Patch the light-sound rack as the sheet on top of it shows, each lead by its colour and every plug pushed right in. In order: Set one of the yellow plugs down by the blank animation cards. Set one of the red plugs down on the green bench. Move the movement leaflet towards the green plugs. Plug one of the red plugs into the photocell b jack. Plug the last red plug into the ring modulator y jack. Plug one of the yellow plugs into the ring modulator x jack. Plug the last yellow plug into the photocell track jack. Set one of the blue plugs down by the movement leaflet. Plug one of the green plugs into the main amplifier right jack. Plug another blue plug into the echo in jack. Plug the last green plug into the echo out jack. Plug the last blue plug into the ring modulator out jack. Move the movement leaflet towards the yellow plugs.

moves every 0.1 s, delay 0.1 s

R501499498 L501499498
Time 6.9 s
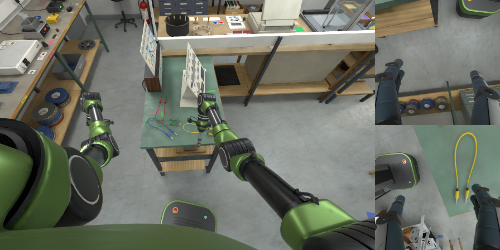C560 R519709360500600500521500598126t500425646i512574647m488574647e541628296 L375710363500600500479500402126t500575645i512426647m488426647e419635306 E512559

B502499499
B509498497
L501498499 B518496495
B527494492
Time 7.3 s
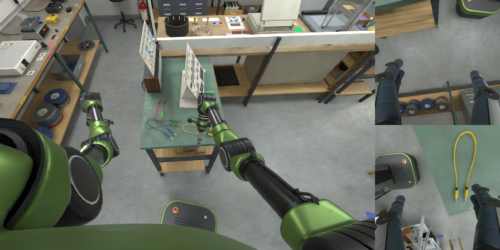C559 R519709361500600500521500598126t500425646i512574647m488574647e541628297 L375709364500600500479500402126t500575645i512426647m488426647e419635306 E512559

B534492490
B541490487
B547489486
B551488484
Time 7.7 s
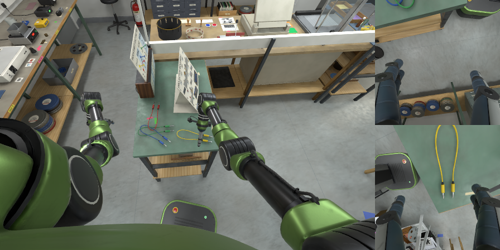C559 R520709361500600500521500598126t500425646i512574647m488574647e540627295 L375710364500600500479500402126t500575645i512426647m488426647e418635304 E512559

B553487484
B553487483
B552487484
B549488485
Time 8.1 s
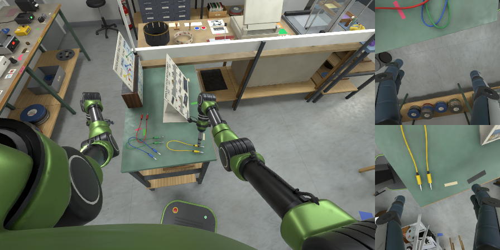C560 R519709360500600500521500598126t500425646i512574647m488574647e539628294 L375709363500600500479500402126t500575645i512426647m488426647e417635302 E512559

B545489486
B539491488
B532493490
B523495493
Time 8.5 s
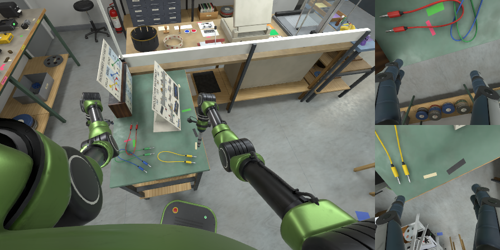C560 R519709359500600500521500598126t500425646i512574647m488574647e539628293 L374709362500600499479499402126t500575645i512426647m488426647e417635302 E512559

B515497495
hold
hold
hold
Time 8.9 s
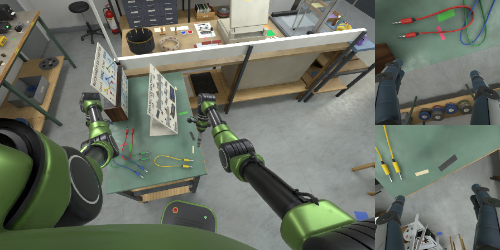C560 R518709359500600500521500598126t500425646i512574647m488574647e540628294 L374709362500600499479500402126t500575645i512426647m488426647e419635304 E512559

hold
hold
hold
R502501500 L502500500
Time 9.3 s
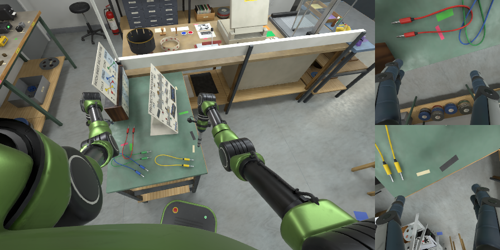C559 R519709360500600500521500598126t500425646i512574647m488574647e541628297 L375709363500600500479500402126t500575645i512426647m488426647e419635306 E512559

R501505498e499504502 L501505498e499505502
R500513497e499513502 L500513497e499513502
R500521496e499521502 L500521497e499521502
R500525498e499524503 L500525498e499525503
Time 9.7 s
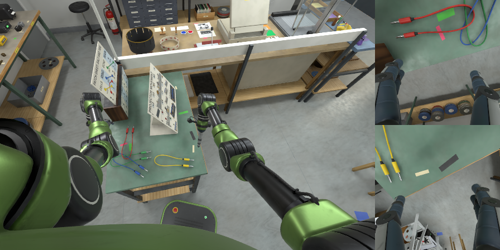C560 R519709360500600500521500598126t500425646i512574647m488574647e541627296 L375710363500600500479500402126t500575645i512426647m488426647e419634306 E512559

R501523499e500522503 L501523499e499523502
R501516499e500515503 L501515499e499516502
R501507499
hold
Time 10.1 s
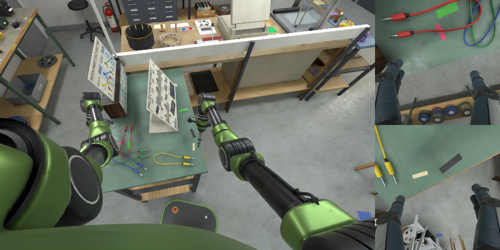C560 R519709360500600500521500598126t500425646i512574647m488574647e541627296 L375709363500600500479500402126t500575645i512426647m488426647e419635305 E512559

L501499498
hold
hold
hold
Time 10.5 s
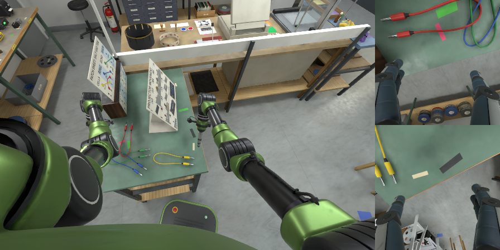C559 R519709360500600500521500598126t500425646i512574647m488574647e541628296 L375709363500600500479500402126t500575645i512426647m488426647e419635306 E512559

hold
hold
hold
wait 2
R501499498
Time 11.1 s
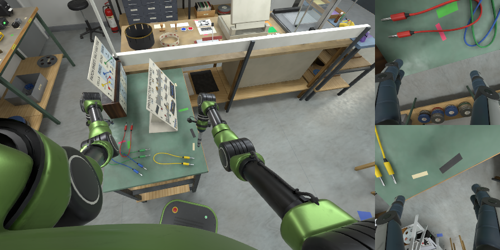C560 R519709360500600500521500598126t500425646i512574647m488574647e541628296 L375709363500600500479500402126t500575645i512426647m488426647e419635306 E512559

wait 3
R501501499504501501500t500505500i500495500m500495500
R500502499507502501500t500509500i500491500m500491500
R499503498513504502500t500511500i500489500m500489500
R498502495516505503500t500511499i500489499m500489499
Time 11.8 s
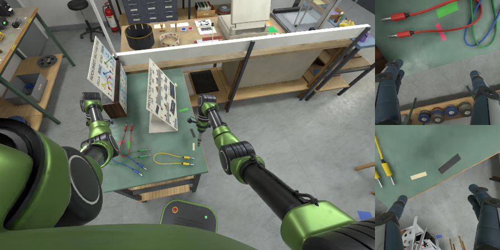C560 R519710360500600504523496597117t500432646i512566647m488566647e541630294 L375709363500600500479500402126t500575645i512426647m488426647e419635305 E512559

R492501486518505504500t500511500i500489500m500489500
R484499476516504504500t500511500i500489500m500489500
R472501462512502504500t500512500i500488500m500488500
R463503452507499503500t500511499i500489499m500489499
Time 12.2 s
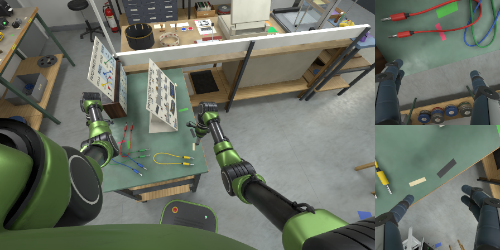C560 R515710357497597522528479594090t500446646i512553647m488553647e543641279 L375709363500600500479500402126t500575645i512426647m488426647e419635306 E512559

R459504444503497503500t500511495i500489494m500489494
R460504442500496502500t500512489i500488488m500488488
R467507447497496501500t500513485i500487485m500487485
R474512456495495500500t500511489i500489490m500489490
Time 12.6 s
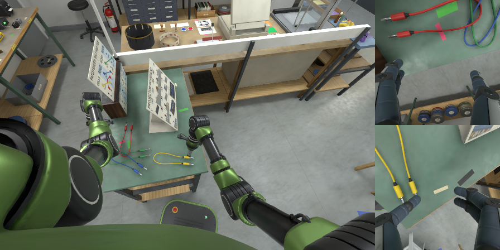C559 R502711340494596526526476594058t500461638i512536638m488536638e543649263 L375709363500600500479500402126t500575645i512426647m488426647e419635306 E512559

R484516471494496499500t500511494i500490495m500490495
R492516484494496498500t500510498i500490499m500490499
R497512493t500506499i500494499m500494499
Rt500506500i500495500m500495500
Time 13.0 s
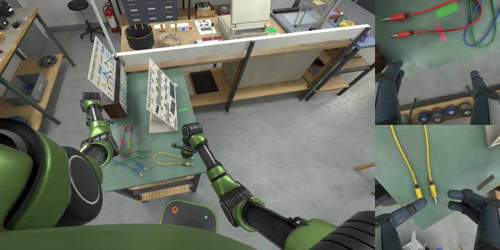C559 R497716331494598520522482596032t500475630i512524631m488524631e542650259 L375709363500600500479500402126t500575645i512426647m488426647e419635306 E512559

Rt500505498i500497499m500497499
Rt500503500i500498500m500498500
Rt500504498i500496499m500496499
Rt500500501i500499500m500499500
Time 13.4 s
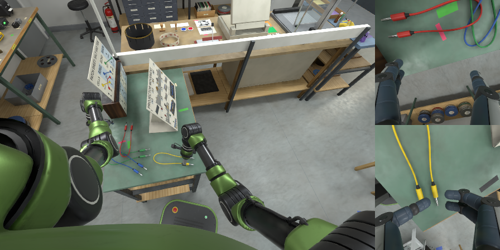C559 R496717330495598519521483596024t500479629i512520630m488520630e541650260 L375709363500600500479500402126t500575645i512426647m488426647e419635306 E512559

hold
Rt500498501
R502499499
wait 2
R501499498
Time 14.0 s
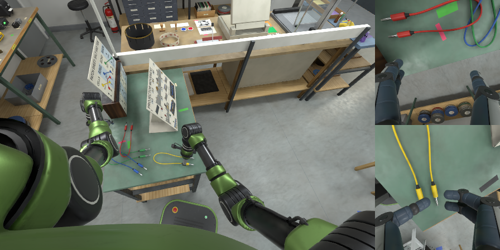C559 R497717330494598519521483596023t500479629i512519630m488519630e541650260 L375709363500600500479500402126t500575645i512426647m488426647e419635306 E512559

hold
hold
R500507499496498498500
R501515500493497497500
R501523501489495495500
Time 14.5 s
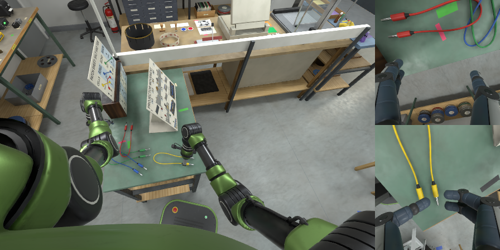C559 R497718330495598517520484597023t500479629i512519630m488519630e541650260 L375709363500600500479500402126t500575645i512426647m488426647e419635306 E512559

R501527501487494493500
R501525500488494494500
R500521499490495495500
R501518499494497497500
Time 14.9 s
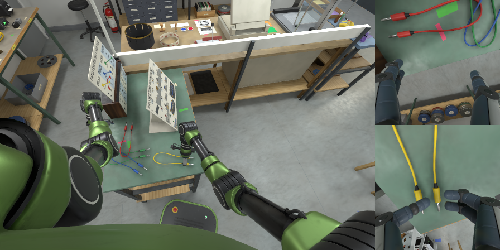C560 R497727330501600504513496599023t500479629i512519630m488519630e536644271 L375710363500600500479500402126t500575645i512426647m488426647e419635306 E512559

R501516499t500504500i500496500m500496500
R502513499t500505500
R501509499t500505500i500495500m500495500
R501503499t500505500i500495500m500495500
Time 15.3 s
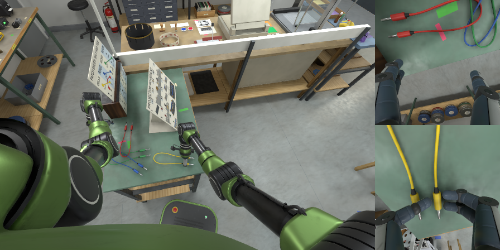C559 R497732330503600500511500599016t500482629i512516630m488516630e532640278 L375709363500600500479500402126t500575645i512426647m488426647e419635306 E512559

R500498499t500505500i500495500m500495500
R500493499t500505500i500495500m500495500
R500490499t500501499i500499499m500499499
R500486498t500504497i500497498m500498498
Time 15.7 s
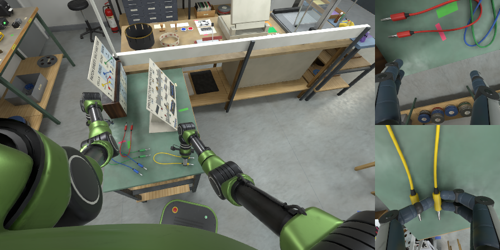C559 R497731331503600500511500599009t500486630i512513631m488513631e532640278 L375709363500600500479500402126t500575645i512426647m488426647e419635306 E512559

R501484498t500507495i500495497m500495497
R501481498503501501500t500508495i500495497
R501479498506503503500i500494497m500494497
R501478497510504504500
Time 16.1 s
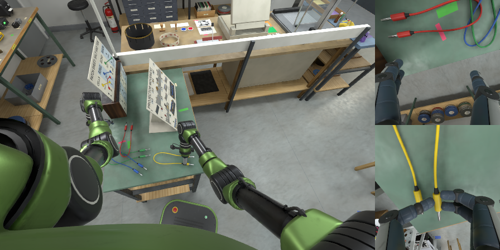C560 R497726331502600501512499599008t500487628i512513630m488513630e534642275 L375709363500600500479500402126t500575645i512426647m488426647e419635306 E512559

R501477497511505505500
R501482497509504504500
hold
hold
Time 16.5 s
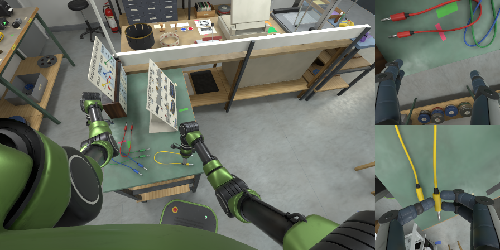C559 R497720330498599512517489598008t500487628i512513630m488512630e538647265 L375709363500600500479500402126t500575645i512426647m488426647e419635306 E512559

hold
hold
hold
R501492498503501502500t500510495i500491496m500492496
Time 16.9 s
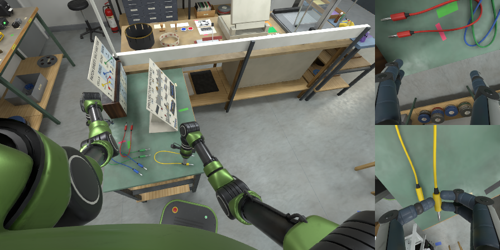C560 R497720330498599513517488598008t500487628i512513630m488512630e539648264 L375710363500600500479500402126t500575645i512426647m488426647e419635306 E512559

R501483497507503504500t500510494i500491495m500491496
R503469497511509507500
R504457498514516510500t500510494i500491495
R507441497513524513500
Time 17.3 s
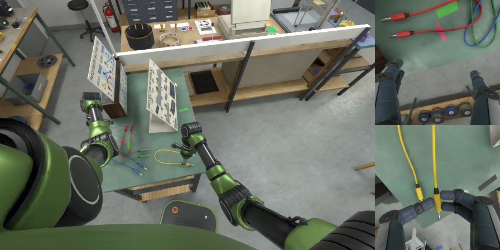C560 R497714330494598520523481596007t500487628i512512630m488512630e541650260 L375710363500600500479500402126t500575645i512426647m488426647e419635306 E512559

R510429497509530516500
R514422497504534518500
R518421497498536520500
R522422497493537521500
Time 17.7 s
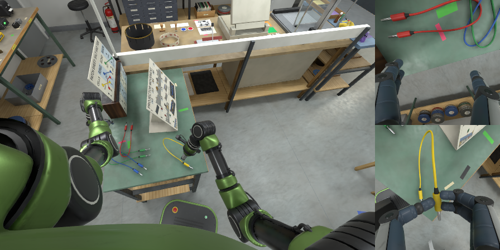C559 R499692331487593533556479581007t500488628i512512630m488512630e548653249 L375709363500600500479500402126t500575645i512426647m488426647e419635306 E512559

R527423497489536523500
R534425497486535524500
R540427497485533524500
R546430497484531523500
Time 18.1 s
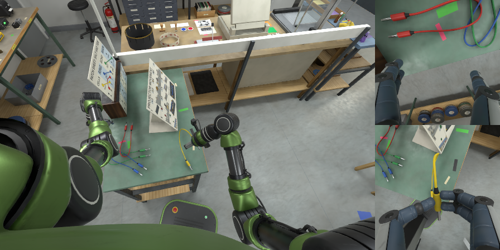C559 R508667330476592530585505553007t500488628i512512630m488512630e552654246 L375709363500600500479500402126t500575645i512426647m488426647e419635306 E512559

R550433497484529522500
R554436496484527520500
R558440496485525518500
R561444496486524515500
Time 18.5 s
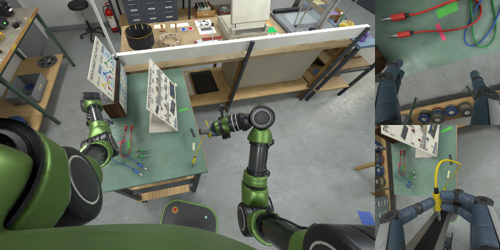C559 R523646329463590524592533520007t500488628i512512630m488512630e555653249 L375709363500600500479500402126t500575645i512426647m488426647e419635306 E512559

R564448496488524513500
R567451496489525510500
R570454496491526508500
R572457495492526506500
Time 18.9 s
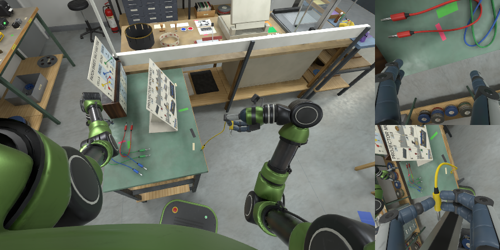C559 R543629328456587524588547490007t500488628i512512630m488512630e562652256 L375709363500600500479500402126t500575645i512426647m488426647e419635306 E512559

R574460494493527504500
R575462493494528503500
R577464493494528502500
R577466493495529501500
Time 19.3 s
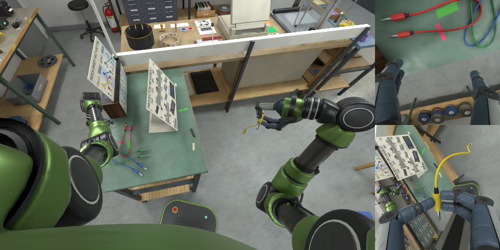C559 R566616327459586530578550462007t500488628i512512630m488512630e573648261 L374709363500600500479500402126t500575645i512426647m488426647e419635306 E512559

R578469494495529500500
R578473495495530500500
R578476495495529500500
R578480495496528499500
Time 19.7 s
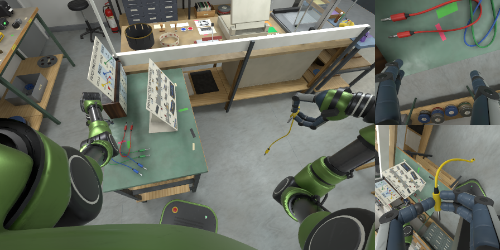C559 R590607325469588536561548437007t500488628i512512630m488512630e587643265 L374709363500600500479500402126t500575645i512426647m488426647e418635306 E512559

R579482495496527499500
R580483495498526500500
R580484496500525501500
R574486495501522501500
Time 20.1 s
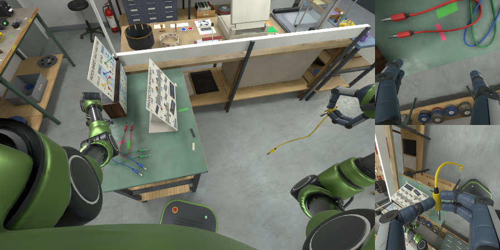C559 R615601324480589540539545420007t500488628i512512630m488512630e600637264 L374709363500600500479500402126t500575645i512426647m488426647e418635306 E512559

R564488495502519500500
R550491494502514500500t500509495i500491495m500491495
R536493495502511500500
R521495497
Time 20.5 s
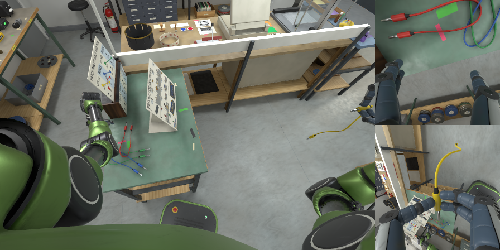C559 R635598323487588545522547415007t500488628i512512630m488511630e608632262 L374709363500600500479500402126t500575645i512426647m488426647e418635306 E512559

R510497498
hold
hold
hold
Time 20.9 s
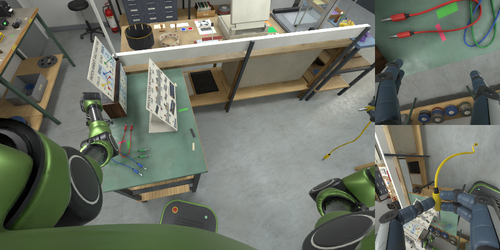C559 R639597323489588546519548414007t500488628i512512630m488511630e610631261 L374709363500600500479500402126t500575645i512426647m488426647e418635306 E512559

hold
hold
R499500498
R498500498
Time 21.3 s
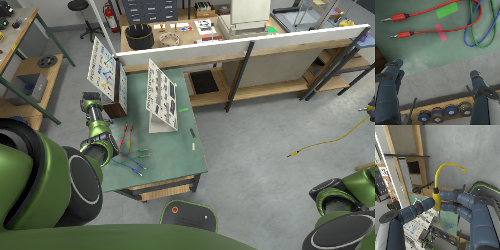C559 R639597323489588546519548414007t500488628i512512630m488511630e610631261 L374709363500600500479500402126t500575645i512426647m488426647e418635306 E512559

hold
hold
hold
hold
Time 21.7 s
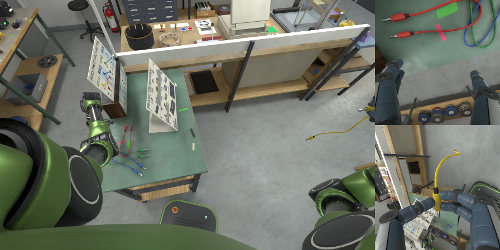C559 R639597323489588546519548414007t500488628i512512630m488511630e610631261 L374709363500600500479500402126t500575645i512426647m488426647e418635306 E512559

hold
hold
hold
hold
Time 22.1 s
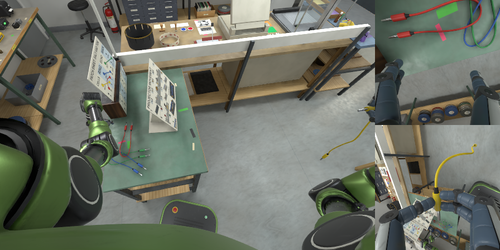C559 R639597323489588546519548414007t500488628i512512630m488511630e610631261 L374709363500600500479500402126t500575645i512426647m488426647e418635306 E512559

hold
hold
hold
hold
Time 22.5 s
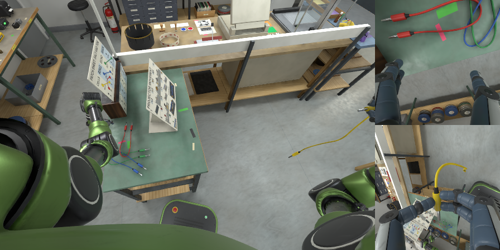C559 R639597323489588546519548414007t500488628i512512630m488511630e610631261 L374709363500600500479500402126t500575645i512426647m488426647e418635306 E512559

hold
hold
hold
hold
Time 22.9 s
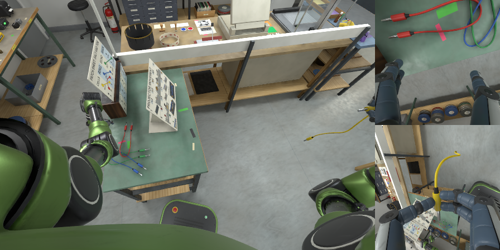C559 R639597323489588546519548414007t500488628i512512630m488511630e610631261 L374709363500600500479500402126t500575645i512426647m488426647e418635306 E512559

Rt500509496i500490494
hold
hold
hold
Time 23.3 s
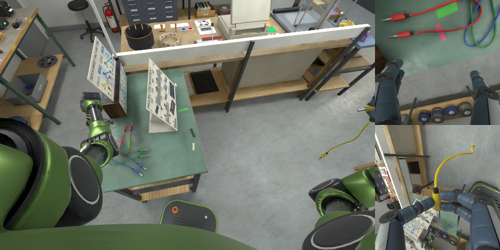C559 R639597323489588546519548414007t500487629i512511630m488511630e610631261 L374709363500600500479500402126t500575645i512426647m488426647e418635306 E512559

hold
hold
hold
hold
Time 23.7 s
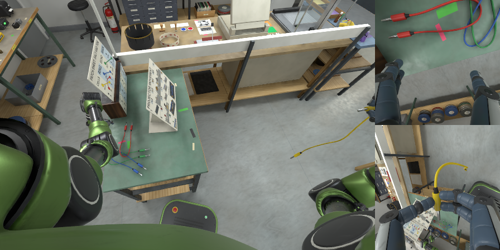C559 R639597323489588546519548414007t500487629i512511630m488511630e610631261 L374709363500600500479500402126t500575645i512426647m488426647e418635306 E512559

hold
hold
hold
hold
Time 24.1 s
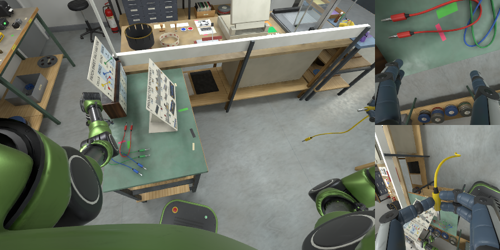C559 R639597323489588546519548414007t500487629i512511630m488511630e610631261 L374709363500600500479500402126t500575645i512426647m488426647e418635306 E512559

hold
hold
hold
hold
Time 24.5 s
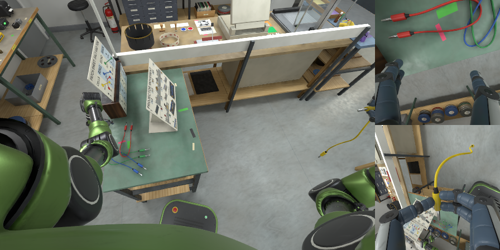C559 R639597323489588546519548414007t500487629i512511630m488511630e610631261 L374709363500600500479500402126t500575645i512426647m488426647e418635306 E512559

hold
hold
Rt500510494i500491495
hold
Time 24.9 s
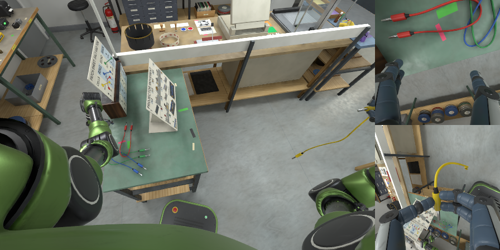C559 R639597323489588546519548414007t500487629i512511630m488511630e610631261 L374709363500600500479500402126t500575645i512426647m488426647e418635306 E512559

hold
hold
hold
hold
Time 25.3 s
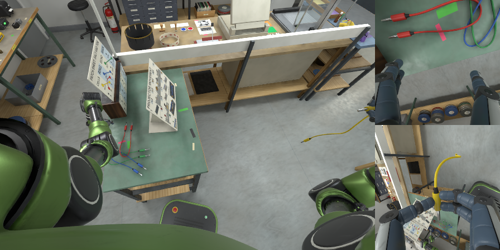C559 R639597323489588546519548414007t500487629i512511630m488511630e610631261 L374709363500600500479500402126t500575645i512426647m488426647e418635306 E512559

hold
hold
hold
hold
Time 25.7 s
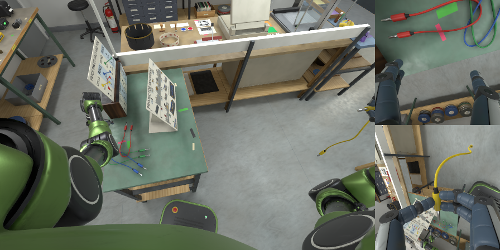C559 R639597323489588546519548414007t500487629i512511630m488511630e610631261 L374709363500600500479500402126t500575645i512426647m488426647e418635306 E512559

hold
hold
hold
hold
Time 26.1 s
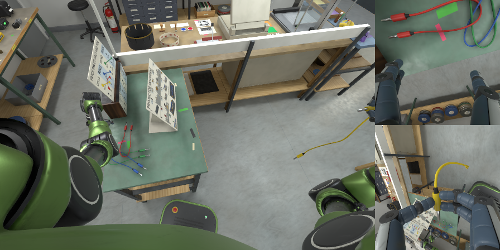C559 R639597323489588546519548414007t500487629i512511630m488511630e610631261 L374709363500600500479500402126t500575645i512426647m488426647e418635306 E512559

hold
hold
hold
hold
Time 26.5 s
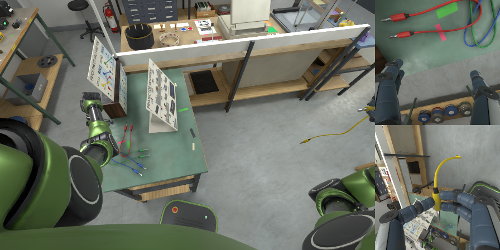C559 R639597323489588546519548414007t500487629i512511630m488511630e610631261 L374709363500600500479500402126t500575645i512426647m488426647e418635306 E512559

hold
hold
hold
hold
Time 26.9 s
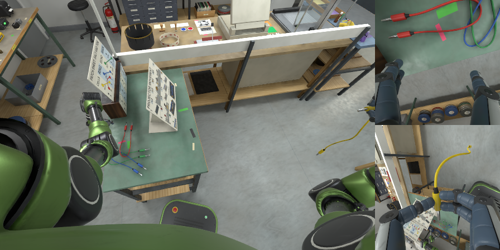C559 R639597323489588546519548414007t500487629i512511630m488511630e610631261 L374709363500600500479500402126t500575645i512426647m488426647e418635306 E512559

hold
hold
hold
hold
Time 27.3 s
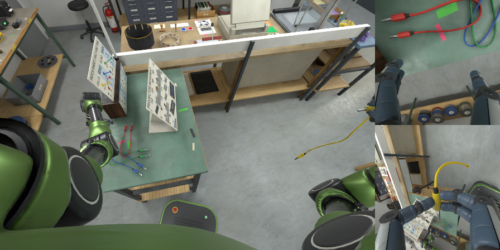C559 R639597323489588546519548414007t500487629i512511630m488511630e610631261 L374709363500600500479500402126t500575645i512426647m488426647e418635306 E512559

hold
hold
hold
hold
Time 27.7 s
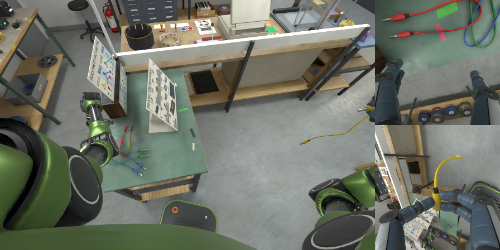C559 R639597323489588546519548414007t500487629i512511630m488511630e610631261 L374709363500600500479500402126t500575645i512426647m488426647e418635306 E512559

hold
hold
hold
hold
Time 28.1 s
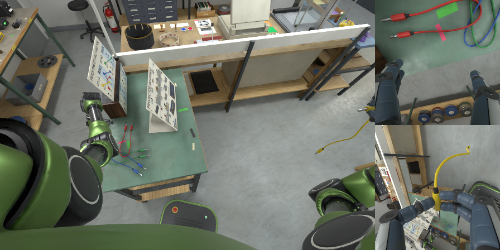C559 R639597323489588546519548414007t500487629i512511630m488511630e610631261 L374709363500600500479500402126t500575645i512426647m488426647e418635306 E512559

hold
hold
hold
hold
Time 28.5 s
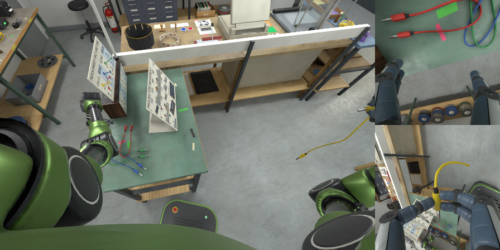C559 R639597323489588546519548414007t500487629i512511630m488511630e610631261 L374709363500600500479500402126t500575645i512426647m488426647e418635306 E512559

hold
hold
hold
hold
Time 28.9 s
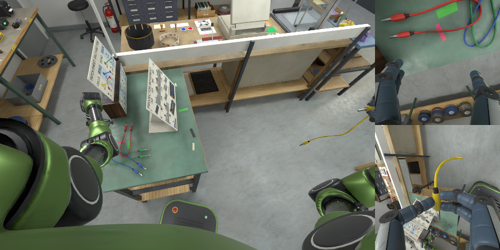C559 R639597323489588546519548414007t500487629i512511630m488511630e610631261 L374709363500600500479500402126t500575645i512426647m488426647e418635306 E512559

hold
hold
hold
Rt500511493i500492495m500492496
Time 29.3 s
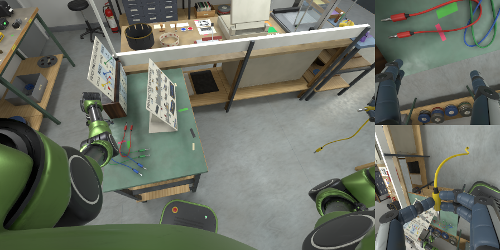C559 R639597323489588546519548414007t500487629i512511630m488511630e610631261 L374709363500600500479500402126t500575645i512426647m488426647e418635306 E512559

hold
hold
hold
hold
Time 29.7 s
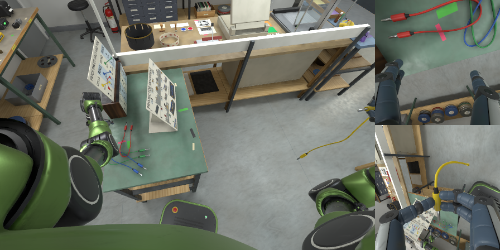C559 R639597323489588546519548414007t500487629i512511630m488511630e610631261 L374709363500600500479500402126t500575645i512426647m488426647e418635306 E512559

hold
hold
hold
hold
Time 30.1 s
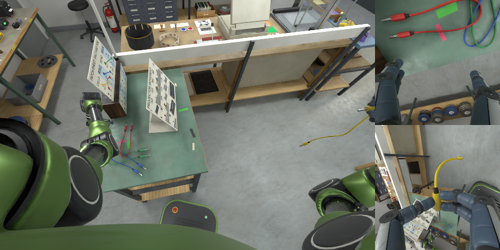C559 R639597323489588546519548414007t500487629i512511630m488511630e610631261 L374709363500600500479500402126t500575645i512426647m488426647e418635306 E512559

hold
hold
hold
hold
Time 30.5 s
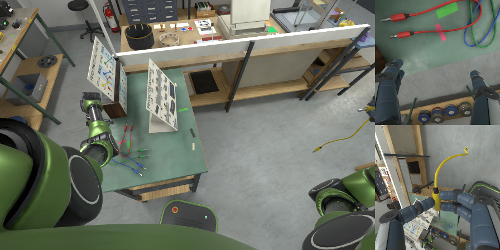C559 R639597323489588546519548414007t500487629i512511630m488511630e610631261 L374709363500600500479500402126t500575645i512426647m488426647e418635306 E512559

hold
hold
hold
hold
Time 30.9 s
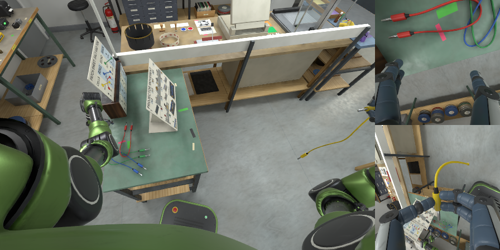C559 R639597323489588546519548414007t500487629i512511630m488511630e610631261 L374709363500600500479500402126t500575645i512426647m488426647e418635306 E512559

hold
hold
hold
hold
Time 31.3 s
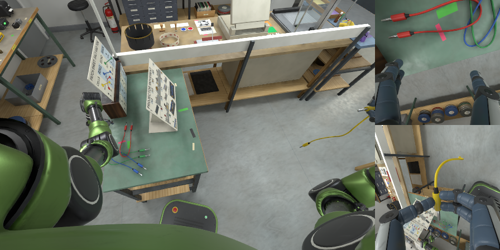C559 R639597323489588546519548414007t500487629i512511630m488511630e610631261 L374709363500600500479500402126t500575645i512426647m488426647e418635306 E512559

hold
hold
hold
hold
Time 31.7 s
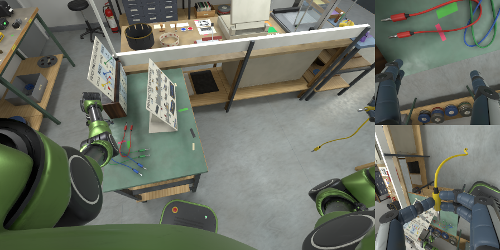C559 R639597323489588546519548414007t500487629i512511630m488511630e610631261 L374709363500600500479500402126t500575645i512426647m488426647e418635306 E512559

hold
hold
hold
hold
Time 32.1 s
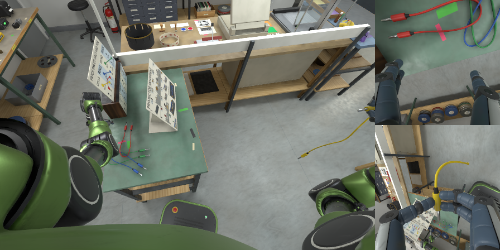C559 R639597323489588546519548414007t500487629i512511630m488511630e610631261 L374709363500600500479500402126t500575645i512426647m488426647e418635306 E512559

hold
hold
hold
hold
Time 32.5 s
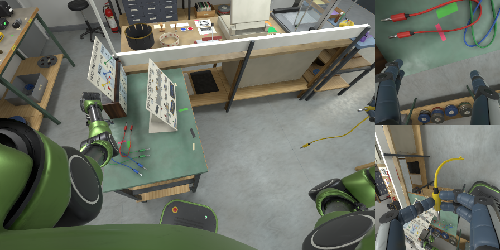C559 R639597323489588546519548414007t500487629i512511630m488511630e610631261 L374709363500600500479500402126t500575645i512426647m488426647e418635306 E512559

hold
hold
hold
hold
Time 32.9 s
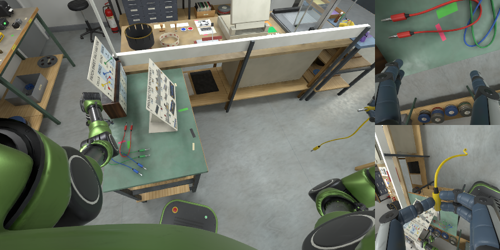C559 R639597323489588546519548414007t500487629i512511630m488511630e610631261 L374709363500600500479500402126t500575645i512426647m488426647e418635306 E512559

hold
hold
hold
hold
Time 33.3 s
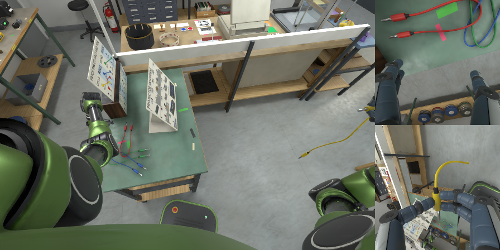C559 R639597323489588546519548414007t500487629i512511630m488511630e610631261 L374709363500600500479500402126t500575645i512426647m488426647e418635306 E512559

hold
hold
hold
hold
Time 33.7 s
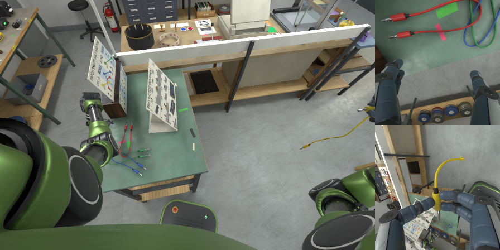C559 R639597323489588546519548414007t500487629i512511630m488511630e610631261 L374709363500600500479500402126t500575645i512426647m488426647e418635306 E512559

L507499503503501501500t500497500i500504500m500504500
L514499508505504502500t500491500i500509500m500509500
L525500516504513502500t500488500i500512500m500512500
L533501522501523501500t500489500i500511500m500511500
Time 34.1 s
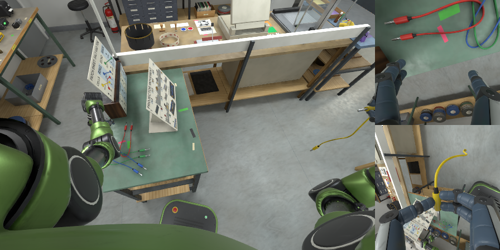C559 R639597322489588546519548414007t500487629i512511630m488511630e610631261 L377709365499600503477502403119t500569646i512433647m488433647e420636305 E512559

L536502524498534500500t500489500i500511500m500511500
L534503524496541500500t500489500i500511500m500511500
R500499499 L532504522497546501500t500489500i500511500m500511500
L530504520499548501500t500489500i500511500m500511500
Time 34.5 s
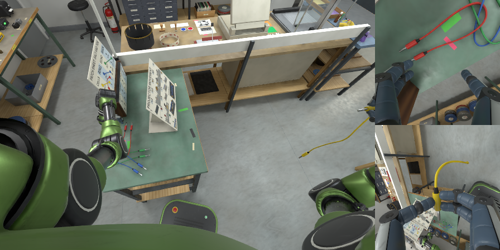C559 R639597323489588546519548414007t500487629i512511630m488511630e610631261 L387710372499600501443500418091t500555646i512447647m488447647e426637306 E512559

L530505518501549501500t500489496i500511495m500511495
L530506517501548500500t500489491i500511490m500511490
L528508516501544500500t500487485i500513485m500513485
L525510515501539500500t500488487i500511488m500511488
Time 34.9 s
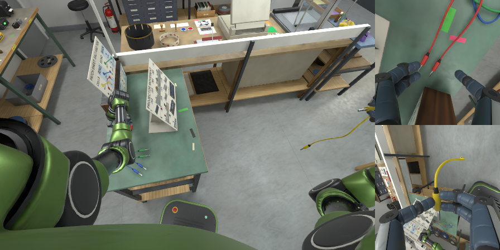C559 R639597322489588546519548414007t500487629i512511630m488511630e610631261 L397712379499600501409500459061t500540640i512462640m488462640e433641303 E512559

L519513512501530500500t500489492i500511493m500511493
L513513509501522500500t500490497i500510498m500510498
L507510504501513500500t500494500i500505500m500505500
Lt500495500i500505500m500505500
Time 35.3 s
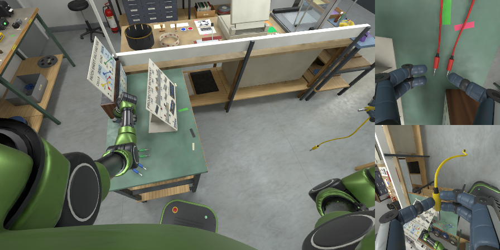C559 R639597323489588546519548414007t500487629i512511630m488511630e610631261 L403716383500600501400500491034t500526630i512475631m488475631e437643300 E512559

Lt500498499i500501499m500501499
Lt500493496i500506498m500506498
Lt500497499i500502499m500502499
Lt500493497i500505498m500505498
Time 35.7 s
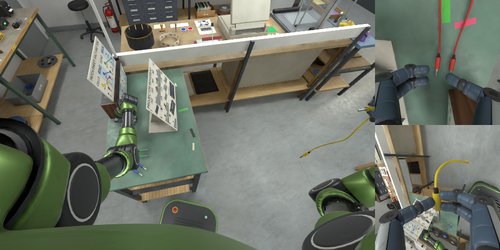C559 R639597322489588546519548414007t500487629i512511630m488511630e610631261 L404717383500600502400500494024t500521628i512480630m488480630e437643300 E512559

Lt500500501i500501500m500501500
Lt500496498i500504499m500504499
Lt500503503i500498502m500498502
L498499498
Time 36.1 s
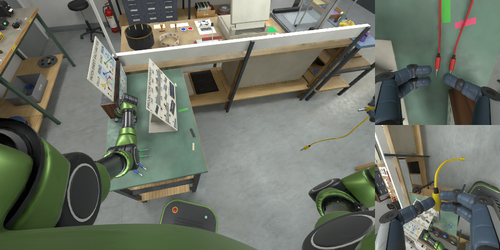C559 R639597322489588546519548414007t500487629i512511630m488511630e610631261 L404717383500600502400500494018t500518627i512483629m488483629e437643299 E512559

hold
hold
Lt500501500
hold
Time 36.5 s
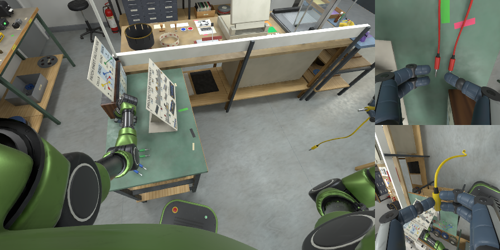C559 R639597322489588546519548414007t500487629i512511630m488511630e610631261 L404717383500600502400500494024t500521630i512480631m488480631e437644299 E512559

hold
hold
hold
hold
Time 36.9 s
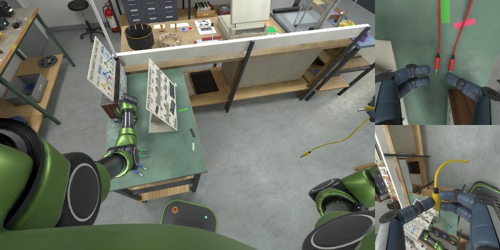C559 R639597322489588546519548414007t500487629i512511630m488511630e610631261 L404717383500600502400500494024t500521630i512480631m488480631e437644299 E512559

hold
hold
hold
hold
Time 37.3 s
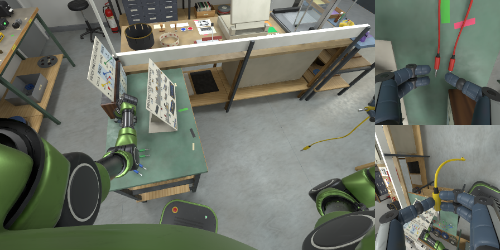C559 R639597322489588546519548414007t500487629i512511630m488511630e610631261 L404717383500600502400500494024t500521630i512480631m488480631e437644299 E512559

hold
hold
hold
hold
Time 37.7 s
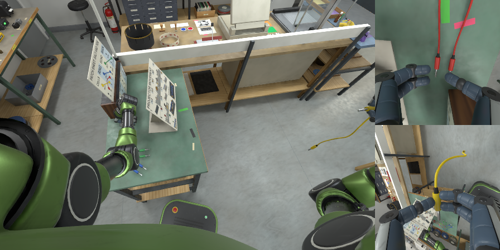C559 R639597322489588546519548414007t500487629i512511630m488511630e610631261 L404717383500600502400500494024t500521630i512480631m488480631e437644299 E512559

hold
hold
hold
hold
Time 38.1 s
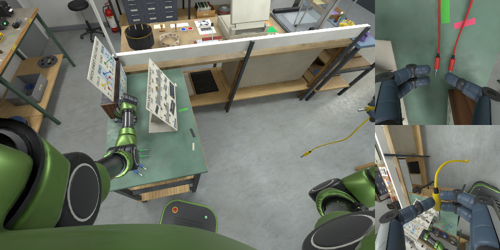C559 R639597322489588546519548414007t500487629i512511630m488511630e610631261 L404717383500600502400500494024t500521630i512480631m488480631e437644299 E512559

hold
hold
hold
hold
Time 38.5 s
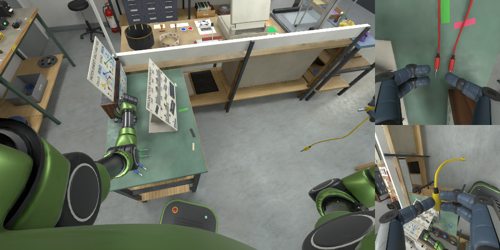C559 R639597322489588546519548414007t500487629i512511630m488511630e610631261 L404717383500600502400500494024t500521630i512480631m488480631e437644299 E512559

hold
hold
hold
L500501500
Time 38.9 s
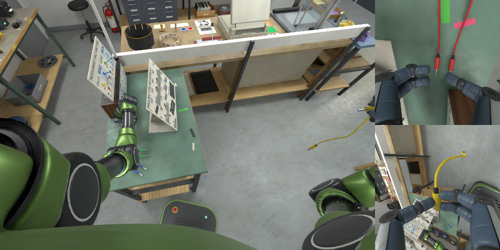C559 R639597322489588546519548414007t500487629i512511630m488511630e610631261 L404717383500600502400500494024t500521630i512480631m488480631e437644299 E512559

L500506500
L500513500
L499522500500501500500
L499529501
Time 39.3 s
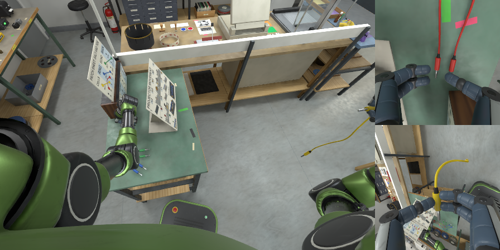C559 R639597322489588546519548414007t500487629i512511630m488511630e610631261 L404719383500600502400500494024t500521630i512480631m488480631e437643300 E512559

L499531501501501500500
L500529500
L500523499
L500517499t500496500i500504500m500504500
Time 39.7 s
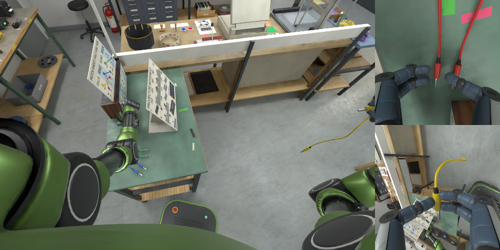C559 R639597322489588546519548414007t500487629i512511630m488511630e610631260 L404729384500600503400500495024t500521630i512480631m488480631e437641304 E512559

L499512499t500495500i500505500m500505500
L499508499t500495500i500505500m500505500
L500503498t500495500i500505500m500505500
L501498498t500495500i500505500m500505500
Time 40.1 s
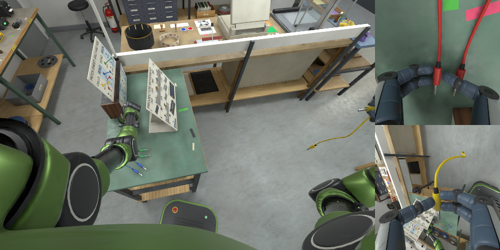C559 R639597322489588546519548414007t500487629i512511630m488511630e610631261 L403733384500600503400500495015t500516629i512485631m488485631e436639306 E512559

L501494498i500505500m500505500
L500490498t500499499i500501499m500501499
L499486499t500496497i500503498m500503498
L499483498t500493495i500505496m500505496
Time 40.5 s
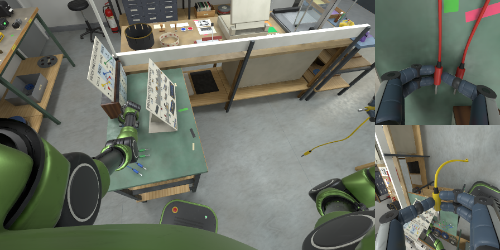C559 R639597322489588546519548414007t500487629i512511630m488511630e610631260 L404731384500600503400500495011t500514630i512487631m488487631e436640305 E512559

L499481499t500492495i500506497m500506497
L499479499i500506497
L499478500
L500477500
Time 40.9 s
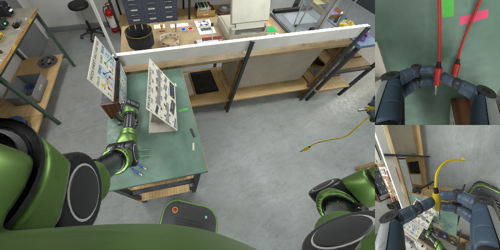C559 R639597322489588546519548414007t500487629i512511630m488511630e610631261 L404725384500600503400500495009t500513628i512487630m488487630e437642302 E512559

L500483500
L500490499
hold
hold
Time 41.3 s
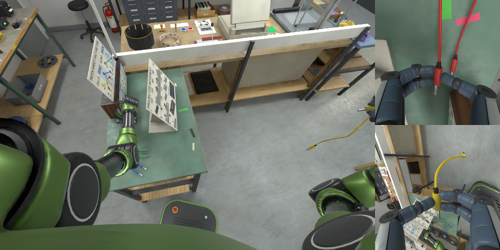C559 R639597322489588546519548414007t500487629i512511630m488511630e610631261 L404720384500600503400500495008t500513628i512487630m488487630e437643300 E512559

hold
hold
hold
hold
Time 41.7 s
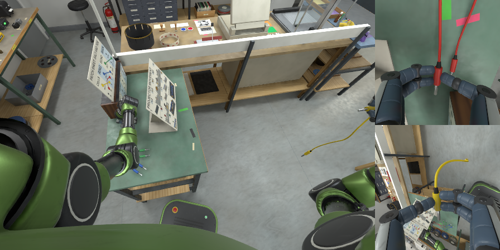C559 R639597322489588546519548414007t500487629i512511630m488511630e610631261 L404720384500600503400500495008t500513628i512487630m488487630e437643300 E512559

hold
hold
hold
hold
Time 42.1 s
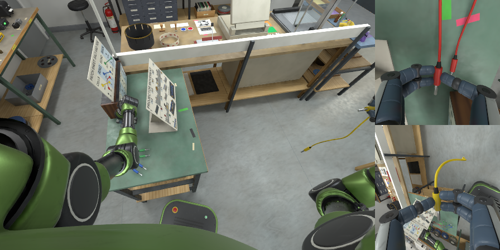C559 R639597322489588546519548414007t500487629i512511630m488511630e610631261 L404720384500600503400500495008t500513628i512487630m488487630e437643300 E512559

hold
hold
hold
hold
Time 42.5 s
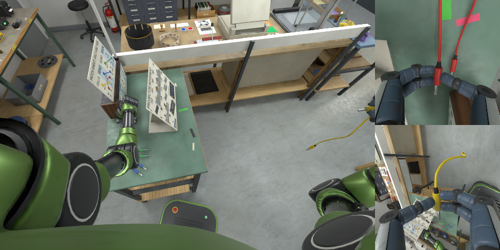C559 R639597322489588546519548414007t500487629i512511630m488511630e610631261 L404720384500600503400500495008t500513628i512487630m488487630e437643300 E512559

hold
hold
hold
hold
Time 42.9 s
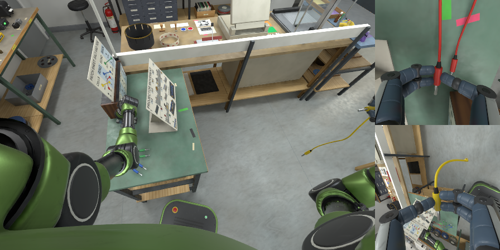C559 R639597322489588546519548414007t500487629i512511630m488511630e610631261 L404720384500600503400500495008t500513628i512487630m488487630e437643300 E512559

hold
hold
hold
hold
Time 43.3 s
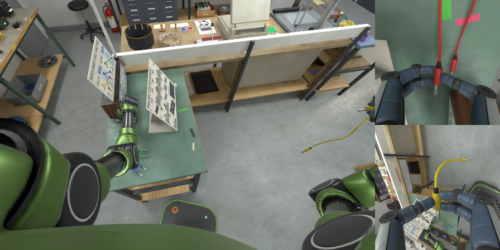C559 R639597322489588546519548414007t500487629i512511630m488511630e610631261 L404720384500600503400500495008t500513628i512487630m488487630e437643300 E512559

hold
hold
hold
Lt500494497i500506497m500506497
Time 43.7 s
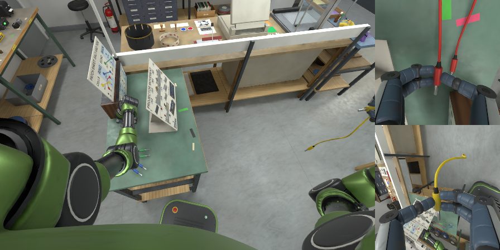C559 R639597322489588546519548414007t500487629i512511630m488511630e610631261 L404720384500600503400500495008t500513628i512487630m488487630e437643300 E512559

hold
L499495499t500491496i500508496m500508496
L500486499t500490495i500509495m500509495
L500473499
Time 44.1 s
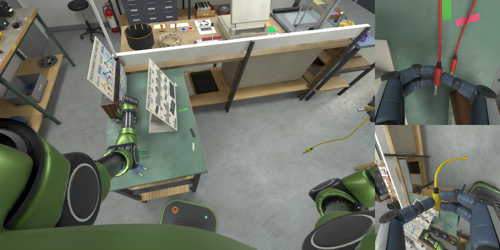C559 R639597322489588546519548414007t500487629i512511630m488511630e610631261 L404720384500600503400500495008t500513628i512488630m488488630e437643300 E512559

L501457499502500500500t500490494i500509495m500509495
L502444499505499500500
L502434499508498501500
L501429498510498501500
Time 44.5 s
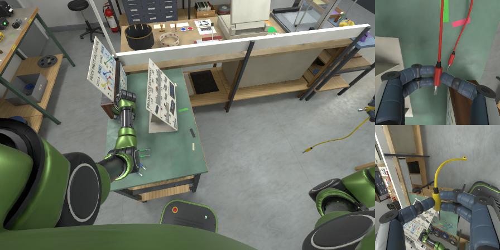C559 R639597322489588546519548414007t500487629i512511630m488511630e610631260 L404706384499600506400500495008t500512628i512488630m488488630e438645297 E512559

L500425499511498501500
L500424500511498501500
L500423500512497501500
L500424500513497501500
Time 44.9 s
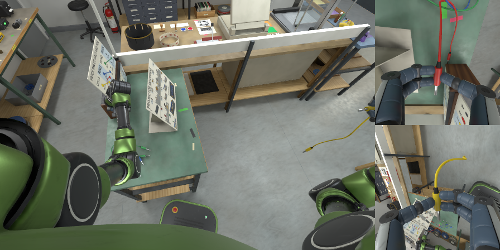C559 R639597323489588546519548414007t500487629i512511630m488511630e610631261 L405682385498598519400499492008t500512628i512488630m488488630e439647293 E512559

L501424502514497501500
L502425504514497501500
L503424506514497501500
L503424507514497501500
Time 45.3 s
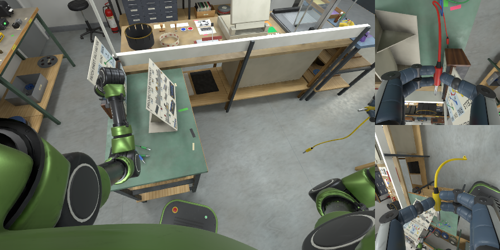C559 R639597323489588546519548414007t500487629i512511630m488511630e610631261 L405658386496594533401499489008t500512628i512488630m488488630e439646294 E512559

L503423508514497502500
L502424509514497502500
L502425510513497502500
L504427513513498502500
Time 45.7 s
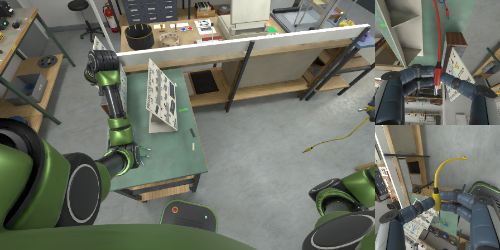C559 R639597323489588546519548414007t500487629i512511630m488511630e610631261 L406633389492588548401500485008t500512628i512488630m488488630e438643301 E512559

L506428516512498502500
L508432519511498502500
L509439520509498501500
L509450520507498501500
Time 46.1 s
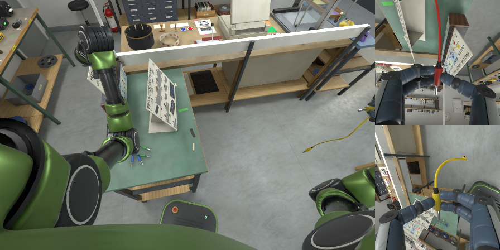C559 R639597322489588546519548414007t500487629i512511630m488511630e610631261 L408610395489580559401500483008t500512628i512488630m488488630e438635312 E512559

L508463517505499501500
L506475513504499501500
L503486507
hold
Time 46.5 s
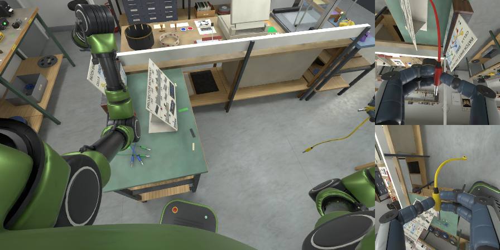C559 R639597322489588546519548414007t500487629i512511630m488511630e610631260 L411598401488577563402499481008t500512628i512488630m488488630e439628321 E512559

Ri500492496
L499499499
hold
hold
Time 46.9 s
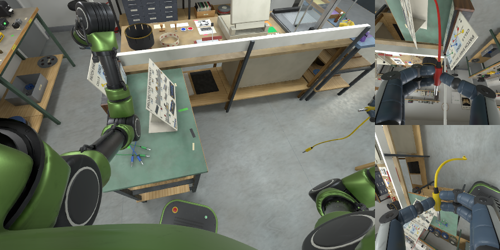C559 R639597322489588546519548414007t500487629i512511630m488511630e610631260 L411597401487576563402499481008t500512628i512488630m488488630e440627322 E512559

hold
hold
hold
hold
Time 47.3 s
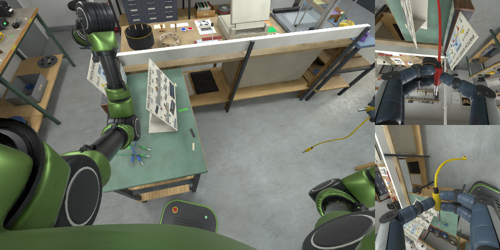C559 R639597322489588546519548414007t500487629i512511630m488511630e610631260 L411597401487576563402499481008t500512628i512488630m488488630e440627322 E512559

hold
hold
hold
hold
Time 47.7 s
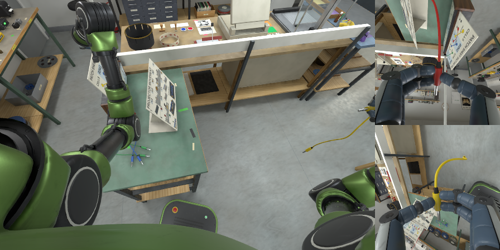C559 R639597322489588546519548414007t500487629i512511630m488511630e610631260 L411597401487576563402499481008t500512628i512488630m488488630e440627322 E512559

hold
hold
hold
hold
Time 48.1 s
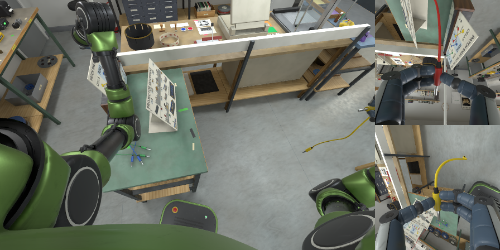C559 R639597322489588546519548414007t500487629i512511630m488511630e610631260 L411597401487576563402499481008t500512628i512488630m488488630e440627322 E512559

hold
hold
hold
hold
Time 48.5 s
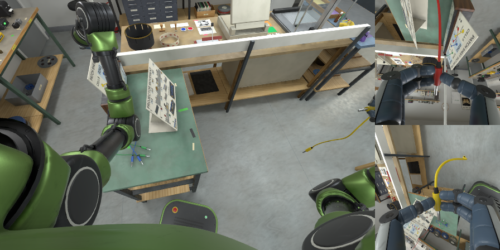C559 R639597322489588546519548414007t500487629i512511630m488511630e610631260 L411597401487576563402499481008t500512628i512488630m488488630e440627322 E512559

hold
hold
hold
hold
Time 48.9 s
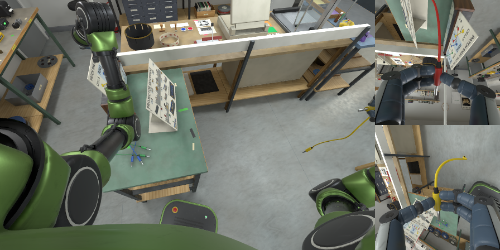C559 R639597322489588546519548414007t500487629i512511630m488511630e610631260 L411597401487576563402499481008t500512628i512488630m488488630e440627322 E512559

hold
hold
hold
hold
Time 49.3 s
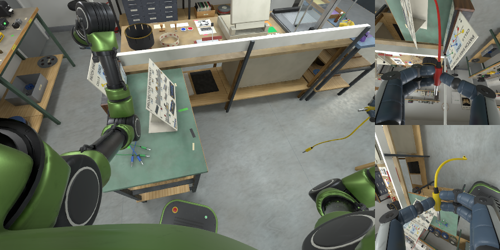C559 R639597322489588546519548414007t500487629i512511630m488511630e610631260 L411597401487576563402499481008t500512628i512488630m488488630e440627322 E512559

hold
hold
hold
hold
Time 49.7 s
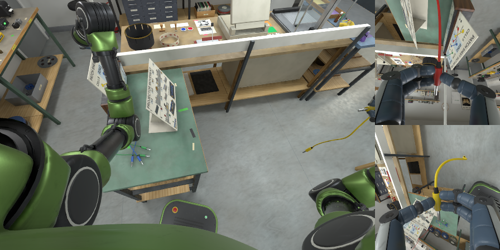C559 R639597322489588546519548414007t500487629i512511630m488511630e610631260 L411597401487576563402499481008t500512628i512488630m488488630e440627322 E512559

hold
hold
hold
hold
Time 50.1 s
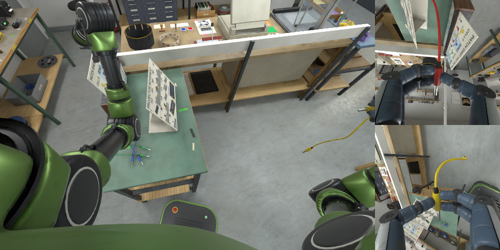C559 R639597322489588546519548414007t500487629i512511630m488511630e610631260 L411597401487576563402499481008t500512628i512488630m488488630e440627322 E512559

hold
hold
hold
hold
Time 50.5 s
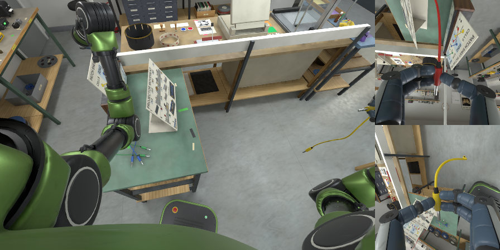C559 R639597322489588546519548414007t500487629i512511630m488511630e610631260 L411597401487576563402499481008t500512628i512488630m488488630e440627322 E512559

hold
hold
hold
hold
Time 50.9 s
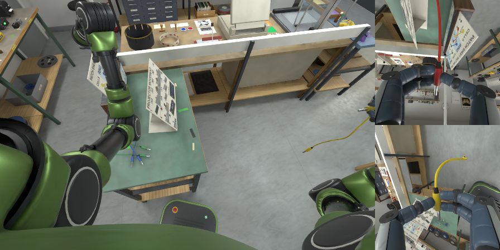C559 R639597322489588546519548414007t500487629i512511630m488511630e610631260 L411597401487576563402499481008t500512628i512488630m488488630e440627322 E512559

hold
hold
hold
hold
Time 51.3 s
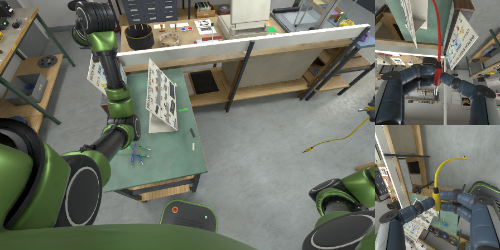C559 R639597322489588546519548414007t500487629i512511630m488511630e610631260 L411597401487576563402499481008t500512628i512488630m488488630e440627322 E512559

hold
hold
hold
hold
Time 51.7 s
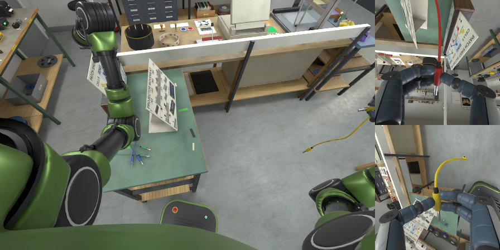C559 R639597322489588546519548414007t500487629i512511630m488511630e610631260 L411597401487576563402499481008t500512628i512488630m488488630e440627322 E512559

hold
hold
Lt500491495i500510494
hold
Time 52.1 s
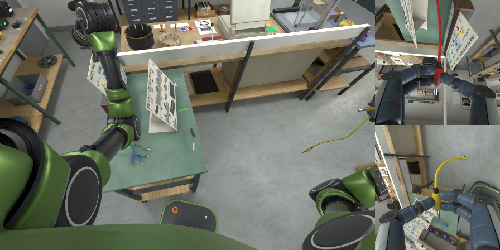C559 R639597322489588546519548414007t500487629i512511630m488511630e610631260 L411597401487576563402499481008t500512628i512488630m488488630e440627322 E512559

hold
hold
hold
hold
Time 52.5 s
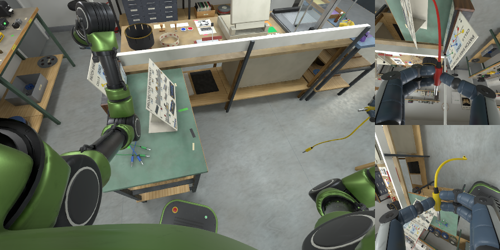C559 R639597322489588546519548414007t500487629i512511630m488511630e610631260 L411597401487576563402499481007t500513628i512488630m488488630e440627322 E512559

hold
hold
hold
hold
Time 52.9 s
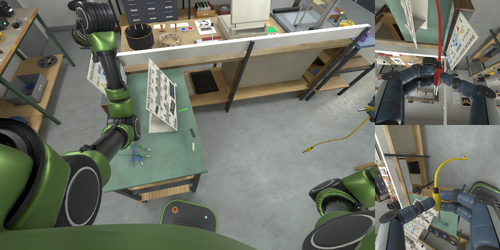C559 R639597322489588546519548414007t500487629i512511630m488511630e610631260 L411597401487576563402499481007t500513628i512488630m488488630e440627322 E512559

hold
hold
hold
hold
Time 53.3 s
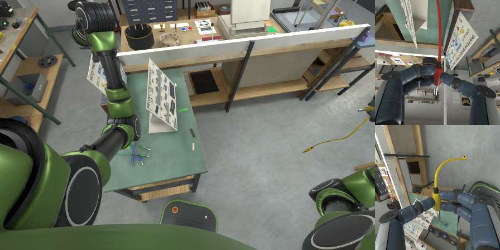C559 R639597322489588546519548414007t500487629i512511630m488511630e610631260 L411597401487576563402499481007t500513628i512488630m488488630e440627322 E512559

hold
hold
hold
hold
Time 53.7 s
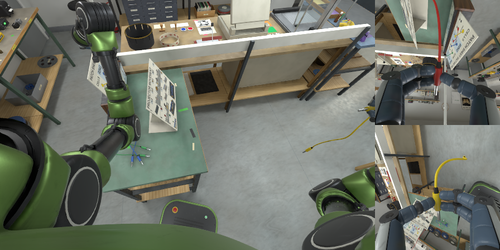C559 R639597322489588546519548414007t500487629i512511630m488511630e610631260 L411597401487576563402499481007t500513628i512488630m488488630e440627322 E512559

hold
hold
hold
hold
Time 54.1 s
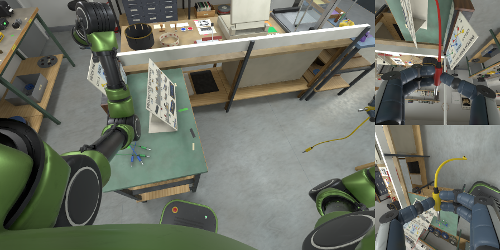C559 R639597322489588546519548414007t500487629i512511630m488511630e610631260 L411597401487576563402499481007t500513628i512488630m488488630e440627322 E512559

hold
hold
hold
hold
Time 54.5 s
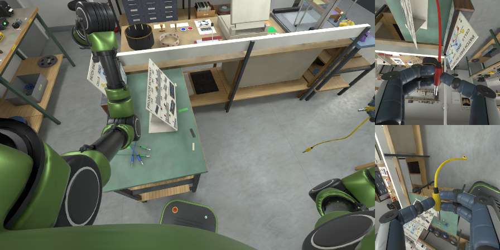C559 R639597322489588546519548414007t500487629i512511630m488511630e610631260 L411597401487576563402499481007t500513628i512488630m488488630e440627322 E512559

hold
B500498503
B499494510
B499488519
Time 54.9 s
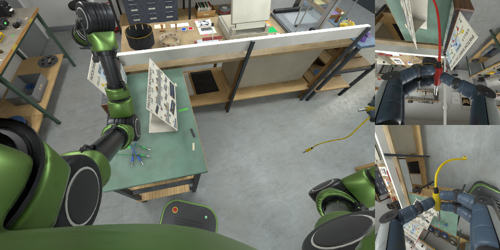C559 R639597322489588546519548414007t500487629i512511630m488511630e610631260 L411597401487576563402500481007t500513628i512488630m488488630e440627322 E512559

B499482527
B500477535
B499472543
B499468550
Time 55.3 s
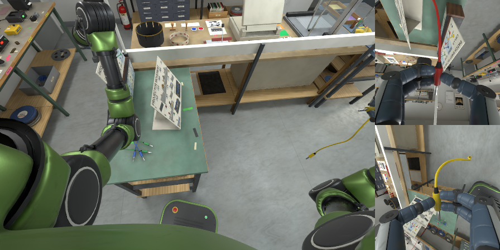C559 R639597322489588546519548414007t500487629i512511630m488511630e610631259 L412597401488576563402500481007t500513628i512488630m488488630e441627323 E512559

B500464557
B500460564
B500456570
B500452574
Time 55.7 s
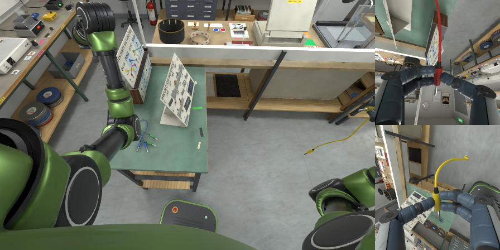C559 R639597322489588546519548414007t500487629i512511630m488511630e609631258 L412597402488576563402500481007t500513628i512488630m488488630e441627324 E512559

B501450578
B501448582
B501446585
B501444587
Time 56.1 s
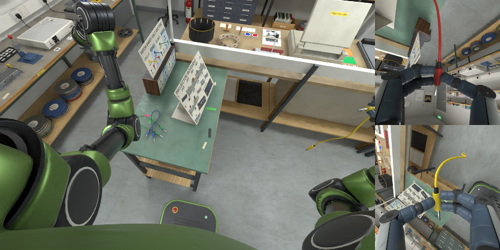C559 R639597323489588546519548414006t500487629i512511630m488511630e608631258 L411597402488576563402500481007t500513628i512488630m488488630e440627325 E512559

B501443588
B501443589
B501444588
B501445587
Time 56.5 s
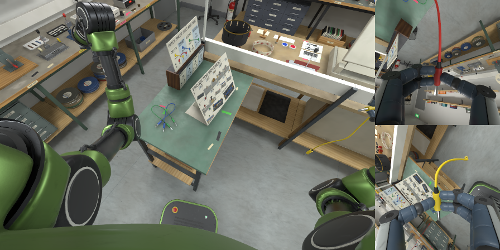C559 R639597323489588546519548414006t500487629i512511630m488511630e608631258 L411597402488576563402500481007t500512628i512488630m488488630e440627325 E512559

B501446585
B501448582
B500450578
B500453574
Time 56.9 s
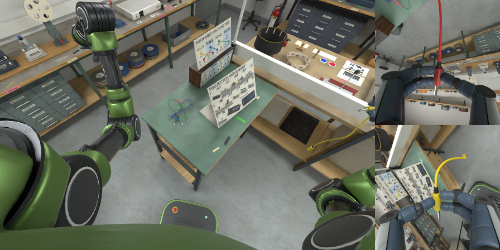C559 R639597323489588546519548414006t500487629i512511630m488511630e608631259 L411597402487576563402499481007t500512628i512488630m488488630e440627325 E512559

B500456569
B500460563
B499464557
B499468550
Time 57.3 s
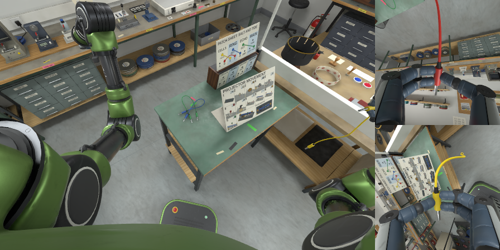C559 R639597323489588546519548414006t500488629i512511630m488511630e608631259 L411597402487576563402499481007t500512628i512488630m488488630e439627324 E512559

B500473543
B500478535
B499483527
B499488518
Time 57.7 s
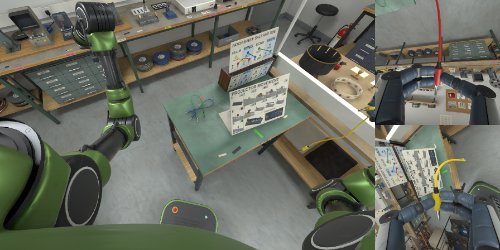C559 R639597323489588546519548414006t500488628i512511630m488511630e609631260 L411597402487576563402499481007t500512628i512488630m488488630e439627323 E512559

B500493510
B500496504
B501495504
B502490507
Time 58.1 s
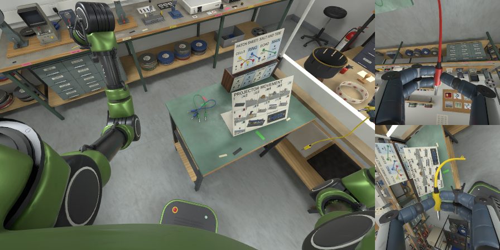C559 R639597322489588546519548414006t500488628i512511630m488511630e610631261 L411597401487576563402499481007t500512628i512488630m488488630e439627322 E512559

B504484511
B505477514
B507471518
B508466522
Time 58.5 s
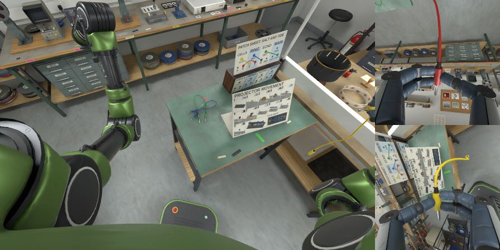C559 R639596322490588546519548414006t500488628i512511630m488511630e610631260 L412598402488576563402500481007t500512628i512488630m488488630e440627323 E512559

B509462526
B511457529
B512452532
B513448534
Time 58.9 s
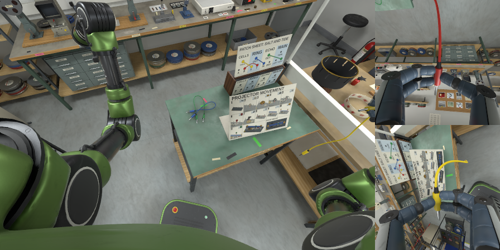C559 R639597323489588546519548414006t500488628i512511630m488511630e608631260 L412597402488576563402500481007t500512628i512488630m488488630e439627323 E512559

B514444537
B515440539
B516437541
B516435543
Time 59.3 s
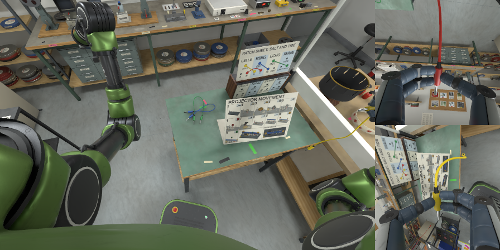C559 R639597323489588546519548414006t500488628i512511630m488511630e608631259 L412597402488576563402500481007t500512628i512488630m488488630e438627323 E512559

B517433545
B518432546
B519431546
B519430546
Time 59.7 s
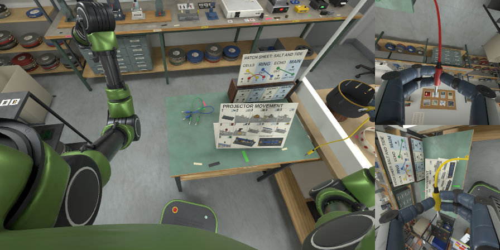C559 R639597323489588546519548414006t500488628i512511630m488511630e607631259 L411597402487576563402500481007t500512628i512488630m488488630e438627324 E512559

B518430547
B518430547
B518431546
B518432544
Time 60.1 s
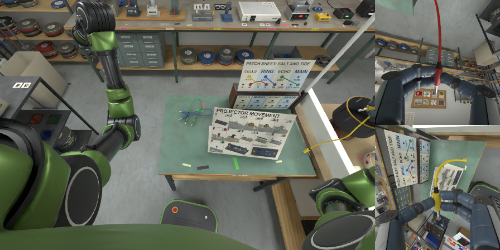C559 R639597323489588546519548414006t500488628i512511630m488511630e607631259 L411597402487576563402499481007t500512628i512488630m488488630e437627323 E512559

B517434543
B516437542
B515439541
B515443539
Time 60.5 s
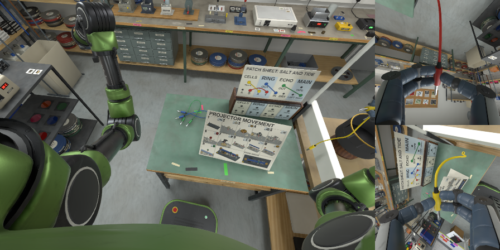C559 R639597323489588546519548414006t500488628i512511630m488511630e607631259 L411597402487576563402499481007t500512628i512488630m488488630e437627323 E512559

B514446536
B512450533
Lt500490495i500509496 B511454530
B510459527
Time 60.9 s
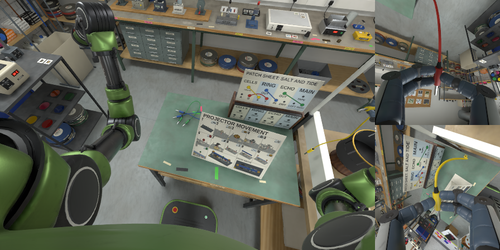C560 R639597322489588546519548414006t500488628i512511630m488511630e607631259 L411597401487576563402499481007t500512628i512488630m488488630e438627323 E512559

B509464523
B507470520
B506475517
B504481513
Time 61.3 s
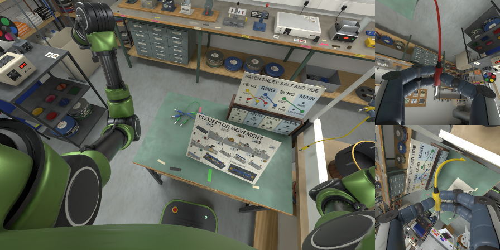C559 R639597322489588546519548414006t500488628i512511630m488511630e608631260 L411597401487576563402499481007t500512629i512488630m488488630e438627322 E512559

B503486509
B502493505
hold
hold
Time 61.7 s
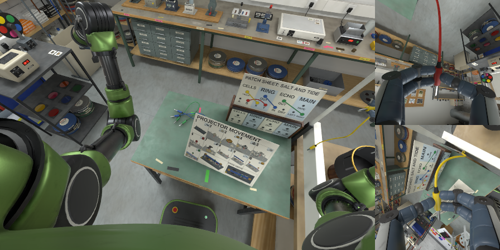C559 R639597322489588546519548414006t500488628i512511630m488511630e609631261 L411597401487576563402499481007t500512629i512488630m488488630e439627322 E512559

hold
hold
hold
hold
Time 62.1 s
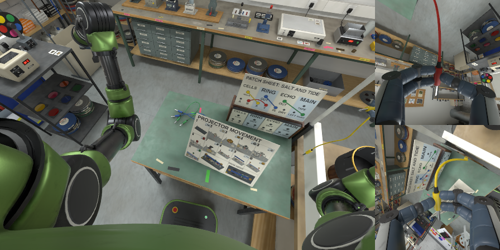C559 R639597322489588546519548414006t500488628i512511630m488511630e610631260 L412597401488576563402500481007t500512629i512488630m488488630e440627322 E512559

hold
hold
hold
hold
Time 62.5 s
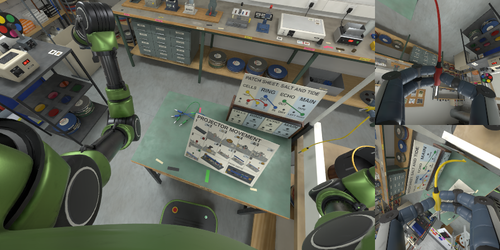C559 R639597322489588546519548414006t500488628i512511630m488511630e610631260 L411597401487576563402499481007t500512629i512488630m488488630e440627322 E512559

hold
hold
Rt500510494i500491495 E488499
Lt500490494i500509494m500508496 E461495
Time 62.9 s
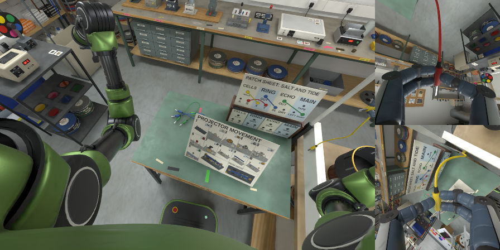C559 R639597322489588546519548414006t500488628i512511630m488511630e610631261 L411597401487576563402499481007t500512629i512488630m488488630e440627322 E512559

E426491
E397487
E383486
E389486
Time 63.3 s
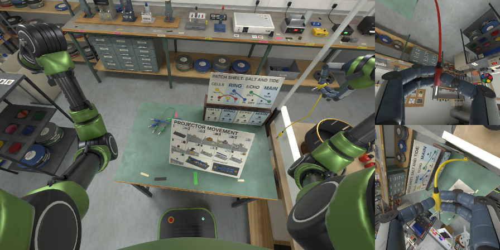C557 R607598359476588541543548423006t500488628i512511630m488511630e597631291 L366598369470576557411499454007t500512628i512488630m488488630e416627301 E495557

E416490
hold
hold
hold
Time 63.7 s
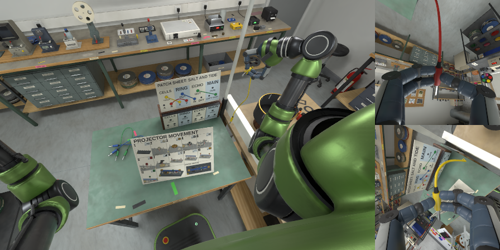C555 R558598388464588531566548442006t500488628i512511630m488511630e571632320 L328599316452576543432499426007t500512628i512488630m488488630e398628269 E475554

hold
hold
hold
hold
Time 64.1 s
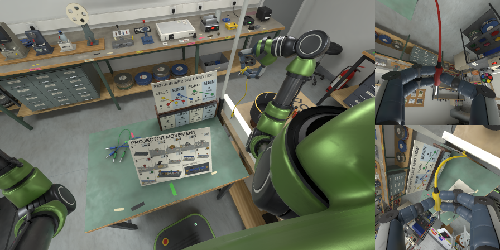C555 R556598388463588530567548443006t500488628i512511630m488511630e570632321 L327599313452576543433499426007t500512628i512488630m488488630e397628267 E474554

hold
hold
hold
hold
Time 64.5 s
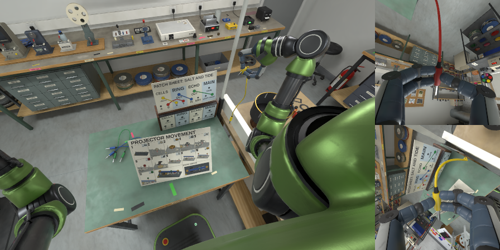C555 R556598388463588530567548443006t500488628i512511630m488511630e570632321 L327599313452576543433499426007t500512628i512488630m488488630e397628267 E474554

hold
hold
hold
hold
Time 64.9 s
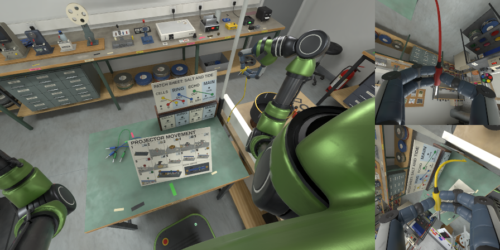C555 R556598388463588530567548443006t500488628i512511630m488511630e570632321 L327599313452576543433499426007t500512628i512488630m488488630e397628267 E474554

hold
hold
hold
hold
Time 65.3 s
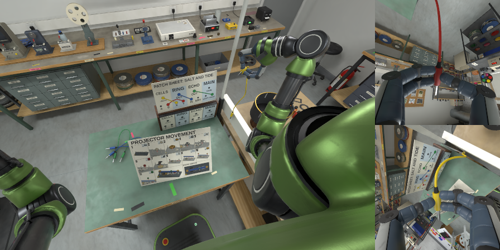C555 R556598388463588530567548443006t500488628i512511630m488511630e570632321 L327599313452576543433499426007t500512628i512488630m488488630e397628267 E474554

hold
hold
hold
hold
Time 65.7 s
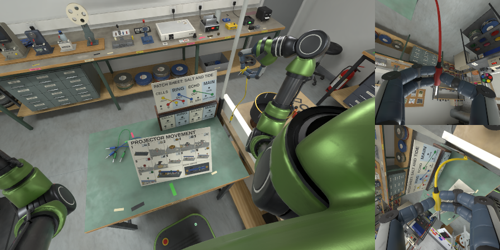C555 R556598388463588530567548443006t500488628i512511630m488511630e570632321 L327599313452576543433499426007t500512628i512488630m488488630e397628267 E474554

hold
hold
hold
hold
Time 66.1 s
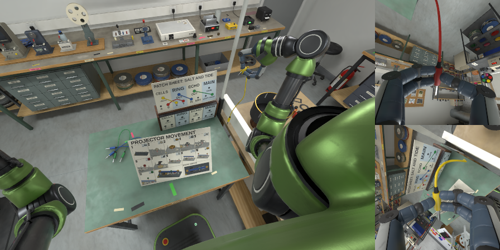C555 R556598388463588530567548443006t500488628i512511630m488511630e570632321 L327599313452576543433499426007t500512628i512488630m488488630e397628267 E474554

hold
hold
hold
hold
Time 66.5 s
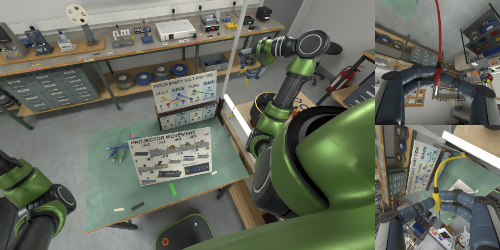C555 R556598388463588530567548443006t500488628i512511630m488511630e570632321 L327599313452576543433499426007t500512628i512488630m488488630e397628267 E474554

hold
hold
hold
hold
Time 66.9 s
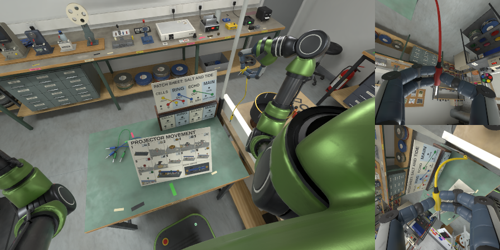C555 R556598388463588530567548443006t500488628i512511630m488511630e570632321 L327599313452576543433499426007t500512628i512488630m488488630e397628267 E474554

hold
hold
hold
hold
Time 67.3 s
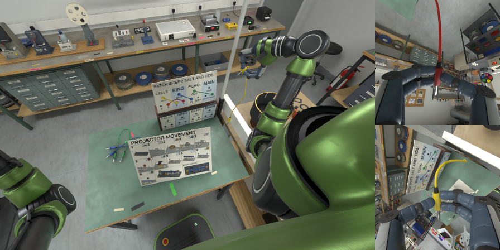C555 R556598388463588530567548443006t500488628i512511630m488511630e570632321 L327599313452576543433499426007t500512628i512488630m488488630e397628267 E474554

hold
hold
hold
hold
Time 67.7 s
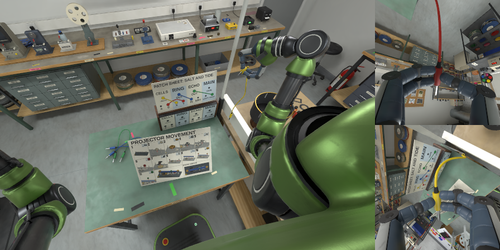C555 R556598388463588530567548443006t500488628i512511630m488511630e570632321 L327599313452576543433499426007t500512628i512488630m488488630e397628267 E474554

hold
hold
hold
hold
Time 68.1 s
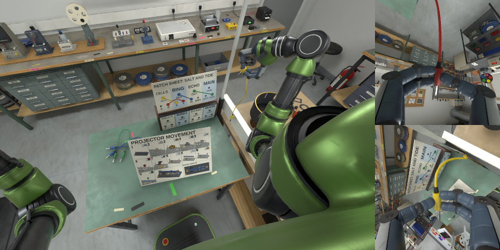C555 R556598388463588530567548443006t500488628i512511630m488511630e570632321 L327599313452576543433499426007t500512628i512488630m488488630e397628267 E474554

hold
hold
hold
hold
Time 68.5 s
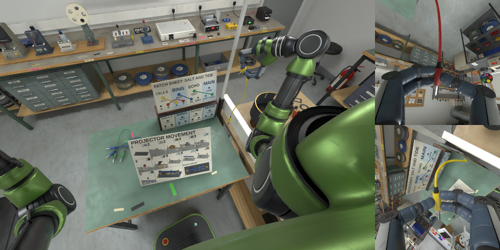C555 R556598388463588530567548443006t500488628i512511630m488511630e570632321 L327599313452576543433499426007t500512628i512488630m488488630e397628267 E474554

hold
hold
hold
hold
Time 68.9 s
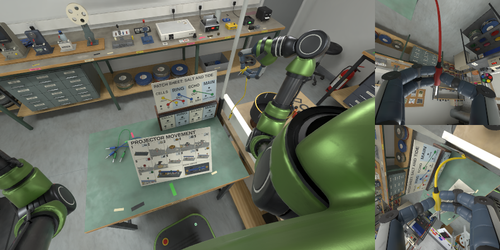C555 R556598388463588530567548443006t500488628i512511630m488511630e570632321 L327599313452576543433499426007t500512628i512488630m488488630e397628267 E474554

hold
hold
hold
hold
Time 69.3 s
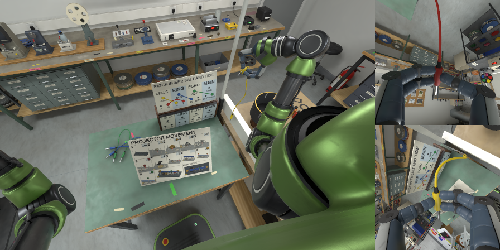C555 R556598388463588530567548443006t500488628i512511630m488511630e570632321 L327599313452576543433499426007t500512628i512488630m488488630e397628267 E474554

hold
hold
hold
hold
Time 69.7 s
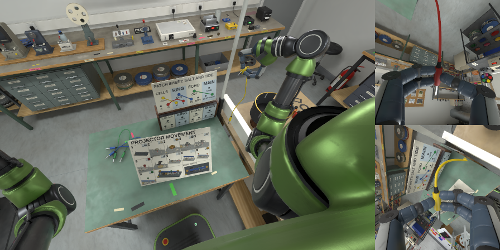C555 R556598388463588530567548443006t500488628i512511630m488511630e570632321 L327599313452576543433499426007t500512628i512488630m488488630e397628267 E474554

hold
hold
hold
hold
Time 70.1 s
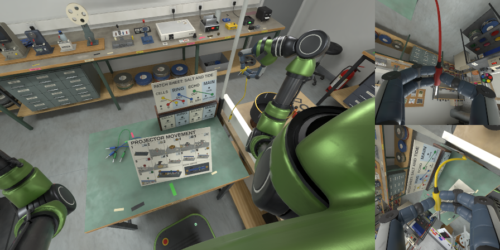C555 R556598388463588530567548443006t500488628i512511630m488511630e570632321 L327599313452576543433499426007t500512628i512488630m488488630e397628267 E474554

hold
hold
hold
hold
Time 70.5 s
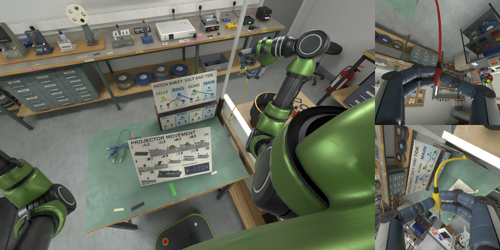C555 R556598388463588530567548443006t500488628i512511630m488511630e570632321 L327599313452576543433499426007t500512628i512488630m488488630e397628267 E474554

hold
hold
hold
R496502502500498498500
R491506507500496496500
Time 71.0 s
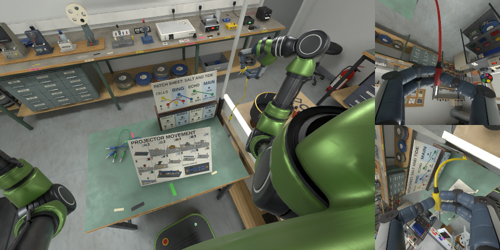C555 R556598388463588530567548443006t500488628i512511630m488511630e570632321 L327599313452576543433499426007t500512628i512488630m488488630e397628267 E474554

R483512514500491492500
R477518520500488488500
R473523523500484484500
R472527522501483482500
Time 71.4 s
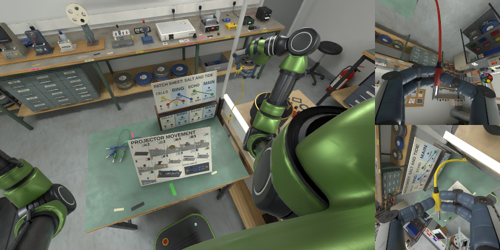C555 R552602392467590527574543448006t500488628i512511630m488511630e566632324 L327599313452576543433499425007t500512628i512488630m488488630e397628268 E474554

R477527517502485485500
R484526510502489489500
R493528499501493493500
R501533489
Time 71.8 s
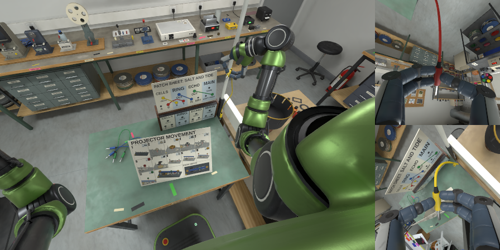C555 R544611399479595524588529462006t500488628i512511630m488511630e559631327 L327599313452576543433499426007t500512628i512488630m488488630e398628267 E474554

R507545479500498498500
R511555473499499499500
R511562469498499498500
R511564467496498497500
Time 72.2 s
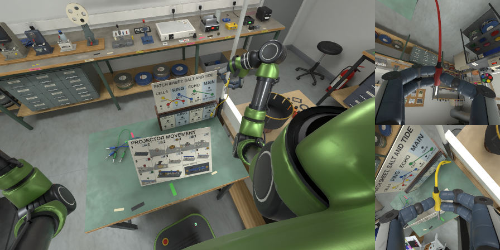C555 R545624394482596523590526466006t500488628i512511630m488511630e557639318 L327599313452576543433499425007t500512628i512488630m488488630e397628267 E474554

R511566466495497497500t500509495i500491494
R511566467495497496500
R510566467495496496500
R509566467494496495500
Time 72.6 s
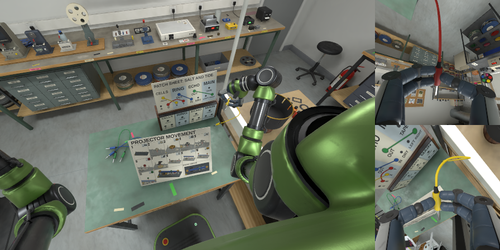C555 R549645384484597518592521467006t500487629i512511630m488511630e554648302 L327599313452576543433499426007t500512628i512488630m488488630e397628267 E474554

R508566466494496496500
R508567465494496496500
R508566465495496496500
R509564465496497496500
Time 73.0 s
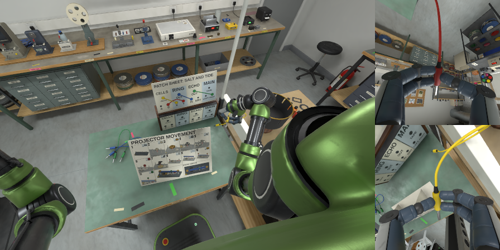C555 R551667374488599511594515470006t500487629i512511630m488511630e551653288 L327599313452576543433499426007t500512628i512488630m488488630e397628268 E474554

R510564465496497496500
R511564465496497496500
R512565464495497496500
R513564464496497496500
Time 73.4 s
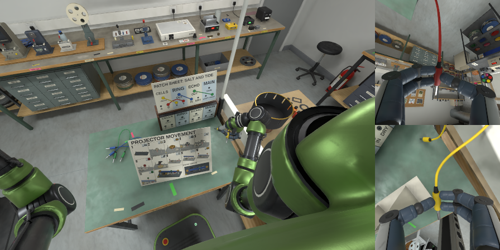C555 R554688363492599506596510473006t500487629i512511630m488511630e547656276 L327599313452576543433500426007t500512628i512488630m488488630e397628268 E474554

R514561462496497496500
R514559460496497496500
R514556457496497496500
R512555456
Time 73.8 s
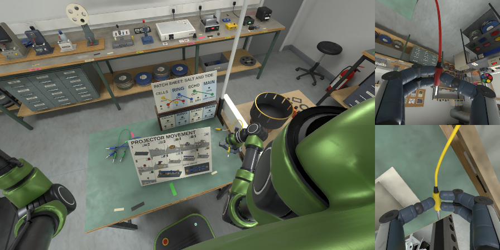C555 R559709351496600501597504476006t500487629i512511630m488511630e544656267 L327599313452576543433499426007t500512628i512488630m488488630e397628268 E474554

R511552460498498497500
R509547468
R507538479499499498500
R504529488
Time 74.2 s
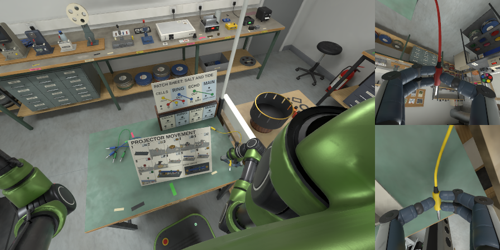C555 R562726338499600498598501478006t500487628i512511630m488511630e540656260 L327599314452576543433500426007t500512628i512488630m488488630e397628268 E474554

R502517495
R501508498t500507497i500493496m500494497
Rt500502499i500497499m500498499
Rt500499500i500501500m500501500
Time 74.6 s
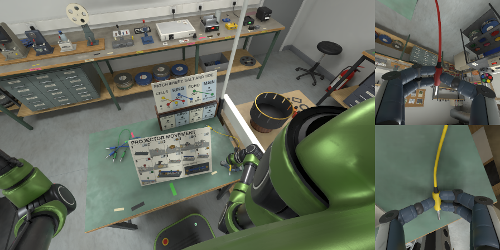C555 R563734335500600498598500478007t500487629i512511630m488511630e540656260 L327599314452576543433499426007t500512628i512488630m488488630e397628268 E474554

Rt500498500i500502500m500502500
Rt500497500i500504500m500503500
Rt500496500i500504500m500504500
Rt500494500i500506500m500507500
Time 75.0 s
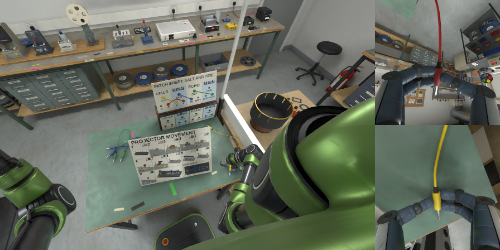C555 R563734336500600498598500478011t500485629i512513630m488513630e540656260 L327599314452576543433500426007t500512628i512488630m488488630e398628268 E474554

hold
hold
hold
R500498499i500501501
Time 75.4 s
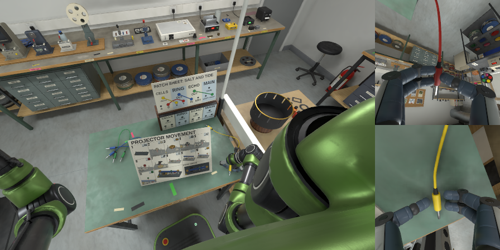C555 R563734335500600498598500478023t500479629i512519630m488520630e540656260 L327599314452576543433499426007t500512628i512488630m488488630e397628268 E474554

R501490499
R501480499
R501469499
R501463499
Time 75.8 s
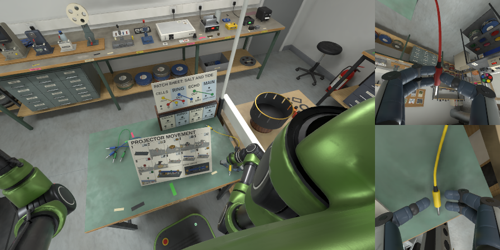C555 R563730335500600498598500478024t500479629i512520631m488520630e539656259 L327599314452576543433499426007t500512628i512488630m488488630e397628268 E474554

R501471499
R501483499
hold
hold
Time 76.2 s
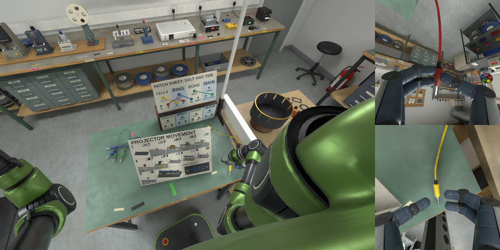C555 R563722335500600498598500478024t500479629i512520631m488520630e539656258 L327599314452576543433500425007t500512628i512488630m488488630e398628268 E474554

hold
hold
hold
hold
R500500500
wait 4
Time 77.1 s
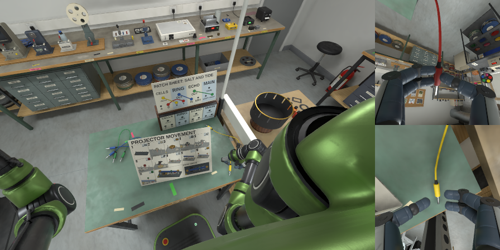C555 R563722336500600498598500478024t500479629i512520631m488520630e539656258 L327599314452576543433500426007t500512628i512488630m488488630e397628268 E474554

R503495510503495498500i500501500
R506491523508489496500t500498501i500502500m500502501
R508485541513481493500
R509481554518475491500t500497500i500503500m500503500
R506474564522469489500m500502500
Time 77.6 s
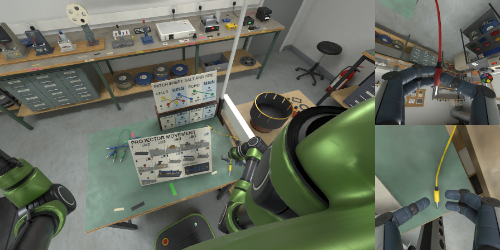C555 R565719342503600504599497487026t500478630i512521631m488521631e540656261 L327599314452576543433500426007t500512628i512488630m488488630e397628268 E474554

R503468569524465488500t500497500i500503500m500503500
R497462570525462487500t500498500
R490459569525461487500t500497500i500503500m500503500
R481457566525459487500t500498500
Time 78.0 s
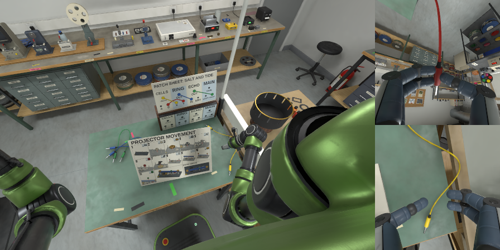C555 R566710363510595531596483521032t500475630i512524631m488524631e545656270 L327599314452576543433499426007t500512628i512488630m488488630e397628268 E474554

R472457564525458488500t500497500i500503500m500503500
R464455560525457487500
R459454556524456487500t500497500i500503500m500503500
R453453549524455487500
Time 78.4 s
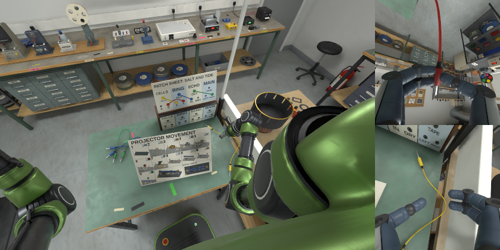C555 R559697385501581559574460554038t500472630i512527631m488527631e547655280 L327599313452576543433499425007t500512628i512488630m488488630e397628268 E474554

R448452543523454487500t500498500i500503500m500503500
R442453533523454487500
R440454525522453487500t500497500i500503500m500503500
R437457516522453487500t500498500
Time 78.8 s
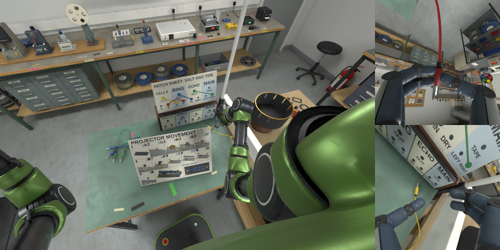C555 R542681401479565573534435568043t500469630i512530631m488530631e547653289 L327599313452576543433499425007t500512628i512488630m488488630e397628267 E474554

R436459511521453487500t500497501i500502501m500502501
R436462504520453487500
R437465497519452486500m500501501
R439467490519452486500
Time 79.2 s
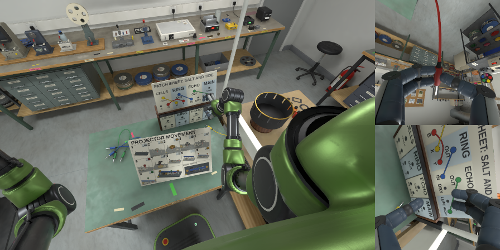C555 R522668406450554568489418557049t500466630i512533632m488532632e544651296 L327599313452576543433499425007t500512628i512488630m488488630e398628267 E474554

R441471484519452486500
R444474478518452486500
R446478473517451485500
R450480470517451485500
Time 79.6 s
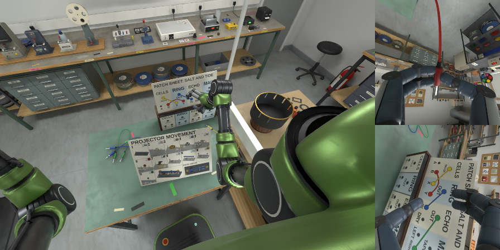C555 R502658402428552545453415523050t500466631i512533632m488533632e540649301 L327599313452576543433499425007t500512628i512488630m488488630e398628267 E474554

R454483467517451484500
R459485465517452484500 Lt500489493i500509495m500508497
R464487463516452484500
R470490462515452484500
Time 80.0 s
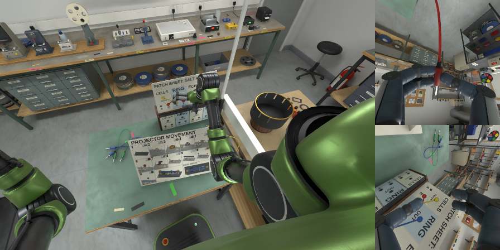C555 R486653391421560514438425477050t500466631i512533632m488533632e535647305 L327599313452576543433499425007t500512628i512488630m488488630e398628267 E474554

R476491463515452483500
R482493463515452482500
R487495462514452482500
R492498462513452481500
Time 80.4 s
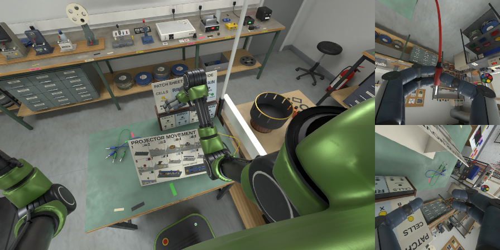C555 R477650379435574486450443435050t500466631i512533632m488533632e528645307 L327599313452576543433499425007t500512628i512488630m488488631e398628267 E474554

R497502461512452480500
R502506460511452479500
R507511460508453479500
R510516465503457480500
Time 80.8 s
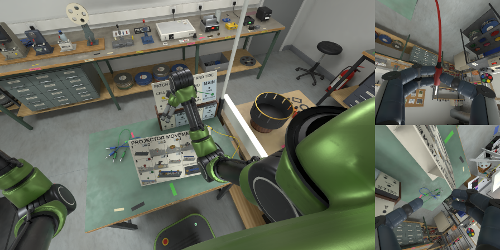C555 R475651367465589470482462409050t500466631i512533632m488533632e523645305 L327599313452576543433500425007t500512628i512488630m488488631e398628267 E474554

R510519472498464481500
R508520482494475484500
R506518490492485488500
R504513496493493493500
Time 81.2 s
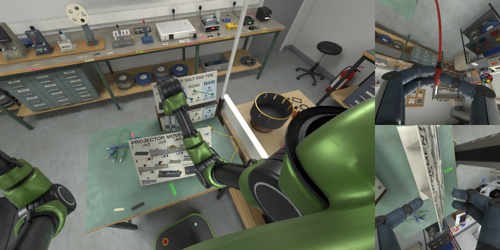C555 R479656357500593463514463408050t500466631i512533632m488533632e520646301 L327599313452576543433500425007t500512628i512488630m488488631e398628268 E474554

hold
R502502499498499499500
hold
hold
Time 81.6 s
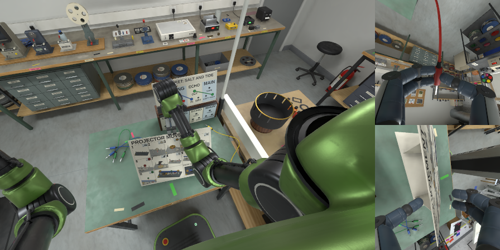C555 R480660356508590457517457412050t500466631i512533632m488533632e519646301 L327599313452576543433500426007t500512628i512488630m488488631e398628267 E474554

hold
Rt500498502i500502502m500502502
Rt500489510i500511509m500511509
Rt500474515i500525514m500525514
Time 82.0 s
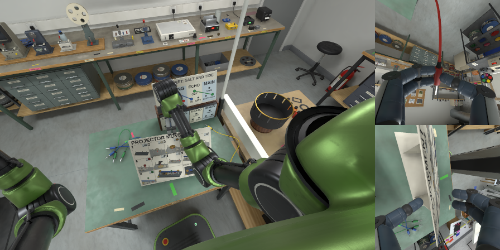C555 R480660356508590457517456412051t500465631i512533632m488533632e519646302 L327599313452576543433500425007t500512628i512488630m488488631e398628268 E474554

Rt500466512i500532512m500532512
Rt500473506i500528506m500528506
Rt500485501m500515501
Rt500494499i500507499m500507499 Lt500490494m500509495
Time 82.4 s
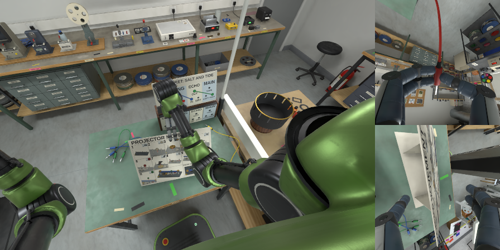C555 R480660356508590457517456412119t500431646i512567647m488567647e519646301 L327599313452576543433500426007t500512628i512488630m488488631e398628267 E474554

hold
hold
R502509503t500508500i500492500m500491500
R502519506t500512500i500487500m500487500
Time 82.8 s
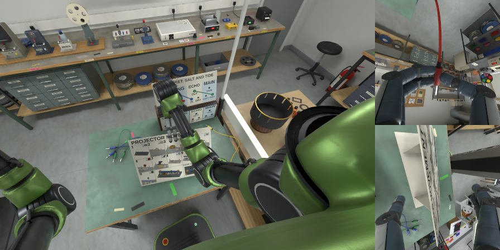C555 R480660356508590457517456412126t500425646i512574646m488574646e519646301 L327599313452576543433500426007t500512628i512488630m488488630e398628267 E474554

R503530506500499500500t500511500i500488500m500488500
R503534503t500510500i500489500m500489500
R503532499t500511500i500489500m500488500
R503526496t500511500i500488500m500488500
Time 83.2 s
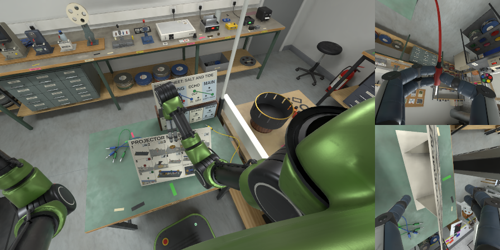C555 R480667358509590457518456412103t500439646i512560647m488559647e521647300 L327599313452576543433500426007t500512628i512488630m488488630e398628267 E474554

R502516496t500510500i500489500m500489500
Rt500510500i500488500m500488500
Rt500511500i500488500m500488500
Rt500504500i500495500m500495500
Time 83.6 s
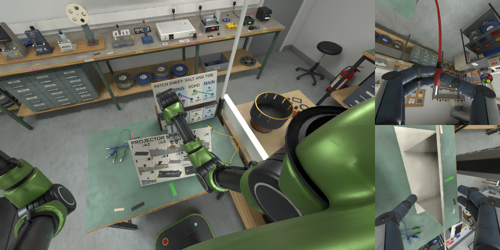C555 R480674357509590457518456412076t500452646i512545647m488545647e522648297 L327599313452576543433500426007t500512628i512488630m488488630e398628268 E474554

R501500499t500504500i500495500m500495500
Rt500504500i500495500m500495500
hold
Rt500505500i500495500m500495500
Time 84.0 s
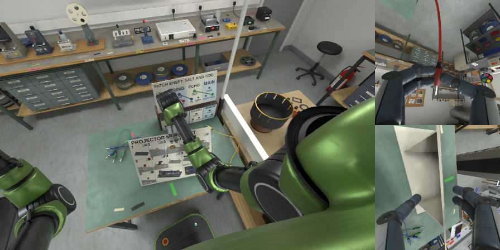C555 R480674357509590457518456412059t500459646i512537647m488536647e522648297 L327599313452576543433500426007t500512628i512488630m488488630e398628267 E474554

Rt500505500i500495500m500495500
Rt500505500i500495500m500495500
Rt500506500i500495500m500495500
Rt500506500i500494500m500495500
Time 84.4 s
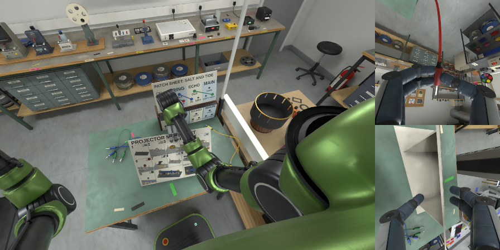C555 R480674357509590457518456412048t500465646i512531647m488531647e522648297 L327599313452576543433500426007t500512628i512488630m488488630e398628267 E474554

Rt500506500i500494500m500494500
Rt500506500i500494500m500494500
Rt500507500i500494500m500494500
Rt500507500i500494500m500494500
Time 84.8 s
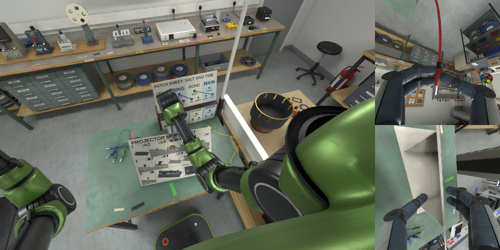C555 R480674357509590457518456412034t500472646i512524647m488524647e522648297 L327599313452576543433500426007t500512628i512488630m488488630e398628267 E474554

Rt500507500i500494500m500494500
Rt500507500i500494500m500494500
Rt500507500i500494500m500494500
Rt500507499i500499499m500499499
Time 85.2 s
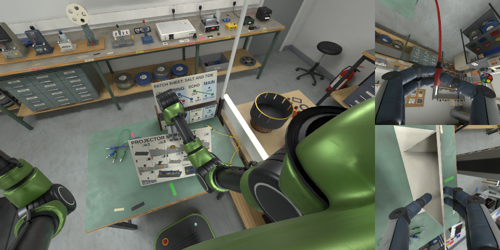C555 R480674357509590457518456412020t500481646i512519647m488518647e522648297 L327599313452576543433500426007t500512628i512488630m488488630e398628268 E474554

Rt500507499i500500499
Rt500506499
Rt500505500
Rt500504500
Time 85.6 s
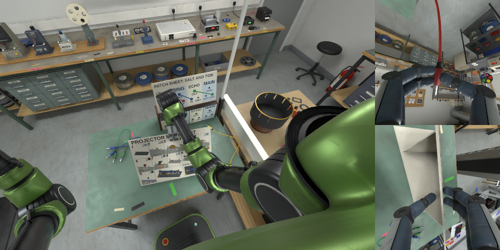C555 R480674357509590457518456412012t500489645i512519647m488518646e522648297 L327599313452576543433500426007t500512628i512488630m488488630e398628268 E474554

Rt500504500m500500501
Rt500501499i500498499m500498499
Rt500508496i500492498m500492498
Rt500516491i500485495m500485495
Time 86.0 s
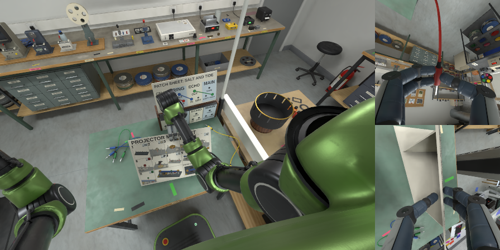C555 R480674357509590457518456412008t500493645i512518646m488518647e522648297 L327599313452576543433500426007t500512628i512488630m488488630e398628268 E474554

Rt500521487i500481492m500481492
Rt500517489
Rt500518489i500484493m500484493
Rt500517490
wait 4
R502499500
hold
hold
R503496495502500500500
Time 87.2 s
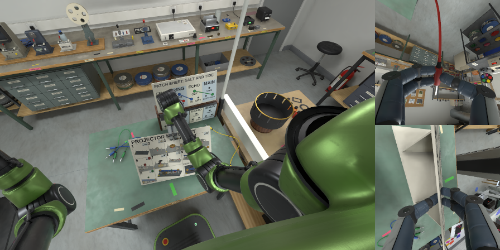C555 R480674357509590457518456412000t500498642i512513645m488513645e522648297 L327599313452576543433500426007t500512628i512488630m488488630e398628267 E474554

R504494490504500501500
R505490484507500502500
R506488479509500502500
R507486475511500502500 Lt500491495m500510494
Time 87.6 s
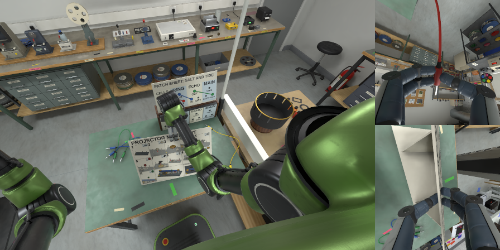C555 R481673354508592461518461410000t500498642i512513645m488513645e524649294 L327599313452576543433500426007t500512628i512488630m488488630e398628267 E474554

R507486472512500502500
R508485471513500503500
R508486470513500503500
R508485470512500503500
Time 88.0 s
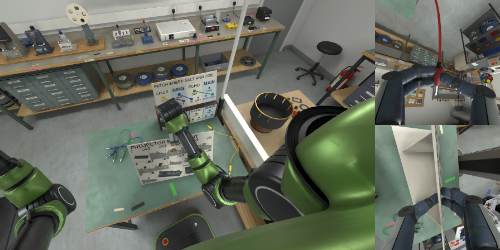C555 R483668346505597474519474405000t500498642i512513645m488513645e528653285 L327599313452576543433500425007t500512628i512488630m488488630e398628268 E474554

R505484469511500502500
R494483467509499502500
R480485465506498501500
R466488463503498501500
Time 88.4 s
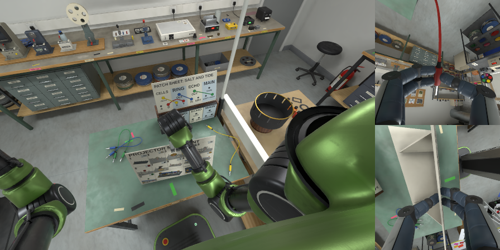C555 R483663337503599486520486403000t500498642i512512645m488513645e533655276 L327599313452576543433500426007t500512628i512488630m488488630e398628268 E474554

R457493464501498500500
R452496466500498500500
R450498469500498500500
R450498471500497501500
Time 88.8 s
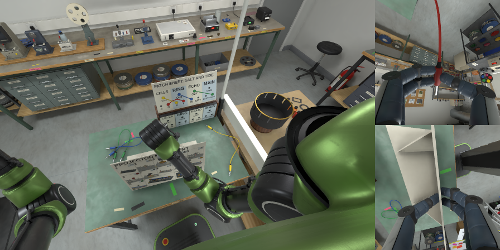C555 R469662326504599488522488403000t500498642i512512645m488513645e530655275 L327599313452576543433500425007t500512628i512488630m488488630e398628268 E474554

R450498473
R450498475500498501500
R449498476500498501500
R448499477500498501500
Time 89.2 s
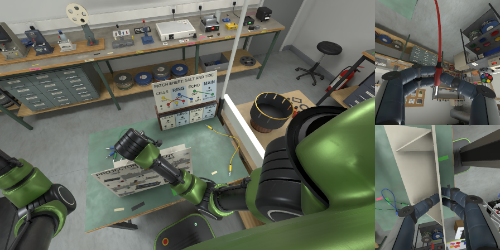C555 R452661317504599489525488404000t500498642i512512645m488513645e521653276 L327599313452576543433500425007t500512628i512488630m488488630e398628268 E474554

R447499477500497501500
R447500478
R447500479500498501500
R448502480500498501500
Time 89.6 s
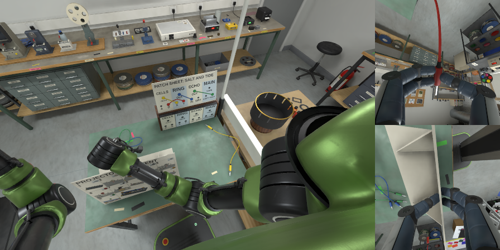C555 R435662310504599489527488405000t500498642i512512645m488513645e510649276 L327599313452576543433500425007t500512628i512488630m488488630e398628268 E474554

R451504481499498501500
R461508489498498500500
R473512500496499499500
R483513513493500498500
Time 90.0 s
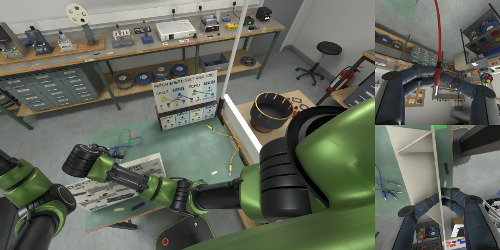C555 R420664306505599488529487405000t500498642i512512645m488513645e499644276 L327599313452576543433500425007t500512628i512488630m488488630e398628268 E474554

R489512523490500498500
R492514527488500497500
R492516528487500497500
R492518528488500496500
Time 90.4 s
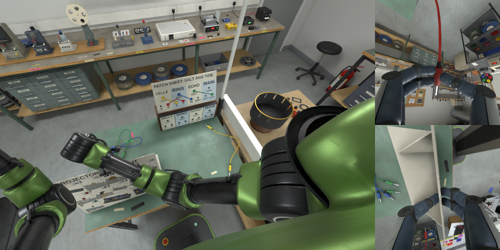C555 R414666313507597477529476407000t500498642i512512644m488513645e492640281 L327599314452576543433499426007t500512628i512488630m488488630e397628268 E474554

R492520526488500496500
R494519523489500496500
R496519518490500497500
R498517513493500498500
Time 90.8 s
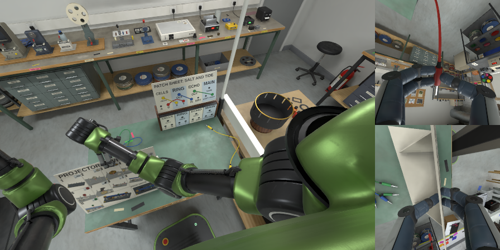C555 R411670321511593464528463412000t500499642i512512644m488513645e487634289 L327599313452576543433500426007t500512628i512488630m488488630e398628267 E474554

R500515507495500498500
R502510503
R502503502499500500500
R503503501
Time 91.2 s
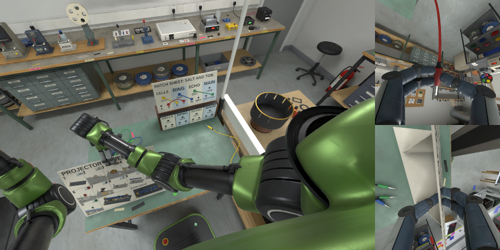C555 R411673324513590459527457414000t500499642i512513645m488513645e485630294 L327599313452576543433500425007t500512628i512488630m488488630e398628268 E474554

hold
hold
R503504501t500509495i500491497m500492497
Rt500499500i500499500m500499500
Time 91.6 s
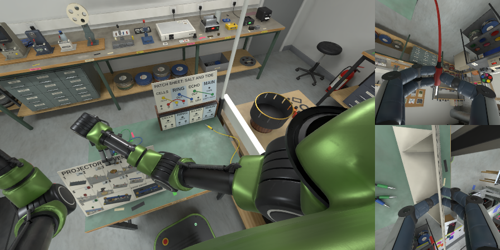C555 R411674325513590458527456414000t500499642i512514645m488514645e485630294 L327599314452576543433500426007t500512628i512488630m488488630e398628268 E474554

Rt500498500i500501500m500501500
Rt500497500i500502500m500502500
R503503500t500496500i500502500m500502500
Rt500486502i500507500m500507500
Rt500476503i500519501m500518501
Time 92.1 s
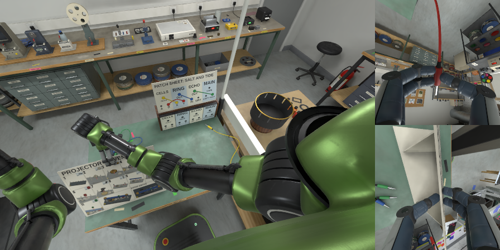C555 R411674325513590458527456414004t500496642i512517645m488517645e485630294 L327599314452576543433500426007t500512628i512488630m488488630e398628268 E474554

Rt500475503i500523501m500523501
Ri500513501m500513501
Rt500491501i500502500m500502500
Ri500496500m500496500
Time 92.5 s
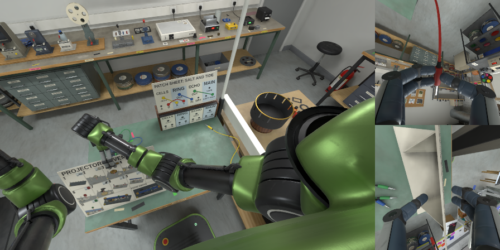C555 R411675324513590459527457414049t500470645i512537647m488537647e486631294 L327599313452576543433500426007t500512628i512488630m488488630e398628268 E474554

Rt500498500
R501496501
R499490504
R498481508
R497472511
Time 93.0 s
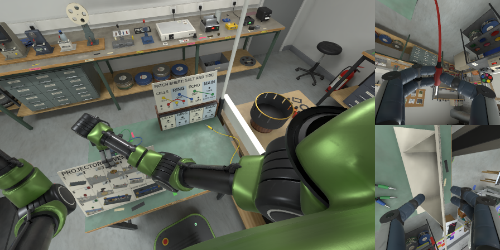C555 R411674325513590459527457414050t500466645i512534647m488533647e485630294 L327599313452576543433500426007t500512628i512488630m488488630e398628268 E474554

R497465514
R496461517
R497466515
hold
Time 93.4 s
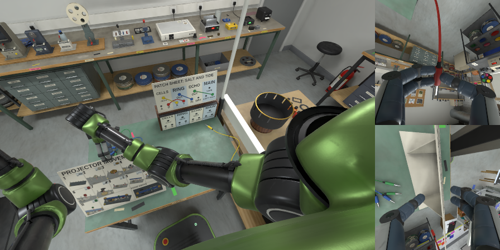C555 R410664329513590459527457414050t500466645i512533647m488533647e482626297 L327599313452576543433500426007t500512628i512488630m488488630e398628268 E474554

R501490504
hold
hold
hold
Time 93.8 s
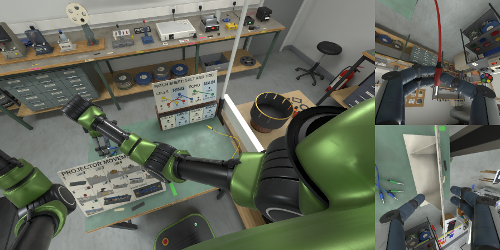C555 R409659332513590459527457414050t500466645i512533647m488533647e480623299 L327599313452576543433500426007t500512628i512488630m488488630e398628268 E474554

R512498504 L507498507503500500500
R525497509500501500500 L513497516507500500500
R545497515501505501500 L523496528513500501500
R561497520502509501500 L532495538519500502500
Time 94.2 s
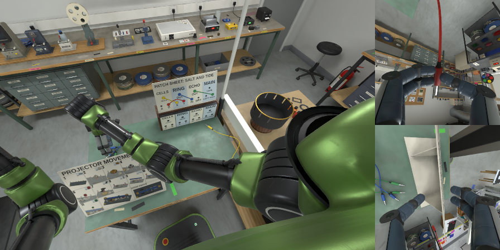C555 R413659334513590459527457414050t500466645i512533647m488533647e482624300 L329599316452575546433503425007t500512628i512489630m488488630e399628268 E474554

R573498524505514503500 L543495545526500501500
R579498526507517504500 L551495547531500499500
R582497527509520506500 L557496547535499495500
R582496527511522506500 L560497544538499492500
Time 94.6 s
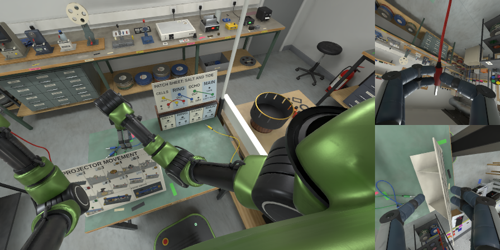C555 R434658341503593463515463408050t500466645i512533647m488533647e496636299 L342597331451559565434523429007t500512628i512489630m488488630e406632269 E474554

R583496527512524505500t500505499i500496499m500496499 L563499542540498487500
R583496528512525504500t500503500i500497500m500497500 L566501539541497483500
R583496528511526502500t500503500m500497500 L568501536540496478500
R583496528510527501500t500508498i500493499m500493499 L570501534540495474500
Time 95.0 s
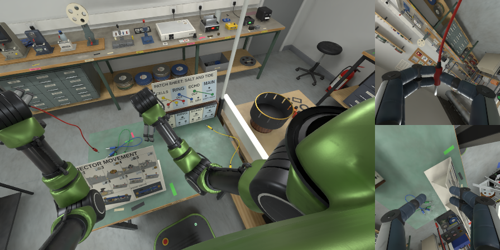C555 R460657350489596476492475404044t500469645i512531646m488531646e513646295 L362597345455532583442560445007t500512628i512489630m488488630e417639266 E474554

R583496529509529499500t500501500i500499500m500499500 L571501530539494469500
R584496529509530498500t500505499i500496499m500496499 L571502526537493465500
R584496530508530497500t500501502i500498501m500498501 L571502522534493461500
R584496529507530496500t500502500i500498500m500498500 L570503519530492458500
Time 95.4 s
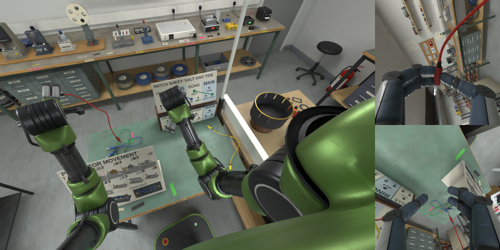C555 R486656360483598490461485409036t500474644i512527646m488527646e524651292 L384596355456510589471593475007t500512628i512489630m488488630e428644262 E474554

R582497529506530496500t500508498i500494499m500493499 L570503518526492455500
R581498529504530495500t500504500i500496500m500496500 L569502517521492452500
R581498530503529495500i500496501m500496501 L568502517516491450500
R582497530502528495500i500497501m500498501 L567502516511491449500
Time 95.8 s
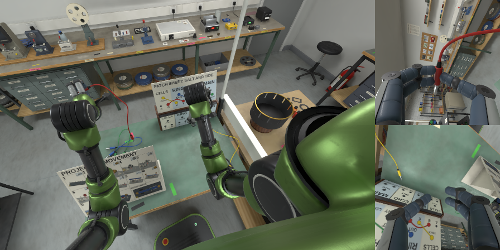C555 R513655370485599501434491426026t500479644i512523646m488522646e532652292 L406597362451508587521598503007t500512628i512489630m488489630e436646262 E474554

R582496530502526495500t500503500i500498500m500498500 L566503515504490448500
R581496529502525495500t500500501m500499500 L565504514499490448500
R574496526502521495500i500499500 L565503514493490449500
R564497521502517496500t500499500 L565502515488490450500
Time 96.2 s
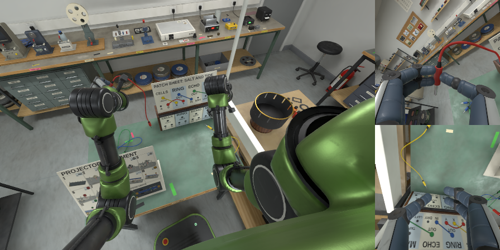C555 R539654379491599506415496448023t500480645i512520646m488520647e537650297 L428599367453532582570570513007t500512628i512489630m488489630e442641269 E474554

R549498516502512497500 L567502517482490452500
R536498511502508497500 L568504518477489454500
R521498506 L570506517471489458500
L571508514467489463500
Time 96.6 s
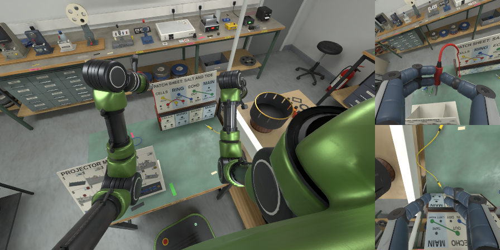C555 R555654384495599509408499460024t500479645i512520646m488520647e541649302 L450602372470568567595529513007t500512628i512489630m488489630e446631282 E474554

R503499500 L571511513463490471500
L571514512461492477500m500508495
L566517510462494484500
L560519508465495489500
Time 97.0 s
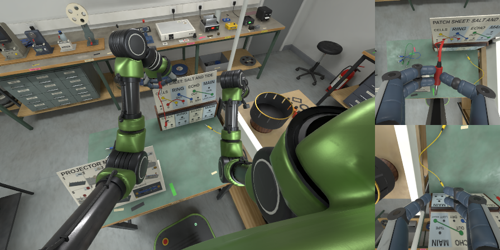C555 R557653385496599510408500461023t500479645i512520647m488520647e542649302 L474607376491595530598504518007t500512628i512489630m488489630e453616294 E474554

L548521505473495492500
L535523503481495493500
L521528496490497495500
L512534488
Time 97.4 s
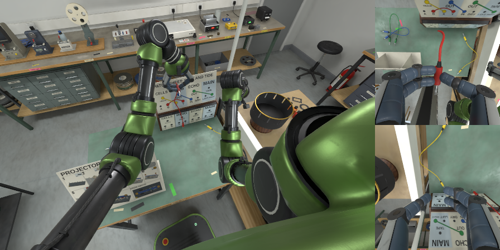C555 R556654385496599509408500461023t500479645i512520647m488520647e542649302 L490614377499600500597501523007t500512628i512489630m488489630e458604300 E474554

L508545478
L508554471
L509561468
L510564467
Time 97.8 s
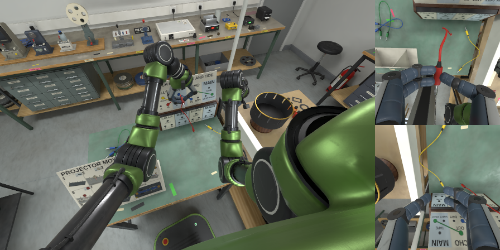C555 R556653385496599509408500461023t500479645i512520647m488520647e542649302 L494629371501600498597500523007t500512628i512489630m488489630e459613295 E474554

L510566468
L509566467
L509565468
L509564468
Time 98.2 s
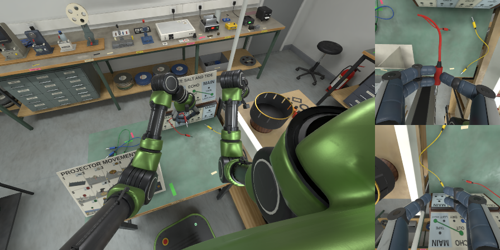C555 R556653385496599509408500461023t500479645i512520647m488520647e542649302 L497650361501600498597500523007t500512628i512489630m488489630e459628283 E474554

L509564468
L509564467
L508564467
L506560469
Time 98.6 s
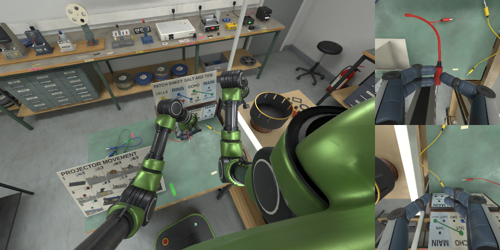C555 R556653385496599509408500461023t500479645i512520647m488520647e542649302 L500671351500600498597500523006t500512628i512489630m488489630e458639270 E474554

L503543477
hold
hold
hold
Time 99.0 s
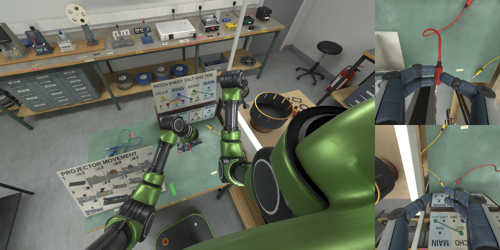C555 R556653385496599510408500461023t500479645i512520647m488520647e542649303 L501684345501600498597500523006t500512628i512489630m488489630e457645261 E474554

L500500499
hold
hold
hold
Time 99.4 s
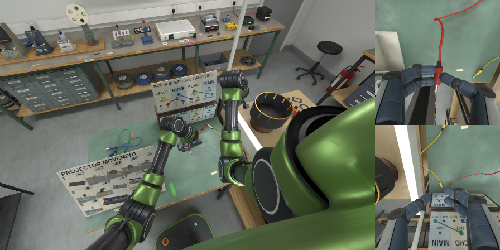C555 R556653385496599509408500461023t500479645i512520647m488520647e542649302 L501685345501600498597500523006t500512628i512489630m488489630e456645261 E474554

R498498497
R497498497
hold
hold
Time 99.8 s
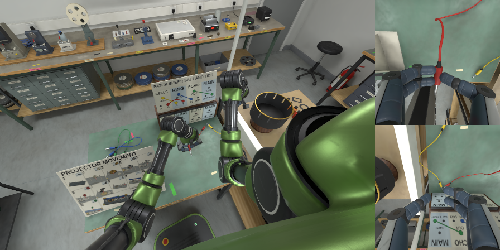C555 R556653385496599509408500461023t500479645i512520647m488520647e542649302 L501685345501600498597500523006t500512628i512489630m488489630e457645261 E474554

hold
L503519488
L507540478
L510557467
L512562463
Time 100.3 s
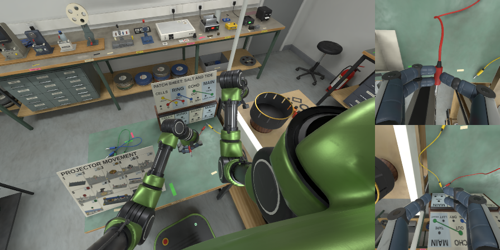C555 R556653385496599509408500461023t500479645i512520647m488520647e542649302 L502689342501600498597500523006t500512628i512489630m488489630e456646258 E474554

L512561459
L512560457
L513557455
L513556456
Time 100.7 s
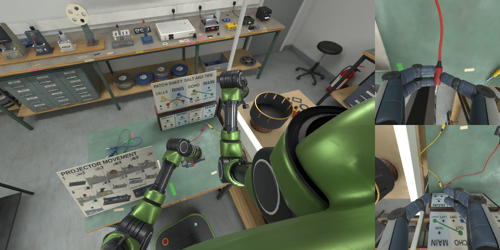C555 R556653385496599509408500461023t500479645i512520647m488520647e542649302 L506709330500600498597500523006t500512628i512489630m488489630e455651248 E474554

L512552462
L509547470
L506538481
L503529488
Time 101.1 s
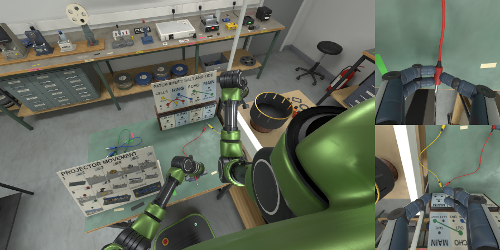C555 R556653385496599510408500461023t500479645i512520647m488520647e542649303 L510727318500600498597500523006t500512628i512489630m488489630e454653240 E474554

L501517494
Lt500493496i500507496m500506496
Lt500498499i500502499m500502499
Lt500501500i500499500m500499500
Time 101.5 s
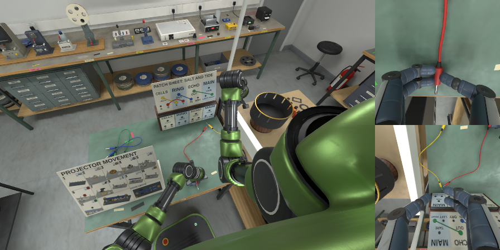C555 R556653385496599510408500461023t500479645i512520647m488520647e542649303 L511734316501600498597500523006t500512628i512489630m488488630e454653239 E474554

Lt500503500i500498500m500498500
Lt500504500i500497500m500497500
Lt500504500i500496500m500496500
Lt500507502i500493501m500494501
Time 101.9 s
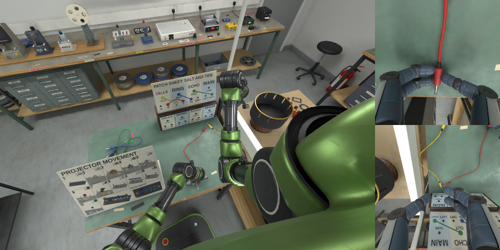C555 R556653385496599509408500461023t500479645i512520647m488520647e542649303 L511734316501600498597500523011t500515628i512487630m488486630e454653240 E474554

hold
hold
Li500499500
L500498499t500502501m500499500
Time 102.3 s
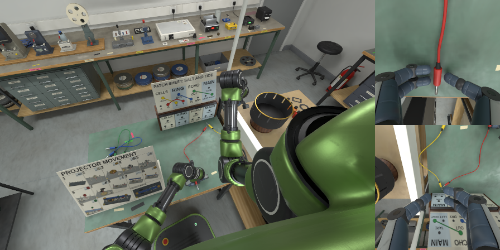C555 R556653385496599509408500461023t500479645i512520647m488520647e542649303 L511734316501600498597500523023t500520629i512480631m488481631e454653239 E474554

L500490499t500502501
L500480499
L500468498t500500501
L500462498t500499500
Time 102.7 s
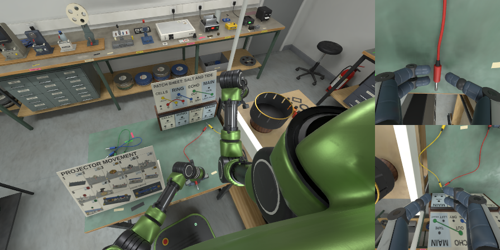C555 R556653385496599509408500461023t500479645i512520647m488520647e542649302 L511731315501600498597500523025t500522630i512480630m488480631e453653239 E474554

L500469498
L500482499
hold
L500498499
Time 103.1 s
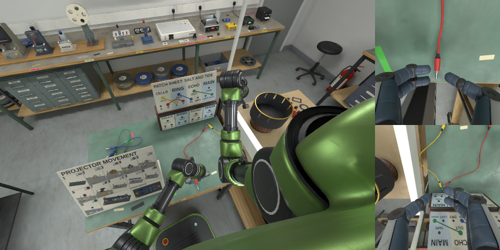C555 R556653385496599510408500461023t500479645i512520647m488520647e542649303 L511722315501600498597500523024t500521630i512480630m488480631e452654237 E474554

hold
hold
L499487498
L497474497500499500500
L494455497499495500500
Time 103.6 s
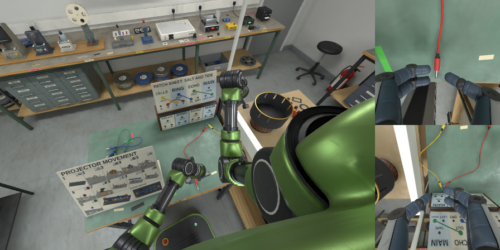C555 R556653385496599509408500461023t500479645i512520647m488520647e542649303 L511721315501600498597500523024t500521630i512480630m488480631e452654237 E474554

L489441495498491500500
L484429494498487499500
L479423493497484499500
L475422491497481499500
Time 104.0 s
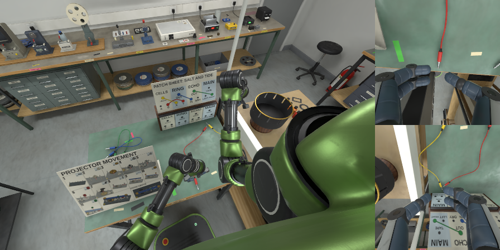C555 R556653385496599509408500461023t500479645i512520647m488520647e542649303 L508705314501600497595500531024t500521630i512480630m488480631e451655234 E474554

L471422488497479499500
L462428484496477499500
L451435481496476499500
L440445478496475498500
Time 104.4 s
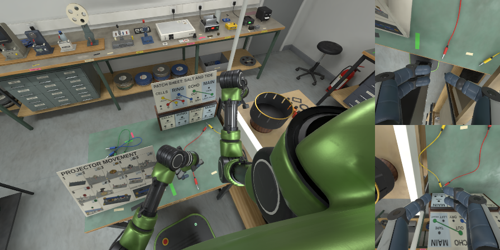C555 R556653385496599509408500461023t500479645i512520647m488520647e542649303 L500680312504600495586499551024t500521630i512480630m488480631e449655232 E474554

L432454475496474498500
L426466472497473497500
L423476470497473497500
L421484469497472497500
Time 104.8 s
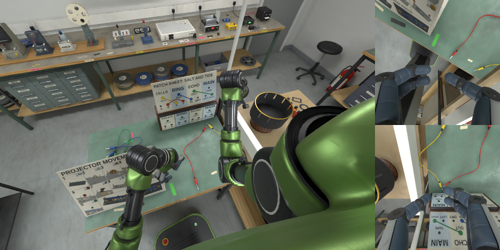C555 R556653385496599509408500461023t500479645i512520647m488520647e542649303 L479664305509599493569499573024t500521630i512480630m488480631e444656226 E474554

L420488469497472497500
L422491468497473498500
L424494468497474498500
L428497469498475498500
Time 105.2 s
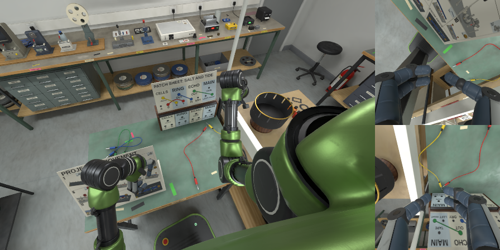C555 R556653385496599509408500461023t500479645i512520647m488520647e542649303 L455659296516598494543499590024t500521630i512480630m488480631e443656215 E474554

L431499470498476497500
L433500473499477498500
L433501474499477498500
L431503474499478498500
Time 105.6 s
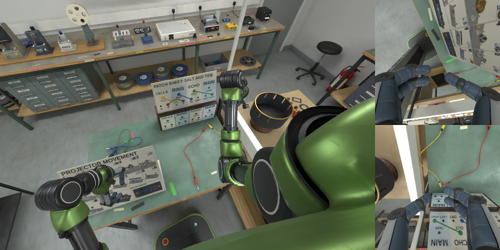C555 R556653385496599510408500461023t500479645i512520647m488520647e542649303 L432658287521598497517499599024t500521630i512480630m488480631e447656209 E474554

L429505473499478497500
L426508470500478497500
L424510468500478498500
L423513466500478498500
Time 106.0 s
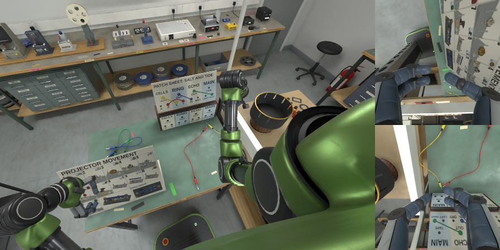C555 R556653385496599509408500461023t500479645i512520647m488520647e542649303 L410659279525597502493500600024t500521630i512480630m488480631e448656213 E474554

L423514466500480498500
L430516469500482498500
L439517473500486499500
L453516479500489500500
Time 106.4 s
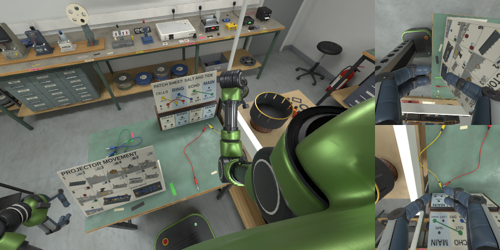C555 R556653385496599510408500461023t500479645i512520647m488520647e542649303 L386663269528596509470500595024t500521630i512480630m488480631e443656218 E474554

L467513485500493500500
L481508491
L491504496
hold
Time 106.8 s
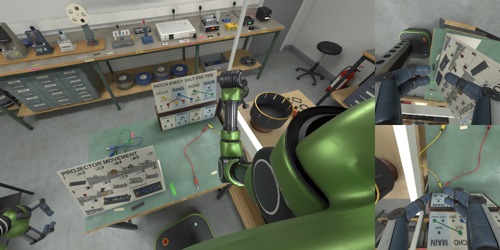C555 R556653385496599510408500461023t500479645i512520647m488520647e542649303 L374668264528595512461500592024t500521630i512480630m488480631e438656220 E474554

R501500499
hold
hold
R500501499 L500502499
R500506499e500507501 L500507499e500507500
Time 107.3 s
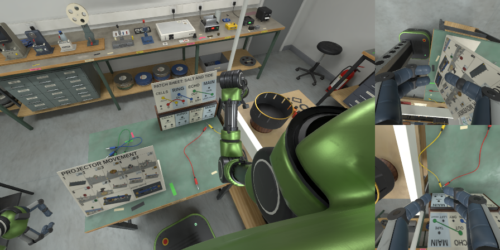C555 R556653385496599510408500461023t500479645i512520647m488520647e542649303 L373668264527596512460500592024t500521630i512480630m488480631e437656220 E474554

R500515499e500515501 L500515499e500516500
R501524499e500524500 L501524499e501524500
R501532499e500528498 L501532499e503528499
R501533499e500529498 L501533499e503528499
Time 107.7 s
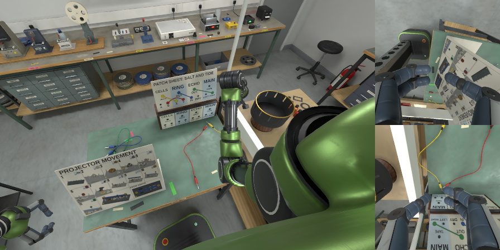C555 R556654385496599510408500460023t500479645i512520647m488520647e542648303 L373669264527596512460500592024t500521630i512480630m488480631e437655220 E474554

R500531499e500528499 L500531499e502528500
R500527499e500527501 L500527499e500527500
R500526499e500527501 L500527499e500527500
R500525499e500527502 L500526499e499527500
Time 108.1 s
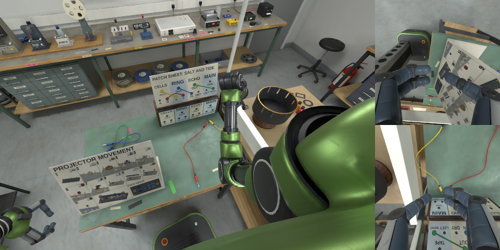C555 R556655385496599509408500461023t500479645i512520647m488520647e542648302 L373670264527596512460500592024t500521630i512480630m488480631e438655220 E474554

R501526499e500527501 L500526499e499528500
R501526499e500527501 L500526499e499528500
R501524499e500527502 L500524499e498528500
R500517499e500523504 L501518499e497525501
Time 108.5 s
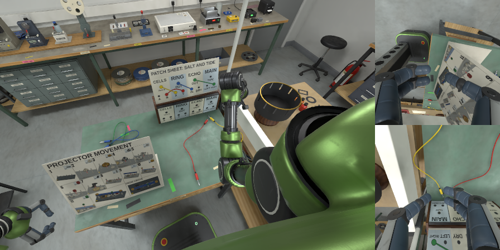C555 R556655385496599509408500461023t500479645i512520647m488520647e542648302 L373670264527596512460500592024t500521630i512480630m488480631e438655220 E474554

R500509499
hold
L500500499
hold
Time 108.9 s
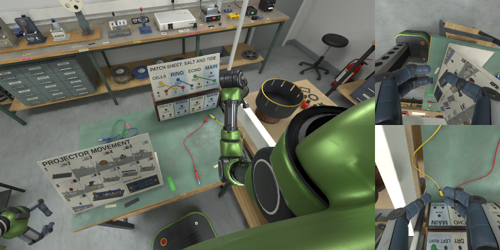C555 R556653385496599510408500461023t500479645i512520647m488520647e542649303 L373668264527596512460500592024t500521630i512480630m488480631e437656220 E474554

hold
Rt500498501i500502501m500501501
Rt500488504i500512504m500512504
Rt500469505i500526504m500526504
Rt500457501i500543501m500543501
Rt500460497i500542497m500542497
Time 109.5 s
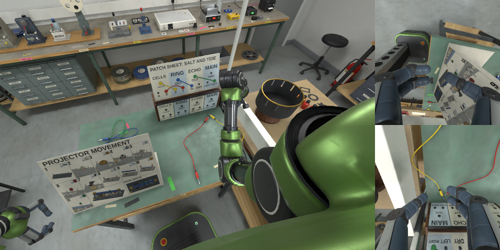C555 R556653385496599510408500461048t500466649i512531650m488531650e542649303 L373668264527596512460500592024t500521630i512480630m488480631e437656220 E474554

Rm500529495
Rt500487496i500514496
Rt500495498i500505498
hold
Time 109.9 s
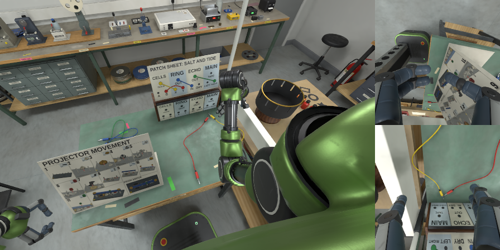C555 R556653385496599510408500461126t500427647i512572648m488572647e542649303 L373668264527596512460500592024t500521630i512480630m488480631e437656220 E474554

R498502500t500506500i500494500m500494500
R493510505t500508501i500495501m500495501
R485520511500504501500t500506502i500496501m500496501
R475531518501512503500t500503499i500497499m500497499
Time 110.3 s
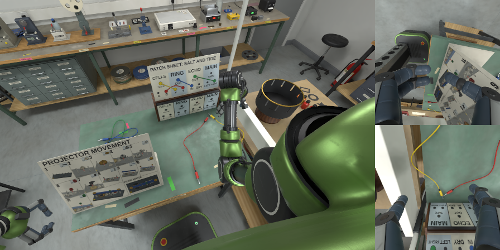C555 R555655386496599509408500461120t500431646i512569647m488569647e542649303 L373668264527596512460500592024t500521630i512480630m488480631e437656220 E474554

R468539524502522504500t500509499i500491499m500490499
R464545528503533506500i500491499m500491499
R463548529504540507500t500510499i500490499m500490499
R465549528505543507500t500511500i500489500m500489500
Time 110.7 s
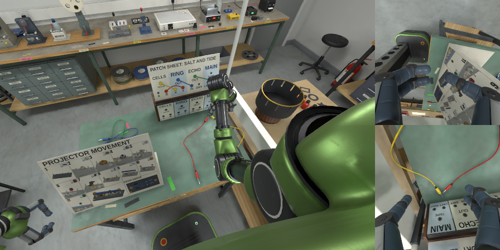C555 R545668394494599512401496485102t500440646i512560647m488559647e539647305 L373668264527596512460500592024t500521630i512480630m488480631e437656220 E474554

R467547525505542506500t500511500i500488500m500488500
R471543521505536505500t500512498i500488499m500488498
R476537517505529503500t500511493i500488494m500488493
R483532512504521502500t500512487i500488488m500487487
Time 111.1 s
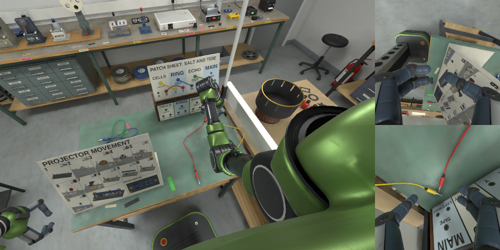C555 R534683402495598520405490528073t500454645i512545646m488545645e535644312 L373668264527596512460500592024t500521630i512480630m488480631e437656220 E474554

R490525507503514502500t500512486i500488486m500488487
Rt500511490i500489490m500489491
R499506501501503501500t500511496i500490495m500490496
Rt500510498i500490498m500491498
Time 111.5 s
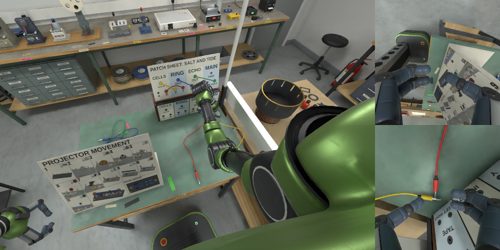C555 R531691405497597523410487543043t500469630i512530632m488529632e533641315 L373668264527596512460500592024t500521630i512480630m488480631e437656220 E474554

Rt500506499i500494499
Rt500505500i500495500m500495500
Rt500503499i500498499m500498499
Rt500501500i500498500m500499500
Rt500503499i500497499m500498499
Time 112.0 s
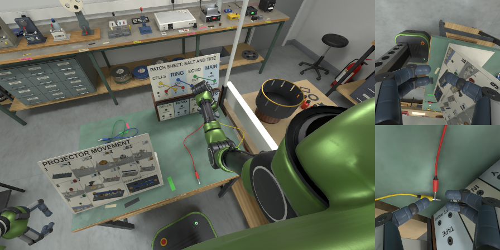C555 R531691405497597524411487543025t500479629i512521630m488521630e533641315 L373668264527596512460500592024t500521630i512480630m488480631e437656220 E474554

R501500500t500500501i500499500m500499500
hold
Rm500500501
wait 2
R500508500497502499500
R498518501493504499500
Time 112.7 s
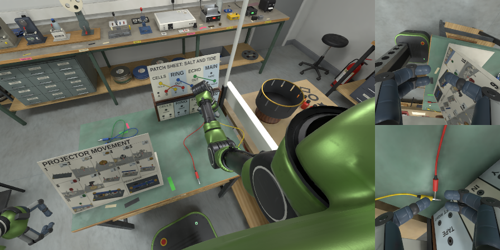C555 R531691405497597524411487543024t500479630i512520630m488520631e533641315 L373668264527596512460500592024t500521630i512480630m488480631e437656220 E474554

R497528501489507499500
R497532502487509499500
R498528501487509499500
R499521500488508498500
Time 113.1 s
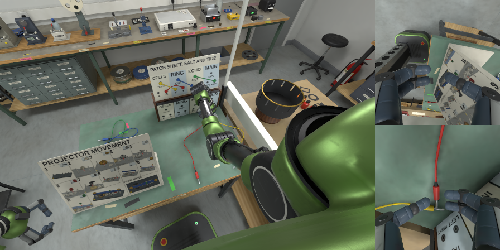C555 R530700406500599512414493551024t500479630i512520630m488520631e532636322 L373668264527596512460500592024t500521630i512480630m488480631e437656220 E474554

R500515499492505498500
R500512498495503499500t500505500i500496501m500496500
R500510498m500495500
R500508498t500506500i500495500m500495500
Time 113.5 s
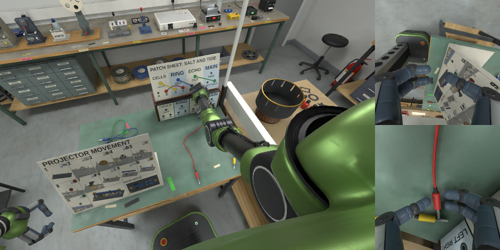C555 R530706405502600503417500556020t500481630i512518631m488518631e530628332 L373668264527596512460500592024t500521630i512480630m488480631e437656220 E474554

R500502499t500505500i500495500m500495500
R500499498t500505500i500495500m500495500
R500495498t500502501i500495500m500495500
R500491498t500501499i500499499m500498499
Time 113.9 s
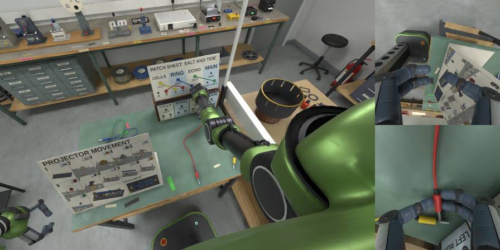C555 R530706406502600502417500556010t500486630i512514631m488513631e530626334 L373668264527596512460500592024t500521630i512480630m488480631e437656220 E474554

R500486499t500505496i500497497m500497497
R500483499501500500500t500508494i500495496m500495496
R501480499505497501500t500508495
R501479498510494502500
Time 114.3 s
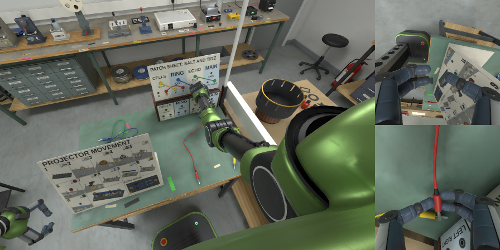C555 R530702405502600503417500556008t500487628i512513630m488513630e530628331 L373668264527596512460500592024t500521630i512480630m488480631e437656220 E474554

R501478498513492502500m500494497
R500477498513492502500
R500483499509494501500
R500490499
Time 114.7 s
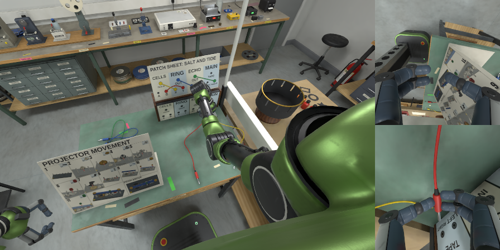C555 R529695406499599516413491549008t500487628i512513630m488513630e531636322 L373668264527596512460500592024t500521630i512480630m488480631e437656220 E474554

hold
hold
hold
R501499499
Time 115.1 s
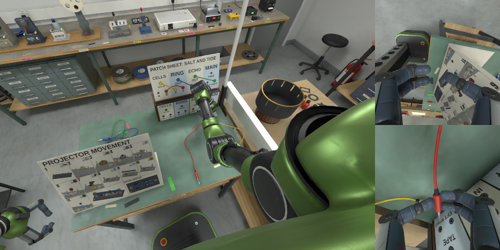C555 R529694406498598518412490547008t500487628i512513630m488513630e532638319 L373668264527596512460500592024t500521630i512480630m488480631e437656220 E474554

R499495498501498500500t500510494i500492496m500492496
R496489496502495501500
R484483492504488501500t500510494i500491496m500491496
R469479486506480502500
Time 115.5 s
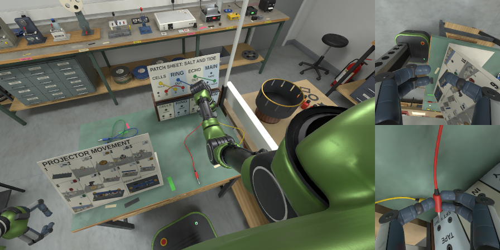C555 R529692405497598519411489544007t500488628i512513630m488512630e532639319 L373668264527596512460500592024t500521630i512480630m488480631e437656220 E474554

R452481480504473502500
R440484475499469502500
R434490473494468501500
R431495473490468501500
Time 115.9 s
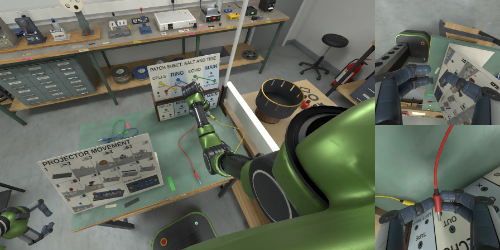C555 R514687400489597520402486516007t500488628i512512630m488512630e529643311 L373668264527596512460500592024t500521630i512480630m488480631e437656220 E474554

R430501476489469500500
R429507480489470500500
R434515486491474500500
R444522495494480500500
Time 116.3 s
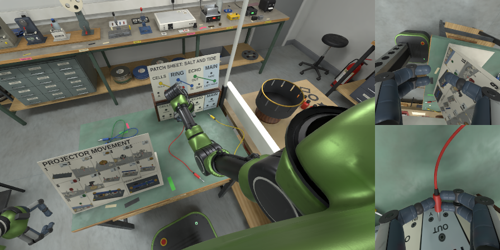C555 R491687393486599504402486484007t500488628i512512630m488512630e521642311 L373668264527596512460500592024t500521630i512480630m488480631e437656220 E474554

R460525502497487501500
R476523507
R488516507
hold
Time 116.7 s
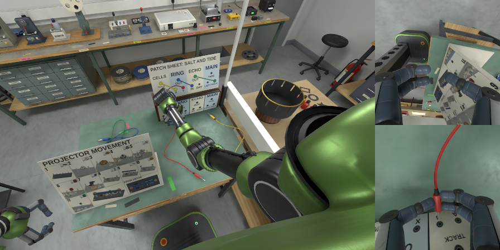C555 R478695393485599497406485470007t500488628i512512630m488512630e514637314 L373668264527596512460500592024t500521630i512480630m488480631e438656220 E474554

hold
hold
hold
R500501506t500512493i500490494m500490494
R499502513t500513491i500488493m500488493
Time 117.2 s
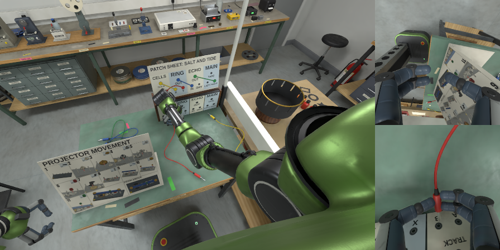C555 R477696394485599498406485470007t500488628i512512630m488512630e513636316 L373668264527596512460500592024t500521630i512480630m488480631e437656220 E474554

R499502515t500514491
R500501512
R500500507
R500499505
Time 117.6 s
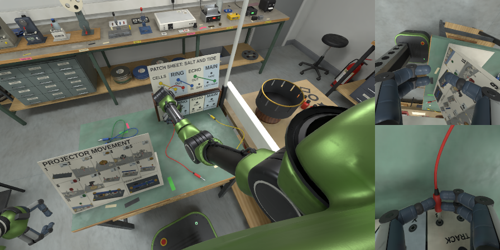C555 R476697398485599498406485470007t500488628i512512630m488512630e511632319 L373668264527596512460500592024t500521630i512480630m488480631e437656220 E474554

R499499505
R499499507
hold
hold
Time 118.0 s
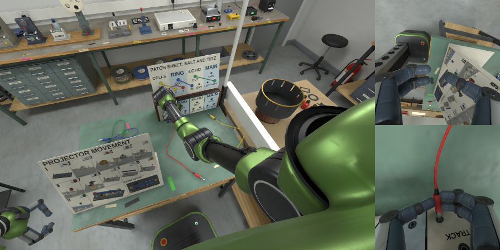C555 R476697400485599498406485470007t500488628i512512630m488512630e510631322 L373668264527596512460500592024t500521630i512480630m488480631e437656220 E474554

hold
R501499500
hold
hold
R500499503
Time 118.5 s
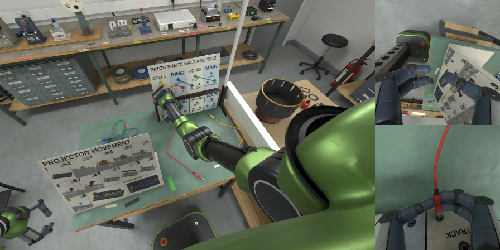C555 R476697401485599498406485470007t500488628i512512630m488512630e510630322 L373668264527596512460500592024t500521630i512480630m488480631e437656220 E474554

R499499506
R498499509
R497499512
R497500513
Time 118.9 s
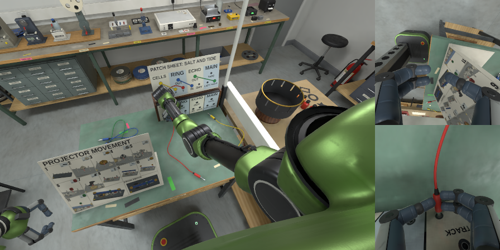C555 R475697403485599498406485470007t500488628i512512630m488512630e509628324 L373668264527596512460500592024t500521630i512480630m488480631e437656220 E474554

R497499514
R496500516
R496500517
R497500513
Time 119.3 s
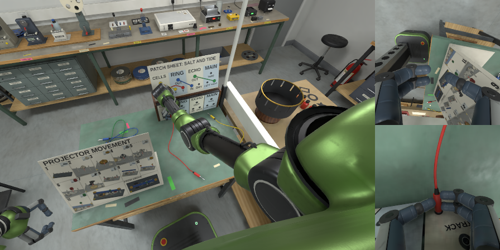C555 R474697406485599498406485470006t500488627i512512630m488512630e507623329 L373668265527596512460500592024t500521630i512480630m488480631e437656221 E474554

L501500501
hold
hold
hold
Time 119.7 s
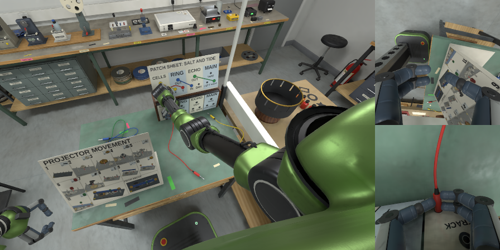C555 R473697408484599500406485470006t500488627i512512630m488512630e507623330 L372668265527596512460500592024t500521630i512480630m488480631e437656222 E474554

R501499502
R503499497t500511494i500491496m500491496
R503499497t500504498i500497499m500497499
Rt500499500i500501500m500501500
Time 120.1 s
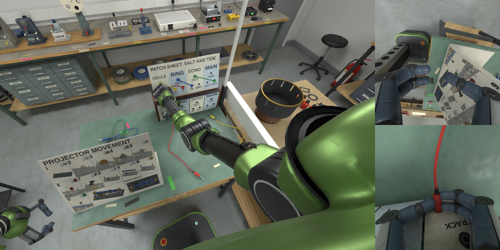C555 R474697406484599500406485470007t500488627i512513630m488512630e508624328 L373668264527596512460500592024t500521630i512480630m488480631e437656221 E474554

R503498497t500498500i500502500m500502500
R503496497t500497500i500503500m500503500
R504489494t500496500i500503500m500503500
R505481491499501500500
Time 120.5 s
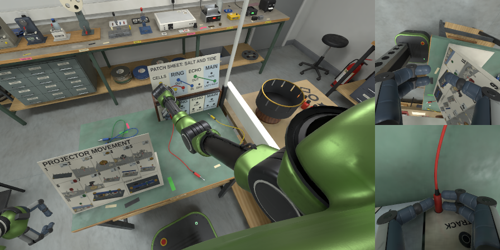C555 R475697405485599499406485470013t500485628i512516630m488515631e509625326 L373668264527596512460500592024t500521630i512480630m488480631e438656220 E474554

R507476485501505502500i500502500m500503500
R510474479503511506500t500498501i500502500
R513475470504519511500t500498501
R516477464506527515500
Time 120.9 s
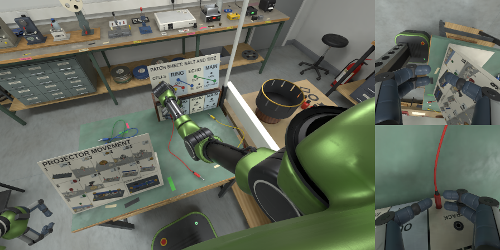C555 R477689400481598502404482476018t500482628i512518630m488518631e511631321 L373668264527596512460500592024t500521630i512480630m488480631e438656220 E474554

R519481459509532519500t500498501
R520485456512535522500
R521490453513537525500
R520494452512540526500
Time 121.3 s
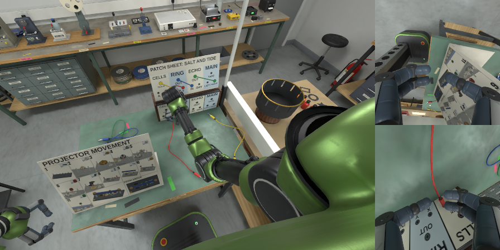C555 R481684388465591522407463506021t500480629i512519631m488519631e521644306 L373668264527596512460500592024t500521630i512480630m488480631e437656220 E474554

R520497452508542527500
R520498454505544526500
R519499456500544526500
R518500458497545525500t500499500i500501500m500501500
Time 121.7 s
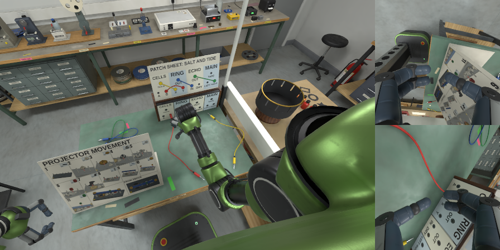C555 R487682374458576549433437539021t500480629i512519631m488519631e534654283 L373668264527596512460500592024t500521630i512480630m488480631e437656220 E474554

R517501459492545524500
R517502459489545522500
R517502458485544521500
R517503458482544519500
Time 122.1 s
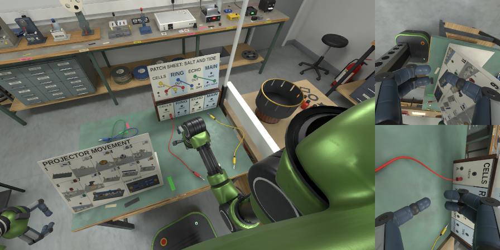C555 R492682361467571563478430568023t500479629i512519631m488520631e542656267 L373668264527596512460500592024t500521630i512480630m488480631e437656220 E474554

R517503458479543517500
R517503458477543516500
R519503457474542514500
R520504455472542512500
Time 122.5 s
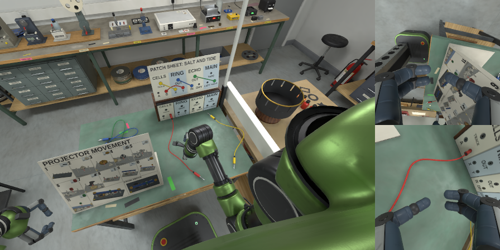C555 R497683348483579558528447580023t500479629i512519631m488520631e547656257 L373668264527596512460500592024t500521630i512480630m488480631e437656220 E474554

R523506451469540511500
R524508447469539509500
R524511447470534508500
R521513450473528506500
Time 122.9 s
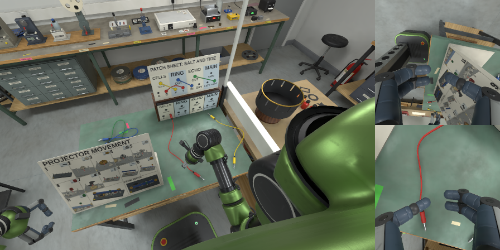C555 R504686332493594534567479571023t500479629i512519631m488520631e549655249 L373668264527596512460500592024t500521630i512480630m488480631e437656220 E474554

R516515461478520504500
R511515473484514502500
R506511485
hold
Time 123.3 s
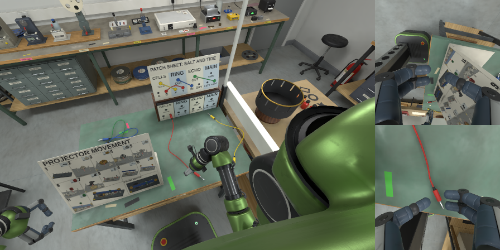C555 R509690319494599513583498556023t500479629i512519631m488520631e549653241 L373668264527596512460500592024t500521630i512480630m488480631e437656221 E474554

R502502498498501500500
hold
hold
R501500499
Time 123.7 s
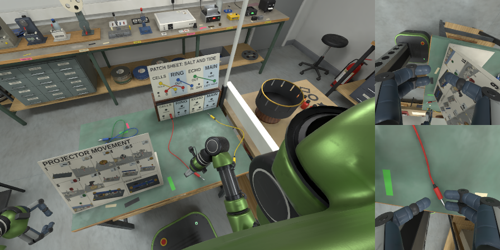C555 R509691318494599510584499555023t500479629i512519631m488520631e549653241 L373668264527596512460500592024t500521630i512480630m488480631e437656220 E474554

hold
R501502499
R502509499497497498500
R503519499494494496500
R503529499492492494500
R503534499491492494500
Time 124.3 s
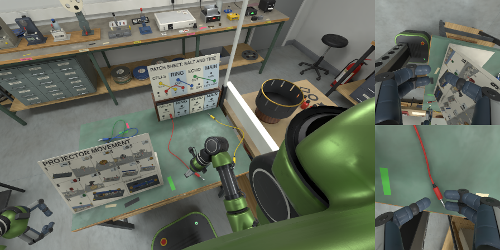C555 R509694318496600508582499557023t500479629i512519631m488520631e549653242 L373668264527596512460500592024t500521630i512480630m488480631e437656221 E474554

R502531499493494496500
R502525499495496497500t500504500i500496500m500496500
R501517499t500505500i500495500m500495500
R501511499i500495500m500495500
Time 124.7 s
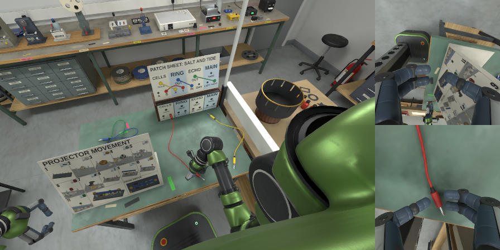C555 R510704318501600499578500563022t500480629i512519631m488519631e548654247 L373668264527596512460500592024t500521630i512480630m488480631e437656220 E474554

R500503499t500505500i500495500m500495500
R501498500t500505500i500495500m500499500
R501494500502501501500t500499501i500495500
R502490500503502502500i500498500m500501500
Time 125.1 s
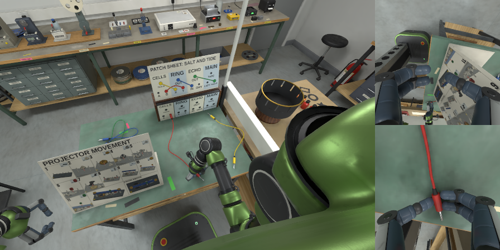C555 R510706318502600498577500563011t500486629i512513631m488515631e548655248 L373668264527596512460500592024t500521630i512480630m488480631e437656221 E474554

R502487499504503502500t500503498i500499499m500496498
R502484499504503502500t500508496i500497498m500494498
R501482499503503502500t500510495i500495497m500493497
R501480499503504502500t500501502i500497501m500498501
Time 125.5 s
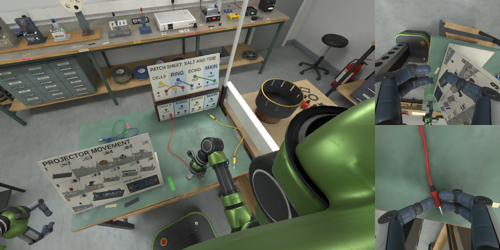C555 R510703318500600502579499561006t500487628i512510630m488512630e548654245 L373668264527596512460500592024t500521630i512480630m488480631e437656220 E474554

R501478499504504503500t500501503i500497502m500497502
R501478498504504503500t500501503i500497502m500497502
R501483498503503503500t500504501i500497500m500495500
Rt500502499i500498499m500498499
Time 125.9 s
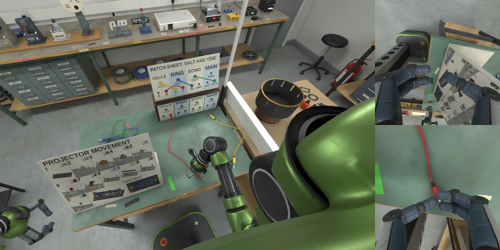C555 R510696318497600506581499558000t500491629i512506631m488508631e549653242 L373668264527596512460500592024t500521630i512480630m488480631e437656220 E474554

Rt500505497i500495498m500496498
Rt500507495i500493497m500494497
Rt500507495i500494496
Rt500506496i500495497
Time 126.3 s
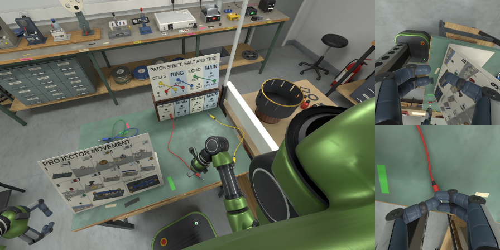C555 R510694318496600507582500557000t500495628i512503630m488504630e549653242 L373668264527596512460500592024t500521630i512480630m488480631e437656221 E474554

Rt500505497
Ri500496498
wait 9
R500499500501501500500
R499498500502502500500t500501499i500500499m500500499
R499495500502503500500t500492501i500509501m500509501
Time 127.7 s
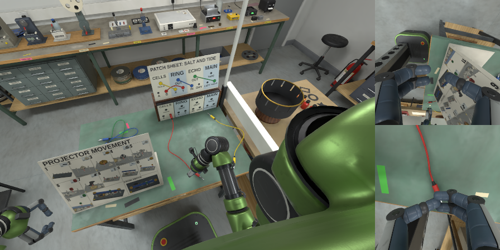C555 R510694318496600507583499556000t500496627i512502630m488503629e549653242 L373668264527596512460500592024t500521630i512480630m488480631e437656220 E474554

R500492499502502501500t500486502i500515501m500515502
Rt500486502i500512501m500515502
R501496499501501501500t500489501i500511500
Ri500506500m500505500
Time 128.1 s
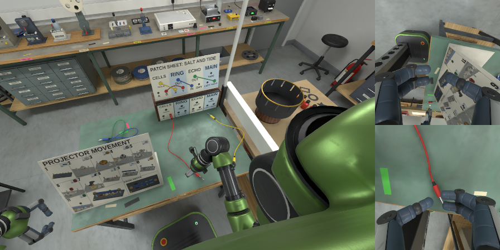C555 R510692318495599509584499555016t500483629i512515631m488517631e549653241 L373668264527596512460500592024t500521630i512480630m488480631e437656220 E474554

hold
hold
hold
R501497500 L501497499
R501490500e500491500 L501490499e500491500
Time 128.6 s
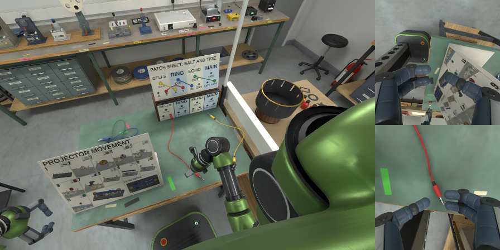C555 R510692318495599510584499554024t500478629i512520630m488520631e549653240 L373668264527596512460500592024t500521630i512480630m488480631e437656220 E474554

R501481500e500482500 L501481499e500482500
R500475499e500474500 L501474499e501474500
R501474499e500472500 L501474499e501473500
R501479499e500478500 L501479499e501478500
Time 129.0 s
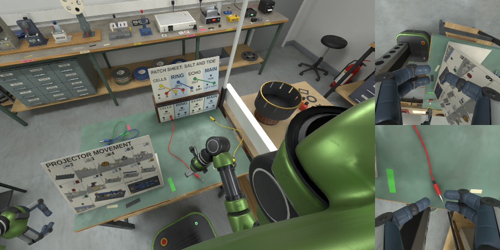C555 R510691318495599510584499554024t500478629i512520630m488520631e549654240 L373668264527596512460500592024t500521630i512480630m488480631e437657220 E474554

hold
hold
hold
hold
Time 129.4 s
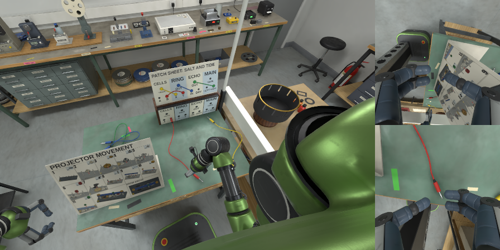C555 R510692318495599510584499554024t500478629i512520630m488520631e549653240 L373669264527596512460500592024t500521630i512480630m488480631e437656220 E474554

R500510499501496500500
R499521499501492499500
R499527499501488498500
R499525499501487498500
R500516499501490499500
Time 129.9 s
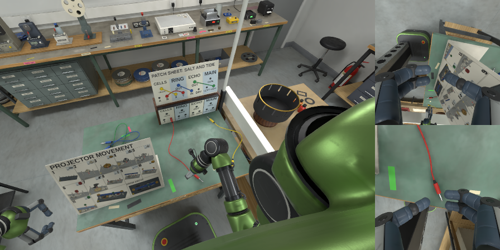C555 R510697318496599510580498559024t500478629i512520630m488520631e550653241 L373668264527596512460500592024t500521630i512480630m488480631e437656221 E474554

hold
hold
R501500499500499500500
R501500499
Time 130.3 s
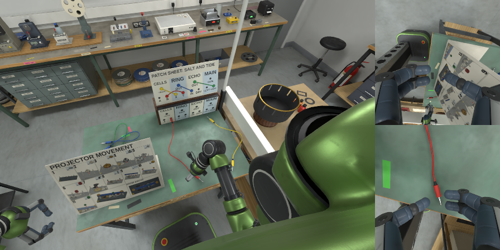C555 R509701318496599511575496566024t500478629i512520630m488520631e550653241 L373668264527596512460500592024t500521630i512480630m488480631e437656220 E474554

hold
R501505500498498499500
R501515501495495497500
R501526501492493495500
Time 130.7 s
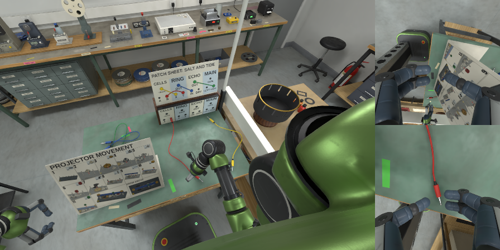C555 R510702318496599509574497567024t500478629i512520630m488520631e550653242 L373668264527596512460500592024t500521630i512480630m488480631e437656220 E474554

R502533501491492494500
R502534500492493495500
R501529500494495497500
R500522499t500505500i500495500m500495500
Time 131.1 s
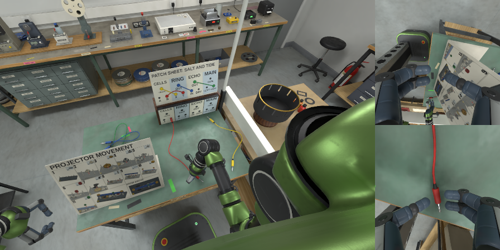C555 R510712318502600500568499573024t500478629i512520630m488520631e548655248 L373668264527596512460500592024t500521630i512480630m488480631e437656220 E474554

R500515499 L501499499
R500508499500499500500t500505500i500495500m500495500
R500501500t500505500i500495500m500495500
R500497500501500500500i500495500m500495500
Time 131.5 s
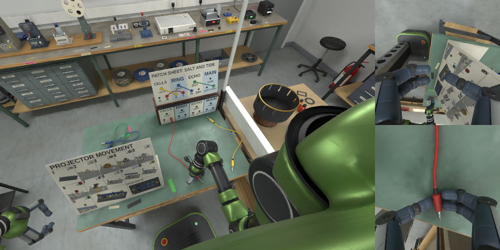C555 R510716318502600498567500575014t500484629i512515631m488515631e548655251 L373668264527596512460500592024t500521630i512480630m488480631e437656221 E474554

R500492500502502501500t500504501i500495500m500495500
R500488500503503501500t500501499i500499499m500498498
R501484499503503502500t500504497i500498498m500497498
R502482498504503502500t500507494i500496496m500495496
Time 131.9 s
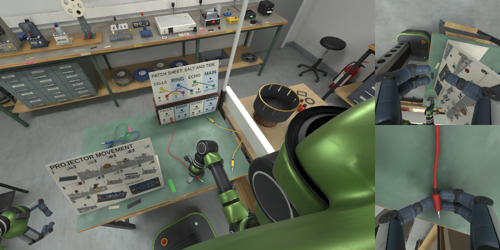C555 R509714318501600500568499573010t500485630i512512631m488513631e548655249 L373668264527596512460500592024t500521630i512480630m488480631e437656220 E474554

R502480498504503502500t500508495i500495497
R502478499504503502500i500494498m500494497
R501476499504504502500
R502479499504504502500
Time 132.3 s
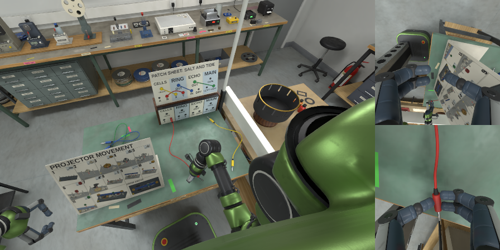C555 R510707318499600504570497571008t500486628i512512630m488512630e549654246 L373668264527596512460500592024t500521630i512480630m488480631e437656221 E474554

hold
hold
hold
hold
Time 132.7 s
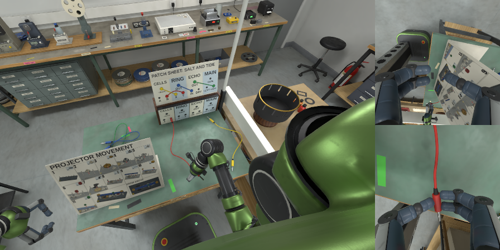C555 R510703318498600507572496569008t500486628i512512630m488512630e549654244 L373668264527596512460500592024t500521630i512480630m488480631e437656221 E474554

R499492507506497503500t500508495i500493496m500493497
R498485516513494505500t500510494i500492495m500492496
R496481531522487506500t500511494
R495483542527479505500m500492496
R495487549530471501500i500492496
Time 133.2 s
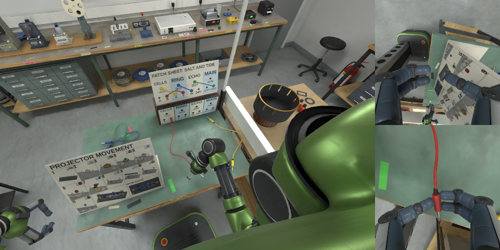C555 R509700322493598518569491572008t500487628i512512630m488512630e549653243 L373668264527596512460500592024t500521630i512480630m488480631e437656220 E474554

R496492550531464496500
R497495545529460490500
R497497541526458486500
R497498536523457482500
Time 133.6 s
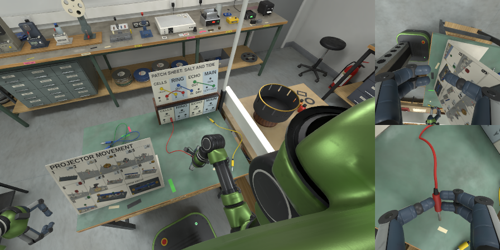C555 R508697339484588545539464585007t500487628i512512630m488512630e548654247 L373668264527596512460500592024t500521630i512480630m488480631e437656220 E474554

R497498534520457479500
R497499531517456477500
R497498531514456476500
R497498531511455475500
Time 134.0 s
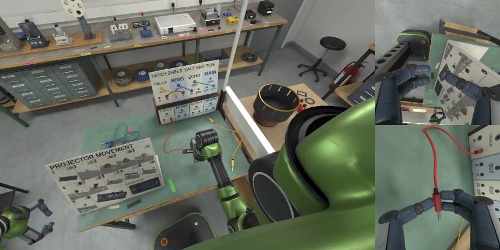C555 R507696351477580555488441580007t500487628i512512630m488512630e547656254 L373668264527596512460500592024t500521630i512480630m488480631e437656220 E474554

R497498532508456474500
R497498534504455474500
R496499536499456473500
R495500540493456474500
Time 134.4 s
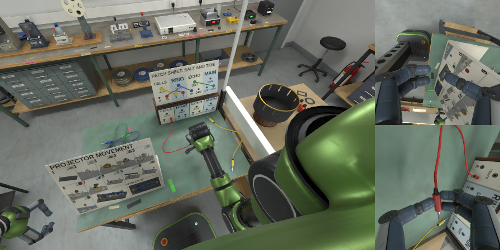C555 R506696361473582551437445555007t500487628i512512630m488512630e543656265 L373668264527596512460500592024t500521630i512480630m488480631e437656220 E474554

R493501544488457475500
R493503550481460478500
R493504554477463481500
R493506557479464485500
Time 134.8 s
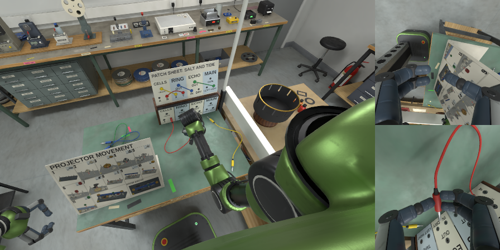C555 R504697375477593528407471520007t500487628i512512630m488512630e534654285 L373668264527596512460500592024t500521630i512480630m488480631e437656220 E474554

R492509557484464490500
R493515553491468495500
R494519546497474499500
R495520534500483501500t500509495i500491495
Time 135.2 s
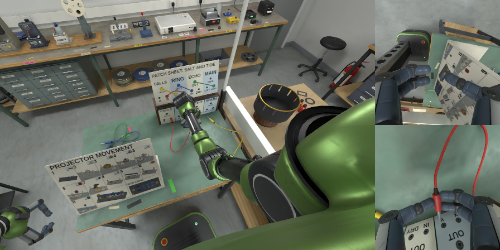C555 R502700392485599500402485486007t500487628i512512630m488512630e525643309 L373668264527596512460500592024t500521630i512480630m488480631e438656220 E474554

R496517522
R497512511
hold
hold
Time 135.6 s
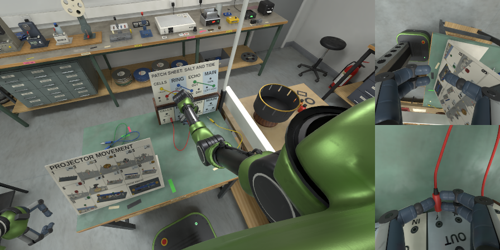C555 R500706402485599497405484472007t500487628i512512630m488512630e523637318 L373668264527596512460500592024t500521630i512480630m488480631e437656220 E474554

hold
hold
R501499504t500511493i500489494m500490495
R501500508500501500500t500513492i500488493m500489495
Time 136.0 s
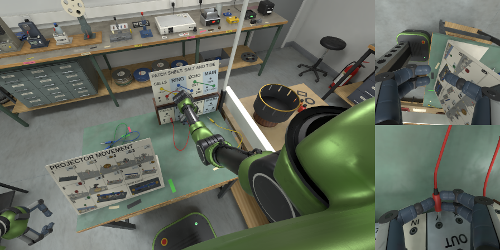C555 R500707402484599498405484472007t500487628i512512630m488512630e523637318 L373668264527596512460500592024t500521630i512480630m488480631e437656220 E474554

R500500510t500513491m500488494
R499500508t500514491i500487492
R499499506
R499499506
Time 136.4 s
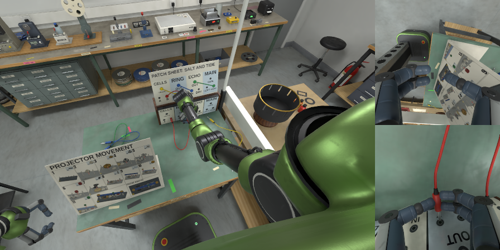C555 R500707405484599498405484473006t500488627i512511630m488512630e522635321 L373668264527596512460500592024t500521630i512480630m488480631e437656220 E474554

R499499506
R499499506
hold
hold
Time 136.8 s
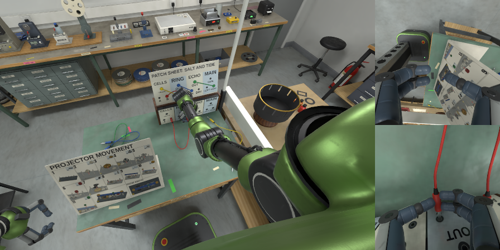C555 R499707408484599498405484473006t500488627i512511630m488512630e521632324 L373668264527596512460500592024t500521630i512480630m488480631e437656220 E474554

R500499500
hold
hold
R500499503
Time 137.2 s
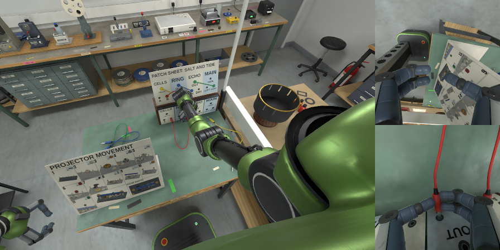C555 R499707408484599498405484473006t500488627i512511630m488512630e521632325 L373668264527596512460500592024t500521630i512480630m488480631e437656220 E474554

R499499506
R498499509
R497499511
R496500511
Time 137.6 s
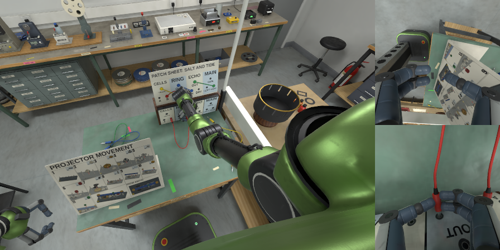C555 R499707410484599498405484473006t500488627i512511630m488512630e520630327 L373668264527596512460500592024t500521630i512480630m488480631e437656220 E474554

R496499512
R496499514
R496499515
R497499512t500513493
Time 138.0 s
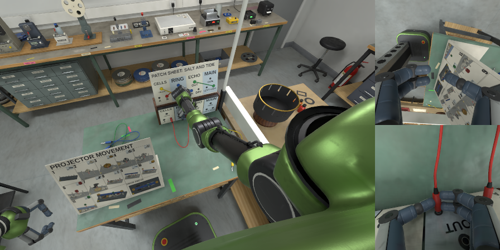C555 R498707413484599498405484473006t500488627i512511630m488512630e518625332 L373668264527596512460500592024t500521630i512480630m488480631e437656221 E474554

Rt500514491i500488493m500488493
hold
R499498508
hold
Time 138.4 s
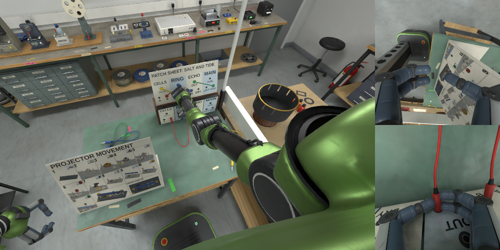C555 R497707415484599500405485473006t500488627i512511630m488512630e517623334 L372668265527596512460500592024t500521630i512480630m488480631e437656222 E474554

hold
R498498508
R498498509
hold
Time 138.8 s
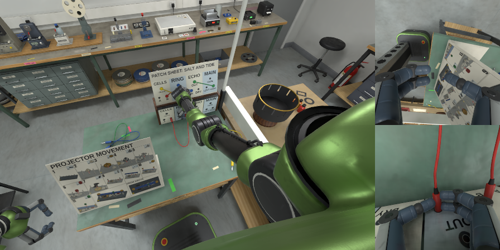C555 R497707415484599501405485472006t500488627i512512630m488512630e518624334 L372668265527596512460500592024t500521630i512480630m488480631e437656222 E474554

hold
hold
hold
R500498502
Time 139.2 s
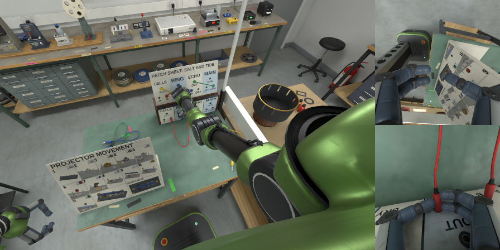C555 R497707416484599501405485472006t500488627i512512630m488512630e517624335 L372668265527596512460500592024t500521630i512480630m488480631e437656222 E474554

R502498496t500510494i500491495m500490495
R502498495t500504498i500497499m500496499
Rt500499500i500501500m500501500
R501497496t500498500i500502500m500502500
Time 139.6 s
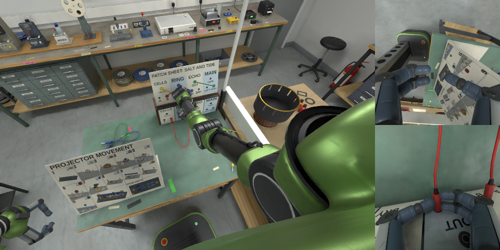C555 R498707413484599500405485472008t500487627i512512630m488512630e519626330 L373668264527596512460500592024t500521630i512480630m488480631e437656220 E474554

R502494495t500497500i500503500m500503500
R503488495t500497500i500504500m500504500
R504482495499501500500t500497500i500503500
R507476492501505502500t500498501i500503500m500503500
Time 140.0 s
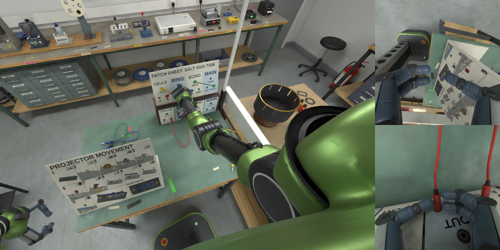C555 R498705412484599499405484473015t500484627i512516630m488516630e519628329 L373668264527596512460500592024t500521630i512480630m488480631e437656220 E474554

R510471487503511504500t500498501m500502500
R515468479506520509500t500498501i500502500
R518468473508529512500t500498501
R522471469510537515500
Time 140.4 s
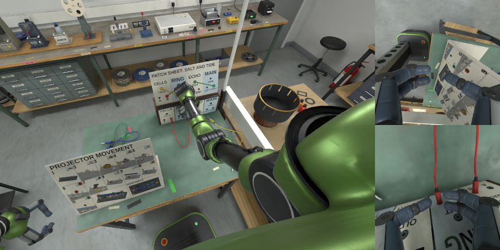C555 R501696408479598505403480485019t500481628i512518630m488518631e523634322 L373668264527596512460500592024t500521630i512480630m488480631e438656220 E474554

R524475468511542517500t500499501
R526479468511545518500
R527483468510546518500
R526487468510547518500
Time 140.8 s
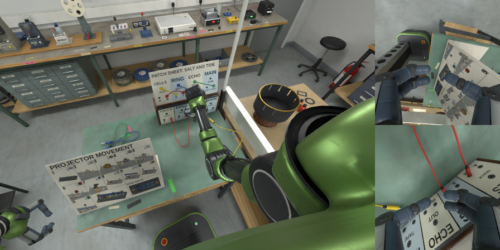C555 R508688399470591530411462525021t500480629i512519630m488518631e531646307 L373668264527596512460500592024t500521630i512480630m488480631e437656220 E474554

R525490468511546519500
R524491468511546519500
R524491469510546519500m500501500
R524492470507546519500
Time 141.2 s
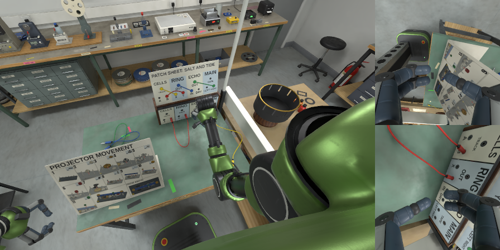C555 R516684389474579555443441558021t500480629i512519630m488518631e537653290 L373668264527596512460500592024t500521630i512480630m488480631e437656220 E474554

R523493470505547519500
R523494470502547519500
R523494470499547518500
R523495471497547518500
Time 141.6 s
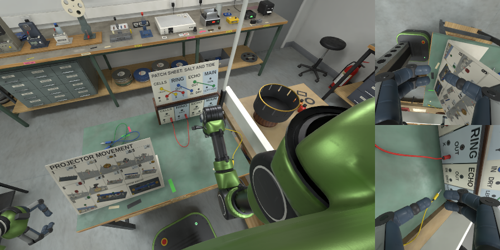C555 R523682380492572569491430571021t500480629i512519630m488519631e541656275 L373668264527596512460500592024t500521630i512480630m488480631e437656220 E474554

R523495472496547519500t500499500i500501500
R524496472495547519500
R524497472495547520500
R526498470495546520500
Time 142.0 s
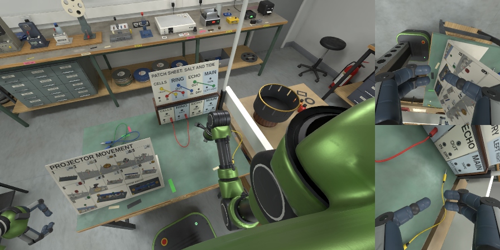C555 R530680371512575565542437565023t500479629i512519630m488519631e542656267 L373668264527596512460500592024t500521630i512480630m488480631e437656220 E474554

R528498469495546521500m500501500
R530497468494545521500
R531497468492545522500
R533498466491544523500
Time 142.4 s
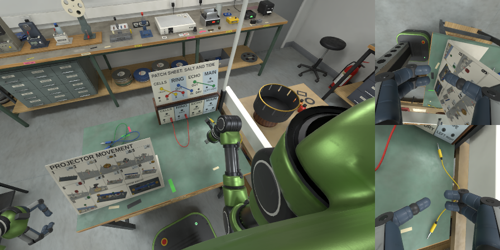C555 R539680362523583551582455536023t500479629i512520630m488520631e543656260 L373668264527596512460500592024t500521630i512480630m488480631e437656220 E474554

R535498463490543524500
R539498459488542525500
R542497457488540525500
R540498458488535523500
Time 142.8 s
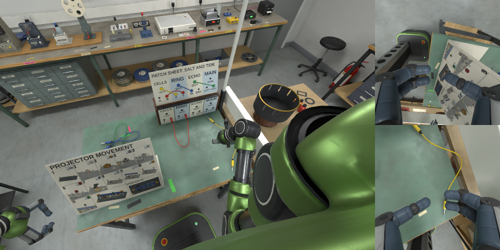C555 R550679350518594530598482495023t500479629i512520630m488520631e541656254 L373668264527596512460500592024t500521630i512480630m488480631e437656220 E474554

R535499463490528519500
R527500472492520514500
R519500480494513509500
R512500488497507505500
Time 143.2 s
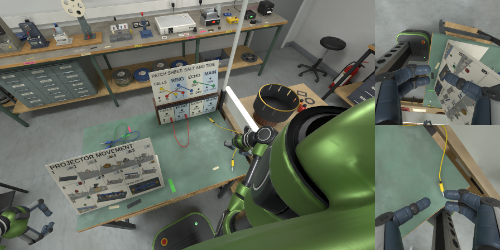C555 R561679338504599516594501466023t500479629i512520630m488520631e536655253 L373668264527596512460500592024t500521630i512480630m488480631e437656220 E474554

R506500494
hold
hold
hold
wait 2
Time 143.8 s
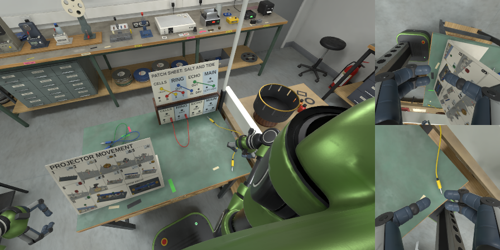C555 R563679336502599514592503462023t500479629i512520630m488520631e535655254 L373668264527596512460500592024t500521630i512480630m488480631e437656220 E474554

R501505500e501505501 L501505499e501505500
R501513500e501513501 L500513499e501513500
R501522499e500521500 L501522499e501521500
R500526499e500526500 L500526499e500526500
R500524499e500526500 L500524499e500526500
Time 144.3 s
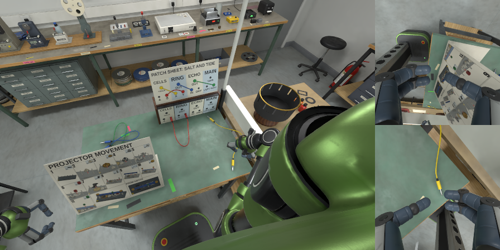C555 R563680336502599514593503462023t500479629i512520630m488520631e535655254 L372669264527596512460500592024t500521630i512480630m488480631e437656220 E474554

R500517499e501519501 L500516499e499519500
hold
hold
hold
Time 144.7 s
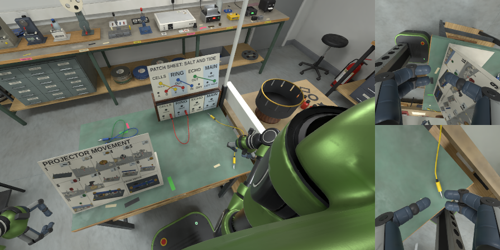C555 R563679336502599514593503462023t500479629i512520630m488520631e535655254 L372668264527596512460500592024t500521630i512480630m488480631e437656220 E474554

R501507500
R502515500499500500500
R502524501496498500500 L501500500
R502528501493496500500
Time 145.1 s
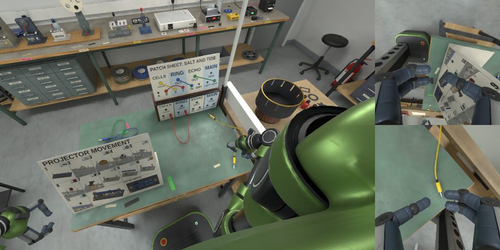C555 R563681336502599513593503462023t500479629i512520630m488520631e535655253 L372668264527596512460500592024t500521630i512480630m488480631e437656220 E474554

R501526501493495501500
R501520500494495501500
R501512499
hold
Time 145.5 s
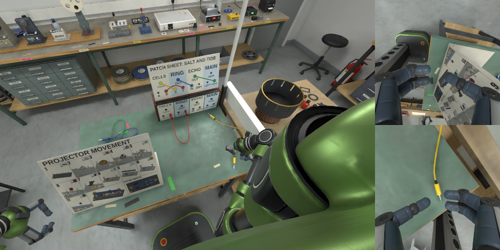C555 R563689336501600506594501466023t500479629i512520630m488520631e536656255 L373668264527596512460500592024t500521630i512480630m488480631e437656220 E474554

hold
hold
R500506499499498500500
R501514500498496500500
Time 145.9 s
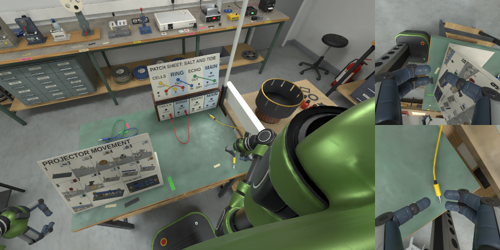C555 R563691336501600505595501468023t500479629i512520630m488520631e537656256 L373668264527596512460500592024t500521630i512480630m488480631e437656220 E474554

R500524500497493500500
R500530500496491500500
R500531500496491501500
R500529499496492501500
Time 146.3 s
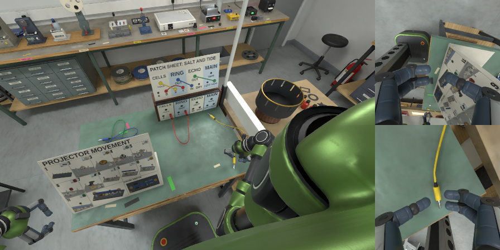C555 R563698336501600501597500475023t500479629i512520630m488520631e537656257 L373668264527596512460500592024t500521630i512480630m488480631e437656220 E474554

R501523499497495501500
R501518499t500504500i500496500m500496500
R501512499499499500500t500505500i500495500m500495500
R500508499t500505500m500495500
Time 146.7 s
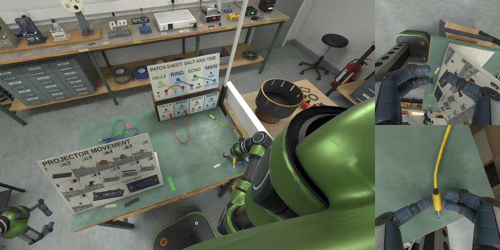C555 R563706336500600498598500480020t500481629i512518630m488518631e539656259 L373668264527596512460500592024t500521630i512480630m488480631e437656220 E474554

R500503499t500504500i500495500m500495500
R501500499t500504501i500495500m500495500
R502496499i500495500m500495500
R502492499t500500501i500499499m500499499
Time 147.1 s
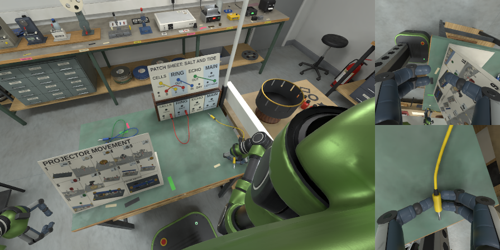C555 R563706337500600498598500481011t500485629i512513631m488513631e539656259 L373668264527596512460500592024t500521630i512480630m488480631e437656221 E474554

R502488499501501500500t500503497i500498498m500497497
R500484499502502499500t500507494i500496497m500495496
R500481498503503499500t500508494i500495497
R500479498504504499500t500507496i500494498m500495498
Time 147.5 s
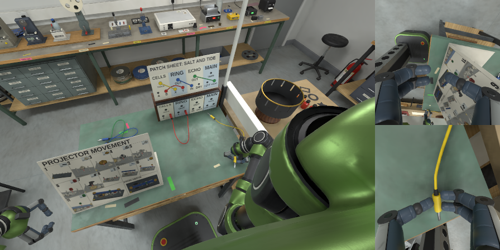C555 R563703336500600499598500480009t500486628i512513630m488512630e538656258 L372668264527596512460500592024t500521630i512480630m488480631e437656220 E474554

R500477499504504499500
R501477499505504499500
R501483499i500494497m500494498
R501490499
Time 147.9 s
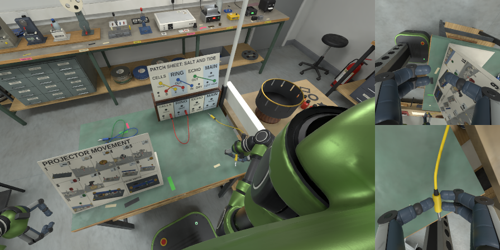C555 R563696336501600504597500475009t500486628i512512631m488513630e537656257 L373668264527596512460500592024t500521630i512480630m488480631e437656220 E474554

hold
hold
hold
R494492503503495497500t500508496i500493496m500494496
R487485508507489492500t500510495i500492496m500492496
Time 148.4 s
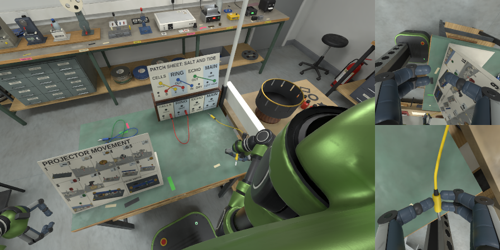C555 R563694336502600505597500475009t500486628i512512630m488512631e537656256 L373668264527596512460500592024t500521630i512480630m488480631e437656220 E474554

R477481515511480487500i500492495
R469483521513472483500
R463487525514465481500i500491495
R461490527515460480500
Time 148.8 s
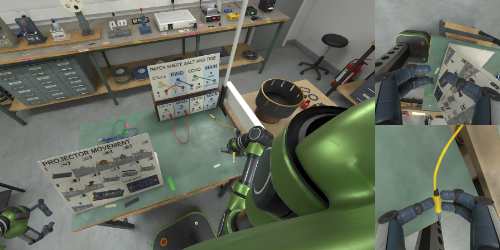C555 R557689341512598515599489492008t500487628i512512630m488512630e538655253 L373668264527596512460500592024t500521630i512480630m488480631e437656220 E474554

R462494527515457479500
R463496525514455480500
R465498523513454480500
R467499522513454480500
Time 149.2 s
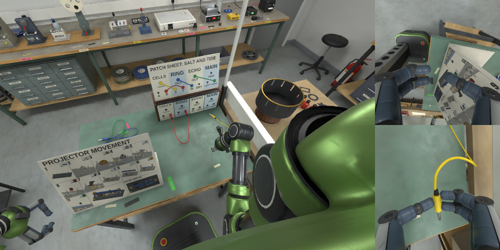C555 R545687350522590538588465532008t500487628i512512630m488512630e541655252 L373668264527596512460500592024t500521630i512480630m488480631e437656220 E474554

R469500520512454481500
R470500520512454481500
R471500519510453481500
R472499520509453480500
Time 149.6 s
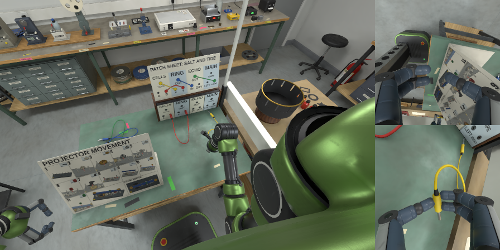C555 R535687357515579560552442563008t500487628i512512630m488512630e544656253 L373668264527596512460500592024t500521630i512480630m488480631e437656220 E474554

R473499520507453480500
R474499521506453480500
R475499521504453479500
R475499521502453478500
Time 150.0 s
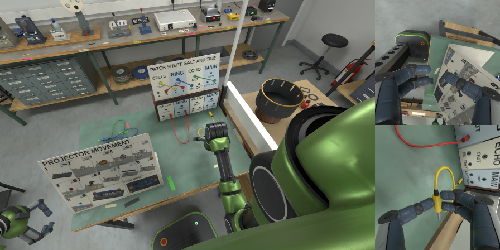C555 R526687365498571570502430571008t500487628i512512630m488512630e544656257 L373668264527596512460500592024t500521630i512480630m488480631e437656220 E474554

R475499521499454477500
R476499522497454476500
R476500523494455476500
R475501523492455476500
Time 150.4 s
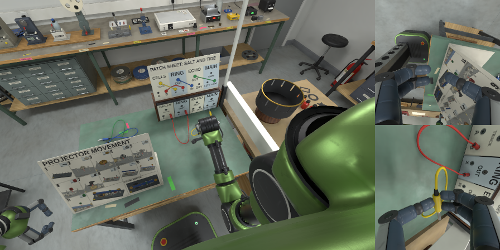C555 R517686372480574564450436558008t500487628i512512630m488512630e542656266 L373668264527596512460500592024t500521630i512480630m488480631e437656220 E474554

R473501524489456476500
R471501525486457475500
R469502527483458475500
R467504529481460475500
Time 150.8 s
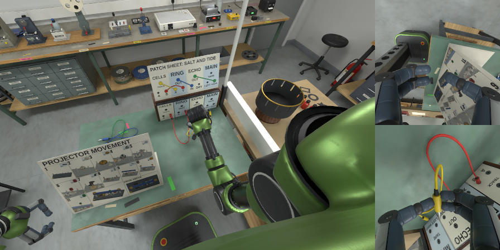C555 R509687379475586544413460529008t500487628i512512630m488512630e536655282 L373668264527596512460500592024t500521630i512480630m488480631e437656220 E474554

R465507532479461475500
R464509534480463476500
R468513533484469480500
R473515530490477486500
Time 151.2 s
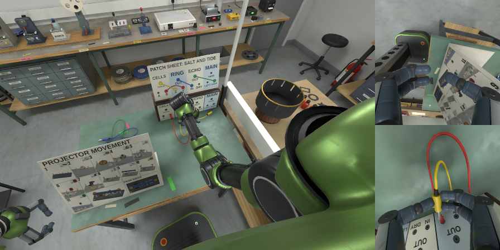C555 R498690389488598514401489492008t500487628i512512630m488512630e524646303 L373668264527596512460500592024t500521630i512480630m488480631e437656220 E474554

R481517523495486492500
R488516517
R494511509
hold
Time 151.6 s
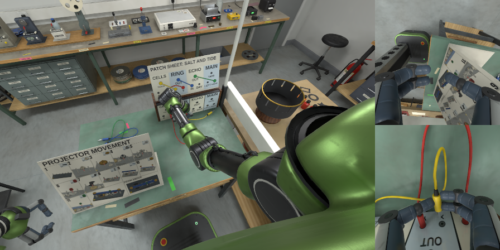C555 R491695398499600502404500472008t500487628i512512630m488512630e516637315 L373668264527596512460500592024t500521630i512480630m488480631e438656220 E474554

hold
hold
hold
R499500504t500513492i500489494m500489494
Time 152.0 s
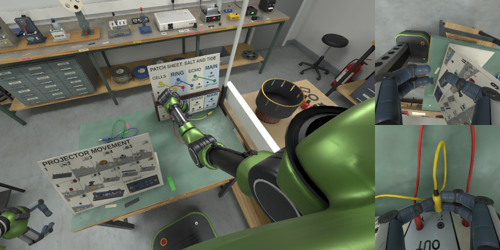C555 R490697399499600503404500472008t500487628i512512630m488512630e515636316 L373668264527596512460500592024t500521630i512480630m488480631e437656220 E474554

R497499508i500488493m500488493
R497499510t500514491
R497499508i500487493m500487493
R498500506
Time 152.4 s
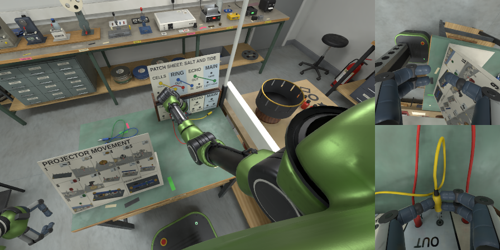C555 R490697401499600503404500472007t500488627i512512630m488512630e514634318 L373668264527596512460500592024t500521630i512480630m488480631e437656220 E474554

R499499506
R499499506
R499499506
hold
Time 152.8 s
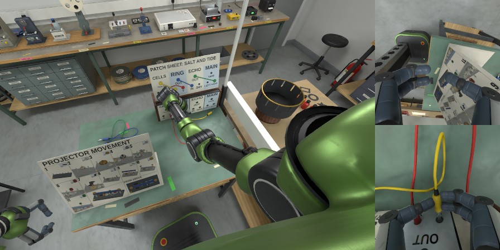C555 R489697403499600503404500472007t500488627i512512630m488512630e513632321 L373668264527596512460500592024t500521630i512480630m488480631e437656220 E474554

hold
R500500500
hold
hold
R500499502
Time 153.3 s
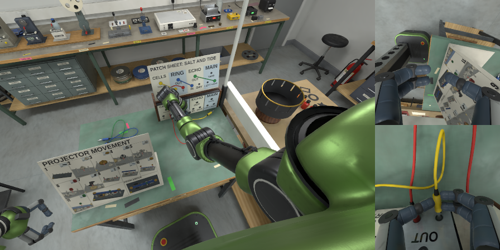C555 R488697404499600503404500472007t500488627i512512630m488512630e512631322 L373668264527596512460500592024t500521630i512480630m488480631e437656220 E474554

R499500505
R498499509
R497500510
R496499513
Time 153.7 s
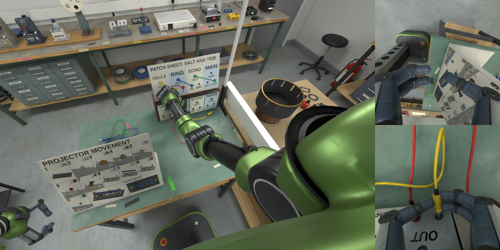C555 R488697406499600503404500472007t500488627i512512630m488512630e512630324 L373668264527596512460500592024t500521630i512480630m488480631e437656220 E474554

R496499514
R496498514
R496497514
R496497512
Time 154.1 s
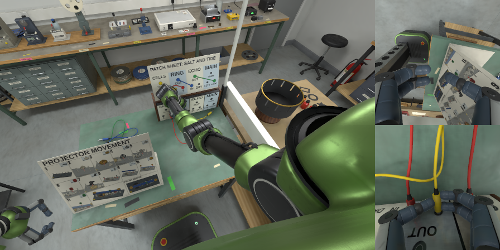C555 R487697409499600503404500472007t500487627i512512630m488512630e510625328 L373668264527596512460500592024t500521630i512480630m488480631e437656221 E474554

hold
hold
hold
hold
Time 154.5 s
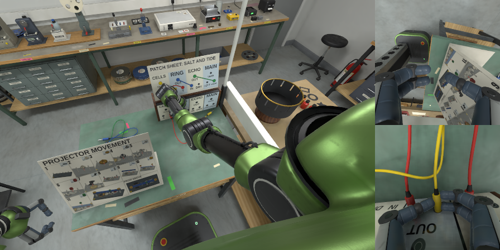C555 R486697411498600505404500472007t500487627i512512630m488512630e509624330 L372668265527596512460500592024t500521630i512480630m488480631e437656221 E474554

R500497500
R501497496t500511493i500491495m500491495
Rt500504498i500497499m500497499
Rt500499500i500501500m500501500
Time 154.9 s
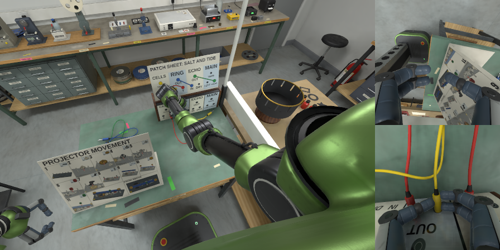C555 R487697410498600505404500472007t500487627i512512630m488512630e510625327 L373668264527596512460500592024t500521630i512480630m488480631e437656220 E474554

R500496496t500498500i500502500m500502500
R501493496t500497500i500503500m500503500
R502486494t500497500i500504500m500504500
R504478494499502499500
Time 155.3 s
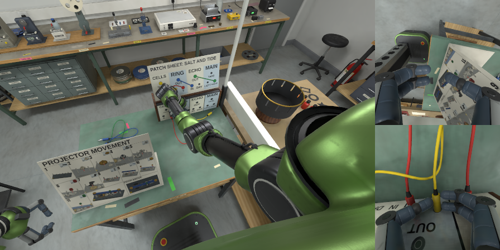C555 R487696409498600504404500472013t500484628i512515631m488514630e510626326 L373668264527596512460500592024t500521630i512480630m488480631e437656220 E474554

R507474494499513500500i500503500m500503500
R510473495500525501500t500499501m500502500
R512477495505532504500t500498501m500502500
R513481495511532507500
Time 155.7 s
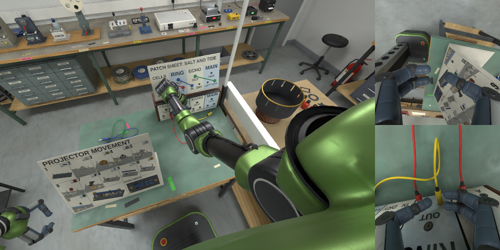C555 R489688407498600504401499487019t500482629i512518631m488518630e511627326 L373668264527596512460500592024t500521630i512480630m488480631e438656220 E474554

R515486495518529513500
R517488495524529518500
R519491494525532523500
R519492495523536526500
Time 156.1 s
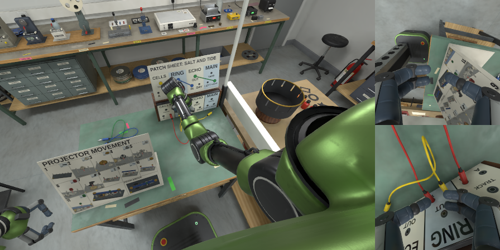C555 R493684406489596526403484519021t500480629i512518631m488519631e517635319 L373668264527596512460500592024t500521630i512480630m488480631e438656220 E474554

R517494496518539528500
R516496497514542528500
R514498498509543528500
R513499498505545529500i500501500
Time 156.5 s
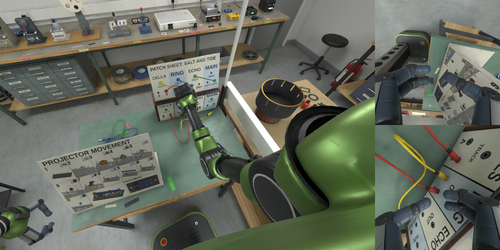C555 R497682406479583552429451550021t500480629i512518631m488519631e526644308 L373668264527596512460500592024t500521630i512480630m488480631e437656220 E474554

R512499499501545528500
R512499499497545528500
R512499500493545527500
R512499500489545526500
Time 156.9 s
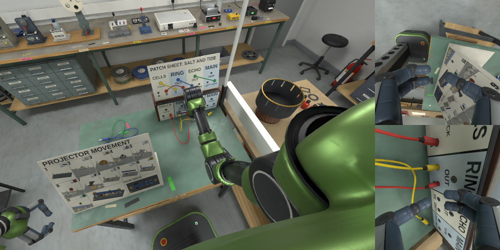C555 R501682406484576563479435573021t500480629i512519631m488519631e531647304 L373668264527596512460500592024t500521630i512480630m488480631e437656220 E474554

R512499501485545525500
R511500501482545523500t500499500m500501500
R512500502479544521500
R513500502475543519500
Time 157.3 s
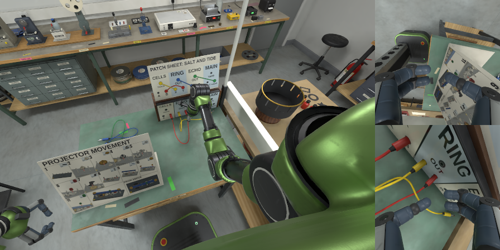C555 R504682406493582556535449579022t500480629i512519631m488519631e533646306 L373668264527596512460500592024t500521630i512480630m488480631e437656220 E474554

R515500502472542516500
R516500502469541513500i500501500
R516501503466539508500
R517501504465538505500
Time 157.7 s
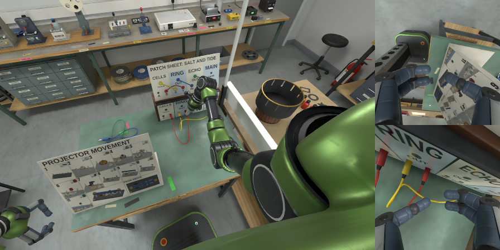C555 R509682407498595530576481563023t500479629i512519631m488520631e535642315 L373668264527596512460500592024t500521630i512480630m488480631e437656220 E474554

R518502504471540503500
R518502502480544502500
R518503501489548501500
R518503500496551501500
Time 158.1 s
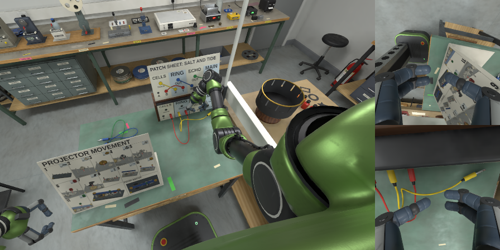C555 R514683407501600500597499525023t500479629i512520631m488520631e538634326 L373668264527596512460500592024t500521630i512480630m488480631e437656219 E474554

R518504499499553500500
R518505499501553500500
R518507500501553500500
R518509501501553500500
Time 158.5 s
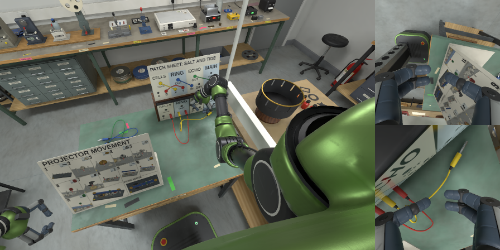C555 R520685408500600497595499468023t500479629i512520631m488520631e540639319 L373668264527596512460500592024t500521630i512480630m488480631e437656220 E474554

R516511500501548500500
R513512500501542500500
R509511499501532500500
R505509499501524500500
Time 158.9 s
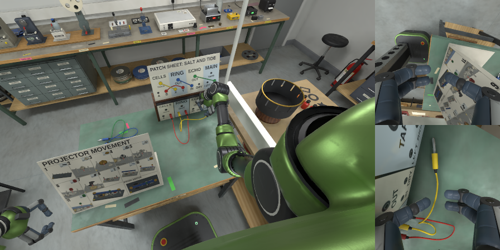C555 R525689409498600498565500424023t500479629i512520631m488520631e541644311 L373668264527596512460500592024t500521630i512480630m488480631e437656220 E474554

R502506499501514500500
hold
hold
hold
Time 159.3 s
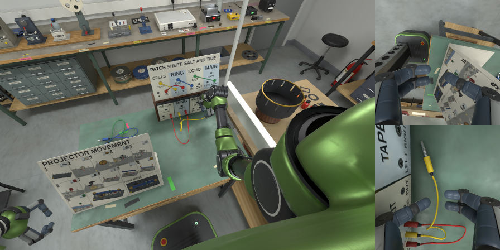C555 R526691409498600499552500415023t500479629i512520631m488520631e541646308 L373668264527596512460500592024t500521630i512480630m488480631e437656220 E474554

hold
R501506500500499500500t500501500i500498499m500499500
R501513500500498500500t500503499i500496499m500497499
R501524500500496500500t500500501i500499499m500499500
R501530500500495500500t500503499i500498499m500497499
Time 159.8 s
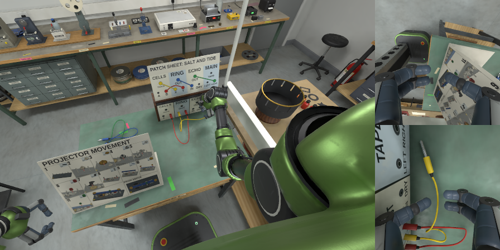C555 R526693409498600499553500415020t500481629i512518630m488518630e541646308 L373668264527596512460500592024t500521630i512480630m488480631e437656220 E474554

R501532500500495500500t500502500i500497500m500497500
R501529500500495500500t500502499i500498500m500499500
R501523500t500504498i500496499m500497499
R500517499500498500500t500501500i500499500m500499500
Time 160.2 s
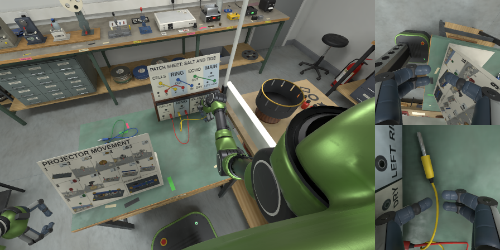C555 R526703409498600498558500418016t500483628i512516630m488516630e541646309 L373668264527596512460500592024t500521630i512480630m488480631e437656220 E474554

R500509499500499500500t500503499i500498499m500497499
R500504499t500499501i500500501m500500501
Rt500502499i500498499m500498499
Rt500502502i500497501m500497501
Ri500496501m500496501
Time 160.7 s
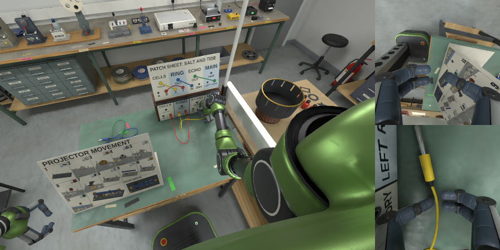C555 R526707409498600498559500419012t500485627i512514630m488514630e541645309 L373668264527596512460500592024t500521630i512480630m488480631e437656220 E474554

R501500497500499500500t500502502i500496501m500496501
R501501490500493500500t500503501i500495500m500495500
R502501482500486500500t500504501i500495500m500495500
R503501476499481500500t500504501i500495500m500495500
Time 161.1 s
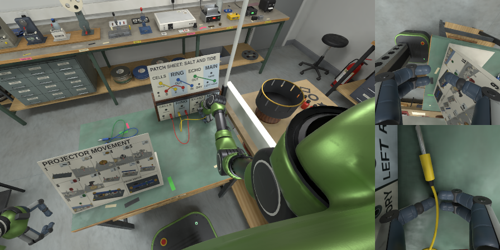C555 R526706409498600499560500420004t500488629i512509631m488510631e541646309 L373668264527596512460500592024t500521630i512480630m488480631e437656220 E474554

R503501472499478500500t500504501i500495500m500495500
R503502472499478500500t500504501i500494500m500495500
R502502472499477500500t500499500i500494499m500494499
R502502472499477500500t500503498i500497498m500497498
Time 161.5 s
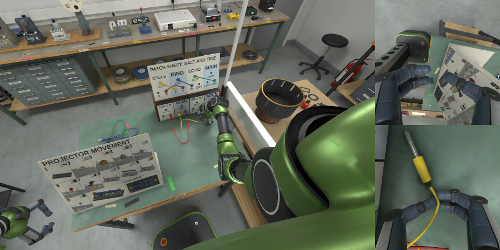C555 R527706402499600498576500435000t500491630i512506632m488506632e542648304 L373668264527596512460500592024t500521630i512480630m488480631e437656220 E474554

R502503472499477500500t500507496i500495496m500495496
R502502472499477501500t500510494i500493495m500494495
R502500472499477500500t500510495
R502500472499477500500
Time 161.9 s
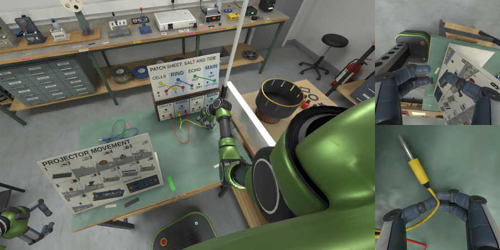C555 R527706393499600498590500456000t500492629i512505631m488504630e543650300 L373668264527596512460500592024t500521630i512480630m488480631e437656220 E474554

R503499472500478500500
R503499473499478500500
R503499473499478500500
R503499473499477500500
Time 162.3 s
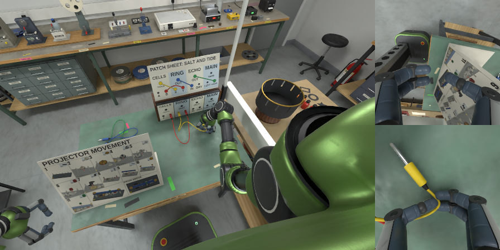C555 R528706385500600498598500479000t500493628i512505631m488504630e543651295 L373668264527596512460500592024t500521630i512480630m488480631e437656220 E474554

R503500474500479501500t500507496
R503500481500484501500t500502498i500498498m500499498
R502500489t500493500i500508500m500509500
Rt500487501i500514500m500514500
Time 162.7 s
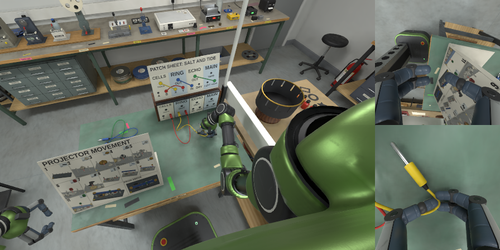C555 R528706377500600498600500503000t500493628i512505631m488504630e544653292 L373668264527596512460500592024t500521630i512480630m488480631e437656220 E474554

Rt500486502i500515500m500516501
Rt500489501m500510501
R500500499t500492501i500504500
hold
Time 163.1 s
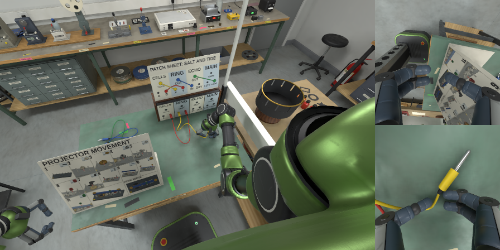C555 R529706376500600498600500506021t500481629i512519630m488519630e544653292 L373668264527596512460500592024t500521630i512480630m488480631e437656220 E474554

R500498499t500496501
R500488499
R500474499t500499501
R500460499t500502500
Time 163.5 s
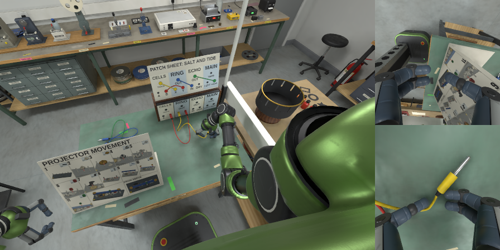C555 R528706376500600497600500506027t500476629i512520630m488520631e544653292 L373668264527596512460500592024t500521630i512480630m488480631e437656220 E474554

R499453498t500503500
R499463498t500503500
hold
hold
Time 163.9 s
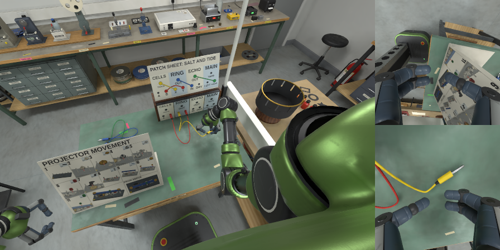C555 R528693375500600498600500506025t500478630i512520630m488520631e544652293 L373668264527596512460500592024t500521630i512480630m488480631e437656220 E474554

hold
hold
hold
R500495499e500495501 L500495499e500495500
R500487499e500487501 L500487499e500488500
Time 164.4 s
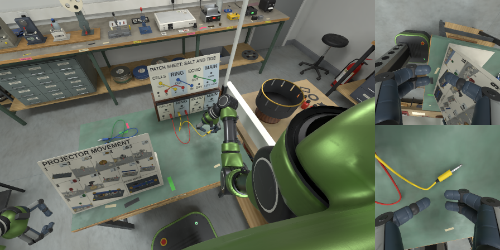C555 R528691375500600497600500506024t500479630i512520630m488520631e544652293 L373668264527596512460500592024t500521630i512480630m488480631e437656220 E474554

R500477500e500479502 L500477499e499479500
R501469500e500473502 L501469499e498474501
R501466499e500471502 L501466499e498472501
R501467499e500471502 L501467499e498471500
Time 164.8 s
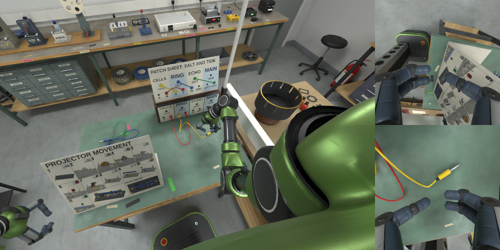C555 R528690375500600497600500506024t500479630i512520630m488520631e544652293 L373668264527596512460500592024t500521630i512480630m488480631e437656220 E474554

R500469499e500471501 L500469499e499472500
R500470499e500471501 L500471499e500472500
R500473499e500471501 L500474499e501472500
R500479499e500473500 L501480499e504473499
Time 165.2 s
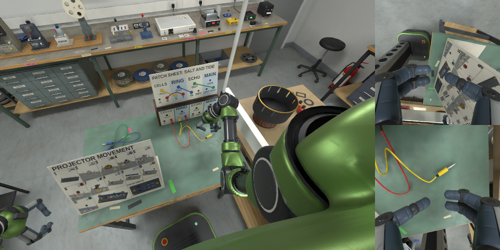C555 R528689375500600497600500506024t500479630i512520630m488520631e544652293 L373666264527596512460500592024t500521630i512480630m488480631e436656220 E474554

hold
R501495499 L501495499
hold
hold
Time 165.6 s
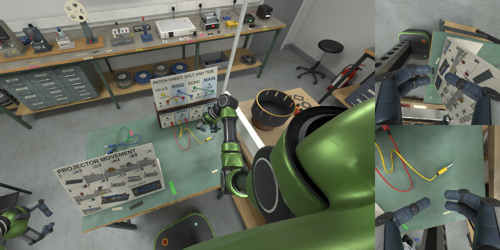C555 R528691375500600497600500506024t500479630i512520630m488520631e544652293 L373669264527596512460500592024t500521630i512480630m488480631e437656220 E474554

hold
R503509504
R505519507500498499500
R506523509501487497500
R505520508504473495500
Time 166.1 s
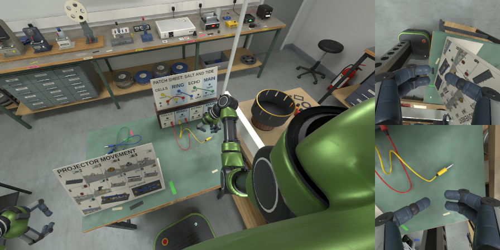C555 R529693376500600497600500506024t500479630i512520630m488520631e544652294 L373668264527596512460500592024t500521630i512480630m488480631e437656220 E474554

R504516505511463492500
R503514503518458489500
R502512501522456487500
R501511499522455485500
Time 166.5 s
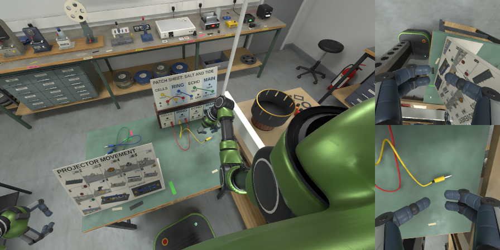C555 R530700379507599508592490538024t500479630i512520630m488520631e543651295 L373668264527596512460500592024t500521630i512480630m488480631e437656220 E474554

R501510499520453483500
R501510500516452481500
R502509501512451481500
R502508502508451480500
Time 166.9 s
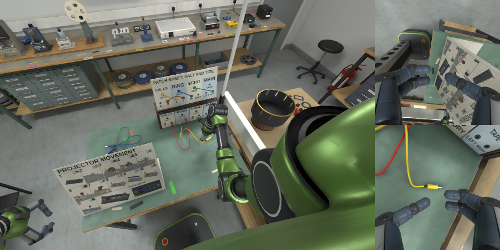C555 R531704380513592536558464573024t500479630i512520630m488520631e541654287 L373668264527596512460500592024t500521630i512480630m488480631e437656220 E474554

R502509501503451481500
R503509501500450481500
R502510501495450482500
R503510502492451484500
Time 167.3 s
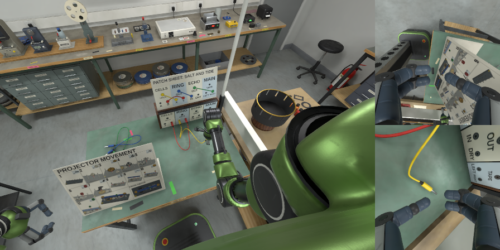C555 R532707381509587548504452588024t500479630i512520630m488520631e540654284 L373668264527596512460500592024t500521630i512480630m488480631e437656220 E474554

R502510503489456487500
R502510502487462490500
R502509501488470493500
R502507500491478496500
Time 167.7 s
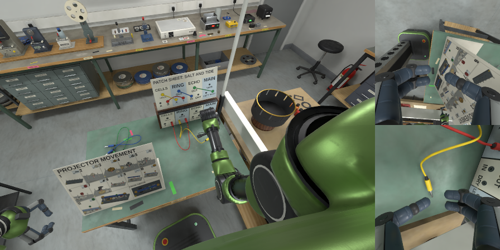C555 R533710381500591541453464580024t500479630i512520630m488520631e539654288 L373668264527596512460500592024t500521630i512480630m488480631e437656220 E474554

hold
R501502499498494500500
R501500499
hold
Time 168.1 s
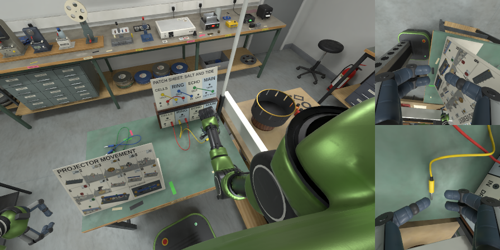C555 R533712381496594533437472572024t500479630i512520630m488520631e538653291 L373668264527596512460500592024t500521630i512480630m488480631e437656220 E474554

hold
hold
R500507500494503499500
R499515501489505498500
R499526502484507497500
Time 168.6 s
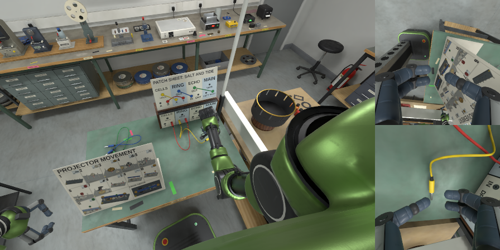C555 R533713381496595532437473572024t500479630i512520630m488520631e538653292 L373668264527596512460500592024t500521630i512480630m488480631e437656220 E474554

R499532502482508498500
R499530501482507498500
R500524500483507498500
R500516500487505498500
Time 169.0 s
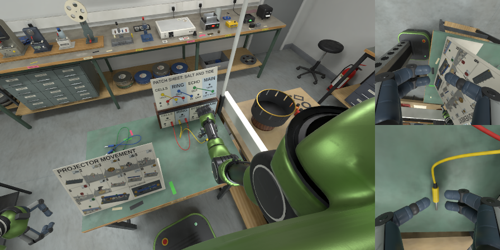C555 R533722382500599514442489581024t500479630i512520630m488520631e536647305 L373668264527596512460500592024t500521630i512480630m488480631e437656220 E474554

R501511500491503498500t500504500i500496500m500496500
R501507499t500505500i500495500m500495500
R501505499t500505500i500495500m500495500
R501502498t500505500i500495500m500495500
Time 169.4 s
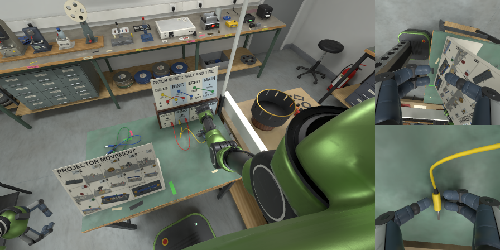C555 R533727382503600502446500584018t500482630i512517630m488517631e535641316 L373668264527596512460500592024t500521630i512480630m488480631e437656220 E474554

R500498499501500501500t500505500i500495500m500495500
R500494499506498502500t500505500i500495500m500495500
R500490499511497503500t500501499i500499499m500499499
R501487497513496503500t500504497i500497498m500497498
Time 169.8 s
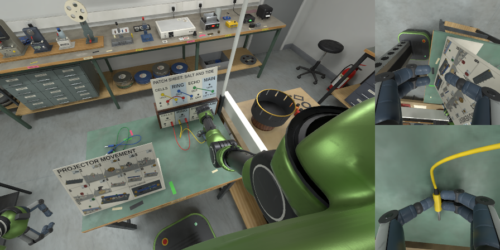C555 R533727382502600502446499584010t500486630i512513631m488513631e535642315 L373668264527596512460500592024t500521630i512480630m488480631e437656220 E474554

R500483497513496502500t500507494i500495496m500495496
R500480497511496502500t500508495m500494497
R500478497511496501500i500494497m500494497
R500477498510496501500
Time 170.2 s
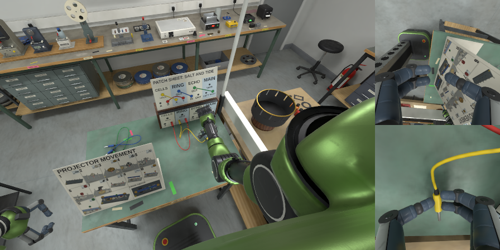C555 R533722382499599516442486580008t500487628i512513630m488513630e537648303 L373668264527596512460500592024t500521630i512480630m488480631e437656220 E474554

R501477498510496501500
R501483499507497501500
R501490499
hold
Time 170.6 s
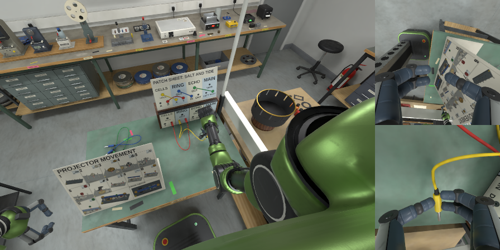C555 R533715381497596527439477576008t500487628i512513630m488513630e538651295 L373668264527596512460500592024t500521630i512480630m488480631e437656220 E474554

hold
hold
hold
R495491499503494501500t500508496i500493497m500492496
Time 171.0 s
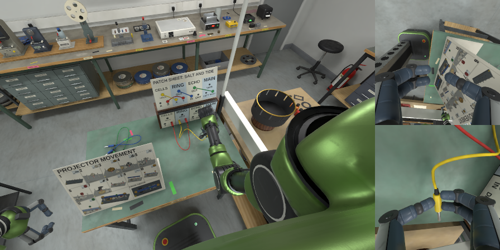C555 R533714382497596528439476575008t500487628i512513630m488513630e538652295 L373668264527596512460500592024t500521630i512480630m488480631e437656220 E474554

R486482499505488502500t500510495i500491496m500491495
R469476500506477503500
R453476502504468503500t500510494m500491495
R437480504498460502500i500491495
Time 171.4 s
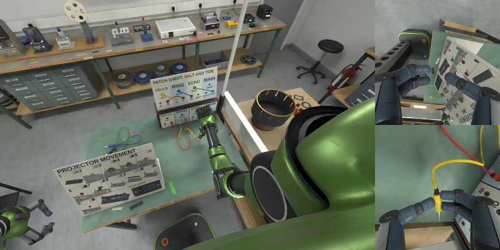C555 R527709382490594531429471564007t500488628i512512630m488512630e537652292 L373668264527596512460500592024t500521630i512480630m488480631e437656220 E474554

R426485505493455502500
R422489506491451501500
R421492506492450502500
R421492508494450502500
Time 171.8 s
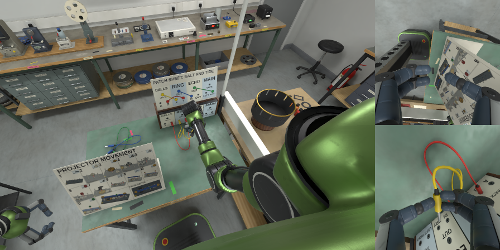C555 R504705384476596516407473524007t500488628i512512630m488512630e532650297 L373668264527596512460500592024t500521630i512480630m488480631e437656220 E474554

R422493511495453502500
R429495515496463502500 L501499498
R441499517497474501500
R460503517499486501500
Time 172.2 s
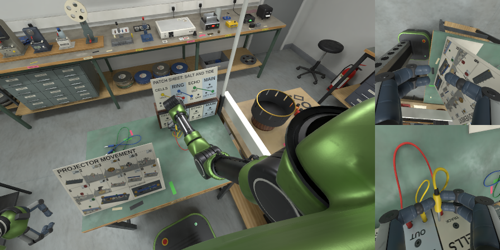C555 R479703388471596497407471479007t500488628i512512630m488512630e521643308 L373668264527596512460500592024t500521630i512480630m488480631e437656220 E474554

R476504515
R490503510
hold
hold
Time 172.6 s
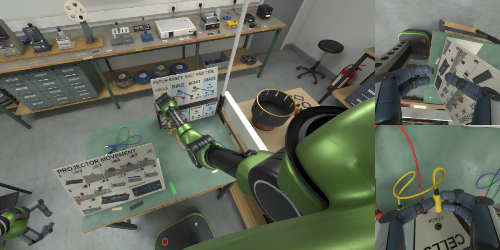C555 R471705392471596494409471471007t500488628i512512630m488512630e514636316 L373668264527596512460500592024t500521630i512480630m488480631e438656220 E474554

hold
hold
hold
R502500504t500512492i500488493m500488493
R503499509t500513492
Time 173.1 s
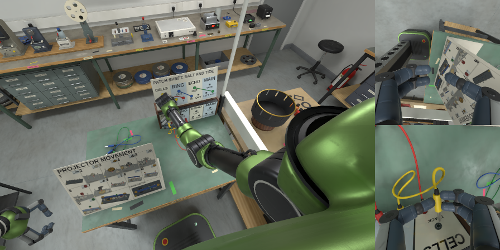C555 R471705393471596494409471471007t500488628i512512630m488512630e513636316 L373668264527596512460500592024t500521630i512480630m488480631e438656220 E474554

R503499510499500500500i500487493m500487493
R502499509
R501500507
R500499506
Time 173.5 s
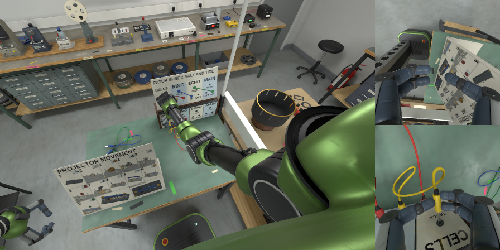C555 R471705395471596493409470471007t500488628i512512630m488512630e513633319 L373668264527596512460500592024t500521630i512480630m488480631e437656220 E474554

R500500505
R499499506
hold
hold
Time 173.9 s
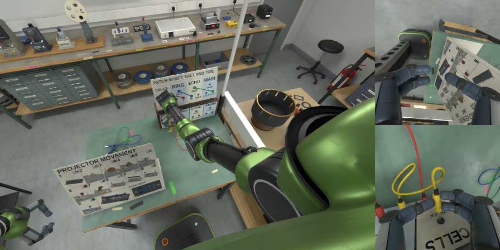C555 R471705397471595493409470471006t500488628i512512630m488512630e512631322 L373668264527596512460500592024t500521630i512480630m488480631e438656220 E474554

hold
hold
hold
R501499502
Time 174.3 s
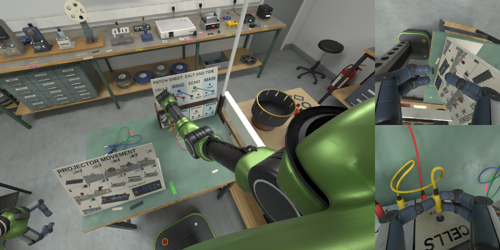C555 R471705398471596493409470471006t500488628i512511630m488512630e511630322 L373668264527596512460500592024t500521630i512480630m488480631e438656220 E474554

R500499506500501500500
R499499510
R498499512
R498499514
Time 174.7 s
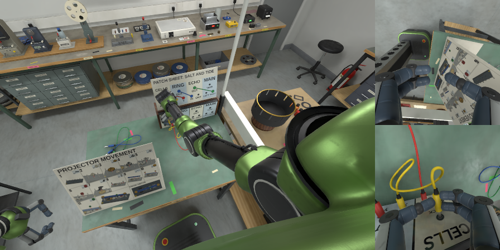C555 R470705400471596493409471471007t500488628i512511630m488512630e511628325 L373668264527596512460500592024t500521630i512480630m488480631e438656220 E474554

R497499515
R498500515
R497499517t500514491i500489494
R498499516
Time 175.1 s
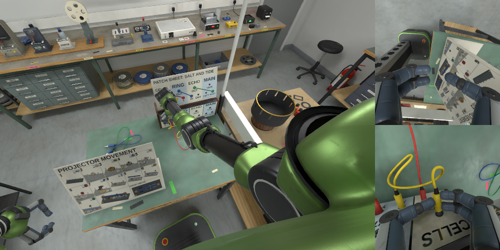C555 R469705404472596493409471472006t500488628i512512630m488512630e508623330 L373668265527595512460500592024t500521630i512480630m488480631e437656222 E474554

hold
hold
hold
hold
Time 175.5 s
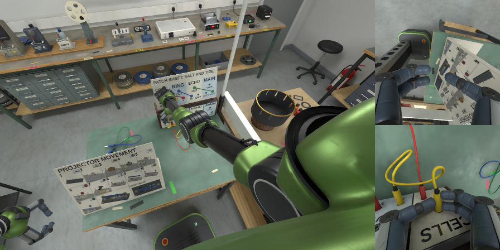C555 R468705406472596493409471471006t500489627i512512630m488513630e507618333 L373668265527595512460500592024t500521630i512480630m488480631e437656221 E474554

hold
R503499502
R505498497t500510493i500491495m500490495
Rt500504498i500497499m500496499
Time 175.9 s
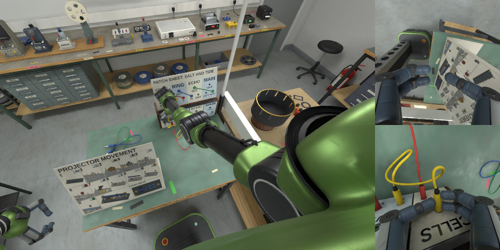C555 R469705405471596494409471471006t500489627i512512630m488513630e507619333 L373668265527596512460500592024t500521630i512480630m488480631e437656221 E474554

Rt500499500i500501500m500501500
R504497498t500498500i500501500m500501500
R504495497t500496500i500502500m500502500
R505491495t500496500i500503499m500503499
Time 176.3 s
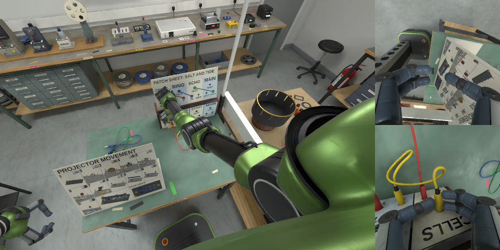C555 R469704403471596494409471472011t500487627i512515631m488515631e509623328 L373668264527596512460500592024t500521630i512480630m488480631e438656220 E474554

R507486492t500495501i500504499m500503499
R512479487500498500500i500503500
R519472482501496499500t500497501
R529466475502492498500t500498501
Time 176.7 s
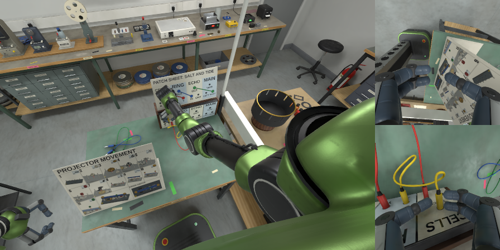C555 R472700401471596494409471471019t500482628i512519630m488518630e511627325 L373668264527596512460500592024t500521630i512480630m488480631e438656220 E474554

R539463469503487497500t500498501
R548461462505482496500
R555460458506478494500
R559460455508475494500
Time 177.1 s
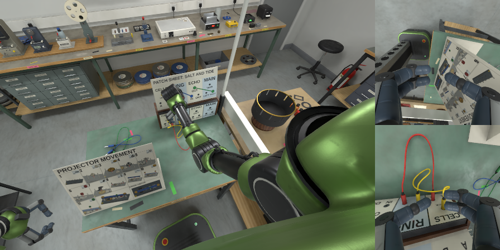C555 R484688392475597494413475457021t500480629i512519630m488519630e519640313 L373668264527596512460500592024t500521630i512480630m488480631e438656220 E474554

R561461454509473494500t500499500i500501500m500501500
R562462452509472494500
R562462451509472495500
R563462451509473496500
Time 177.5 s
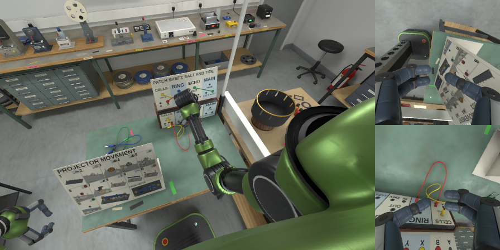C555 R502676377483599498428486432023t500479629i512520631m488519630e529650295 L373668264527596512460500592024t500521630i512480630m488480631e437656220 E474554

R562463452509474497500
R557467456509478497500
R550472461507482498500
R539479470505487499500
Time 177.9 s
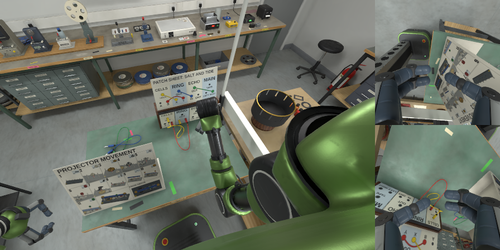C555 R521664363486599504449496414023t500479629i512520631m488520630e539656278 L373668264527596512460500592024t500521630i512480630m488480631e437656220 E474554

R528486479503492499500
R517492488
R508496494501498500500
R503498497500499500500
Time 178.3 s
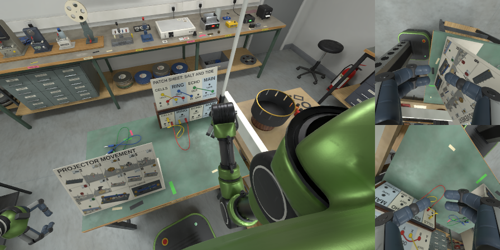C555 R530660357486599506457500410023t500479629i512520631m488520630e542656269 L373668264527596512460500592024t500521630i512480630m488480631e437656220 E474554

hold
hold
hold
R501498499 L501497499
R501491499e500491501 L501491499e500491500
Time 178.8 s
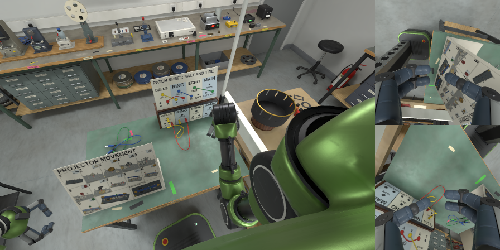C555 R530659356486599506458500409023t500479629i512520631m488520630e542656269 L373668264527596512460500592024t500521630i512480630m488480631e437656220 E474554

R501482500e500482501 L501481499e500482500
R501472500e500474502 L500472499e499474500
R501467499e499471503 L501467499e498471501
R501467499e499471503 L501467499e498471501
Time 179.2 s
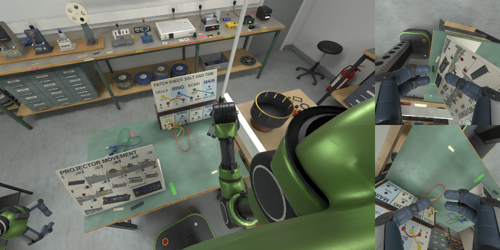C555 R530659356486599506458500409023t500479629i512520631m488520630e542658269 L373668264527596512460500592024t500521630i512480630m488480631e437657220 E474554

R501470499e500471501 L501470499e500471500
R500477499e501472497 L501477499e503472499
hold
L501494499
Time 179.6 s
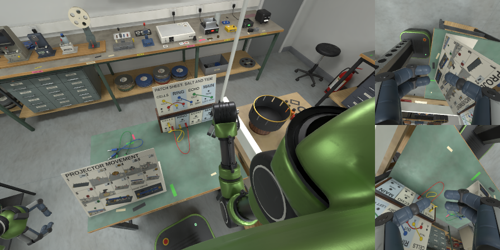C555 R530659356486599506458500409023t500479629i512520631m488520630e542657269 L373668264527596512460500592024t500521630i512480630m488480631e437657220 E474554

hold
hold
hold
B500502499
B499506496
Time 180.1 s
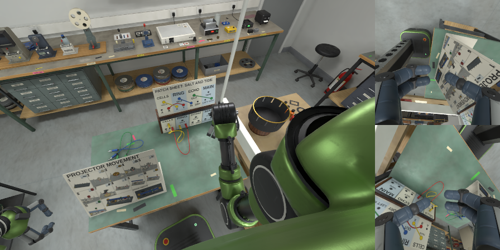C555 R530660356486599506458500409023t500479629i512520631m488520630e542656269 L373668264527596512460500592024t500521630i512480630m488480631e437656220 E474554

L500499499 B497511492
B495517488
B494524485
B493530481
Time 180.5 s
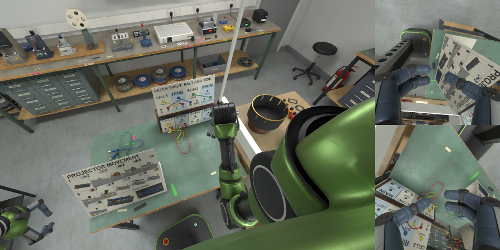C555 R530660356486599506458500409023t500479629i512520631m488520630e541656267 L372668264527596512460500592024t500521630i512480630m488480631e436656219 E474554

B492535477
B491540473
B490545470
R500499499 B489550467
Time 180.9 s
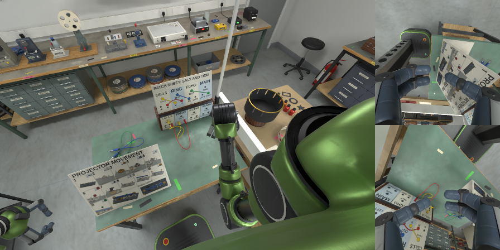C555 R530660356486599506458500409023t500479629i512520631m488520630e542656268 L372668264527596512460500592024t500521630i512480630m488480631e437656220 E474554

B489554464
B488558461
B487562459
B486565457
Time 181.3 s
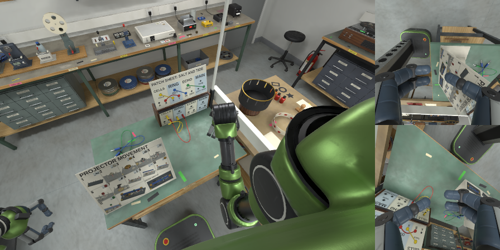C555 R530660356486599506458500409023t500479629i512520631m488520630e541656268 L372668264527596512460500592024t500521630i512480630m488480631e436656220 E474554

B486568455
B486569453
B486571452
B485572452
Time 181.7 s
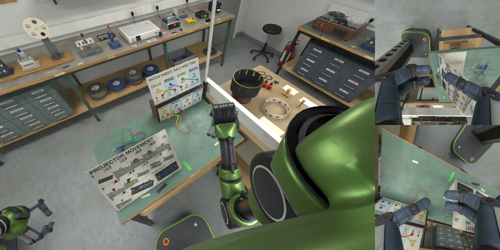C555 R530660356486599506458500409023t500479629i512520631m488520630e542656269 L372668264527596512460500592024t500521630i512480630m488480631e437656221 E474554

B485574452
B485573451
B485573451
B485572452
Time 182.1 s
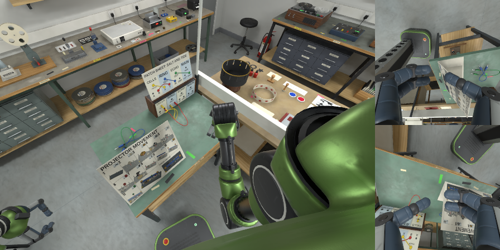C555 R530660356486599506458500409023t500479629i512520631m488520630e542656269 L372668264527596512460500592024t500521630i512480630m488480631e437656221 E474554

B486571453
B486569454
B486566456
B486563458
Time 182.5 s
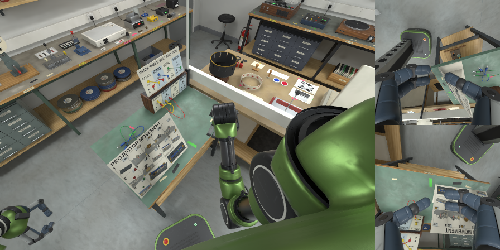C555 R530659357486599506458500409023t500479629i512520631m488520630e542656269 L373668265527596512460500592024t500521630i512480630m488480631e437656221 E474554

B487560460
B488557463
B489552465
B490547468
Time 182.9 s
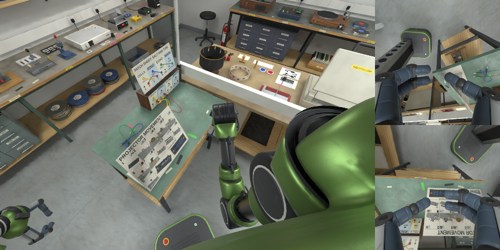C555 R530659357486599506458500409023t500479629i512520631m488520630e542656269 L373668265527596512460500592024t500521630i512480630m488480631e437656221 E474554

B491543471
B491538475
B492532478
B494527482
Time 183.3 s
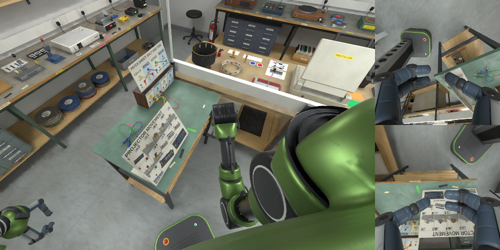C555 R530659357486599506458500409023t500479629i512520631m488520630e543656269 L373668264527595512460500592024t500521630i512480630m488480631e438656221 E474554

B495521486
B496515490
B498509494
hold
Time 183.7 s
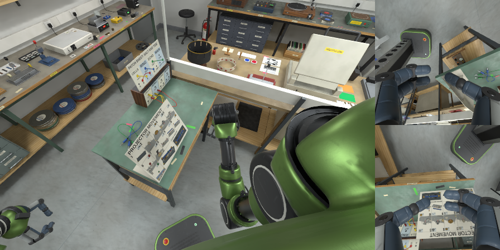C555 R531659357487599506458500409023t500479629i512520631m488520630e543656269 L373669265527595512460500592024t500521630i512480630m488480631e438656221 E474554

B502504498
B504508495
B506515490
B509520486
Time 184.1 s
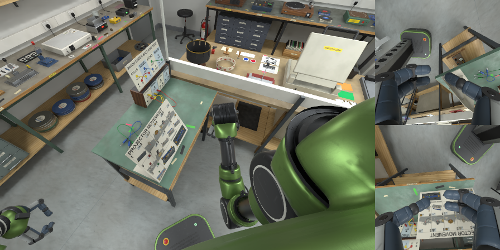C555 R530660356486599506458500409023t500479629i512520631m488520630e541656269 L372668264527596512460500592024t500521630i512480630m488480631e436656220 E474554

B512526483
B515532480
B517537476
B519541473
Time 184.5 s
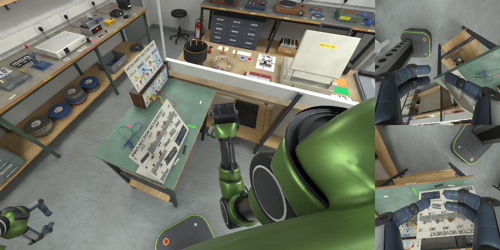C555 R530660356486599506458500409023t500479629i512520631m488520630e541656269 L372668264527596512460500592024t500521630i512480630m488480631e436656221 E474554

B522545470
B524550467
B526554464
B527557462
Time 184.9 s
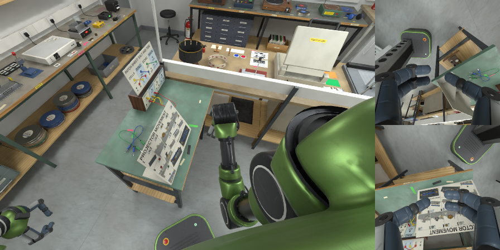C555 R530660356486599506458500409023t500479629i512520631m488520630e541656269 L372668264527596512460500592024t500521630i512480630m488480631e436656220 E474554

B529560460
B531563458
B532566456
B533567455
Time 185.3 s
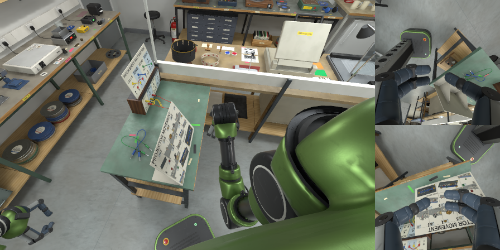C555 R530659357486599506458500409023t500479629i512520631m488520630e542656269 L372668264527596512460500592024t500521630i512480630m488480631e437656221 E474554

B534569454
B535570454
B535571453
B535570453
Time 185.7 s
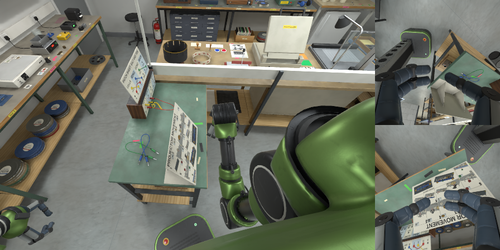C555 R530660356486599506458500409023t500479629i512520631m488520630e542656269 L372668264527596512460500592024t500521630i512480630m488480631e437656221 E474554

B535570453
B534569454
B533568455
B532566456
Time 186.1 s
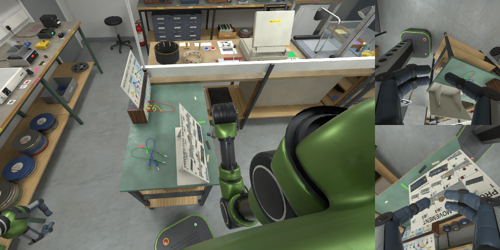C555 R530659356486599506458500409023t500479629i512520631m488520630e542656269 L373668264527596512460500592024t500521630i512480630m488480631e437656221 E474554

B532564457
B530561459
B528558461
B526555463
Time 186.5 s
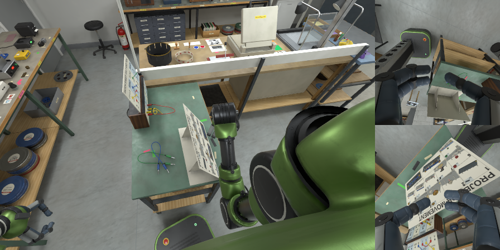C555 R530659357486599506458500409023t500479629i512520631m488520630e543656269 L373668264527595512460500592024t500521630i512480630m488480631e437656221 E474554

B525552466
B523547469
B520543472
B518538475
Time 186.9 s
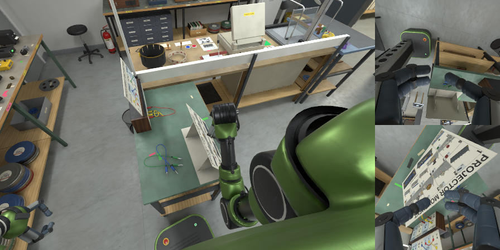C555 R531659356486599506458500409023t500479629i512520631m488520630e543656269 L373668264527595512460500592024t500521630i512480630m488480631e438656220 E474554

B515533478
B513527482
B510522485
B508517489
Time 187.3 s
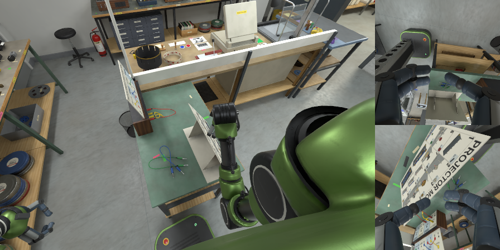C555 R531659356487599506458500409023t500479629i512520631m488520630e543656268 L373669264527595512460500592024t500521630i512480630m488480631e438656220 E474554

B505511493
B502505497
hold
hold
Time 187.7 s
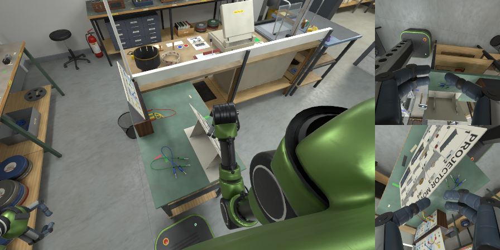C555 R531659356487599506458500409023t500479629i512520631m488520630e543656268 L373669264527595512460500592024t500521630i512480630m488480631e438656220 E474554

hold
hold
hold
hold
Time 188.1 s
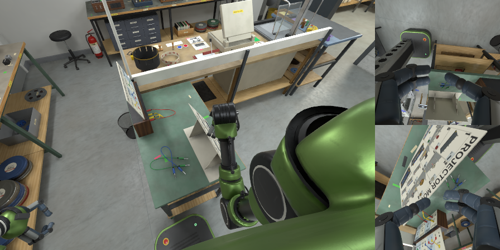C555 R530660356486599506458500409023t500479629i512520631m488520630e542656269 L372668264527596512460500592024t500521630i512480630m488480631e436656220 E474554

hold
hold
hold
hold
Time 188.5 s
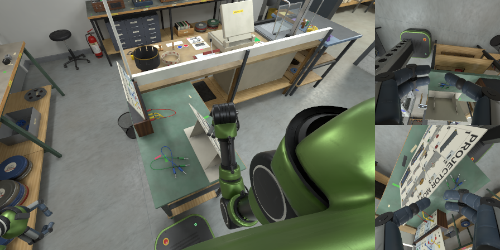C555 R530660356486599506458500409023t500479629i512520631m488520630e542656269 L373668264527596512460500592024t500521630i512480630m488480631e437656220 E474554

hold
hold
L510504506
L521509513500501500500
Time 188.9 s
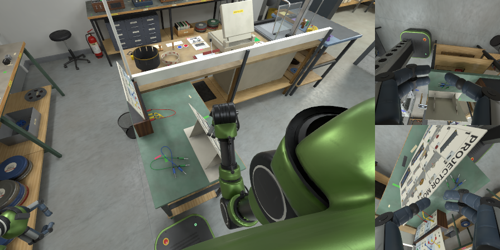C555 R530660356486599506458500409023t500479629i512520631m488520630e542656269 L373668264527596512460500592024t500521630i512480630m488480631e437656220 E474554

L537517523500506501500
L548523530500512502500
L557527536500518503500
L561530539499523504500
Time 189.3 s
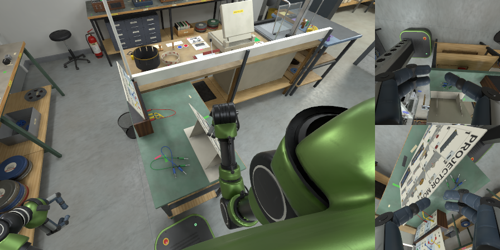C555 R530660356486599506458500409023t500479629i512520631m488520630e542656269 L384674272527596509468500595024t500521630i512480630m488480631e444656218 E474554

L564532541500527504500
L565533542500531505500
L566533542501533505500
L566533542501534505500
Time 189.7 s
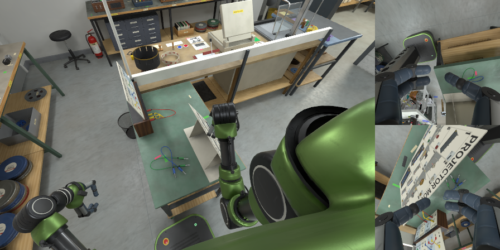C555 R530660356486599506458500409023t500479629i512520631m488520630e542656269 L404684285523597500497501600024t500521630i512480630m488480631e451656211 E474554

L566532543502535505500
L566531544503537504500
L567531545503537504500
L567533545504538504500
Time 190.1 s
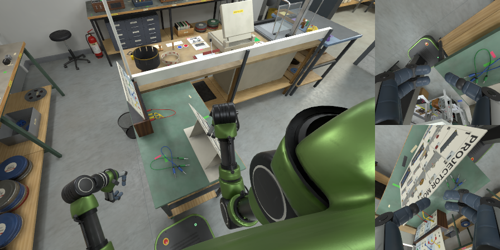C555 R530660356486599506458500409023t500479629i512520631m488520630e542656269 L425695298516598493536501593024t500521630i512480630m488480631e448656209 E474554

L567534545504537504500
L567535544505537503500
L566534543505535503500
L565534543505534502500
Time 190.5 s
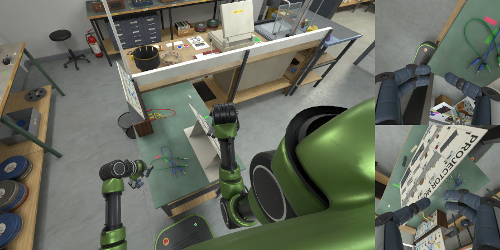C555 R530660356486599506458500409023t500479629i512520631m488520630e542656268 L446706312507599491570501571024t500521630i512480630m488480631e443656218 E474554

L564535544505532502500
L563537544505530501500
L558535540505525501500
L550531534504520500500
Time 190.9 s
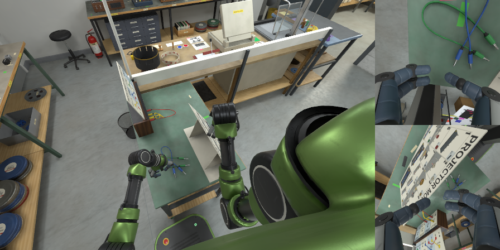C555 R530660356486599506458500409023t500479629i512520631m488520630e542656268 L466718326502600494591501542024t500521630i512480630m488480631e443655234 E474554

L537526525503514500500
L524521516503510499500
L513513508502506499500
hold
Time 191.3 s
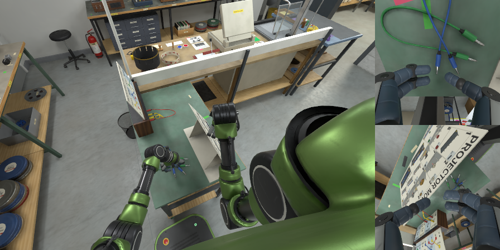C555 R530660356486599506458500409023t500479629i512520631m488520630e542656268 L478727334501600497596500527024t500521630i512480630m488480631e447652247 E474554

hold
L500500500
hold
hold
hold
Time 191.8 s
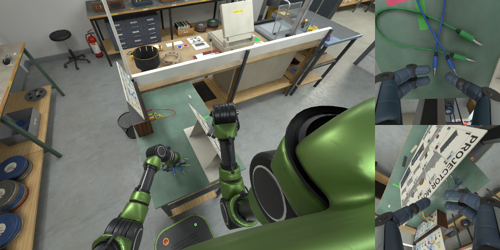C555 R530660356486599506458500409023t500479629i512520631m488520630e542656268 L479728335501600497597500525024t500521630i512480630m488480631e448651249 E474554

hold
L498505499
L497513499500499500500
L496522498
L496529498
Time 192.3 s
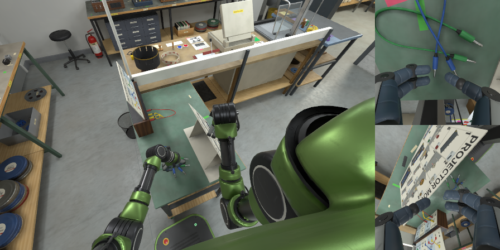C555 R530660356486599506458500409023t500479629i512520631m488520630e542656268 L479729335501600497597500525024t500521630i512480630m488480631e447651249 E474554

L497530498500499500500
L497528498
L498522498
L499516498t500495500i500504500m500504500
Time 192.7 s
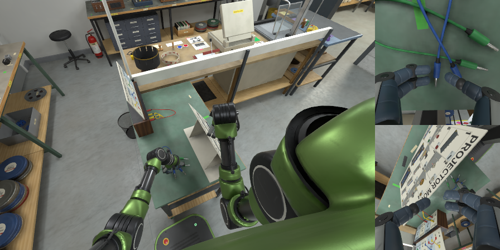C555 R530660356486599506458500409023t500479629i512520631m488520630e542656268 L478739335501600497596500527024t500521630i512480630m488480631e448650253 E474554

L499512499i500505500m500505500
L499508499t500495500i500505500m500505500
L499503499t500495500i500505500m500505500
L499498498t500495500i500505500m500505500
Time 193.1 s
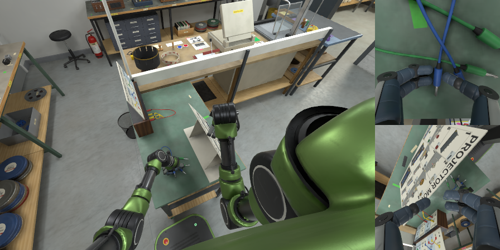C555 R530660356486599506458500409023t500479629i512520631m488520630e542656268 L477743335501600497596500527015t500516629i512484630m488484631e448649255 E474554

L500494498t500498500i500505500m500505500
L500490498t500499499i500501499m500502499
L500486500t500495496i500503497m500503497
L500484499t500492494i500505496m500505496
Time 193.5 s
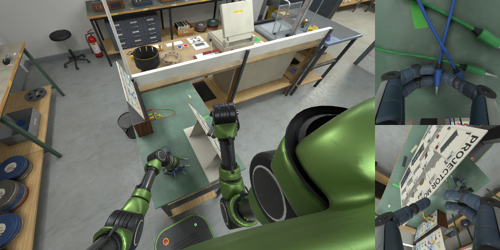C555 R530660356486599506458500409023t500479629i512520631m488520630e542656268 L477742335501600497596500527011t500515630i512487631m488487632e448649254 E474554

L500481499t500492495
L500480498m500506497
L500478499t500493497
L500478499i500506497
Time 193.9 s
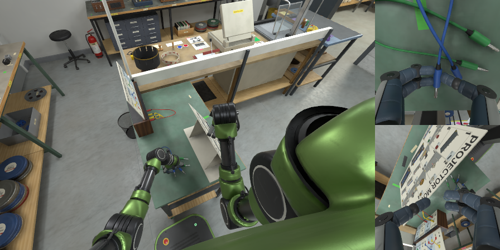C555 R530660356486599506458500409023t500479629i512520631m488520630e542656268 L477737335501600497596500527009t500513628i512487630m488487630e448650252 E474554

L500483499
L500490499
hold
hold
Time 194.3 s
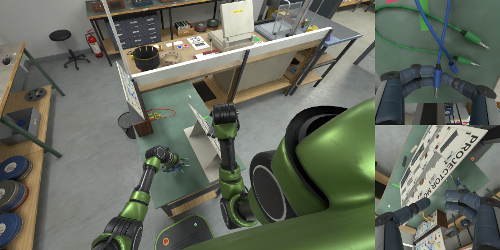C555 R530660356486599506458500409023t500479629i512520631m488520630e542656268 L478731335501600497596500527009t500513628i512487630m488487630e447651250 E474554

hold
hold
hold
hold
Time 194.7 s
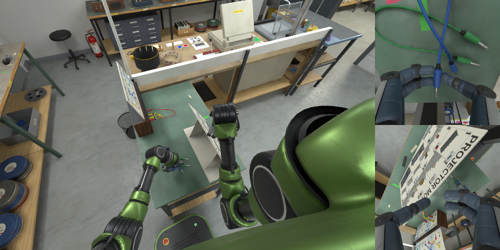C555 R530660356486599506458500409023t500479629i512520631m488520630e542656268 L478731335501600497596500527009t500513628i512487630m488487630e447651250 E474554

hold
L499488499t500492496i500507497m500507497
L499475498t500490495i500509496m500508496
L499457499501499500500t500490494i500509495m500509495
L498444499501498499500t500490494
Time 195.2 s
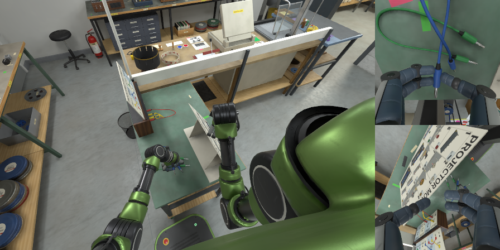C555 R530660356486599506458500409023t500479629i512520631m488520630e542656268 L477727335501600497596500527008t500512628i512487630m488487630e447651249 E474554

L497432499501496498500
L495425500501495496500
L493421500501494496500
L491420500502494496500
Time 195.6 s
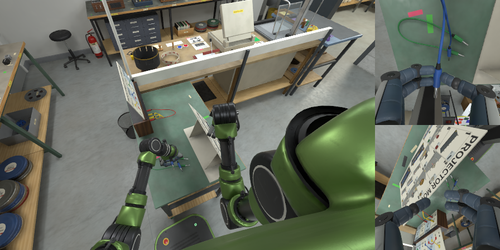C555 R530660356486599506458500409023t500479629i512520631m488520630e542656268 L477705336504600499595497531008t500512628i512487630m488487630e446652245 E474554

L490420500502494496500
L488420500502494495500
L486420501502493495500
L483420502502493495500
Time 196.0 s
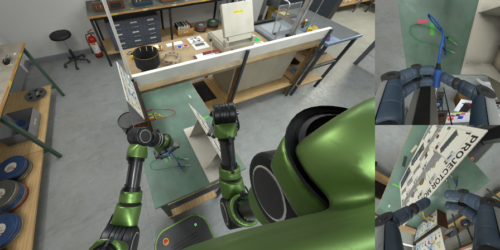C555 R530660356486599506458500409023t500479629i512520631m488520630e542656268 L474680336509600502592491537008t500512628i512487630m488487630e445652246 E474554

L481419503502493495500
L479420505502492495500
L477421506503492495500
L475423507503492495500
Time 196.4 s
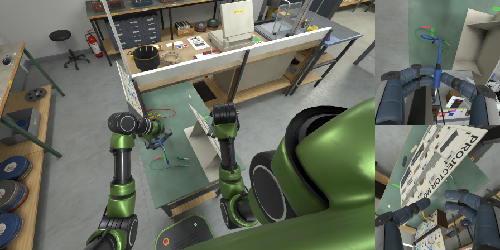C555 R530660356486599506458500409023t500479629i512520631m488520630e542656268 L468654338514599506588485544008t500512628i512487630m488487630e443650253 E474554

L472424508503492495500
L470424510503492495500
L467425511503492495500
L464426511504493495500
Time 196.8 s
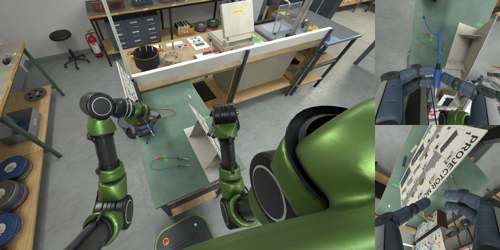C555 R530660356486599506458500409023t500479629i512520631m488520630e542656268 L459629341519597511583478551008t500512628i512487630m488487630e439643266 E474554

L462427510505492495500
L461428510505492495500
L460430511505492495500
L458432514505492495500
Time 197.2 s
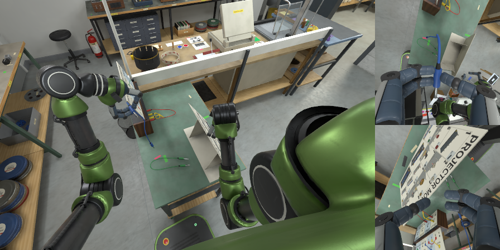C555 R530660356486599506458500409023t500479629i512520631m488520630e542656268 L447606345524596518576470557008t500512628i512487630m488487630e431633279 E474554

L455434515505493495500
L453436517504493496500
L449438517503494497500
L447441517502495498500
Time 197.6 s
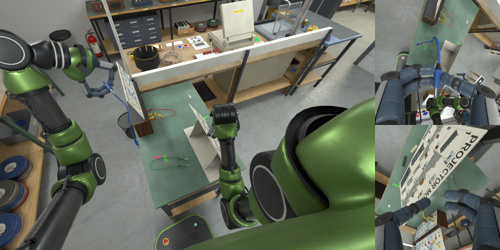C555 R530660356486599506458500409023t500479629i512520631m488520630e542656268 L433585351527593524570464562008t500512628i512487630m488487630e419619290 E474554

L450448515502496499500
L456455513502496499500t500491495i500510494m500509496
L466466509
L476476506
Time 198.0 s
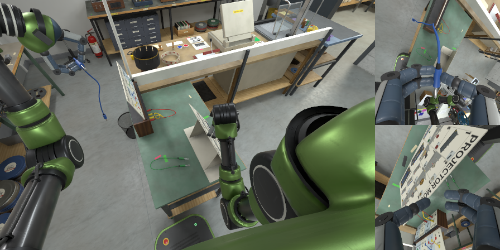C555 R530660356486599506458500409023t500479629i512520631m488520630e542656268 L418569357528592527566462564008t500512628i512488630m488487630e408602295 E474554

L486486503501499500500
hold
hold
hold
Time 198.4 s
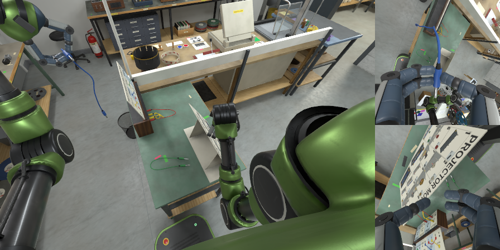C555 R530660356486599506458500409023t500479629i512520631m488520630e542656268 L413564359528592528565461565008t500512628i512488630m488488630e403596296 E474554

hold
hold
hold
hold
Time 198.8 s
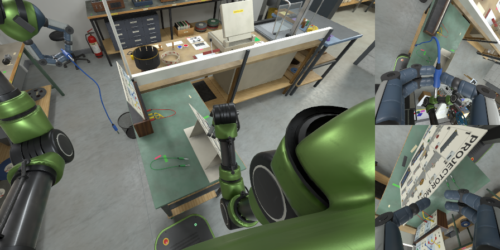C555 R530660356486599506458500409023t500479629i512520631m488520630e542656268 L413564359528592528565461565008t500512628i512488630m488488630e403596296 E474554

hold
hold
hold
hold
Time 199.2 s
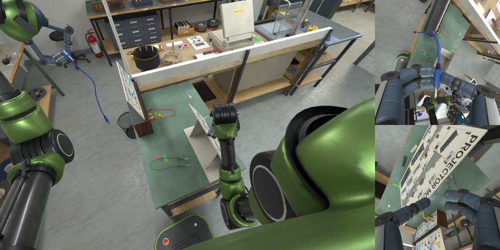C555 R530660356486599506458500409023t500479629i512520631m488520630e542656268 L413564359528592528565461565008t500512628i512488630m488488630e403596296 E474554

hold
hold
hold
hold
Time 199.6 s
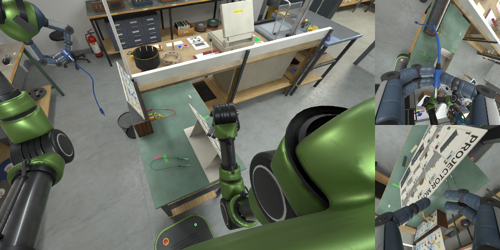C555 R530660356486599506458500409023t500479629i512520631m488520630e542656268 L413564359528592528565461565008t500512628i512488630m488488630e403596296 E474554

hold
hold
hold
hold
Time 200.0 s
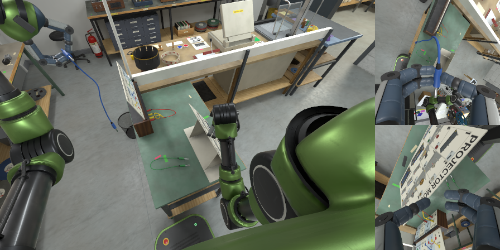C555 R530660356486599506458500409023t500479629i512520631m488520630e542656268 L413564359528592528565461565008t500512628i512488630m488488630e403596296 E474554

hold
hold
hold
hold
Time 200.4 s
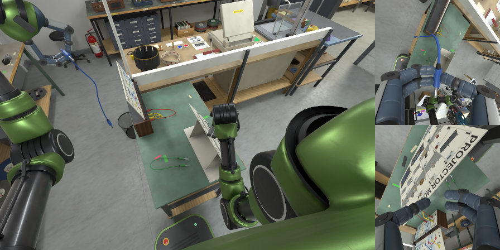C555 R530660356486599506458500409023t500479629i512520631m488520630e542656268 L413564359528592528565461565008t500512628i512488630m488488630e403596296 E474554

hold
hold
hold
hold
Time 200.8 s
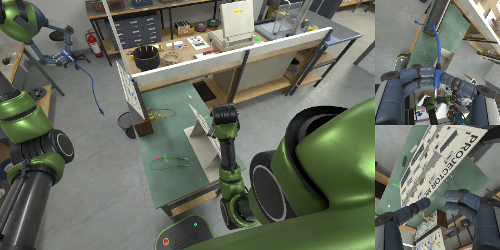C555 R530660356486599506458500409023t500479629i512520631m488520630e542656268 L413564359528592528565461565008t500512628i512488630m488488630e403596296 E474554

hold
hold
hold
hold
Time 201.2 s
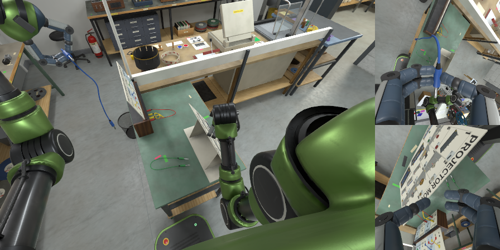C555 R530660356486599506458500409023t500479629i512520631m488520630e542656268 L413564359528592528565461565008t500512628i512488630m488488630e403596296 E474554

hold
hold
hold
hold
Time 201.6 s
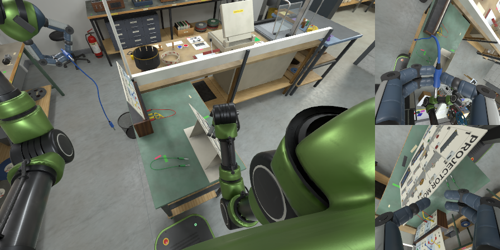C555 R530660356486599506458500409023t500479629i512520631m488520630e542656268 L413564359528592528565461565008t500512628i512488630m488488630e403596296 E474554

hold
hold
hold
hold
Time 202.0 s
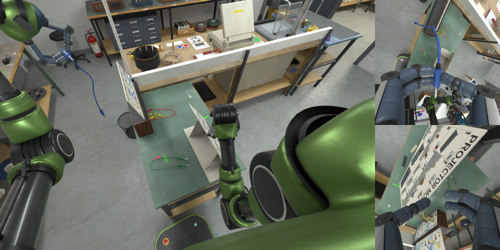C555 R530660356486599506458500409023t500479629i512520631m488520630e542656268 L413564359528592528565461565008t500512628i512488630m488488630e403596296 E474554

hold
hold
hold
hold
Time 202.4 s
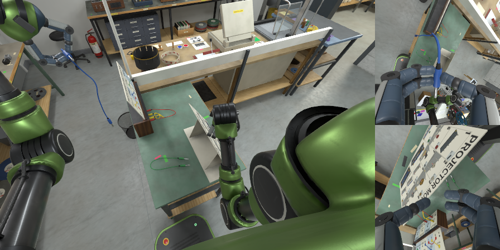C555 R530660356486599506458500409023t500479629i512520631m488520630e542656268 L413564359528592528565461565008t500512628i512488630m488488630e403596296 E474554

hold
hold
hold
hold
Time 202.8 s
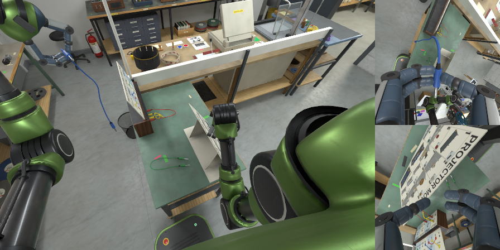C555 R530660356486599506458500409023t500479629i512520631m488520630e542656268 L413564359528592528565461565008t500512628i512488630m488488630e403596296 E474554

Lt500491496m500510495
hold
hold
hold
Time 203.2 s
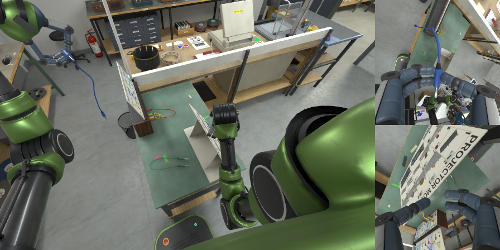C555 R530660356486599506458500409023t500479629i512520631m488520630e542656268 L413564359528592528565461565008t500513629i512488630m488488630e403596296 E474554

hold
hold
hold
hold
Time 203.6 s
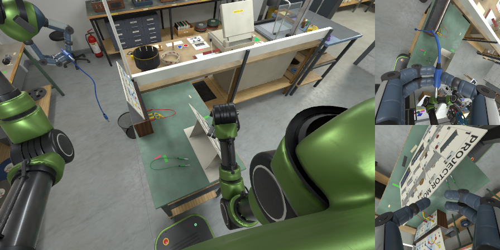C555 R530660356486599506458500409023t500479629i512520631m488520630e542656268 L413564359528592528565461565008t500513629i512488630m488488630e403596296 E474554

hold
hold
hold
hold
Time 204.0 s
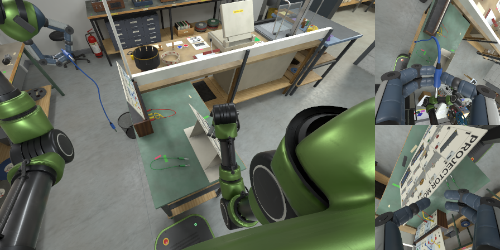C555 R530660356486599506458500409023t500479629i512520631m488520630e542656268 L413564359528592528565461565008t500513629i512488630m488488630e403596296 E474554

hold
hold
hold
hold
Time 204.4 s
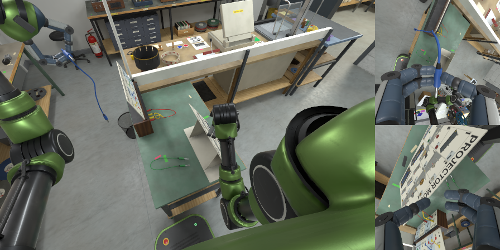C555 R530660356486599506458500409023t500479629i512520631m488520630e542656268 L413564359528592528565461565008t500513629i512488630m488488630e403596296 E474554

hold
hold
hold
hold
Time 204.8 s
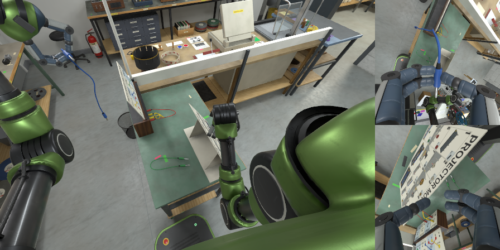C555 R530660356486599506458500409023t500479629i512520631m488520630e542656268 L413564359528592528565461565008t500513629i512488630m488488630e403596296 E474554

hold
hold
hold
hold
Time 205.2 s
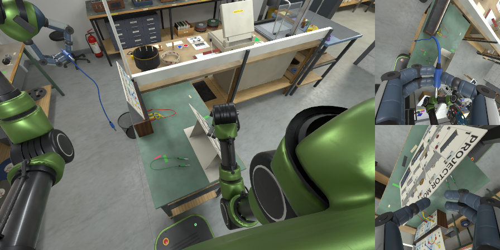C555 R530660356486599506458500409023t500479629i512520631m488520630e542656268 L413564359528592528565461565008t500513629i512488630m488488630e403596296 E474554

hold
hold
hold
hold
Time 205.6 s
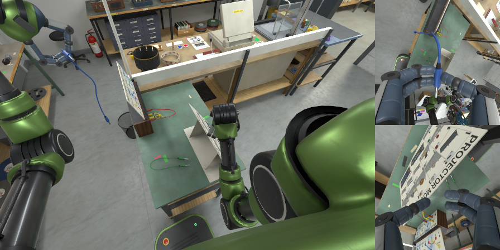C555 R530660356486599506458500409023t500479629i512520631m488520630e542656268 L413564359528592528565461565008t500513629i512488630m488488630e403596296 E474554

hold
hold
Lt500490494m500508496
hold
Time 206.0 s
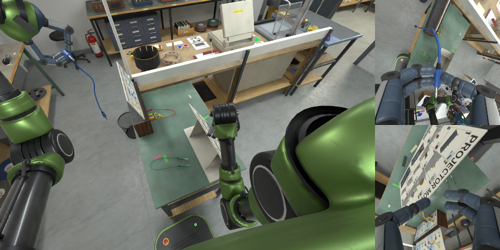C555 R530660356486599506458500409023t500479629i512520631m488520630e542656268 L413564359528592528565461565008t500513629i512488630m488488630e403596296 E474554

hold
hold
hold
hold
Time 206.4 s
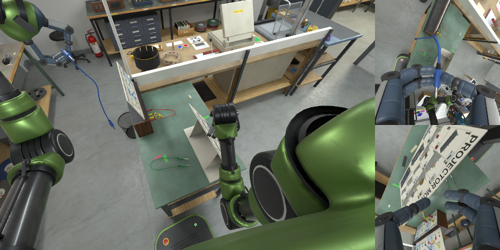C555 R530660356486599506458500409023t500479629i512520631m488520630e542656268 L413564359528592528565461565008t500513629i512488630m488488630e403596296 E474554

hold
hold
hold
hold
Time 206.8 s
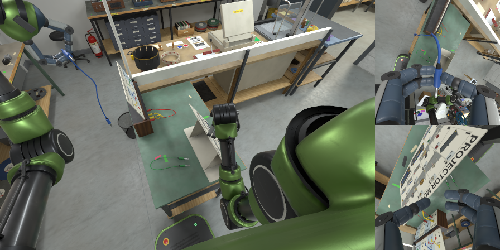C555 R530660356486599506458500409023t500479629i512520631m488520630e542656268 L413564359528592528565461565008t500513629i512488630m488488630e403596296 E474554

hold
hold
hold
R494490499
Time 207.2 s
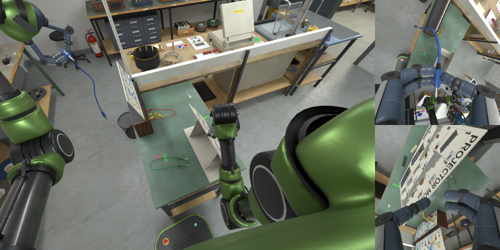C555 R530660356486599506458500409023t500479629i512520631m488520630e542656268 L413564359528592528565461565008t500513629i512488630m488488630e403596296 E474554

R486480499500501502500
R471473499497508509500
R459473498494515518500
R448481498491524527500
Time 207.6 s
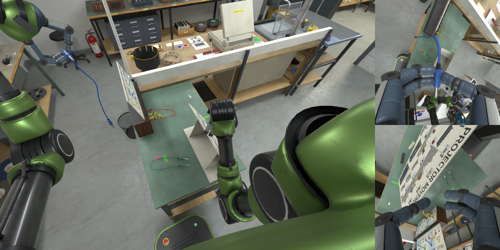C555 R525654356482598506454497411023t500479629i512520631m488520630e541656272 L413564359528592528565461565008t500513629i512488630m488488630e403596296 E474554

R444492497489529531500
R446506498487533532500
R453519498485536531500
R463530498482538528500
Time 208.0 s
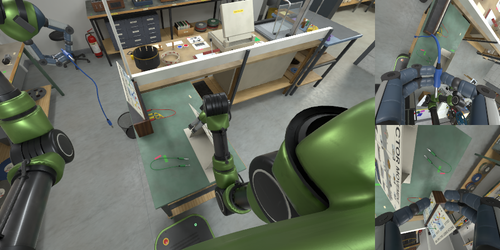C555 R507652355453588505435469431023t500479629i512520631m488520630e539655278 L413564358528592528565461565008t500513629i512488630m488488630e403596296 E474554

R471538498480539525500
R479543498478540521500 L501499498
R484545498477541518500
R488547498477542515500
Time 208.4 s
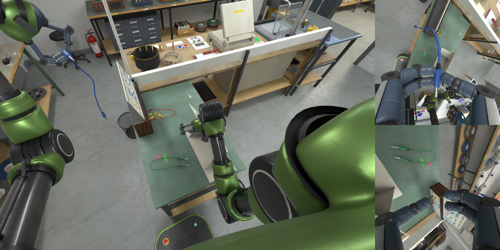C555 R496664355434574513426439473023t500479629i512520631m488520630e541656273 L413564359528592528565461565008t500513629i512488630m488488630e403596296 E474554

R490547497477543513500
R492547497478544510500
R494546497478544508500
R495547497478544505500
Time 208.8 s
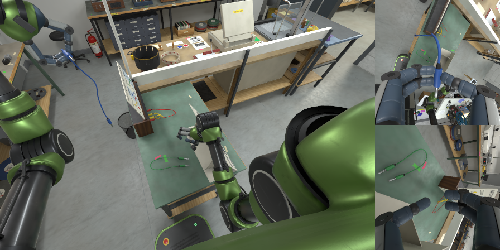C555 R493679355433569527435428524023t500479629i512520631m488520630e542656267 L413564358528592528565461565008t500513629i512488630m488488630e403596296 E474554

R496548497477544502500
R496548497476544499500
R496548498476544497500
R495549499475543494500
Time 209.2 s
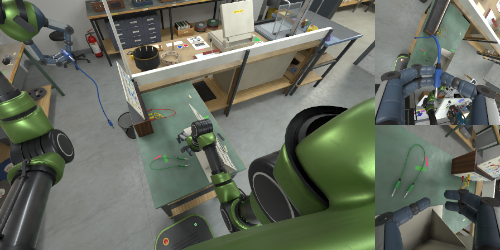C555 R491695355448576538460438568023t500479629i512520631m488520630e543656265 L413564359528592528565461565008t500513629i512488630m488488630e403596296 E474554

R495551499474542491500
R495553501473540487500
R496555502472537484500
R496549502474530483500
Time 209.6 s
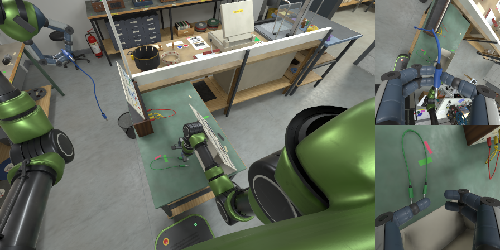C555 R490712355473591533494464593023t500479629i512520631m488520630e540656272 L413564359528592528565461565008t500513629i512488630m488488630e403596296 E474554

R497541500478523485500
R498530499484516488500
R499521499489510491500
R500511499494506495500
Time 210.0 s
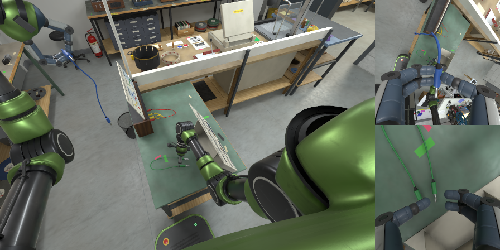C555 R489726354495599514515487598023t500479629i512520631m488520630e533653286 L413564358528592528565461565008t500513629i512488630m488488630e403596296 E474554

hold
R501501499
hold
hold
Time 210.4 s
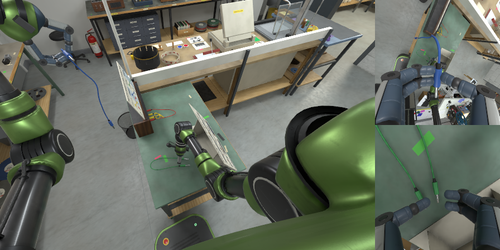C555 R489728354499599510518490598023t500479629i512520631m488520630e531652290 L413564358528592528565461565008t500513629i512488630m488488630e403596296 E474554

hold
hold
hold
hold
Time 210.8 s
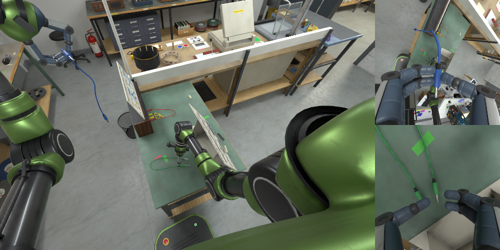C555 R489728355499599510518490598023t500479629i512520631m488520630e531652290 L413564358528592528565461565008t500513629i512488630m488488630e403596296 E474554

hold
Lt500489493i500509495
hold
hold
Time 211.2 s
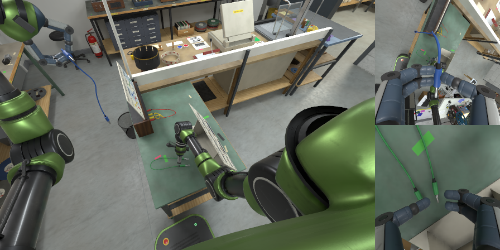C555 R489728355499599510518490598023t500479629i512520631m488520630e531652290 L413564358528592528565461565008t500513629i512488630m488488630e403596296 E474554

hold
hold
hold
hold
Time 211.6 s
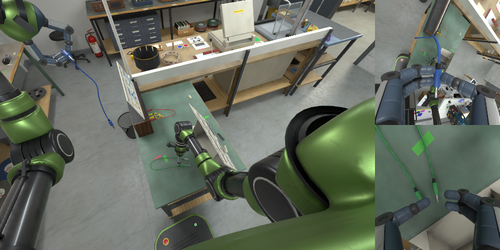C555 R489728355499599510518490598023t500479629i512520631m488520630e531652290 L413564358528592528565461565008t500513629i512488630m488488630e403596296 E474554

hold
hold
hold
hold
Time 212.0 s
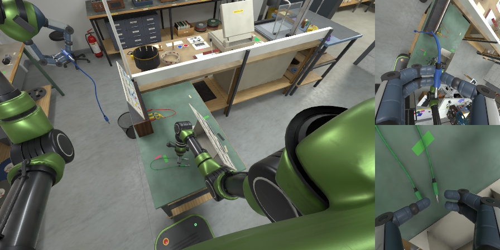C555 R489728355499599510518490598023t500479629i512520631m488520630e531652290 L413564358528592528565461565008t500513629i512488630m488488630e403596296 E474554

hold
R499506499498499499500
R498514500496497499500
R497522501493496498500
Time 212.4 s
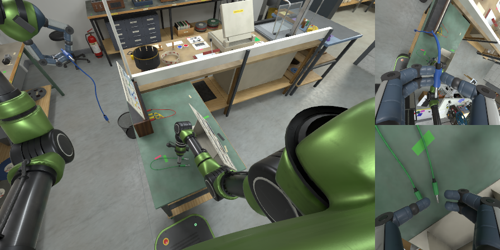C555 R489729355499600509518491598023t500479629i512520631m488520630e530652291 L413564358528592528565461565008t500513629i512488630m488488630e403596296 E474554

R498527501492495497500
R499527500493496497500
R499525499495497498500
R500520498
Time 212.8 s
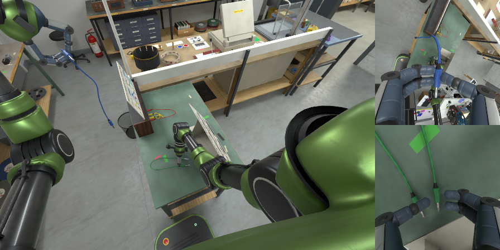C555 R488737355502600501513499599023t500479629i512520631m488520630e526648299 L413564358528592528565461565008t500513629i512488630m488488630e403596296 E474554

R500515498t500504500i500496500m500496500
R500511498t500505500i500495500m500495500
R500508498t500505500i500495500
R500502499t500505500i500495500m500495500
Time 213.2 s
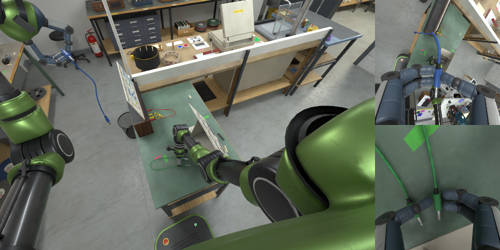C555 R488743355502600499512500599016t500483629i512516631m488516630e523645304 L413564358528592528565461565008t500513629i512488630m488488630e403596296 E474554

R500497500t500505500i500495500m500495500
R500493500i500495500m500495500
R500489499t500501499i500499499m500499499
R500486499t500504497i500497498m500498498
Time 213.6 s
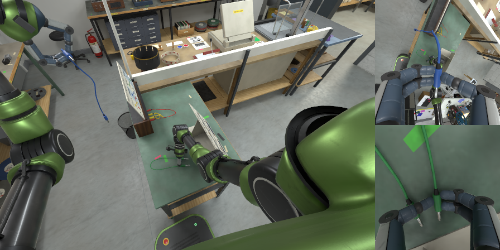C555 R488742355502600500512500599010t500486630i512513631m488513631e523645305 L413564358528592528565461565008t500513629i512488630m488488630e403596296 E474554

R501484498t500507494i500495496m500495496
R501481498t500508495
R501479498i500494497m500494497
R501477498502501500500
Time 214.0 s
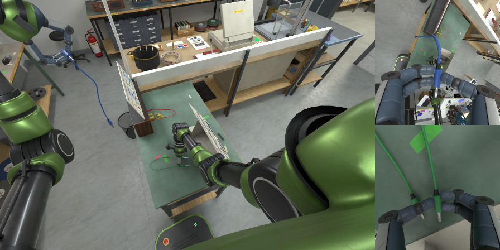C555 R488737355502600500512500599008t500487628i512512630m488513630e525647302 L413564358528592528565461565008t500513629i512488630m488488630e403596296 E474554

R501477498503501501500
R500483498503501501500
R500490498502501501500
hold
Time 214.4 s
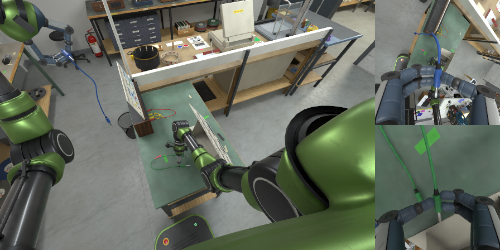C555 R488731354501600502513497599008t500487628i512512630m488513630e527649297 L413564358528592528565461565008t500513629i512488630m488488630e403596296 E474554

hold
hold
hold
hold
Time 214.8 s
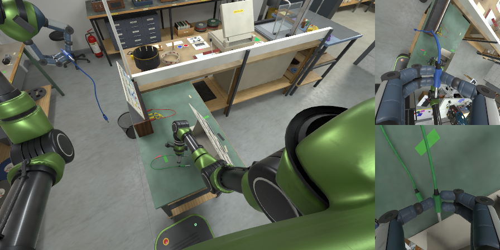C555 R488730354501600503513497599008t500487628i512512630m488513630e527650296 L413564358528592528565461565008t500513629i512488630m488488630e403596296 E474554

R501499499
hold
hold
hold
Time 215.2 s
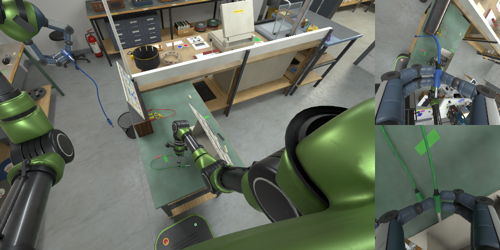C555 R488730354501600503513497599008t500487628i512512630m488513630e527650296 L413564358528592528565461565008t500513629i512488630m488488630e403596296 E474554

hold
hold
hold
hold
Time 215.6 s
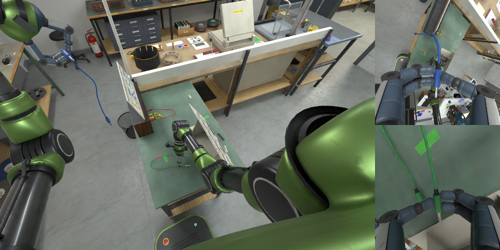C555 R488730354501600503513497599008t500487628i512512630m488513630e527650296 L413564358528592528565461565008t500513629i512488630m488488630e403596296 E474554

hold
hold
hold
hold
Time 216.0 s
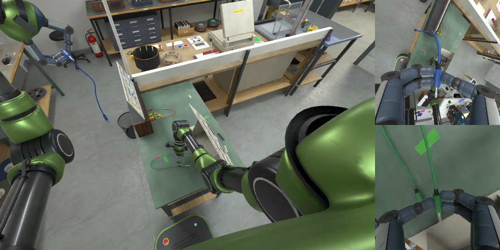C555 R488730354501600503513497599008t500487628i512512630m488513630e527650296 L413564358528592528565461565008t500513629i512488630m488488630e403596296 E474554

hold
hold
hold
hold
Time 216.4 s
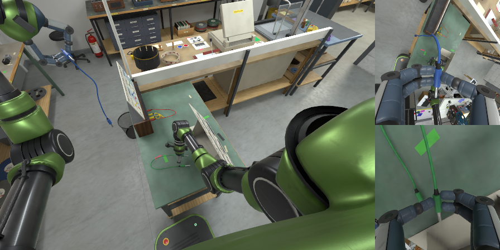C555 R488730354501600503513497599008t500487628i512512630m488513630e527650296 L413564358528592528565461565008t500513629i512488630m488488630e403596296 E474554

hold
R501493499503501501500
R501486498507502503500t500509495i500492495m500492496
R501475498514502505500t500510495i500491495
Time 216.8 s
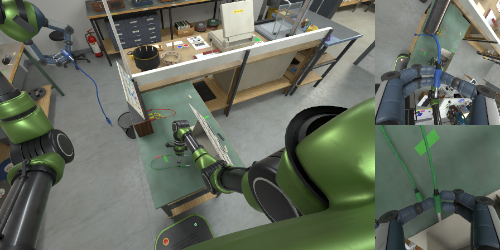C555 R488729354501600504514496599008t500487628i512512630m488513630e528650296 L413564358528592528565461565008t500513629i512488630m488488630e403596296 E474554

R501465497520501507500
R503452496527493507500m500492496
R504441495533485506500
R504433495537475501500
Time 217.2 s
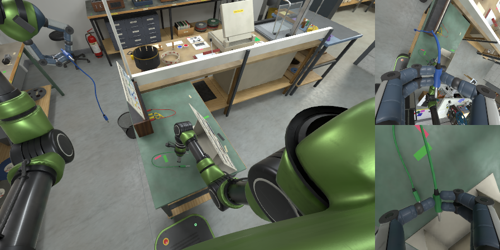C555 R488718354493596526513475596007t500488628i512512630m488512630e534654283 L413564358528592528565461565008t500513629i512488630m488488630e403596296 E474554

R504429495538469496500
R503430496538466491500
R503433496537465487500
R504436496535465482500
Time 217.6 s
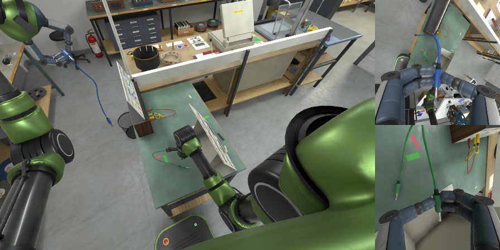C555 R489696354482579559482438577007t500488628i512512630m488512630e542656266 L413564359528592528565461565008t500513629i512488630m488488630e403596297 E474554

R504437495534465478500
R505437495532467473500
R505436495530469469500
R506434495528473464500
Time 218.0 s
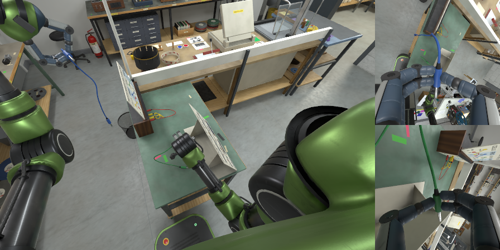C555 R490676354472559576442427536007t500488628i512512630m488512630e550656257 L413564359528592528565461565008t500513629i512488630m488488630e403596296 E474554

R506432495526477461500
R506430494524482457500
R505427493522486455500
R506425491520493453500
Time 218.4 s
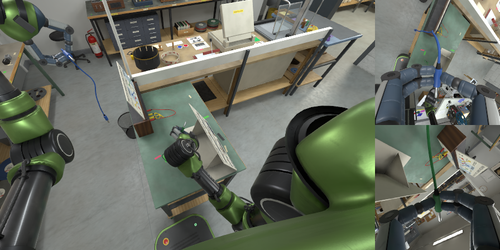C555 R492653353475548584411455499007t500488628i512512630m488512630e552656258 L413564359528592528565461565008t500513629i512488630m488488630e403596297 E474554

R507423489518499453500
R508422488514506455500
R508421488511512457500
R510420488505520463500
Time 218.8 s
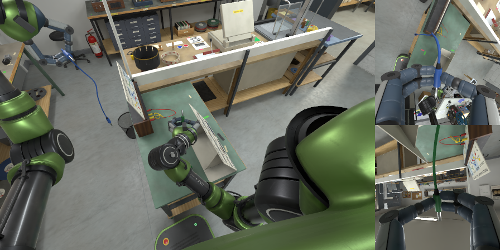C555 R495628350496540591400506493007t500488628i512512630m488512630e544656264 L413564359528592528565461565008t500513629i512488630m488488630e403596296 E474554

R512420489501526469500
R514420489495531477500
R515420489491533484500
R517419487489533490500
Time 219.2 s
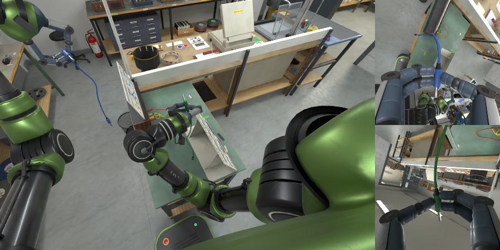C555 R500603346533536587410539518007t500488628i512512630m488512630e522654274 L413564359528592528565461565008t500513629i512488630m488488630e403596297 E474554

R519420485488531493500
R522421483487529496500
R524423481487527498500
R524429481487523500500
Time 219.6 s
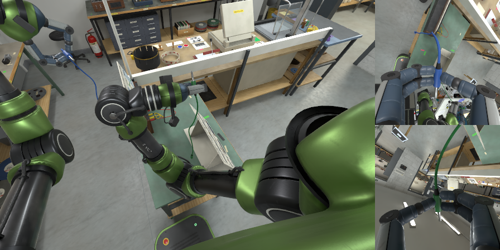C555 R506577341563543565424550541006t500488628i512512630m488512630e496640290 L413564358528592528565461565008t500513629i512488630m488488630e404596296 E474554

R522439483489519502500
R518453487491514502500m500491496
R514466491494510502500
R509480494
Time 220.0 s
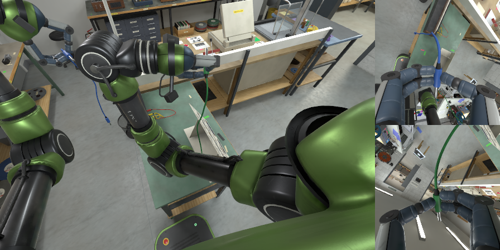C555 R512559336573552544432554550006t500488628i512512630m488512630e482623304 L413564358528592528565461565008t500513629i512488630m488488630e404596296 E474554

hold
hold
hold
hold
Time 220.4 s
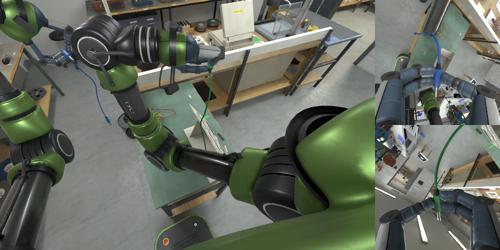C555 R514555334574553541433555551006t500488628i512512630m488512630e480618307 L413564358528592528565461565008t500513629i512488630m488488630e404596296 E474554

hold
hold
hold
R503500499
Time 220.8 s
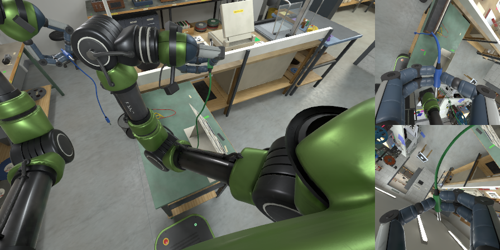C555 R514555335574553541433555551006t500488628i512512630m488512630e480618307 L413564358528592528565461565008t500513629i512488630m488488630e404596296 E474554

hold
hold
hold
hold
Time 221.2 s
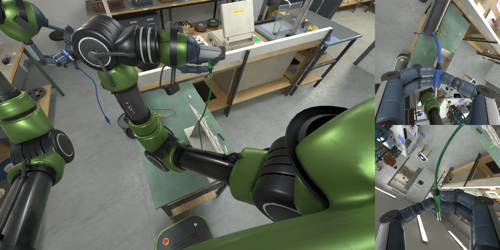C555 R514555335574553541433555551006t500488628i512512630m488512630e480618307 L413564358528592528565461565008t500513629i512488630m488488630e404596296 E474554

hold
hold
hold
hold
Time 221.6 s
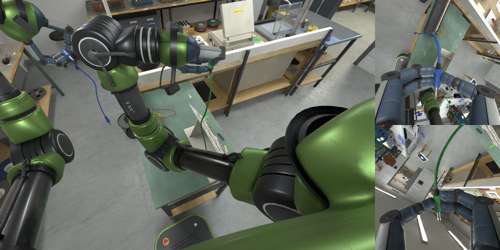C555 R514555335574553541433555551006t500488628i512512630m488512630e480618307 L413564358528592528565461565008t500513629i512488630m488488630e404596296 E474554

hold
hold
hold
hold
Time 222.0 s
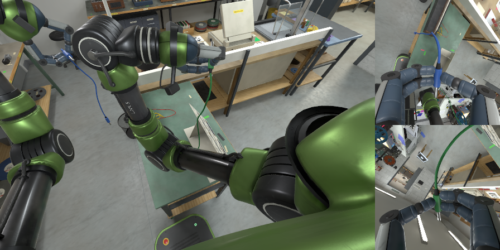C555 R514555335574553541433555551006t500488628i512512630m488512630e480618307 L413564358528592528565461565008t500513629i512488630m488488630e404596296 E474554

hold
hold
hold
Rm500491495
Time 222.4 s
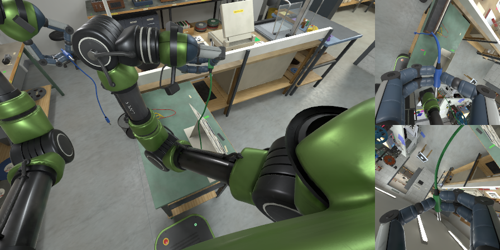C555 R514555335574553541433555551006t500488628i512512630m488512630e480618307 L413564358528592528565461565008t500513629i512488630m488488630e404596296 E474554

hold
hold
hold
hold
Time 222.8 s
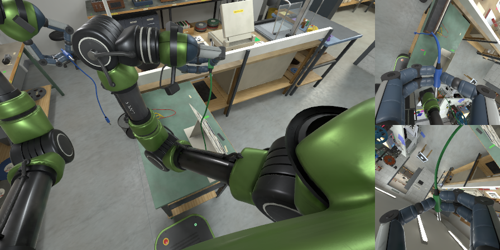C555 R514555335574553541433555551006t500488628i512512630m488512630e480618307 L413564358528592528565461565008t500513629i512488630m488488630e404596296 E474554

hold
hold
hold
hold
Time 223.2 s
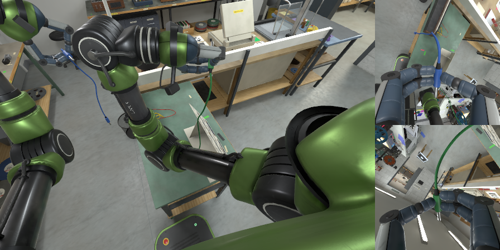C555 R514555335574553541433555551006t500488628i512512630m488512630e480618307 L413564358528592528565461565008t500513629i512488630m488488630e404596296 E474554

hold
hold
hold
hold
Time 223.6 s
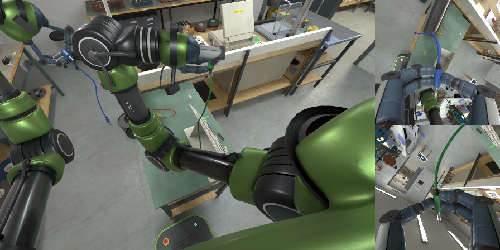C555 R514555335574553541433555551006t500488628i512512630m488512630e480618307 L413564358528592528565461565008t500513629i512488630m488488630e404596296 E474554

hold
hold
hold
hold
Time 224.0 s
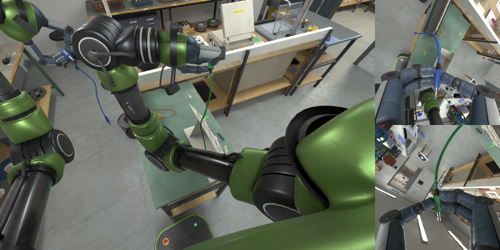C555 R514555335574553541433555551006t500488628i512512630m488512630e480618307 L413564358528592528565461565008t500513629i512488630m488488630e404596296 E474554

hold
hold
hold
hold
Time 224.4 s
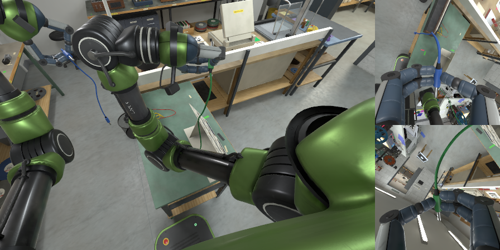C555 R514555335574553541433555551006t500488628i512512630m488512630e480618307 L413564358528592528565461565008t500513629i512488630m488488630e404596296 E474554

hold
Rt500509496i500491496m500490494 B500499501
B498496503
B496490506
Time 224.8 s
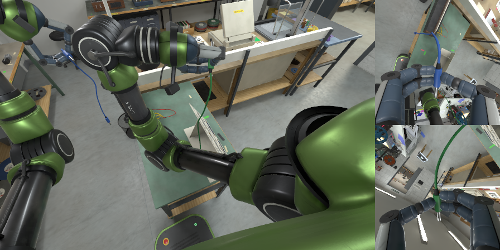C555 R514555335575553541433555551006t500488628i512512630m488512630e481618307 L413564358528592528565461565008t500513629i512488630m488488630e404596296 E474554

R503499499 B493484510
B491478514
B488473517
B486467521
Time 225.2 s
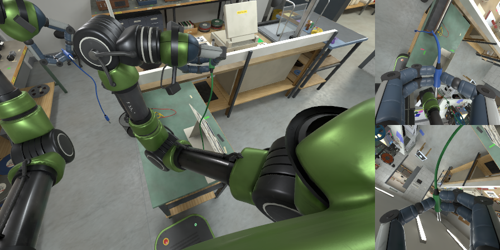C555 R515555334575552541434555551006t500488629i512512630m488512630e481618307 L414564358528592528565461565008t500513629i512488630m488488630e404596297 E474554

B484462524
B482457528
B480453531
B479448533
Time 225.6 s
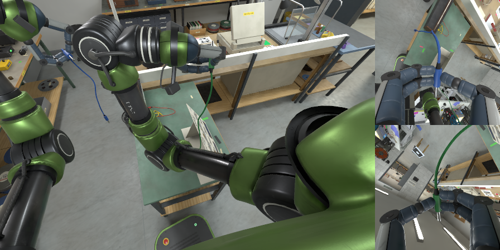C555 R514555335575553541433555551006t500488629i512512630m488512630e479618307 L413564358528592528565461565008t500513629i512488630m488488630e403596297 E474554

B478444535
B476440538
B475437541
B474434542
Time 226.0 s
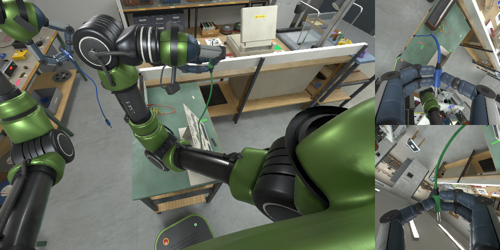C555 R514555335575552541433555551006t500488629i512512630m488512630e479618308 L413564358528592528565461565008t500513629i512488630m488488630e402596298 E474554

B473432543
B472430545
B472429546
B471427546
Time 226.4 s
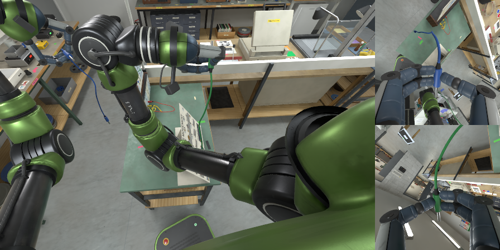C555 R514555335575553541433555551006t500488629i512512630m488512630e478618308 L413564358528592528565461565008t500513629i512488630m488488630e401596298 E474554

B471427546
B471427547
B472428547
B472428546
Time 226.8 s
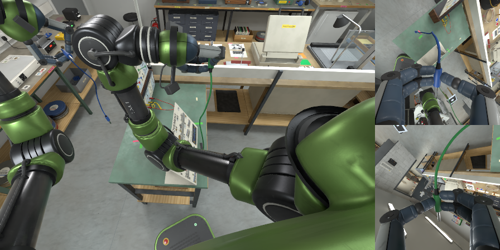C555 R514555335574553541433555551006t500488629i512512630m488512630e478618308 L413564358528592528565461565008t500513629i512488630m488488630e401596298 E474554

B472429544
B472432543
B474434542
B475437541
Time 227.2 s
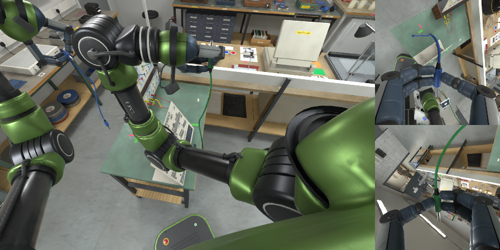C555 R514555335574553541433555551006t500488629i512512630m488512630e478618307 L413564358528592528565461565008t500513629i512488630m488488630e401596298 E474554

B476440539
B477444536
B479448533
B481452530
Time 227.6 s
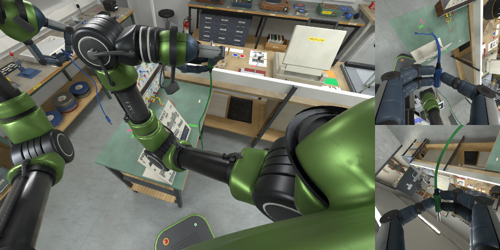C555 R514555335574553541433555551006t500488629i512512630m488512630e478618308 L413564359528592528565461565008t500513629i512488630m488488630e401596298 E474554

B482457528
B484462525
B486467521
B488473517
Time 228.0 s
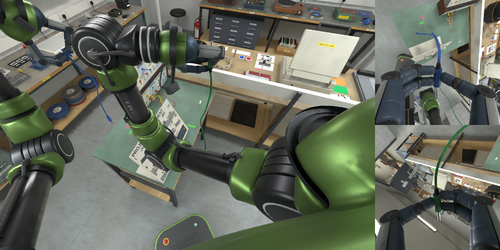C555 R514555335574553541433555551006t500488629i512512630m488512630e478618307 L413564358528592528565461565008t500513629i512488630m488488630e401596297 E474554

B490478514
B493484511
B496489507
hold
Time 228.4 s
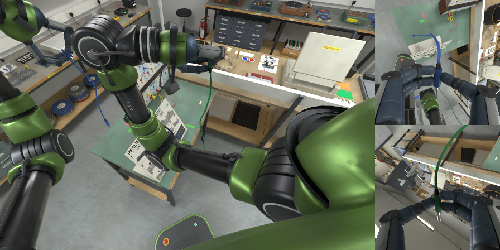C555 R514555335574553541433555551006t500488629i512512630m488512630e479618307 L413564358527592528565461565008t500513629i512488630m488488630e402596297 E474554

B500497502
B502493504
B505486508
B507480511
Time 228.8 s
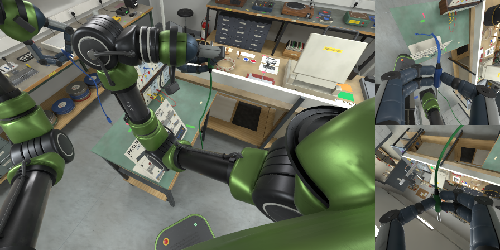C555 R514555335575552541434555551006t500488629i512512630m488512630e481618307 L413564359528592528565460565008t500513629i512488630m488488630e404596297 E474554

B509474514
B510468517
B512463521
B514458524
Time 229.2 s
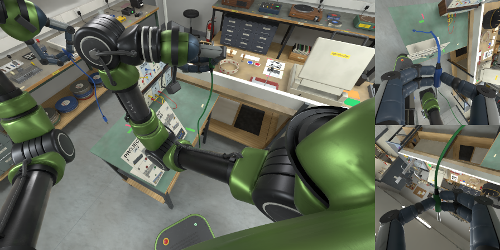C555 R515555335574553541433555551006t500488629i512512630m488512630e480618307 L413564359528592528565461565008t500513629i512488630m488488630e403596296 E474554

B517453526
B518448529
B520444532
B521441534
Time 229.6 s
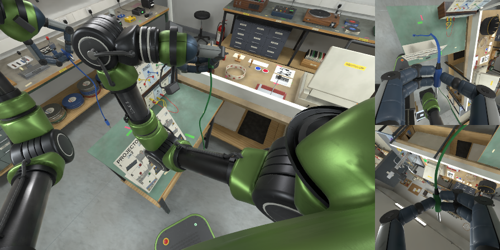C555 R514555335575552541433555551006t500488629i512512630m488512630e480618306 L413564359528592528565461565008t500513629i512488630m488488630e403596296 E474554

B523437535
B523434537
B524431538
B525429540
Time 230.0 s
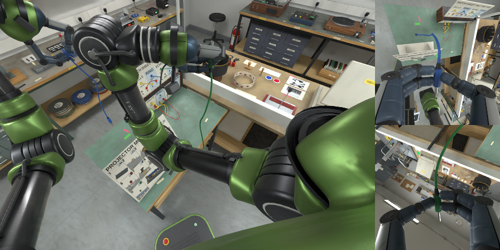C555 R514555335574553541433555551006t500488629i512512630m488512630e479618305 L413564359528592528565461565008t500513629i512488630m488488630e402596296 E474554

B526428541
B527427541
B527426541
B527426542
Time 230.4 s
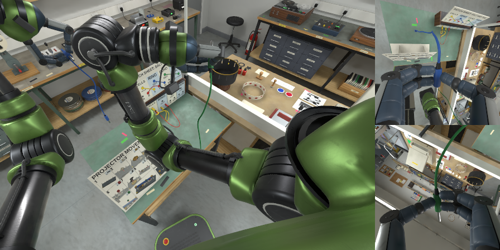C555 R514555335574553541433555551006t500488629i512512630m488512630e478618305 L413564359528592528565461565008t500513629i512488630m488488630e401596295 E474554

B526427542
B526428540
B525429539
B524431539
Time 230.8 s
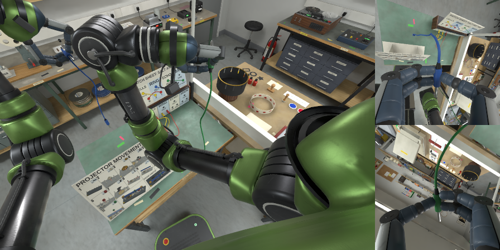C555 R514555335574553541433555551006t500488629i512512630m488512630e478618305 L413564358528592528565461565008t500513629i512488630m488488630e401596295 E474554

B523434538
B523437536
B522440534
B520443532
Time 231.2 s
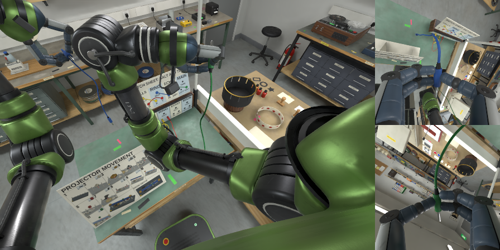C555 R514555335574553541433555551006t500488629i512512630m488512630e478618305 L413564358528592528565461565008t500513628i512488630m488488630e401596295 E474554

B518447529
B516452526
B515457524
B513462521
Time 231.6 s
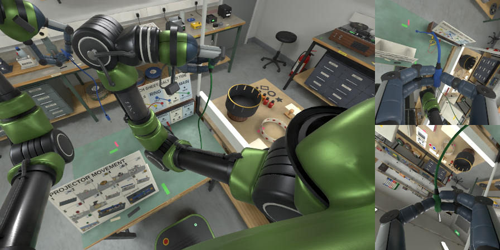C555 R514555334574553541433555551006t500488629i512512630m488512630e479618305 L413564358528592528565461565008t500513628i512488630m488488630e402596295 E474554

B511468518
B509474515
B507480512
B505485508
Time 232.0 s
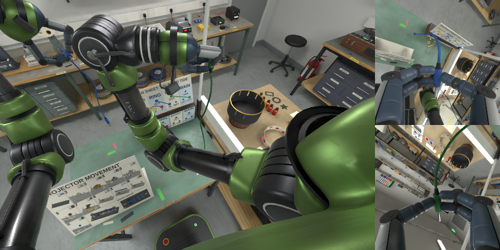C555 R514555334574553541433555551006t500488629i512512630m488512630e479618306 L413564358528592528565461565008t500513628i512488630m488488630e402596295 E474554

B502491505
hold
hold
hold
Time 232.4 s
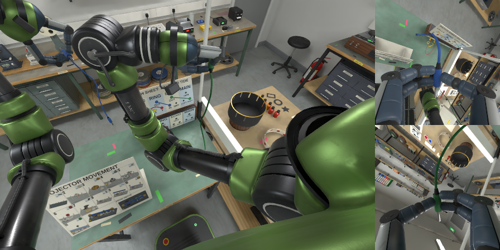C555 R514555334574553541433555551006t500488629i512512630m488512630e480618306 L413564358528592528565461565008t500513628i512488630m488488630e403596295 E474554

hold
hold
Rt500509494m500491495
hold
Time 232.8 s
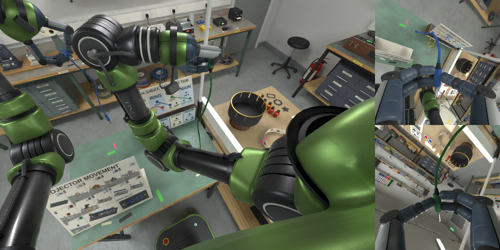C555 R514555335575552541433555551006t500488629i512512630m488512630e481618307 L413564358528592528565461565008t500513628i512488630m488488630e404596296 E474554

hold
hold
hold
hold
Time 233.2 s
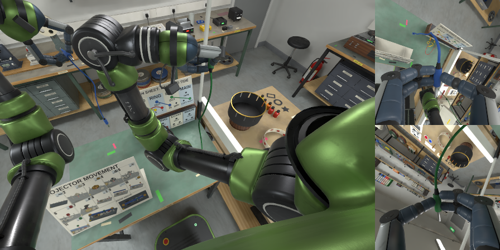C555 R514555335574553541433555551006t500488628i512512630m488512630e480618307 L413564358528592528565461565008t500513628i512488630m488488630e403596296 E474554

hold
hold
hold
hold
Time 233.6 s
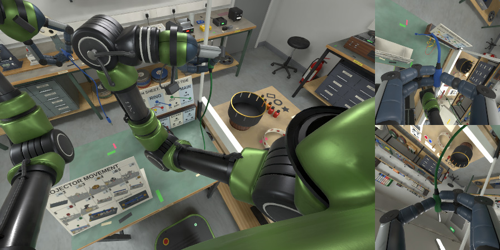C555 R514555335574553541433555551006t500488628i512512630m488512630e480618307 L413564358528592528565461565008t500513628i512488630m488488630e404596296 E474554

hold
hold
hold
hold
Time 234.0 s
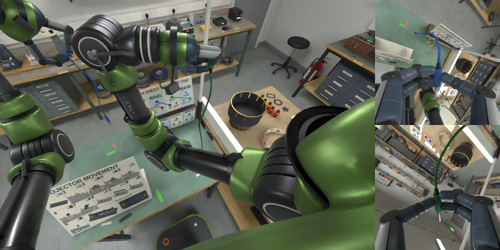C555 R514555335574553541433555551006t500488628i512512630m488512630e480618307 L413564358528592528565461565008t500513628i512488630m488488630e404596296 E474554

R502501499 L502501499
R502506499e501506501 L502505499e500505500
R502513499e501513501 L502512499e500513500
R502521499e501521501 L502520499e500520500
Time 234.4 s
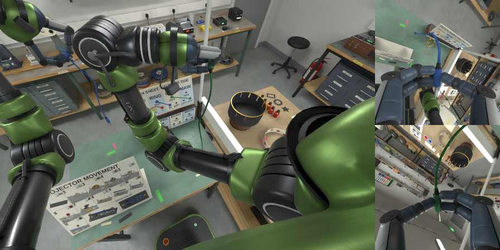C555 R514556335574553541433555551006t500488628i512512630m488512630e480618307 L413564358528592528565461565008t500513628i512488630m488488630e404596296 E474554

R501528499e502527500 L501527499e500527499
R501531499e503531500 L501531499e500530499
R501532499e503531500 L501532499e500531499
R502530499e502530500 L501529499e500530500
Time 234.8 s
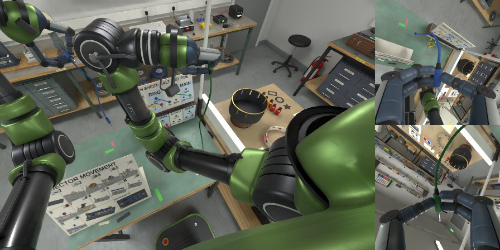C555 R514557335574553541433555551006t500488628i512512630m488512630e481618307 L413566358528592528565461565008t500513628i512488630m488488630e404596296 E474554

R502528499e501529501 L502527498e500528500
R502527499e501528501 L502527498e500527500
R501526499e500526502 L502525498e500526500
R501526499e500526502 L502525499e500526501
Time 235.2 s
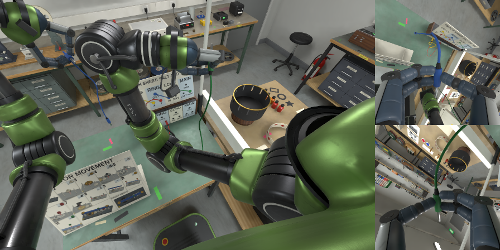C555 R514557335574553541433555551006t500488628i512512630m488512630e481619306 L413566358528592528565461565008t500513628i512488630m488488630e404597296 E474554

R501527499e500527501 L501526499e500527501
R502527499e500528501 L501527499e500528500
R502527499e500528501 L501527499e500527500
R502527498e500528501 L502527499e500527500
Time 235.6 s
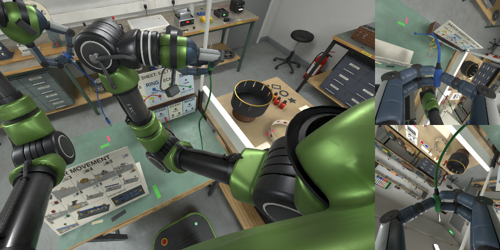C555 R514557335574553541433555551006t500488628i512512630m488512630e481618306 L413566358528592528565461565008t500513628i512488630m488488630e404596296 E474554

R501526498e500527501 L502526499e500527501
R501523499e498524503 L502522499e500524502
R501516499e497518503 L501516499e499517502
hold
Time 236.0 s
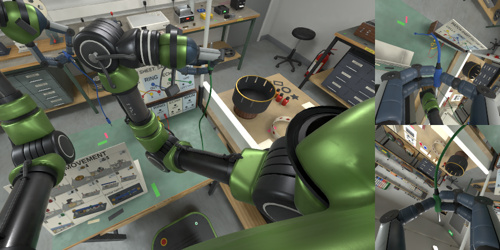C555 R514556335574553541433555551006t500488628i512512630m488512630e481618307 L413565358528592528565461565008t500513628i512488630m488488630e404596296 E474554

R502503499
hold
hold
hold
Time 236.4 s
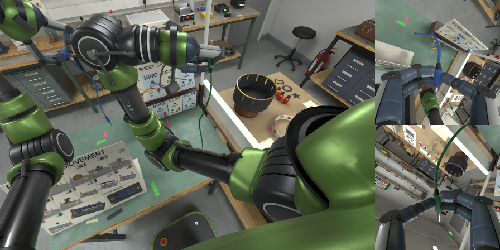C555 R514555335575553541433555551006t500488628i512512630m488512630e480618307 L413564358528592528565461565008t500513628i512488630m488488630e404596296 E474554

Rt500509496i500491495
hold
Lt500490495m500509495
hold
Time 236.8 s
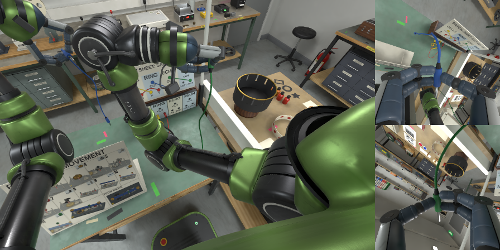C555 R514555335574553541433555551006t500488629i512512630m488512630e480618307 L413564358528592528565461565008t500513628i512488630m488488630e403596296 E474554

hold
hold
L502499499
hold
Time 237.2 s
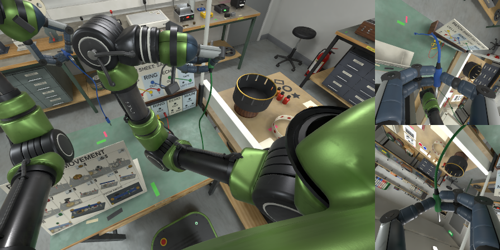C555 R514555335574553541433555551006t500488629i512512630m488512630e480618307 L413564358528592528565461565008t500513629i512488630m488488630e403596296 E474554

hold
hold
hold
hold
B501500500
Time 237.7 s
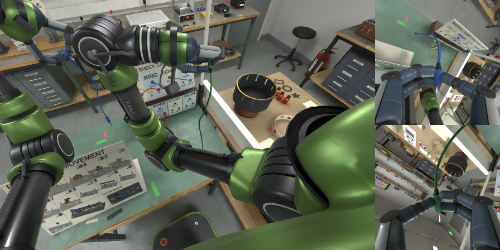C555 R514555335574553541433555551006t500488629i512512630m488512630e480618307 L413564358528592528565461565008t500513629i512488630m488488630e404596296 E474554

B506500500
B514500500
B517500500
B512500500
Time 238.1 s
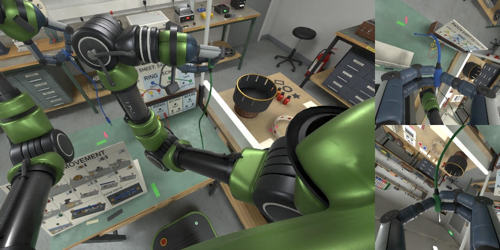C555 R514555335574553541433554551006t500488629i512512630m488512630e480618309 L413564359528592528565461565008t500513629i512488630m488488630e403596298 E474554

hold
hold
hold
hold
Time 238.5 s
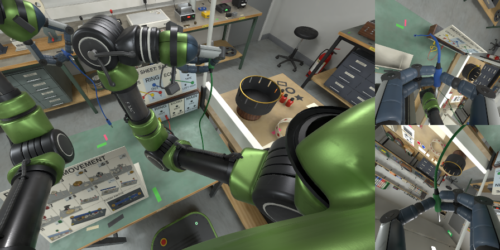C555 R514555334575553541434555551006t500488629i512512630m488512630e481618305 L413565358528592527565461565008t500513629i512488630m488488630e405596294 E474554

hold
hold
hold
hold
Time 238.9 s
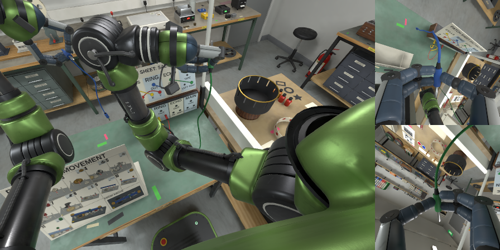C555 R514555335574553541433555551006t500488629i512512630m488512630e480618308 L413564359528592528565461565008t500513629i512488630m488488630e403596297 E474554

hold
hold
hold
hold
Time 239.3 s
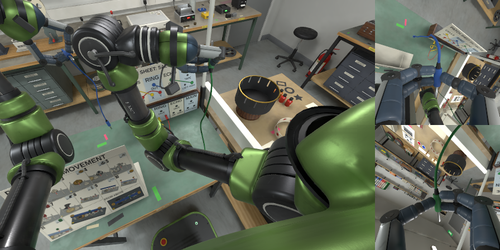C555 R514555335574553541433555551006t500488629i512512630m488512630e480618307 L413564358528592528565461565008t500513629i512488630m488488630e404596296 E474554

hold
hold
hold
hold
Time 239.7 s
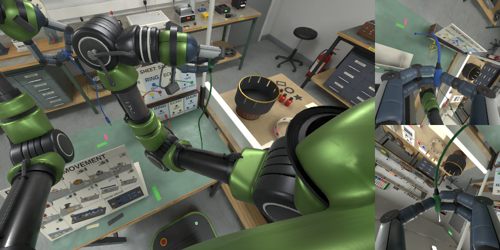C555 R514555335574553541433555551006t500488629i512512630m488512630e480618307 L413564358528592528565461565008t500513629i512488630m488488630e404596296 E474554

hold
hold
hold
hold
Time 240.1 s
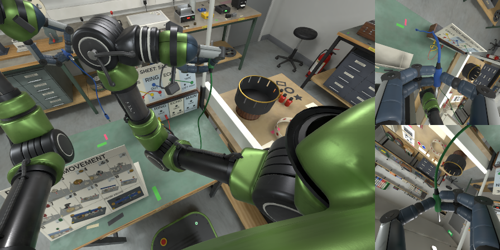C555 R514555335574553541433555551006t500488629i512512630m488512630e480618307 L413564358528592528565461565008t500513629i512488630m488488630e403596296 E474554

hold
hold
hold
R502510500500499501500
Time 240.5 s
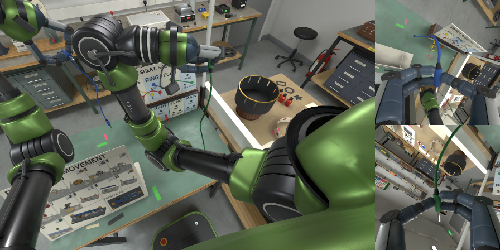C555 R514555335574553541433555551006t500488629i512512630m488512630e480618307 L413564358528592528565461565008t500513629i512488630m488488630e404596296 E474554

R502523502499498503500
R503540506498496505500
R504552508497494506500
R504561510497491502500 L502499499
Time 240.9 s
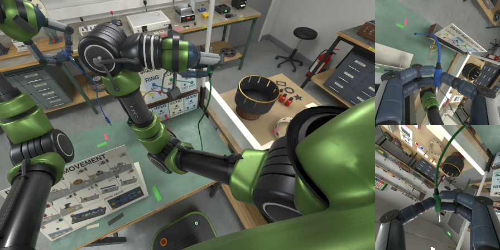C555 R514561336572555542431553549006t500488629i512512630m488512630e483622306 L413564358528592528565461565008t500513629i512488630m488488630e404596296 E474554

R503566512496489498500
R503568515497486493500
R503568520497483492500
R503566526497481494500
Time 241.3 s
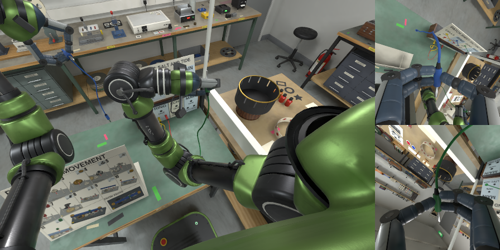C555 R515581340568556548427556539006t500488629i512512630m488512630e496637297 L413564358528592528565461565008t500513629i512488630m488488630e403596296 E474554

R504562533496481499500
R505553541494482505500 Lt500489494m500508496
R506545549492484510500
R506538556490486514500
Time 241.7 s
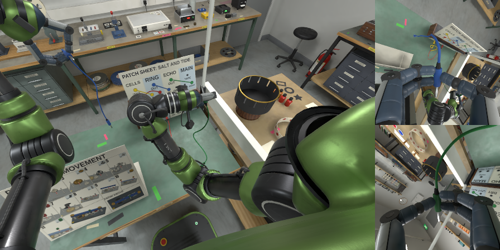C555 R515602351559555559423560522006t500488629i512512630m488512630e512648288 L413564358528592528565461565008t500513629i512488630m488488630e403596297 E474554

R506534561488487516500
R507534561486488517500
R509537560485489517500
R509542556484490517500
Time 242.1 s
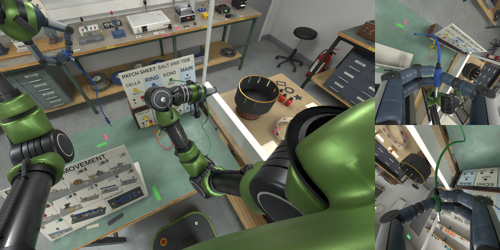C555 R517615369541571558413549503006t500488629i512512630m488512630e517648294 L413564358528592528565461565007t500512629i512488630m488488630e403596296 E474554

R508547553483491516500
R507551548482492515500
R506553544480493514500
R505556540479495513500
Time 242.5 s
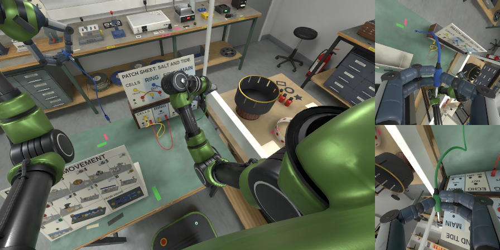C555 R519631386522586546406531486006t500488629i512512630m488512630e521646302 L413564358528592528565461565007t500512629i512488630m488488630e403596296 E474554

R504558537478497512500
R504561534480496510500
R504562532483494507500
R504564526486491505500
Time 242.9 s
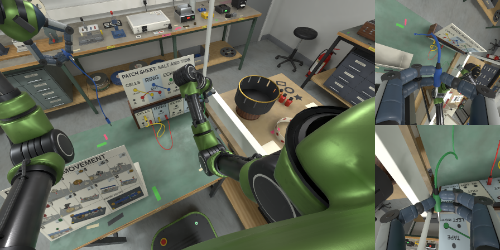C555 R520650398508597524404514476006t500488629i512512630m488512630e525642311 L413564358528592528565461565007t500512629i512488630m488488630e403596296 E474554

R504566521488490504500
R503568516490490504500
R501567513491492503500
R499562511494493502500
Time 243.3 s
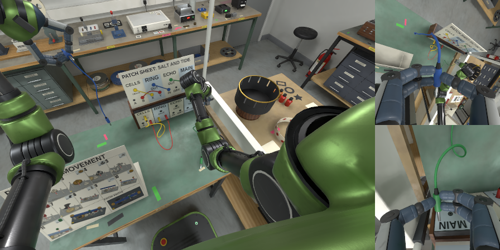C555 R521672405501600509406504466006t500488629i512512630m488512630e528641314 L413564358528592528565461565007t500512629i512488630m488488630e403596296 E474554

R498554510496495501500
R498541509498497501500
R498529508
R499516505
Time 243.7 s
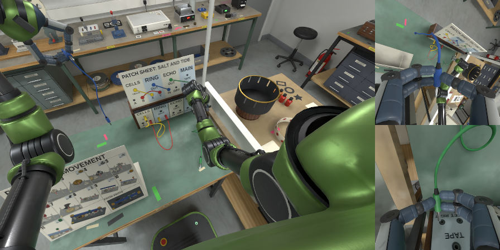C555 R520691409499600502408500460006t500488629i512512630m488512630e528639317 L413564358528592528565461565007t500512629i512488630m488488630e403596296 E474554

hold
hold
hold
hold
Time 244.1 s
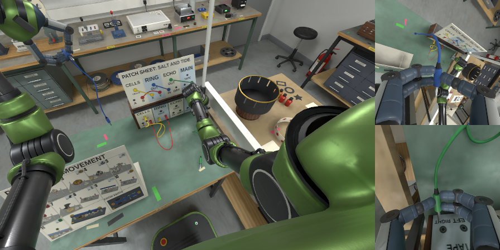C555 R520696410499600502409499460006t500488629i512512630m488512630e528638318 L413564358528592528565461565007t500512629i512488630m488488630e403596296 E474554

hold
hold
R499498499
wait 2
R496498503500499500500t500512492i500488492m500489494
R492498507t500513491m500488493
R489498511t500514491i500486491m500487493
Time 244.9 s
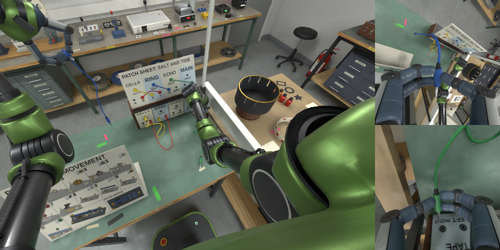C555 R520696411499600502409500459006t500488629i512512630m488512630e528638318 L413564358528592528565461565007t500512629i512488630m488488630e403596296 E474554

R489498512500499500500t500513492
R491499510
R494499508
R496499506
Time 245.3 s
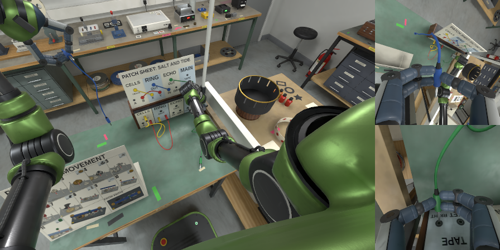C555 R516695414499600502409500458005t500489628i512512630m488511630e525634323 L413564358528592528565461565007t500512629i512488630m488488630e403596296 E474554

R497499505501500500500
R497499505
R497500505
R497499504
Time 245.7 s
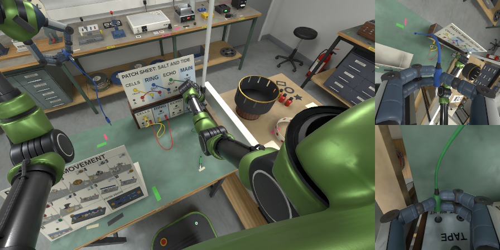C555 R515695417499600502409500458005t500489628i512512630m488511630e524632325 L413564358528592528565461565007t500512629i512488630m488488630e403596296 E474554

R498499502
hold
hold
hold
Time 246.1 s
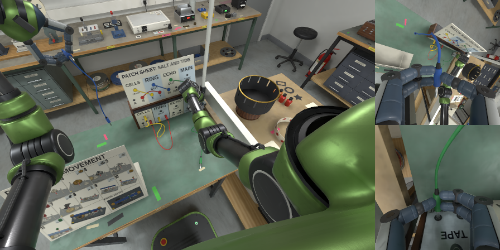C555 R514695418499600502409500458005t500489628i512512630m488511630e524631326 L413564358528592528565461565007t500512629i512488630m488488630e403596296 E474554

Rt500512494m500487492
R498499501
R497499504
R496499507
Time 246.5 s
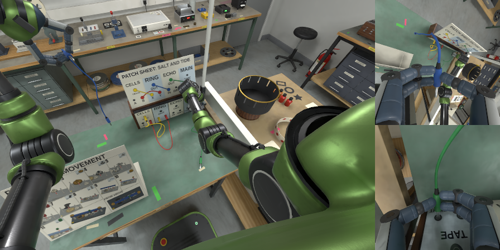C555 R514695418499600502409500458005t500489628i512512630m488511630e524631327 L413564358528592528565461565007t500512629i512488630m488488630e403596296 E474554

R495499509
R493498512
R492499514
R492499515
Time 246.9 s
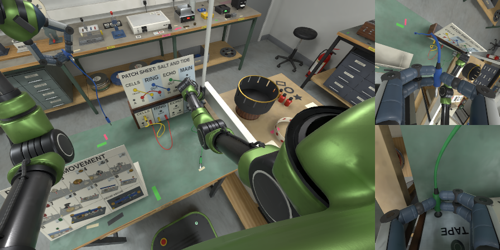C555 R513695421499600502409500459005t500489628i512511630m488511631e523628330 L413564359528592528565461565007t500512629i512488630m488488630e403596297 E474554

R492499517t500514490i500487493m500488493
R493500514
hold
hold
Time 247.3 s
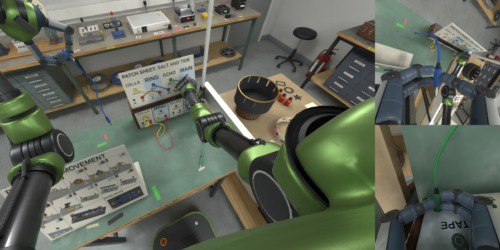C555 R512695424499600503409500458004t500490626i512512630m488511631e521623335 L413564359528592528565461565007t500512629i512488630m488488630e403596297 E474554

Lt500489493i500508496
hold
hold
hold
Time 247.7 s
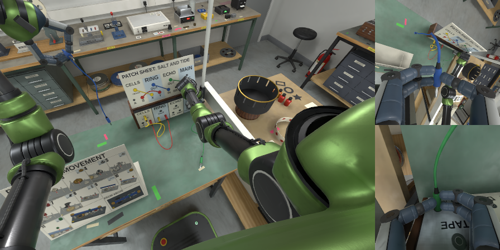C555 R512695425498600503409500458004t500490626i512512630m488511631e521623335 L412564359528592528565461565007t500512629i512488630m488488630e403596298 E474554

R495499507
hold
hold
hold
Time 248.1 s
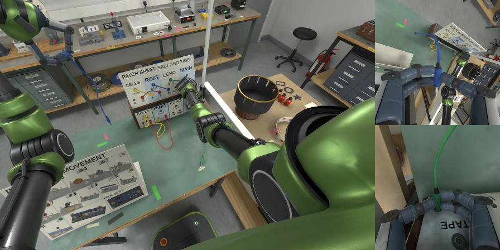C555 R512695425498600503409500458004t500490626i512512630m488511631e521623336 L412564359528592528565461565007t500512629i512488630m488488630e402596298 E474554

hold
hold
hold
hold
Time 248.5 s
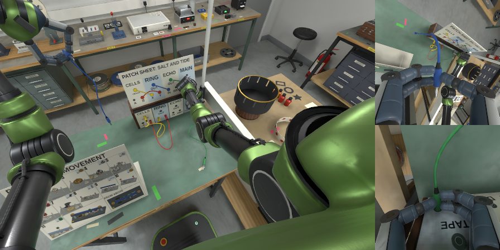C555 R512695425498600503409500458004t500490626i512512630m488511631e521623335 L412564359528592528565461565007t500512629i512488630m488488630e402596298 E474554

hold
hold
hold
hold
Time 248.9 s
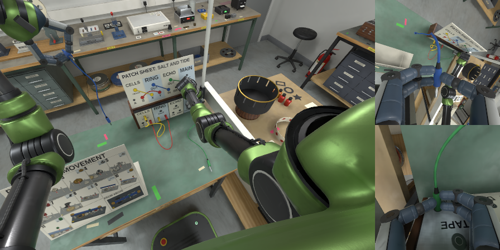C555 R512695425498600503409500459004t500490626i512512630m488511631e521623335 L412564359528592528565461565007t500512629i512488630m488488630e402596298 E474554

R497499501t500512493i500488493m500489493 L501501502
R499499496t500509495i500491495m500492495 L504500502
R500499495t500503499i500497499m500497499 L508500502500501500500
R499499496t500499500i500501500m500501500 L514499501
R499498496t500498500i500502500m500502500 L520498499500502501500
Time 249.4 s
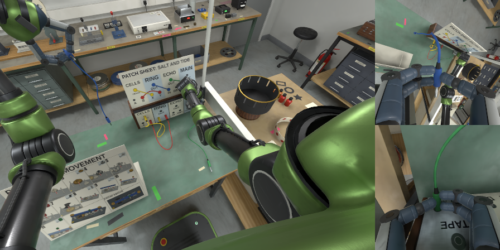C555 R512695423498600504409500458005t500489627i512511630m488511631e522625332 L414564359528592528566461565007t500512629i512488630m488488630e404596297 E474554

R499496496t500497500i500504500m500504500 L528497499500503501500
R501489493t500497500i500505500m500505500 L535498500500504501500
R503482490t500494501i500505500m500506500 L541499501500505501500
R509473481500501499500t500494502i500504500 L547502500500506502500
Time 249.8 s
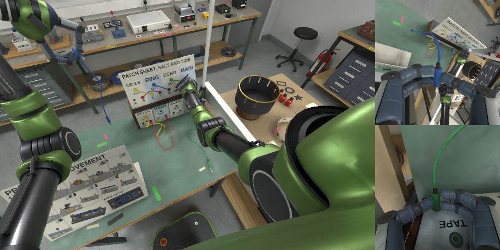C555 R513694422498600503409500458012t500486627i512515631m488515631e522626331 L422564359528592527568462563007t500512629i512488630m488488630e409596298 E474554

R516468471500503499500t500496502 L553504499500507502500
R525466457501506500500 L560506498499509502500
R533467445501509500500t500499501i500501500m500501500 L566508497499510503500
R539472434502511500500 L571510494500511503500
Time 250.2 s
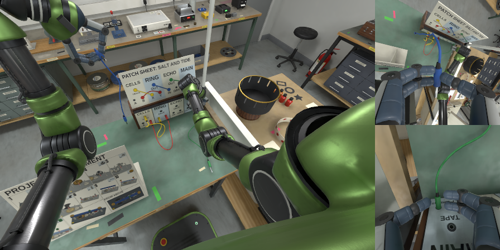C555 R516685415499600504408501460021t500480629i512519631m488519631e525634322 L438565359528593524573463558007t500512629i512488630m488488630e419598301 E474554

R542478427502513499500t500499500i500501500m500501500 L573513492500511503500
R542484423502514499500 L573517489501511502500
R541488424501514498500 L570520487501511502500
R537492430501512498500 L563522486500510502500
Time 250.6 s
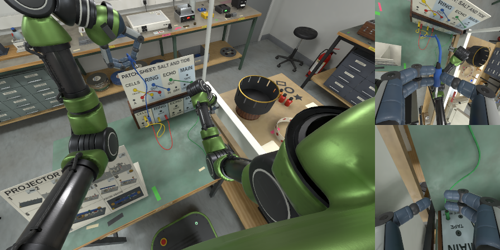C555 R528677393500600507404502473023t500479629i512520631m488520631e532647304 L461569357527594521581466549007t500512629i512488630m488488630e434601303 E474554

R532495439501510499500 L556521485500509502500
R525497452500507499500 L549519485500508503500
R518497465500505499500 L543517485500507503500
R510498479 L538515486500506502500
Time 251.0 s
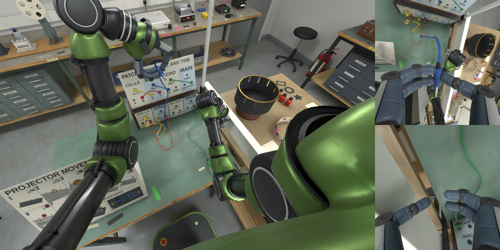C555 R539675373501600509401503484023t500479629i512520631m488520631e537653288 L480576353527595518586468540007t500512629i512488630m488488630e447607301 E474554

R505499489 L532513488500504501500
L526511489500503500500
L520509491500502500500
L514506492500502500500
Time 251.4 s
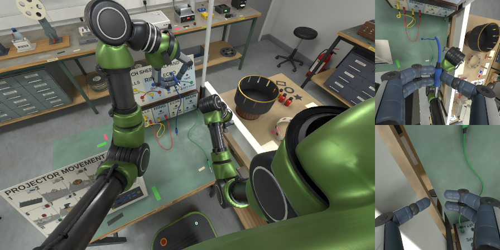C555 R542675368502600508401504487023t500479629i512520631m488520631e538654283 L491581350525595516589470535007t500512629i512488630m488488630e455611298 E474554

L509504494
hold
hold
L500500498
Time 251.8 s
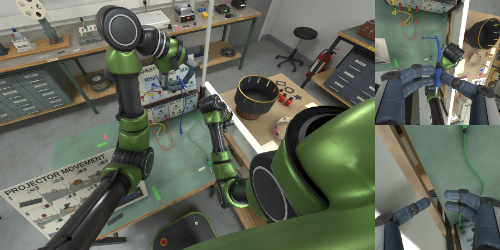C555 R542675368503600508401504487023t500479629i512520631m488520631e538654283 L495583348526595516589470533007t500512629i512488630m488488630e458612296 E474554

hold
hold
hold
hold
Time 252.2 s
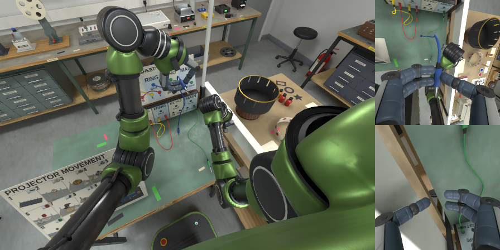C555 R542675368503600508401504487023t500479629i512520631m488520631e538654283 L496583348526595516589470533007t500512629i512488630m488488630e458612296 E474554

hold
hold
hold
hold
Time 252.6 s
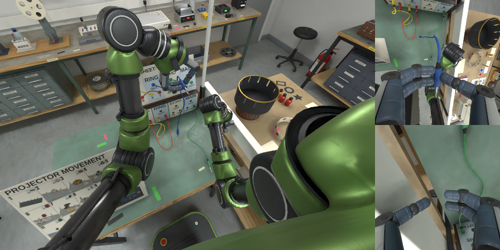C555 R542675368503600508401504487023t500479629i512520631m488520631e538654283 L496583348526595516589470533007t500512629i512488630m488488630e458612296 E474554

hold
hold
hold
hold
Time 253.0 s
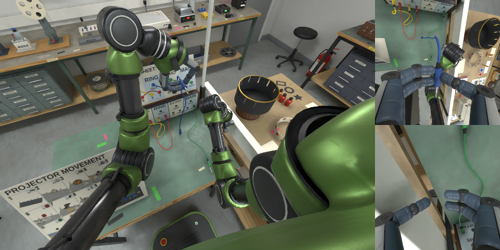C555 R542675368503600508401504487023t500479629i512520631m488520631e538654283 L495583348526595516589470533007t500512629i512488630m488488630e458612296 E474554

hold
hold
hold
hold
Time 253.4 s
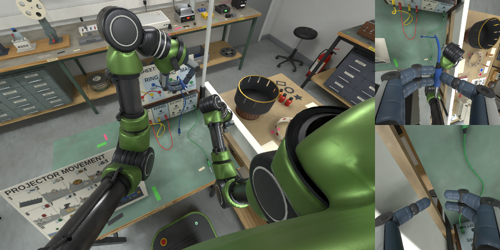C555 R542675368503600508401504487023t500479629i512520631m488520631e538654283 L495583348526595516589470533007t500512628i512488630m488488630e458612296 E474554

hold
hold
hold
hold
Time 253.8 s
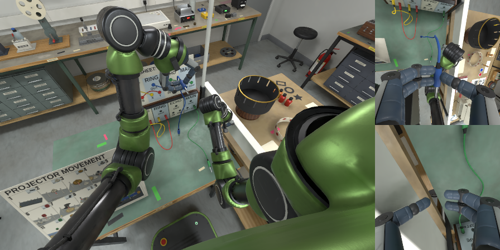C555 R542675368503600508401504487023t500479629i512520631m488520631e538654283 L495583348526595516589470533007t500512628i512488630m488488630e458612296 E474554

hold
hold
hold
L502510497500500501500
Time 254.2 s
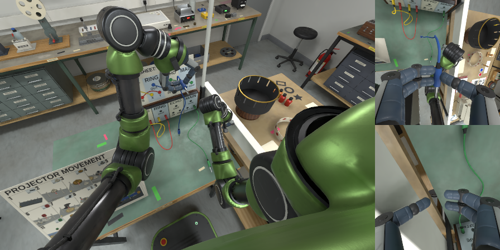C555 R542675368503600508401504487023t500479629i512520631m488520631e538654283 L495583348526595516589470533007t500512628i512488630m488488630e458612296 E474554

L505521495
L510536490499501502500t500490494i500509495
L514546485499502502500
L519553476499502502500
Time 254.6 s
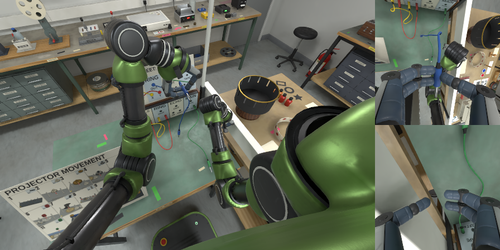C555 R542675368503600508401504487023t500479629i512520631m488520631e539654283 L497590347524596515590472533007t500512629i512488630m488488630e459616293 E474554

L521557469498503503500
L522556460498503503500
L521553454498503504500
L518552451498503504500
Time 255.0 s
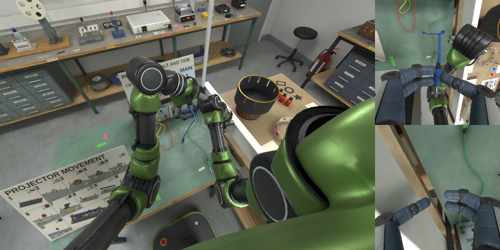C555 R542675368503600508401504487023t500479629i512520631m488520631e538654283 L504609337522597512592475531007t500512629i512488630m488488630e461629281 E474554

L513552451497503504500
L505555454497504504500
L498558457497504504500
L488560460497504505500
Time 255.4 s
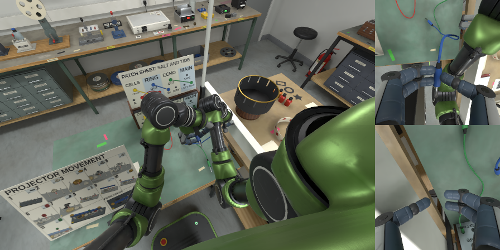C555 R542675368503600508401504487023t500479629i512520631m488520631e538654284 L508626322518598509594480528007t500512629i512488630m488488630e461641265 E474554

L481560463497504505500
L475560467497504505500
L472561471497504505500
L470562474497504505500
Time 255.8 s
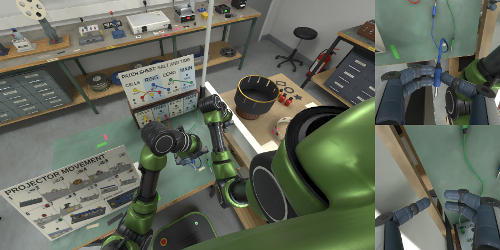C555 R542675368503600508401504487023t500479629i512520631m488520631e538654284 L502646311513599505596486525007t500512628i512488630m488488630e455651248 E474554

L468562477497505505500
L466562478497505505500
L465562479497505505500
L464562480498504504500
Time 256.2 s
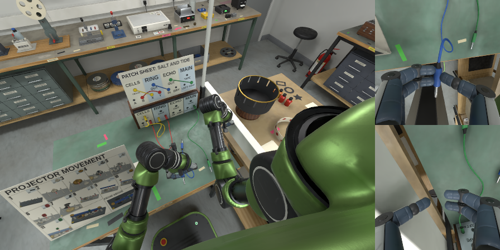C555 R542675369503600508401504487023t500479629i512520631m488520631e538654284 L492666304507600501598492520007t500512628i512488630m488488630e447655231 E474554

L464562481498504504500
L465563482498504504500
L467562483498504504500
L471558485499504503500
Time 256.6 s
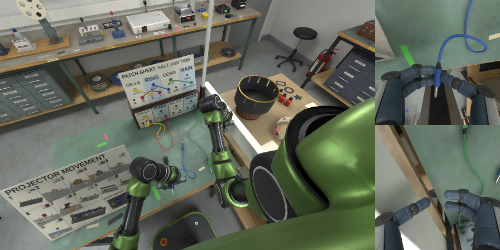C555 R542675369503600508401504487023t500479629i512520631m488520631e539654284 L480686298503600499599497515007t500512628i512488630m488488630e442656217 E474554

R500499499 L476552488499503503500
L483541491
L490530494
L495517496
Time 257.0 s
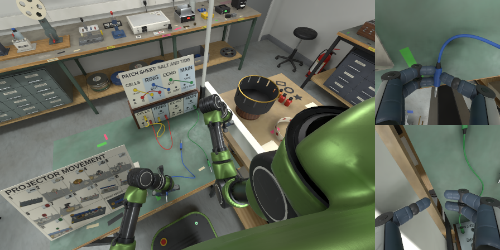C555 R542675369503600508401504487023t500479629i512520631m488520631e539654284 L473703295500600497599500512007t500512628i512488630m488488630e441656210 E474554

L498508498t500493496i500507496m500506497
Lt500497499i500502499m500502499
Lt500501500i500499501m500499500
Lt500502500i500497501m500498500
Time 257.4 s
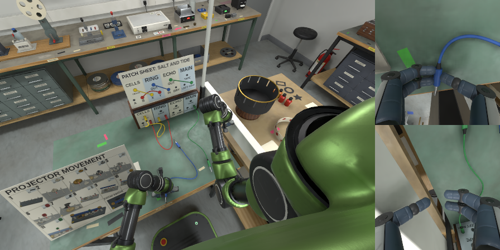C555 R542675369503600508401504487023t500479629i512520631m488520631e538654284 L472705295500600497599500512008t500513629i512488629m488487631e441656209 E474554

Lt500503500i500496501m500497500
Lt500504500i500495500m500496499
Lt500507500i500494500m500494499
Lt500508501
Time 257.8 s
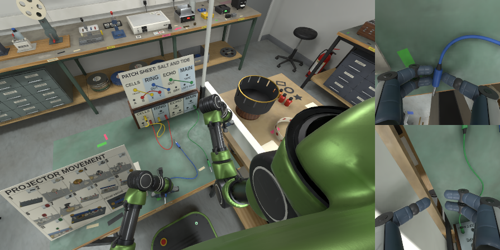C555 R542675369503600508401504487023t500479629i512520631m488520631e539654284 L472706294500600497599500512015t500516628i512483630m488483630e441656208 E474554

Lt500507502
Lt500506502
L500498499
L500491499t500500501i500501500m500501500
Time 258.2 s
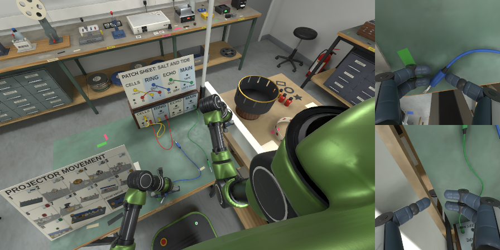C555 R542675369503600508401504487023t500479629i512520631m488520631e539654284 L472706294500600497599500512026t500522629i512480630m488479630e441656209 E474554

L501481499t500495498i500503499m500503499
L501468500t500491496i500506498m500505498
L500461499t500491496i500506498m500506498
L500469499t500502502i500498501m500498501
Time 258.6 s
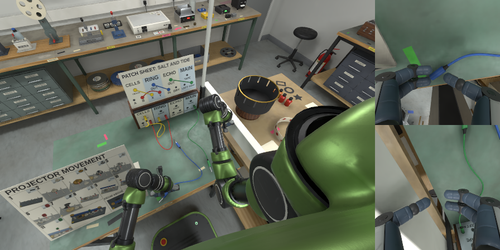C555 R542675369503600508401504487023t500479629i512520631m488520631e539654284 L472699294500600497599500512017t500517627i512484629m488483629e441656209 E474554

hold
Lm500496502
L500498499
hold
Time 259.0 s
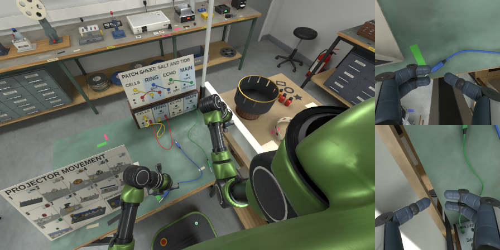C555 R542675369503600508401504487023t500479629i512520631m488520631e539654284 L472693294500600497599500512023t500520629i512481630m488480630e441656210 E474554

hold
L499489503501499499500
L497478510
L495464523503497499500
L492457537505496500500
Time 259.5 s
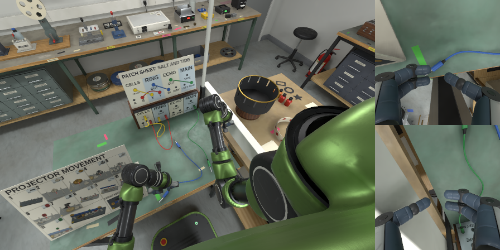C555 R542675369503600508401504487023t500479629i512520631m488520631e539654284 L471689296501600498599499513023t500521629i512481630m488480630e441656212 E474554

L488453550507494500500
R498500499 L484452559508493500500
R488501496502499500500 L479452563509492499500
R475503493503497500500 L475452563510491499500
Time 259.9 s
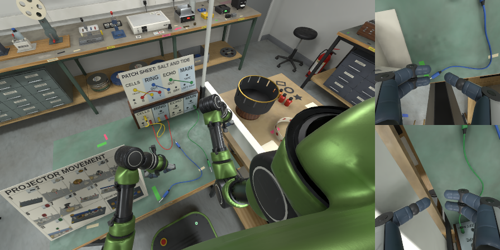C555 R542675369503600508401504487023t500479629i512520631m488520631e538654284 L468675312501600505598498519023t500521629i512481630m488480630e443656226 E474554

R458506489504491500500 L472452562510491500500
R443509487503486500500 L469452559510491500500
R430512485500481501500 L465451556510491501500
R422514484497479501500 L460451553510490501500
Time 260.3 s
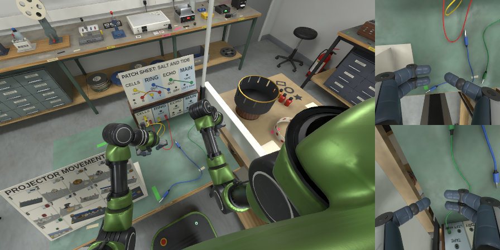C555 R528677366502599512403505477023t500479629i512520631m488520631e537655280 L459659333501599516596495529023t500521629i512481630m488480630e442653244 E474554

R418515483494478501500 L455450549509490501500
R418515484493478501500 L450451545509489501500
R426516485493480501500 L443453538508488501500
R437518487495483501500 L437456530508486501500
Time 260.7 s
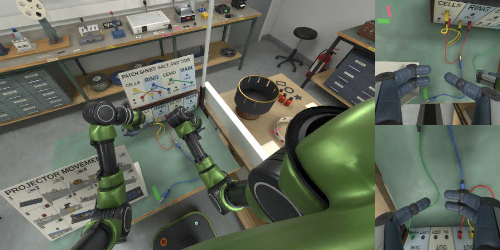C555 R503682361500600506411503455023t500479629i512520631m488520631e533655281 L445644350498597525592492539023t500521629i512481630m488480630e438646260 E474554

R454518490497488501500 L432458522507485501500
R469516493498492501500 L430460515506485501500
R483510496499495501500 L427463507505484502500
R492505498 L425466501504484502500
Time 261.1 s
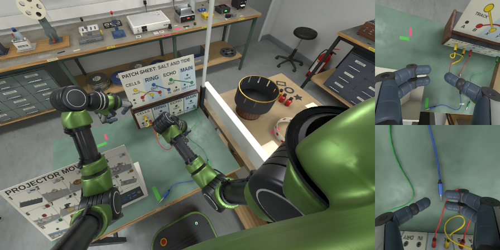C555 R488688358499600502418500443023t500479629i512520631m488520631e528654283 L423630358493595531585489552023t500521629i512481630m488480630e430640270 E474554

L422470494504483502500
L422473488504483501500
L422477481503482501500
L422480474502482501500
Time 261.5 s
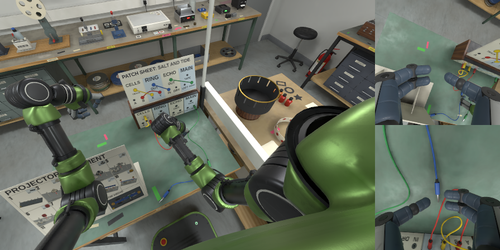C555 R486689358498600502419500441023t500479629i512520631m488520631e528653283 L398621356486593533574488567023t500521629i512481630m488480630e419635273 E474554

L424483469501482501500
L426485464501482501500
L429489460501482501500
L431492455501482501500
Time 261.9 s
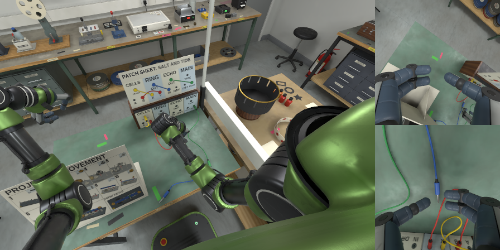C555 R487689358498600502419500441023t500479629i512520631m488520631e528653283 L373616347479593531559487580023t500521629i512481630m488480630e408632270 E474554

L434496449500482500500
L437499444500482500500
L442503440499481499500
L447508437499481499500
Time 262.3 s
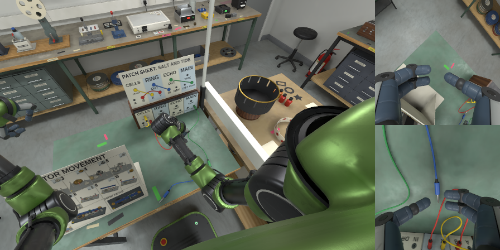C555 R487689358498600502419500441023t500479629i512520631m488520631e528653283 L351615331474593527542486590023t500521629i512481630m488480630e399632263 E474554

L453513433498481498500
L459517430498482498500
L467522428498482497500
L474527427498482496500
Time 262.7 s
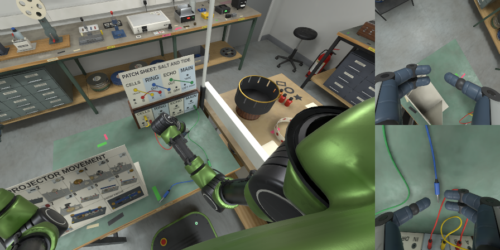C555 R487689358498600502419500441023t500479629i512520631m488520631e528653283 L335619310471594520522487597023t500521629i512481630m488480630e394635253 E474554

L483531426497482495500
L490534426497483494500
L500537426497484494500
L509540427497484493500
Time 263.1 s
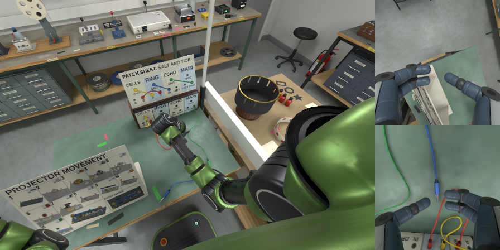C555 R487689358498600502419500441023t500479629i512520631m488520631e528653283 L329630286473596512502488599023t500521629i512481630m488480630e396641240 E474554

L518542429497484492500
L525544432497484491500
L534545436498485491500
L542546440498486490500
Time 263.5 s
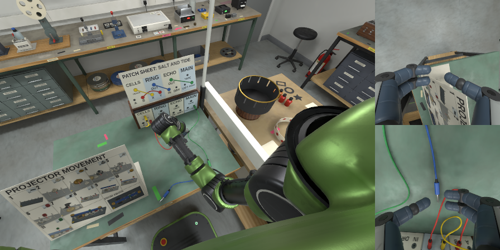C555 R487689359498600502419500441023t500479629i512520631m488520631e528653283 L334644264481598505484491598023t500521629i512481630m488480630e406648229 E474554

L550544445498487490500
L554540450498487489500
L554534458498488490500
L548528466499490491500
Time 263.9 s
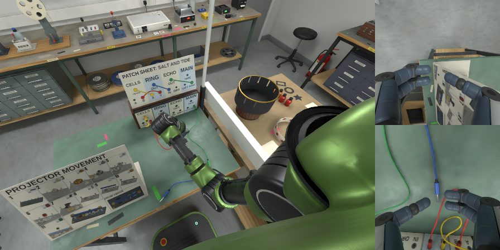C555 R487689359498600502419500441023t500479629i512520631m488520631e528653283 L349658246491600502469495595023t500521629i512481630m488480630e425655221 E474554

L534518479499494494500
L519510489
L507503496
hold
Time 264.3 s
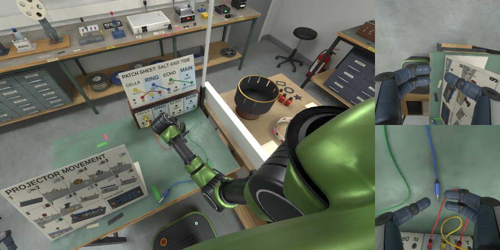C555 R486689359498600502419500441023t500479629i512520631m488520631e527653283 L359664239497600501462498592023t500521629i512481630m488480630e438656219 E474554

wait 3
R502500499
L502499500
R502500500
R502500500
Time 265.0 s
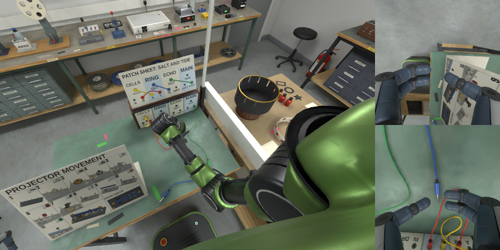C555 R487689359498600502419500441023t500479629i512520631m488520631e528653283 L359664239498600500462499592023t500521629i512481630m488480630e439656219 E474554

hold
hold
hold
L508502497500499499500
L514505494500498498500
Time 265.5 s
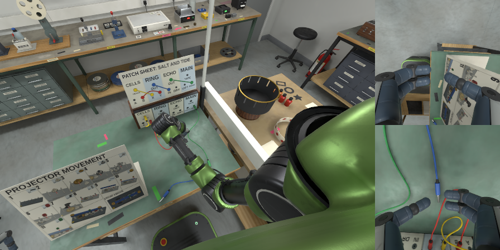C555 R487689359498600502419500441023t500479629i512520631m488520631e528653283 L359664239498600500462499592023t500521629i512481630m488480630e439656219 E474554

L514505494
L509503496
L504501499500499499500
hold
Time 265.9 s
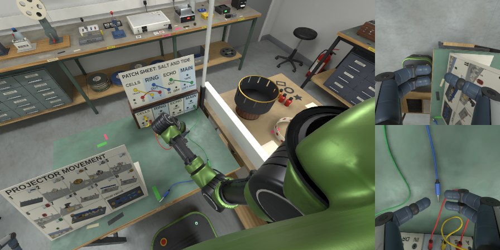C555 R487689359498600502419500441023t500479629i512520631m488520631e528653283 L363665237499600500460500592023t500521629i512481630m488480630e442656219 E474554

hold
L501499499
R501503499500501500500
R500510499
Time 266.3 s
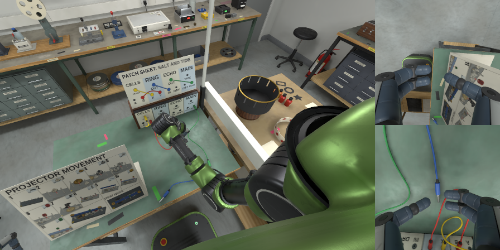C555 R487689359498600502419500441023t500479629i512520631m488520631e528653283 L363666237500600500460500592023t500521629i512481630m488480630e443656219 E474554

R500519499500502500500
R499527500500503500500
R499531500500504500500
R499531500
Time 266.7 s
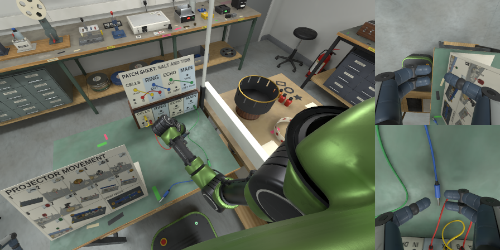C555 R487694359499600502418500443023t500479629i512520631m488520631e528654283 L363665237500600500460500592023t500521629i512481630m488480630e442656219 E474554

R499526500
R500520499
R501514499t500505500i500495500m500495500
R501510500
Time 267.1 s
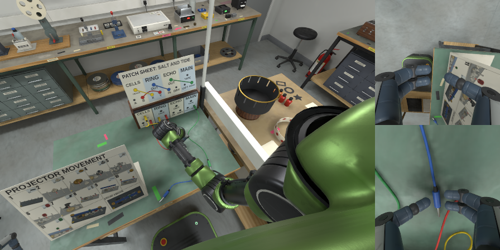C555 R486703359499600502416500445023t500479629i512520631m488520631e528654283 L363666237500600500460500592023t500521629i512481630m488480630e442656219 E474554

Rt500505500i500495500m500495500
R500501500t500504501i500495500m500494500
R500497499t500504501i500495500m500494500
R500493499t500502501i500495500m500494500
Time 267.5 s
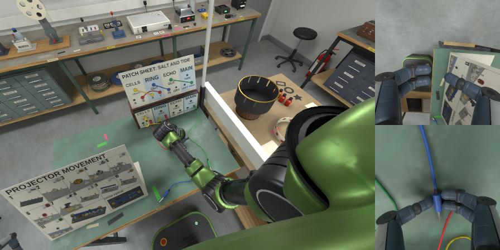C555 R486705359499600502416500445012t500485629i512514631m488514631e528654283 L363665237500600500460500592023t500521629i512481630m488480630e442656219 E474554

R501490499t500501499i500499499m500499499
R501486499t500505496i500497497m500497497
R502482499t500508494i500495496m500495496
R502480499t500508495
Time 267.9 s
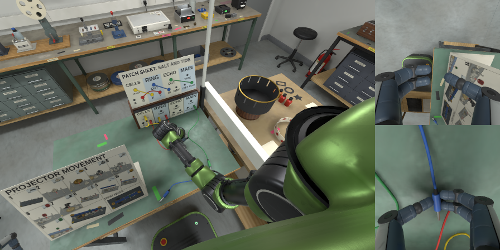C555 R486703359499600502416500445010t500485629i512512631m488512631e528654283 L363666237500600500460500592023t500521629i512481630m488480630e443656218 E474554

R501478500t500508496m500494497
R501476500
R501479500i500494498
R501486500
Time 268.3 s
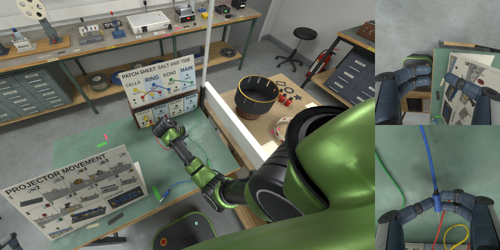C555 R486696359498600502416500445008t500487628i512512630m488512631e527653283 L363665237500600500460500592023t500521629i512481630m488480630e442656219 E474554

hold
hold
R501499499
hold
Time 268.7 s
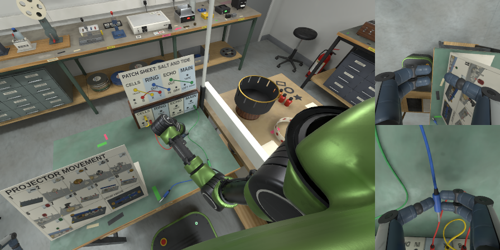C555 R486693359498600502416500445008t500487628i512512631m488512631e527653284 L363666237500600500460500592023t500521629i512481630m488480630e442656219 E474554

R501498500t500508495i500493496m500493496
R501491503500501501500t500510493i500492495m500491495
R500483509499502501500t500511493i500491495
R501478523498504503500
R501479539498506504500
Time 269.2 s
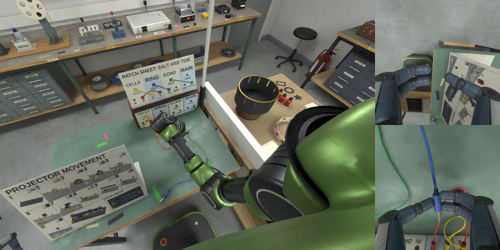C555 R486690361498600502416499446007t500487628i512512630m488512630e527653285 L363665237500600500460500592023t500521629i512481630m488480630e442656219 E474554

R501485553497507506500
R500493562497508507500
R499504565496508507500
R498513564497508507500
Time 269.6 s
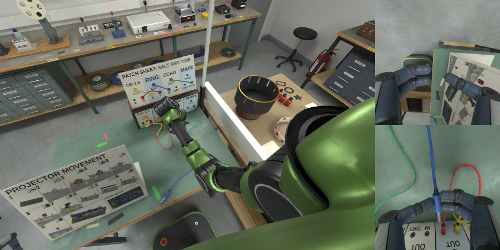C555 R486686377492600498412492453007t500487628i512512630m488512630e522648297 L363666237500600500460500592023t500521629i512481630m488480630e443656219 E474554

R496521554498506505500
R495525543499504504500
R495524528
R495519517
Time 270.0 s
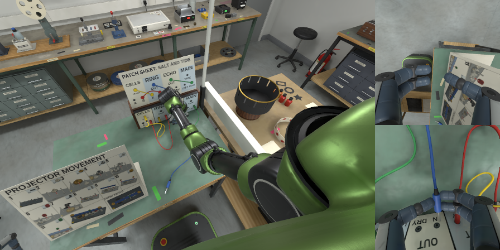C555 R484693394486599496410485459007t500487628i512512630m488512630e517640312 L363665237500600500460500592023t500521629i512481630m488480630e443656218 E474554

R497511508
R499505503
hold
hold
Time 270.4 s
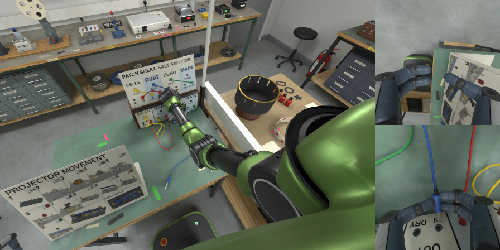C555 R483697398485599496410485459007t500487628i512512630m488512630e516637316 L363665237500600500460500592023t500521629i512481630m488480630e443656218 E474554

hold
R500497505t500512493i500490495m500489495
R500495510t500514491i500488493m500488493
R499495511
R499497509m500488493
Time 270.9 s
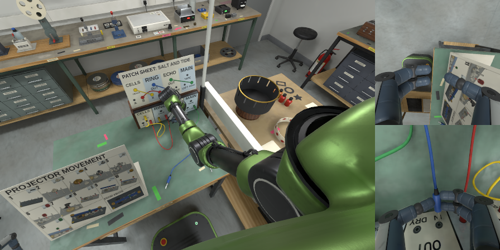C555 R483696400485599496410485459007t500487628i512512630m488512630e515636317 L363665237500600500460500592023t500521629i512481630m488480630e443656218 E474554

R499498507
R499499505
R498499505
R498499505
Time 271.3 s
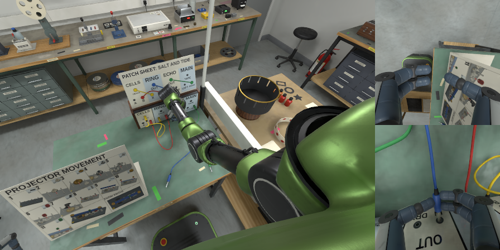C555 R482696402485599496410485459007t500487628i512512630m488512630e514633320 L363665237500600500460500592023t500521629i512481630m488480630e443656218 E474554

hold
R500499502
hold
hold
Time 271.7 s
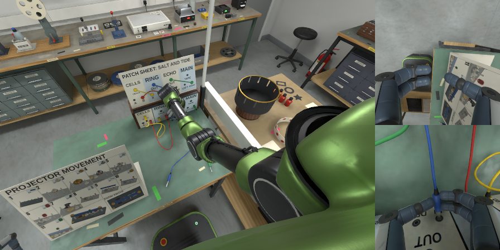C555 R482696403485599496410485459007t500487628i512512630m488512630e514632321 L363665237500600500460500592023t500521629i512481630m488480630e443656218 E474554

hold
R500499503
R499499506
R498498509
R497498510
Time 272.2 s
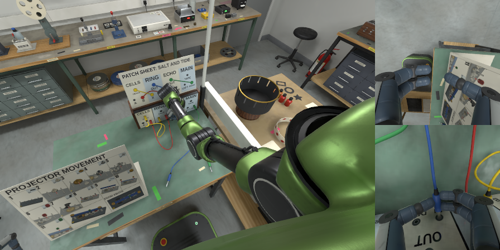C555 R482696404485599496410485459007t500487628i512512630m488512630e513631323 L363665237500600500460500592023t500521629i512481630m488480630e443656218 E474554

R496498512
R495498513
R495498514
R495497515
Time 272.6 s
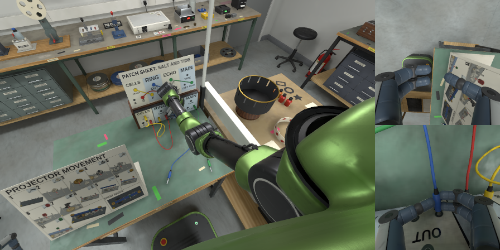C555 R480696407486599496410485459007t500488628i512512630m488512630e512627326 L363665237500600500460500592023t500521629i512481630m488480630e443656219 E474554

R496497512
hold
hold
hold
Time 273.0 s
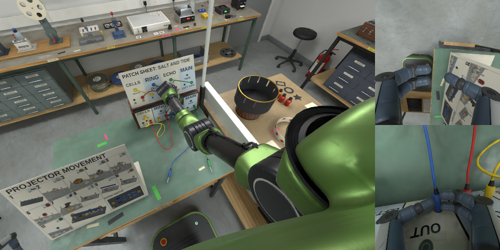C555 R479696410485599497410485459007t500488627i512512630m488512630e510625329 L363665238500600500460500592023t500521629i512481630m488480630e442656219 E474554

R499497506
hold
R501497503
R503497498
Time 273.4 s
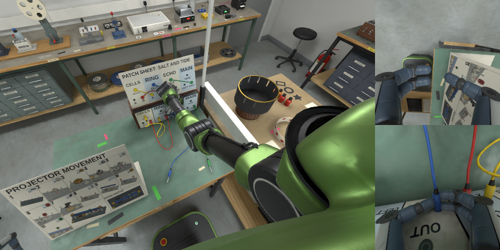C555 R479696410485599498410485459007t500488627i512512630m488512630e510625329 L363665238500600500460500592023t500521629i512481630m488480630e442656219 E474554

R505497496t500507496i500494497m500493497
R504497496t500500499i500499500m500499500
Rt500499500i500501500m500501500
R503496497t500497500i500502500m500502500
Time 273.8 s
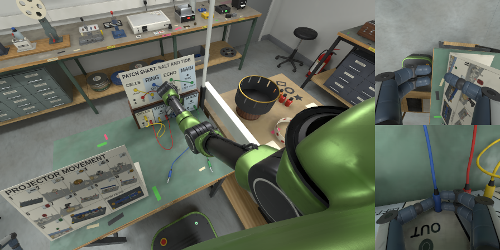C555 R480696408485599498410485459009t500486628i512513631m488513631e512627326 L363666237500600500460500592023t500521629i512481630m488480630e443656218 E474554

R504491495t500497500i500503499m500503499
R505483492t500496500i500504499m500504499
R507477488501504502500t500498500i500504500m500504499
R510473482502511506500t500498501m500503500
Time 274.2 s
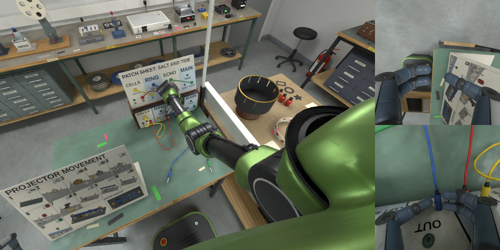C555 R481692407485599497410485459016t500483628i512516630m488516630e512628325 L363665237500600500460500592023t500521629i512481630m488480630e443656218 E474554

R515474475504521511500t500498501
R520477469506531516500
R523481464508538520500
R525486462509543522500
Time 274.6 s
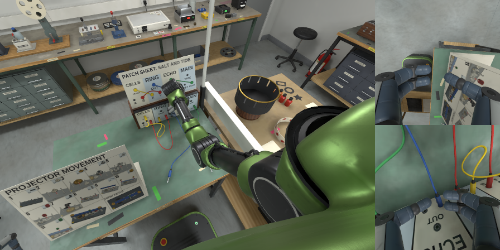C555 R485684400474596507405475480020t500481629i512518630m488518630e518637317 L363666237500600500460500592023t500521629i512481630m488480630e443656218 E474554

R525490461509544523500
R524494460510545524500
R523496461509545524500i500501500
R522498462507545524500
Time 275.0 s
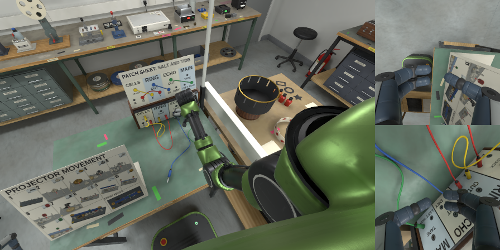C555 R492681388460585535415452521020t500481629i512518630m488518630e529649299 L363665237500600500460500592023t500521629i512481630m488480630e442656218 E474554

R522499464504545524500
R521500465501546523500
R521500466498547522500t500499500m500501500
R520500467495547522500
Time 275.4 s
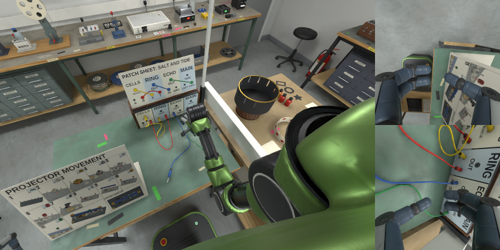C555 R498681377464572559450432553021t500481629i512519630m488518630e537655280 L363665237500600500460500592023t500521629i512481630m488480630e442656219 E474554

R520501468492547521500
R519501468489546520500
R519501468486546519500t500499500i500501500m500501500
R519501468484546518500
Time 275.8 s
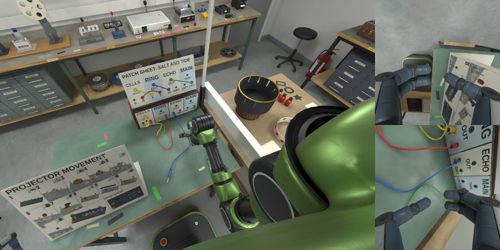C555 R504681367481571567500431573022t500480629i512519630m488519631e542656267 L363665237500600500460500592023t500521629i512481630m488480630e442656219 E474554

R520502468482546517500
R520503467480545516500
R522504466478545516500
R523504463477544516500
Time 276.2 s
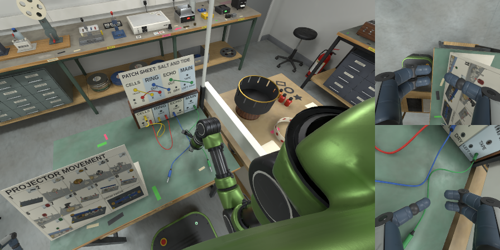C555 R510682357499582557550451571024t500479629i512520630m488520631e544656261 L363666238500600500460500592023t500521629i512481630m488480630e442656219 E474554

R525505461475543515500
R526505460474542515500
R527508460475540514500
R527510462477535513500
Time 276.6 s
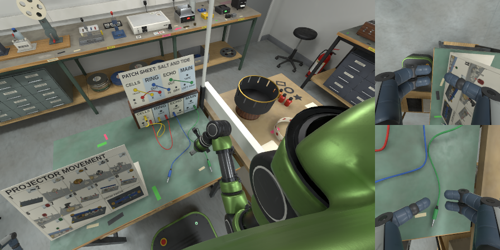C555 R518684344505595532585480548024t500479629i512520630m488520631e545656256 L363665238500600500460500592023t500521629i512481630m488480630e442656219 E474554

R524513467480528511500
R519515475484521508500
R513514483489514505500
R507509491494507503500
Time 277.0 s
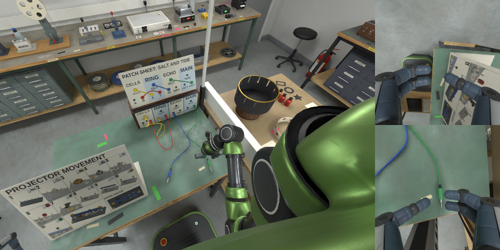C555 R525688334499600509598499521024t500479629i512520630m488520631e543655250 L363665238500600500460500592023t500521629i512481630m488480630e442656219 E474554

hold
hold
hold
hold
R502507500499500499500
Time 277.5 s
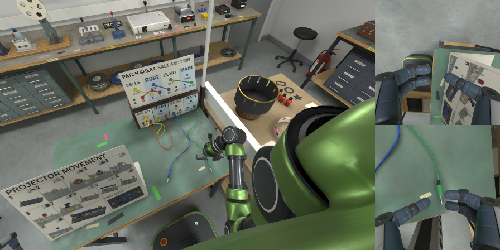C555 R526689332498600506599501517024t500479629i512520630m488520631e542655248 L363665238500600500460500592023t500521629i512481630m488480630e442656219 E474554

R503514500497500499500
R504523499495499498500
R504529499493498498500
R503530499494498498500
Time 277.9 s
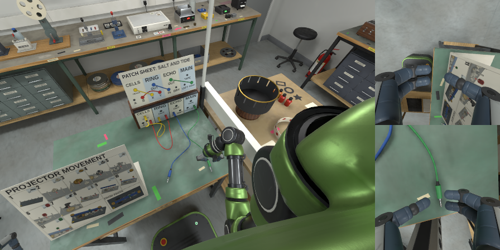C555 R527694332499600502598500518024t500479629i512520630m488520631e542655249 L363665238500600500460500592023t500521629i512481630m488480630e442656219 E474554

R503528499
R502522499
R501517499t500504500i500496500m500496500
R501513499i500495500m500495500
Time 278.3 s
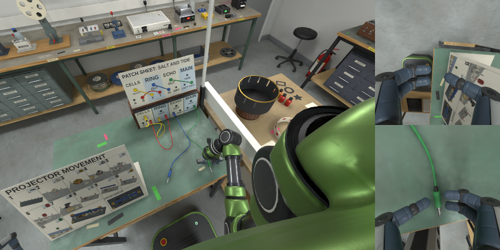C555 R527703332501600498598500519024t500479629i512520630m488520631e542655251 L363665237500600500460500592023t500521629i512481630m488480630e442656219 E474554

R501510500t500504500m500495500
R501504500t500504500i500495500m500495500
R501498500t500504501i500495500m500495500
R501494500i500495500m500495500
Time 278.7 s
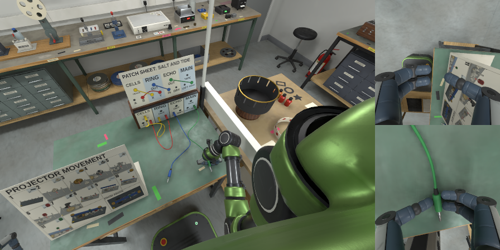C555 R527706332500600498598500519012t500484628i512514630m488514631e542655251 L363666238500600500460500592023t500521629i512481630m488480630e442656219 E474554

R501491499t500498501i500498500m500500499
R501487499t500502498i500499499m500498498
R501484499t500506496i500497498m500496498
R500481499t500509495i500495497m500494498
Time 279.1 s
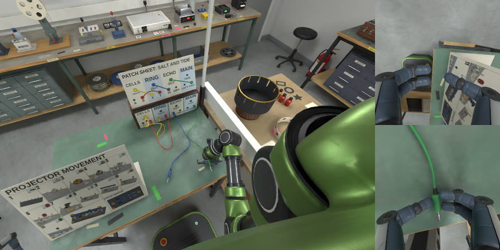C555 R527703332501600498598500519011t500484629i512512631m488513630e542655250 L363665237500600500460500592023t500521629i512481630m488480630e442656219 E474554

R500478499m500495498
R500477498501501500500i500494497m500494497
R500477499502502500500
R501483498
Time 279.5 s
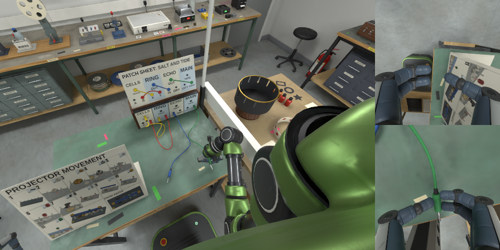C555 R527696332501600499598500518008t500486628i512512630m488512630e542655251 L363665238500600500460500592023t500521629i512481630m488480630e442656219 E474554

R501490499501502501500
hold
hold
R500500500500500500500
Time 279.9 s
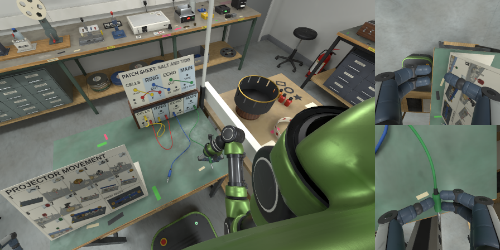C555 R527693332500600500599500517008t500486628i512512630m488512630e542655251 L363665238500600500460500592023t500521629i512481630m488480630e442656219 E474554

hold
hold
R498493503506495498500t500510495i500492496m500492496
R495486507512490496500t500510494i500491495m500491496
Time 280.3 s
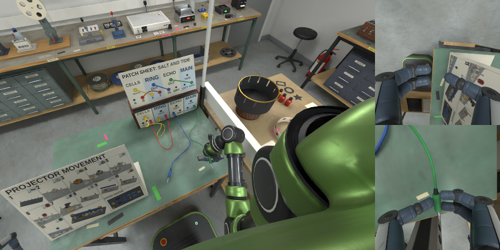C555 R527693332500600500599500517008t500486628i512512630m488512630e542655251 L363665238500600500460500592023t500521629i512481630m488480630e442656219 E474554

R490481515519482493500t500510494
R486481522524475491500t500510494
R483485527527468488500
R481488529528463486500
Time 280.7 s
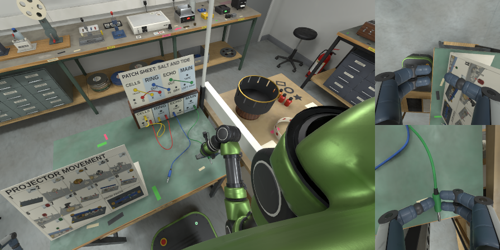C555 R524687337506598521593487535007t500487628i512512630m488512630e543655250 L363665238500600500460500592023t500521629i512481630m488480630e442656219 E474554

R481491529527460484500
R482492529525458483500
R483494528523457483500
R484496528521456482500
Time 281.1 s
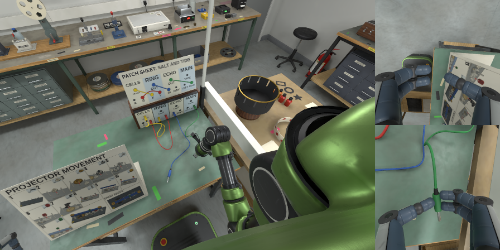C555 R518684348506586551566458563007t500487628i512512630m488512631e546655250 L363665238500600500460500592023t500521629i512481630m488480630e442656219 E474554

R485497526519455481500
R487497526517454480500
R487497525515454479500
R487498525513454479500
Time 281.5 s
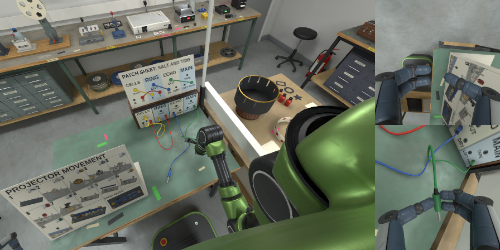C555 R513683357493573568519434573007t500487628i512512630m488512631e547655253 L363665238500600500460500592023t500521629i512481630m488480630e442656219 E474554

R487498525511454478500
R487498525509454477500
R487496525506454475500
R487496525503455474500
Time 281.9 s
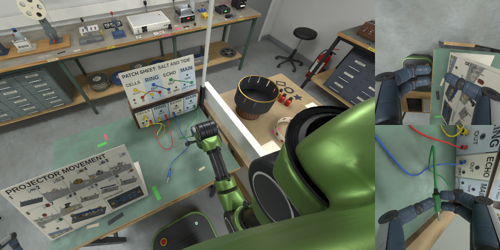C555 R509683365474569568466428560007t500487628i512512630m488512631e545656259 L363665238500600500460500592023t500521629i512481630m488480630e442656219 E474554

R487496526500455473500
R486496527497456473500
R485496528494457472500
R483496529492458471500
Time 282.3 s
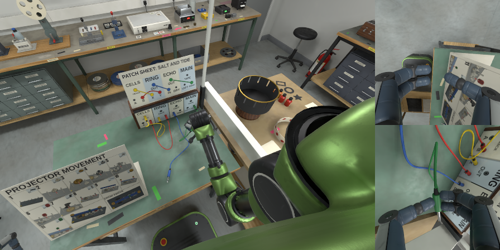C555 R504682374465578552423444531007t500487628i512512630m488512631e540656272 L363665237500600500460500592023t500521629i512481630m488480630e442656219 E474554

R482497531488458471500
R482498533485459470500
R480498536483461470500
R478499537482463471500
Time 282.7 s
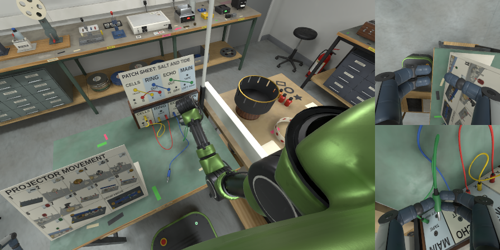C555 R499682384475593526403475495007t500487628i512512630m488512631e531652291 L363665237500600500460500592023t500521629i512481630m488480630e442656219 E474554

R478499538485468475500
R480500536489475480500
R483501530494484488500
R488503523
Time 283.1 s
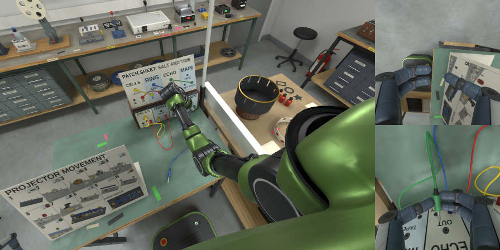C555 R493682396496600504407498464007t500487628i512512630m488512631e519642310 L363666237500600500460500592023t500521629i512481630m488480630e443656218 E474554

R493502514
Ri500491495m500491495
hold
hold
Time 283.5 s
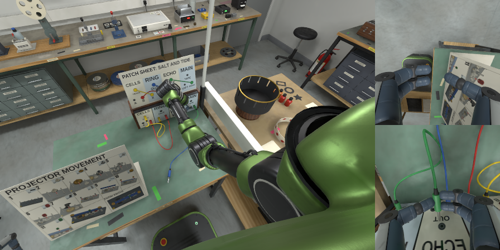C555 R490683401499600502408500460007t500487628i512512630m488512631e515636316 L363665237500600500460500592023t500521629i512481630m488480630e443656218 E474554

hold
R496500505t500513492i500488493m500488493
R492499510
R492499512t500514492m500487493
R494498510i500488493
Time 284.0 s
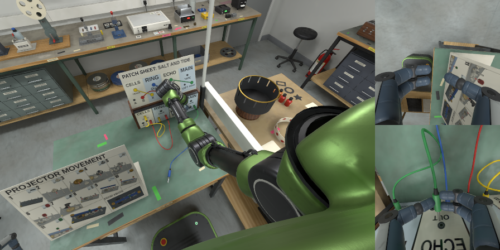C555 R489683402499600503408500460007t500487628i512511630m488511630e514635318 L363665237500600500460500592023t500521629i512481630m488480630e443656218 E474554

R497499507
R497499506
R498499505
R498500505
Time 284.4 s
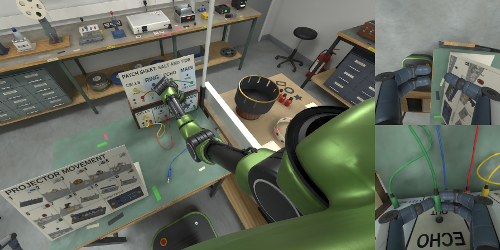C555 R487683405499600503408500460006t500488628i512511630m488511631e513632320 L363665237500600500460500592023t500521629i512481630m488480630e443656218 E474554

hold
R499500503
hold
hold
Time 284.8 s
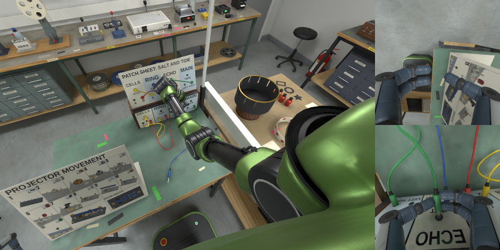C555 R487683407499600503408500460006t500488628i512511630m488511630e512631322 L363665237500600500460500592023t500521629i512481630m488480630e443656218 E474554

hold
R499499503
R498499506
R496499509
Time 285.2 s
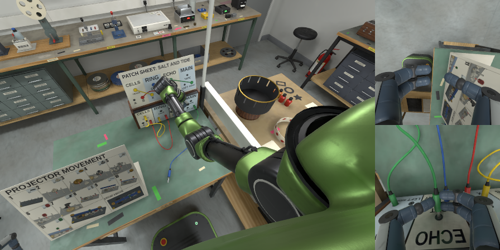C555 R486683407499600503408500460006t500488628i512511630m488511630e512630322 L363665237500600500460500592023t500521629i512481630m488480630e442656219 E474554

R495499511
R495499512
R495499513
R494499515
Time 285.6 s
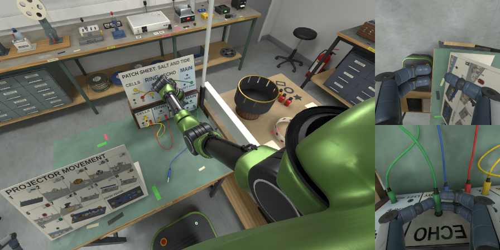C555 R485683410499600503408500460006t500488628i512511630m488511630e510628326 L363665238500600500460500592023t500521629i512481630m488480630e442656219 E474554

R494500515 L500500501
R495500512
hold
hold
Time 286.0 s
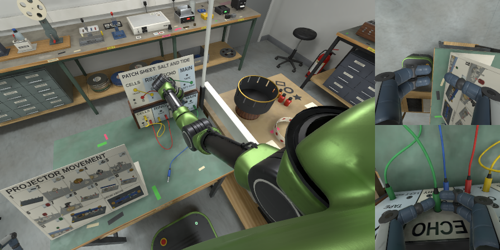C555 R484683413499600503409500459006t500488628i512511630m488511630e509624329 L363665238500600500460500592023t500521629i512481630m488480630e442656220 E474554

hold
hold
R499500503
R501500497t500511493i500491495m500490495
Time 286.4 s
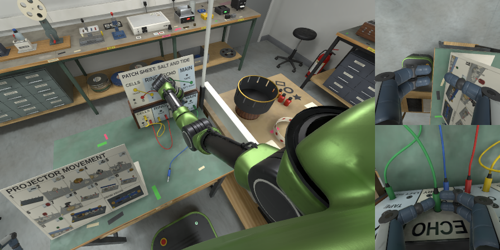C555 R484683413499600503409500459006t500488628i512511630m488511630e508624329 L363665238500600500460500592023t500521629i512481630m488480630e442656220 E474554

R501500497t500504498i500497499m500496499
Rt500499500i500501500m500501500
R500498498t500498500i500502500m500502500
R500496497t500497500i500503500m500503500
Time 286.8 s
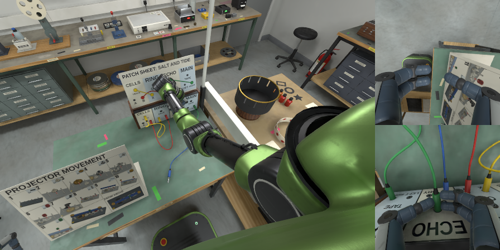C555 R485683411499600503408500460009t500486628i512513630m488512631e510626326 L363666237500600500460500592023t500521629i512481630m488480630e442656218 E474554

R501489492t500496500i500504500m500504500
R502482486500501500500t500495501i500505500m500507500
R503480478504505504500m500505500
R502482471508511509500t500498501
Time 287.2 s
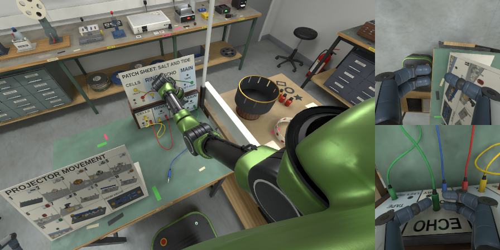C555 R485679408499600503408500460019t500481628i512517630m488518631e510628324 L363666237500600500460500592023t500521629i512481630m488480630e443656218 E474554

R502487462513518517500
R501490457517525523500
R501494454519530527500
R500496454519534529500
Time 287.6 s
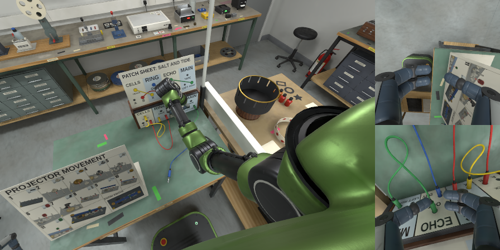C555 R484675397483596520403487479022t500480629i512518630m488519631e516639312 L363666237500600500460500592023t500521629i512481630m488480630e443656218 E474554

R499499455518536530500
R498502457516537531500
R498504459514538531500
R499505460511539531500i500501500
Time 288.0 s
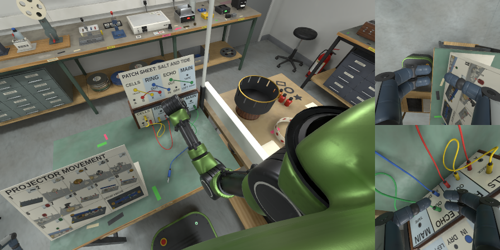C555 R483675384467581550410457511022t500480629i512518630m488519631e526651292 L363666237500600500460500592023t500521629i512481630m488480630e442656219 E474554

R498505462509539531500
R498505463507540531500
R497506464505540531500
R496505465502540531500
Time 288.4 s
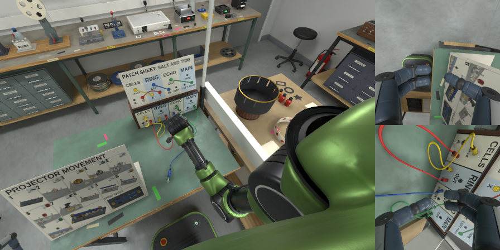C555 R481676373470563572441428538022t500480629i512519631m488519631e535656276 L363666237500600500460500592023t500521629i512481630m488480630e442656219 E474554

R496505466500541530500
R496505467497541530500
R496505467495541529500
R496504468492541529500t500499500
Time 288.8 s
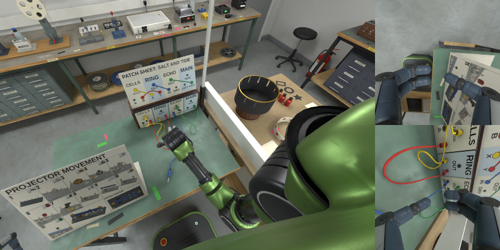C555 R480678362486555582489416554022t500480629i512519631m488519631e542656267 L363666237500600500460500592023t500521629i512481630m488480630e442656219 E474554

R496504468490541529500
R495503468488541528500
R495505467485541527500
R496506466482540527500
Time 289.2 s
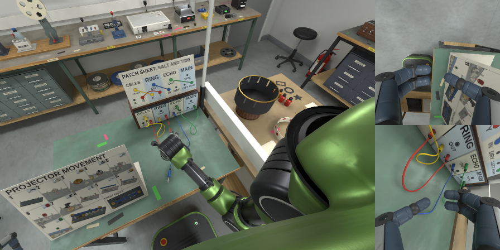C555 R478679352505562578540427555023t500479629i512519631m488519631e545656264 L363666238500600500460500592023t500521629i512481630m488480630e442656219 E474554

R496506466480540526500
R497507466478539525500
R497507466476538524500
R497508465474537523500
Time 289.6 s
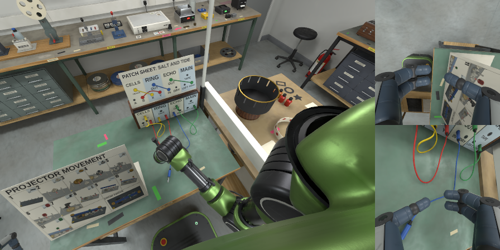C555 R476681341515580558580455541023t500479629i512519631m488519631e545656264 L363666238500600500460500592023t500521629i512481630m488480630e442656219 E474554

R496509464472536522500
R496510463470535520500
R497511465471532518500
R498513468473527515500
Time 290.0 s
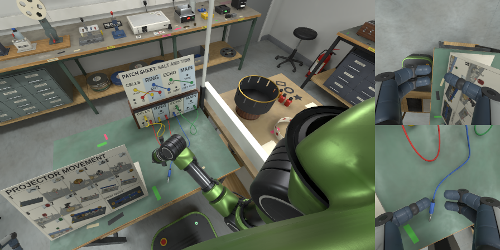C555 R475685329511596525598486513023t500479629i512519631m488519631e546656262 L363666238500600500460500592023t500521629i512481630m488480630e442656219 E474554

R499514475479520511500
R499514482484514508500
R500510490491508505500
hold
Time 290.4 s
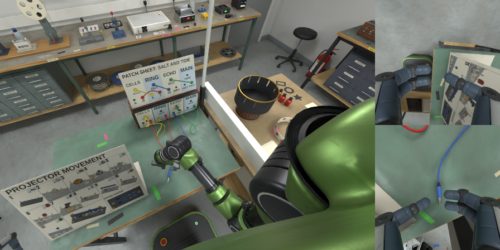C555 R473689321501600500600499492023t500479629i512519631m488519631e549656260 L363666238500600500460500592023t500521629i512481630m488480630e442656219 E474554

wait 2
R501499499500500500500
hold
R501505499
R503515498500501500500
R504526497
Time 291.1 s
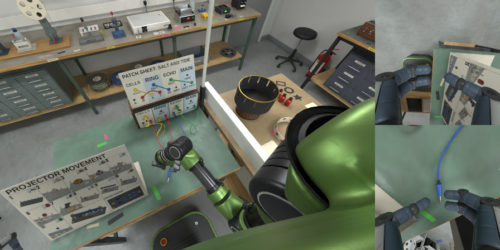C555 R473690320500600498600500490023t500479629i512519631m488519631e549656259 L363666238500600500460500592023t500521629i512481630m488480630e442656219 E474554

R505534497499501500500
R504534497500501500500
R503529498
R502521498t500505500i500495500m500495499
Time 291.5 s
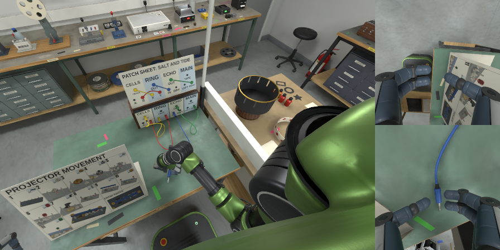C555 R474700320500600497599500489023t500479629i512519631m488519631e551656257 L363666238500600500460500592023t500521629i512481630m488480630e442656219 E474554

R502514499500500500500
Ri500495500m500495500
R501501499t500505500i500495500m500495500
R501497499i500495500m500495500
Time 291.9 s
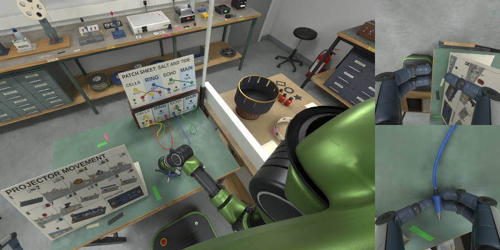C555 R475705319500600497599500489014t500483629i512515631m488515630e552655256 L363666238500600500460500592023t500521629i512481630m488480630e442656219 E474554

R502493498t500504501i500495500m500495500
R501489499t500501499i500499499m500499499
R501485499t500504496i500497497m500497497
R501482500t500507494i500495496m500495496
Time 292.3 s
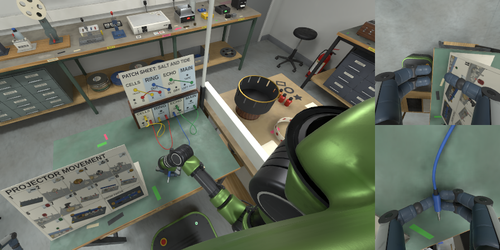C555 R475704319500600497599500489010t500485630i512512631m488512631e552655256 L363666238500600500460500592023t500521629i512481630m488480630e442656219 E474554

R501480500t500507495
R501478499i500494498m500494498
R501477499t500506497
R501480499
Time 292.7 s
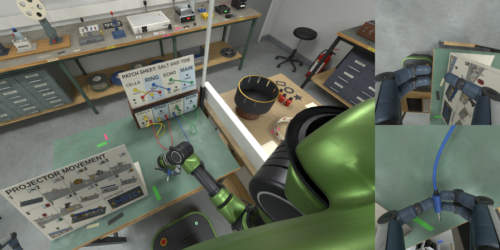C555 R475698319500600497599500489008t500486628i512512630m488512630e551656256 L363666238500600500460500592023t500521629i512481630m488480630e442656219 E474554

R501487500i500494497m500494497
hold
hold
R501499499
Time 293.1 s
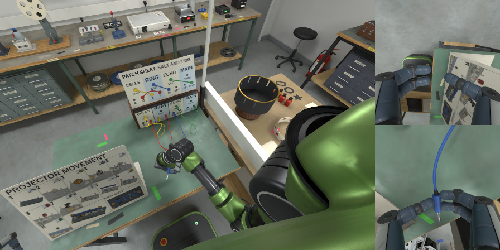C555 R475693319500600497599500489008t500486628i512512631m488512631e551656257 L363666238500600500460500592023t500521629i512481630m488480630e442656219 E474554

hold
R501498500t500508496i500493496m500493496
R502491505503497498500t500510495i500492495m500492495
R503484514508493496500i500491495
R505483529515485492500m500491495
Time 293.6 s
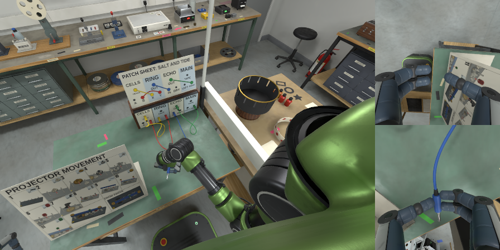C555 R475692320501600498599499490007t500487628i512512630m488512630e550656257 L363666238500600500460500592023t500521629i512481630m488480630e442656219 E474554

R506487544522477488500
R506492557527470484500
R504495564530466482500
R501495566530463480500
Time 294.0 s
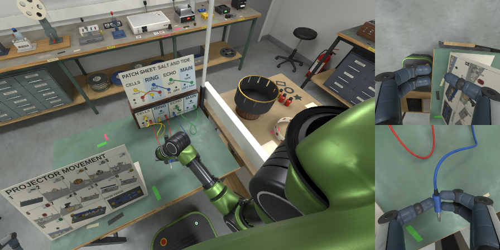C555 R477688335511597523598485513007t500487628i512512630m488512630e546656262 L363666238500600500460500592023t500521629i512481630m488480630e442656219 E474554

R498492565528461479500
R494489562526459477500
R490486558524459476500
R486486554522458476500
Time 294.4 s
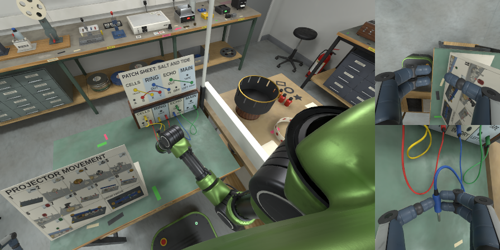C555 R477685356515581557578455543007t500487628i512512630m488512630e539656270 L363666237500600500460500592023t500521629i512481630m488480630e442656219 E474554

R482485549520458475500
R480486545517457474500
R479487541515456473500
R479490537512456473500
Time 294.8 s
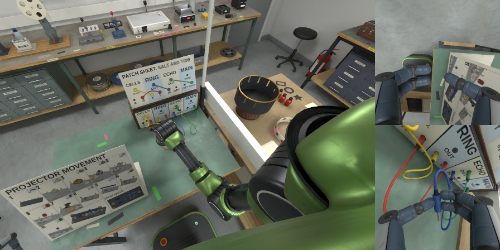C555 R471681373503563578536427558007t500487628i512512630m488512630e533655277 L363666237500600500460500592023t500521629i512481630m488480630e442656219 E474554

R478492532510456472500
R479495526508456471500
R480497521505456470500
R483500517502456470500
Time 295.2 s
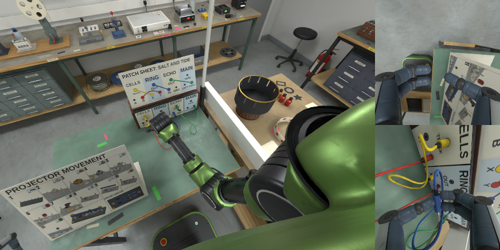C555 R464678383482557581483418554007t500487628i512512630m488512630e526653284 L363666237500600500460500592023t500521629i512481630m488480630e443656219 E474554

R485502514500457470500
R489504510497457469500
R493505507494458469500
R498505503491458468500
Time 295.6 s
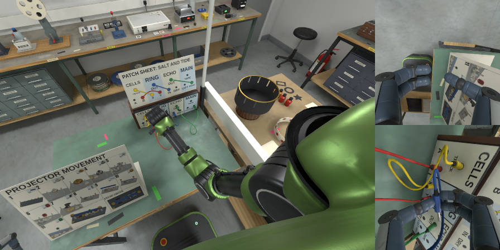C555 R459680388467566567435432534007t500487628i512512630m488512630e521650291 L363666237500600500460500592023t500521629i512481630m488480630e443656219 E474554

R503505501489459468500
R508504498487460468500
R513502496484461468500
R518498494482462468500
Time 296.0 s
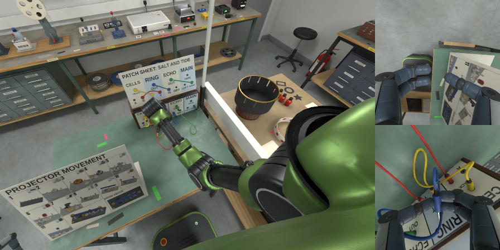C555 R459682388468585542407463503007t500487628i512512630m488512630e515646299 L363666237500600500460500592023t500521629i512481630m488480630e443656218 E474554

R521495495480464468500
R520495500480468472500
R515497507482474476500
R509501512487482484500
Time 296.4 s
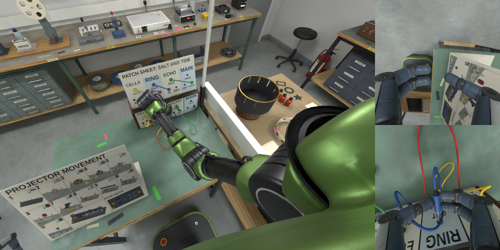C555 R466681387488598513405493470007t500487628i512512630m488512630e510640307 L363666237500600500460500592023t500521629i512481630m488480630e443656219 E474554

R503504514492489490500
R501504510
hold
hold
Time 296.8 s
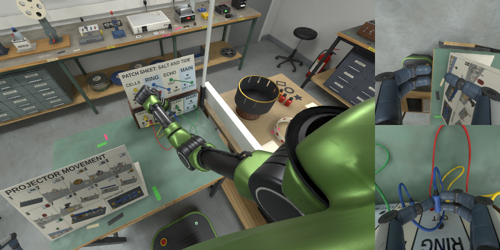C555 R467682390499600502409500458007t500487628i512512630m488511630e505634313 L363666237500600500460500592023t500521629i512481630m488480630e443656218 E474554

hold
hold
hold
R501491496
R502482492
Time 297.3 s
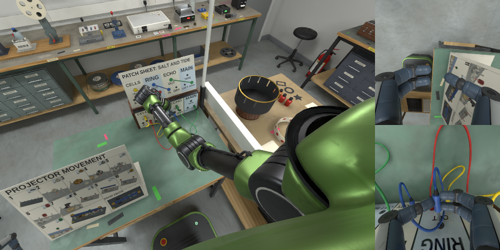C555 R467682391499600502409500458007t500487628i512512630m488511630e505633314 L363666237500600500460500592023t500521629i512481630m488480630e443656218 E474554

R502468488503498500500
R501457485505496500500
R500448484509493500500
R498442484512491499500
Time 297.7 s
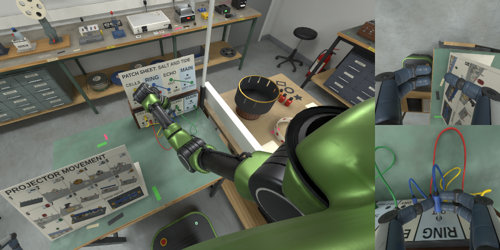C555 R467674388499600505410501457007t500487628i512512630m488512630e505635311 L363666237500600500460500592023t500521629i512481630m488480630e443656218 E474554

R496440486514489499500
R495440487514489499500
R493440489514489500500
R493441489513490500500
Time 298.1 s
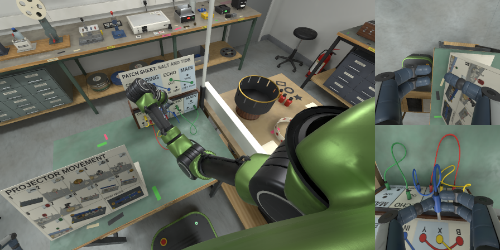C555 R466655384498598519415508448007t500487628i512512630m488511630e505638306 L363666237500600500460500592023t500521629i512481630m488480630e443656219 E474554

R494446491511492500500
R495452492509493500500
R497463494507495501500
R498473495
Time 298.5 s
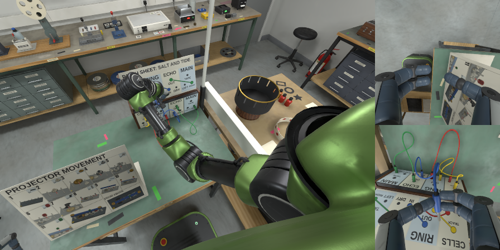C555 R463638381496595531421516441007t500487628i512512630m488511630e502638304 L363666237500600500460500592023t500521629i512481630m488480630e443656219 E474554

R500484497
R501491498501499500500
hold
hold
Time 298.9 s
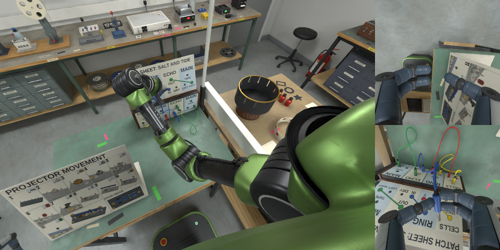C555 R463631380494594535422518439007t500487628i512512630m488511630e501637305 L363666237500600500460500592023t500521629i512481630m488480630e443656219 E474554

hold
R511502499
R521504497500501500500
R535508495
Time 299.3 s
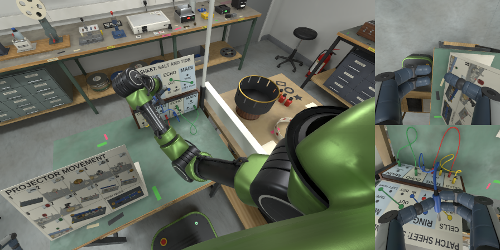C555 R464631380494593535423518439007t500487628i512512630m488511630e501637304 L363666237500600500460500592023t500521629i512481630m488480630e443656219 E474554

R545510493501500499500
R555514490500501498500
R561517489499502498500
R563519491497504498500
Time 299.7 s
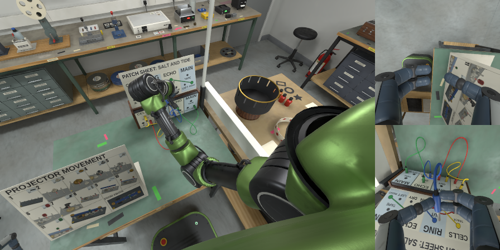C555 R478634378495593535422519440007t500487628i512512630m488511630e509642301 L363666237500600500460500592023t500521629i512481630m488480630e443656218 E474554

R563521494495505498500
R562523498493507499500
R561527500491508499500
R558531503490509500500
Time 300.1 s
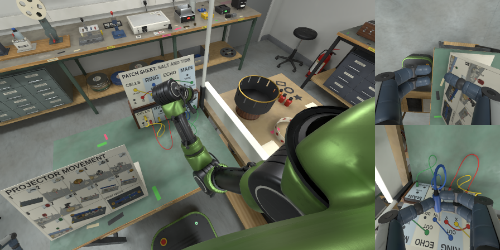C555 R498641376498595530419517443007t500487628i512512630m488511630e520648296 L363666237500600500460500592023t500521629i512481630m488480630e442656219 E474554

R555536505488509500500
R550542507487510501500
R544547508486510502500
R534548508486510502500
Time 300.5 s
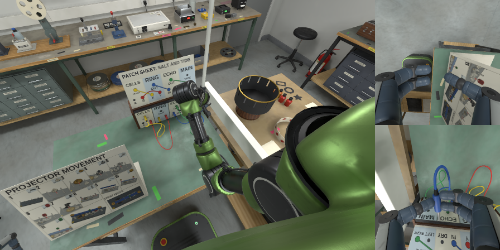C555 R515654377500598517414509450007t500487628i512512630m488511630e528650295 L363666237500600500460500592023t500521629i512481630m488480630e442656219 E474554

R525546508488509502500
R516538506491507501500
R510528503494505501500
R505516501
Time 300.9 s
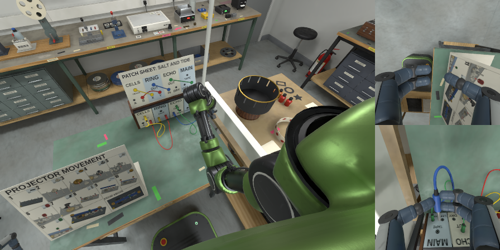C555 R523668379499600504409501458007t500487628i512512630m488511630e532650296 L363665237500600500460500592023t500521629i512481630m488480630e442656218 E474554

hold
R501502499
hold
hold
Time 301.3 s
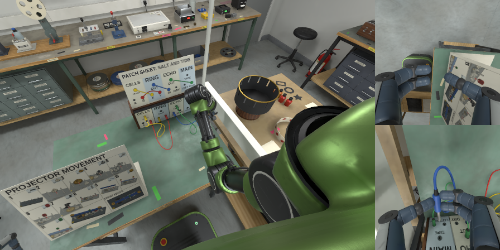C555 R523671380499600502409500460007t500487628i512512630m488511630e532651296 L363666237500600500460500592023t500521629i512481630m488480630e442656219 E474554

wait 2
R504502490503506500500
R508505479506513500500
R512512462512521500500
R514517450519526502500
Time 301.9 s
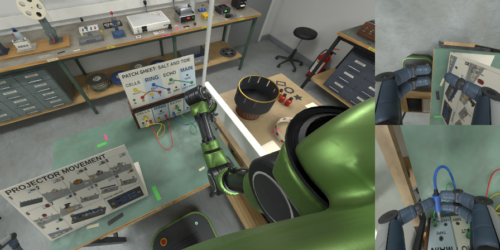C555 R524672377499600505407501464007t500487628i512512630m488511630e533652293 L363666237500600500460500592023t500521629i512481630m488480630e442656218 E474554

R513522439524530506500
R511523434527532510500
R507522436526534517500
R504520441523536522500
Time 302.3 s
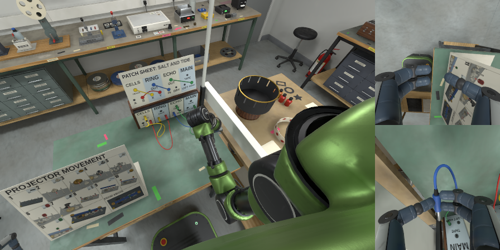C555 R528678361499596528400501495007t500487628i512512630m488511630e541656270 L363665237500600500460500592023t500521629i512481630m488480630e442656219 E474554

R500517451518538528500
R497515458513539531500
R494513465510538534500
R492511468507538536500
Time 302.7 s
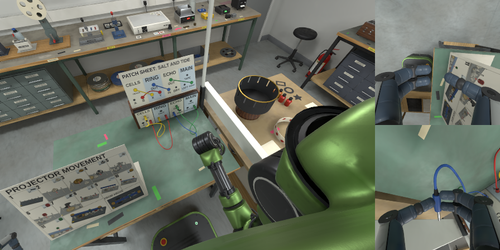C555 R527684344491585552409471531007t500487628i512511630m488511630e552654246 L363666238500600500460500592023t500521629i512481630m488480630e442656219 E474554

R491510472504538537500
R491509473500538537500
R490508476495539536500
R489507477491539535500
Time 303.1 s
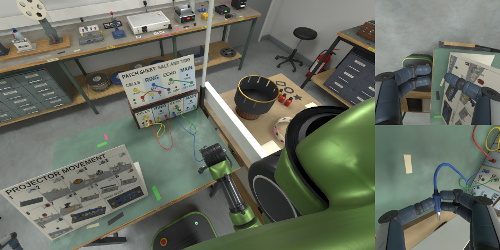C555 R524688335484576563448439560006t500487628i512511630m488511630e557649233 L363666238500600500460500592023t500521629i512481630m488480630e442656219 E474554

R486507478485539533500
R484507478481538531500
R482507477476537527500
R480507477472535523500
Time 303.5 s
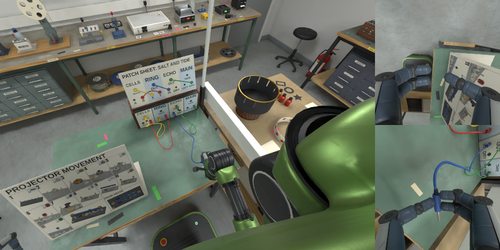C555 R519690327483578561502439579006t500487628i512511630m488511630e555647226 L363666238500600500460500592023t500521629i512481630m488480630e442656219 E474554

R480507479472530517500
R482506482474524512500
R486505486480517507500
R489503490486511504500
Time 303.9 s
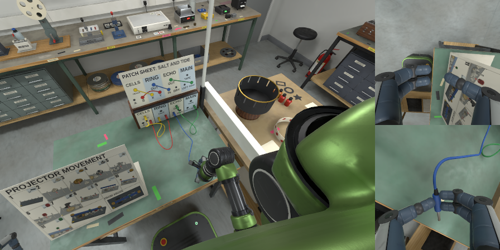C555 R513693320483589542543468584006t500488628i512511630m488511630e553648229 L363666238500600500460500592023t500521629i512481630m488480630e442656219 E474554

R494502493492506501500
hold
hold
hold
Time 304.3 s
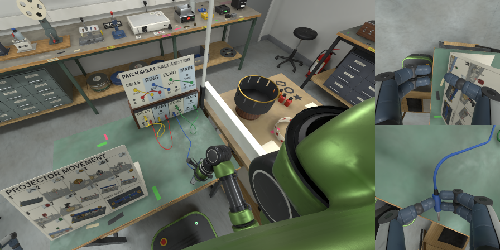C555 R510694317485593533553480583006t500488627i512511630m488511630e553650232 L363666238500600500460500592023t500521629i512481630m488480630e442656219 E474554

R500500500500500501500
hold
hold
hold
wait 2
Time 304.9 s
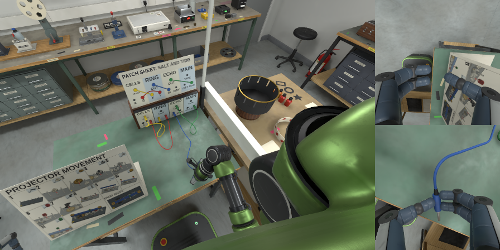C555 R509694317484593532553480583006t500488627i512511630m488511630e553650232 L363666238500600500460500592023t500521629i512481630m488480630e442656219 E474554

R500500500
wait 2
R505501502504495500500
R509502505509490499500
R515503508517482497500
R517503510523475494500
R520504511527469488500
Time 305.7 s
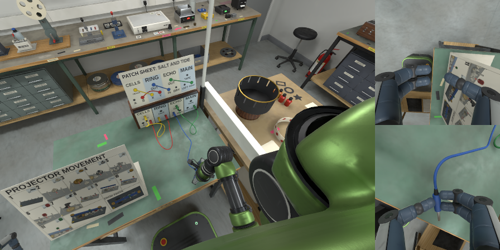C555 R511694319482591538545473585006t500488627i512511630m488511630e552649230 L363666238500600500460500592023t500521629i512481630m488480630e442656219 E474554

R520504512528465483500
R520504513526462477500
R520503514522461473500
R519502517516460469500
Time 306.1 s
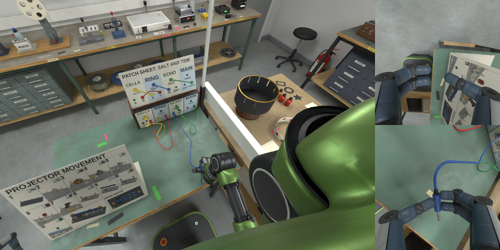C555 R518696323477580556507444583006t500488627i512511630m488511630e554646224 L363666238500600500460500592023t500521629i512481630m488480630e442656219 E474554

R519501520510461466500
R519500525503462464500
R519500529496462463500
R519499533491462464500
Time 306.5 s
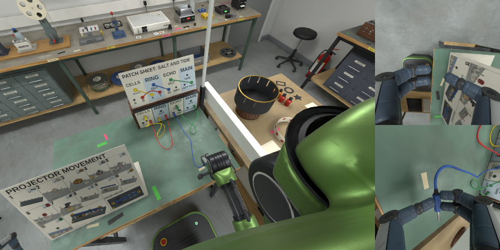C555 R524696329480579558453441565006t500488627i512511630m488511630e556647228 L363666238500600500460500592023t500521629i512481630m488480630e442656219 E474554

R518500537487461466500
R516500540483460470500
R513499543479460473500
R508498545475460479500
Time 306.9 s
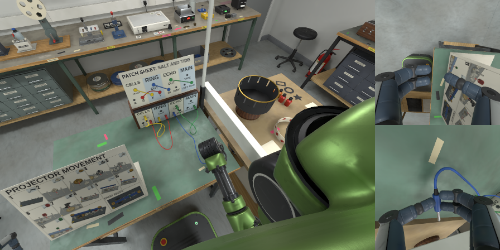C555 R530697340490591541412473539006t500488627i512511630m488511630e551654245 L363666238500600500460500592023t500521629i512481630m488480630e442656219 E474554

R503496546473459483500
R496493545477457488500
R490489544484453492500
R481484544492451496500
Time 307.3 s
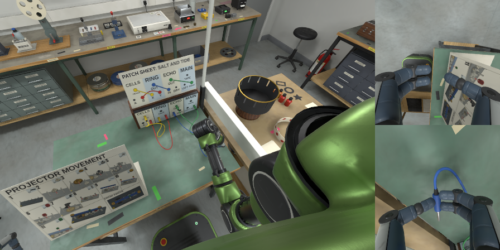C555 R532696354498599511400498499006t500488627i512511630m488511630e542656267 L363666237500600500460500592023t500521629i512481630m488480630e442656219 E474554

R473479544497451498500
R463474542500456499500
R456471538501463500500
R448470531501473500500
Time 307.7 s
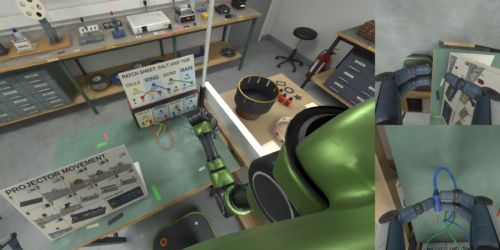C555 R525691368499600501414500448006t500488627i512511630m488511630e538655279 L363665237500600500460500592023t500521629i512481630m488480630e442656219 E474554

R442470524501482501500
R437472515
R434476509501499501500
R431483505500507501500
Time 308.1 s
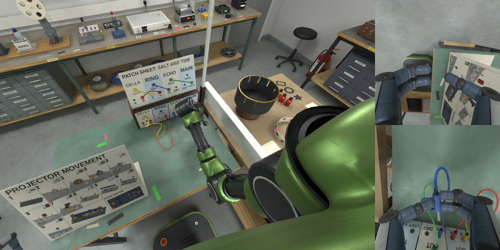C555 R507681377498600502430500429006t500488627i512511630m488511630e531652290 L363666237500600500460500592023t500521629i512481630m488480630e442656218 E474554

R429490505500514501500
R431498510500519500500
R436505517500522500500
R447511523500521500500
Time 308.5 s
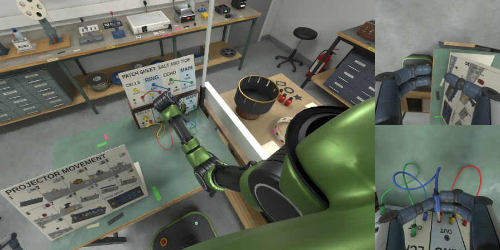C555 R485677380498600502422500437006t500488627i512511630m488511630e519647300 L363666237500600500460500592023t500521629i512481630m488480630e442656219 E474554

R458513526500518501500
R470512524500514501500
R480509519500510501500
R489505511
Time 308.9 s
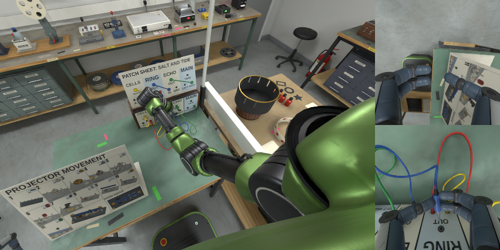C555 R469681388499600502411500455006t500488627i512511630m488511630e507636311 L363666237500600500460500592023t500521629i512481630m488480630e443656218 E474554

hold
hold
hold
hold
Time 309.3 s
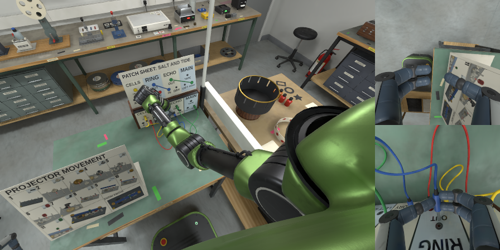C555 R466683391499600502409500459006t500488627i512511630m488511630e504632314 L363666237500600500460500592023t500521629i512481630m488480630e443656218 E474554

hold
hold
hold
hold
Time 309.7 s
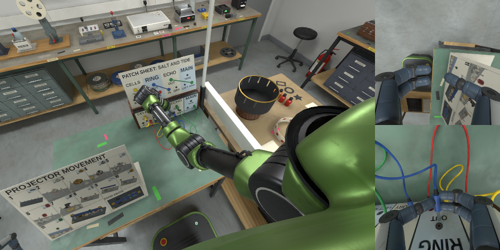C555 R466683391499600502409500459006t500488627i512511630m488511630e504632314 L363666237500600500460500592023t500521629i512481630m488480630e443656218 E474554

hold
hold
hold
hold
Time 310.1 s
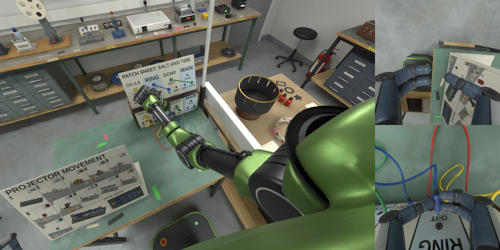C555 R466683391499600502409500459006t500488627i512511630m488511630e504632314 L363666237500600500460500592023t500521629i512481630m488480630e443656218 E474554

hold
hold
hold
hold
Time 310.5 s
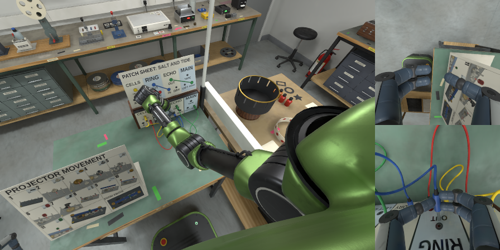C555 R466683391499600502409500459006t500488627i512511630m488511630e504632314 L363666237500600500460500592023t500521629i512481630m488480630e443656218 E474554

hold
hold
hold
hold
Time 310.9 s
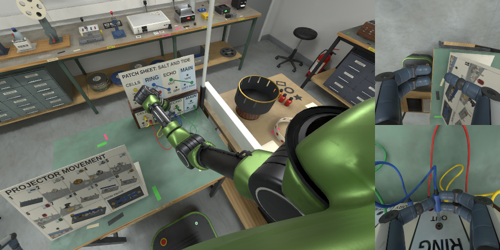C555 R466683391499600502409500459006t500488627i512511630m488511630e504632314 L363666237500600500460500592023t500521629i512481630m488480630e443656218 E474554

hold
Rt500510494
Rt500511494i500490495m500490495
R501498503501499500500t500513491i500488493m500488493
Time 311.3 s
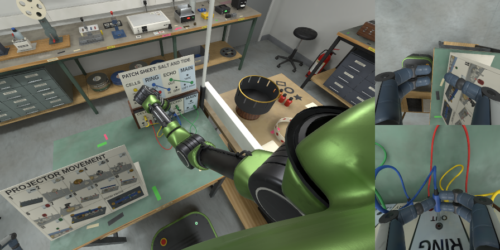C555 R466683391499600502409500459005t500488627i512511630m488511630e504632314 L363666237500600500460500592023t500521629i512481630m488480630e443656218 E474554

R500497507501498500500
R499497509t500513492
R498498508
R498499507
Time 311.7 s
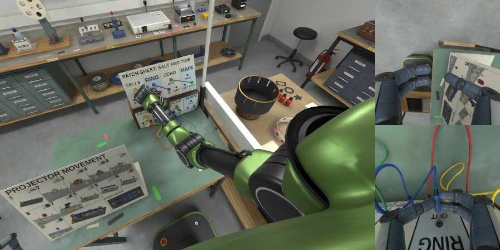C555 R466683392499600503409500458004t500490626i512511630m488511630e504632315 L363666237500600500460500592023t500521629i512481630m488480630e443656218 E474554

R498499506
R498499506
R498499506
hold
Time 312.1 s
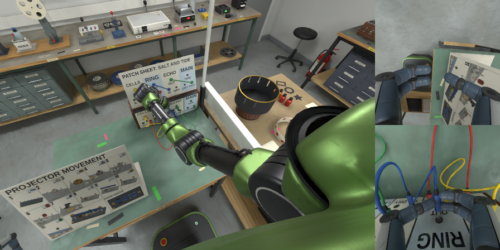C555 R465682395499600503409500458004t500490626i512511631m488511630e502629317 L363666237500600500460500592023t500521629i512481630m488480630e443656218 E474554

hold
hold
hold
hold
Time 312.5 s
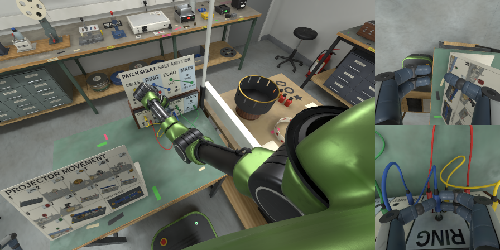C555 R464682396499600503409500458004t500490626i512511631m488511630e502628318 L363666237500600500460500592023t500521629i512481630m488480630e443656218 E474554

hold
hold
hold
hold
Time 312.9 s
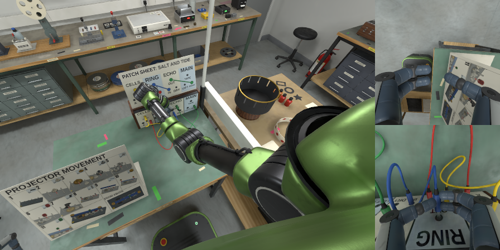C555 R464682396499600503409500458004t500490626i512511631m488511630e502628318 L363666237500600500460500592023t500521629i512481630m488480630e443656218 E474554

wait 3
R500500503
R498500506
R496499509
R495499512
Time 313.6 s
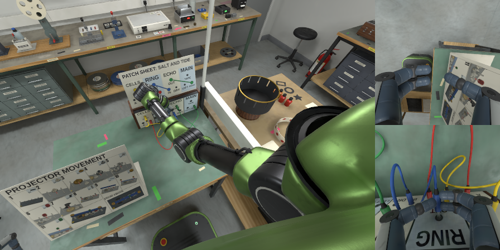C555 R464683396499600503409500458004t500490626i512511631m488511630e501628319 L363666237500600500460500592023t500521629i512481630m488480630e443656219 E474554

R494499514
R495499513
R494499515
R495500515
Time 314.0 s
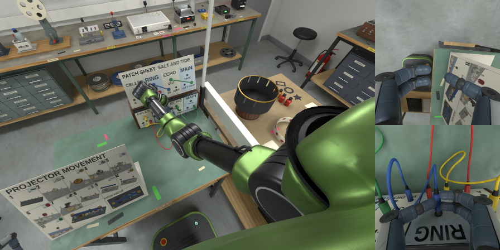C555 R463682400499600503409500458004t500490626i512511631m488511630e499624323 L363666238500600500460500592023t500521629i512481630m488480630e442656219 E474554

R496500512
hold
hold
hold
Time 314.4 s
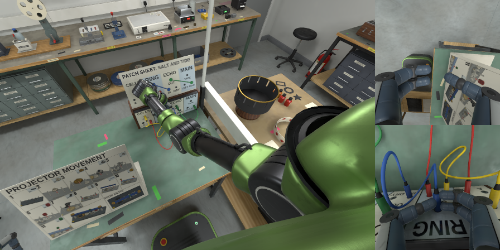C555 R462682402499600502409500458004t500490626i512511631m488511630e498621325 L363666238500600500460500592023t500521629i512481630m488480630e442656220 E474554

hold
R501500501
R504500495t500509495i500490495m500490495
Rt500503498i500496498m500496498
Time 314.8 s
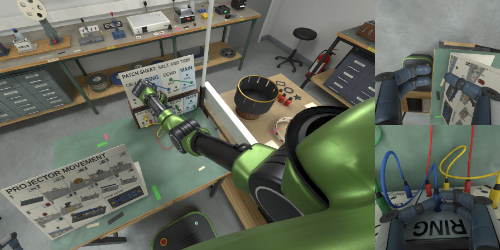C555 R462682402499600503409500458004t500490626i512511631m488511630e498621325 L363666238500600500460500592023t500521629i512481630m488480630e442656220 E474554

R503500496t500499500i500501500m500501500
R503499496t500498500i500502500m500502500
R502496495t500497500i500503500m500503500
R500488490t500496500i500504500m500504500
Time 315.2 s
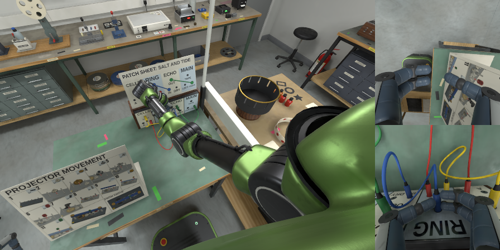C555 R463682400499600503409500458007t500488626i512513631m488513631e500624322 L363666237500600500460500592023t500521629i512481630m488480630e443656218 E474554

R496478484500499501500t500493502i500505500m500506500
R487469473499495502500t500495503m500504500
R478463462499489503500
R469460452497483503500
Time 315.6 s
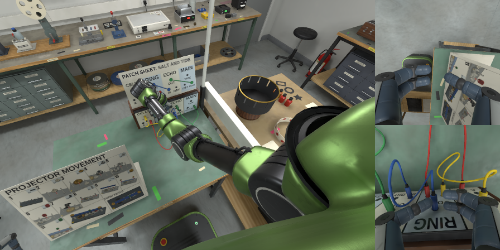C555 R461677396498600503410499456018t500482628i512518631m488518631e500626319 L363666237500600500460500592023t500521629i512481630m488480630e443656218 E474554

R463458446497478504500t500499501
R460459443495475505500
R458462441494472506500
R458465440494469506500
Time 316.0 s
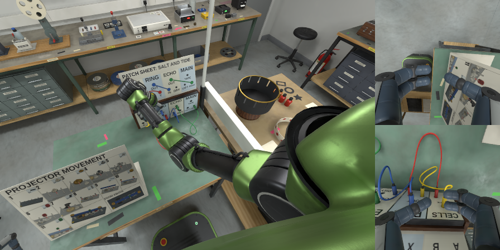C555 R450664380493600499421494438020t500481630i512519631m488518631e498631311 L363666237500600500460500592023t500521629i512481630m488480630e443656218 E474554

R458467438495467506500t500499500m500501500
R458467439495466506500
R457466439495465506500
R456465441494465505500
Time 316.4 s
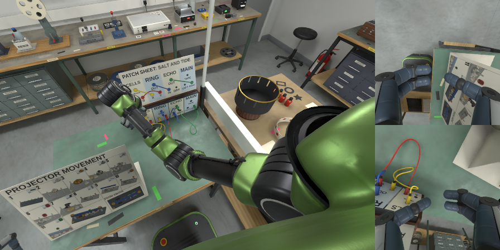C555 R435653361489599490448486416022t500480630i512519631m488519631e494633303 L363666237500600500460500592023t500521629i512481630m488480630e443656218 E474554

R454465441494465504500i500501500
R453466440493466503500
R451467439493466503500
R452468438492468502500
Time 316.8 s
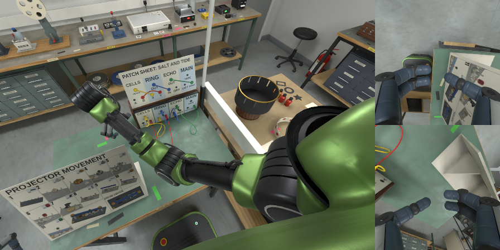C555 R420642342490598480485479403022t500480630i512519631m488519631e486629299 L363666237500600500460500592023t500521629i512481630m488480630e443656219 E474554

R452468438492469500500
R453468439492472498500
R455470441491474496500
R460473447491479494500
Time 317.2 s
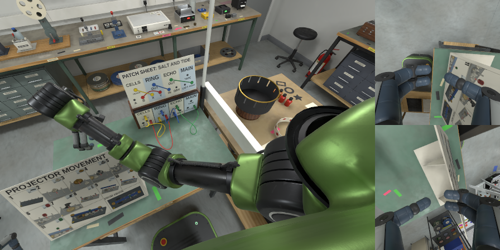C555 R404632322499595470519470406022t500480630i512520631m488519631e475620294 L363666237500600500460500592023t500521629i512481630m488480630e443656219 E474554

R466477455492484493500
R473481465494489494500
R480486474496492497500
R489491484
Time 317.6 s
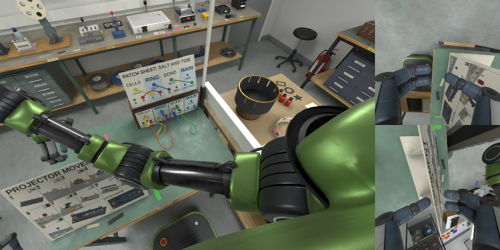C555 R392624307514592462535460415022t500480630i512520631m488519631e464606290 L364666237500600500460500592023t500521629i512481630m488480630e443656219 E474554

hold
hold
hold
hold
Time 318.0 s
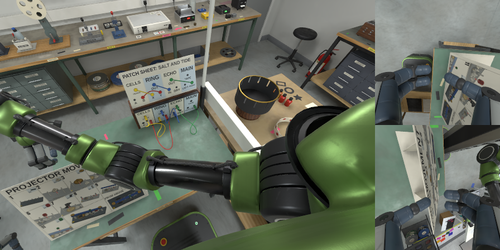C555 R388622303516591461538458417022t500480630i512520631m488519631e461602288 L364666237500600500460500592023t500521629i512481630m488480630e443656219 E474554

hold
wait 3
R502497500 L502498500
R502493500e499493500 L502493500e499494500
R502486500e499485500 L501486500e499487500
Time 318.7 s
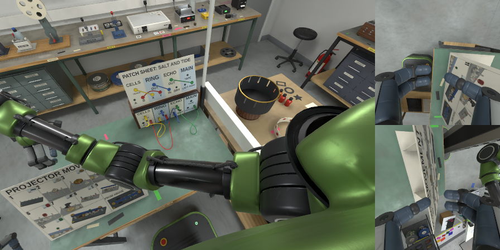C555 R388622303516591461538458417022t500480630i512520631m488519631e461602288 L364665237500600500460500592023t500521629i512481630m488480630e443656219 E474554

R502478499e499477500 L501478499e499478500
R502471499e499471500 L501471499e498474500
R502466499e498468500 L502466499e496472500
R502466499e498468500 L502466499e496472500
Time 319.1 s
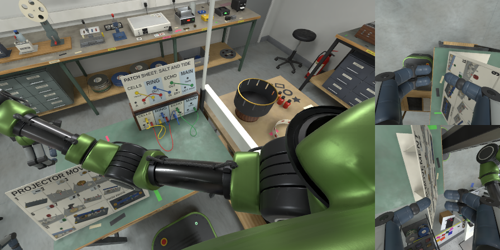C555 R388622303516591461538458417022t500480630i512520631m488519631e461603288 L364665237500600500460500592023t500521629i512481630m488480630e443658219 E474554

R502469500e499469500 L502469500e497472500
R502471500e499470500 L501471500e499472500
R502470500e499470500 L501470500e498471500
R502470499e499469500 L501470499e499471500
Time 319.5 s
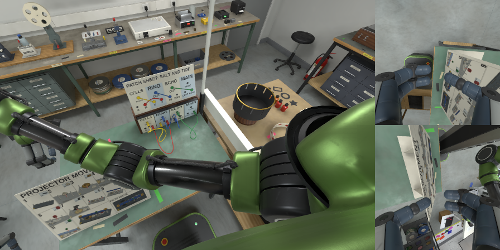C555 R388621303516591461538458417022t500480630i512520631m488519631e461603289 L364664237500600500460500592023t500521629i512481630m488480630e442658219 E474554

R502470499e499470500 L502470499e499471500
R502471499e499470500 L502471499e499472500
R502472499e499471500 L502472499e500472500
R502472499e499471500 L502472500e500472500
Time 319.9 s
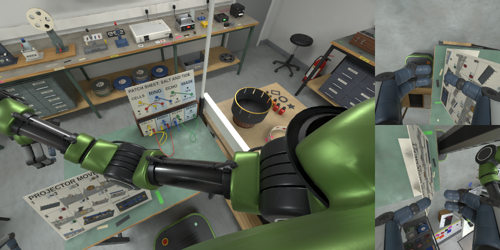C555 R388620303516591461538458417022t500480630i512520631m488519631e461602289 L364664237500600500460500592023t500521629i512481630m488480630e442657219 E474554

R502472499e499471500 L501472500e500472500
R502473499e500471500 L501473500e500472500
R502477500e501473500 L501477499e503472500
R502484500e501480500 L502484499e503479500
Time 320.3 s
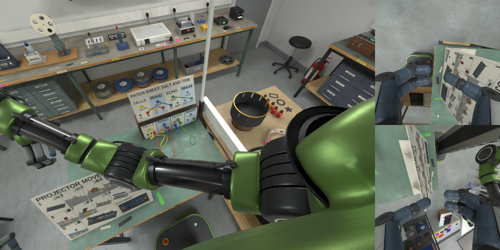C555 R388621303516591461538458417022t500480630i512520631m488519631e461603288 L364664237500600500460500592023t500521629i512481630m488480630e442658219 E474554

hold
hold
hold
hold
R502508499t500497500i500503500m500503500
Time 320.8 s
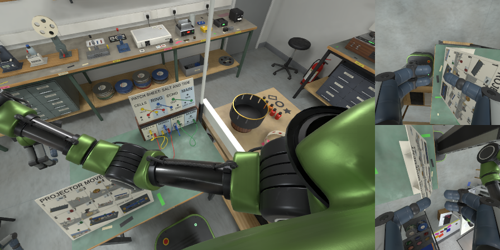C555 R388622303516591461538458417022t500480630i512520631m488519631e461602288 L364666237500600500460500592023t500521629i512481630m488480630e443656219 E474554

R502519499t500496500m500504500
R503534499t500492500i500508500m500508500
R503544500t500497500i500503500m500503500
R503554501500500499500t500491501i500510501m500510501
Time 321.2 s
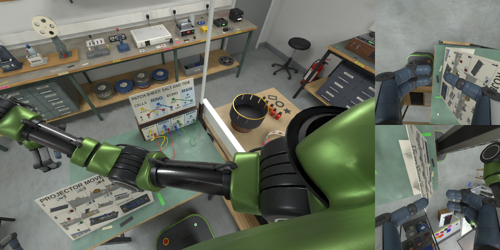C555 R388629303516591461538458417033t500474630i512525631m488525631e463605288 L364666237500600500460500592023t500521629i512481630m488480630e444656219 E474554

R503560501
R503565499499500499500
R502566497
R502560497m500501500
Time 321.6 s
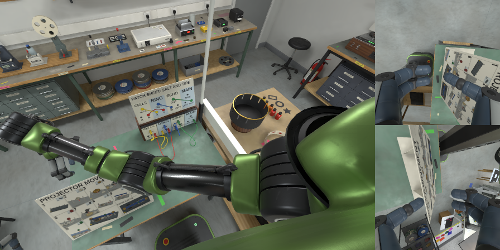C555 R389649303517590461537457418048t500467631i512532632m488533632e466612287 L364666237500600500460500592023t500521629i512481630m488480630e443656219 E474554

R502553498500500500500t500499500
R502540499
R502529499500500500500
R502516499
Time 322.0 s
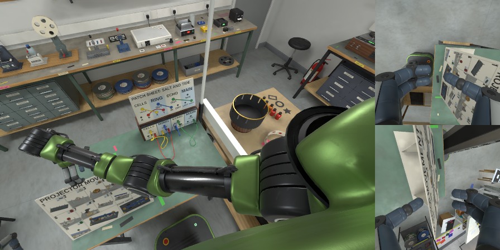C555 R389666303518590460537456418049t500466631i512533632m488533632e469615287 L364666237500600500460500592023t500521629i512481630m488480630e443656219 E474554

hold
hold
hold
hold
hold
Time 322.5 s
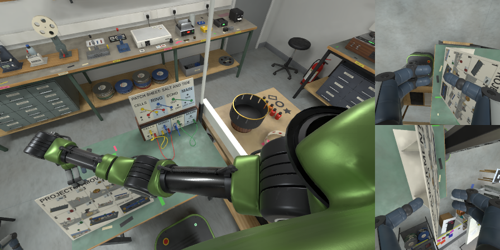C555 R389669303518590460537456418050t500466631i512533632m488533632e469616286 L364666237500600500460500592023t500521629i512481630m488480630e443656219 E474554

hold
Rt500494506i500505505m500505505
Rt500481513i500518512m500518512
Rt500468514i500527514m500527514
Rt500470509i500530509m500530509
Ri500519504m500519504
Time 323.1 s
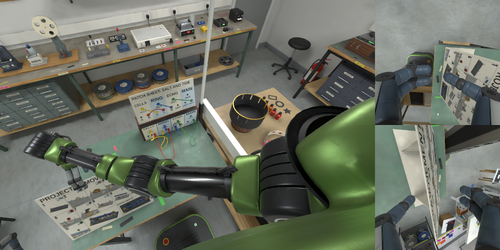C555 R389669303518590460537456418098t500441645i512556646m488556645e469616286 L364666237500600500460500592023t500521629i512481630m488480630e443656219 E474554

Rt500491500i500509501m500509501
Rt500495499i500506499m500506499
hold
R501500500t500503500i500497500m500497500
R500505503t500512500i500488500m500488500
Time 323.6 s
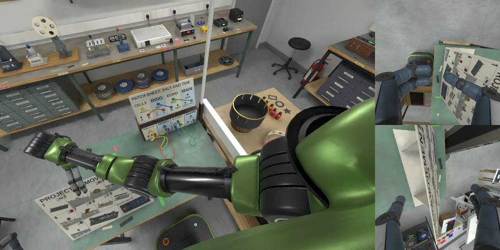C555 R389669303518590460537456418126t500426645i512572647m488573646e469616286 L364666237500600500460500592023t500521629i512481630m488480630e443656219 E474554

R499511506500499500500t500512500m500488500
R497520509500498500500t500511499i500490499m500489499
R497527509500497500500t500511500i500490500m500489500
R499530506t500512500i500489500m500488500
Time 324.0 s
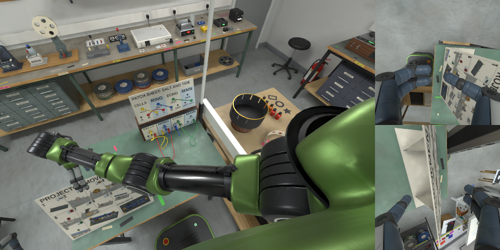C555 R388673305519590460538456419100t500440645i512558647m488558647e468614287 L364666237500600500460500592023t500521629i512481630m488480630e443656219 E474554

R502528501t500512500i500488500m500488500
R504524497t500511500i500489500m500488500
R504517495t500512500i500488500m500488500
R504510495t500512500i500488500m500488500
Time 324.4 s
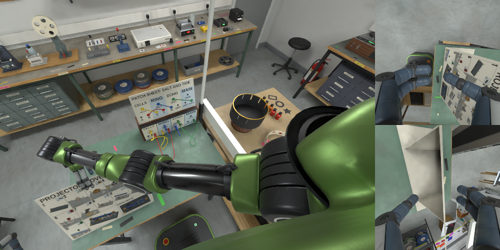C555 R388682305519590460539456419072t500455646i512545647m488543647e467612288 L364666237500600500460500592023t500521629i512481630m488480630e444656219 E474554

Rt500503500i500498500m500498500
Rt500512498i500491499m500491499
R502500500t500505500i500495500m500495500
Rt500505500
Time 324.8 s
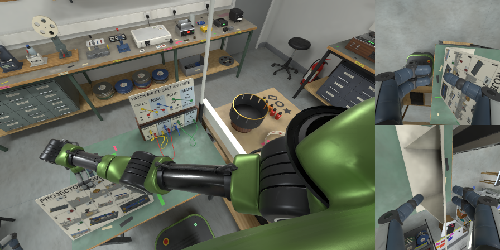C555 R388684305519590461539456419051t500466645i512535646m488534646e467612288 L364666237500600500460500592023t500521629i512481630m488480630e443656219 E474554

Rt500504500i500495500m500496500
Rt500505500i500495500m500495500
Ri500495500m500495500
Rt500504500i500495500m500495500
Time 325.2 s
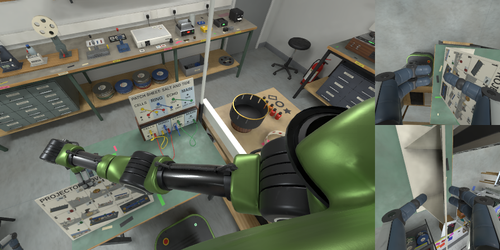C555 R388684305519590461539456419040t500471645i512529647m488528646e467612288 L364666237500600500460500592023t500521629i512481630m488480630e443656219 E474554

Rt500504500i500495500m500495500
R502499499t500504500i500495500m500495500
Rt500504500i500495500m500495500
Rt500504500i500495500m500495500
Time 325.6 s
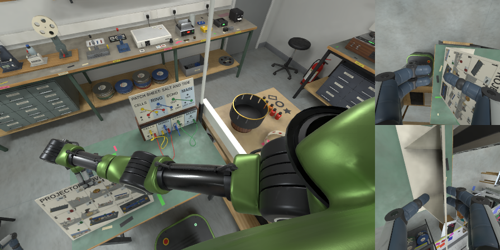C555 R388684305519590461539456419030t500476645i512524647m488523647e467612288 L364666237500600500460500592023t500521629i512481630m488480630e443656219 E474554

Rt500504500i500499500m500501500
Rt500504501m500501500
Rt500504501i500501500
Rt500505500
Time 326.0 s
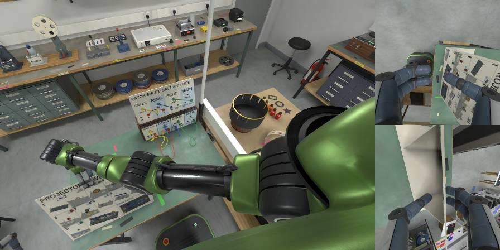C555 R388684305519590461539456419025t500481646i512523647m488523647e467612288 L364666237500600500460500592023t500521629i512481630m488480630e443656219 E474554

Rt500506500
Rt500506500
Rt500506500
Rt500506500
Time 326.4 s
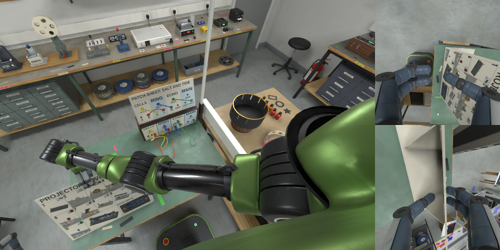C555 R388684305519590461539456419019t500487646i512524647m488523647e467612288 L364666237500600500460500592023t500521629i512481630m488480630e443656219 E474554

Rt500506500
Rt500502499i500497499m500498499
Rt500508495i500491497m500491497
Rt500516490i500484495m500484495
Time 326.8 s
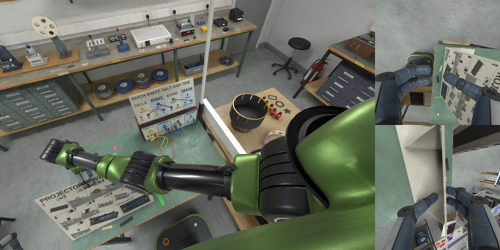C555 R388684305519590461539456419012t500493645i512523647m488523646e467612288 L364666237500600500460500592023t500521629i512481630m488480630e443656219 E474554

Rt500521487i500480493m500480493
Rt500515491m500485495
Rt500515491i500485495m500486495
Rt500516491
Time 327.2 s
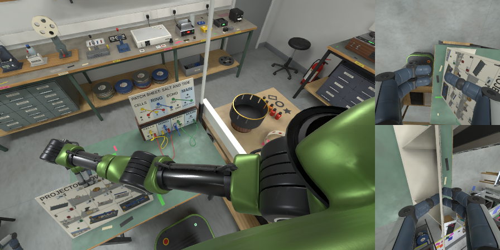C555 R388684305519590461539456419000t500500641i512515644m488515644e467612288 L364666237500600500460500592023t500521629i512481630m488480630e443656219 E474554

hold
Rt500516490i500485494
hold
Rt500517490i500484494m500485494
hold
R503498497501500501500
R504496494503500501500
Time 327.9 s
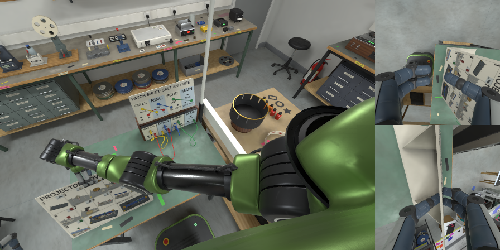C555 R388684305519590461539456419000t500500641i512515645m488515645e467612288 L364666237500600500460500592023t500521629i512481630m488480630e443656219 E474554

R507493489505500502500
R509490484507500503500
R512488479509500505500
R514486476510500505500
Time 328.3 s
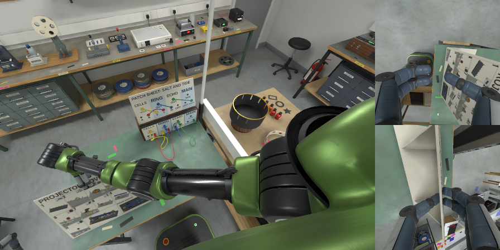C555 R390682302517592465540461417000t500501642i512515645m488515645e470618285 L364666237500600500460500592023t500521629i512481630m488480630e444656219 E474554

R515486474511500506500
R516485473511500506500
R515485474511500506500
R515483474511500505500
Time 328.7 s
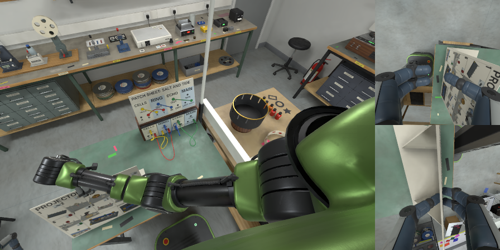C555 R393678294511597477542474413000t500501642i512515645m488515645e479630277 L364666237500600500460500592023t500521629i512481630m488480630e443656219 E474554

R521482480510500504500
R532482488508502503500
R543486498505503502500
R552490507503504501500
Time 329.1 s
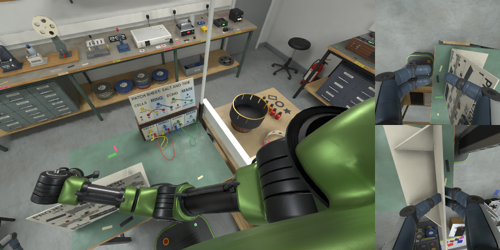C555 R400673288506599487542486410000t500501641i512515645m488515645e487637271 L364666238500600500460500592023t500521629i512481630m488480630e444656219 E474554

R555494512501505501500
R556496516501505500500
R554498517500506500500
R553500520500506499500
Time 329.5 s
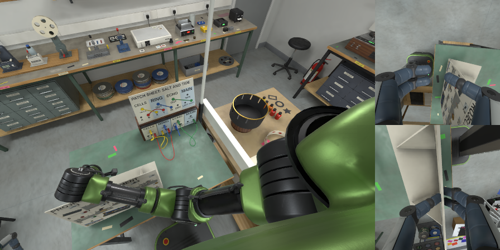C555 R417671292504599489538488408000t500501642i512515645m488515645e499645271 L363666238500600500460500592023t500521629i512481630m488480630e443656219 E474554

R552500522500506499500
R552500524500505499500
R551499526500505500500
R550499527500505500500
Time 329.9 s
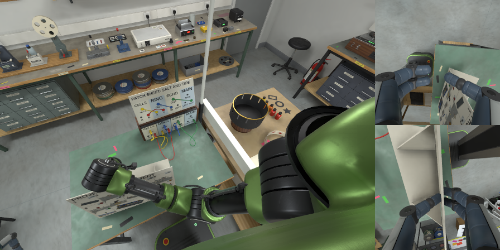C555 R433671299503599488532488406000t500501642i512515645m488515645e512651272 L363666237500600500460500592023t500521629i512481630m488480630e443656219 E474554

R550499528500506500500
R550499528501506499500
R549501528501506499500
R547504528501505499500
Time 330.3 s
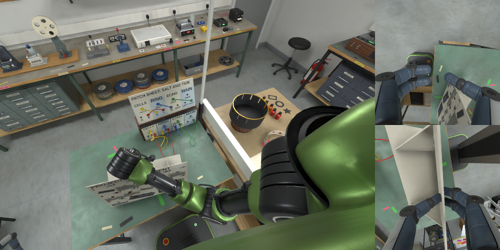C555 R449671308503599488526488404000t500501642i512515645m488515645e523654272 L363666237500600500460500592023t500521629i512481630m488480630e443656219 E474554

R538509527499504499500
R526514524497503499500
R513515524494502499500
R502513525491501498500
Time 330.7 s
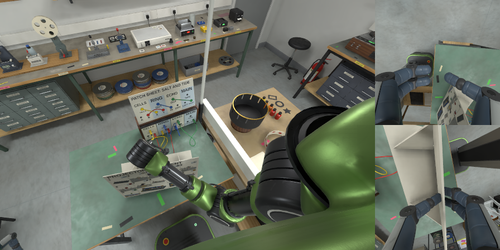C555 R460675317503599486521486403000t500501641i512515645m488515645e531655272 L363666237500600500460500592023t500521629i512481630m488480630e442656219 E474554

R498512527489500497500
R497514528488500497500
R497516528488500497500t500515491i500483493m500484494
R496517527488500497500
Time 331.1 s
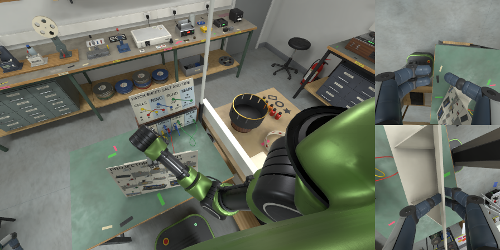C555 R459677326505597474520474406000t500501641i512515645m488515645e526654277 L363666238500600500460500592023t500521629i512481630m488480630e443656219 E474554

R497518524488500497500
R497518521489499497500
R499518516491499498500
R500516511494500498500
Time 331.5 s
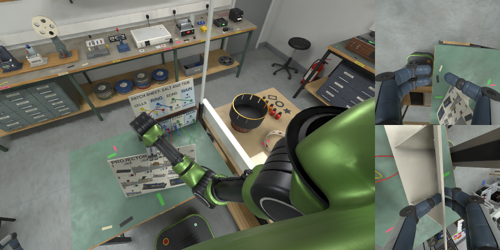C555 R457680334508592462519461410000t500501641i512515645m488515645e519651286 L363666237500600500460500592023t500521629i512481630m488480630e443656219 E474554

R501514505496500499500
R502511500498500499500
hold
hold
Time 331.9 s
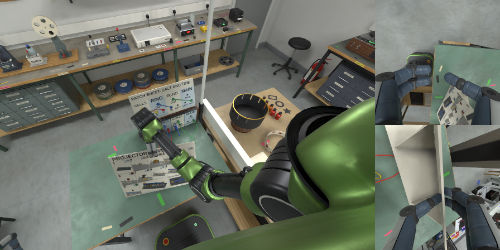C555 R456682338508590457519456412000t500501641i512515645m488515645e516649290 L363666237500600500460500592023t500521629i512481630m488480630e443656218 E474554

hold
R504509494t500512493i500488496m500488496
Rt500504498i500496499m500496499
Rt500499500i500501500m500501500
Rt500498500i500501500m500502500
Rt500497500i500503500m500503500
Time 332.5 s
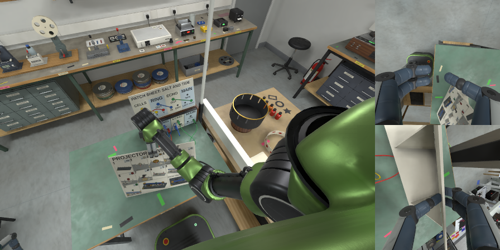C555 R457683337509590457519456412000t500500641i512517645m488516645e517649290 L363666237500600500460500592023t500521629i512481630m488480630e443656218 E474554

Rt500496500i500504500m500504500
R501500498t500479503i500513501m500513501
Rt500467503i500519501m500519501
Rt500466502i500514501m500514501
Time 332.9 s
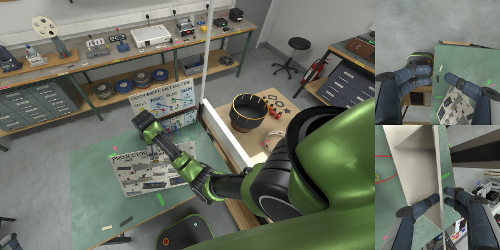C555 R457684337509590457519456412012t500492642i512522645m488522645e517650289 L363665237500600500460500592023t500521629i512481630m488480630e443656219 E474554

Rt500470499i500506501m500506501
Rt500493500i500499500m500499500
Rt500505501i500498500m500498500
hold
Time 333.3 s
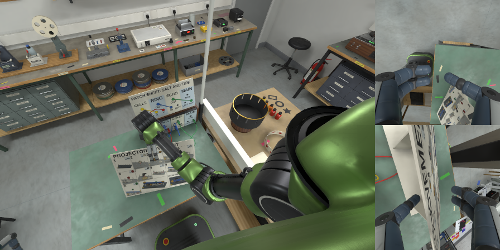C555 R457684337509590457519456412061t500456644i512534647m488534647e517650289 L363666237500600500460500592023t500521629i512481630m488480630e443656219 E474554

Rt500506501
hold
hold
R501498500
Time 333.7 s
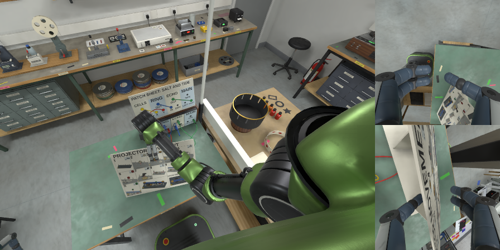C555 R457684337509590457519456412050t500466646i512533647m488533646e517650289 L363666237500600500460500592023t500521629i512481630m488480630e443656219 E474554

R501493502
R501485506
R499476511
R498469515
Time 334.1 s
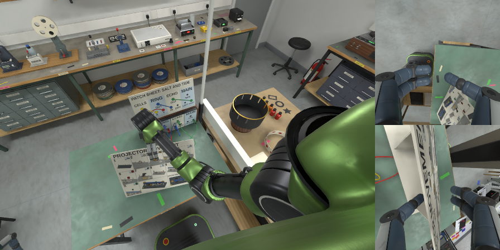C555 R457682338509590457519456412050t500466646i512533647m488533646e517649289 L363666237500600500460500592023t500521629i512481630m488480630e443656219 E474554

R497464517
R497464517
R498473512
hold
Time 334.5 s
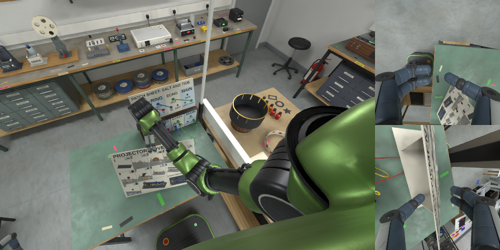C555 R456671343509590457519456412050t500466646i512533647m488533646e512646295 L363666237500600500460500592023t500521629i512481630m488480630e443656218 E474554

R501494501
hold
hold
hold
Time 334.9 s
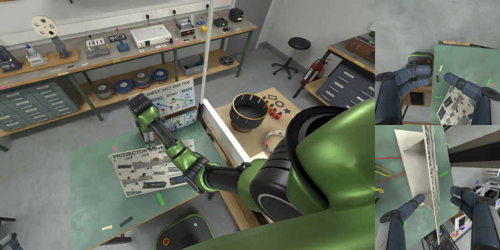C555 R455668344509590457519456412050t500466646i512533647m488533646e511645297 L363666237500600500460500592023t500521629i512481630m488480630e443656218 E474554

R509493501
R519488502
R538485500503503502500
R555487496506505504500
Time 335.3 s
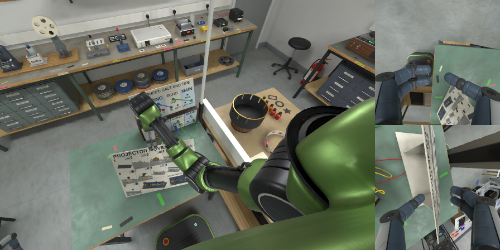C555 R458666344509590457519457412050t500466646i512533647m488533646e511645297 L363666237500600500460500592023t500521629i512481630m488480630e443656218 E474554

R570492492508509505500
R578495489508512505500
R581499487506515504500
R580501486505516502500
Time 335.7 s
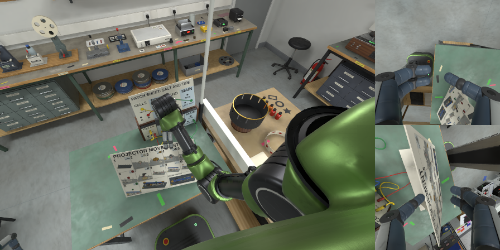C555 R479663342500594465512465407050t500466646i512533647m488533646e524651289 L363666237500600500460500592023t500521629i512481630m488480630e443656218 E474554

R580502486503517500500
R581502486502518499500
R581503486500519498500
R581505485498519498500
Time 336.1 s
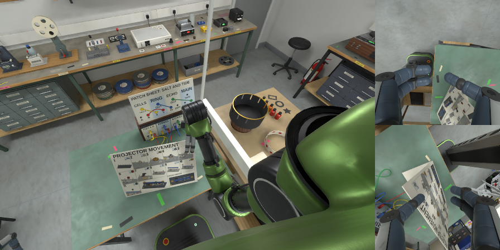C555 R505664338492595470494469405050t500466646i512533647m488533646e537656277 L363666237500600500460500592023t500521629i512481630m488480630e442656219 E474554

R580507485497518498500
R579508485496517498500
R572508486496514498500
R562508487496511498500
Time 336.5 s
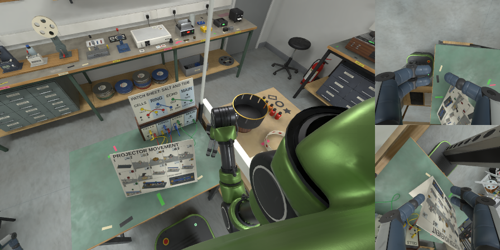C555 R530666334486594469475466409050t500466646i512533647m488533646e543656266 L363666237500600500460500592023t500521629i512481630m488480630e442656219 E474554

R548506490497508499500
R535505493498505499500
R521503496
R511502498500501499500
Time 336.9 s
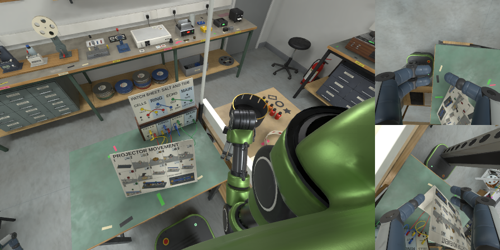C555 R545668331484593467466464413050t500466646i512533647m488533646e542656261 L363666238500600500460500592023t500521629i512481630m488480630e442656219 E474554

hold
R501500499
hold
hold
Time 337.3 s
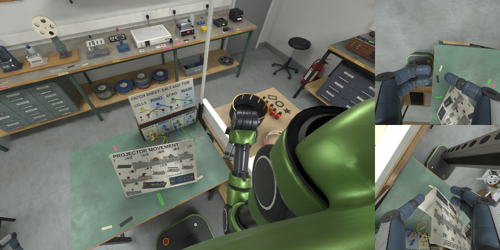C555 R546668330484593468466464413050t500466646i512533647m488533646e542656261 L363666238500600500460500592023t500521629i512481630m488480630e442656219 E474554

hold
hold
hold
R500500499
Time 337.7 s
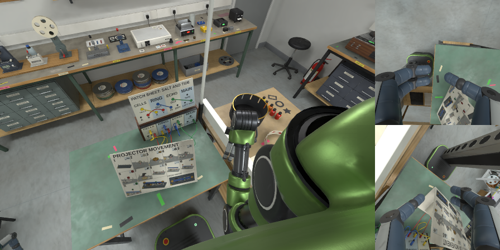C555 R546668330484593468466464413050t500466646i512533647m488533646e542656261 L363666238500600500460500592023t500521629i512481630m488480630e442656219 E474554

hold
hold
hold
hold
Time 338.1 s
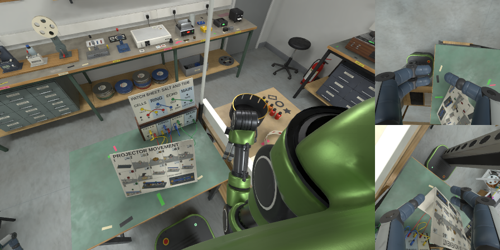C555 R546668330484593467466464413050t500466646i512533647m488533646e542656261 L363666238500600500460500592023t500521629i512481630m488480630e442656219 E474554

done
